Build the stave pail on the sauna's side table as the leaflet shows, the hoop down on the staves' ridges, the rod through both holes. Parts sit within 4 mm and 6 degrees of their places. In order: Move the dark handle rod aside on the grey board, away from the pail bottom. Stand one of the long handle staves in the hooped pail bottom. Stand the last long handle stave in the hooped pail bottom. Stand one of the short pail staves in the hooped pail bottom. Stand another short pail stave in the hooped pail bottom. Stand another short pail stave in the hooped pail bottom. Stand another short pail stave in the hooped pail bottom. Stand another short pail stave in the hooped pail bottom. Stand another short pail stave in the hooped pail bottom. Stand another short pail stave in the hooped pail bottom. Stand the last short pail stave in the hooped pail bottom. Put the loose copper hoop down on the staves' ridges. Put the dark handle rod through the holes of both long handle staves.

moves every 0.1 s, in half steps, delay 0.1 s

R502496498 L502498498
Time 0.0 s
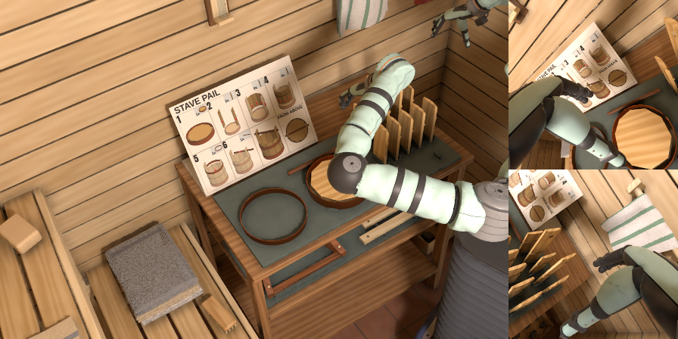C547 R603736575500600500425500566081t513490603i518589604m503589605e686717585 L536754530500600500575500434081t513510603i518411604m503410605e519725449

R502490496 L502490496e504484498
R504476496e504476496 L502474496e509450487
R504458494502500502500e507458491 L504458494502500502500e517426483
R504448494e505448490 L505446494e519420484
R502444496e501448490 L502442496e519424488
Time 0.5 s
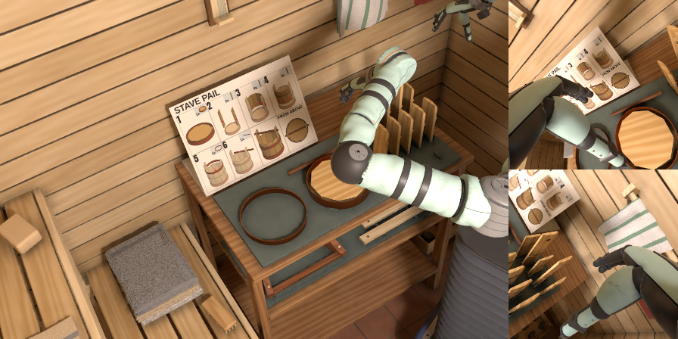C547 R603728575499600501425499566081t513490603i518589604m503589605e688709583 L536746530499600500575501434081t513510603i518411604m503410605e522710446

R500454498e500456494 L498454498e515442493
R498460500e500458494 L498462500e514450495
R496462500e500458494 L498464500e512450495
R498470498e502462496 L498472498500500498500e510454495
R500484498500500500500e502472498 L500486498e508468497
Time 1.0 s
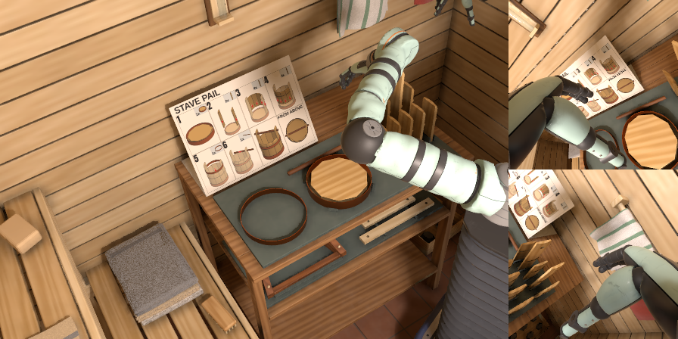C547 R603717575500600500425499566081t513490603i518589604m503589605e689697581 L536736530500600500575500434081t513510603i518411604m503410605e526695444

hold
R500500498
hold
R500496498500500500500
hold
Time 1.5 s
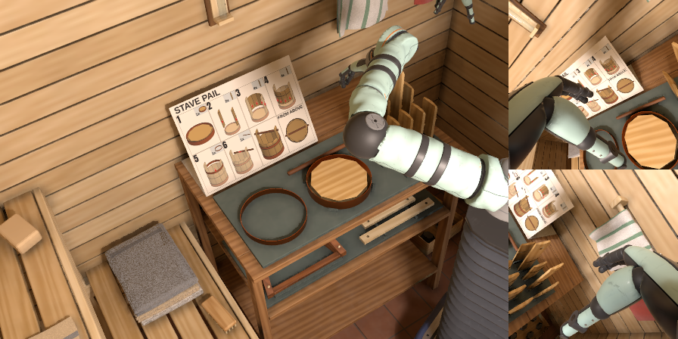C547 R603717576500600500425500566081t513490603i518589604m503589605e689695581 L536736530500600500575500434081t513510603i518411604m503410605e526693444

B501504497
B503513490
B506525482
B509536475
B511546468
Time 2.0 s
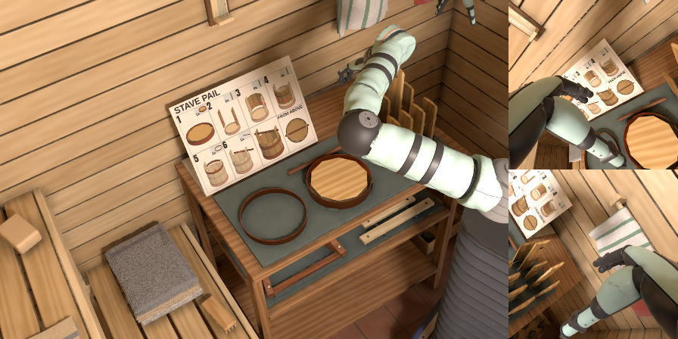C547 R602718572499600500429500570081t513490603i518589604m503589605e685695573 L532735530500600500571500430081t513510603i518411604m503410605e517693443

B514553462
B516558458
B516561456
B516561456
B515558458
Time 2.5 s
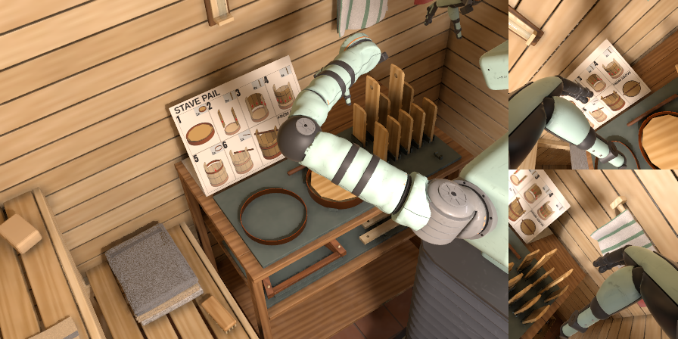C547 R590717559500600500441500580081t513490603i518589604m503589605e676695547 L515736529500600500560500420081t513510603i518411604m503410605e488693447

B514553462
B512546467
B509538473
B506527481
B504515490
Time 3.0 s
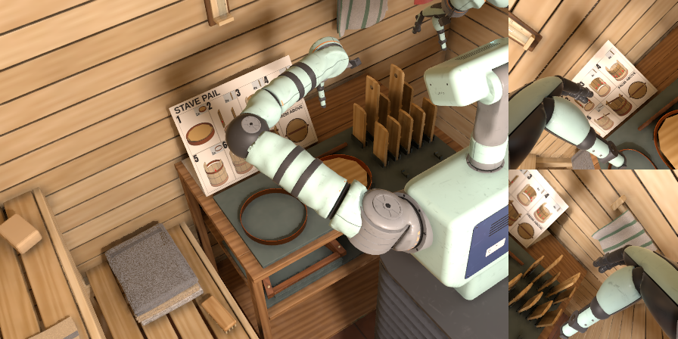C547 R581717552500600500450500586081t513490603i518589604m503589605e667695532 L503736530501600500550500414081t513510603i518411604m503410605e470693451

hold
hold
R508498501
hold
hold
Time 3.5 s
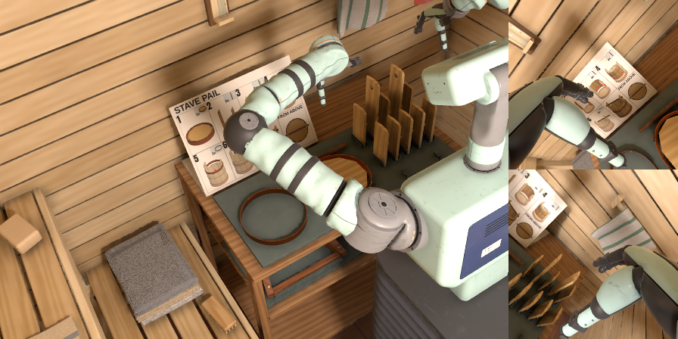C547 R582717552500600500451500587081t513490603i518589604m503589605e665695529 L504735531500600500549500413081t513510603i518411604m503410605e466693452

hold
hold
hold
hold
hold
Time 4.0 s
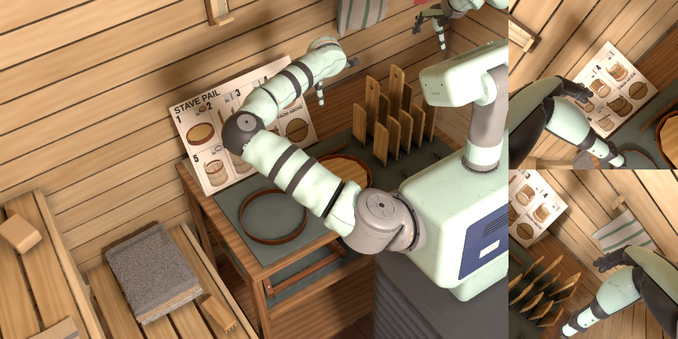C547 R581717552500600500451500587081t513490603i518589604m503589605e665695529 L503736530500600500549500413081t513510603i518411604m503410605e466693452

Ri498500500m500490501
Ri497500500m500464490
Ri496500500m501450470
Rm502461461
Ri498500500m502480469
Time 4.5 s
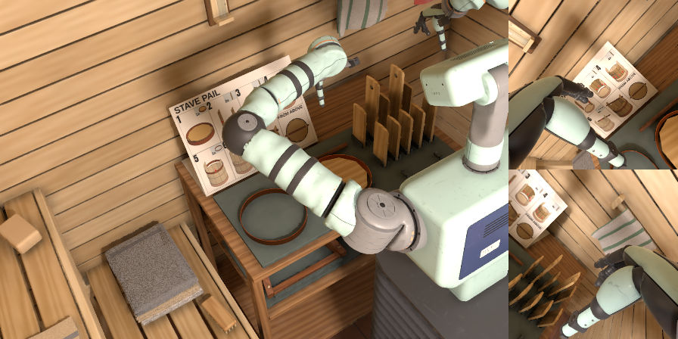C547 R581717552500600500451500587063t513490603i514589604m504542581e665695529 L503736530500600500549500413081t513510603i518411604m503410605e466693452

hold
Rm500498494
Rm500500496
hold
R495498492496500502500m500500498
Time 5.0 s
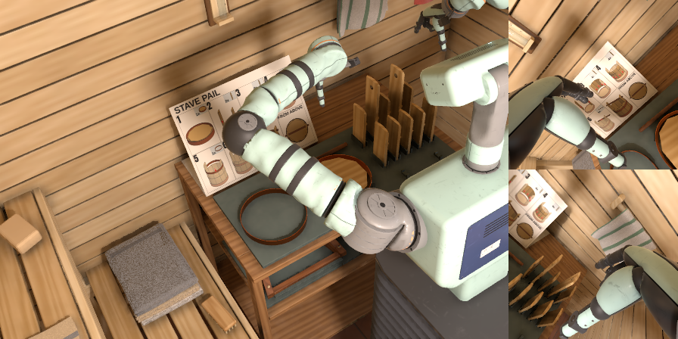C547 R582717552500600500451500587061t513489603i513589604m505537564e665695529 L504736530500600500549500413081t513510603i518411604m503410605e466693452

R491502487491500509500
R484504479485502515500
R478506472478504522500e504506500
R469506462470504526500e508504497
R464502453461508533500e506510500
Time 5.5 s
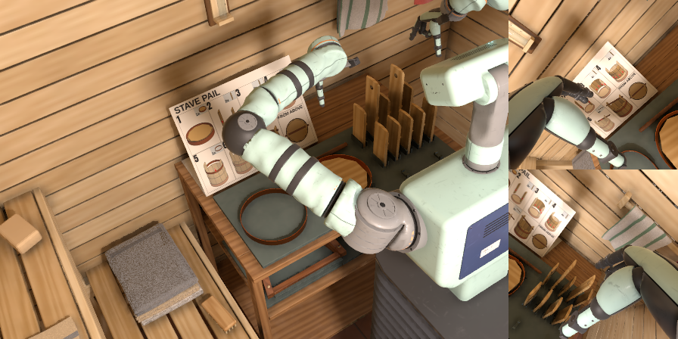C547 R577719547487598486452506588061t513489603i513589604m505537562e665697529 L504735531500600500549500413081t513510603i518411604m503410605e466693452

R459496443451512540500e510516499
R457486437439516543500e510516499
R457472435427520546500e514516497
R457456435414524549500e512518497
R459440441400530550500e516518495
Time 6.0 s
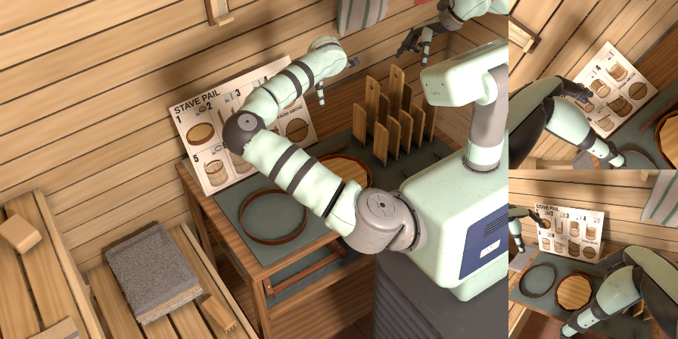C547 R563713528444557440457543580061t513489603i513589604m505537562e669701529 L504736530500600500549500413081t513510603i518411604m503410605e466693452

R464424455388534549500e518522495
R472412474377538546500e519520492
R482408501365540543500e515520493
R495410533355540540500e517518491
R505422562346540536500
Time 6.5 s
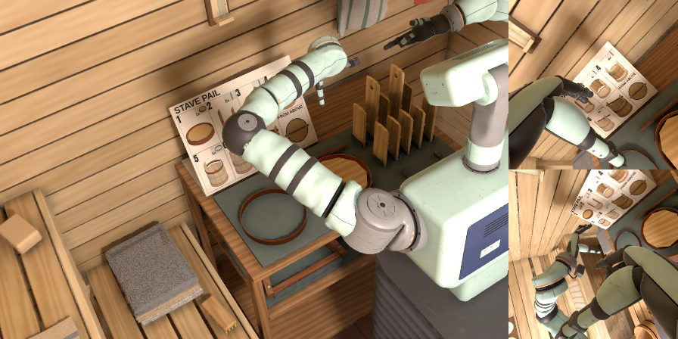C547 R556687526419456462449585512061t513489603i513589604m505537562e674705526 L504735531500600500549500413081t513510603i518411604m503410605e466693452

R515446585340538535500
R526474602338538535500
R537508611338540533500
R545542609340540535500
R552572596344542535500
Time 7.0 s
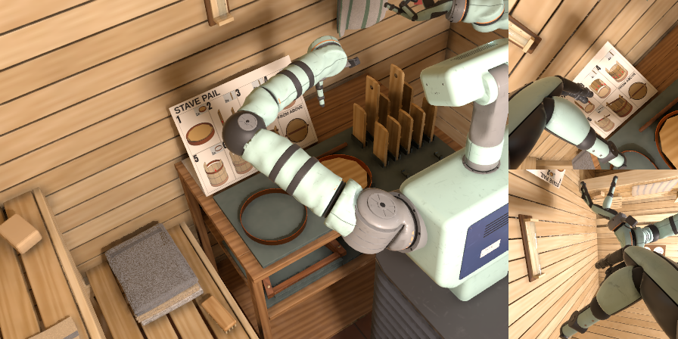C547 R564685558443463573418515444061t513489603i513589604m505537562e678709523 L504736530500600500549500413081t513510603i518411604m503410605e466693452

R556596576352546534500
R558610553362550531500
R561616529372552526500
R561616507382554524500e509500489
R561610487395556519500e505508494
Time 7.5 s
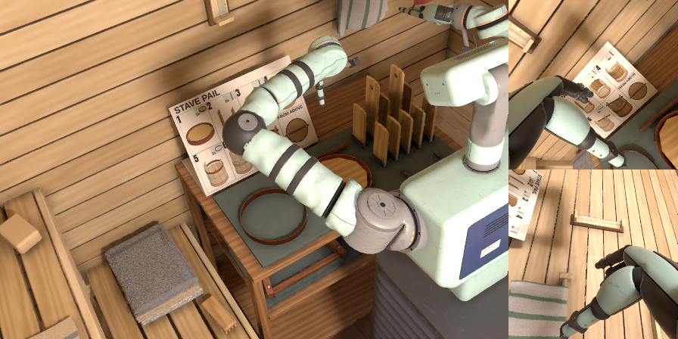C547 R580715571476554580411454504061t513489603i513589604m505537562e682709519 L504736531500600500549500413081t513510603i518411604m503410605e466693452

R558600471407554512500e507506493
R553586464418550507500e504504496
R549570460432546501500e502504498
R543556458444542499500e502502498
R537544459454536498500e502502498
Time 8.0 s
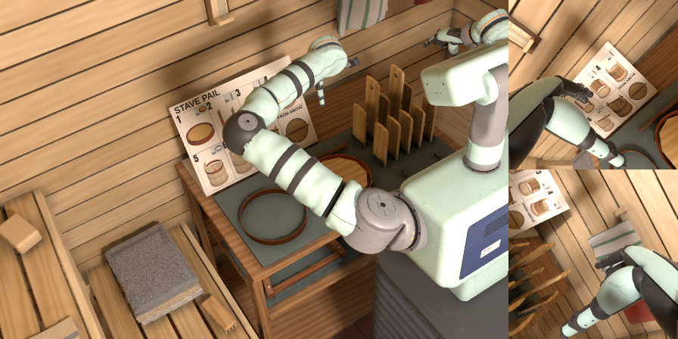C547 R595741562495597525434478572061t513489603i513589604m505537562e684710517 L504735531500600500549500413081t513510603i518411604m503410605e466693452

R529532466464528497500e500504500
R522520472474520496500e500506502
R514512481484512495500
hold
R502498496498502500500
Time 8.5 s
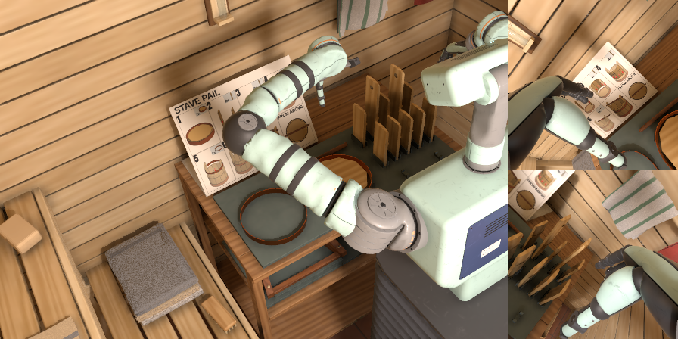C547 R601748555500600500450500587061t513489603i513589604m505537562e685710516 L504736531500600500549500413081t513510603i518411604m503410605e466693452

hold
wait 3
R500496496
R500494494
R500494494
hold
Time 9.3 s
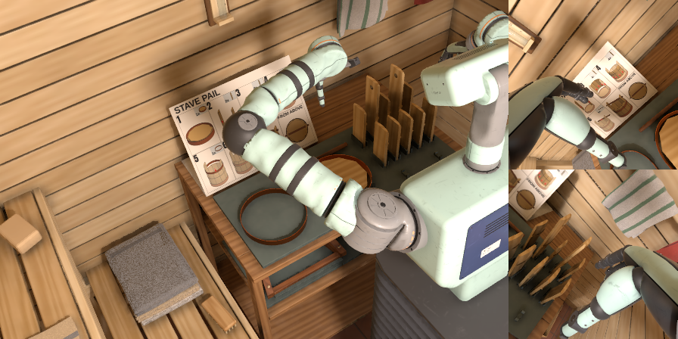C547 R601748554500600500451500587061t513489603i513589604m505537562e685709515 L504736531500600500549500413081t513510603i518411604m503410605e466693452

hold
R486508499t500504501i500496501 L493500491500504500500t500496501i500504501m500504500
R466522503t500508501i499491500 L485502483500510500500t500490501i500510501m500510500
R437540509t500511496i500490496 L472506474500518500500t500489501i500512501m500512500
R413558511t500513490i500488489 L461510463500526500500t500487500i500512500m500512500
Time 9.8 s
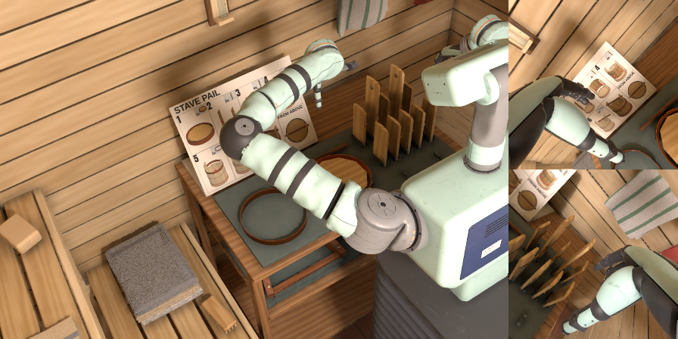C547 R594753556500600499451500587049t513497604i513580604m505537562e678720525 L501736527500600500543500410070t513502605i518420606m504419605e462695448

R399568512t500512487i500488487 L450514452500532500500t500489500i500511500m500512500
R395572513t500510489i500489490 L443518442500538500500t500489500i500511500m500512500
R397572512502500500500t501511494i501490496 L441518439500540500500t500487500i500511500m500512500
R399574512t501511497i501490499 L441516439500542498500t500488500i500511500m500512500
R401576514t501506499i501495500 L441516439498542498500t500490500i500505500m500505500
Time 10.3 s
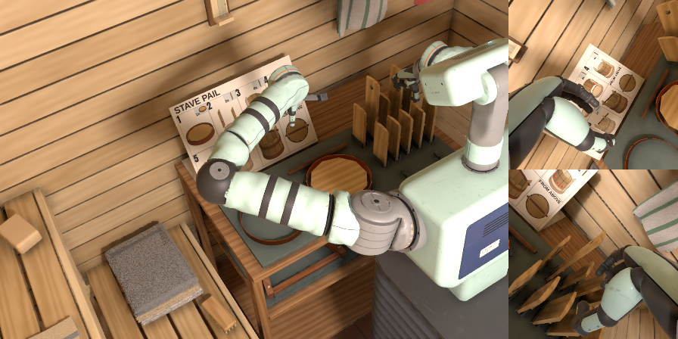C547 R566774560501600499451501587022t514515591i514563592m505537562e651742538 L485742513500600501508501400036t513485605i518437606m504436605e451704424

R401576514i501495500 L439516441498542500500t500497500i500506500m500505500
R401576516 L439516443500542500500t500497500m500503500
R401576516i500498500 L439516443500540500500t500494498i500506498m500504499
R401574514t500502500 L441516443500540500500t500499500i500501500m500502500
R403574514t500503500 L443516444498540500500t500499500
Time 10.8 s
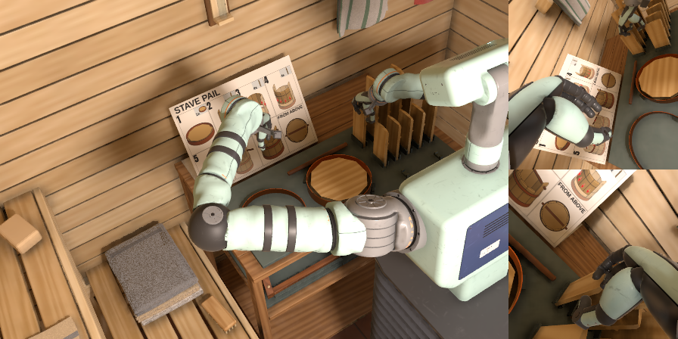C547 R540793564501600499451502587017t514517590i514558591m505537562e629754538 L470746499499600501473501404023t513478604i518444605m504442605e450708406

R415576513504500502500t499501500i500498500 L450514452498536500500
R431574512t500504499i501494498m500500498 L461510459500530500500
R457560510t500501500i500499500m500501500 L476508472498520500500
R482540505i500502500m500500501 L487504483498512500500
R498522502t500500501m500500501 L497498490
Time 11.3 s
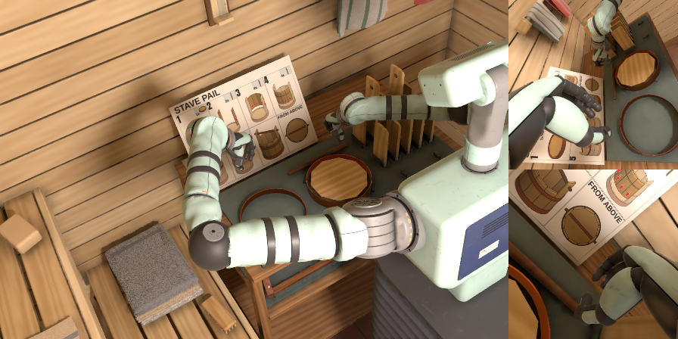C547 R520813567501600500450500587013t514521590i514556591m505537562e605761531 L458751488500600501447501415024t513479604i518442606m504442605e451709396

L502496496500502500500
hold
hold
hold
hold
R504496502 L506496500
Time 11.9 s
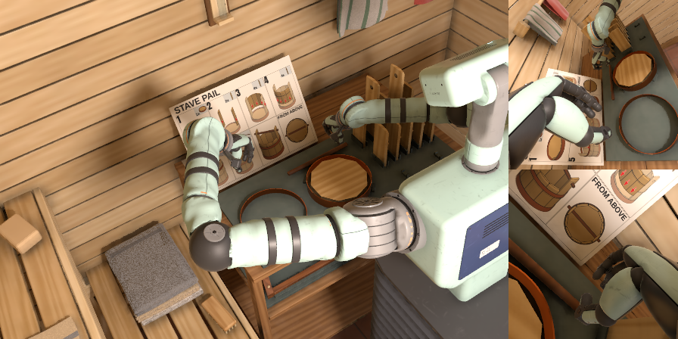C547 R521814567501600501450500587014t514521591i514558591m505537562e605762530 L458751487500600501447501415024t513479604i518442606m504442605e451709396

L506494498
hold
R504498500
hold
hold
R502496500e497484510
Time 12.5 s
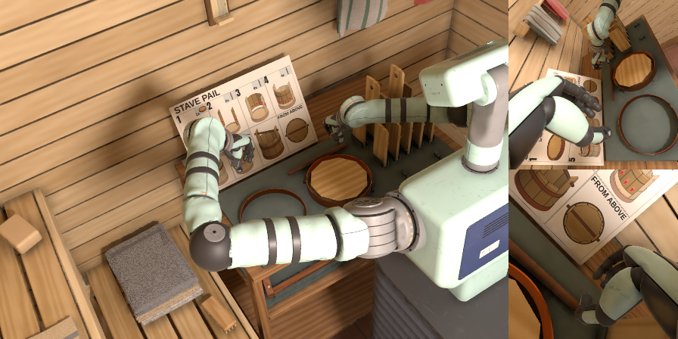C547 R521814567501600501451500587014t514521591i514558591m505537562e605762530 L458750487500600501447501415024t513479604i518442606m504442605e451709396

R502496498e494458523
Re492442529
Re486436525
Re482434522
Re477434516
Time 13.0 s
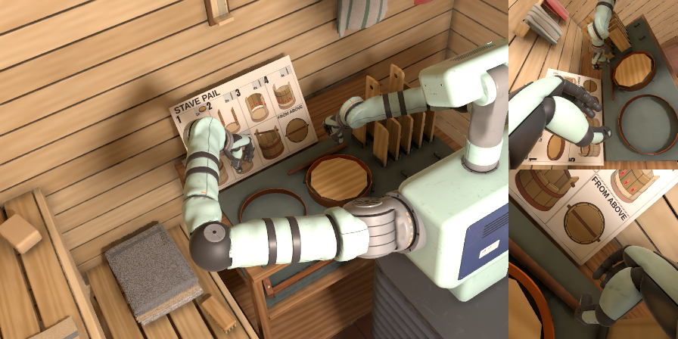C547 R521814567501600501451499587014t514521591i514558591m505537562e603747537 L458750487500600501447501415024t513479604i518442606m504442605e451709396

Re473438510
Re468438503
Re464442497
Re474462496
hold
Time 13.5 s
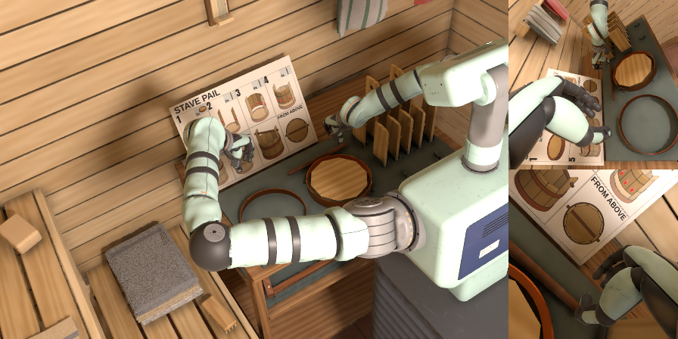C547 R521814568500600501451499587014t514521591i514558591m505537562e596731538 L458750487500600501447501415024t513479604i518442606m504442605e451709396

hold
R504496500
hold
R502504500
R502526500498500500500
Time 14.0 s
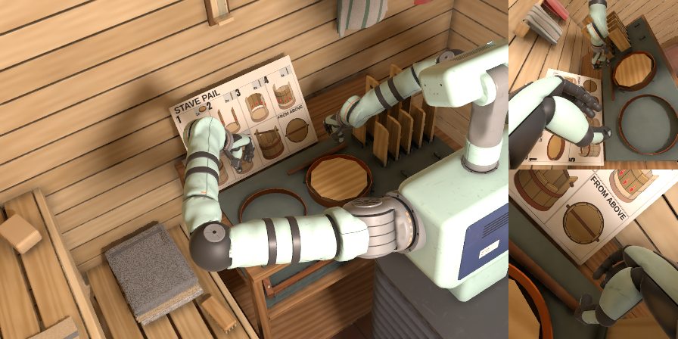C547 R521814568501600501451500587014t514521591i514558591m505537562e596732538 L458750487500600501447501415024t513479604i518442606m504442605e451709396

R504546500
R504552500
R504546500
R504534500
R504522498
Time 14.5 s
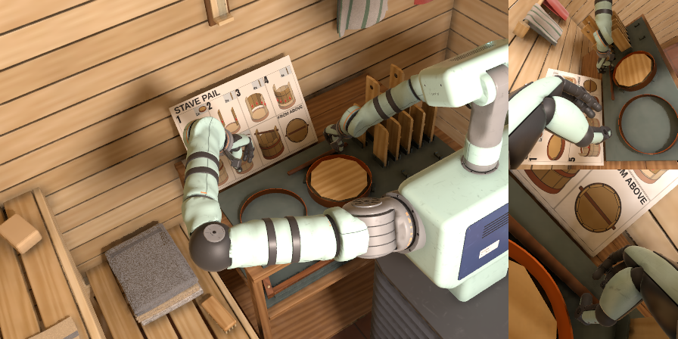C547 R521827568501600499451501587014t514521591i514558591m505537562e594742535 L458750487500600501447501415024t513479604i518442606m504442605e451709396

R502510498
R502504498
hold
hold
R502498498t502503500i500497501
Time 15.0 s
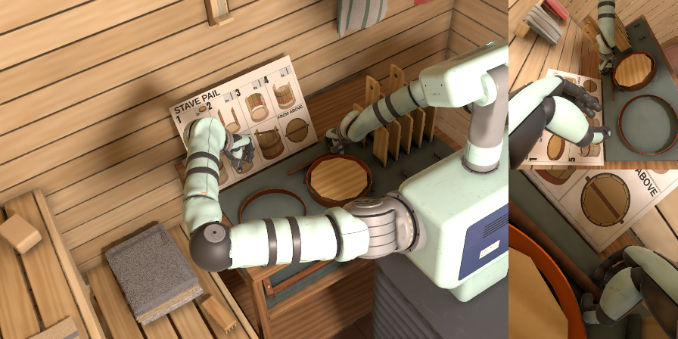C547 R521829568501600499451501587013t513522591i514558591m505537562e593743534 L458750487500600501447501415024t513479604i518442606m504442605e451709396

R502494498t501505500i500495501
Rt502505500
Ri501494500
R504496498i501494500
Ri501494500
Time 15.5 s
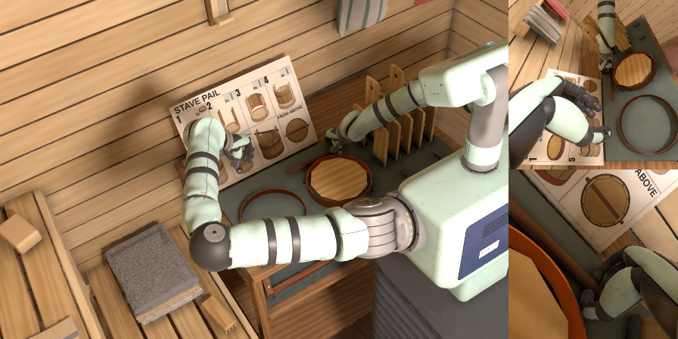C547 R521829568501600500451501587006t515526591i515553592m505537562e593743534 L458750487500600501447501415024t513479604i518442606m504442605e451709396

Rt500497500i500499499
Rt500500499i501498498m500500499
Rt500504497i501496496m500500497
R502492500t500506497i501494497e494494498
R502488500m500500497e496490500
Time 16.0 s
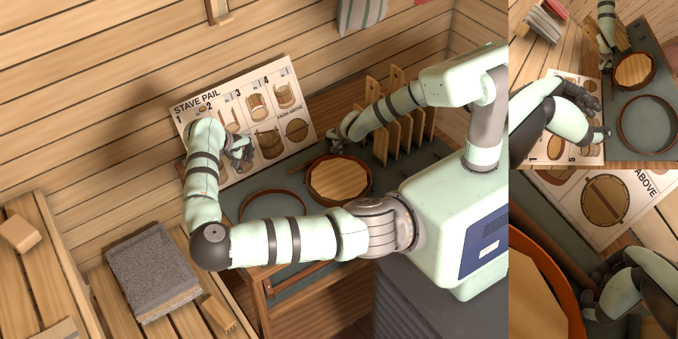C547 R521829568501600500451501587004t515526590i516549591m505537561e593742534 L458750487500600501447501415024t513479604i518442606m504442605e451709396

R504478498t501506498i501493498m500500497e500484504
R504464498
R502450500m500500497
R504442500
R504436500m500500497
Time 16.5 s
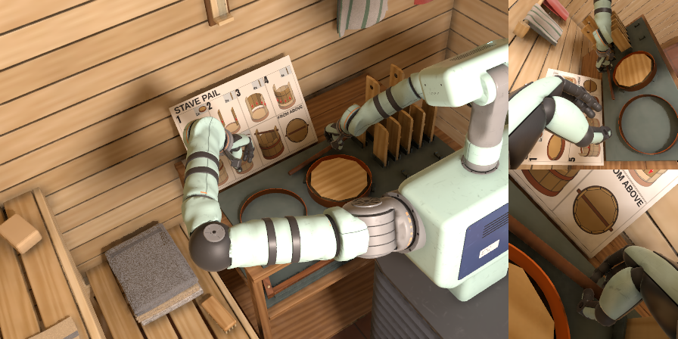C547 R521820568500600500451500587003t515526590i516548592m505537556e595734537 L458750487500600501447501415024t513479604i518442606m504442605e451709396

R502438502
R502450500
R502468500m500501498
R502482500
hold
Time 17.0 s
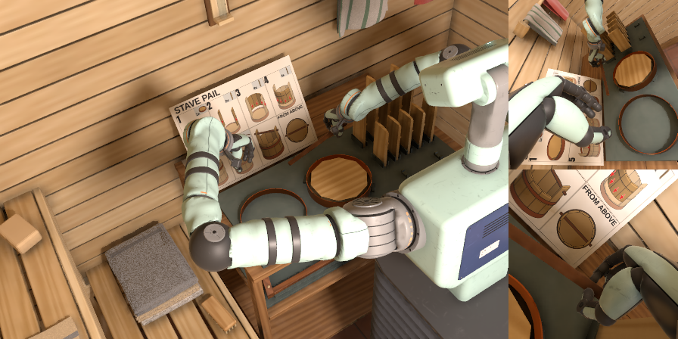C547 R521808568501600500451500587004t515526590i516548592m505537553e598727539 L458750487500600501447501415024t513479604i518442606m504442605e451709396

hold
hold
R504484498
R507472493e504476504
R518468478498500502500
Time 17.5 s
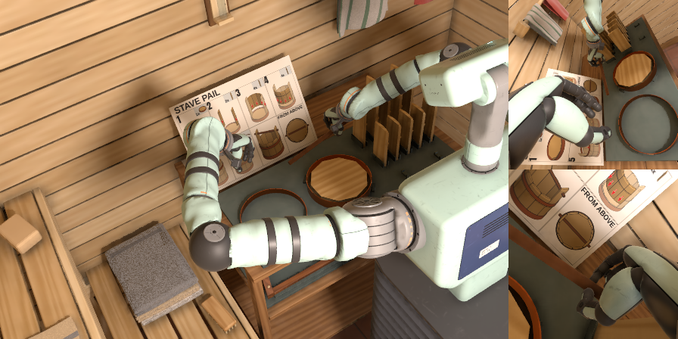C547 R521806568501600500451500587004t515526590i516548592m505538553e598726539 L458750487500600501447501415024t513479604i518442606m504442605e451709396

R529470460498502504500
R543484442498502504500
R556502427496500504500
R560510421494500504500
R560512419494502504500e535500507
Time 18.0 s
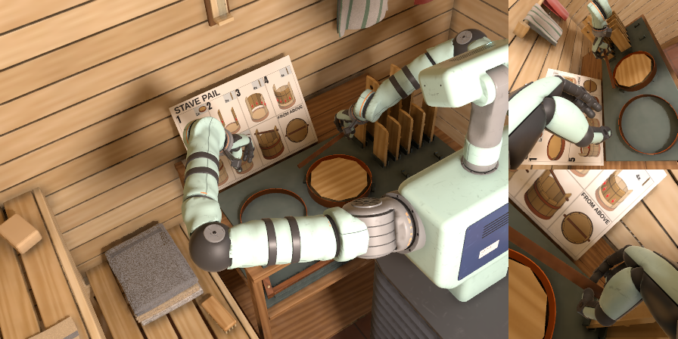C547 R531802554497600498451500587004t515526590i516548592m505538553e610720543 L458750487500600501447501415024t513479604i518442606m504442605e451709396

R560512419496502504500
R560512419496500504500
R562514427494500504500
R567514440494500504500e538518503
R576514470496500504500e556510503
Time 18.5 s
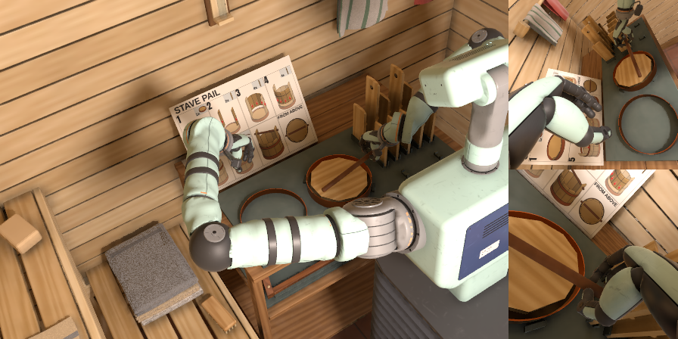C547 R546806535492600495452500588004t515527590i516548592m505538553e618723545 L458750487500600501447501415024t513479604i518442606m504442605e451709396

R582512501496502506500e582506501
R588512525496502506500e594500494
R589512539496500504500e599490488
R590512543496500504500e599488480
R592512543496500504500e594482474
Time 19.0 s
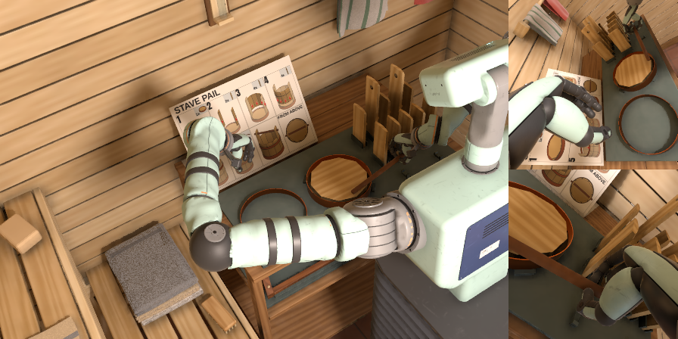C547 R570810537486599492452501588004t515527590i516548592m505538553e646722543 L458750487500600501447501415024t513479604i518442606m504442605e451709396

R592512541496502506500e590482469
R587514539496502506500e576484468
R573522534
R556530528498500502500
R535530517
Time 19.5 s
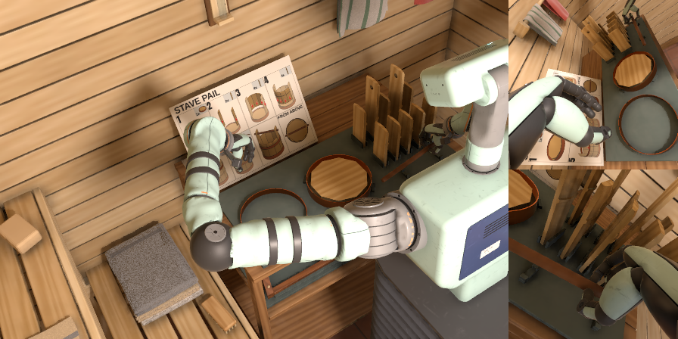C547 R592815548482598489453501588004t515527590i516548592m505538553e664720535 L459750487500600501447501415024t513479604i518442606m504442605e451709396

R517526507
R504514500
hold
hold
hold
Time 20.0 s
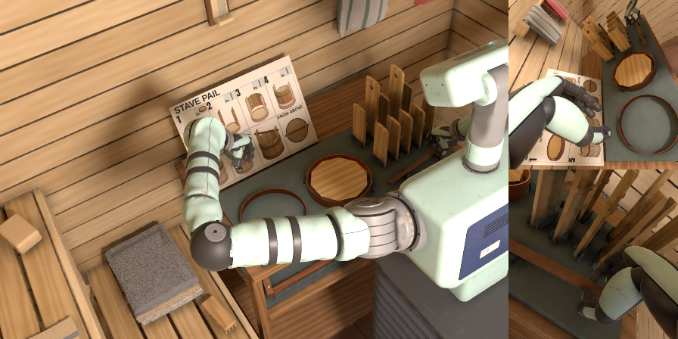C547 R595820550482598489453501588004t515527590i516548592m505538553e665723535 L458750487500600501447500415024t513479604i518442606m504442605e451709396

hold
R500496498500500502500
hold
hold
R500502500500502500500
R500508500500504500500
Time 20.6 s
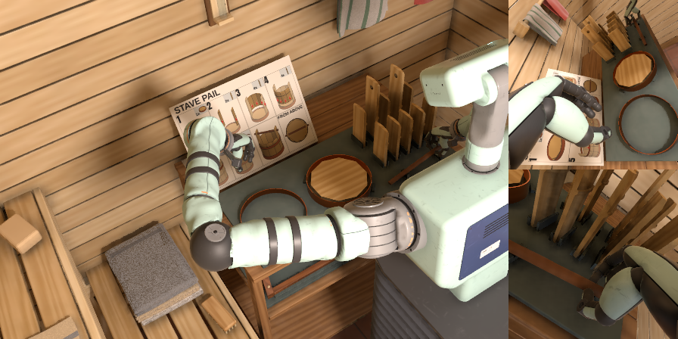C547 R595821550481598489453501589004t515527590i516548592m505538553e665723535 L458750487500600501447500415024t513479604i518442606m504442605e451709396

R500514500i501493496
R500516500
R500516500
R502514498
R502510498
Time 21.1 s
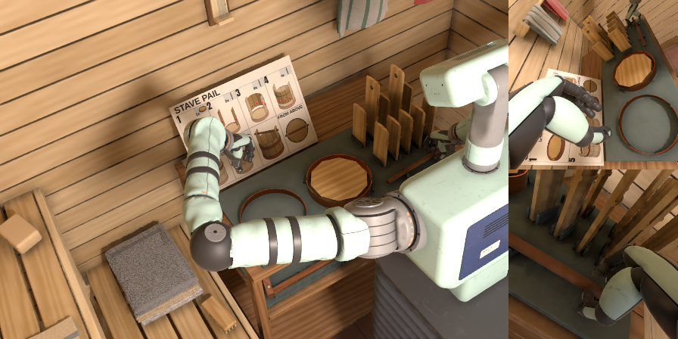C547 R595825550481598489455501589004t515526590i516548591m505538553e663728535 L458750487500600501447500415024t513479604i518442606m504442605e451709396

R502506498
R502502498
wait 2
Rt500503499i500497498
R502500498t501500500i500499500
Rt500499500i500501500
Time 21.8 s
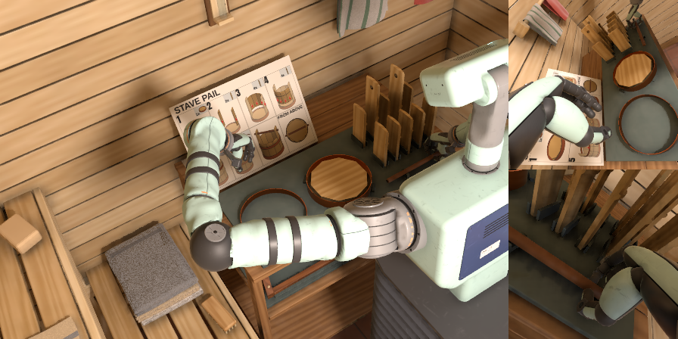C547 R595826550481598489454501589004t515526590i516548591m505538553e663729535 L458750487500600501447500415024t513479604i518442606m504442605e451709396

R502496500t500498500i500502500
Rt500497500i500502500
R500492498t500497500i500503499
R500478498t499494501i499508500m500499504
R500458498t499497500m500500505e504466500
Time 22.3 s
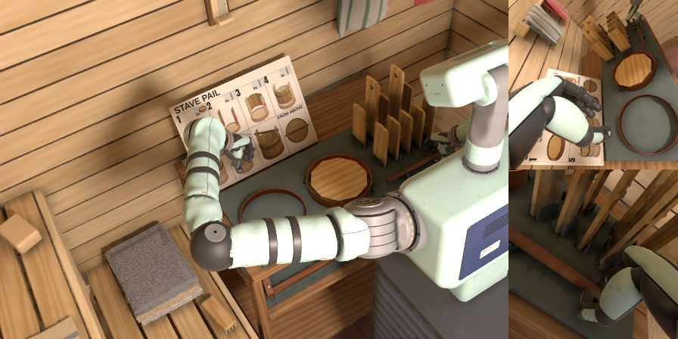C547 R595826550481598489455501589009t515523590i516551591m505538553e664727535 L458750487500600501447500415024t513479604i518442606m504442605e451709396

R502428498t499499500m500500506e513442493
R500402498m500500505e521428484
R500388498m500500504e524418474
R500382498m500499503 L502498498
R496386500500504500500
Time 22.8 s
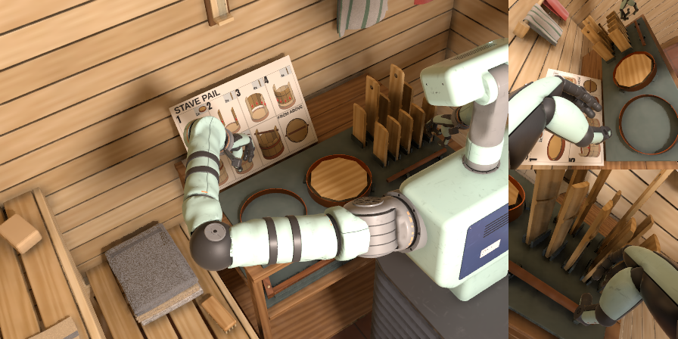C547 R595802550481598490455501589014t514521590i515558592m505537560e670708529 L458750487500600501447500415024t513479604i518442606m504442605e451709396

R489396507500512498500
R479424516500522496500m500500501
R472450520502530496500
R473470518502526496500
R483480511502516498500e467484517
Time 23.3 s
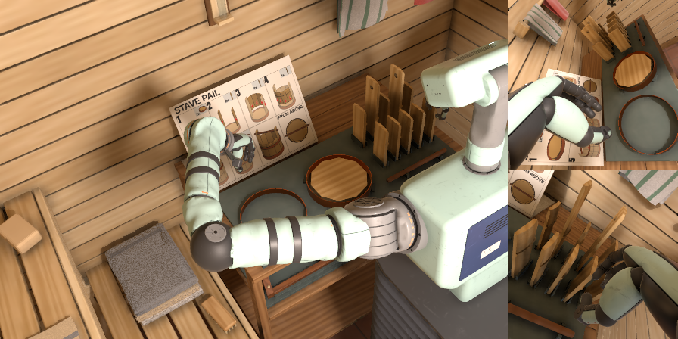C547 R590781553481598494471501596014t514521590i515558592m505536562e667699529 L458750487500600501447500415024t513479604i518442606m504442605e451709396

Re481488508
R502494498
R504496498500500500500
hold
hold
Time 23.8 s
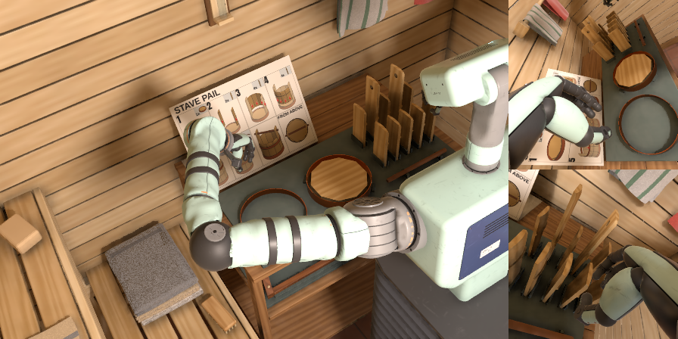C547 R588780554482598495476501597014t514521590i515558592m505536562e665697530 L459750487500600501447501415024t513479604i518442606m504442605e451709396

hold
hold
Rt500500501i499501502
Rt500495507i499507508m499501510
Rt500484513i500519513m499508527
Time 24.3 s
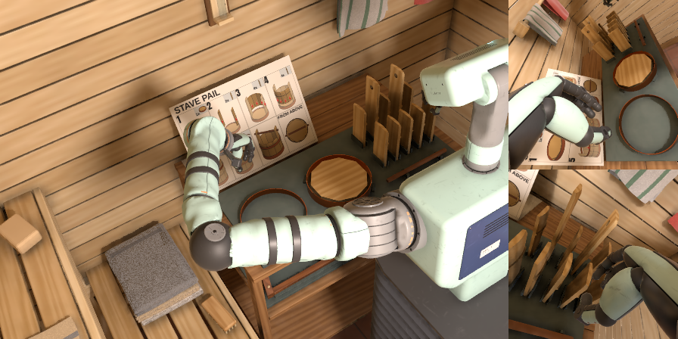C547 R588780555482598495476501597015t514520592i514560595m505536564e665697530 L458750487500600501447501415024t513479604i518442606m504442605e451709396

Rt501476513i502525511m498532540
Rt501473506i502521505m499550533
Rt499482500i502512499m499546517
Rt498491498i503505499m500525503
Rm500511499
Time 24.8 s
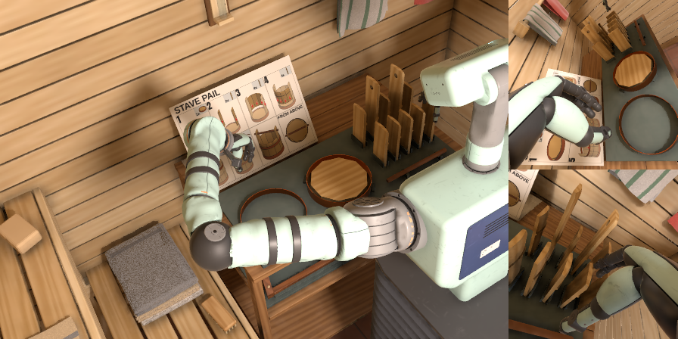C547 R588780555482598495476501597081t514491603i516586605m503586606e665697530 L458750487500600501447500415024t513479604i518442606m504442605e451709396

Ri502503499
hold
hold
R491492507500510498500t500511501i500494500m500494500
R479484516502522496500t500516501i500489500m500488500
R464476525502538494500t500516501i500488500m500488500
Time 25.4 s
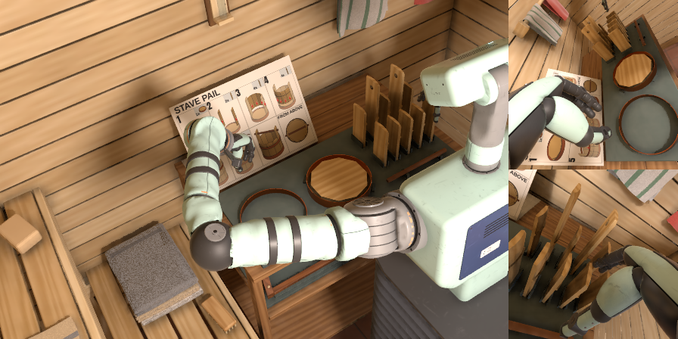C547 R587779556483598496482501598079t513494604i518584605m503587605e661696532 L459750487500600501447500415024t513479604i518442606m504442605e451709396

R449466536499554492500t500513500i500488500m500488500
R441460543499562490500t500514500i500487500m500488500
R437456545501566490500t500514500i500487500m500488500
R435456545499568490500t500506500i500488500m500488500
R435456545497568490500t500503500i500495500m500490500
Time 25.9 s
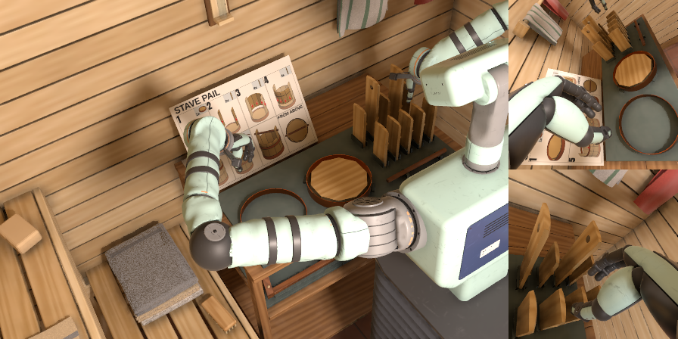C547 R572770567490600503535501594037t513516604i518565605m503568605e629688538 L458750487500600500447500415024t513479604i518442606m504442605e451709396

R435456545497566490500t500502500i500496500m500495500
R437460545495564492500m500496500
R445474539496558494500t500501500i500498500m500499500
R456492532498546496500t500506499i500495499m500497499
R476506520498528498500t500501500i500499500m500499500
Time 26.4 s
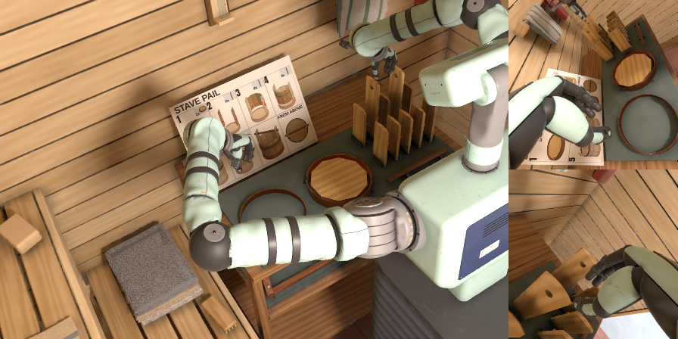C547 R555761579500600500582500558028t513519604i518559605m503560605e597692533 L458750487500600501447500415024t513479604i518442606m504442605e451709396

R493516509500514500500t500505499i500497499m500498499
R500512502t500499500i500502500m500500501
hold
hold
Ri500501501
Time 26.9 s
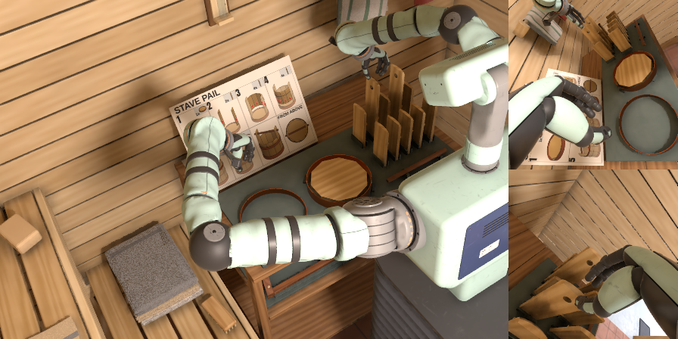C547 R552764581500600500587500549025t513521604i518558605m503558606e593696533 L458750487500600501447501415024t513479604i518442606m504442605e451709396

hold
hold
R506498502
hold
hold
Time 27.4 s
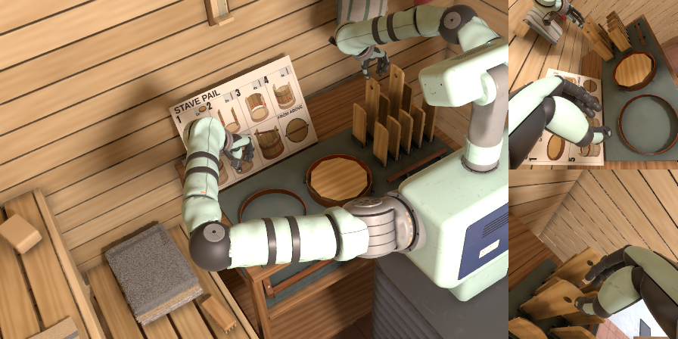C547 R552764581500600500587500550026t513520604i518559606m503558606e593696533 L458750487500600501447501415024t513479604i518442606m504442605e451709396

hold
R504530496t500501501i500496500m500496500
R504562496t500504501i500494500m500494500
R504564498t500504500i500494499m500494499
R504550498t500506500i500494500m500494500
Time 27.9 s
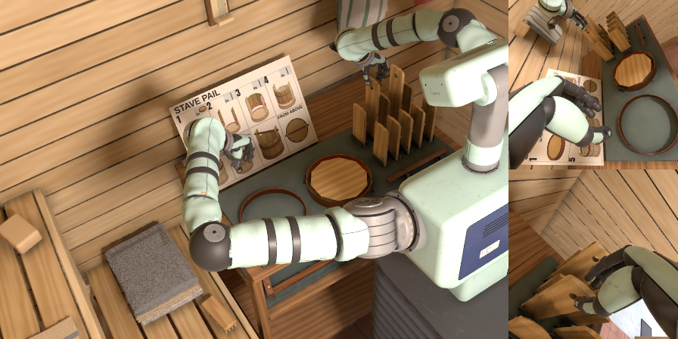C547 R553773581500600500587500550020t513522605i518555606m503554606e592702534 L458750487500600501447501415024t513479604i518442606m504442605e451709396

R504532498t500506500i500494500m500494500
R504514498m500495500
R504504498t500505500i500494500m500494500
R504500498500502500500t500502499i500498499m500499499
Rt500508498i500495498m500498499
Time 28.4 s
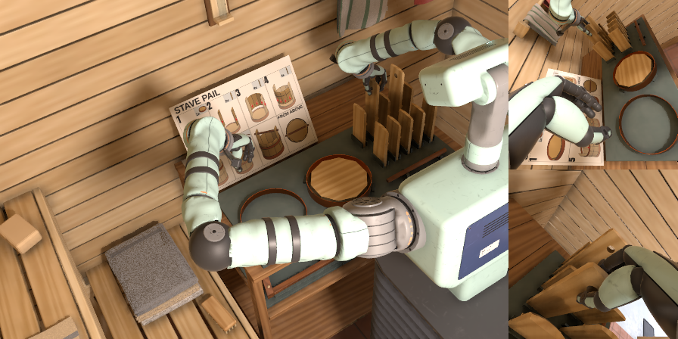C547 R553780581500600500587500549009t513527605i518548606m503548606e591705535 L458750487500600501447501415024t513479604i518442606m504442605e451709396

R504498500t501513496i499493497m500497498
R504488500t501516495i499491497m500496498
R504474498m500495498
R504446498i499490497m501494498
R504416500i499490496
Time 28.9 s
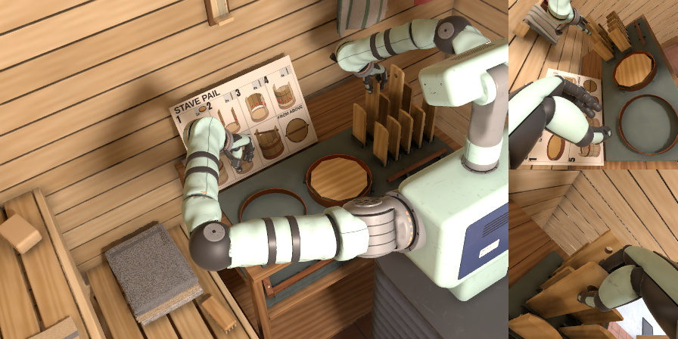C547 R553776581500600500587500549007t513528605i518548606m503548606e592701534 L458750487500600501447501415024t513479604i518442606m504442605e451709396

R504394498
R502380498
R502374500
R502376500498498500500
R500388496498494500500
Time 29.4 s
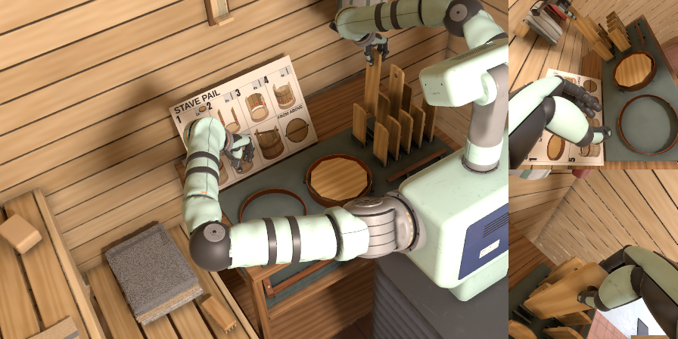C547 R553746581500600500587500549007t513528605i517548605m504548606e595686529 L458750487500600501447501415024t513479604i518442606m504442605e451709396

R495406488500488500500
R484444477502472500500
R475482468500454500500
R471508460500442500500
R466522455500436500500
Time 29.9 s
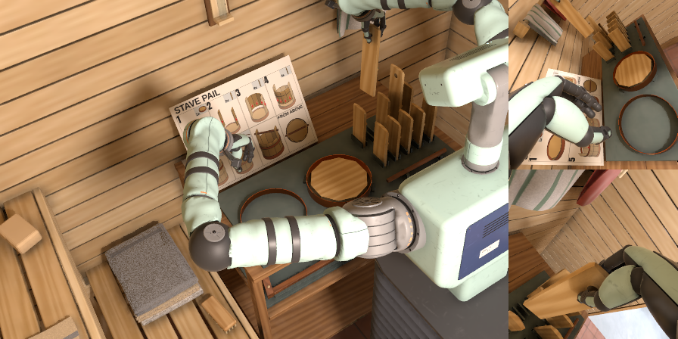C547 R548730576500600500570500571007t513528605i517547605m504547606e600678527 L458750487500600501447501415024t513479604i518442606m504442605e451709396

R464528453500434500500
R464530455498434500500
R462530453498434502500
R462530453498434502500
R464530453498432502500
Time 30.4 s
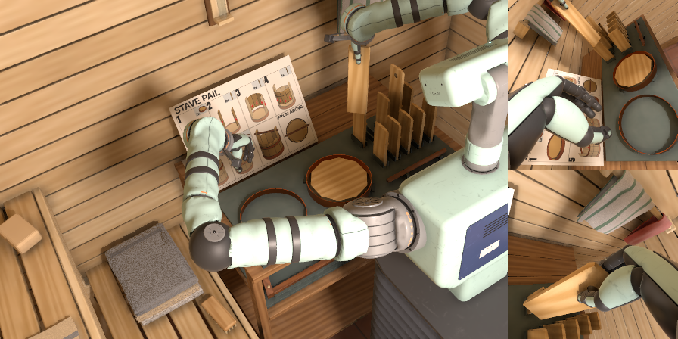C547 R537739563501600500514500599007t513528605i517547605m504547606e608681532 L458750487500600501447501415024t513479604i518442606m504442605e451709396

R464532455498432502500
R464532455500434502500
R462532455500434502500
R462532455498434500500
R464532453498432500500
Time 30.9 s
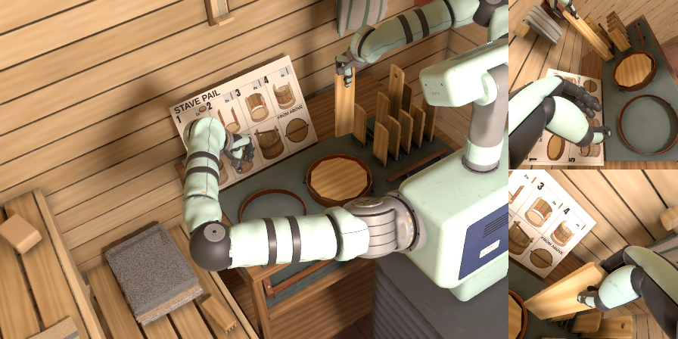C547 R526748550501600501452500588007t513528605i517547605m504547606e611692538 L458750487500600501447501415024t513479604i518442606m504442605e451709396

R464532453498432502500
R464532453498432502500
R464532453498434500500
R464532455498434500500
R462532453498432502500
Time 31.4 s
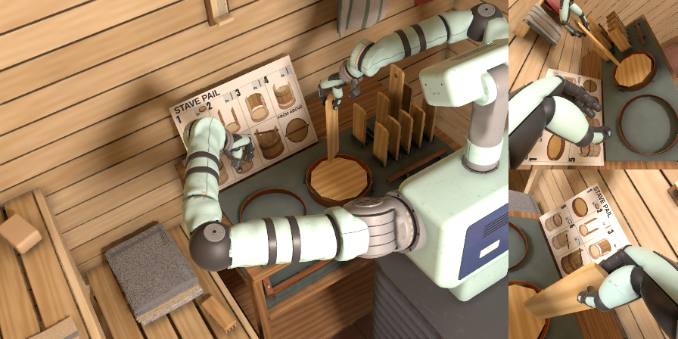C547 R515757537501600501409501542007t513528605i517547605m504547606e608706541 L458750487500600501447501415024t513479604i518442606m504442605e451709396

R462532455498432502500
R464532455498434500500
R464532453498434500500
R464530455498436502500
R469528460498442502500
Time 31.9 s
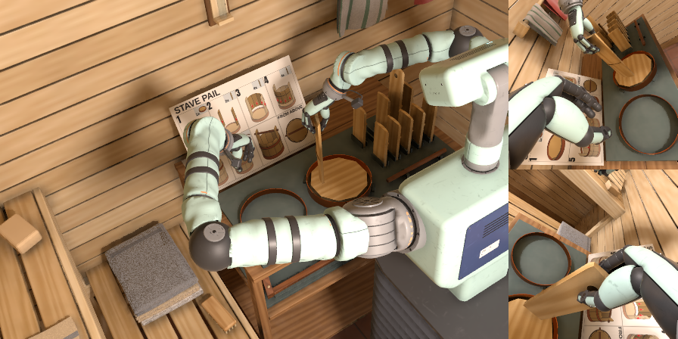C547 R504766524501600500402501479007t513528605i517547605m504547606e597721539 L458750487500600501447500415024t513479604i518442606m504442605e451709396

R477520470500456502500
R486512479500472502500
R495504488500486502500
hold
R504496500
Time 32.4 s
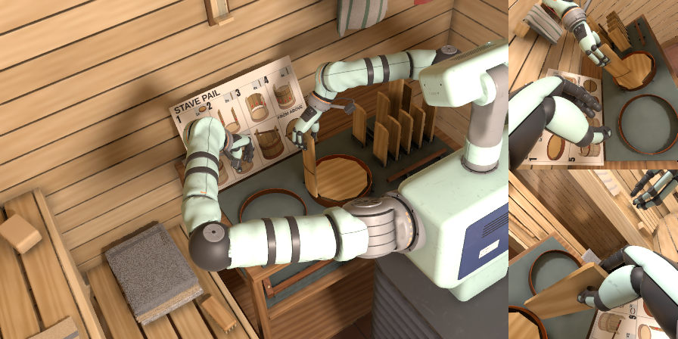C547 R499770519500600500413500450007t513528605i517547605m504547606e591727536 L458750487500600501447501415024t513479604i518442606m504442605e451709396

hold
hold
R504498502502500500500
R504500504502498500500
R506500504
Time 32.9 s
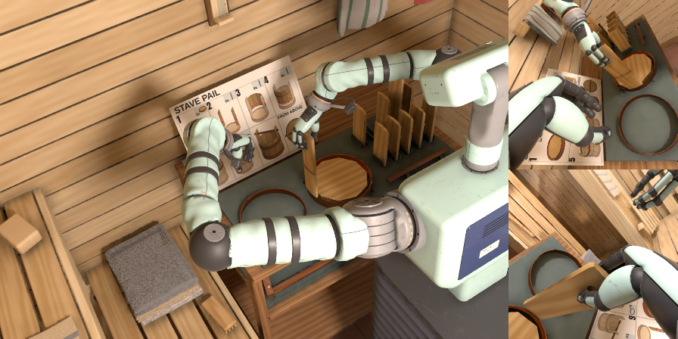C547 R499770519500600501413500450007t513528605i517547605m504547606e591727536 L458750487500600501447501415024t513479604i518442606m504442605e451709396

R506498502502500500500
R506498502t502515495i500492497m499494497
hold
hold
Ri500491497m501495498
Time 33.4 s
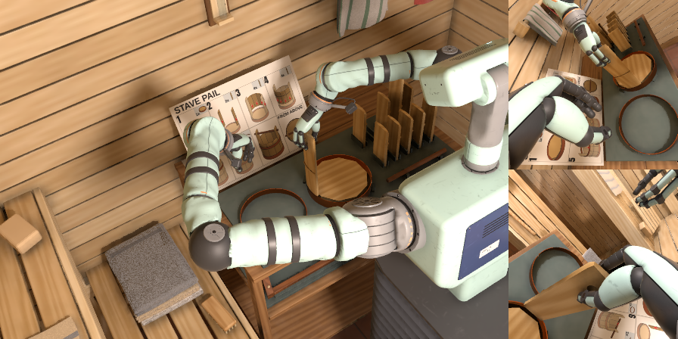C547 R499771520500600501413501450007t513528605i517548605m503547606e591727536 L458750487500600501447501415024t513479604i518442606m504442605e451709396

hold
hold
R502494498498496500500
R500494498496494500500
R502496498
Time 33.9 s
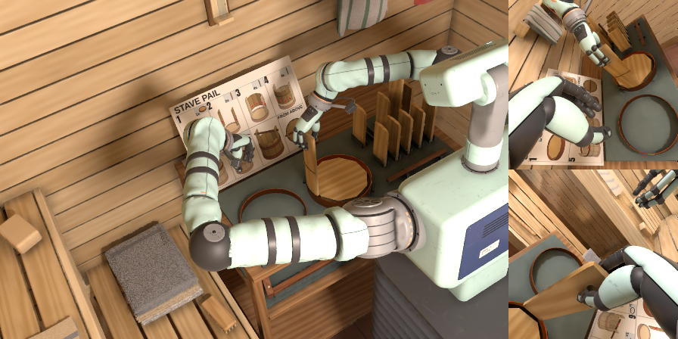C547 R499771520500600500414500448007t513528605i518548606m504548606e591728536 L458750487500600501447501415024t513479604i518442606m504442605e451709396

R504498500
R506498500
R506498500500500498500
hold
R502496498500500500500
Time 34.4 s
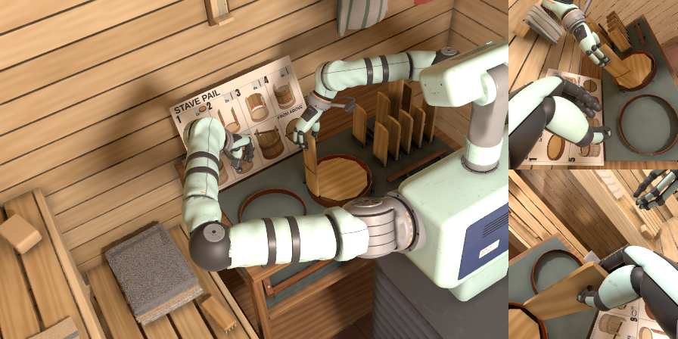C547 R499771520501600499415500448007t513528605i518548606m504548606e590728536 L458750487500600501447501415024t513479604i518442606m504442605e451709396

hold
hold
R510498503500500502500
R517500507500502504500
R514502505
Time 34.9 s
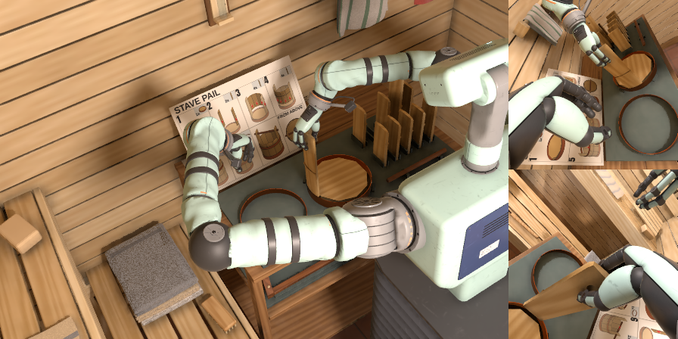C547 R500771520500600500415500448007t513528605i518548606m504548606e593728537 L458750487500600501447501415024t513479604i518442606m504442605e451709396

R508502501502500500500
R502500498
R498498496500500500500
R498500496
R500500496
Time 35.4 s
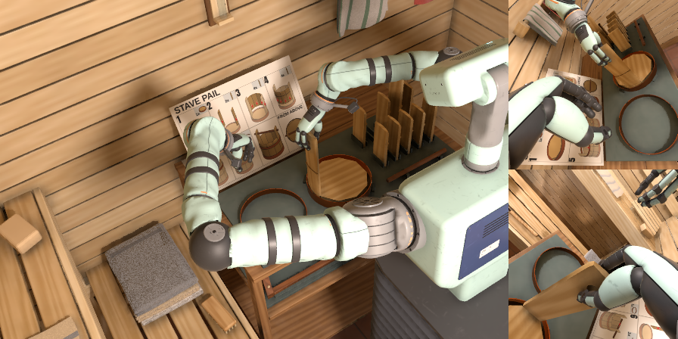C547 R501772521499600500414500448007t513528605i518548606m504548606e592729537 L458750487500600501447501415024t513479604i518442606m504442605e451709396

R502502498
R504504500500500502500
R508510501498500502500
R508514501498500502500
R508514501
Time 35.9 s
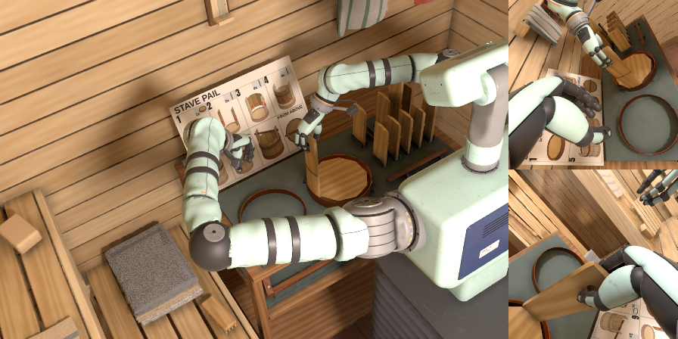C547 R501775521498600499414498448007t513528605i518548606m504548606e593731536 L458750487500600501447501415024t513479604i518442606m504442605e451709396

R506514502500500502500
R504508500
hold
hold
R504498500t501508498i500496499m500497499
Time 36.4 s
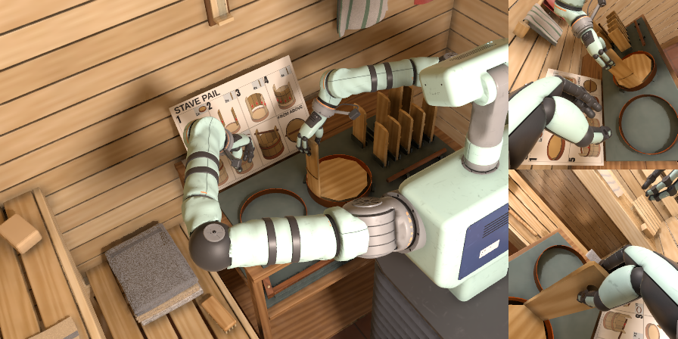C547 R501778521497600499414497448007t513528605i518548606m504548606e594733537 L458750487500600501447501415024t513479604i518442606m504442605e451709396

Rt501500500i500499500m500499500
Rt500499500i500501500m500501500
Rt500498500i500502500m500502500
R504496500t500498500i500503500m500503500
R504492500t500498500i500503500m500503500
R504478500t500493499i500508499m500509499
R504458498i500508499m500509499
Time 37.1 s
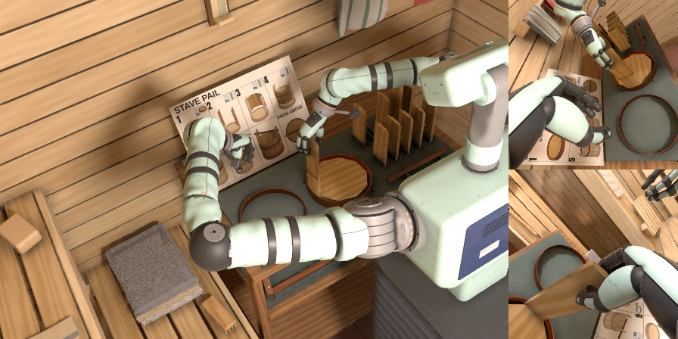C547 R501777521497600499414497448013t513525605i518551606m504551606e594733537 L458750487500600501447501415024t513479604i518442606m504442605e451709396

R504428498t500496499e496458504
R506406502m500503500e500442506
R519412514e509448507
R536430529
R558460553
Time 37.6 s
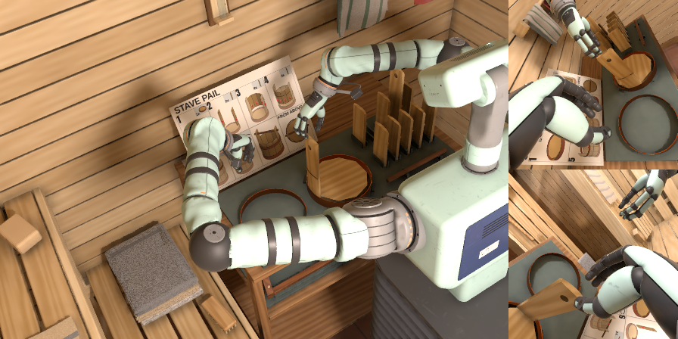C547 R504757523497600499414497448026t513520604i518559605m504559605e598720539 L458750487500600501447501415024t513479604i518442606m504442605e451709396

R576490572
R585504579
R587510583500502498500
R589514583
R589516583
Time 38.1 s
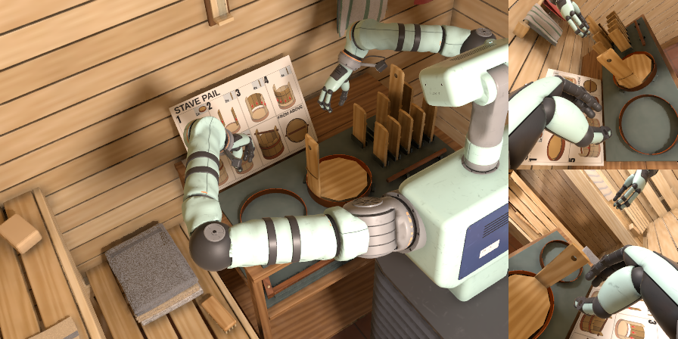C547 R522755542497600499414497449027t513520604i518559605m504559605e613722544 L458750487500600501447501415024t513479604i518442606m504442605e451709396

R587516583500500498500e552506504
R587516585
R589514585502502498500
R589514583
R587512583
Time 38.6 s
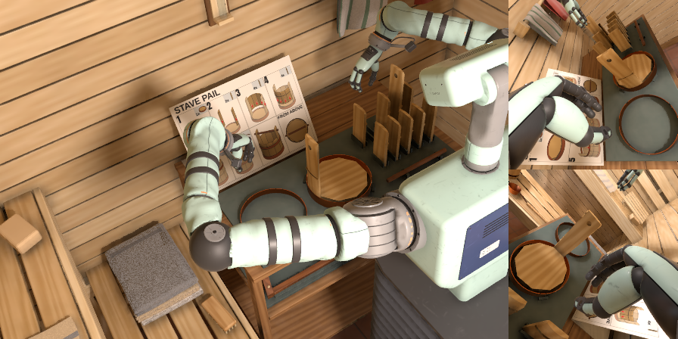C547 R548760568498600500413498450027t513520604i518559605m504559605e631725545 L458750487500600501447501415024t513479604i518442606m504442605e451709396

R585512583500500496500
R583512580
R574512572502502498500
R556508552e478512502
R537504531e476514502
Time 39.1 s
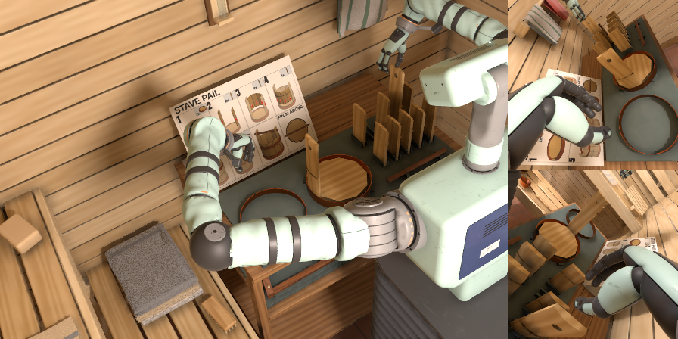C547 R568764588499600499413499450027t513520604i518559605m504559605e631726545 L458750487500600501447501415024t513479604i518442606m504442605e451709396

R519502514
hold
hold
R500498496
hold
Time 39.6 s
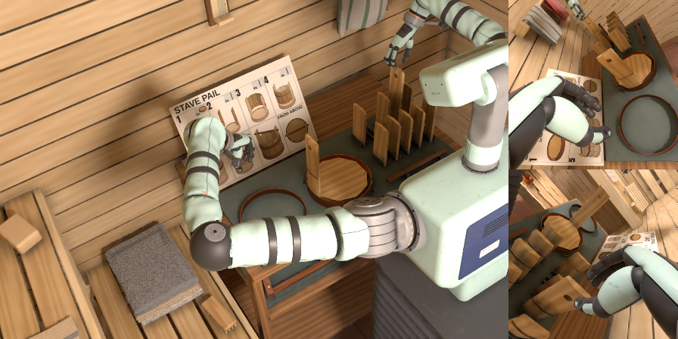C547 R573765593499600500413499451027t513520604i518559605m504559605e628727545 L458750487500600501447501415024t513479604i518442606m504442605e451709396

hold
hold
R500498496
hold
hold
hold
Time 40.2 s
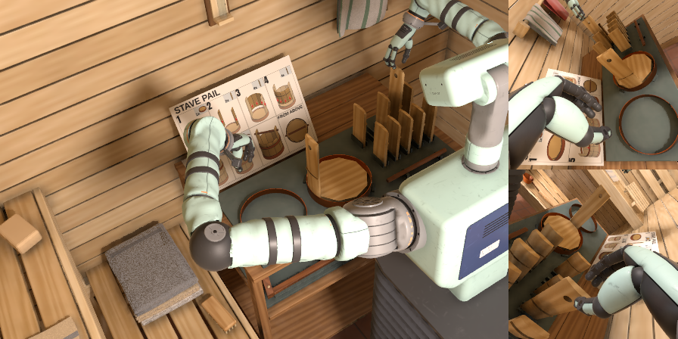C547 R573765593500600500413500451027t513520604i518559605m504559605e628727545 L458750487500600501447501415024t513479604i518442606m504442605e451709396

R502528496t500504500i500496500m500495500
R502558496
R502560498i500496500m500495500
R504548500t499503500i500496500m500495500
R504530498t499503500i500496500m500495500
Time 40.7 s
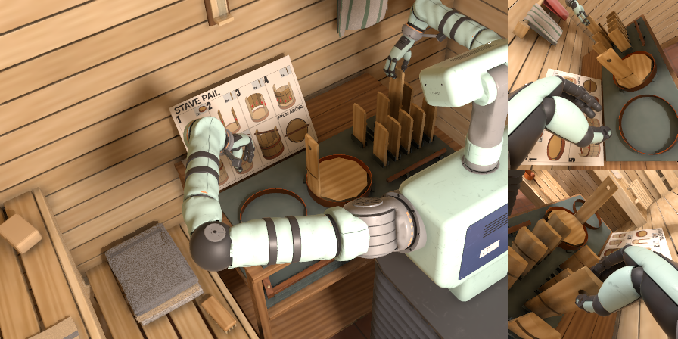C547 R573776593500600500413500450019t513523604i518555605m504554605e628733544 L458750487500600501447500415024t513479604i518442606m504442605e451709396

R502514496i500496501m500495500
Rt500503500i500496500m500495499
R502498498t500503501i500495500m500495500
Rt500501501i500493500m500499500
R502496498t500498500
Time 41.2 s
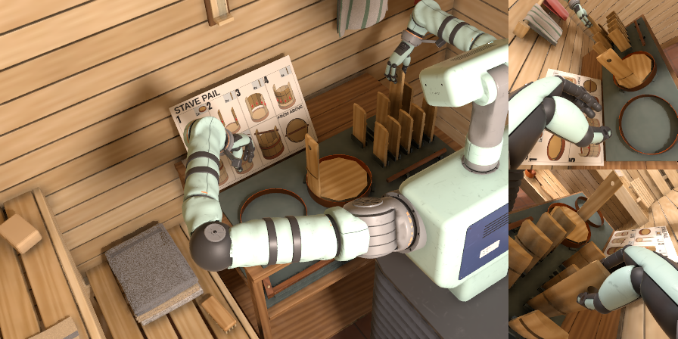C547 R573780593500600500413500451010t512526605i518548606m504548606e628735544 L458750487500600501447501415024t513479604i518442606m504442605e451709396

R502488498t501504499i500498499m500498499
R504474498t501511497i499496498m500496499
R504448498t502517495i499494496m500495498
R504422498t501516495i499492497m500495498
R502400496t501515495i499491496m500494497
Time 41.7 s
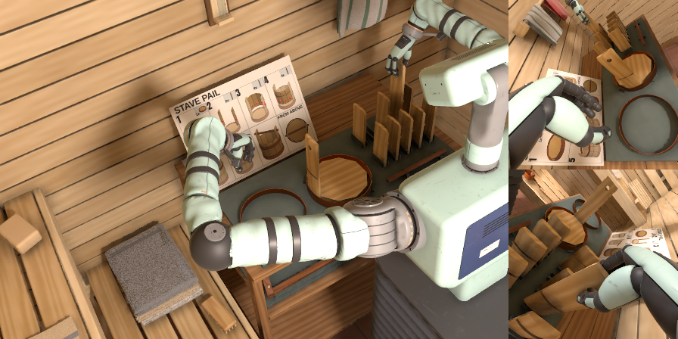C547 R573769593500600500413500451007t513528604i518547605m503547606e629730545 L458750487500600501447500415024t513479604i518442606m504442605e451709396

R501388492
R504390476
R509398457
R511412435
R507424415
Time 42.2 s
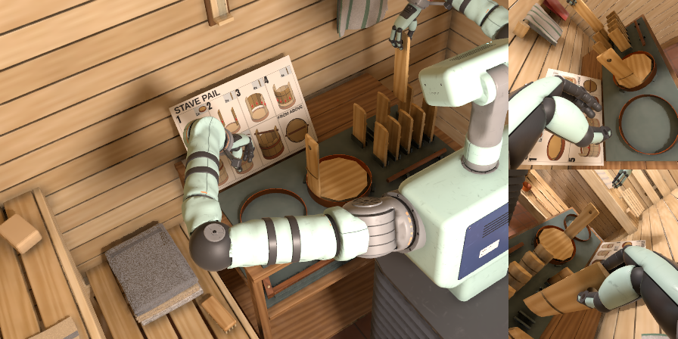C547 R574742584500600501413500451007t513528604i517547605m503547605e637718544 L458750487500600501447501415024t513479604i518442606m504442605e451709396

R491430408
R471432410
R449434416
R435436421
R434450427
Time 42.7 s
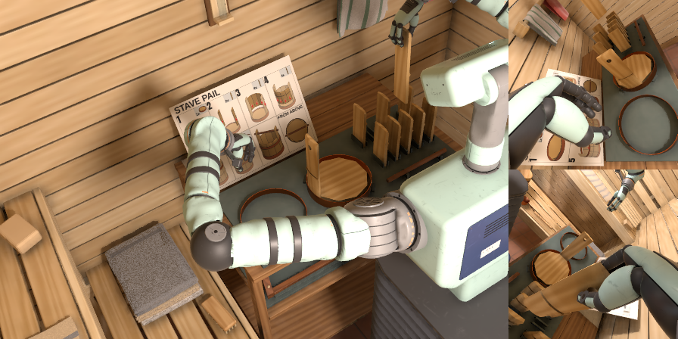C547 R564724561500600501413500451007t513528604i517547605m503547605e640710543 L458750487500600501447500415024t513479604i518442606m504442605e451709396

R443470434t500514496
R456514449
R467558467
R474590480
R475608486
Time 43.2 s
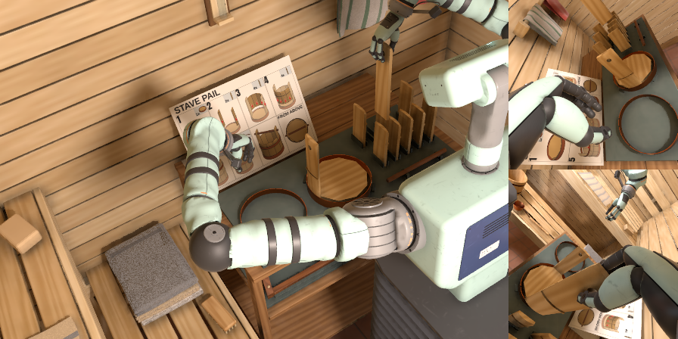C547 R552729549500600500413500451007t512527605i517547605m503547605e635712544 L458750487500600501447501415024t513479604i518442606m504442605e451709396

R477616488
R479614486
R481606484
R483598485t500515495
R489572491
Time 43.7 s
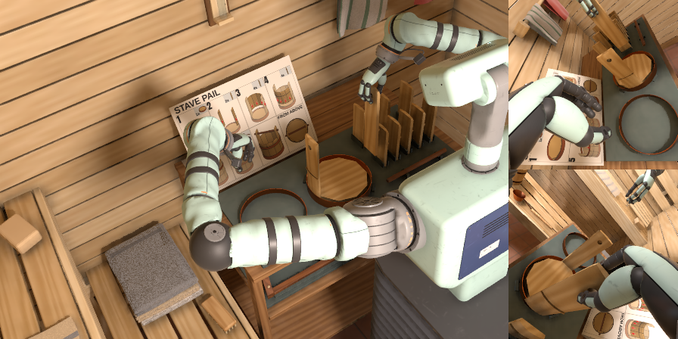C547 R545763546500600500413500451007t512527605i517547605m503547605e633734544 L458750487500600501447501415024t513479604i518442606m504442605e451709396

R494544495
R498520496
R502504498
hold
hold
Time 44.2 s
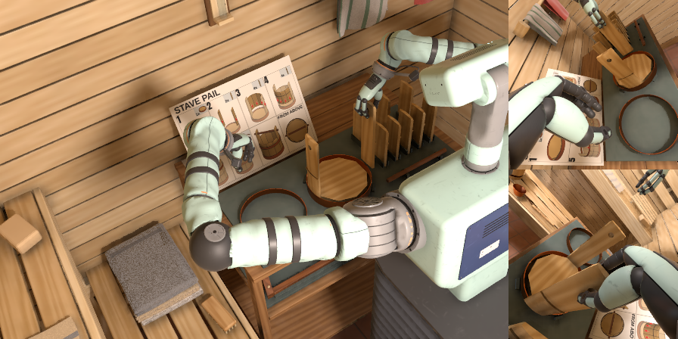C547 R544770545500600500413500451007t512527605i517547605m503547605e633738543 L458750487500600501447501415024t513479604i518442606m504442605e451709396

R502496498
hold
R502496496504498500500
R499496492508496501500
R499496492508496501500
R500498494504498502500
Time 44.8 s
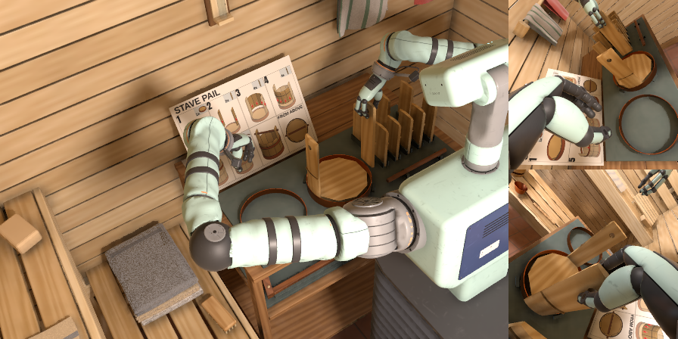C547 R543770544499600504414501449007t512527605i517547605m503547605e633738543 L458750487500600501447501415024t513479604i518442606m504442605e451709396

R500500496
R500500496498500502500
hold
R502498498
R502498498
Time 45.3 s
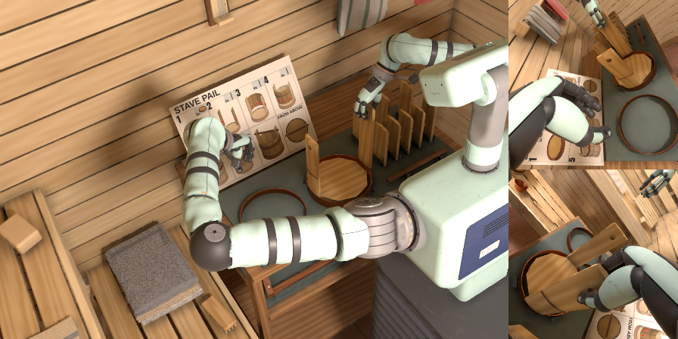C547 R543770544498600504414500449007t512527605i517547605m503547605e633739543 L458750487500600501447501415024t513479604i518442606m504442605e451709396

Rt499515495i500492497m501494497
hold
hold
hold
hold
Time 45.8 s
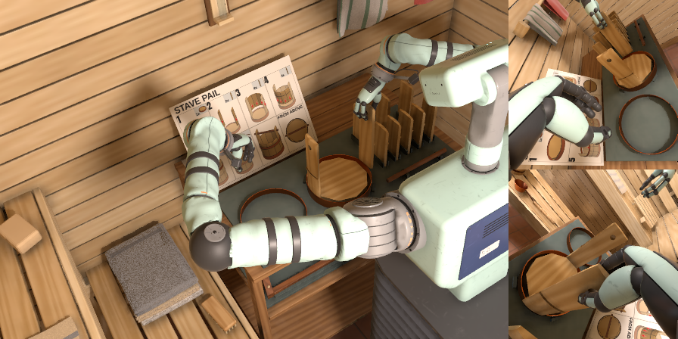C547 R543770543498600504414500449007t511528605i517547605m504548605e633739543 L458750487500600501447501415024t513479604i518442606m504442605e451709396

R504496500
hold
hold
hold
R504496500502508502500
R504496500502514504500
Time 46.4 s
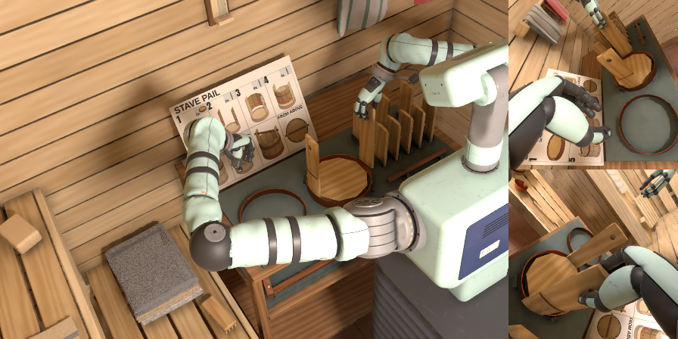C547 R543770544498600504414500449007t511528605i517547605m504548606e633739543 L458750487500600501447501415024t513479604i518442606m504442605e451709396

R502498498500510504500
Rt501514495m500493497
R500498498
hold
hold
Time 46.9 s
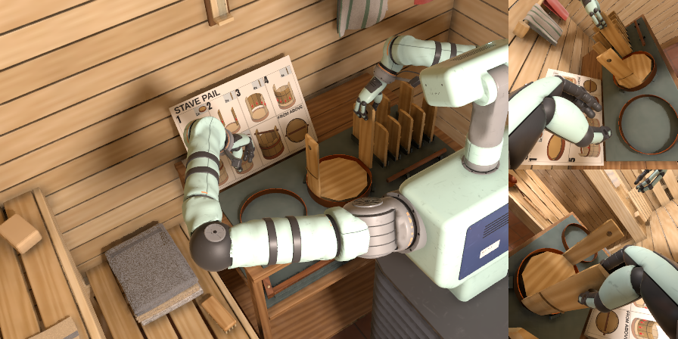C547 R543771544496600505411499455007t511528604i517547605m503548606e634740543 L458750487500600501447501415024t513479604i518442606m504442605e451709396

R502496498500500502500
hold
hold
R498500496
R493502493498500502500
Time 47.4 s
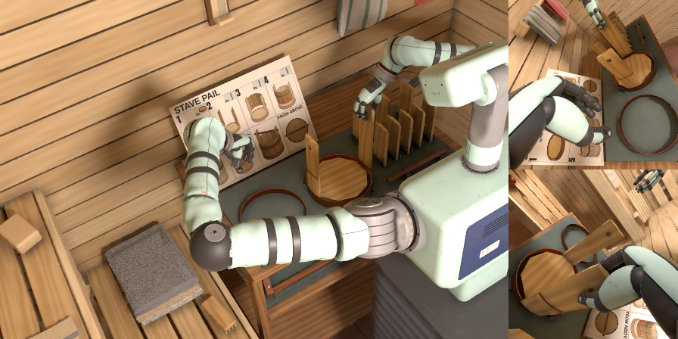C547 R542771543496600505411498455007t511528604i517547605m503548606e634740542 L458750487500600501447501415024t513479604i518442606m504442605e451709396

R494502495
R500502498t502515495
R504502500
R506500500
R508498501
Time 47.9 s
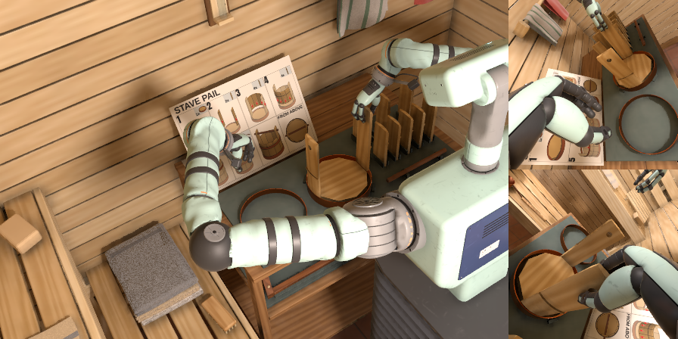C547 R541772543495600504411497455007t512528604i517547605m503548606e634741542 L458750487500600501447501415024t513479604i518442606m504442605e451709396

R508498501
R504502500
R502506498
R498510496502500498500e492514497
R496514494
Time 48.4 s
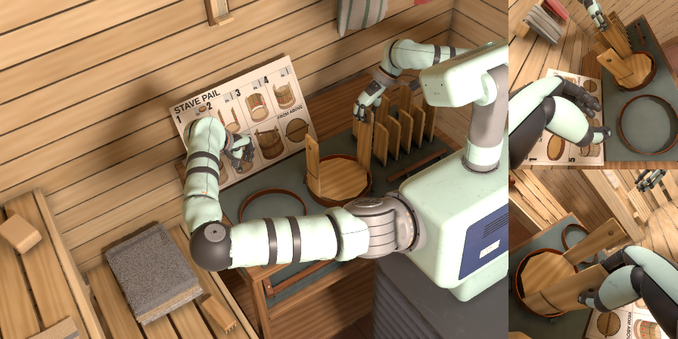C547 R542774543495600504411497455007t512528604i517547605m503547606e634743542 L458750487500600501447501415024t513479604i518442606m504442605e451709396

R498516494502500498500
R500516496
R500508498
hold
hold
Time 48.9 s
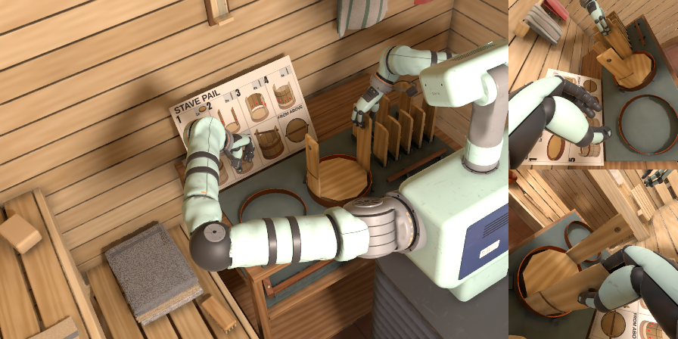C547 R541777542496600505411499454007t512528604i517547605m503547605e633745541 L458750487500600501447501415024t513479604i518442606m504442605e451709396

hold
Rt501507498i500496499m500496498
R504502500t500499500i500499500m500499500
R504500500i500501500m500501500
Rt500499500i500502500m500502500
R502496500t500499500i500503500m500503500
R502492500t500498500i500503500m500503500
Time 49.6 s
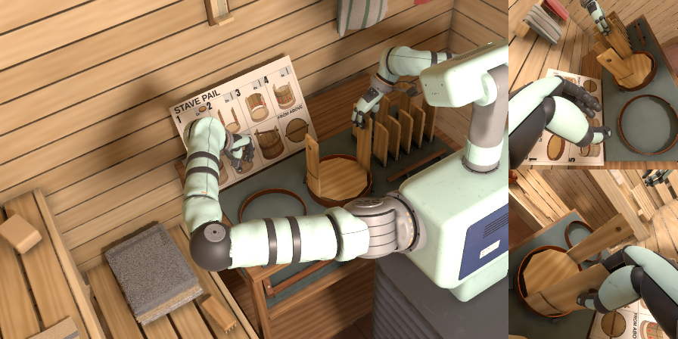C547 R541778542496600505411499454011t512525605i518549605m503549606e633745541 L458750487500600501447501415024t513479604i518442606m504442605e451709396

R502478500t500492500i500509500m500510500
R502458498t501494500i500509500
R502430498t501496500
R504410500t501500500
R517416509498498498500
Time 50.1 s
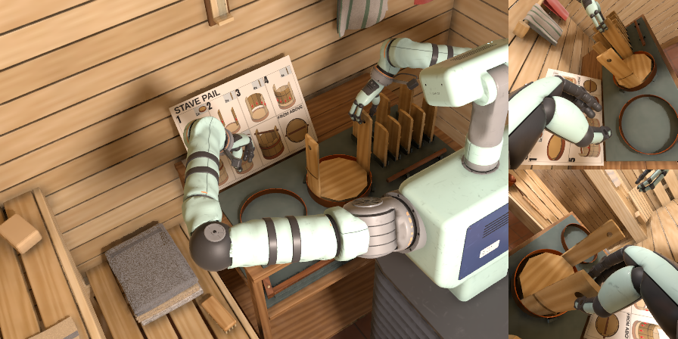C547 R541766542496600505411499455027t512519605i518558605m503559606e632736543 L458750487500600501447501415024t513479604i518442606m504442605e451709396

R534436521496498498500
R553478534494496496500
R566520541494494496500
R555558534494496496500
R536584523496498496500
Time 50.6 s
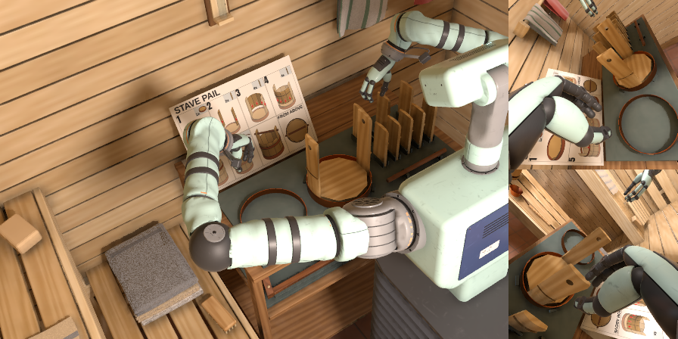C547 R552760550499600501412499452027t513520605i518559605m503559606e640735543 L458750487500600501447501415024t513479604i518442606m504442605e451709396

R519596511
R506596502
R502574498
R502546498
R504520498
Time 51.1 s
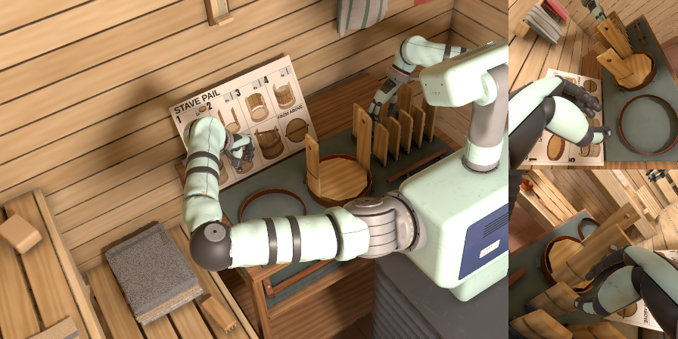C547 R556784553500600499413500451027t513520605i518559605m503559606e642747539 L458750487500600501447501415024t513479604i518442606m504442605e451709396

hold
hold
hold
R500518500t500507500i500495500m500494500
R500538500502498500500
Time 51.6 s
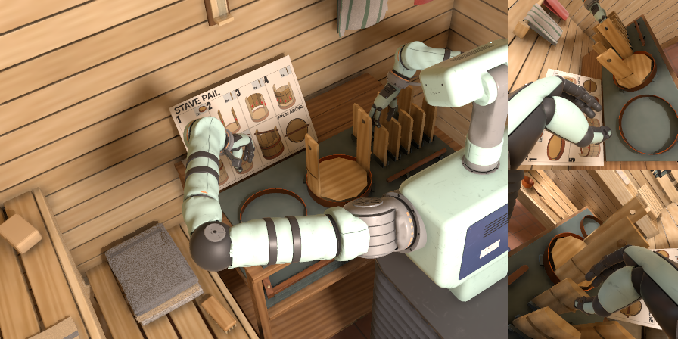C547 R556787553500600500413500451025t513521605i518558605m503558606e642748539 L458750487500600501447501415024t513479604i518442606m504442605e451709396

R500538498i500495500m500494500
R502530500t500506500i500494500m500494500
R502518500t500505500i500495500m500494500
R502508498t500505500i500494500m500494500
Rt500501500i500494500m500499500
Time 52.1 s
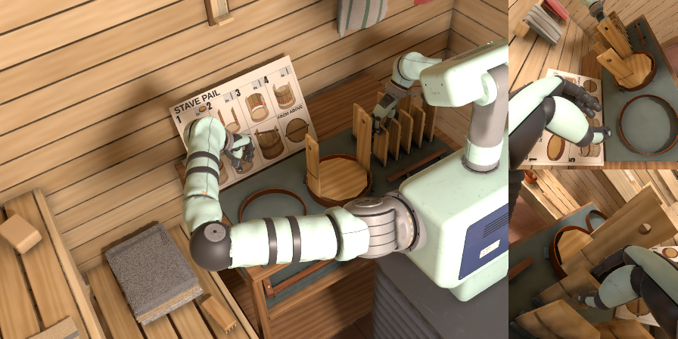C547 R556795553500600500413500450010t513528605i518551606m503550606e641752538 L458750487500600501447501415024t513479604i518442606m504442605e451709396

Rt500506498i500497499m500498499
Rt501511496i500495498m501497498
Rt502517494i499493496m501495497
R502490500i499492496
R502478500i499490497m500494498
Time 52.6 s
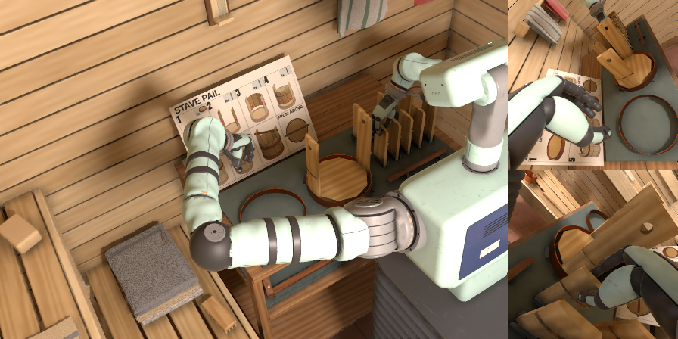C547 R556795553500600500413500450007t513530605i517550605m504549605e641752538 L458750487500600501447501415024t513479604i518442606m504442605e451709396

R500458502
R496444504500496502500
R483444517500484500500
R469456533500470500500
R449478534500456500500
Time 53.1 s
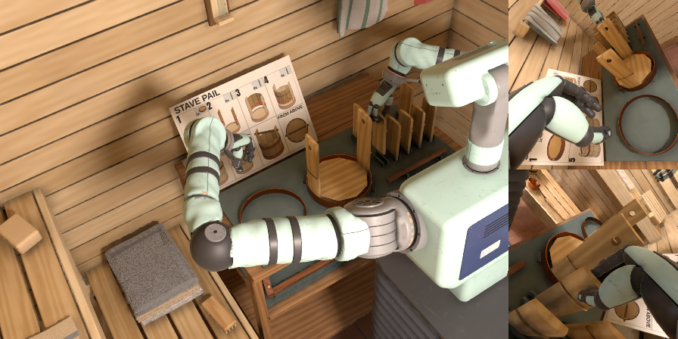C547 R553784556500600501418500443007t513530605i517549606m503549606e638746540 L459750487500600501447500415024t513479604i518442606m504442605e451709396

R434498527500448500500
R430506502500446500500
R434508479502450500500
R450506472504462500500
R470502476502476500500
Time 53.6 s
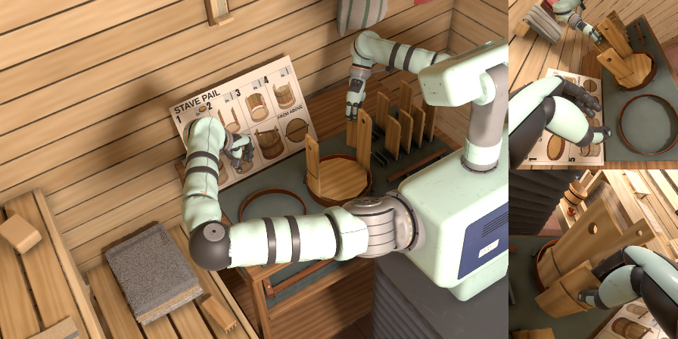C547 R534784557500600500455500411007t513530605i517549606m503549606e602740538 L458750487500600501447501415024t513479604i518442606m504442605e451709396

R489498487502488500500
R500498496
hold
hold
R499502492494494502500
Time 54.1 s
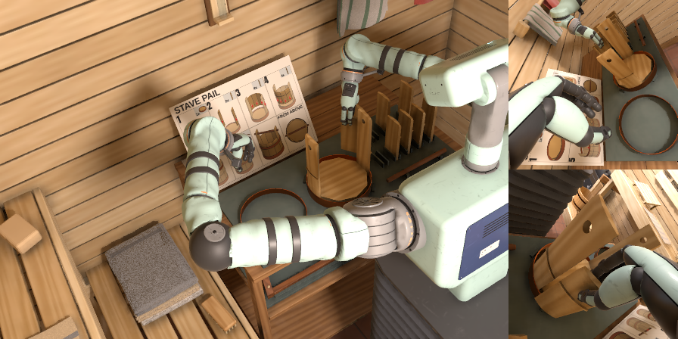C547 R532785556500600500459500409007t513530605i517549606m503549606e598740537 L458750487500600501447500415024t513479604i518442606m504442605e451709396

R497508486488490505500
R497508484490492505500
R499504486494498502500
R501504492
R504502496
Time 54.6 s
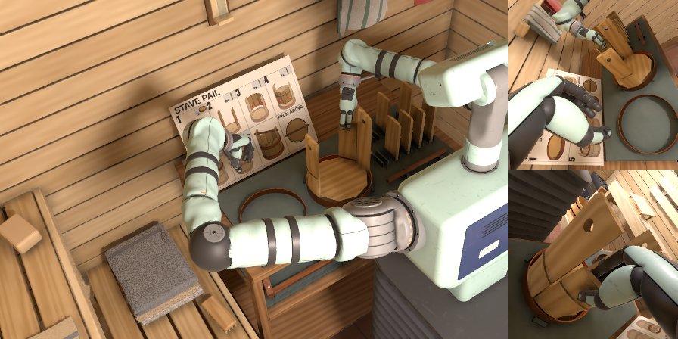C547 R531787553498600493464493407007t513530605i517549606m503549606e595741535 L458750487500600501447501415024t513479604i518442606m504442605e451709396

R504500500
R504500502
R504498502
R506498504
R506502502
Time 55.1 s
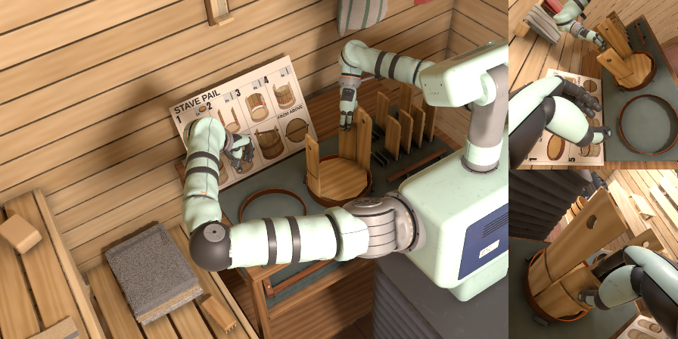C547 R531788554498600493464492407007t513530605i517549606m503549606e594741535 L458750487500600501447501415024t513479604i518442606m504442605e451709396

R504504498502500500500
R503510492504500500500
R501514488504500500500
R501516492504502500500t500514495i500490496
R502516494
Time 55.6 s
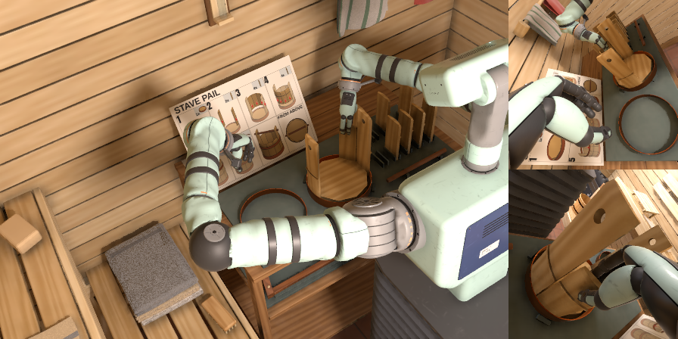C547 R531792553498600495464495407007t513530605i517549606m503549606e595743535 L458750487500600501447501415024t513479604i518442606m504442605e451709396

hold
R504500498
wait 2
Rt500507498i500495498m500497499
R504500498t501500500i500499500m500499500
Rt500499500i500501500m500501500
R504498500t500499500i500502500m500502500
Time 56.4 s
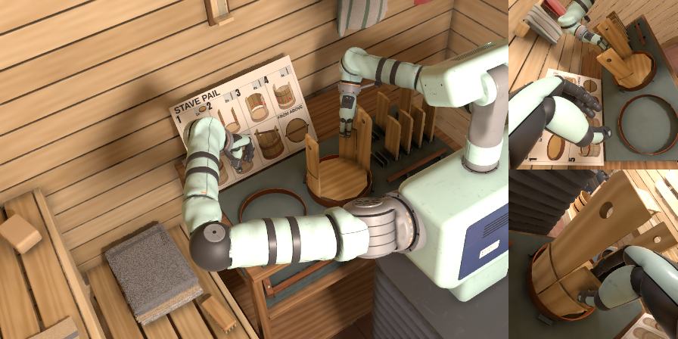C547 R530793552498600496463496407009t513528605i518550606m503549606e595745534 L458750487500600501447501415024t513479604i518442606m504442605e451709396

R504496500t500499500i500503500m500503500
R504492498t500498500i500503500m500503500
R504476498t500492500i500508500m500508500
R506460500500502500500m500507499
R506448502500512500500
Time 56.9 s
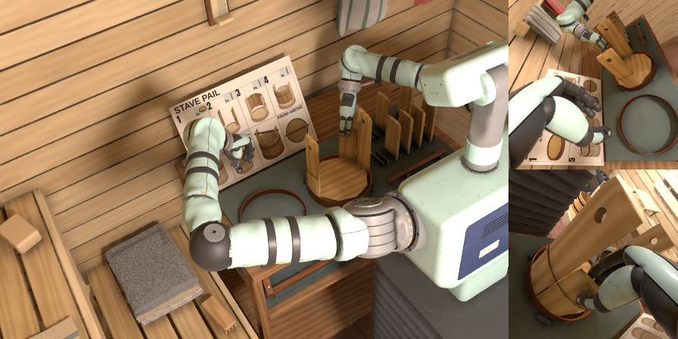C547 R531790553498600496463496407019t513523605i518556606m503555606e596744535 L458750487500600501447501415024t513479604i518442606m504442605e451709396

R506444504500524500500
R509460507500542500500
R511482511500558500500
R511496513500564500500
R511500513498568500500
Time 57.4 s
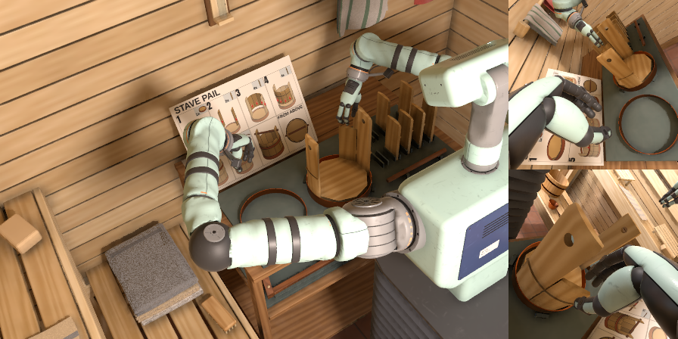C547 R532781555498600498432497427027t513519605i518559606m503559605e608743540 L458750487500600501447501415024t513479604i518442606m504442605e451709396

R511500513498568500500
R509500511500568502500e557500507
R509500511500568502500e553494506
R511502513500566500500e544494502
R511502513500568500500e534494501
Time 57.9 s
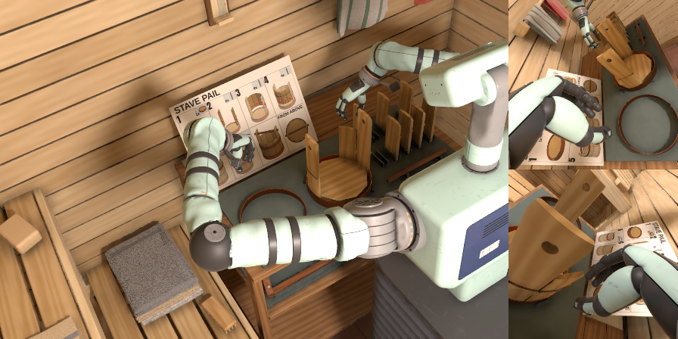C547 R534782559497600499401497490027t513519605i518559606m503559605e628744542 L458750487500600501447501415024t513479604i518442606m504442605e451709396

R511500513500568500500
R511500513500568500500
R509500511500568500500
R509500511500568500500
R509500511500568500500
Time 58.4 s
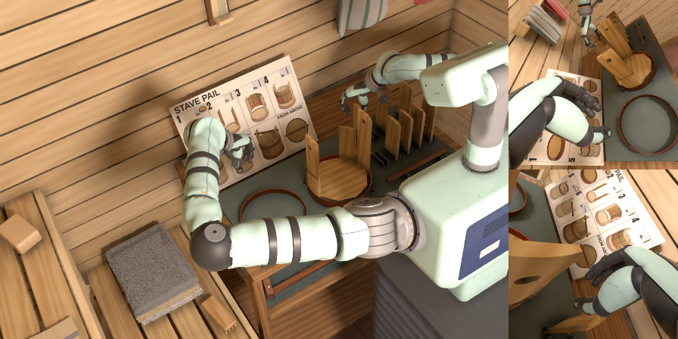C547 R536783563498600501415498552027t513519605i518559606m503559605e631741542 L458750487500600501447501415024t513479604i518442606m504442605e451709396

R509500513500568500500
R509500513500568498500
R509500513500568498500
R509500513500570500500
R509502513498570498500
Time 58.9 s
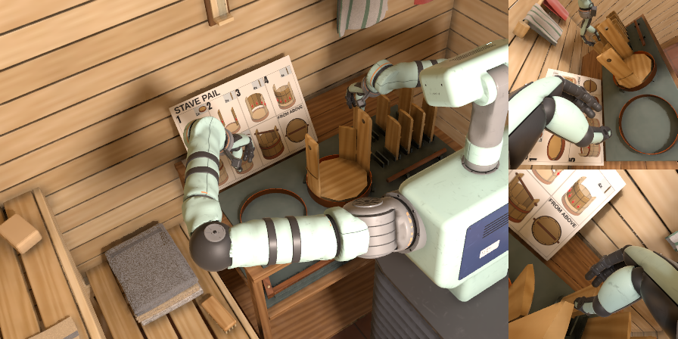C547 R538784567498600501464498593027t513519605i518559606m503559605e623742542 L458750487500600501447500415024t513479604i518442606m504442605e451709396

R509502513498568498500
R509502511500568498500
R509500511500568498500
R511500511498568498500
R511500511498568498500
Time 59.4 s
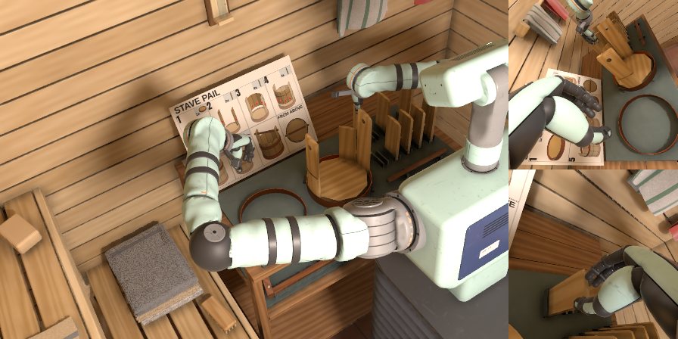C547 R540785571499600501528500596027t513519605i518559606m503559605e609741541 L458750487500600501447500415024t513479604i518442606m504442605e451709396

R509502511500566498500
R507502507498562498500e441452491
R506502504498554500500e439396493
R509498507500546500500e439388485
R511492511500542500500e438416473
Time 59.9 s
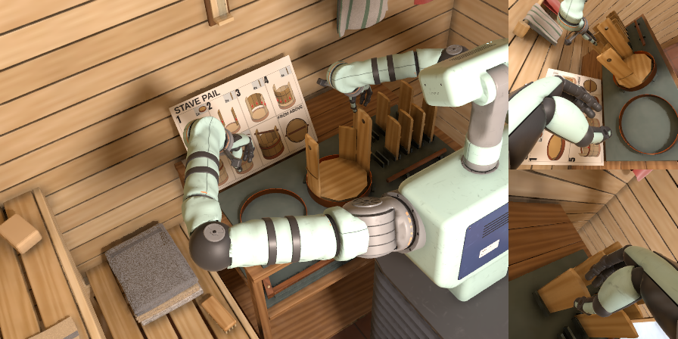C547 R541786573500600500571500570027t513519605i518559606m503559605e597729539 L458750487500600501447500415024t513479604i518442606m504442605e451709396

R509492509500534500500e445454470
R507492509500528502500e460480475
R506496504500518500500e474496482
R506498500500506500500
hold
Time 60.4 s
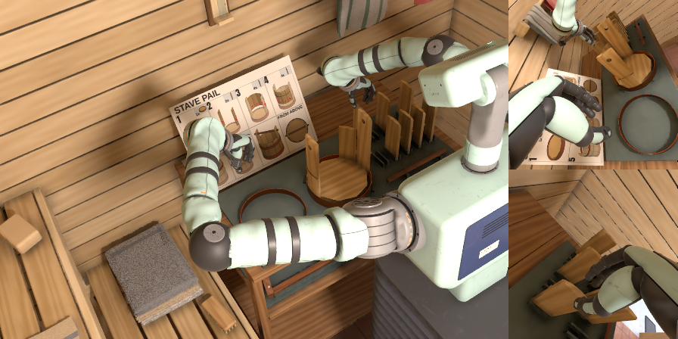C547 R542786576500600500587500549027t513519605i518559606m503559605e585715533 L458750487500600501447501415024t513479604i518442606m504442605e451709396

hold
R504518498t500504500i499497500m500499500
R504536498500498498500t500507500i499494500m500495500
R504538498i500493499
R502530498t500507499i500493499m500495500
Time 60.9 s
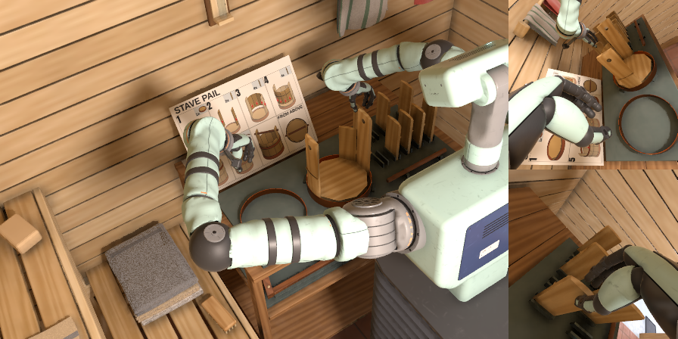C547 R542792575500600500587500550018t513524605i517554606m503555605e584720532 L458750487500600501447501415024t513479604i518442606m504442605e451709396

R504520498t500506500i500494500m500495500
R504508500t500505500m500495500
Rt500504500i500495500m500495500
Rt500499500i500500499m500495500
Rt500505499i500496499m500499500
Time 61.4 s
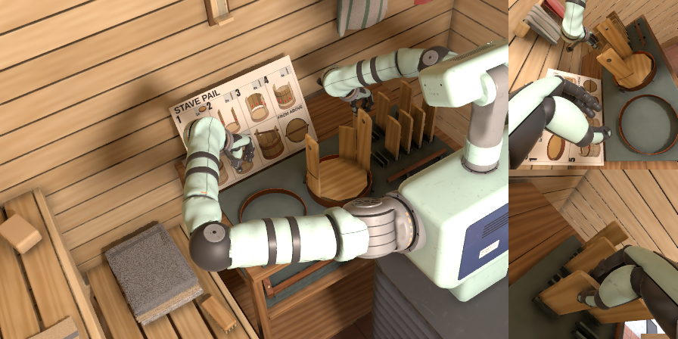C547 R542795576500600500586500550009t513528605i518550606m503549606e583722532 L458750487500600501447501415024t513479604i518442606m504442605e451709396

R504496498t501511497i500494498m500499499
R504488498t501517494i499491497m500498498
R504476498t502516494i499490496m500496497
R502454498500498500500t502516494i499489496m501495497
R498436496500492500500t502515495
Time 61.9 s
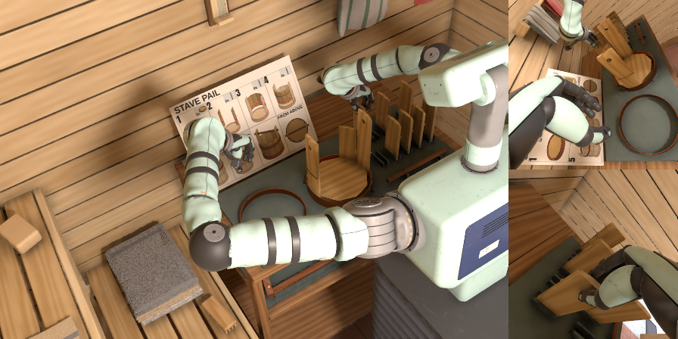C547 R542790575500600500586500551007t512530605i517549606m503550605e584718532 L458750487500600501447501415024t513479604i518442606m504442605e451709396

R487442487500478500500m501495498
R476458480500464500500
R466478475500450500500
R459496469500440500500
R455504466498436500500
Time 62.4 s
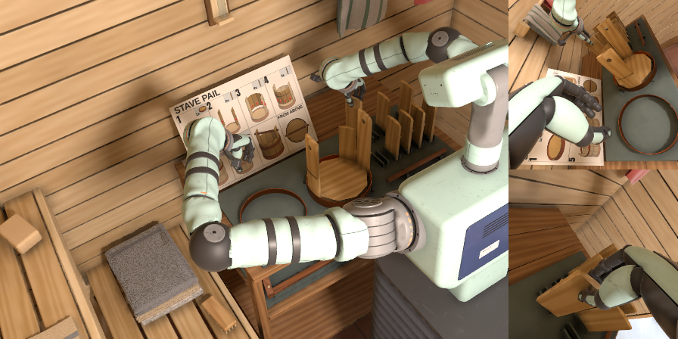C547 R534782570501600500560499580007t512530605i518549606m504550605e587710533 L458750487500600501447501415024t513479604i518442606m504442605e451709396

R455504467498434502500
R457506467500434502500
R457506465500436502500
R457504467498438502500
R462504471498442500500e504508504
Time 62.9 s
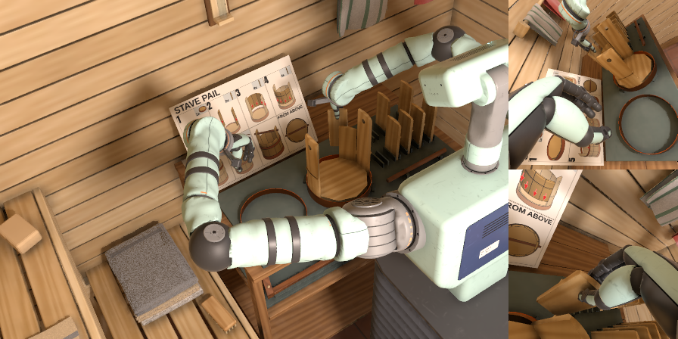C547 R521784561501600500503500600007t512530605i518549606m504550605e590712535 L458750487500600501447501415024t513479604i518442606m504442605e451709396

R472504478500458502500e500508502
R483502487500472502500
R494498495
hold
hold
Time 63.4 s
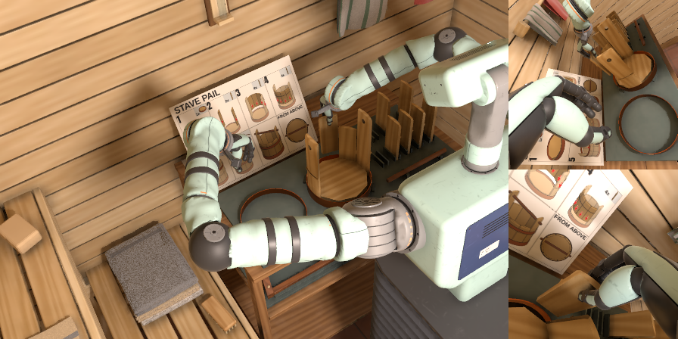C547 R516785558501600500480500598007t512530605i518549606m504550605e591712536 L458750487500600501447501415024t513479604i518442606m504442605e451709396

hold
R502502496498500506500
R502506494499502508500
R504504494498502504500
R504502494498502502500
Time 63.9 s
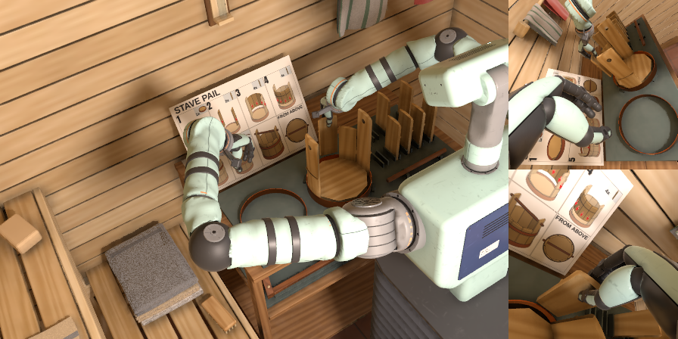C547 R516786557497600499481500598007t512530605i518549606m504550605e592713536 L458750487500600501447501415024t513479604i518442606m504442605e451709396

R504500496498500500500
R502498496498500500500
R502498498498500500500
R504498498
hold
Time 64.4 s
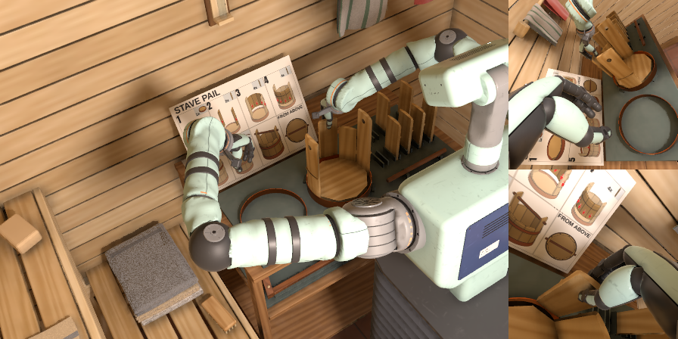C547 R516787556497600497481502598007t512530605i518549606m504550605e592714536 L458750487500600501447501415024t513479604i518442606m504442605e451709396

hold
R504494502
R504494504500502500500
R504496496498502500500t503516494
R505500486
R507502487498500500500
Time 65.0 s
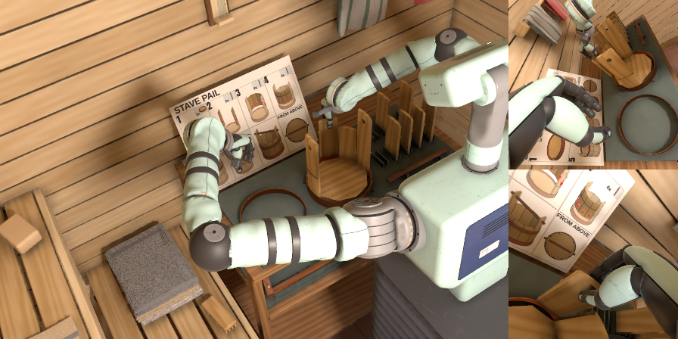C547 R516786555497600497482503598007t513530605i518549606m504550605e592714536 L458750487500600501447501415024t513479604i518442606m504442605e451709396

R505504494
R504502500
R502500504
R502498506
R502498506
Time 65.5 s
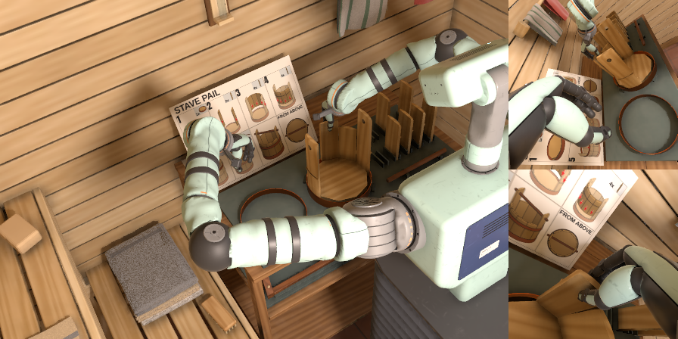C547 R516788555497600496482504598007t513530605i518549606m504550605e592714537 L458750487500600501447501415024t513479604i518442606m504442605e451709396

R502502502502500500500
R504506496
R503510492504502502500
R505514492
R505516492502500500500
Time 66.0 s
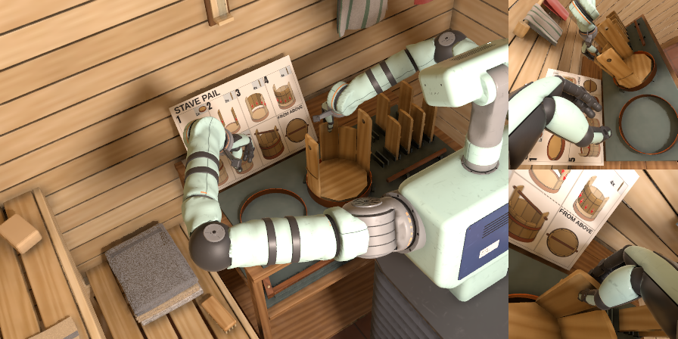C547 R516790555497600498483502598007t513530605i518549606m504550605e591715536 L458750487500600501447501415024t513479604i518442606m504442605e451709396

R504514494502500500500
R504508498
hold
hold
Rt502512496i500492497m500497499
R502498500t501504499i500497499m500499500
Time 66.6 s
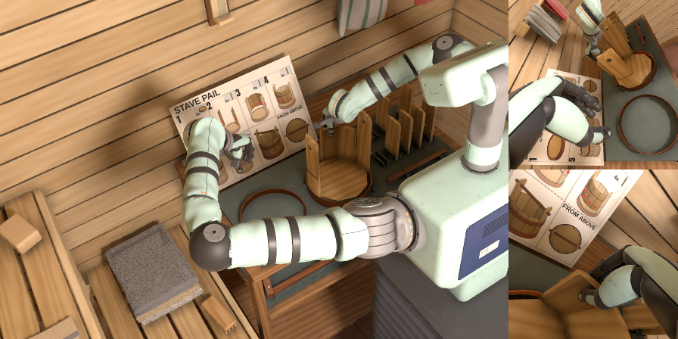C547 R517793554497600499483501599007t513530605i518549606m504550605e591717536 L458750487500600501447501415024t513479604i518442606m504442605e451709396

Rt500499500i500501500m500501500
R504498498t500499500m500501500
R504496498t500498500i500502500m500502500
R504492500t500498500i500502500m500503500
R504476500t500494500i500506500m500506500
R506458502502502500500t500492500i500508500m500508500
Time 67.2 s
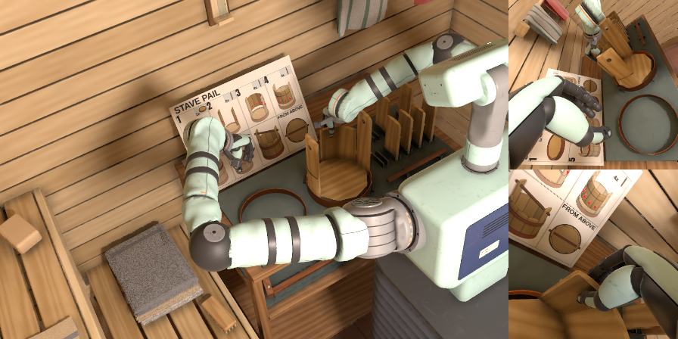C547 R517791554497600499483501598014t513526605i518553606m504554605e591716536 L458750487500600501447501415024t513479604i518442606m504442605e451709396

R519448511502514500500m500505500
R536446523500526500500
R560464541498544500500
R579490554500558498500i500500499
R589504561500566496500e514488503
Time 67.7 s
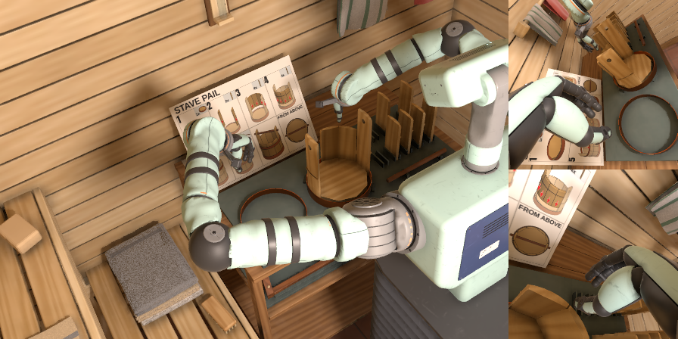C547 R526782561497600500509500600027t513520605i518559606m504559605e595709537 L458750487500600501447501415024t513479604i518442606m504442605e451709396

R591508563500570496500
R591508563500570498500
R591506561498570498500
R589506559498566498500
R583506558500562496500
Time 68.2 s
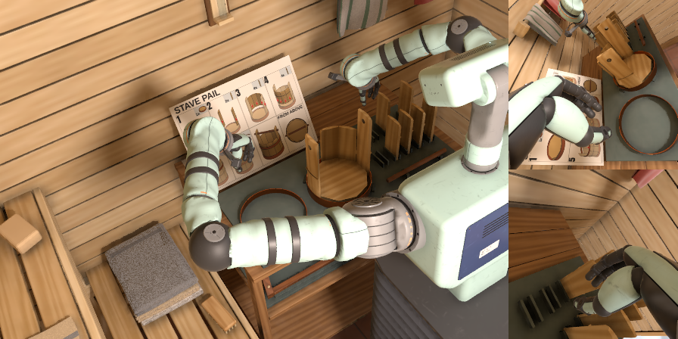C547 R553784580499600500571501570027t513519605i518559605m504559605e600709540 L458750487500600501447501415024t513479604i518442606m504442605e451709396

R566504543500548498500
R542502527500530500500
R523500512500514498500
hold
hold
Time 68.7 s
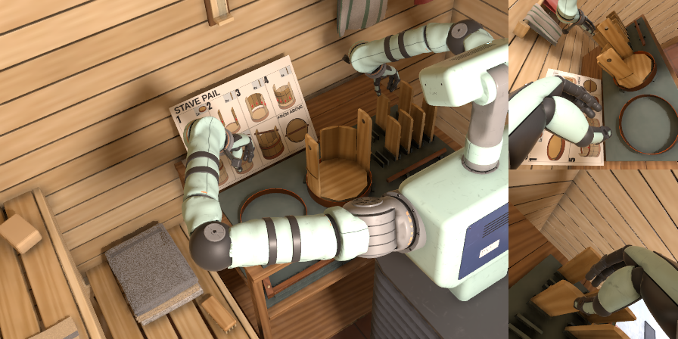C547 R562786587500600499587500550027t513519605i518559605m504559605e601712540 L458750487500600501447501415024t513479604i518442606m504442605e451709396

hold
R502518498502500502500t500505499i500499500m500497500
R502538498t500507499i500497500m500495500
R502538500
R504532498t500504500i500497501m500495500
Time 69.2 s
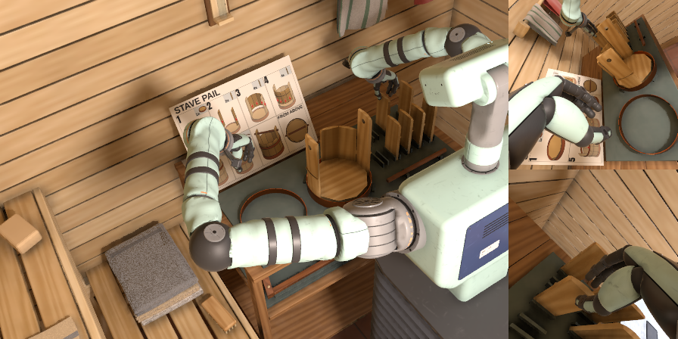C547 R562792587500600500587500550019t513525604i518557605m504555605e600716540 L458750487500600501447501415024t513479604i518442606m504442605e451709396

R504518498t500503500i500497500m500495500
R504508498t500503500i500496500m500495500
Rt500503500i500495500m499495500
R502498498t500504500i500496500m499495500
Rt500499500i500495500m499500500
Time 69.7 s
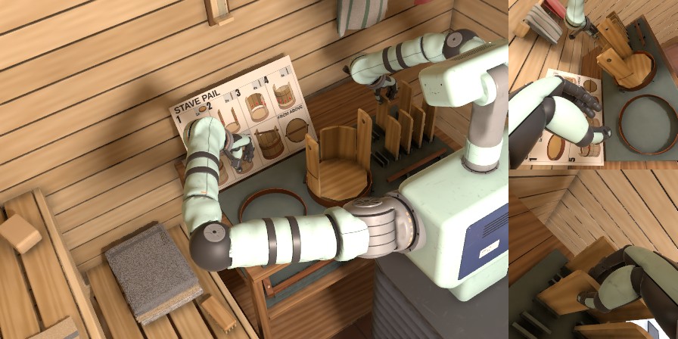C547 R562795587499600500587500550010t513528605i518552605m503549606e600718540 L458750487500600501447501415024t513479604i518442606m504442605e451709396

Ri500495500m500501499
R504488500i500495500
R504476498t500504499i500499499m501498499
R500454496500498500500t501510497i499497498m501496499
R496438494500494500500t501515495i499495497m500494498
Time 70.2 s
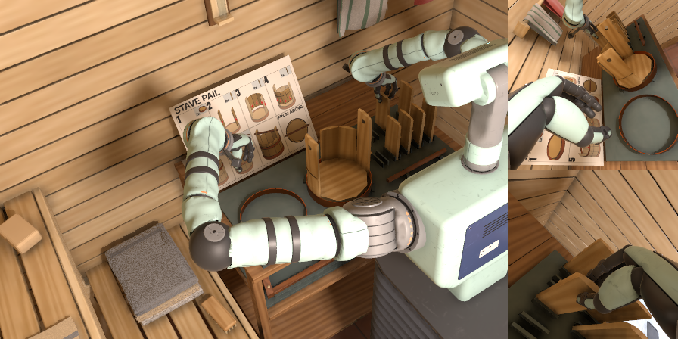C547 R562790587499600500586500550009t513527604i518549605m504549605e601714540 L458750487500600501447501415024t513479604i518442606m504442605e451709396

R477440486500480500500t501515495i499492497
R458454475500464500500t501513496
R441476469500450500500
R431496463500440500500m501495498
R427502462500434500500
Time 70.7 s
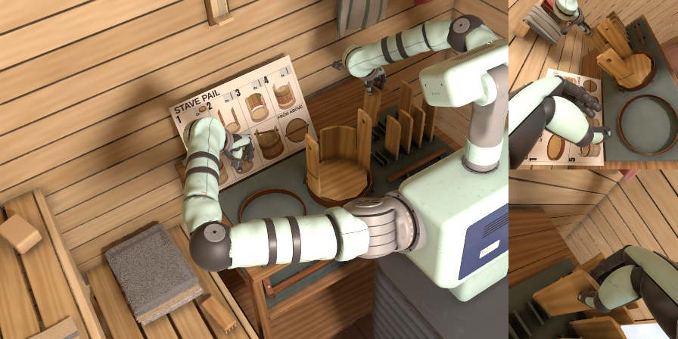C547 R549781580500600500562500579007t513529604i517549605m503548605e600708539 L458750487500600501447501415024t513479604i518442606m504442605e451709396

R425502460500434500500
R424502458500434500500
R424504458500434502500
R427504460500434502500
R426502458500434502500
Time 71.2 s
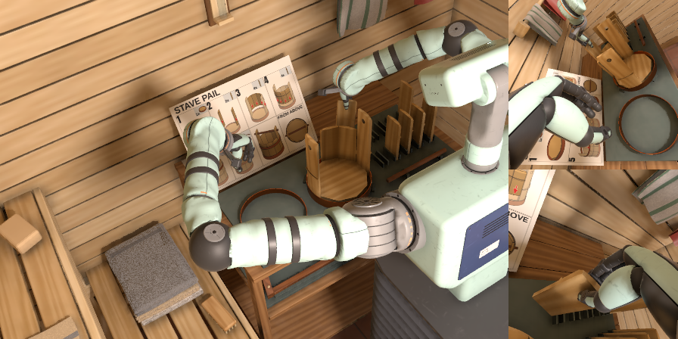C547 R529782570501600500510499600007t513529604i517549605m504548605e597710538 L458750487500600501447501415024t513479604i518442606m504442605e451709396

R425502460500436502500e481518493
R425504460500434502500e477518492
R425504460500434502500e477526492
R426502458500436502500
R444502458500444502500
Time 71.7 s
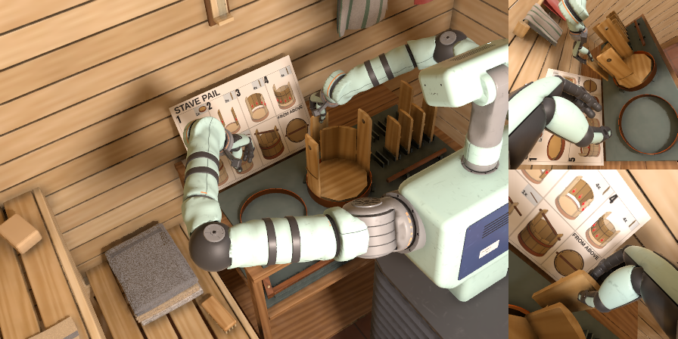C547 R508784559501600501450500586007t513529604i517549605m504548605e592715536 L458750487500600501447501415024t513479604i518442606m504442605e451709396

R467500459500456502500
R489500465498472502500
R508500473498486502500
R511498485
R506496496500498500500
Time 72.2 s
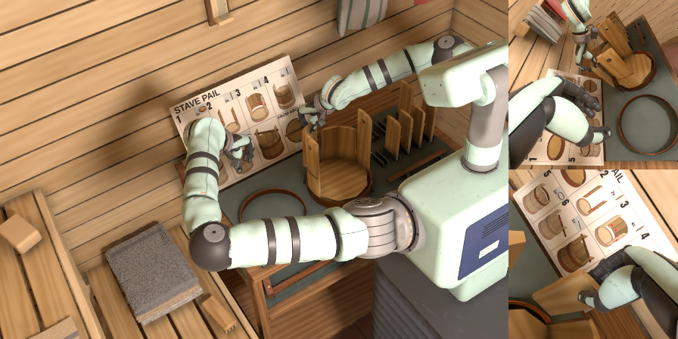C547 R502785549500600501427499568007t513529604i517549605m504548605e591718536 L458750487500600501447501415024t513479604i518442606m504442605e451709396

hold
Rt500512496m500494497
hold
R504502498504494498500
R504504498508488495500
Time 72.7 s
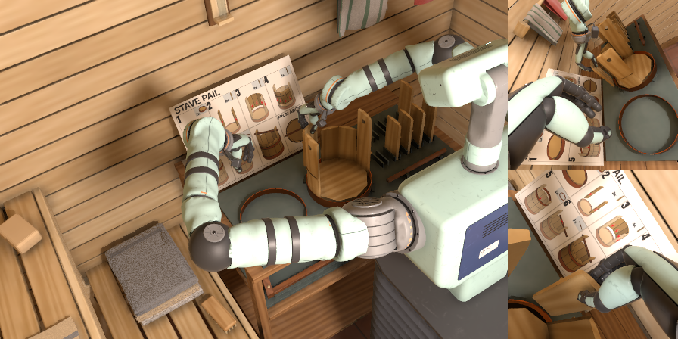C547 R502785549501600502425499566007t513529604i517549605m503548605e591718536 L458750487500600501447501415024t513479604i518442606m504442605e451709396

R504504498
R506502498500498498500
R506500498
R506498498500500498500
hold
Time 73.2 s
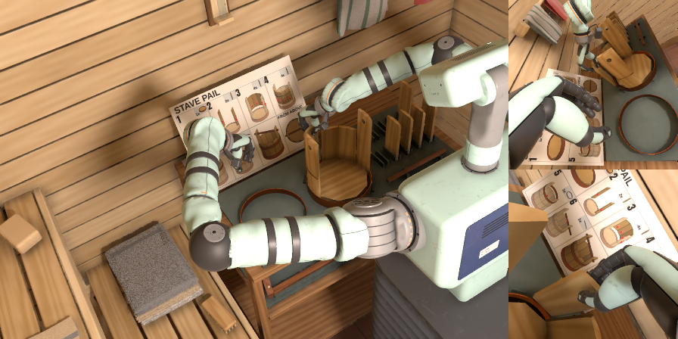C547 R502786549503600504423500563007t513529604i517549605m503548605e591719536 L458750487500600501447501415024t513479604i518442606m504442605e451709396

R504498498
hold
hold
hold
R502494498498498500500
hold
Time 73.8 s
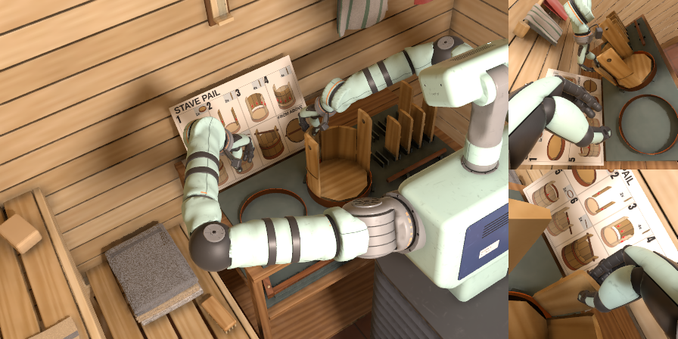C547 R503787549504600504423500563007t513529604i517549605m503548605e591719536 L458750487500600501447501415024t513479604i518442606m504442605e451709396

R507496493498498498500
R513500489
R511502491498500498500
R508502495t499512496
R502502500
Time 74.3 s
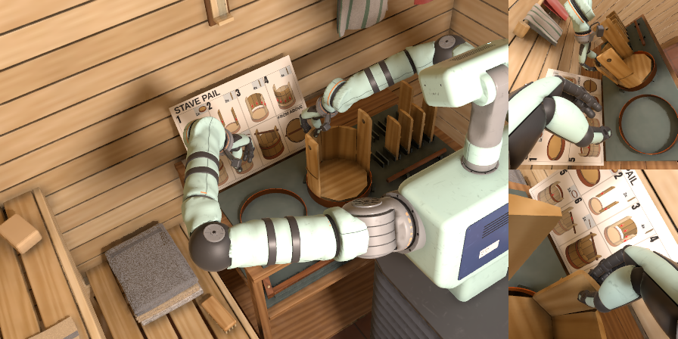C547 R504787547505600501422503562007t513529604i517549605m503548605e591719537 L458750487500600501447501415024t513479604i518442606m504442605e451709396

R500500502
R498498502
R498500502
R502502500500500502500
R506504498502500504500
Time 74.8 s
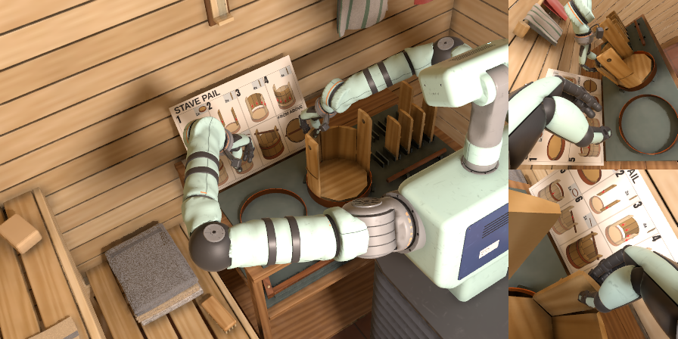C547 R503788548505600501422503562007t512529604i517548605m503548605e591720536 L458750487500600501447501415024t513479604i518442606m504442605e451709396

R508510495
R509516493502502502500
R510516495502502504500
R506514498
R504508498
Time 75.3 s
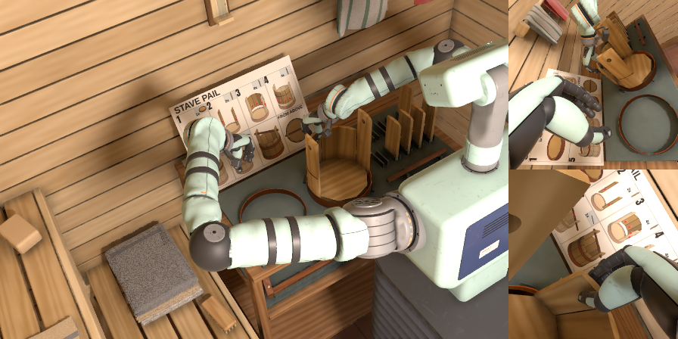C547 R504792547502600503422500563007t512529604i517548605m503548605e592723537 L458750487500600501447501415024t513479604i518442606m504442605e451709396

R504500498502500500500
R504498498
hold
Rt500509497i500494498m500495498
Rt500503499i500498499m500498499
R502500500t500499500i500501500m500501500
Rt500499500i500502500m500502500
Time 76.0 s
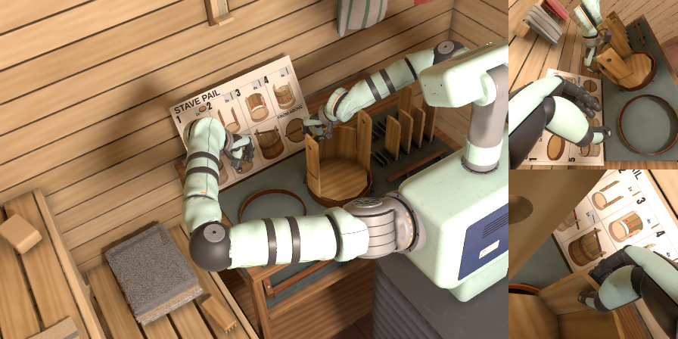C547 R504793547502600504422499563008t512528604i517549605m503548605e592723537 L458750487500600501447501415024t513479604i518442606m504442605e451709396

R504498500t500498500i500502500m500502500
R504494500t500498500i500503500m500503500
R504490500t500494500i500506500m500507500
R504476500t500494500i500507500m500508500e500482500
R506462500500502500500i500506500e500472500
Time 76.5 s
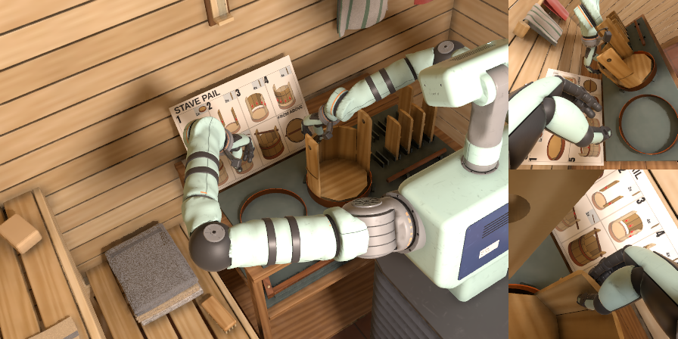C547 R504793547502600504422499563015t512525604i517552605m503552605e592723537 L458750487500600501447501415024t513479604i518442606m504442605e451709396

R519448509500512500500e514464505
R536444521498524500500e523460508
R559462537498540500500
R580482550500556500500
R591496559500564500500
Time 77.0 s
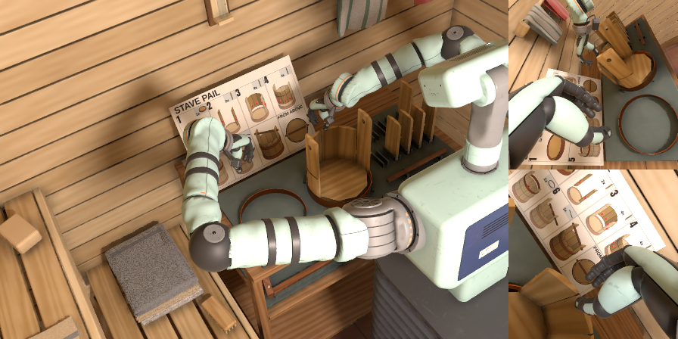C547 R514781553503600503439500579026t512520604i517558605m503558605e599712540 L458750487500600501447501415024t513479604i518442606m504442605e451709396

R595502563498566500500
R597506560498568500500
R597506560500568500500e524484504
R597504560502568500500
R597504560500568500500
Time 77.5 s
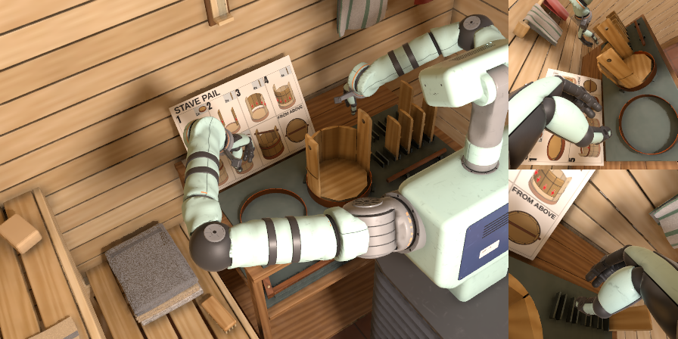C547 R537783568502600500491500600026t512520604i517558605m503558605e607709542 L458750487500600501447501415024t513479604i518442606m504442605e451709396

R599506560500568500500
R601506562500568500500
R599504562500568500500
R597504560500568498500
R593504559502566498500
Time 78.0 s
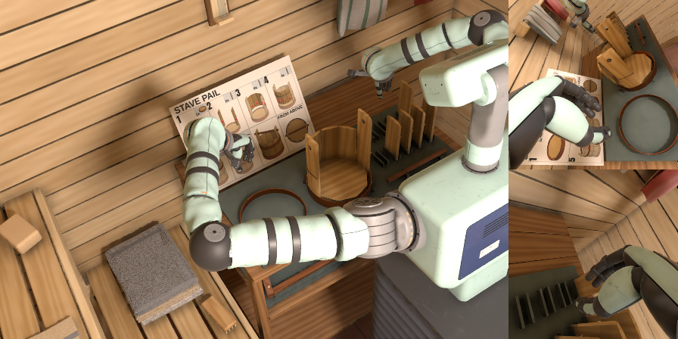C547 R565785587500600498558501581026t512520604i517558605m503558605e615709543 L458750487500600501447501415024t513479604i518442606m504442605e451709396

R584502551502560500500
R565502539502546500500
R544500525502528500500
R523498510502514500500
R508498501
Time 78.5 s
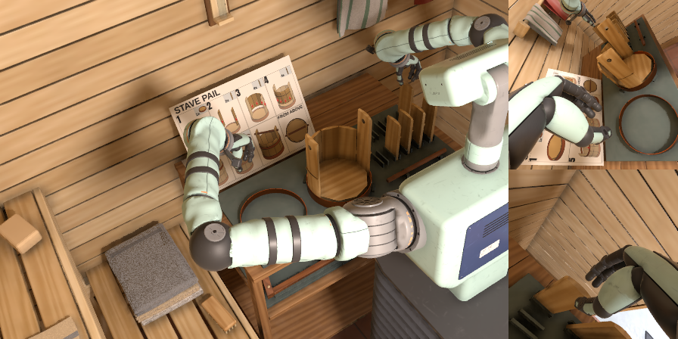C547 R582786598500600499586501550026t512520604i517558605m503558605e616712544 L458750487500600501447501415024t513479604i518442606m504442605e451709396

hold
hold
R502518498t501505500i500496500m500496500
R502538498
R502538498
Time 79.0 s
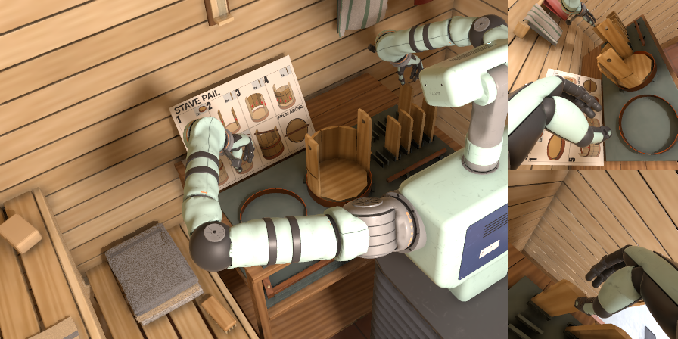C547 R582788598500600500587500549024t512521604i517558605m503558605e616713544 L458750487500600501447501415024t513479604i518442606m504442605e451709396

R502530498502498500500t500504500i500496500m500496500
R502518498i500496500m500496500
R504508498500500500500t500503500i500496500
Rt500503500i500496500m500496500
Rt500504500i500496500m500496500
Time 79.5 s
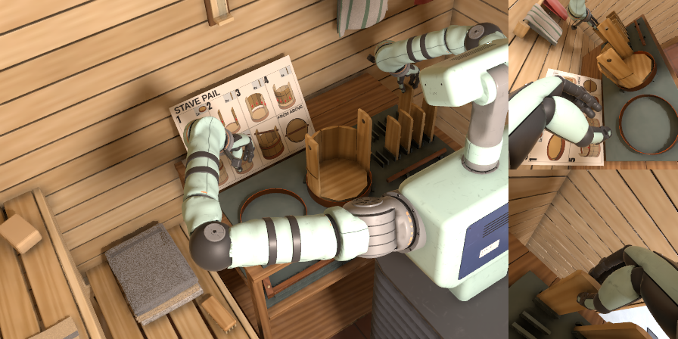C547 R582795598500600500587500550012t513527604i517552605m503551605e614718544 L458750487500600501447501415024t513479604i518442606m504442605e451709396

Rt500502500i500496500m500496500
Ri500499500m501500500
R502488498t501507497i500497498m501499499
R502476498t501512495i500494497m500498498
R498456496500498500500t501513495i500492497m500496498
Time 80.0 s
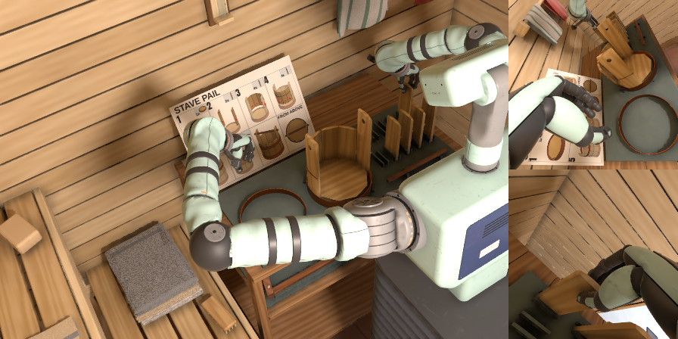C547 R582794598500600500587500550008t513528604i518549605m504550605e615716544 L458750487500600501447501415024t513479604i518442606m504442605e451709396

R491438493500492500500t501512496
R471440484500478500500
R448454474500464500500
R425476464498450500500
R408496459498440500500
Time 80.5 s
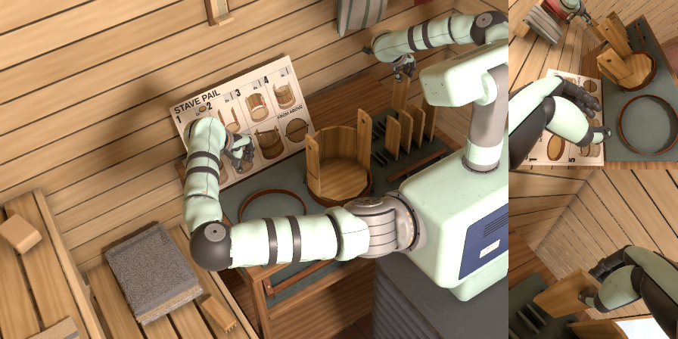C547 R573781594500600500574500567007t513530604i518549605m504550605e615708543 L458750487500600501447501415024t513479604i518442606m504442605e451709396

R402502458500436500500e473500494
R402500456500434500500
R404498456500434502500
R404502456498434502500
R404502454498436502500
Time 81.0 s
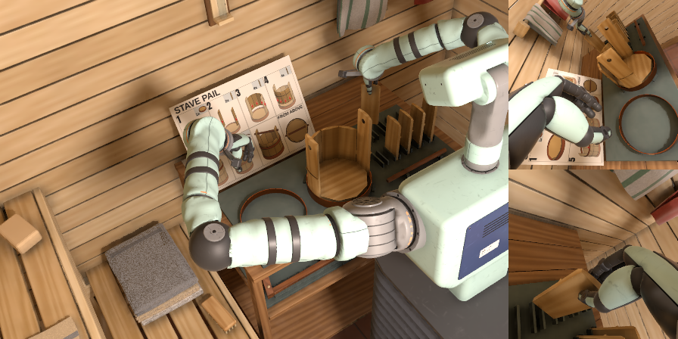C547 R546782582501600500521500598007t513530604i518549605m504550605e607710542 L458750487500600501447501415024t513479604i518442606m504442605e451709396

R404502454500436502500
R404502454500434502500
R404502456500434502500e465526491
R406502453498434502500e459524487
R408502449498434502500e461528485
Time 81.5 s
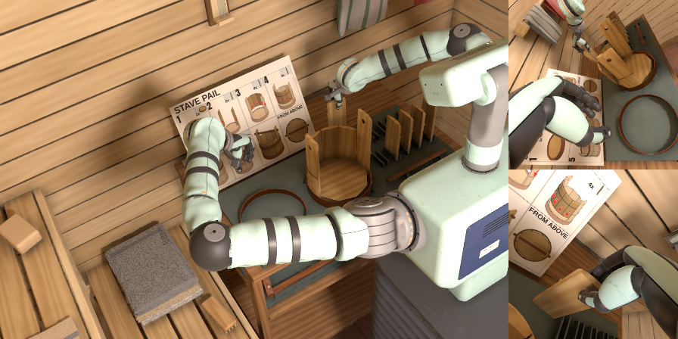C547 R519783569502600500461501592007t513530604i518549605m504550605e597716539 L458751487500600501447500415024t513479604i518442606m504442605e451709396

R413500443500434504500e459526483
R422502434500434504500
R430500425498434502500
R433502419498436502500
R441502420498438502500
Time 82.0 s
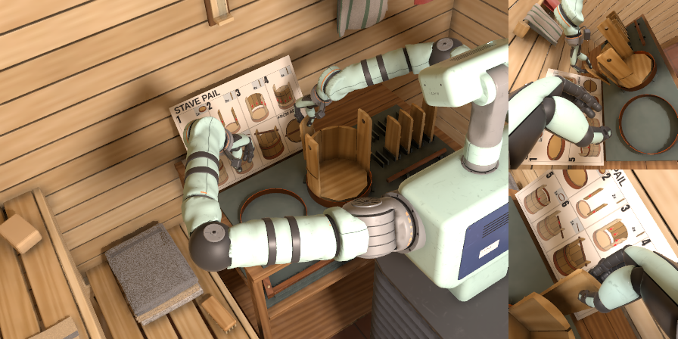C547 R496784552502600500414501551007t513530604i518549605m504550605e587722534 L458750487500600501447501415024t513479604i518442606m504442605e451709396

R454502425500442502500
R489502439500456502500
R522500454498470502500
R540498475498484502500t502510497i499492497
R543498490
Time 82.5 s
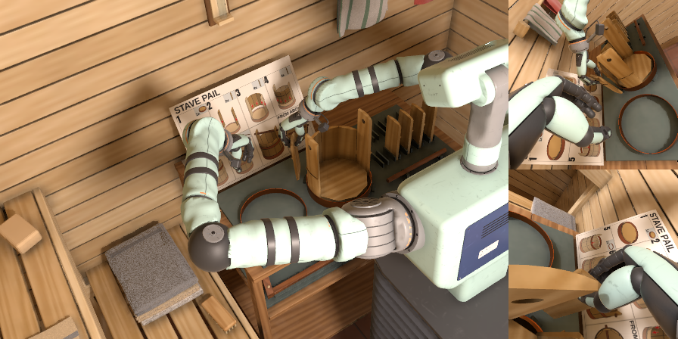C547 R490785536501600501401501513007t513530604i518549605m504550605e586727533 L458750487500600501447501415024t513479604i518442606m504442605e451709396

R528498496
hold
hold
hold
R506498502498498500500
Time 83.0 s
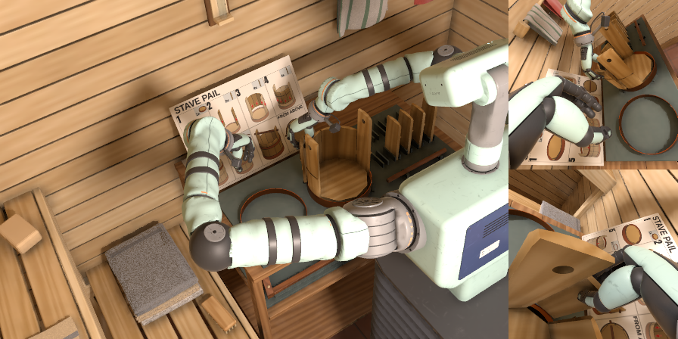C547 R495785534500600500401500511007t514529604i518549605m504549605e590726536 L458750487500600501447501415024t513479604i518442606m504442605e451709396

R510500505498496502500
R512502503
R514502499
R514502497
R514502497500500498500
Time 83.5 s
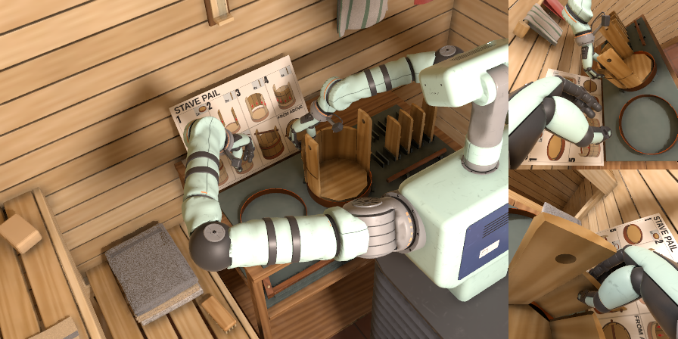C547 R497786535499600500400499509007t514529604i518549605m504549605e593727537 L458750487500600501447501415024t513479604i518442606m504442605e451709396

R510502497
R506502500500500498500
R502502500
R500500498
R498498498
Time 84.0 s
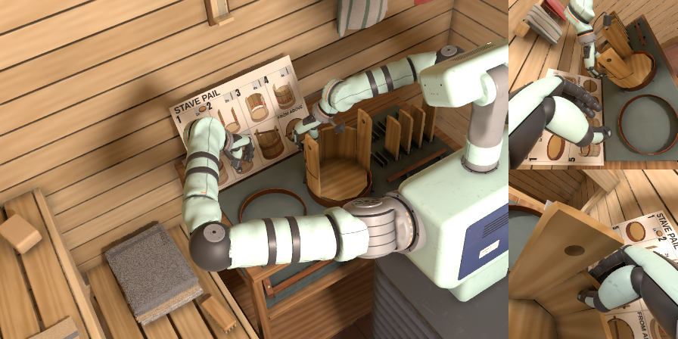C547 R498788535501600499400501509007t514529604i518549605m504549605e593728537 L458750487500600501447501415024t513479604i518442606m504442605e451709396

R496498498
R500502498500500502500
R506504500500500504500e504502502
R510510499500500504500e508504503
R512514497500500504500
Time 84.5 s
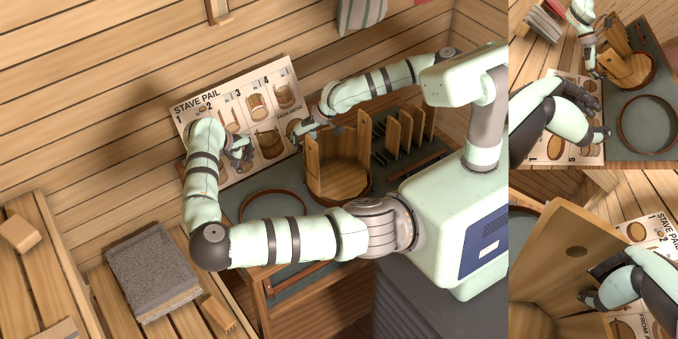C547 R498789535499600500400499509007t514529604i518549605m504549605e593728537 L458750487500600501447501415024t513479604i518442606m504442605e451709396

R510516497500500504500
R506514500
R504508500
hold
Rt500511497m500496498
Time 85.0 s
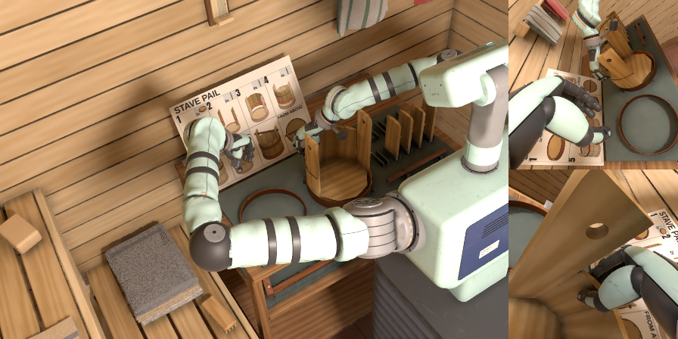C547 R499793535497600500400497509007t514529604i518549605m504549605e594731537 L458750487500600501447501415024t513479604i518442606m504442605e451709396

hold
R504498500t500508498i499494498m500497499
Rt500503499i500498499m500499500
R504500498t500499500i500501500m500501500
Rt500499500i500501500m500502500
R502496500t500498500i500502500m500502500
R502494500t501498500i500503500m500503500
R504492498t500494500i500507500m500506500
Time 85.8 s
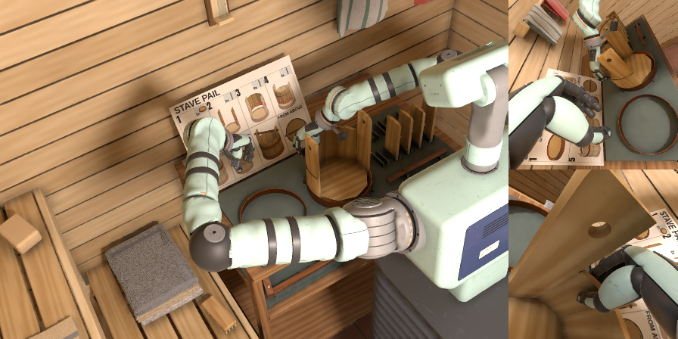C547 R499794535497600500400498509011t513527604i518551605m503551605e594731537 L458750487500600501447501415024t513479604i518442606m504442605e451709396

R504478498t500494500i500507500m500507500
R504460500t499495500
R510438503500498500500
R519426511502494500500t500498500
R540442527504488500500t500499500
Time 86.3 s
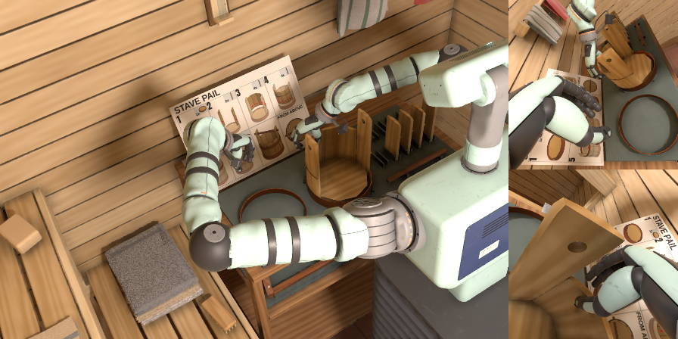C547 R500783535497600500400497508025t513521604i518558605m503558605e597724539 L458750487500600501447501415024t513479604i518442606m504442605e451709396

R564466545506484500500
R583490561506480500500m500501500
R596506571508476497500
R598512572508474499500
R596514571508474499500e573522506
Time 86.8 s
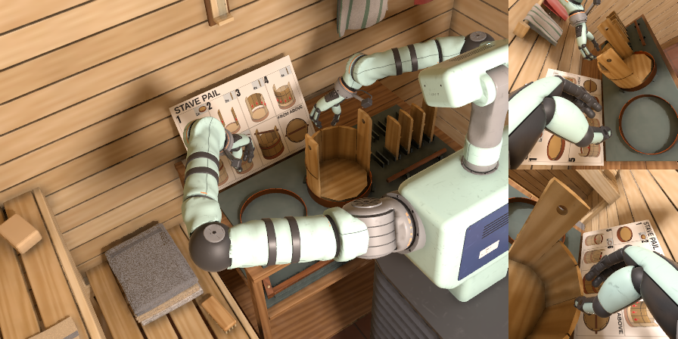C547 R520779551497600506401498489026t513520604i518558605m503559605e618726545 L458750487500600501447501415024t513479604i518442606m504442605e451709396

R598514566510474499500e568520502
R599512556510474499500e568520499
R603514532508474499500e578518492
R607514507508474501500e585512487
R605514481508476501500
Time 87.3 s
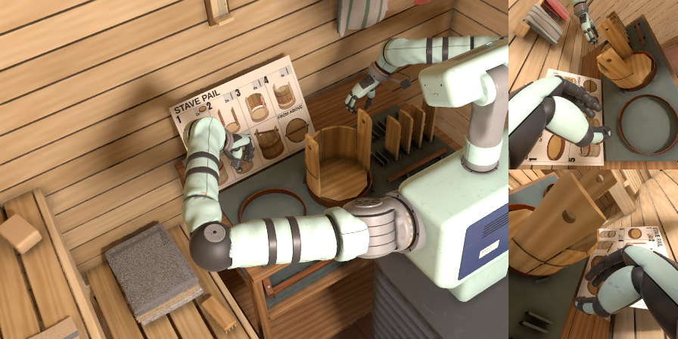C547 R543782565494599513405499467026t513520604i518558605m503559605e635729544 L458750487500600501447501415024t513479604i518442606m504442605e451709396

R595512464506478502500
R572508466504482500500
R546506474502488500500
R523502486
hold
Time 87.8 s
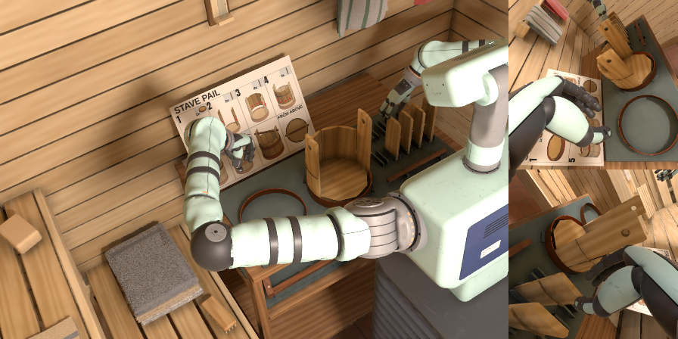C547 R566785559490598518413500451026t513520604i518558605m503559605e656730539 L459750487500600501447501415024t513479604i518442606m504442605e451709396

R502498498500500498500
hold
hold
R502518498500500502500t500502500i500498500m500498500
R500538496t500505500i500496500m500496500
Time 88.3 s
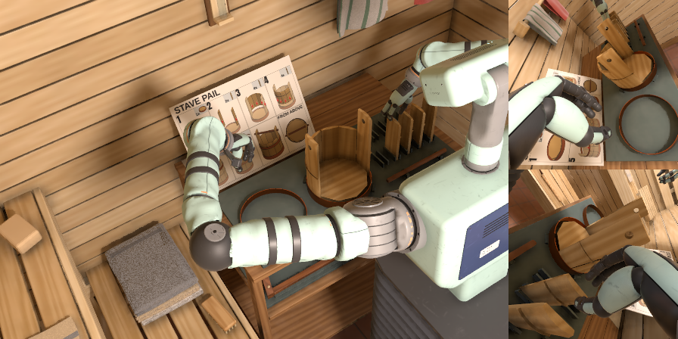C547 R566786558490598518413500451026t513520604i518558605m503559605e656731539 L458750487500600501447501415024t513479604i518442606m504442605e451709396

R500538498
R500530498t500504500i500496500m500496500
R502520498t500504500i500496500m500496500
R502510498i500496500m500496500
Rt500504500i500496500m500496500
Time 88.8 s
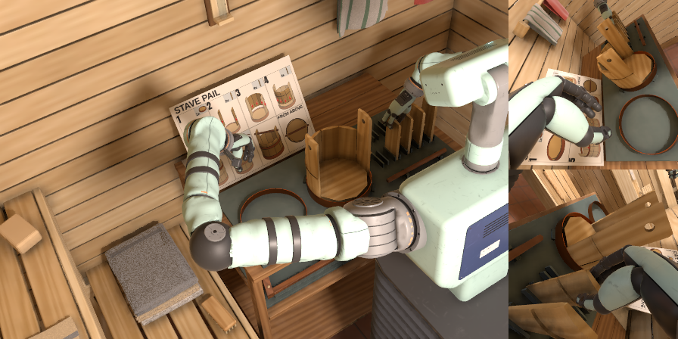C547 R566795558490598518413500451014t513526604i518553605m503553605e655735538 L458750487500600501447500415024t513479604i518442606m504442605e451709396

Rt500504500i500496500m500496500
Ri500496500m500496500
R502496498t500499500i500501500
R502488498t500505498i500497499m500499499
R502478498t501511497i500494498m500498499
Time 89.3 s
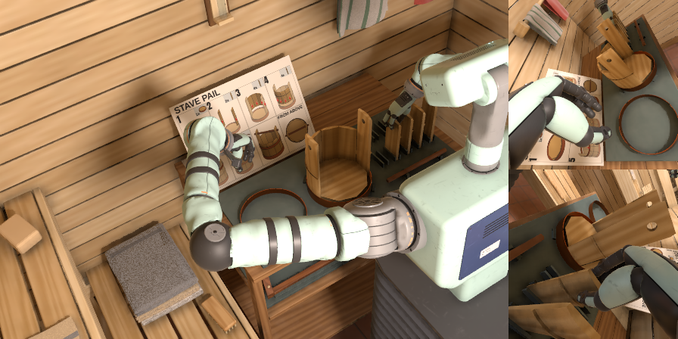C547 R566795558490598518413500451010t513527605i518550605m503549605e655735538 L458750487500600501447500415024t513479604i518442606m504442605e451709396

R502454498t501515495i499491497m500498498
R502434498500502500500m500497498
R499424488500506500500i499491497m501495498e506454502
R492428477500514500500e504450502
R482458453500528500500e504462500
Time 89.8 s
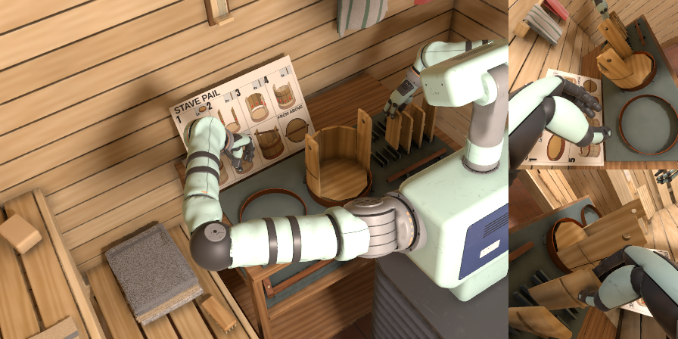C547 R565782557490598518412500452007t513530604i517550605m503550605e657727539 L458750487500600501447500415024t513479604i518442606m504442605e451709396

R472492430500542500500e494478502
R465516413500550500500e477496510
R460530403498554500500e457526517
R453528416498550502500e435548519
R447520438500540502500
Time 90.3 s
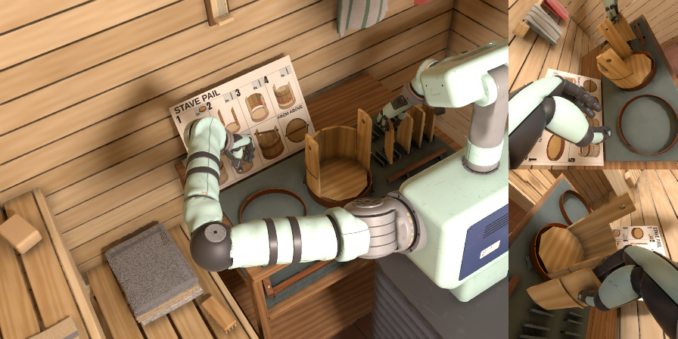C547 R556782535500598521400501494007t513530604i517549605m504550605e649727542 L458750487500600501447500415024t513479604i518442606m504442605e451709396

R455510464500526502500
R469504484500512502500
R486500495
hold
R504496498
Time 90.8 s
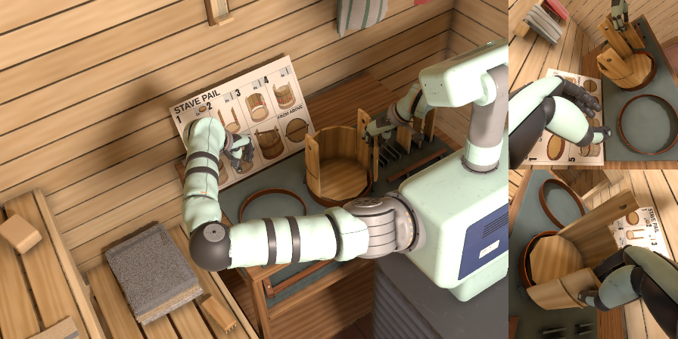C547 R547785529502598521401500511007t513530604i517549605m504550605e638732543 L458750487500600501447501415024t513479604i518442606m504442605e451709396

hold
R502498498500502502500
R500502498498502506500
R498504496497500508500
R500502498497500508500
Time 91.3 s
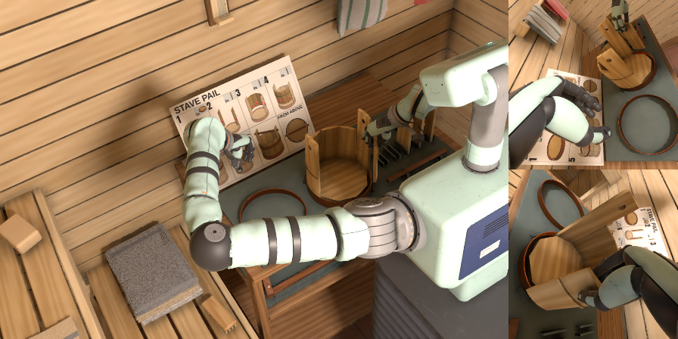C547 R547786528500598520401497511007t513530604i517549605m504550605e639734543 L458750487500600501447501415024t513479604i518442606m504442605e451709396

R500500498
hold
R502500498
hold
hold
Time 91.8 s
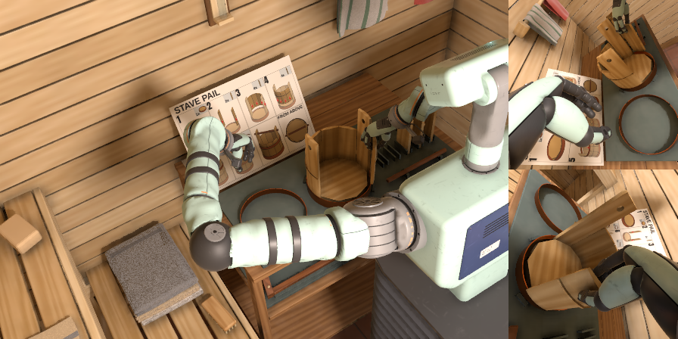C547 R546786528497598519401495512007t513530604i517549605m504550605e640735543 L458750487500600501447501415024t513479604i518442606m504442605e451709396

hold
R494498500500500504500
R486500503502500506500
R490502503
R498502500500500502500
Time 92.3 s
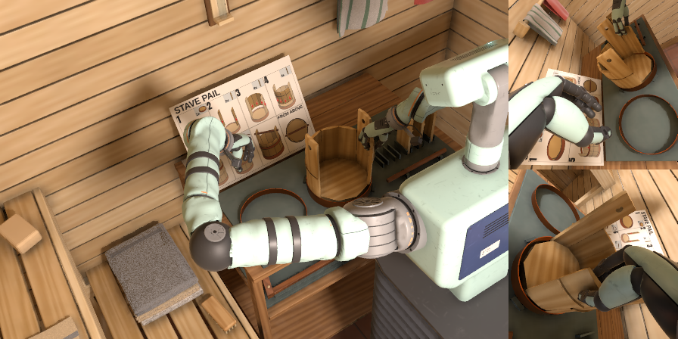C547 R544787529495598519401492511007t513530604i517549605m504550605e639737543 L458750487500600501447501415024t513479604i518442606m504442605e451709396

R504502498
R506500498
R508500497
R510500497
R506502500500500498500
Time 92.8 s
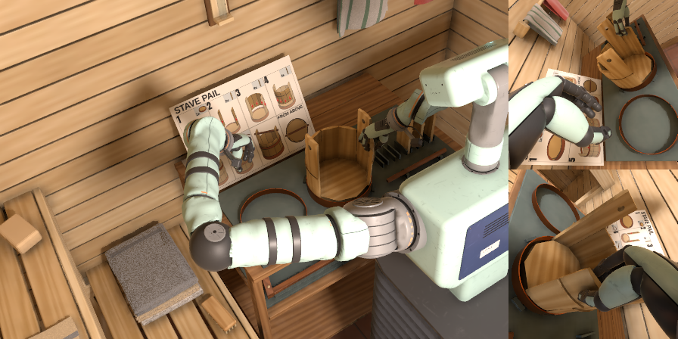C547 R545788528494598519401492511007t513530604i517549605m504550605e640737542 L458750487500600501447501415024t513479604i518442606m504442605e451709396

R502504500
R496510500500498496500
R494514500500498496500
R496516500
R498516500500500498500
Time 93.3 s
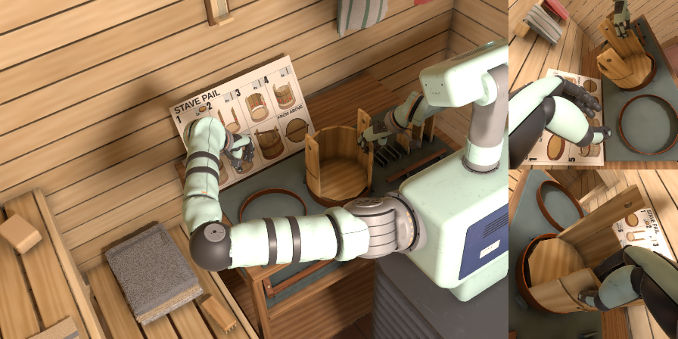C547 R544792529497598519401495511007t513530604i517549605m504550605e638739542 L458750487500600501447501415024t513479604i518442606m504442605e451709396

R500508498
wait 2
R502498500t501506498i500495498m500497499
R502500500t499500500i500499500m500499500
Rt500499500i500501500m500501500
R502498500t500499500i500502500m500502500
R504496500t500499500i500503500m500503500
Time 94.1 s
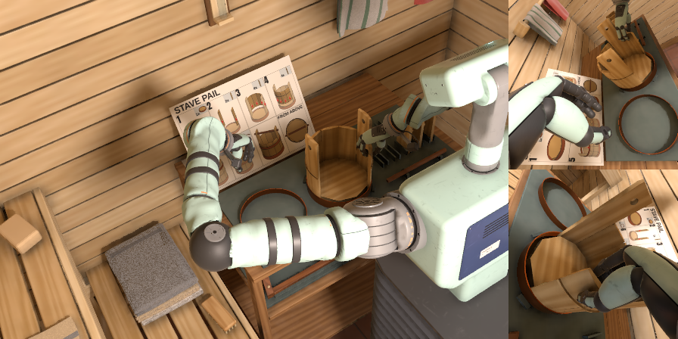C547 R543793529498598519401496510011t513527604i517551605m504551605e637740542 L458750487500600501447501415024t513479604i518442606m504442605e451709396

R504490500t500498500i500503500m500503500
R502474498t500493500i500508500m500507500
R504456496t500493500
R514436495498496500500i500505500
R530426496498490500500
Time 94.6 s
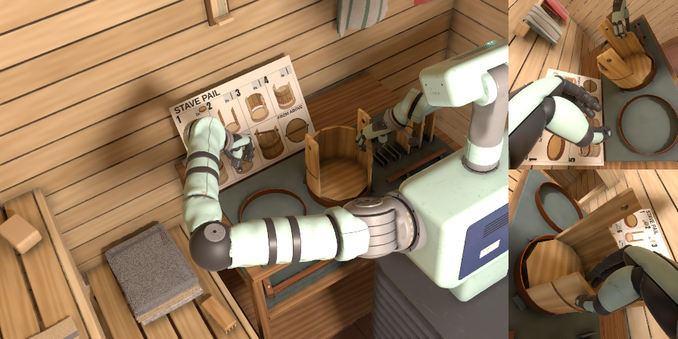C547 R545785529497598518401495509025t513521605i517559605m504558605e639734543 L458750487500600501447501415024t513479604i518442606m504442605e451709396

R560448493496482498500
R588480497492474497500
R594504519490466497500
R586516547488462495500m499500500
R565520585488464495500
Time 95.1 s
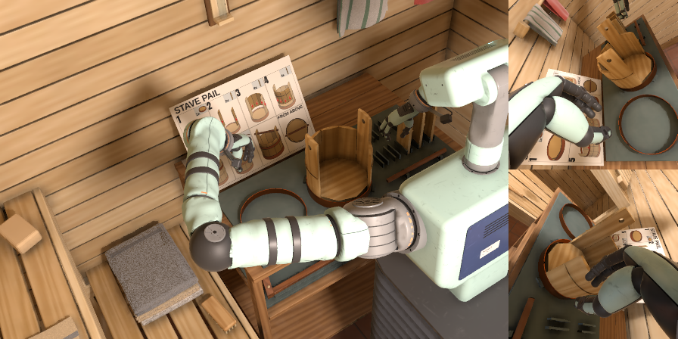C547 R565780532496599511401498483026t513520604i517559605m504558605e660721537 L459750487500600501447501415024t513479604i518442606m504442605e451709396

R545520613490464495500
R536516620492464495500
R531514608492466495500
R525510580494474496500
R518506551498484496500
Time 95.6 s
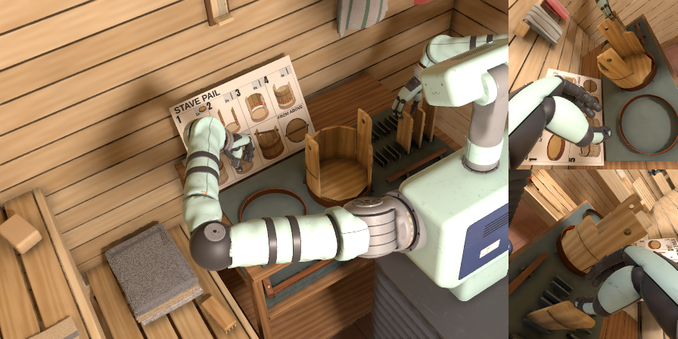C547 R574785559498600501410499456026t513520604i517559605m503558605e658725538 L458750487500600501447500415024t513479604i518442606m504442605e451709396

R510502521500492498500
R504498504
hold
hold
hold
hold
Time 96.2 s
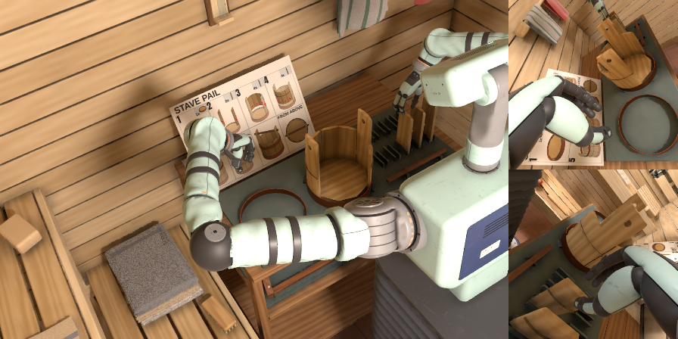C547 R575786564499600500413499451026t513520604i517559605m503558605e655728539 L458750487500600501447501415024t513479604i518442606m504442605e451709396

R500498498
R500498498
hold
hold
R504518498500500498500t500505500i500495500m500495500
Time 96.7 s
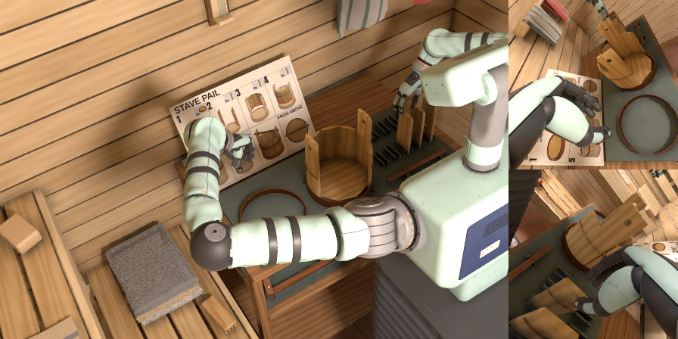C547 R575786564499600500413499451026t513520604i517559605m503558605e655728539 L458750487500600501447501415024t513479604i518442606m504442605e451709396

R504536498
R504538498t500505500i500494500m500495500
R502530500t500504500i500494500m500495500
R502518500t500504500i500494500m500495500
R502508498t500504500i500494500m500495500
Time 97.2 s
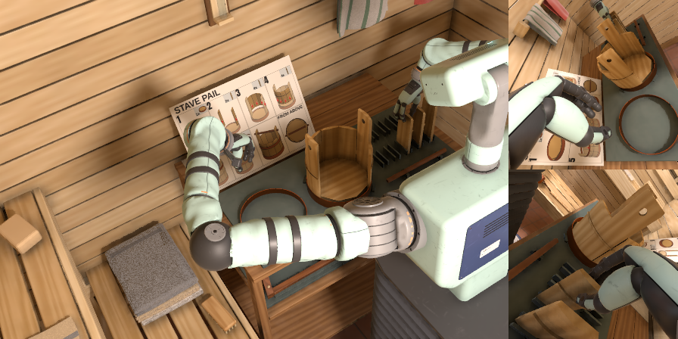C547 R576795564500600500413500451012t513526605i517551606m503551605e653732539 L458750487500600501447500415024t513479604i518442606m504442605e451709396

Rt500504500i500494500m500495500
Rt500501500i500498500m500499500
Rt500506498i500496498m501499499
Rt501512496i500493497m501498498
R502488498t501515495i500491496m501496498
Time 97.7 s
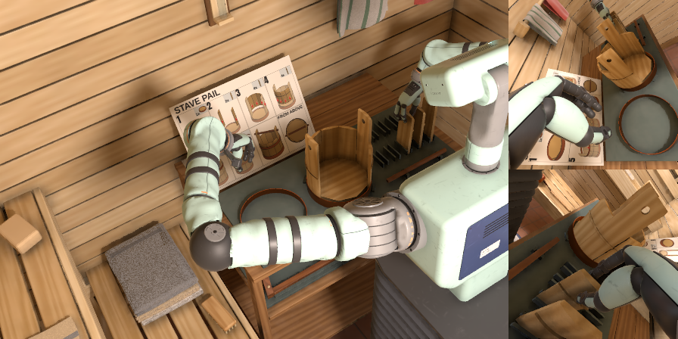C547 R576795564500600500413500451008t513528605i518548606m504549605e653733539 L458750487500600501447500415024t513479604i518442606m504442605e451709396

R502474498
R500448498i499490496m500495498
R498422498500502500500
R493418487500508500500t502514495i499491497
R486428471500520500500e512452497
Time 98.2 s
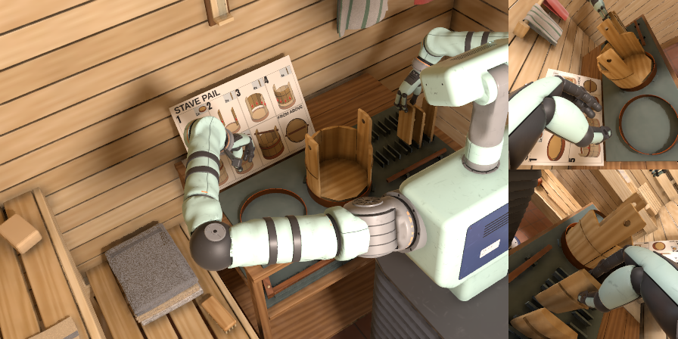C547 R575781563500600501412500453007t513528604i518548605m504549605e656725539 L458750487500600501447500415024t513479604i518442606m504442605e451709396

R472458446500536498500
R460488423500552498500
R453506410500560500500
R450514402500560502500
R448518400500560502500
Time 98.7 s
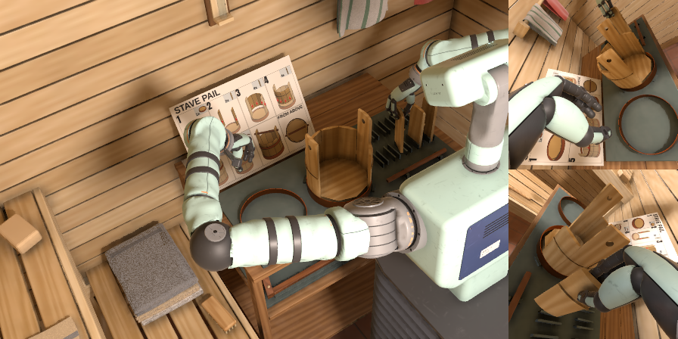C547 R564778543502600501400502499007t513529604i518548606m504549605e657716538 L459750487500600501447500415024t513479604i518442606m504442605e451709396

R448520400498562502500
R446518402500564502500
R444518404500566502500
R443516420500560504500
R445512442502550502500
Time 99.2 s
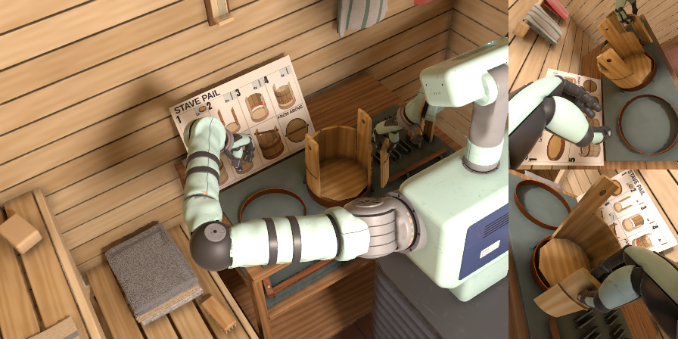C547 R550783519501600499414502550007t513529604i518548606m504549605e638723544 L458750487500600500447500415024t513479604i518442606m504442605e451709396

R455506469502534500500
R467504493502516500500
R484500501500506502500
hold
R504498500500500500500
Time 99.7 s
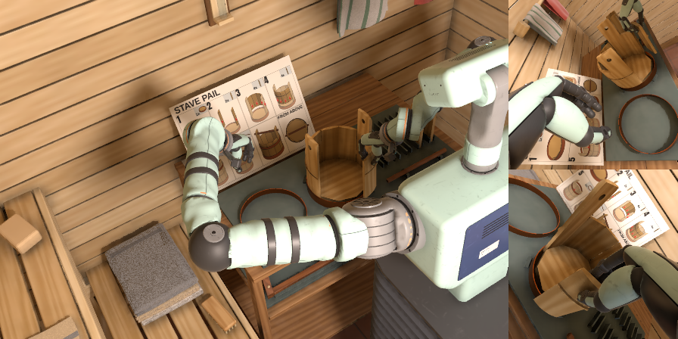C547 R541785514500600500426500568007t513529604i518548606m504549605e616728544 L458750487500600501447501415024t513479604i518442606m504442605e451709396

hold
hold
R496500504502502504500
R491504509507506509500
R491504509507506509500
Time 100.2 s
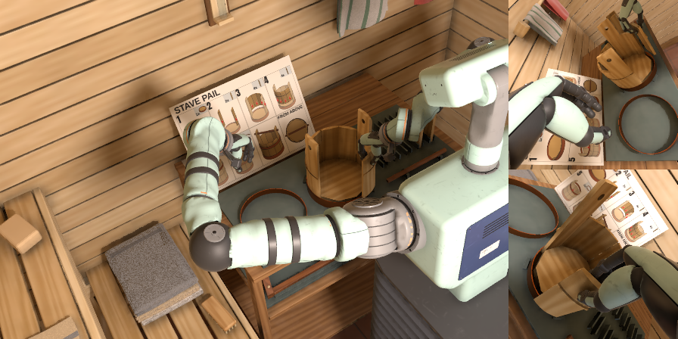C547 R539786515498600502428497569007t513529604i518548606m504549605e616730544 L458750487500600501447501415024t513479604i518442606m504442605e451709396

R493504509504502506500
R496504506
R500504502502500502500
R504502498
R506500496500500500500
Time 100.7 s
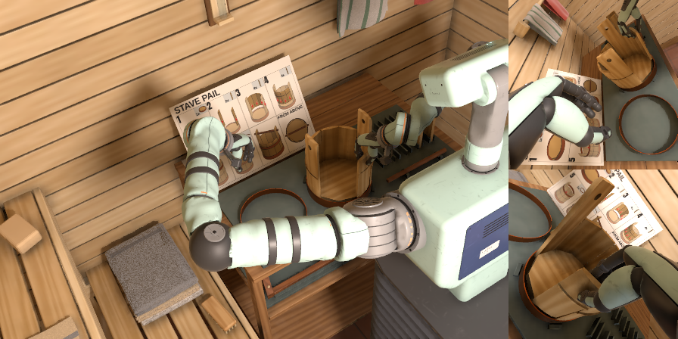C547 R538787516495600505428493570007t513529604i518548606m504549605e615732544 L458750487500600501447501415024t513479604i518442606m504442605e451709396

R506500496
R508500495
R506500496t502513496i499490496
R502504500498500498500
R498510502
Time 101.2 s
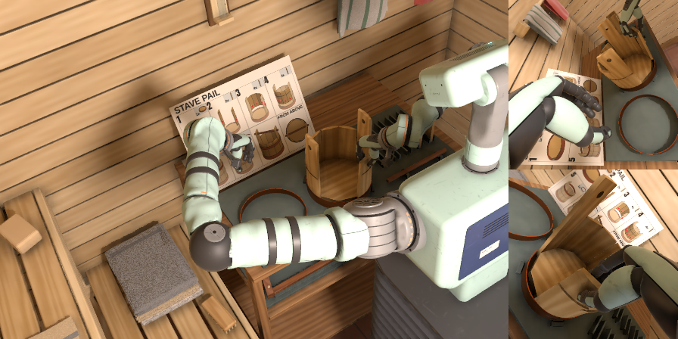C547 R538788516495600504428493570007t513529604i518548606m504549605e615732543 L458750487500600501447501415024t513479604i518442606m504442605e451709396

R496514504498498498500
R498514504498498498500
R500514504498500498500
R502510502
hold
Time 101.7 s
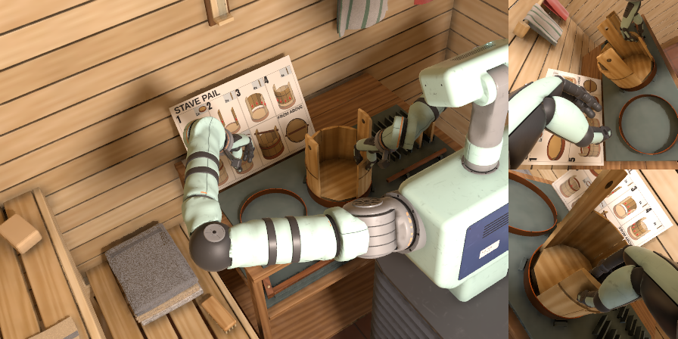C547 R537793517498600502428497569007t513528604i518548606m504549605e615735543 L458750487500600501447501415024t513479604i518442606m504442605e451709396

hold
R502498500
Rt502512497i499492497
Rt501505499i499496499m500498500
Rt500499500i500501500m500501500
hold
Rt500498500i500502500m500502500
Rt500498500i500502500m500503500
R502494500t500496500i500505500m500505500
R502480500t500493500i500509500m500508500
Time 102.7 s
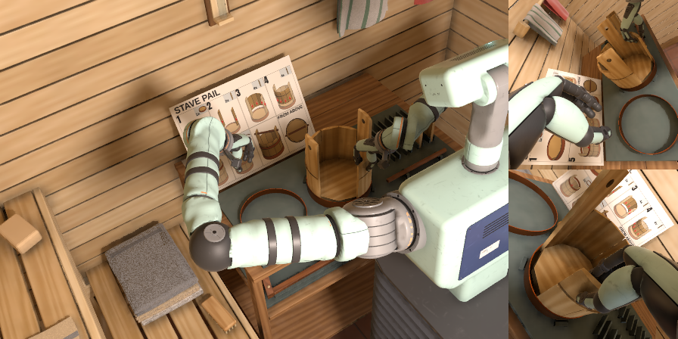C547 R537793517498600502428497569013t513525605i518550606m504551605e615735543 L458750487500600501447501415024t513479604i518442606m504442605e451709396

R504464500500498500500t500495500
R517452507500492500500
R534446517500482500500
R559460533498466500500
R584482549498452498500
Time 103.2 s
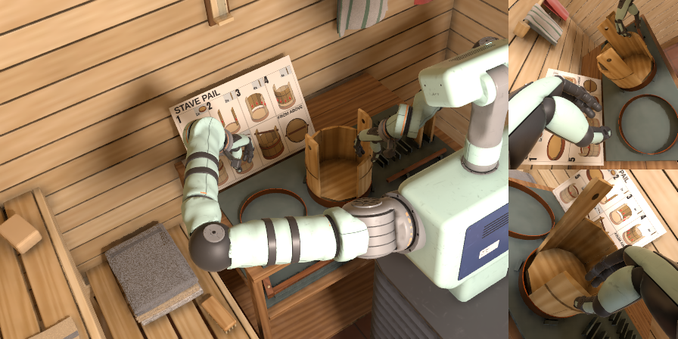C547 R542783520497600502421497561026t513520605i518559606m504559605e629726545 L458750487500600501447501415024t513479604i518442606m504442605e451709396

R601498560500444496500
R604506566500442498500
R592506571498444498500
R576504574498446498500
R563504583500448498500
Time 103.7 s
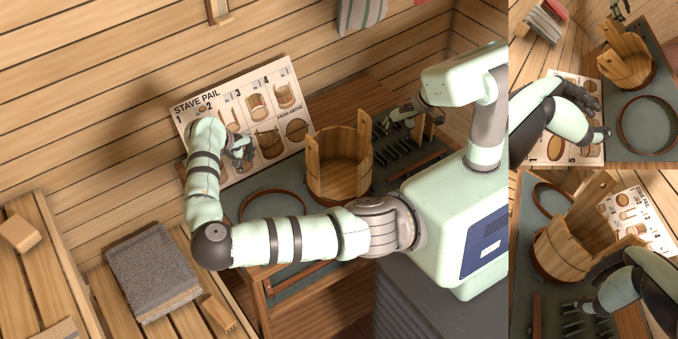C547 R565783535499600500402499519026t513520605i518559606m504559605e658717538 L459750487500600501447501415024t513479604i518442606m504442605e451709396

R558504596500446498500e521520490
R556506600500444500500e502540502
R552506596500444500500
R545504583500450500500
R533502556500464500500
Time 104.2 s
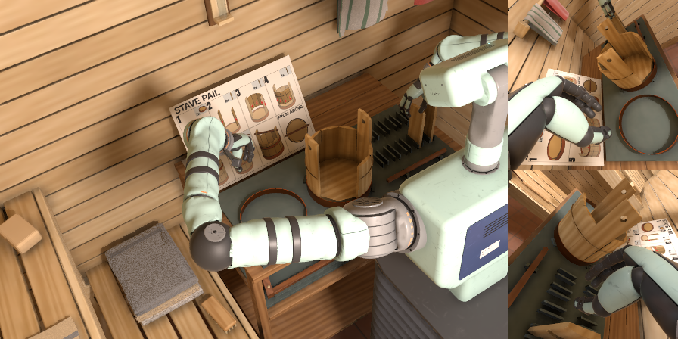C547 R582785564500600500407500463027t513520605i518559606m504559605e661723537 L459750487500600501447500415024t513479604i518442606m504442605e451709396

R519500533502478500500
R509500511
R502498500502498498500
hold
hold
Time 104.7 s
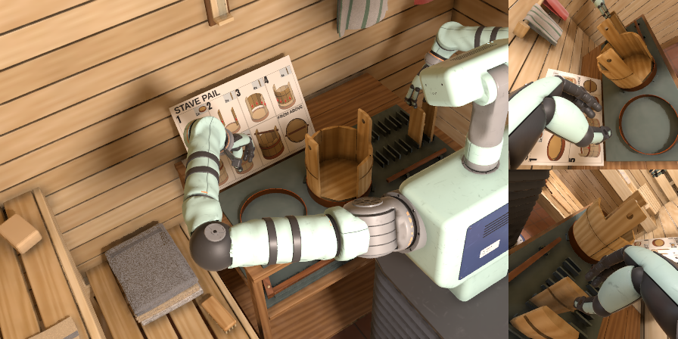C547 R585785570500600500413500450027t513520605i518559606m504559605e658724538 L458750487500600501447501415024t513479604i518442606m504442605e451709396

R502518498t500506500i500493500m500495500
R502538496
R502538498t500506500i500493500m500494500
R502530498t499506500i500492500m500494500
R502518498t499505500i500493500m500494500
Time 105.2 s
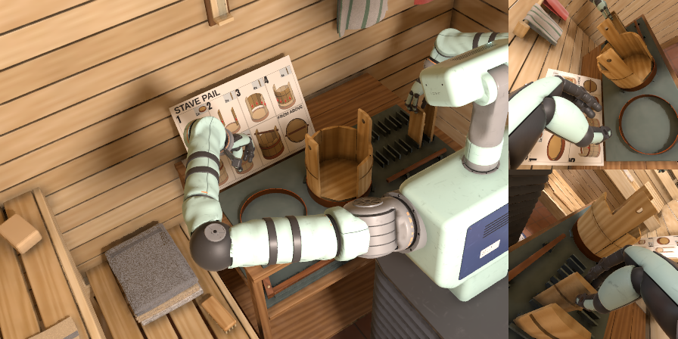C547 R586793570500600500413500451015t513525605i518552606m504553606e657729538 L458750487500600501447500415024t513479604i518442606m504442605e451709396

R502508498t500505500i500492500m500494500
R500502498t500500499i500497499m500494500
Rt501505498i499494498m500499499
Rt501511496i499492497m500498498
R502496500t502518495i499490496m500498498
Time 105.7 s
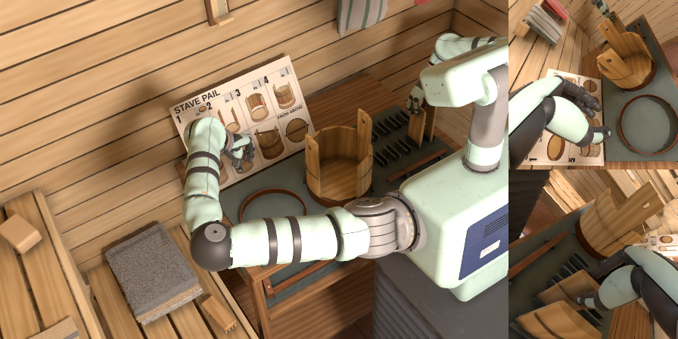C547 R585795570500600500413500451009t512526605i518547606m504548606e657730538 L458750487500600501447501415024t513479604i518442606m504442605e451709396

R502486498t502518495i499489496m500496498
R500470498
R500442498t501516495e504466500
R500418494500502500500i499488495
R492416479498512498500
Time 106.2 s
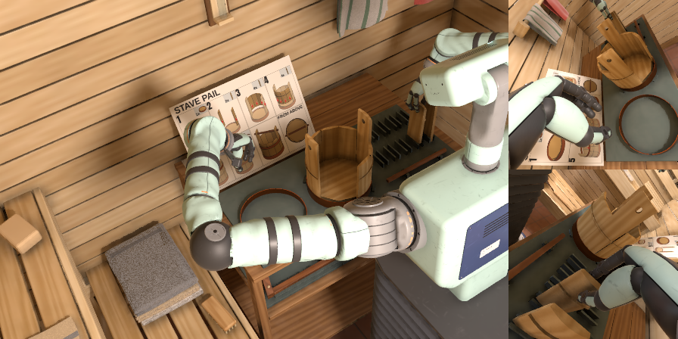C547 R585786570500600501413500451007t512528605i518547606m503549605e659723538 L459750487500600501447500415024t513479604i518442606m504442605e451709396

R481428459498524498500
R465458435500542500500
R455490413500556500500
R452504406500560500500
R452510406500558502500
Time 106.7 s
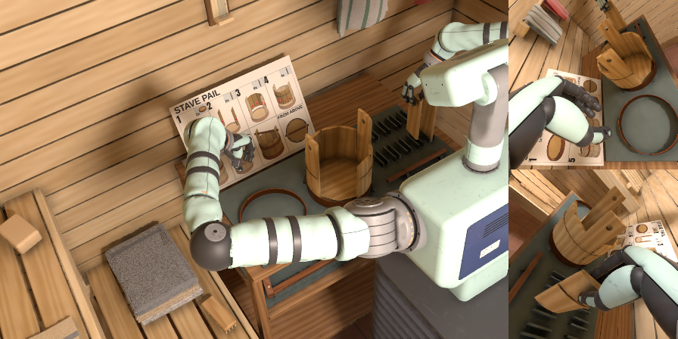C547 R577775554502600501401502485007t512528605i518547606m503549605e665713534 L459750487500600501447500415024t513479604i518442606m504442605e451709396

R452512406500556502500
R452510406500554502500
R452510408500556502500
R448510404500562502500
R442510400500568502500
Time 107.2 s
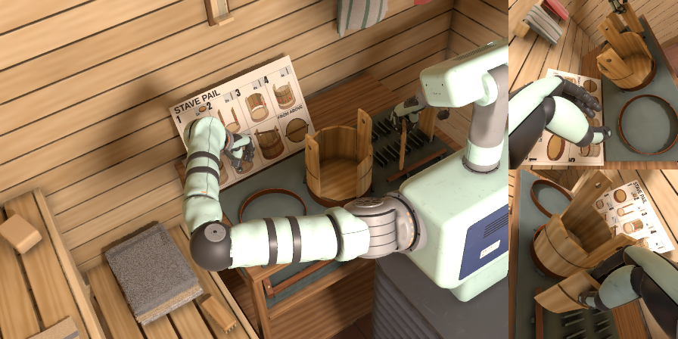C547 R564779528503600500408502538007t512528605i518547606m503549605e650717541 L458750487500600500447500415024t513479604i518442606m504442605e451709396

R432510405500572502500t503516495i499489496
R421512414500572502500
R408512431502568500500 L500498498500500500500
R401512448504566498500
R413508471502556500500 L504496498
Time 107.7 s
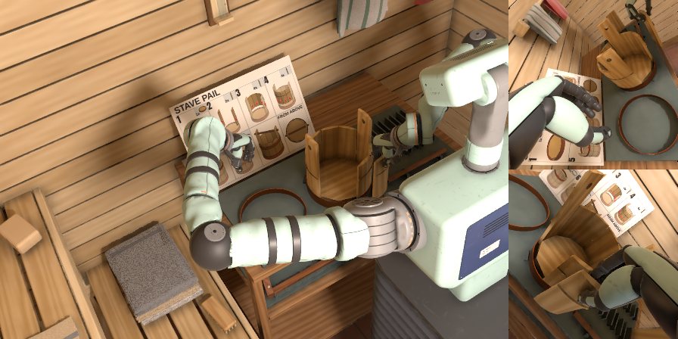C547 R545783507501600499445501583007t512528605i518547606m503549605e606721542 L458750487500600500447500415024t513479604i518442606m504442605e451709396

R431506486500544500500e390428431
R452504504500532500500e423410438
R471496518500518502500e470454470
R487494517500508502500e493492493
hold
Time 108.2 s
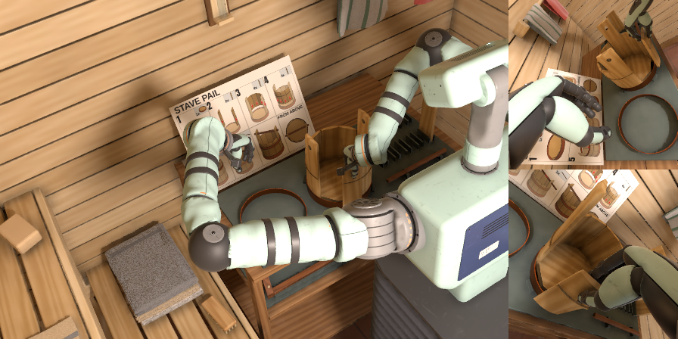C547 R526785505501600500480500598007t512528605i518547606m503549605e579706527 L458751487500600500447500415024t513479604i518442606m504442605e451709396

R502496502
hold
hold
hold
hold
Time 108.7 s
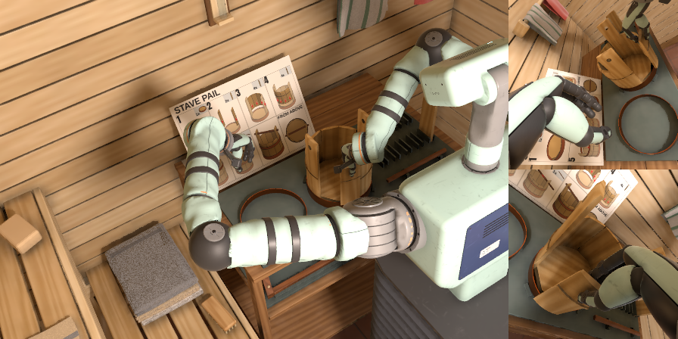C547 R526785506501600500480500598007t512528605i518547606m503549605e579706527 L458750487500600500447500415024t513479604i518442606m504442605e451709396

hold
hold
R502502504502510502500e482470477 Le500502500
R501506512504518502500e459422437
R499502518506514502500e467434444
R499498514e488474477
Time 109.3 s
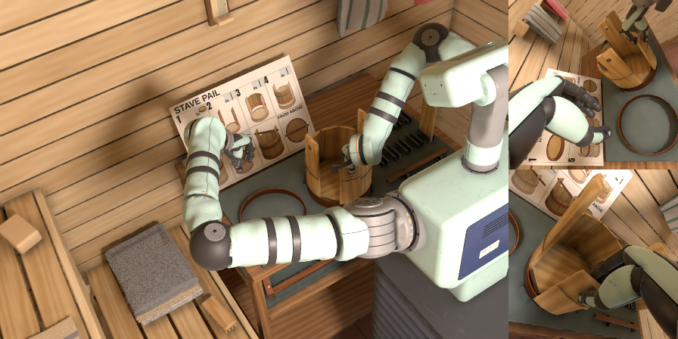C547 R526786508500600503489497599007t512528605i518547606m503549605e574696518 L458750487500600500447500415024t513479604i518442606m504442605e451709396

R503500508502500502500e493496491
R504504506502500502500e493500493
R504502500e493496491
R504498496t504516495e493492489
R503500492e491490485
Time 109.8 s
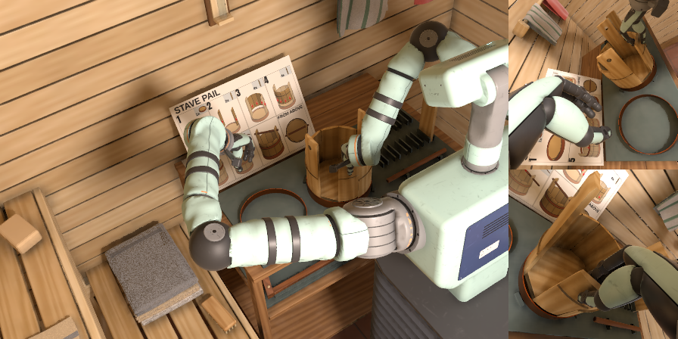C547 R526787510499600504489496599007t512528605i518547606m503549605e572693516 L458750487500600500447500415024t513479604i518442606m504442605e451709396

R503500492e488490481
R504502494498500498500e493498491
R504504500e498508502
R502510506496500500500e503510510
R503514510496498500500
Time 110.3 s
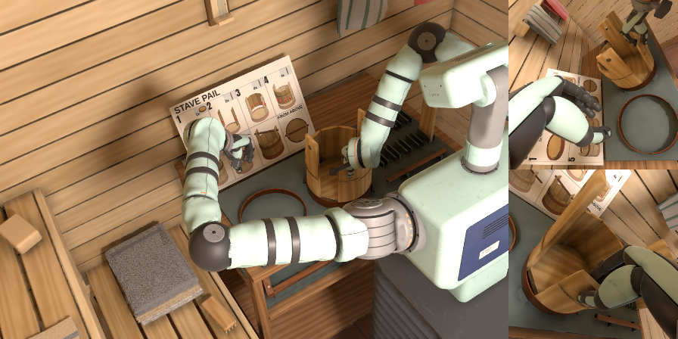C547 R526789509500600502489498599007t513528605i518547606m503549605e571693514 L458750487500600500447500415024t513479604i518442606m504442605e451709396

R503516508496498500500
R502516502
R502508500
hold
hold
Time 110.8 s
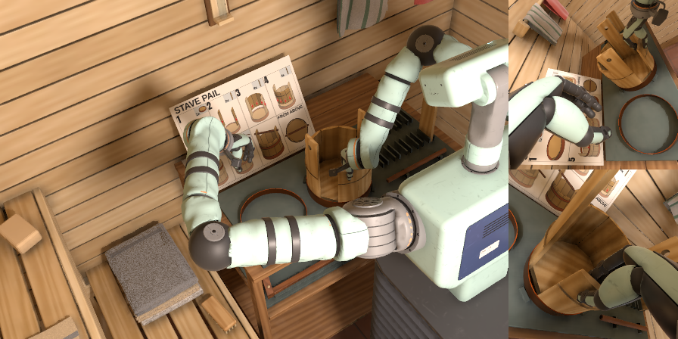C547 R526793510500600501488499599007t513528605i518547606m503549605e571696516 L458750487500600500447500415024t513479604i518442606m504442605e451709396

hold
R504500500t502512496i499491497m500496498
Rt500504499i500497499m500499499
Rt500499500i500501500m500501500
R502498500t500499500i500502500m500502500
Rt500498500i500502500m500502500
R504492500t500498500i500502500m500503500
R504478498t500495499i500506499m500505500
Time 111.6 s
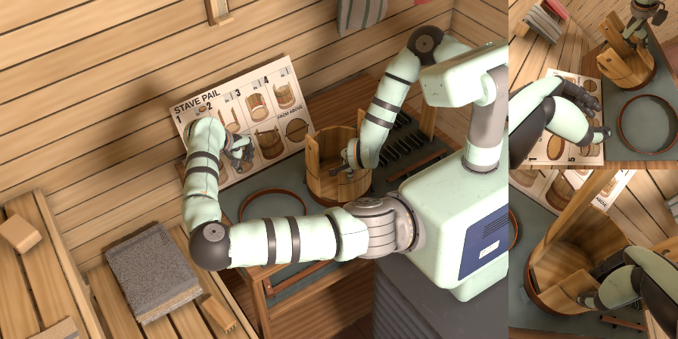C547 R526793510500600500488500599012t513526605i519549606m503551605e571696516 L458750487500600500447500415024t513479604i518442606m504442605e451709396

R506464500500502500500t500493499i499511499m500509500
R519452509500506498500t500495499i499509499m500506500 L504496498
R536446519500512498500t500497500m500504500
R561462535500524496500i500501500
R584482547500534494500e537464511
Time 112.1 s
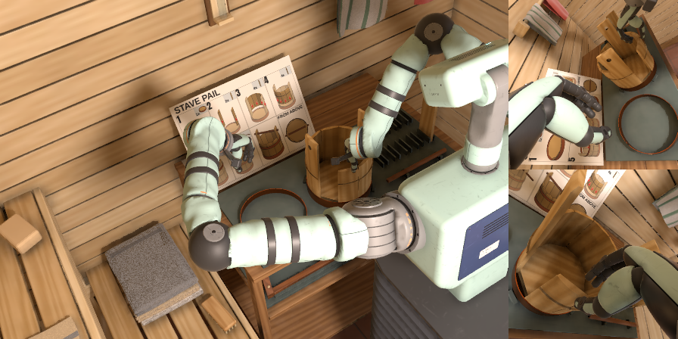C547 R531782513501600500495500600027t512519604i518559605m503559605e578685517 L458750487500600500447500415024t513479604i518442606m504442605e451709396

R597496556499538492500e525458492
R603502562499540490500e519456482
R603504562499542492500e524470496
R601504562497542492500e533486515
R596504572497542492500
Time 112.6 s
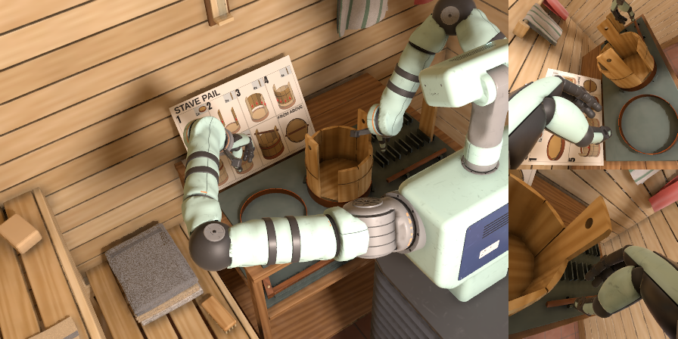C547 R557783529507600497532500595027t512519605i518559605m503559605e587676518 L458750487500600500447500415024t513479604i518442606m504442605e451709396

R591504581497542492500
R583508590495542492500
R576508594495542492500
R572506595497542492500e554536548
R572506595498540494500e571552556
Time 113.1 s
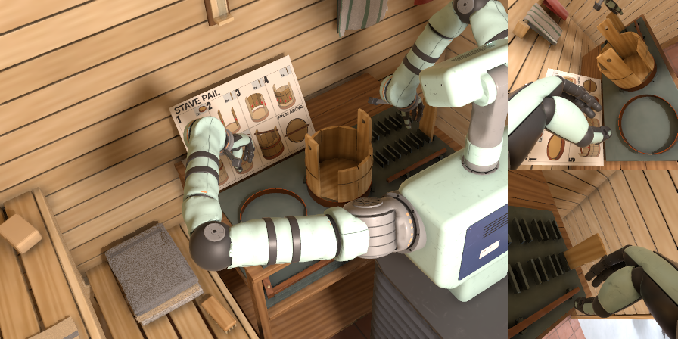C547 R579785553511599489566501575027t512519605i518559605m503559605e602681530 L458750487500600500447500415024t513479604i518442606m504442605e451709396

R570506593496538496500e581562556
R565504585496534496500e568560543
R551502564498526496500e540548527
R533500539500516498500e527532516
R515498517502508498500e515520509
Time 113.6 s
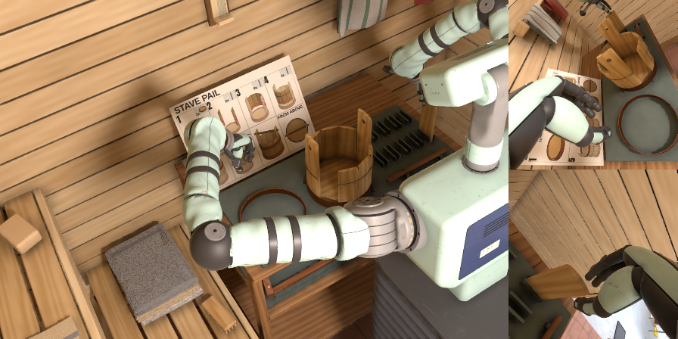C547 R595786575510598481586501551027t512519605i518559605m503559605e618694540 L459750487500600500447500415024t513479604i518442606m504442605e451709396

Re498508502
R502498498
hold
R502500500t500504500i500497500m500497500
R500518498t500506500i500495500m500495500
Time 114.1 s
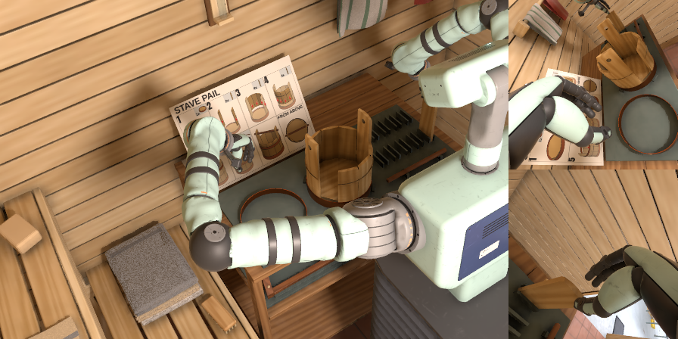C547 R596786576510598482587500549027t512519605i518559605m503559605e618695540 L458750487500600500447500415024t513479604i518442606m504442605e451709396

R498534496i500495500m500495500
R498534498t500505500i500494500m500495500
R500528500t500505500i500494500m500495500
R502518498t500505500i500494500m500495500
R502506498t500505500i500494500m500495500
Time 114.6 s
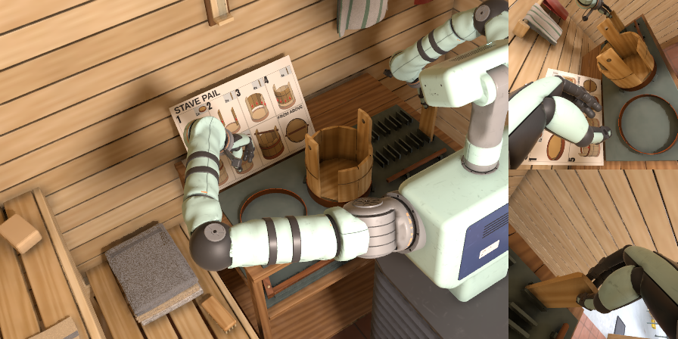C547 R595795576511598482587500549012t513527605i518551606m503552605e615701541 L458750487500600500447500415024t513479604i518442606m504442605e451709396

R502500498t500501500i500498500m500495500
Rt500502499i499497499m500499499
Rt501508498i499495498m500499499
Rt501514495i499492497m500498498
R504488500t502516494i499491496m500496498
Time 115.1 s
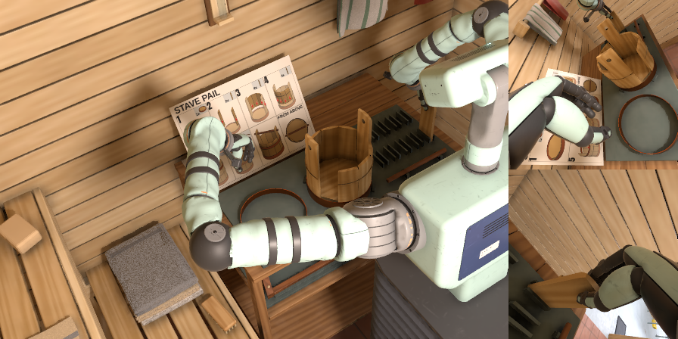C547 R595795575510598482587500550009t513527605i518548606m503549605e615701542 L458750487500600500447500415024t513479604i518442606m504442605e451709396

R504474498
R500448494500496502500t501514495i500490496
R495426488500488502500
R484426477500474500500
R473436464500458498500
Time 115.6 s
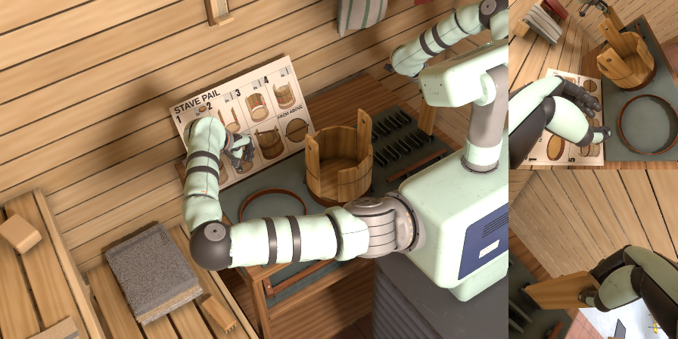C547 R594783574511598483583501556007t512529604i518548605m503549605e619690538 L458750487500600500447500415024t513479604i518442606m504442605e451709396

R460450453500444498500
R453462446500436500500
R453466442498432500500
R453466442498432500500
R451466444500432500500
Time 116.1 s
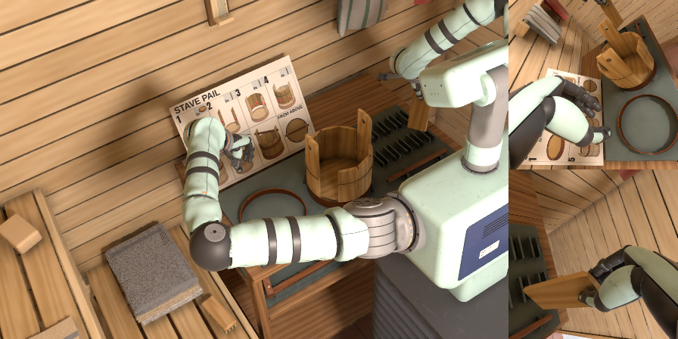C547 R583772562518598491545500589007t512529604i519548605m503549605e622681534 L458750487500600500447500415024t513479604i518442606m504442605e451709396

R451466444500432500500
R453466442498432500500
R455466443498432500500
R455468443498432500500
R455468441498432502500
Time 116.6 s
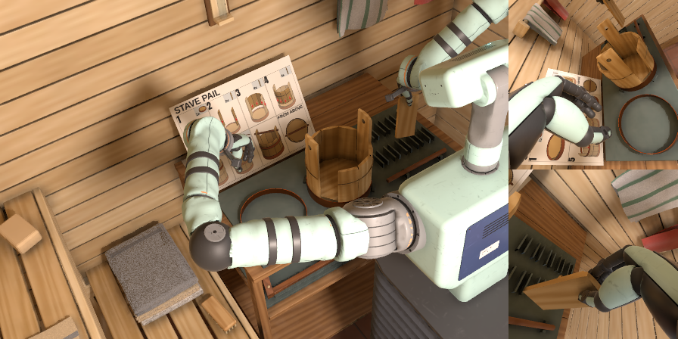C547 R568762545521598506474499597007t512529604i519548605m503549605e627677531 L458750487500600500447500415024t513479604i518442606m504442605e451709396

R455466443498432502500
R456466447498430500500
R450466452500430500500
R446466456498432502500
R444466458498432502500
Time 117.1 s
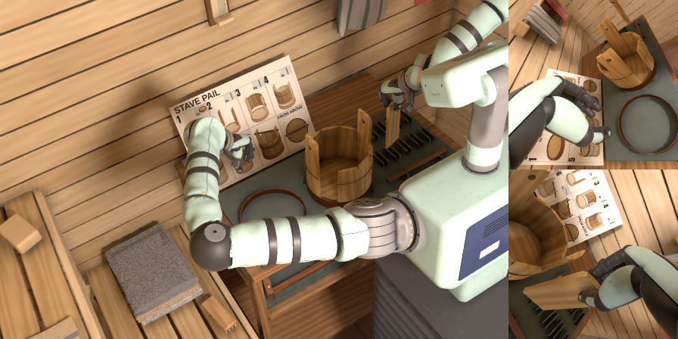C547 R556754532514598517424500565007t512529604i519548605m503549605e631677532 L458750487500600500447500415024t513479604i518442606m504442605e451709396

R443466460498432500500
R441464461498430500500
R441464461498430502500
R441466463498432502500
R441466465498432502500
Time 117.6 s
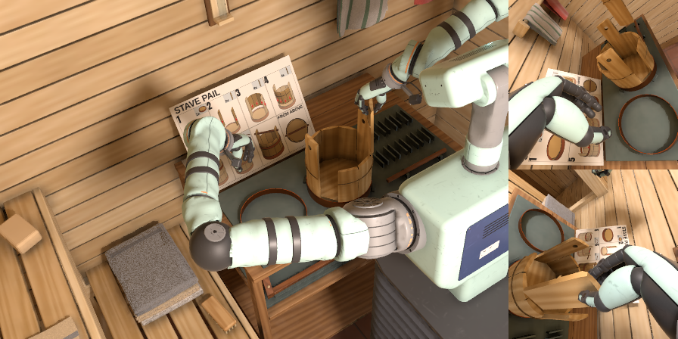C547 R537744520500598522400501499007t512529604i519548605m503549605e627680534 L458750487500600500447500415024t513479604i518442606m504442605e451709396

R441464465498430502500
R441464465498430500500
R441466463498432500500
R441468463496432502500t502514496m501494498
R443470464498432502500
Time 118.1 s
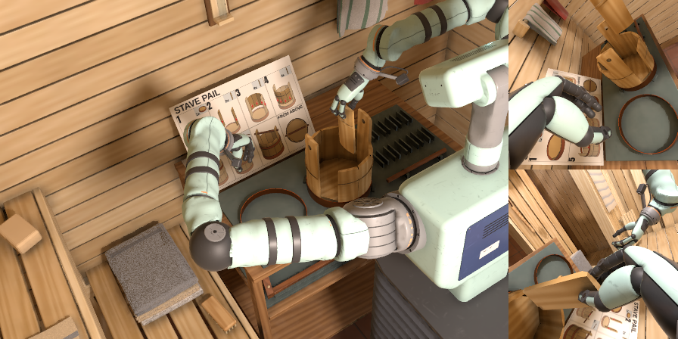C547 R520735509487598517422501438007t512529604i519548605m503549605e610691537 L458750487500600500447500415024t513479604i518442606m504442605e451709396

R447480468500438502500
R460512477500452500500
R477548490500466500500
R494582502500484502500e481560508
R505608510500496502500e497562512
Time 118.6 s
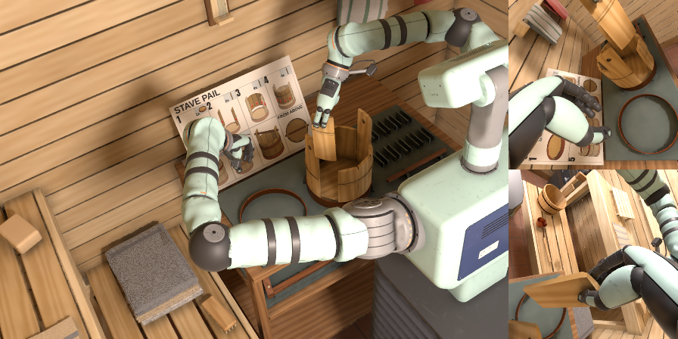C547 R508740503481598509458500409007t512529605i519548605m504549605e595705537 L458750487500600500447500415024t513479604i518442606m504442605e451709396

R509622511e501572512
R509624511e505578510
R509620511e500578504
R507610509e502572500
R509582507e502554498
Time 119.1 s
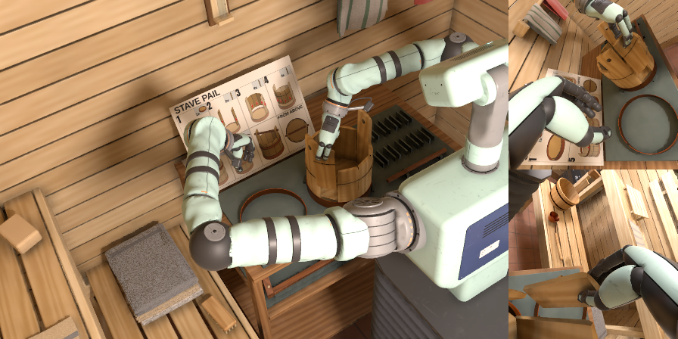C547 R509771506481598509459500409007t512529605i519548605m504549605e596721539 L458750487500600500447500415024t513479604i518442606m504442605e451709396

R508552505e502534498
R506522502
Rt503514495
hold
hold
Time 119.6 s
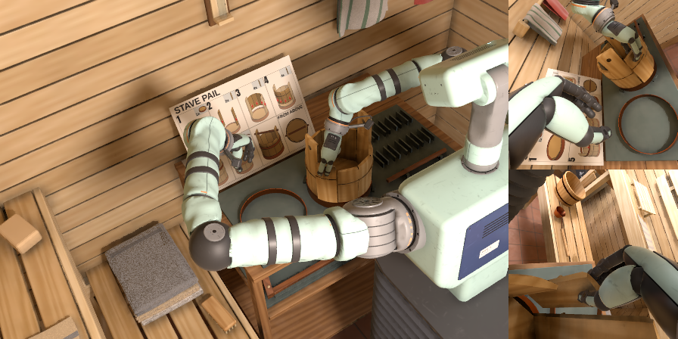C547 R510784508481598509459500409007t513529605i519548605m504549605e597730538 L458750487500600500447500415024t513479604i518442606m504442605e451709396

R507504507502504502500
R511508513502506504500
R513508513502504504500
R509504511504502500500
R507504507
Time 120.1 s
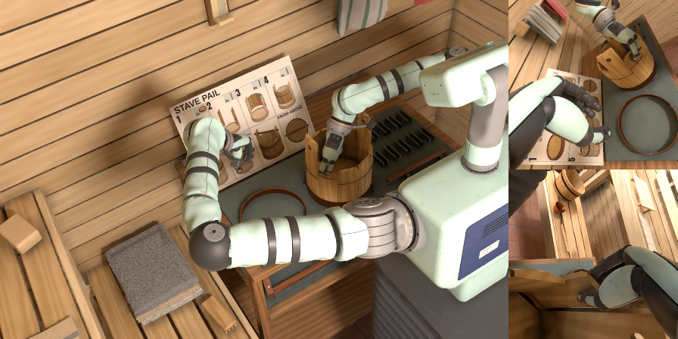C547 R512787510479597511456501410007t513529605i519548605m504549605e599730539 L458750487500600500447500415024t513479604i518442606m504442605e451709396

R504502502
R502500498
R500500494
R500500494
R502498494
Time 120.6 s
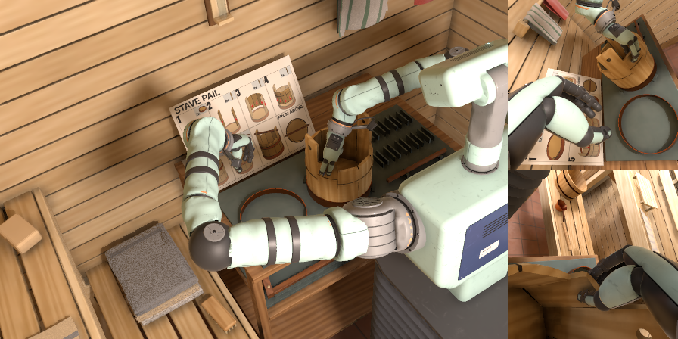C547 R512788510480597512456502410007t513529605i519548605m504548605e599731539 L458750487500600500447500415024t513479604i518442606m504442605e451709396

R502500496
R504506498498500502500
R506512504496500502500
R507514507496500502500
R506516505
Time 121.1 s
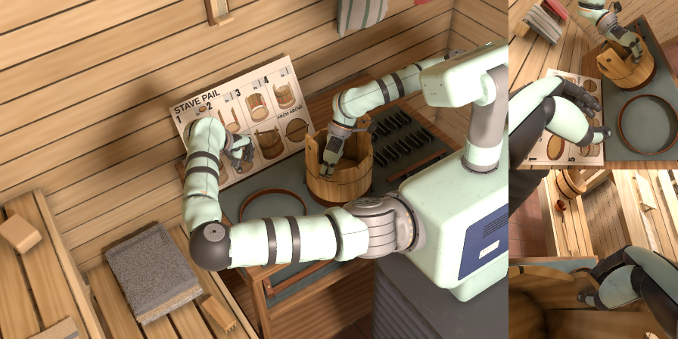C547 R512790511479597510456500410007t513529605i519548605m504549605e600734539 L458750487500600500447500415024t513479604i518442606m504442605e451709396

R506516504498500502500
R504508500
hold
hold
R502498500
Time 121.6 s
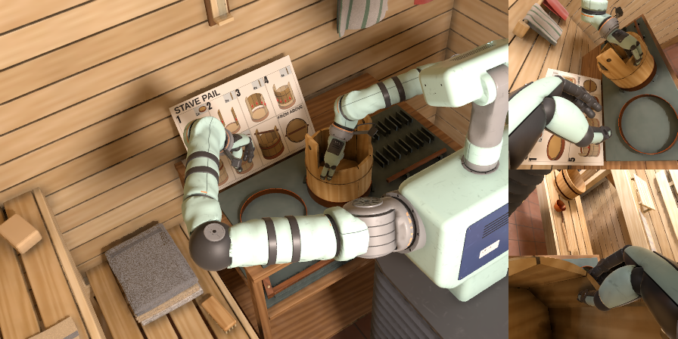C547 R512793511478597509456499410007t513529605i519548605m504548605e600736539 L458750487500600500447500415024t513479604i518442606m504442605e451709396

Rt501511497i499493498m500496498
Rt500504499i499498499m500499499 L502502502500498500500
R504500500t500499500i500501500m500501500 L502508506500492500500
Rt500499500i500501500m500501500 L503516510500486500500
R502498500t500498500i501502500m500502500 L501526514500482502500
R502494500t500498500i500502500m500503500 L499536518500476502500
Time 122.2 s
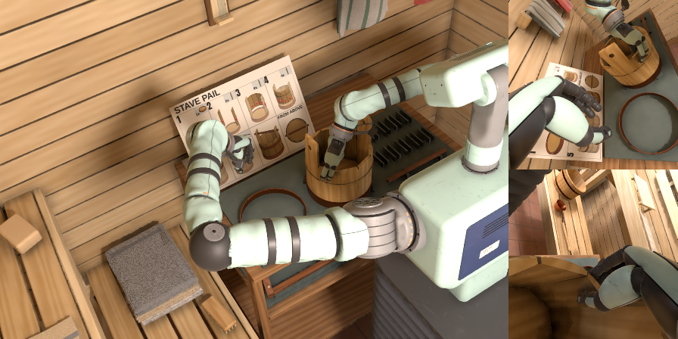C547 R512793511478597509456499410010t513527605i519550606m504550605e600736539 L458754489500600500453500412024t513479604i518442606m504442605e451709397

R502490498t500495500i500506500m500506500 L500544522500472500500
R504476498t500494500i499507500m500507500 L500550524500468500500
R504458498500502500500m500505500 L498554526502464500500
R502438494500506498500t500498500 L498554528502462502500
R499430488498514498500e498444506 L500554528500464502500
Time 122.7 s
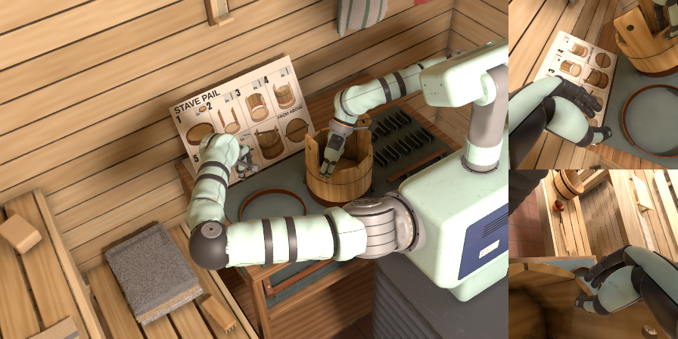C547 R512785511479597510454499411024t513521605i518557605m504557605e601731540 L457770497500600500485500401024t513479604i518442606m504442605e449715401

R496458476498532496500 L500554528500464502500
R491494467498550494500 L498554526500462502500
R488520457496562494500 L498554528502462502500
R488534451494566495500 L498556528502464502500
R490542451492566495500 L496554528500464502500
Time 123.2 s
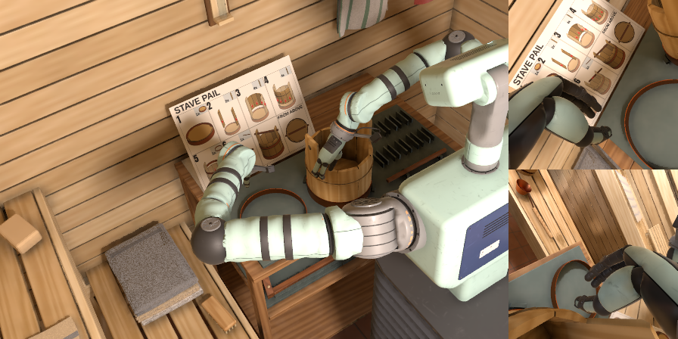C547 R510783503489598514422500438024t513521605i518557605m504558605e597718539 L456784504500600500516500401024t513479604i518442606m504442605e448722408

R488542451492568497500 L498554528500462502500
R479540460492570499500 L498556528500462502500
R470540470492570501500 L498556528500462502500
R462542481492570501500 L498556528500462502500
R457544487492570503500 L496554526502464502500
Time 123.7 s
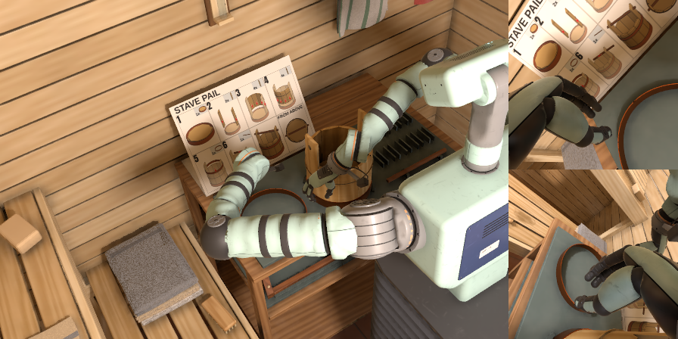C547 R502797492501600508400500504024t513521605i518557605m504558605e582728530 L454802513500600499552499415024t513479604i518442606m504442605e450737422

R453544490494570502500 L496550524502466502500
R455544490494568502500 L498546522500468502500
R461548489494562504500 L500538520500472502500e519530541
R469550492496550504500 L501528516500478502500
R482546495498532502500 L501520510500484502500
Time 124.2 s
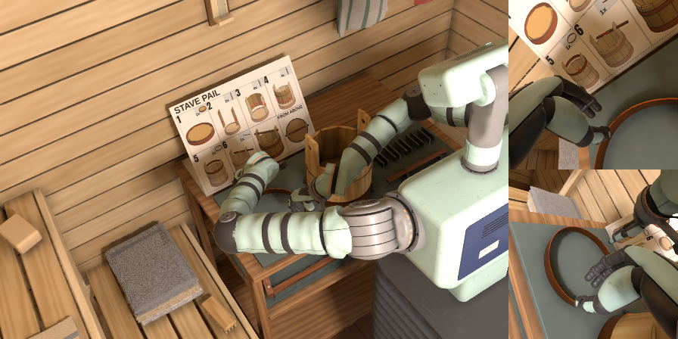C547 R490810489501600500419501559024t513521605i518557605m504558605e569743514 L453814519500600499573500432024t513479604i518442606m504442605e455747433

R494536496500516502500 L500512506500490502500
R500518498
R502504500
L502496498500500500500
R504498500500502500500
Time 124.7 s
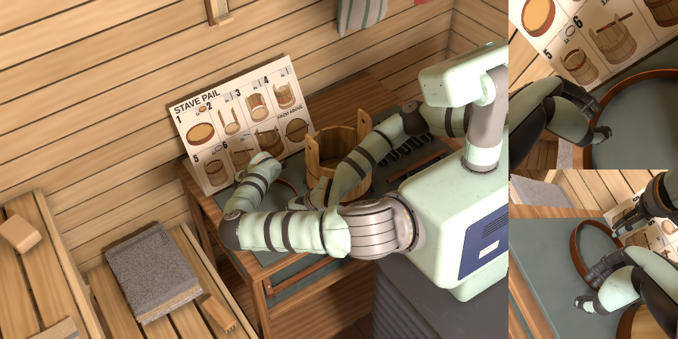C547 R489816489500600500423500564024t513521605i518557605m504558605e568747510 L453816520500600499576500435024t513479604i518442606m504442605e457749434

hold
hold
R497496510 L499496510
R492494523 L494496523
R487496537e498492502 L487496539
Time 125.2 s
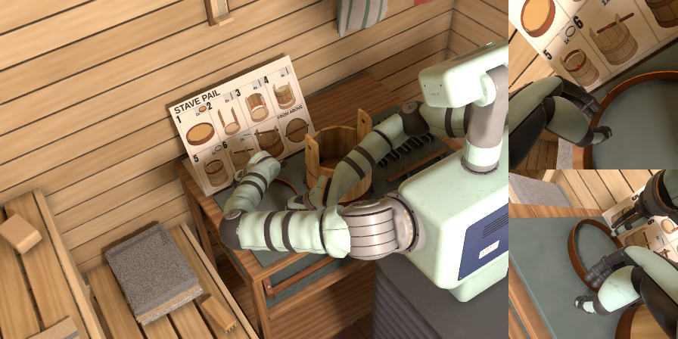C547 R488816491500600500424500565024t513521605i518557605m504558605e568747511 L452816522500600499576500435024t513479604i518442606m504442605e457749436

R482496548e498492500 L482496550
R483496541e500496498 L485496541502500500500
R490494527e500498498 L492494527
R497494512 L497494512
hold
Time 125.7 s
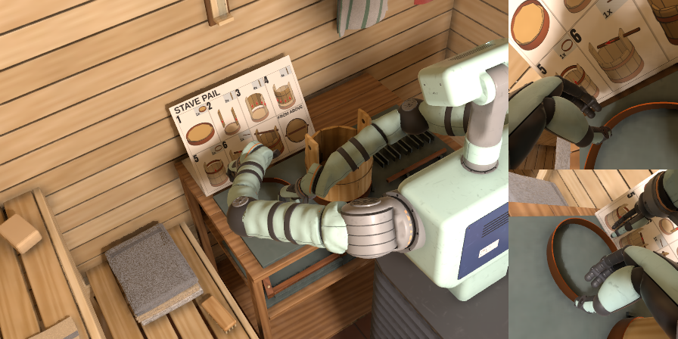C547 R484815500501600500424501565024t513521605i518557605m504558605e568745511 L447816531500600500576499435024t513479604i518442606m504442605e461749444

hold
R504498500500500502500
R504498500
hold
R502498500 L504498500
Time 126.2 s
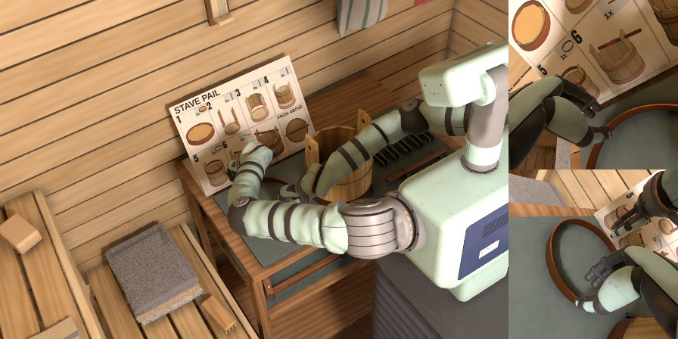C547 R484815500500600500424500565024t513521605i518557605m504558605e568746511 L447816531500600500576500435024t513479604i518442606m504442605e461749444

R504512498 L504512500
R506528496 L504526500
R504534498 L504530500
R502530500502500500500e503534482 L502528500
R502520500e503528484 L504518498
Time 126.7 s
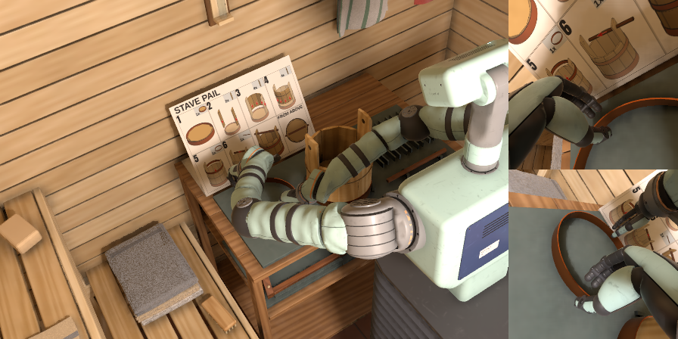C547 R484822500500600500424500565024t513521605i518557605m504558605e568749509 L448822532500600500576500435024t513479604i518442606m504442605e463752445

R500508502e499514488 L506508496
R496500504 L509500493
R495498506 L511498491
R493496507 L511496491
R495496506 L509496491
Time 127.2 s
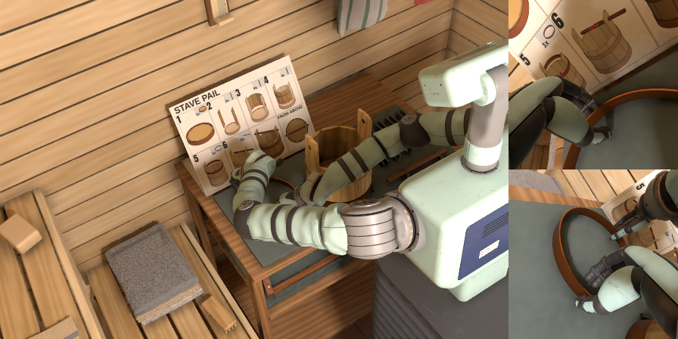C547 R482824502500600500424500565024t512520605i518557605m504558605e567753505 L449825530500600500576500435024t513479604i518442606m504442606e464754444

R498496504t500501499
R502494502 L506494496i500502499
R502486502 L506486498i500503499m500503499
R502472502t501505499 L506472498
R504446500t501507499 L504446500i500504499m500504499
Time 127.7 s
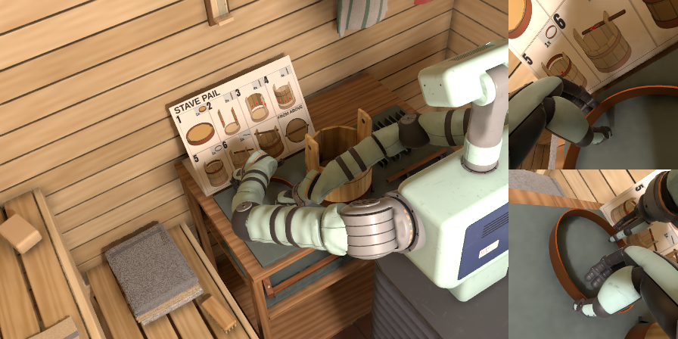C547 R481823502500600500424500565029t512516605i518557605m504558605e567752505 L450823529500600500576500435026t513479604i518440606m503440606e463754444

R504420498t501508499e499450532 L504422500
R502400500t501509499e497434534 L504402500i500504499m500504499e478450496
R502386502e498434530 L504388500e478442496
R502380502t501509499e502434528 L506380498i499504499m500504498e482442495
R504378504t500510498 L506380498m500505498e486442499
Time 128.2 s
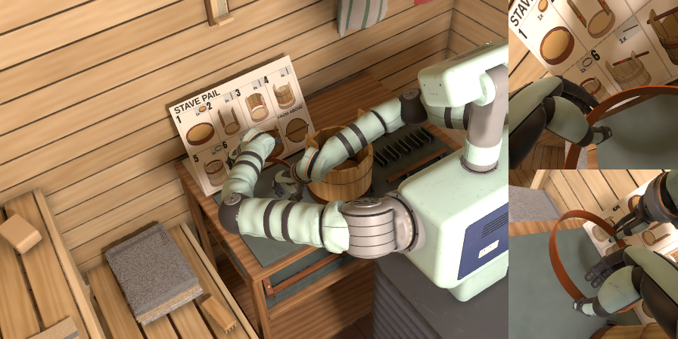C547 R481796502500600500424499565027t513518605i518557605m504558605e568736515 L450796530500600500576501435025t513479604i518441605m503441606e456739441

R504380504 L506382500i499505499
R506380504t500512498 L510380501
R516384505 L520384500i500506500
R531390508t501512498 L535392505
R553410516t501513497 L555412514m501506498
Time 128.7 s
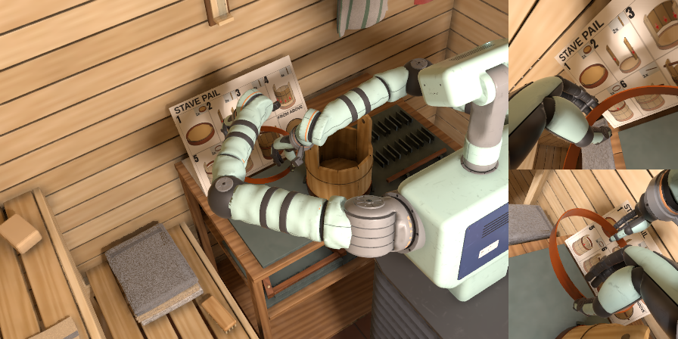C547 R485766503500600501424499565027t512518605i518557605m504558605e571718521 L453765530500600501576500435025t513479604i517441606m503441605e455724441

R574434522t501513497 L578436520i500507499
R593462529t501514497 L598466526i500507498m501507498
R605482534 L611488529
R611494535t501514497 L617498529m500507498
R611498533 L619502529i500507498m500507498
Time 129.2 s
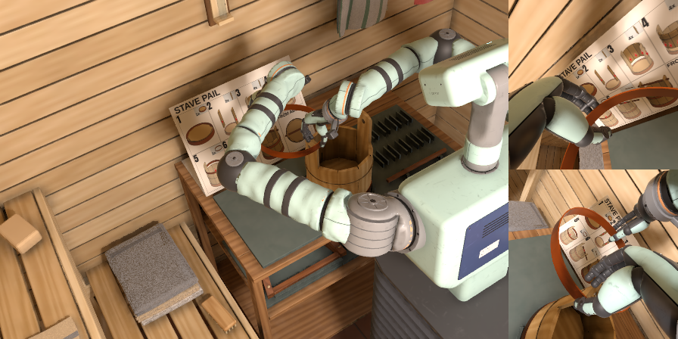C547 R510757511499600500424499565026t512519605i518557605m504558605e592711536 L478757538500600500576500435025t513479604i518441606m504441605e462719455

R605500530t501515496 L613502527i500508498
R594502526 L600504524m500508498
R578504522t501516496 L586506519i499508498
R562506519500500498500 L569510514
R543506513 L549508508i499508498
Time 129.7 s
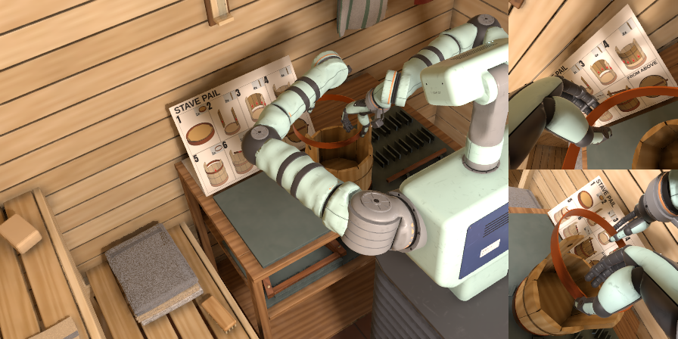C547 R534759517499600500424499564025t513520605i518557605m504558605e614711543 L502759545499600500576500435025t513479604i518442606m504442606e475717469

R525502508 L530506504
R510500503t502516496 L518502499m500508497
Li499509498
Rt502517496 L506500496
hold
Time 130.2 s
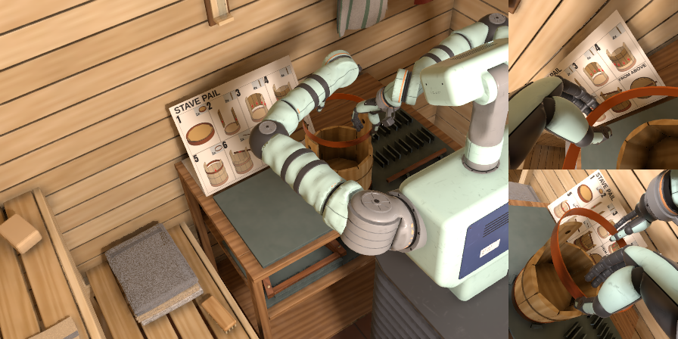C547 R538760518500600500424500564025t513520605i518557605m504558605e618712544 L505760546500600500576500435024t513479604i517442605m503442605e477718471

Rt501517495
hold
R498496502502500498500t501517495 L506500498
R496498502 L506504498502500496500
R496504500502500498500 L506510498i500509497
R498510500504500498500t501517495 L504514496502500496500m501508497
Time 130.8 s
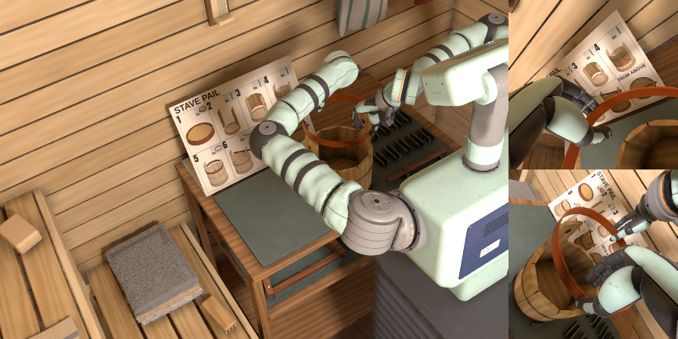C547 R538761518502600500423501564024t513521604i518557605m504558605e617712544 L505761546501600501576500435024t513479604i517442605m503442605e477719471

R498514500 L506518496
R498518500 L506522498
R498528502500502500500 L506532498i500508498
R498542502 L506546496
R498560502t502517496 L508564495
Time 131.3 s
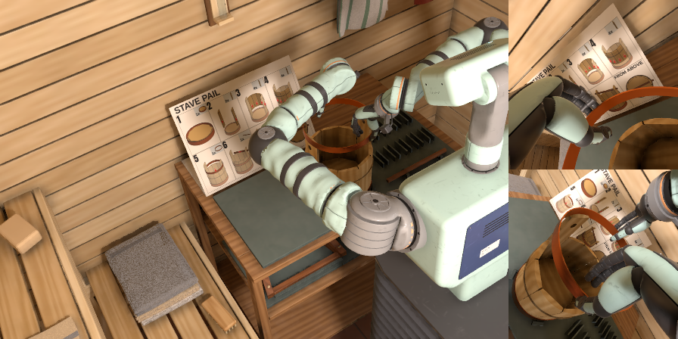C547 R538768518503600501424502565024t513521604i518557605m504558605e616717544 L505768546502600501576499436023t513479604i518443605m504443605e476724470

R498572502 L508574495
R498568502 L506570496
R498558502 L506562496m500507498
R498550500 L506556496i500508499
R500546498 L508552495
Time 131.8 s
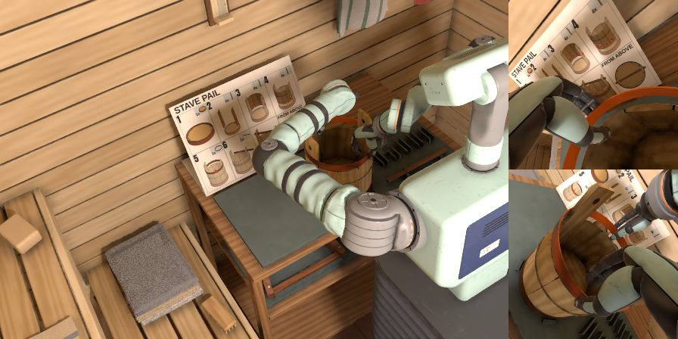C547 R538786518503600501424502565024t513521605i518557605m504558605e616731544 L505786546502600501576499436023t513479604i518443605m504443605e478734470

R500544500 L508546495
R498538502t501516495 L506542496i499508498
R498524502 L506530496m500508498
R498510502 L506516496
Rt501515495
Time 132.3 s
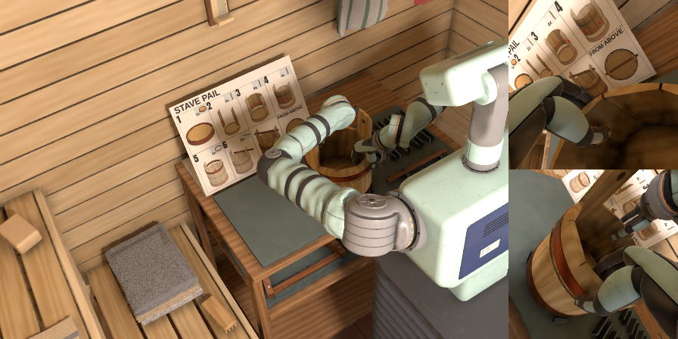C547 R538796518503600501424502565023t513522604i518557605m504558605e616738543 L505797546502600501576499436024t513479604i518443606m504442605e479740470

hold
R496496500
Rt501514496
Lm500507497
R502496498 L504500498
R504494496t500514496 L500500500
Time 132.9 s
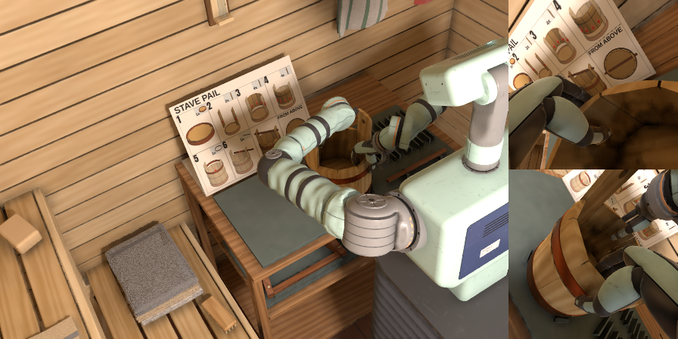C547 R538797518503600501424502565023t513522604i518557605m504558605e616738542 L505797546502600501576499436023t513479604i518443605m503443605e479740470

R506494496 L498500502i499507498
R506492496t500511497 L498496502m500505498
R504480496t500508498 L500484502i499504498m500503499
R500466496t500505499 L502468500i500502499m500502499
R500448498t500503499 L502448498m501500500
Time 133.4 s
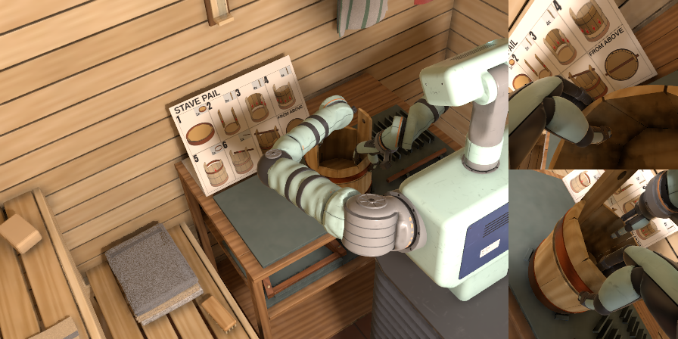C547 R539794517503600501424501565016t513529603i518557605m504558605e617736543 L504795547502600501576499435019t513478604i517447604m503447604e479738470

R500434498t500501500 L502432496i501500500
R500430498t501500500 L502422496m500499500
R504434498t501499500 L502418498i500499501m500498501e494450504
R526448496t501498500 L502416498i500498501m500498501
R550464498t500494501 L500420496i500497501m500497501
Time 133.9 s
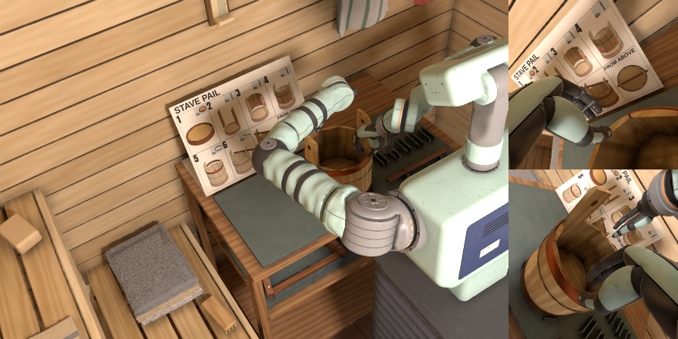C547 R540778517502600501424501565017t513528603i518557605m504558605e619724545 L504776547502600502576499435020t513478604i518446605m504445604e477726470

R575474508t499494501 L489430493i500497500
R588482517 L479444486i500498500
R566500517500502498500 L472472480504508500500
R533518513500504498500 L462502473508516499500
R523536516500508500500 L436522459516528499500
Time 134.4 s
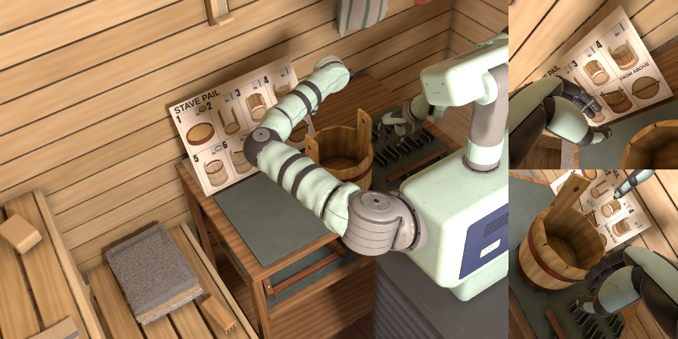C547 R558775521502600501424501565023t513522604i518557605m504558605e637722544 L499763544502600503573501432023t513478604i518443605m504443605e469722464

R528550522500512500500 L417532442522538496500
R532556525500514500500 L430532431522538494500
R534554525500514500500 L456528429520534494500
R530540520500510500500 L478520446514526497500
R519524513502506500500 L489512467508516497500
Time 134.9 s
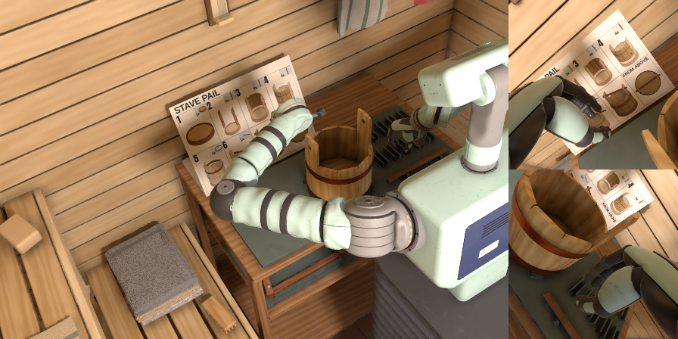C547 R565789527502600500432501573023t513522604i518557605m504558605e648731542 L483771529509598520549513414023t513478604i518443605m504443605e452732434

R509512507 L495504486504506498500
R502502502
hold
L502498498
hold
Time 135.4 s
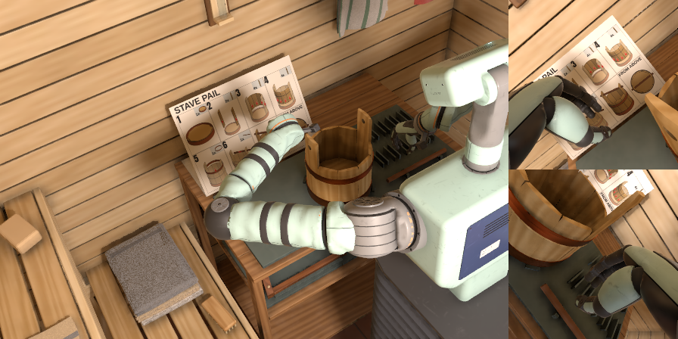C547 R567792529502600501433501575023t513522604i518557605m504558605e648732541 L482772526511597522545515412023t513478604i518443605m504443605e451732430

hold
hold
R500498498 L500496498
hold
R500496498
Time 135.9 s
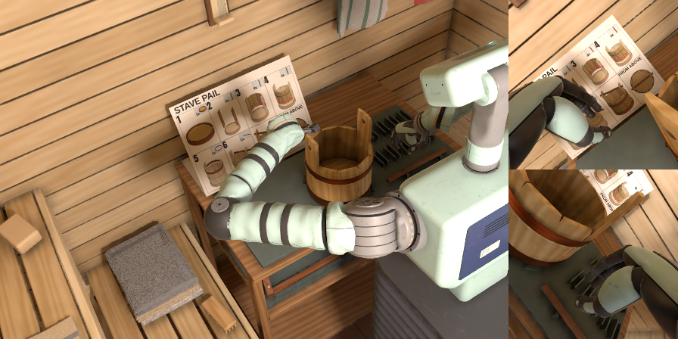C547 R566791529502600501433501575023t513522604i518557605m504558605e648732541 L482772526511597522545515412023t513478604i518443605m504443605e451732430

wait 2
Rt500498500i500502500
Rt500492502i499509502m500493495
Rt500481502i497521501m500484481 L502498498
Rt501475500i496524499m501480466
Rt501475497i496523496m502487465
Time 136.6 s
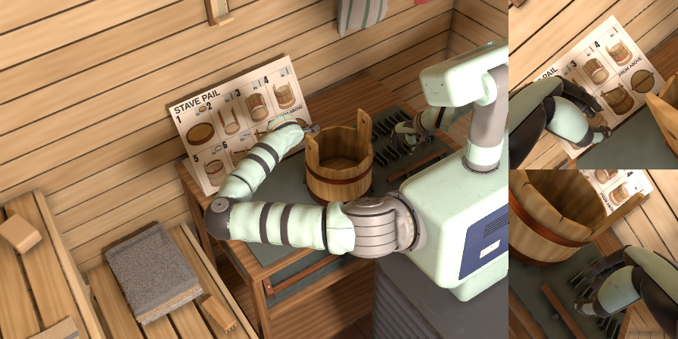C547 R566791529502600501433501575031t512514606i517567607m503550599e648732541 L482772526511597522545515412023t513478604i518443605m504443605e451732430

Rt500483497m501495479
Rm500500489 L502496498
Rm500499495
hold
hold
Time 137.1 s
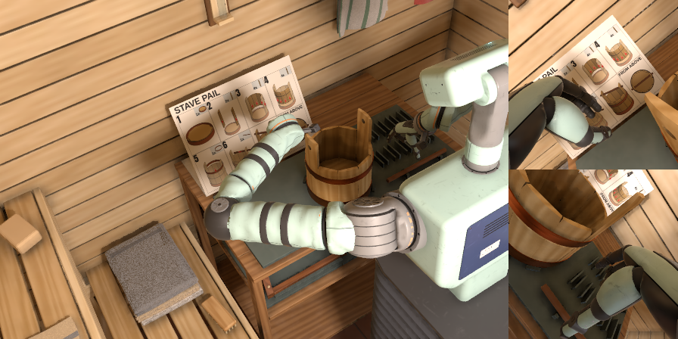C547 R566791529502600501433501575061t512489603i513589603m505537563e648732541 L482772526511597522545515412023t513478604i518443605m504443605e451732430

R506508504500502502500t500501500i499496501 L502502480504508498500
R515520509500504502500t500507502i499489498 L505510459508514497500
R523536516500508500500t501510499i500482489 L508522431513524493500
R532550525500512500500t500513494i500484487 L513530407517534489500
R541562531500516502500t500512489i501489490e533522483 L513534391519538486500
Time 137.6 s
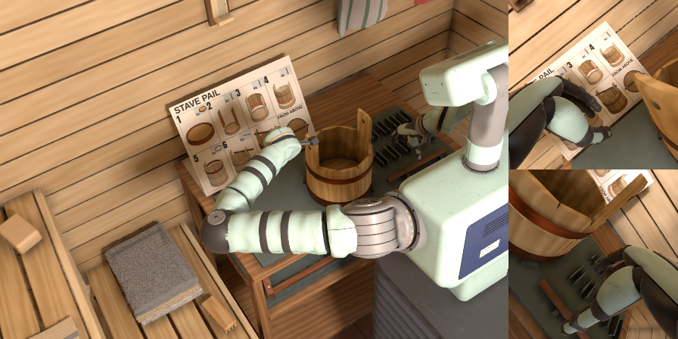C547 R570798532502600501437501578045t513497604i513573599m505536562e653736539 L484776515518595527533520408023t513478604i518443605m504443605e449733412

R545570534500518502500t500511487i501490496 L513536387519540482500
R541568533500516502500t500511491i501490499 L515536390516542481500
R537560531500514502500t501511495i501495499 L514534401513538483500
R528542524500510502500t501510498i501495500 L508526425509526485500
R517524513500506500500t500504499 L504514452505516490500
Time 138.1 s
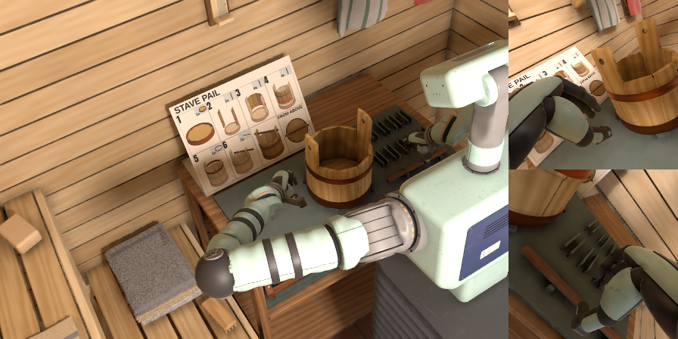C547 R580816541500600500449500586021t513515591i514560591m505536562e660742535 L488785487541586530503532405023t513478604i518443605m504443605e451720390

R508510505t500501500 L504506474502508494500
Rt500500501i500499500
Rt501502500
Rt500500499i500499500
Rt500503499i500496499m500500499
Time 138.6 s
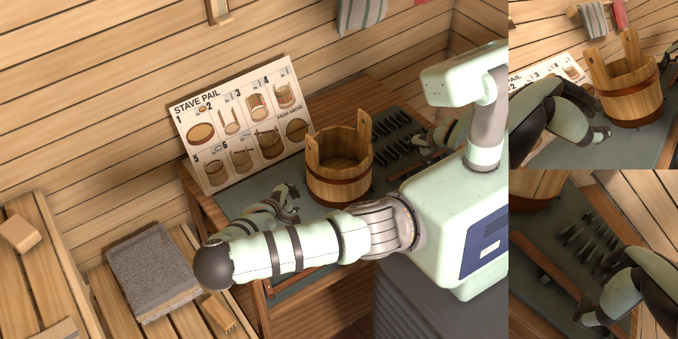C547 R582818542501600500450500587016t514519591i514558592m505536562e660743534 L489787483546584530500533406023t513478604i518443605m504443605e451716391

Rt500501500i500499500m500501500
R500498500t500504500i500497499m500500499 L502498500
R500498502t500501500i499502500m500500501 L502500500
Rt500501500i500502500 L502498500
hold
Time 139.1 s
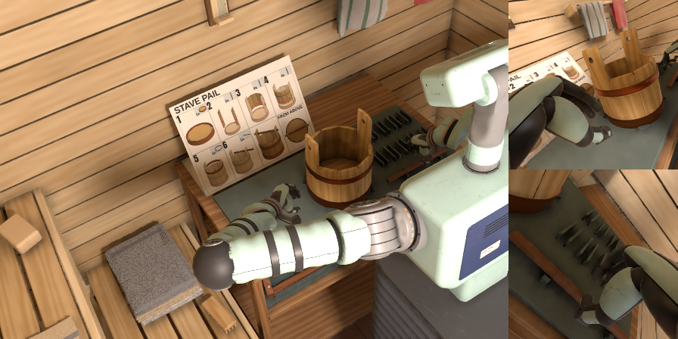C547 R582818543501600500450500587012t514521590i514556591m505536562e660743534 L489787483546584529500533406023t513478604i518443605m504443605e451716391

hold
hold
R502512498500502502500
R504528496
R504530496
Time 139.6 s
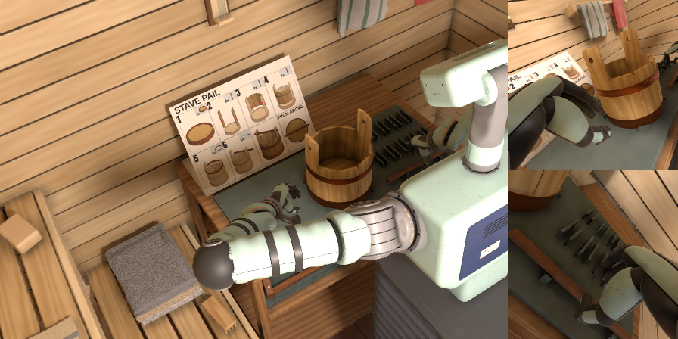C547 R582822542500600500451500587013t514521590i514558591m505536563e660745534 L489787483546584529500533406023t513478604i518443605m504443605e451716391

R502526496
R502520498e492510501
R502514500
R500506500
R500500498
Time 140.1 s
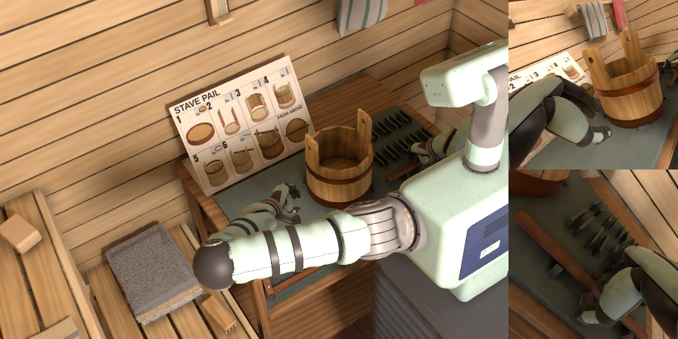C547 R582827542500600500451500587013t514521590i514558591m505536563e659748533 L489787483546584529500533406023t513478604i518443605m504443605e451716391

R502498498
hold
Rt501502500i500498500
Rt500505500i500495500
hold
Rt500503500i500495500
Rt501502500i501495500
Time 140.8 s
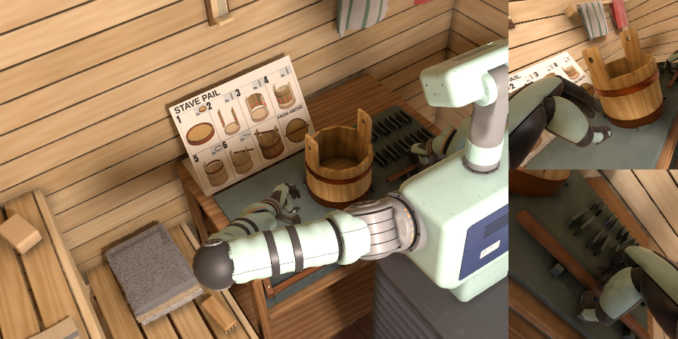C547 R582827542500600500451500587008t514525590i515554591m505536563e659748533 L489787483546584529500533406023t513478604i518443605m504443605e451716391

Ri501495500
Rt500502500i500495500
Rt500499500i500499500
Rt500501498i500498498m500500498
Rt500502498m500500497
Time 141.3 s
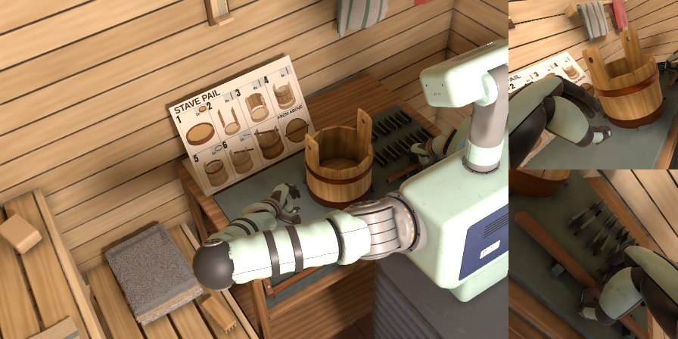C547 R582827542500600500451500587005t515526591i515550592m505536563e659748533 L489787483546584529500533406023t513478604i518443605m504443605e451716391

Rt501505498i501496498
Rt500504499m500500497
Rm500500497
hold
Rm500500497
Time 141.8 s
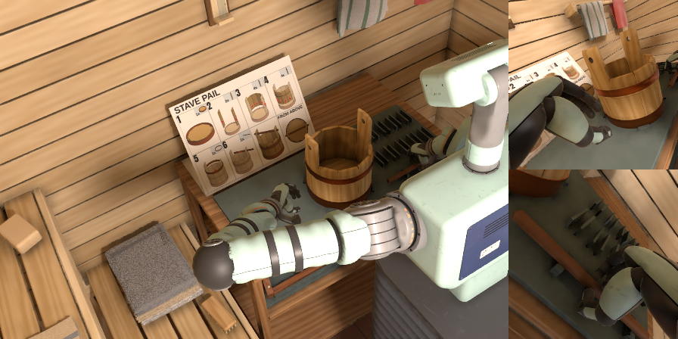C547 R582827542500600500451500587003t515527590i516549591m505536558e659748533 L489787483546584529500533406023t513478604i518443605m504443605e451716391

hold
hold
R502494500m500501498
R502486500
R500470500
R496452504
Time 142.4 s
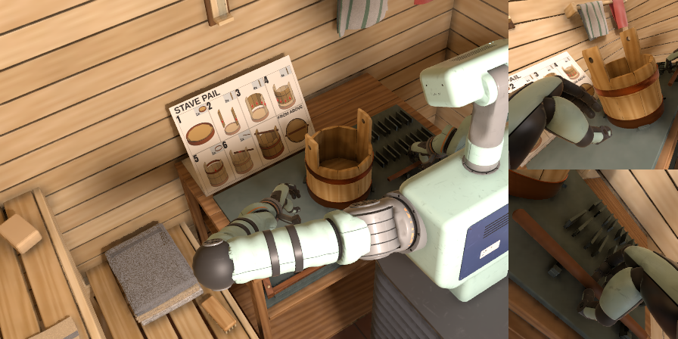C547 R582824542500600500451500587004t514527590i516549591m505537554e659746534 L489787483546584529500533406023t513478604i518443605m504443605e451716391

R493428515
R488408527e499438516
R483400535e495430516
R481398540e495434512
R481396540e495436508
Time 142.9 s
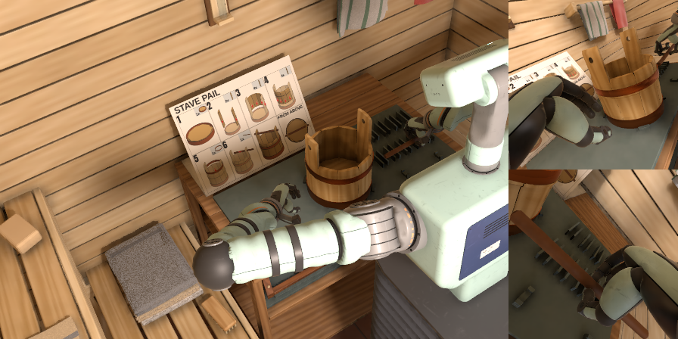C547 R578800550500600500451500587004t514527590i516549591m505537554e660730537 L489787483546584529500533406023t513478604i518443605m504443605e451716391

R479398538e491442507
R477404534500502500500e487448507
R474418526
R477444514
R480468504
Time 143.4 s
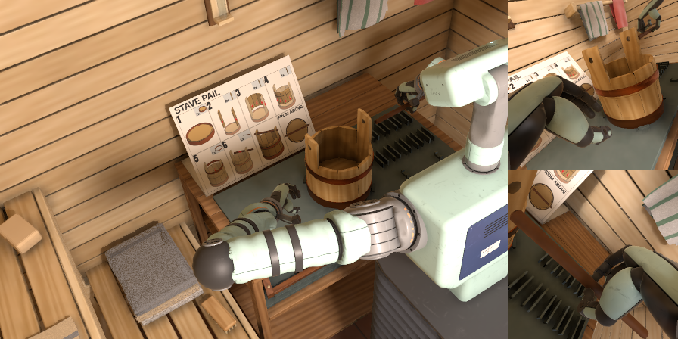C547 R571778558500600500452500588004t514527590i516549591m505537554e656718539 L489787483546584529500533406023t513478604i518443605m504443605e451716391

R490484499
hold
R502498498
hold
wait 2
R496500498502504498500
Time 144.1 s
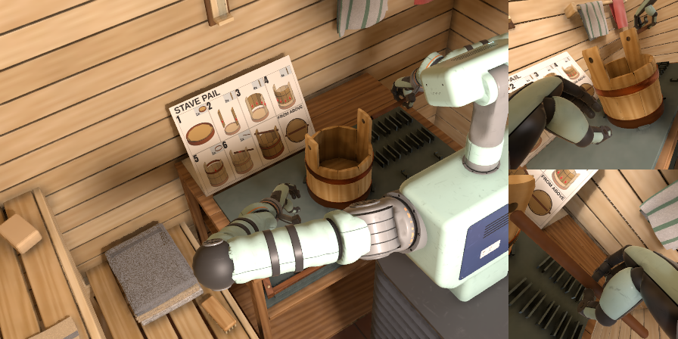C547 R570776558500600500452500588004t514527590i516549591m505537554e655718539 L489787483546584529500533406023t513478604i518443605m504443605e451716391

R494502498504508498500
R494500498502508498500
R496498498
R498498498
R500498496
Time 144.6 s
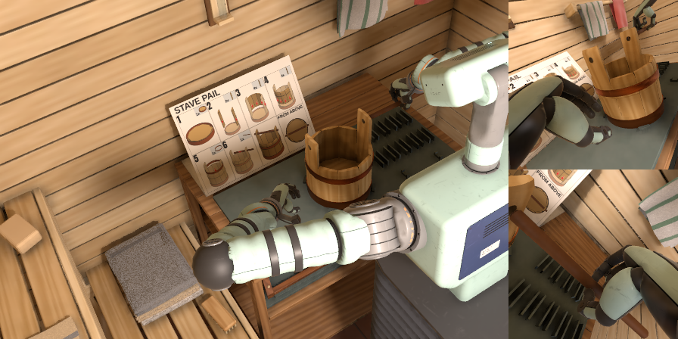C547 R568777558502600501456500590004t514527590i516549591m505537554e652718541 L489787483546584529500533406023t513478604i518443605m504443605e451716391

hold
Rt501503499
hold
hold
R500496498
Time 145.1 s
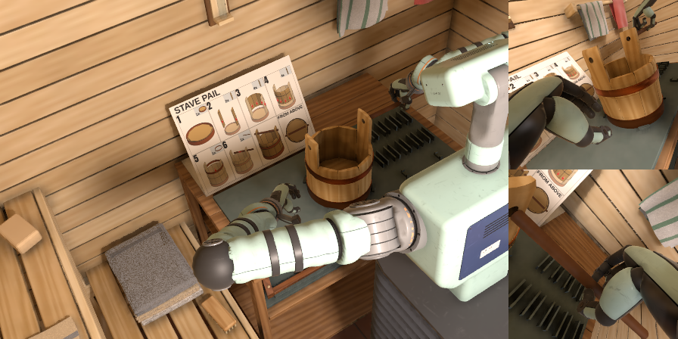C547 R568777558502600501456500590004t515527590i516549591m505537554e651718541 L489787483546584529500533406023t513478604i518443605m504443605e451716391

R498496496
R498498496
R498498496
R496496496
R496496494
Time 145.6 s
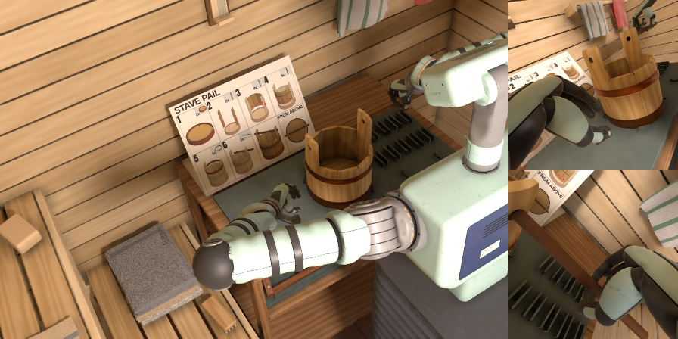C547 R567777557501600501456500590004t515527590i516549591m505537554e650719541 L489787483546584529500533406023t513478604i518443605m504443605e451716391

R496498494
R496498494
R498496496
hold
hold
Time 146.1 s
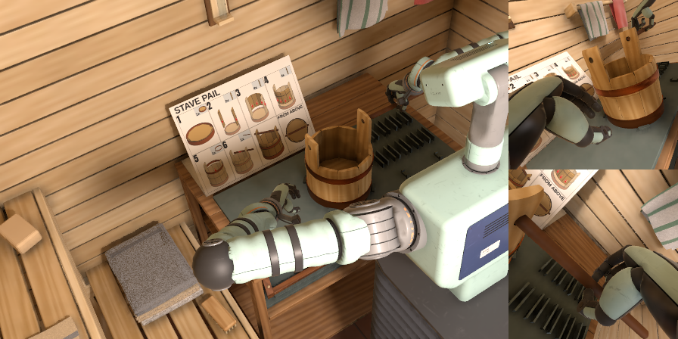C547 R565777557502600501456500590004t515527590i516549591m505537554e649719542 L489787483546584529500533406023t513478604i518443605m504443605e451716391

hold
R491498493
R477498486
R458498475
R443496466
R437496463500498502500
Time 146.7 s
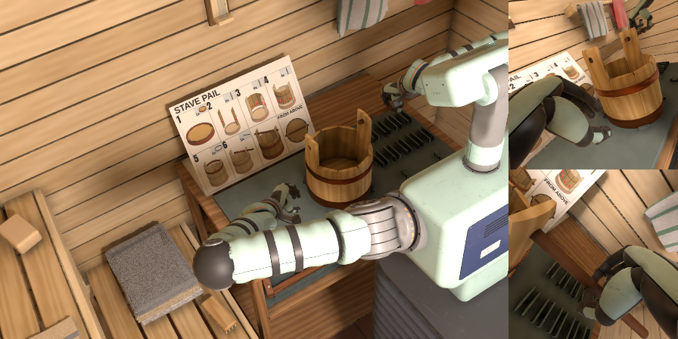C547 R558777553502600501456500590004t515527590i516549591m505537554e639720544 L489787483546584529500533406023t513478604i518443605m504443605e451716391

R441498465
R456498471
R474498482
R489498491
hold
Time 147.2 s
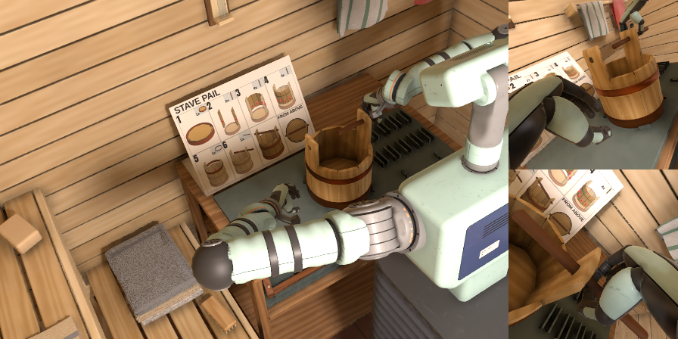C547 R546777546501600501455500589004t515527590i516549591m505537554e628721545 L488787483546584529500533406023t513478604i518443605m504443605e451716391

hold
hold
hold
hold
R504496500
hold
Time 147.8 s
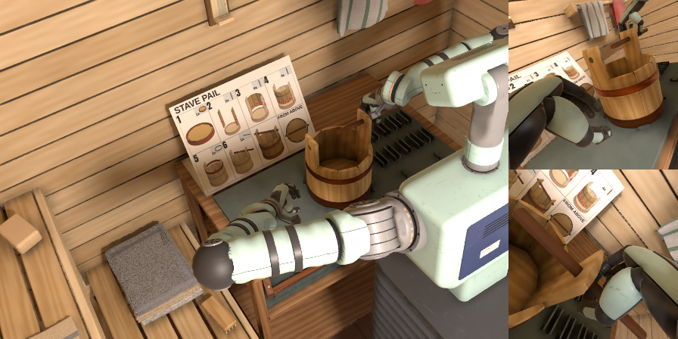C547 R545777546501600501455499589004t515527590i516549591m505537554e627722545 L489787483546584529500533406023t513478604i518443605m504443605e451716391

hold
hold
R502498498t501502499i500498499
Rt501500500i500499500
Rt500499500i500501500
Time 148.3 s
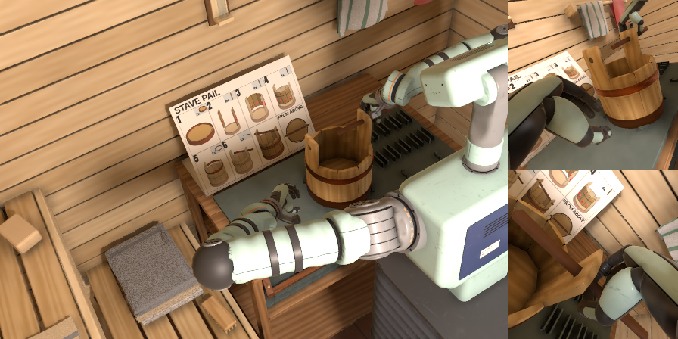C547 R545777546501600501455499589004t515526590i515549591m505537554e627722545 L489787483546584529500533406023t513478604i518443605m504443605e451716391

Rt499498500i500502500
R504498500t499497500i500503500
R506494500t500497501i500503500
R506482500t499496500i499506500m500499503
R504468500t500498500i499506500m500500505
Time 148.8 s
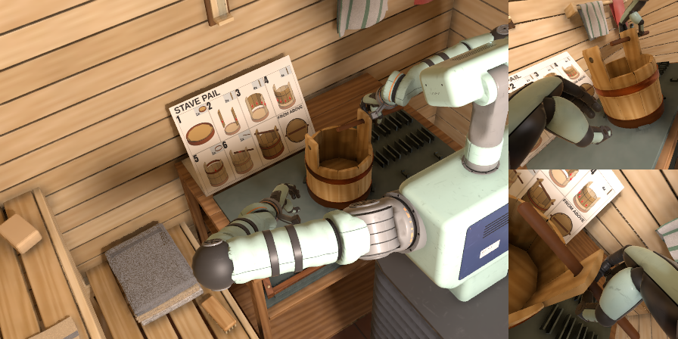C547 R546777546501600501455499589009t515523591i515552591m505537554e628721545 L489787483546584529500533406023t513478604i518443605m504443605e451716391

R500450498m500500505
R491438493m500500505
R472448482498496500500
R456466471498494500500
R452492472498496500500m500500501
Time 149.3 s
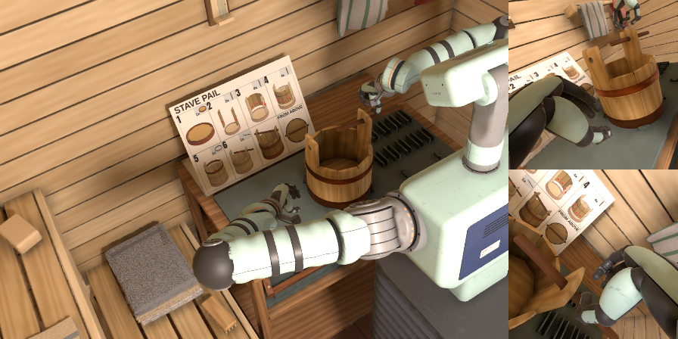C547 R541765543501600500454500589013t514521590i514558592m505537561e622713544 L489787483546584529500533406023t513478604i518443605m504443605e451716391

R456514473500496502500m500500501
R474524482500496502500
R491522493
R502512498
R504502498
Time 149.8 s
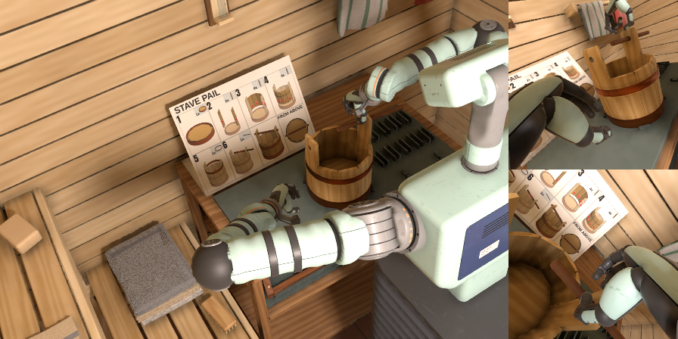C547 R533769539500600500451500587013t514521590i514558592m505537562e615717544 L488787483546584529500533406023t513478604i518443605m504443605e451716391

hold
hold
R500508500
R500518502
R502520502
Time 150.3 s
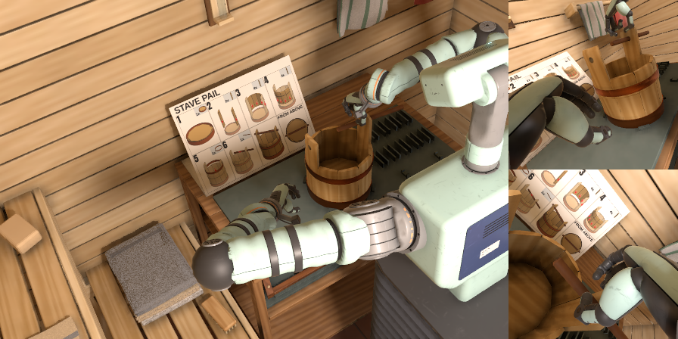C547 R533771538500600500451500587013t514521590i514558592m505537562e615718544 L488787483546584529500533406023t513478604i518443605m504443605e451716391

R502518500
R502514500
R504510500
hold
R502500498
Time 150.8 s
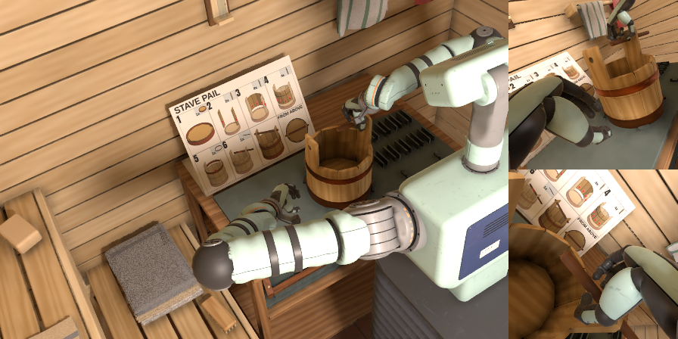C547 R533775539500600500451500587013t514521590i514558592m505537562e614721544 L488787483546584529500533406023t513478604i518443605m504443605e451716391

R502498500
hold
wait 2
Rt500505500i500495500
hold
hold
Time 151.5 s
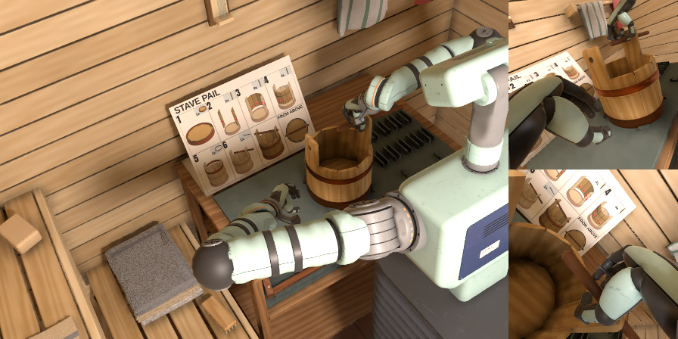C547 R533776539500600500451500587009t514524590i514555592m505537562e614721544 L488787483546584529500533406023t513478604i518443605m504443605e451716391

Ri501495500
Ri501495500
Rt500501500i501495500
Rt500498500i500499500
Rt500501499i500498499m500500499
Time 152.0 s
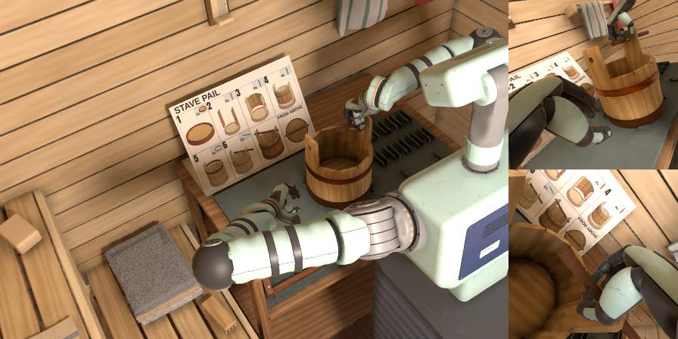C547 R533776539500600500451500587005t514525591i515550592m505537562e614721544 L488787483546584529500533406023t513478604i518443605m504443605e451716391

Rt500503498i500498498m500500497
hold
Rt501504499i501496499m500500497
Rm500500497
hold
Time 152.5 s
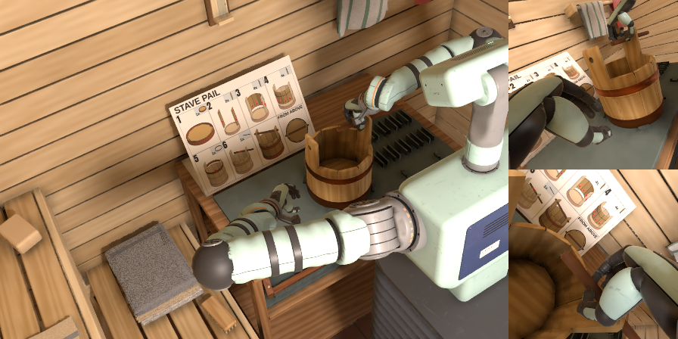C547 R533776539500600500451500587004t515526590i516549592m505537559e614721544 L488787483546584529500533406023t513478604i518443605m504443605e451716391

Rt500504499i500496498m500500497
hold
hold
R500500496m500501498
R498504494
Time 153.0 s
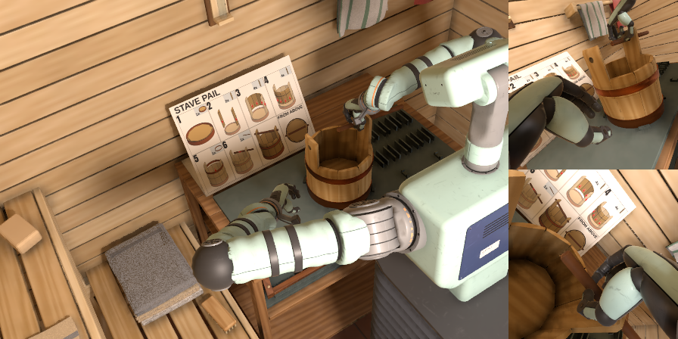C547 R533776539500600500451500587004t514526590i515549592m505537556e614721544 L488787483546584529500533406023t513478604i518443605m504443605e451716391

R491504491
R485502487
R472498480
R460498475
R454498472
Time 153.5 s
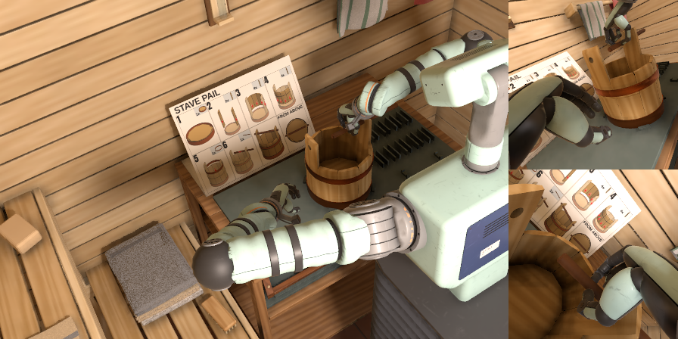C547 R527777535500600500451500587004t514526590i515549592m505538554e609722543 L489787483546584529500533406023t513478604i518443605m504443605e451716391

R456496473
R468496478
R481496486
R494496495
hold
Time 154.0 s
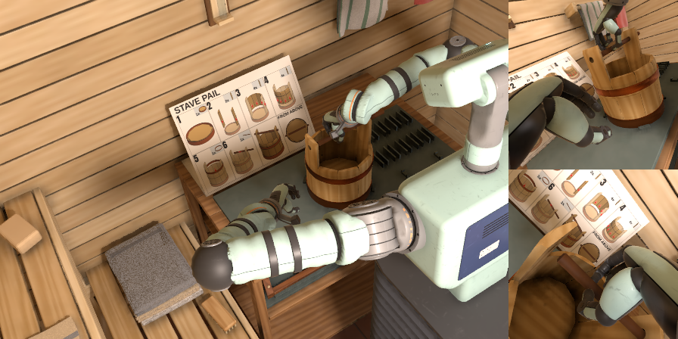C547 R517777530501600500451500587004t514526590i515549592m505538554e597722539 L488787483546584529500533406023t513478604i518443605m504443605e451716391

hold
hold
R496496494
R489496493
R492496495
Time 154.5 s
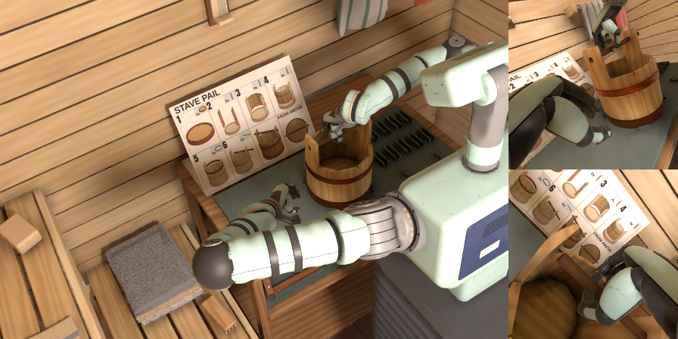C547 R516777529500600500451500587004t514526590i515549592m505538554e596722539 L488787483546584529500533406023t513478604i518443605m504443605e451716391

R498496496
R500496496
R500496496
R498496496
R496498496
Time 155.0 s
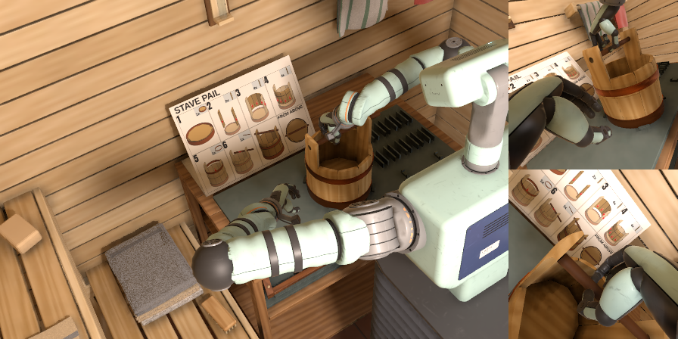C547 R514776528500600500451500587004t514526590i515549592m505538554e594722538 L489787483546584529500533406023t513478604i518443605m504443605e451716391

R496498496
R498496494
R500496496
hold
hold
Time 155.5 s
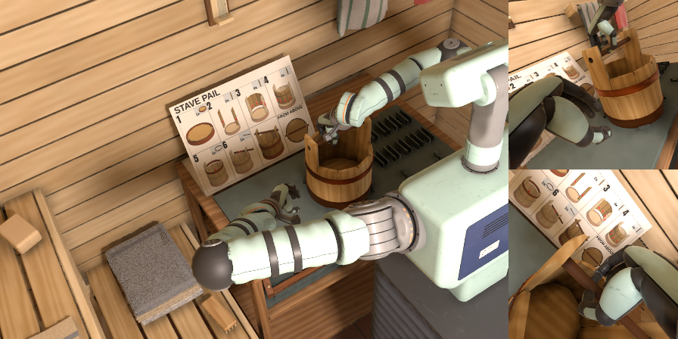C547 R513777528500600500451500587004t514526590i515549592m505538554e593722537 L488787483546584529500533406023t513478604i518443605m504443605e451716391

R498496496
R493498493
R487498489
R483496489
R485496491
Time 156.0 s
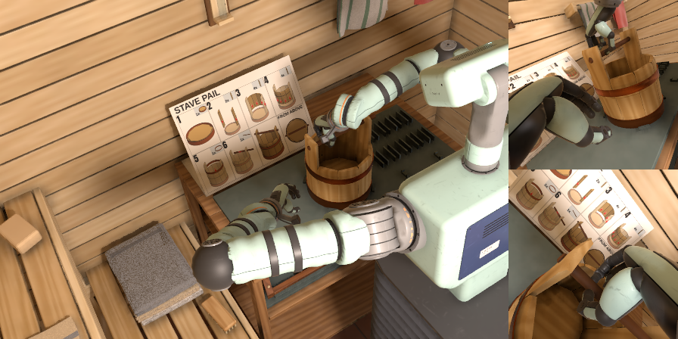C547 R510777526500600500451500587004t514526590i515549592m505538554e590722536 L488787483546584529500533406023t513478604i518443605m504443605e451716391

R491498493
hold
R502496498
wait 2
R502498500t501503499i500497499
Rt500501500i500499500
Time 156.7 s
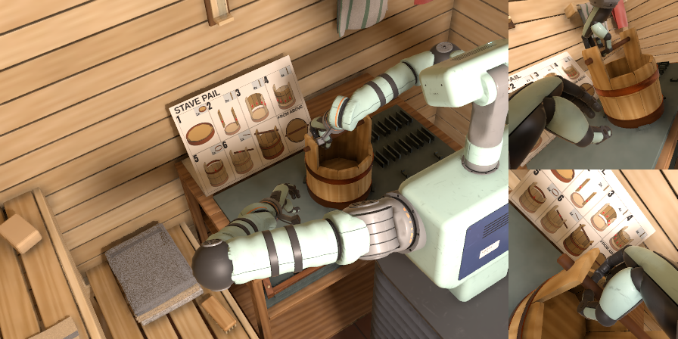C547 R508777525500600500451500587004t514526590i515549592m505538554e588723535 L488787483546584529500533406023t513478604i518443605m504443605e451716391

Rt500499500i500501500
R504496498t500498500i500501500
Rt500498500i500502500 L504498500
R504492500t500497500i500503500
R504474500t499495500i499507500m500500501
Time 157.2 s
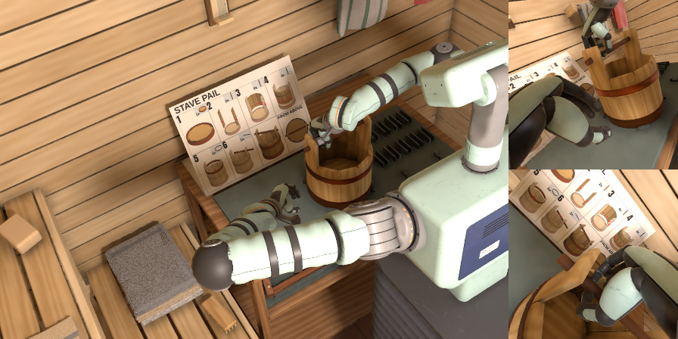C547 R508777525500600500451500587007t514524591i515551592m505538554e588723535 L489787483546584529500533406023t513478604i518443605m504443605e451716391

R506454500t499491500i498512499m500499504
R518434501500498500500t498489501i498515499m500499506
R534418503500496500500t498491500m500499506
R569426508500492500500m500500504
R599444512500488500500t500498499
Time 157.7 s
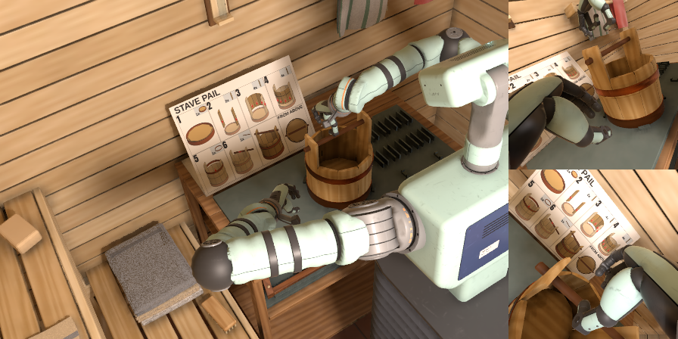C547 R516760526500600500448500586028t512511591i513567591m505536561e597711538 L488787483547583529500533406023t513478604i518443605m504443605e451716391

R620456514500486498500m500500501
R628462516500484498500t501500500m500500501
R630468516498484498500
R630470518498484498500
R626472516500486496500
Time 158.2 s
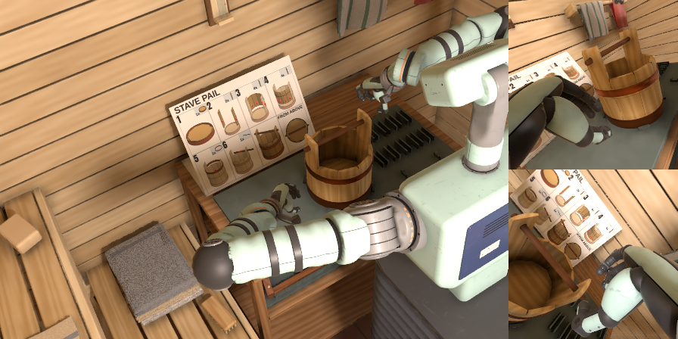C547 R549750531499600500436499577029t513511591i513568591m505537562e634706543 L489787483546584529500533406023t513478604i518443605m504443605e451716391

R615474513500486496500
R587480509500490498500
R557486507500494498500
R528492504498496498500
hold
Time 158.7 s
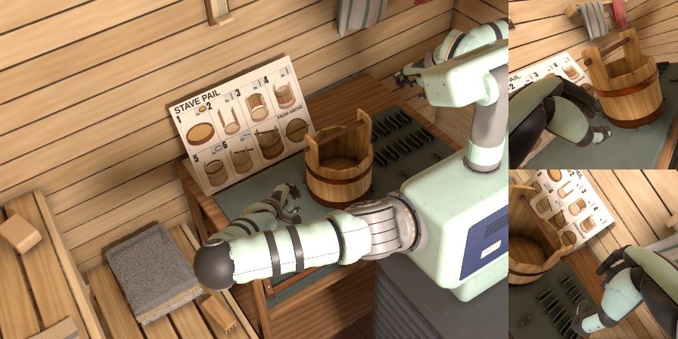C547 R570746533499600500430499571029t513511591i513568591m505537562e659704536 L489787483546584529500533406023t513478604i518443605m504443605e451717391

hold
hold
hold
hold
hold
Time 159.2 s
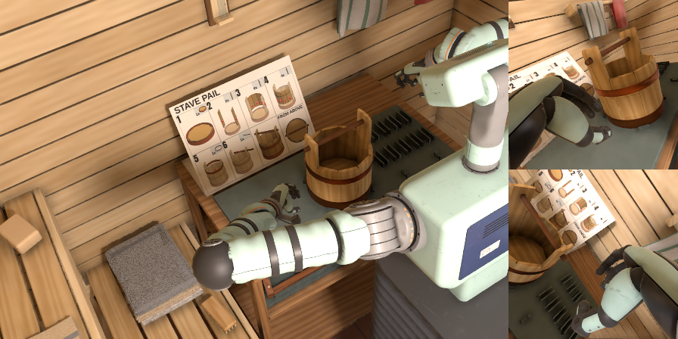C547 R569746534500600500430500571029t513511591i513568591m505537562e659704536 L489787483546584529500533406023t513478604i518443605m504443605e451716391

hold
hold
hold
hold
hold
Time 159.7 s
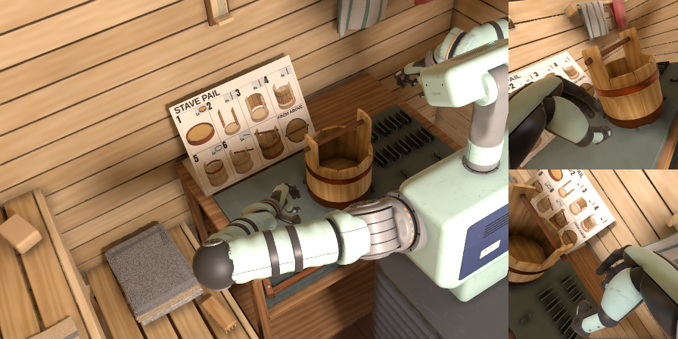C547 R569746534500600500430500571029t513511591i513568591m505537562e659704536 L489787483546584529500533406023t513478604i518443605m504443605e451716391

hold
hold
hold
hold
hold
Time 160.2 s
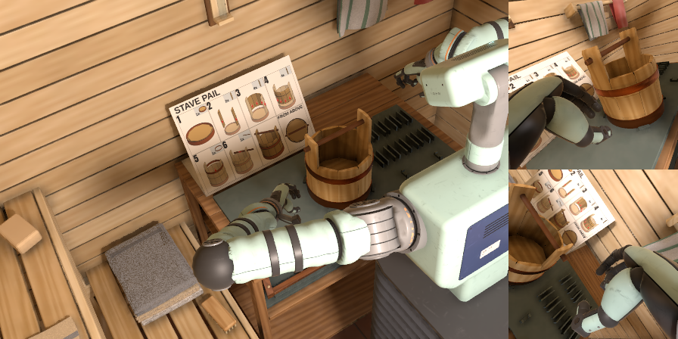C547 R569746534500600500430500571029t513511591i513568591m505537562e659704536 L489787483546584529500533406023t513478604i518443605m504443605e451716391

done
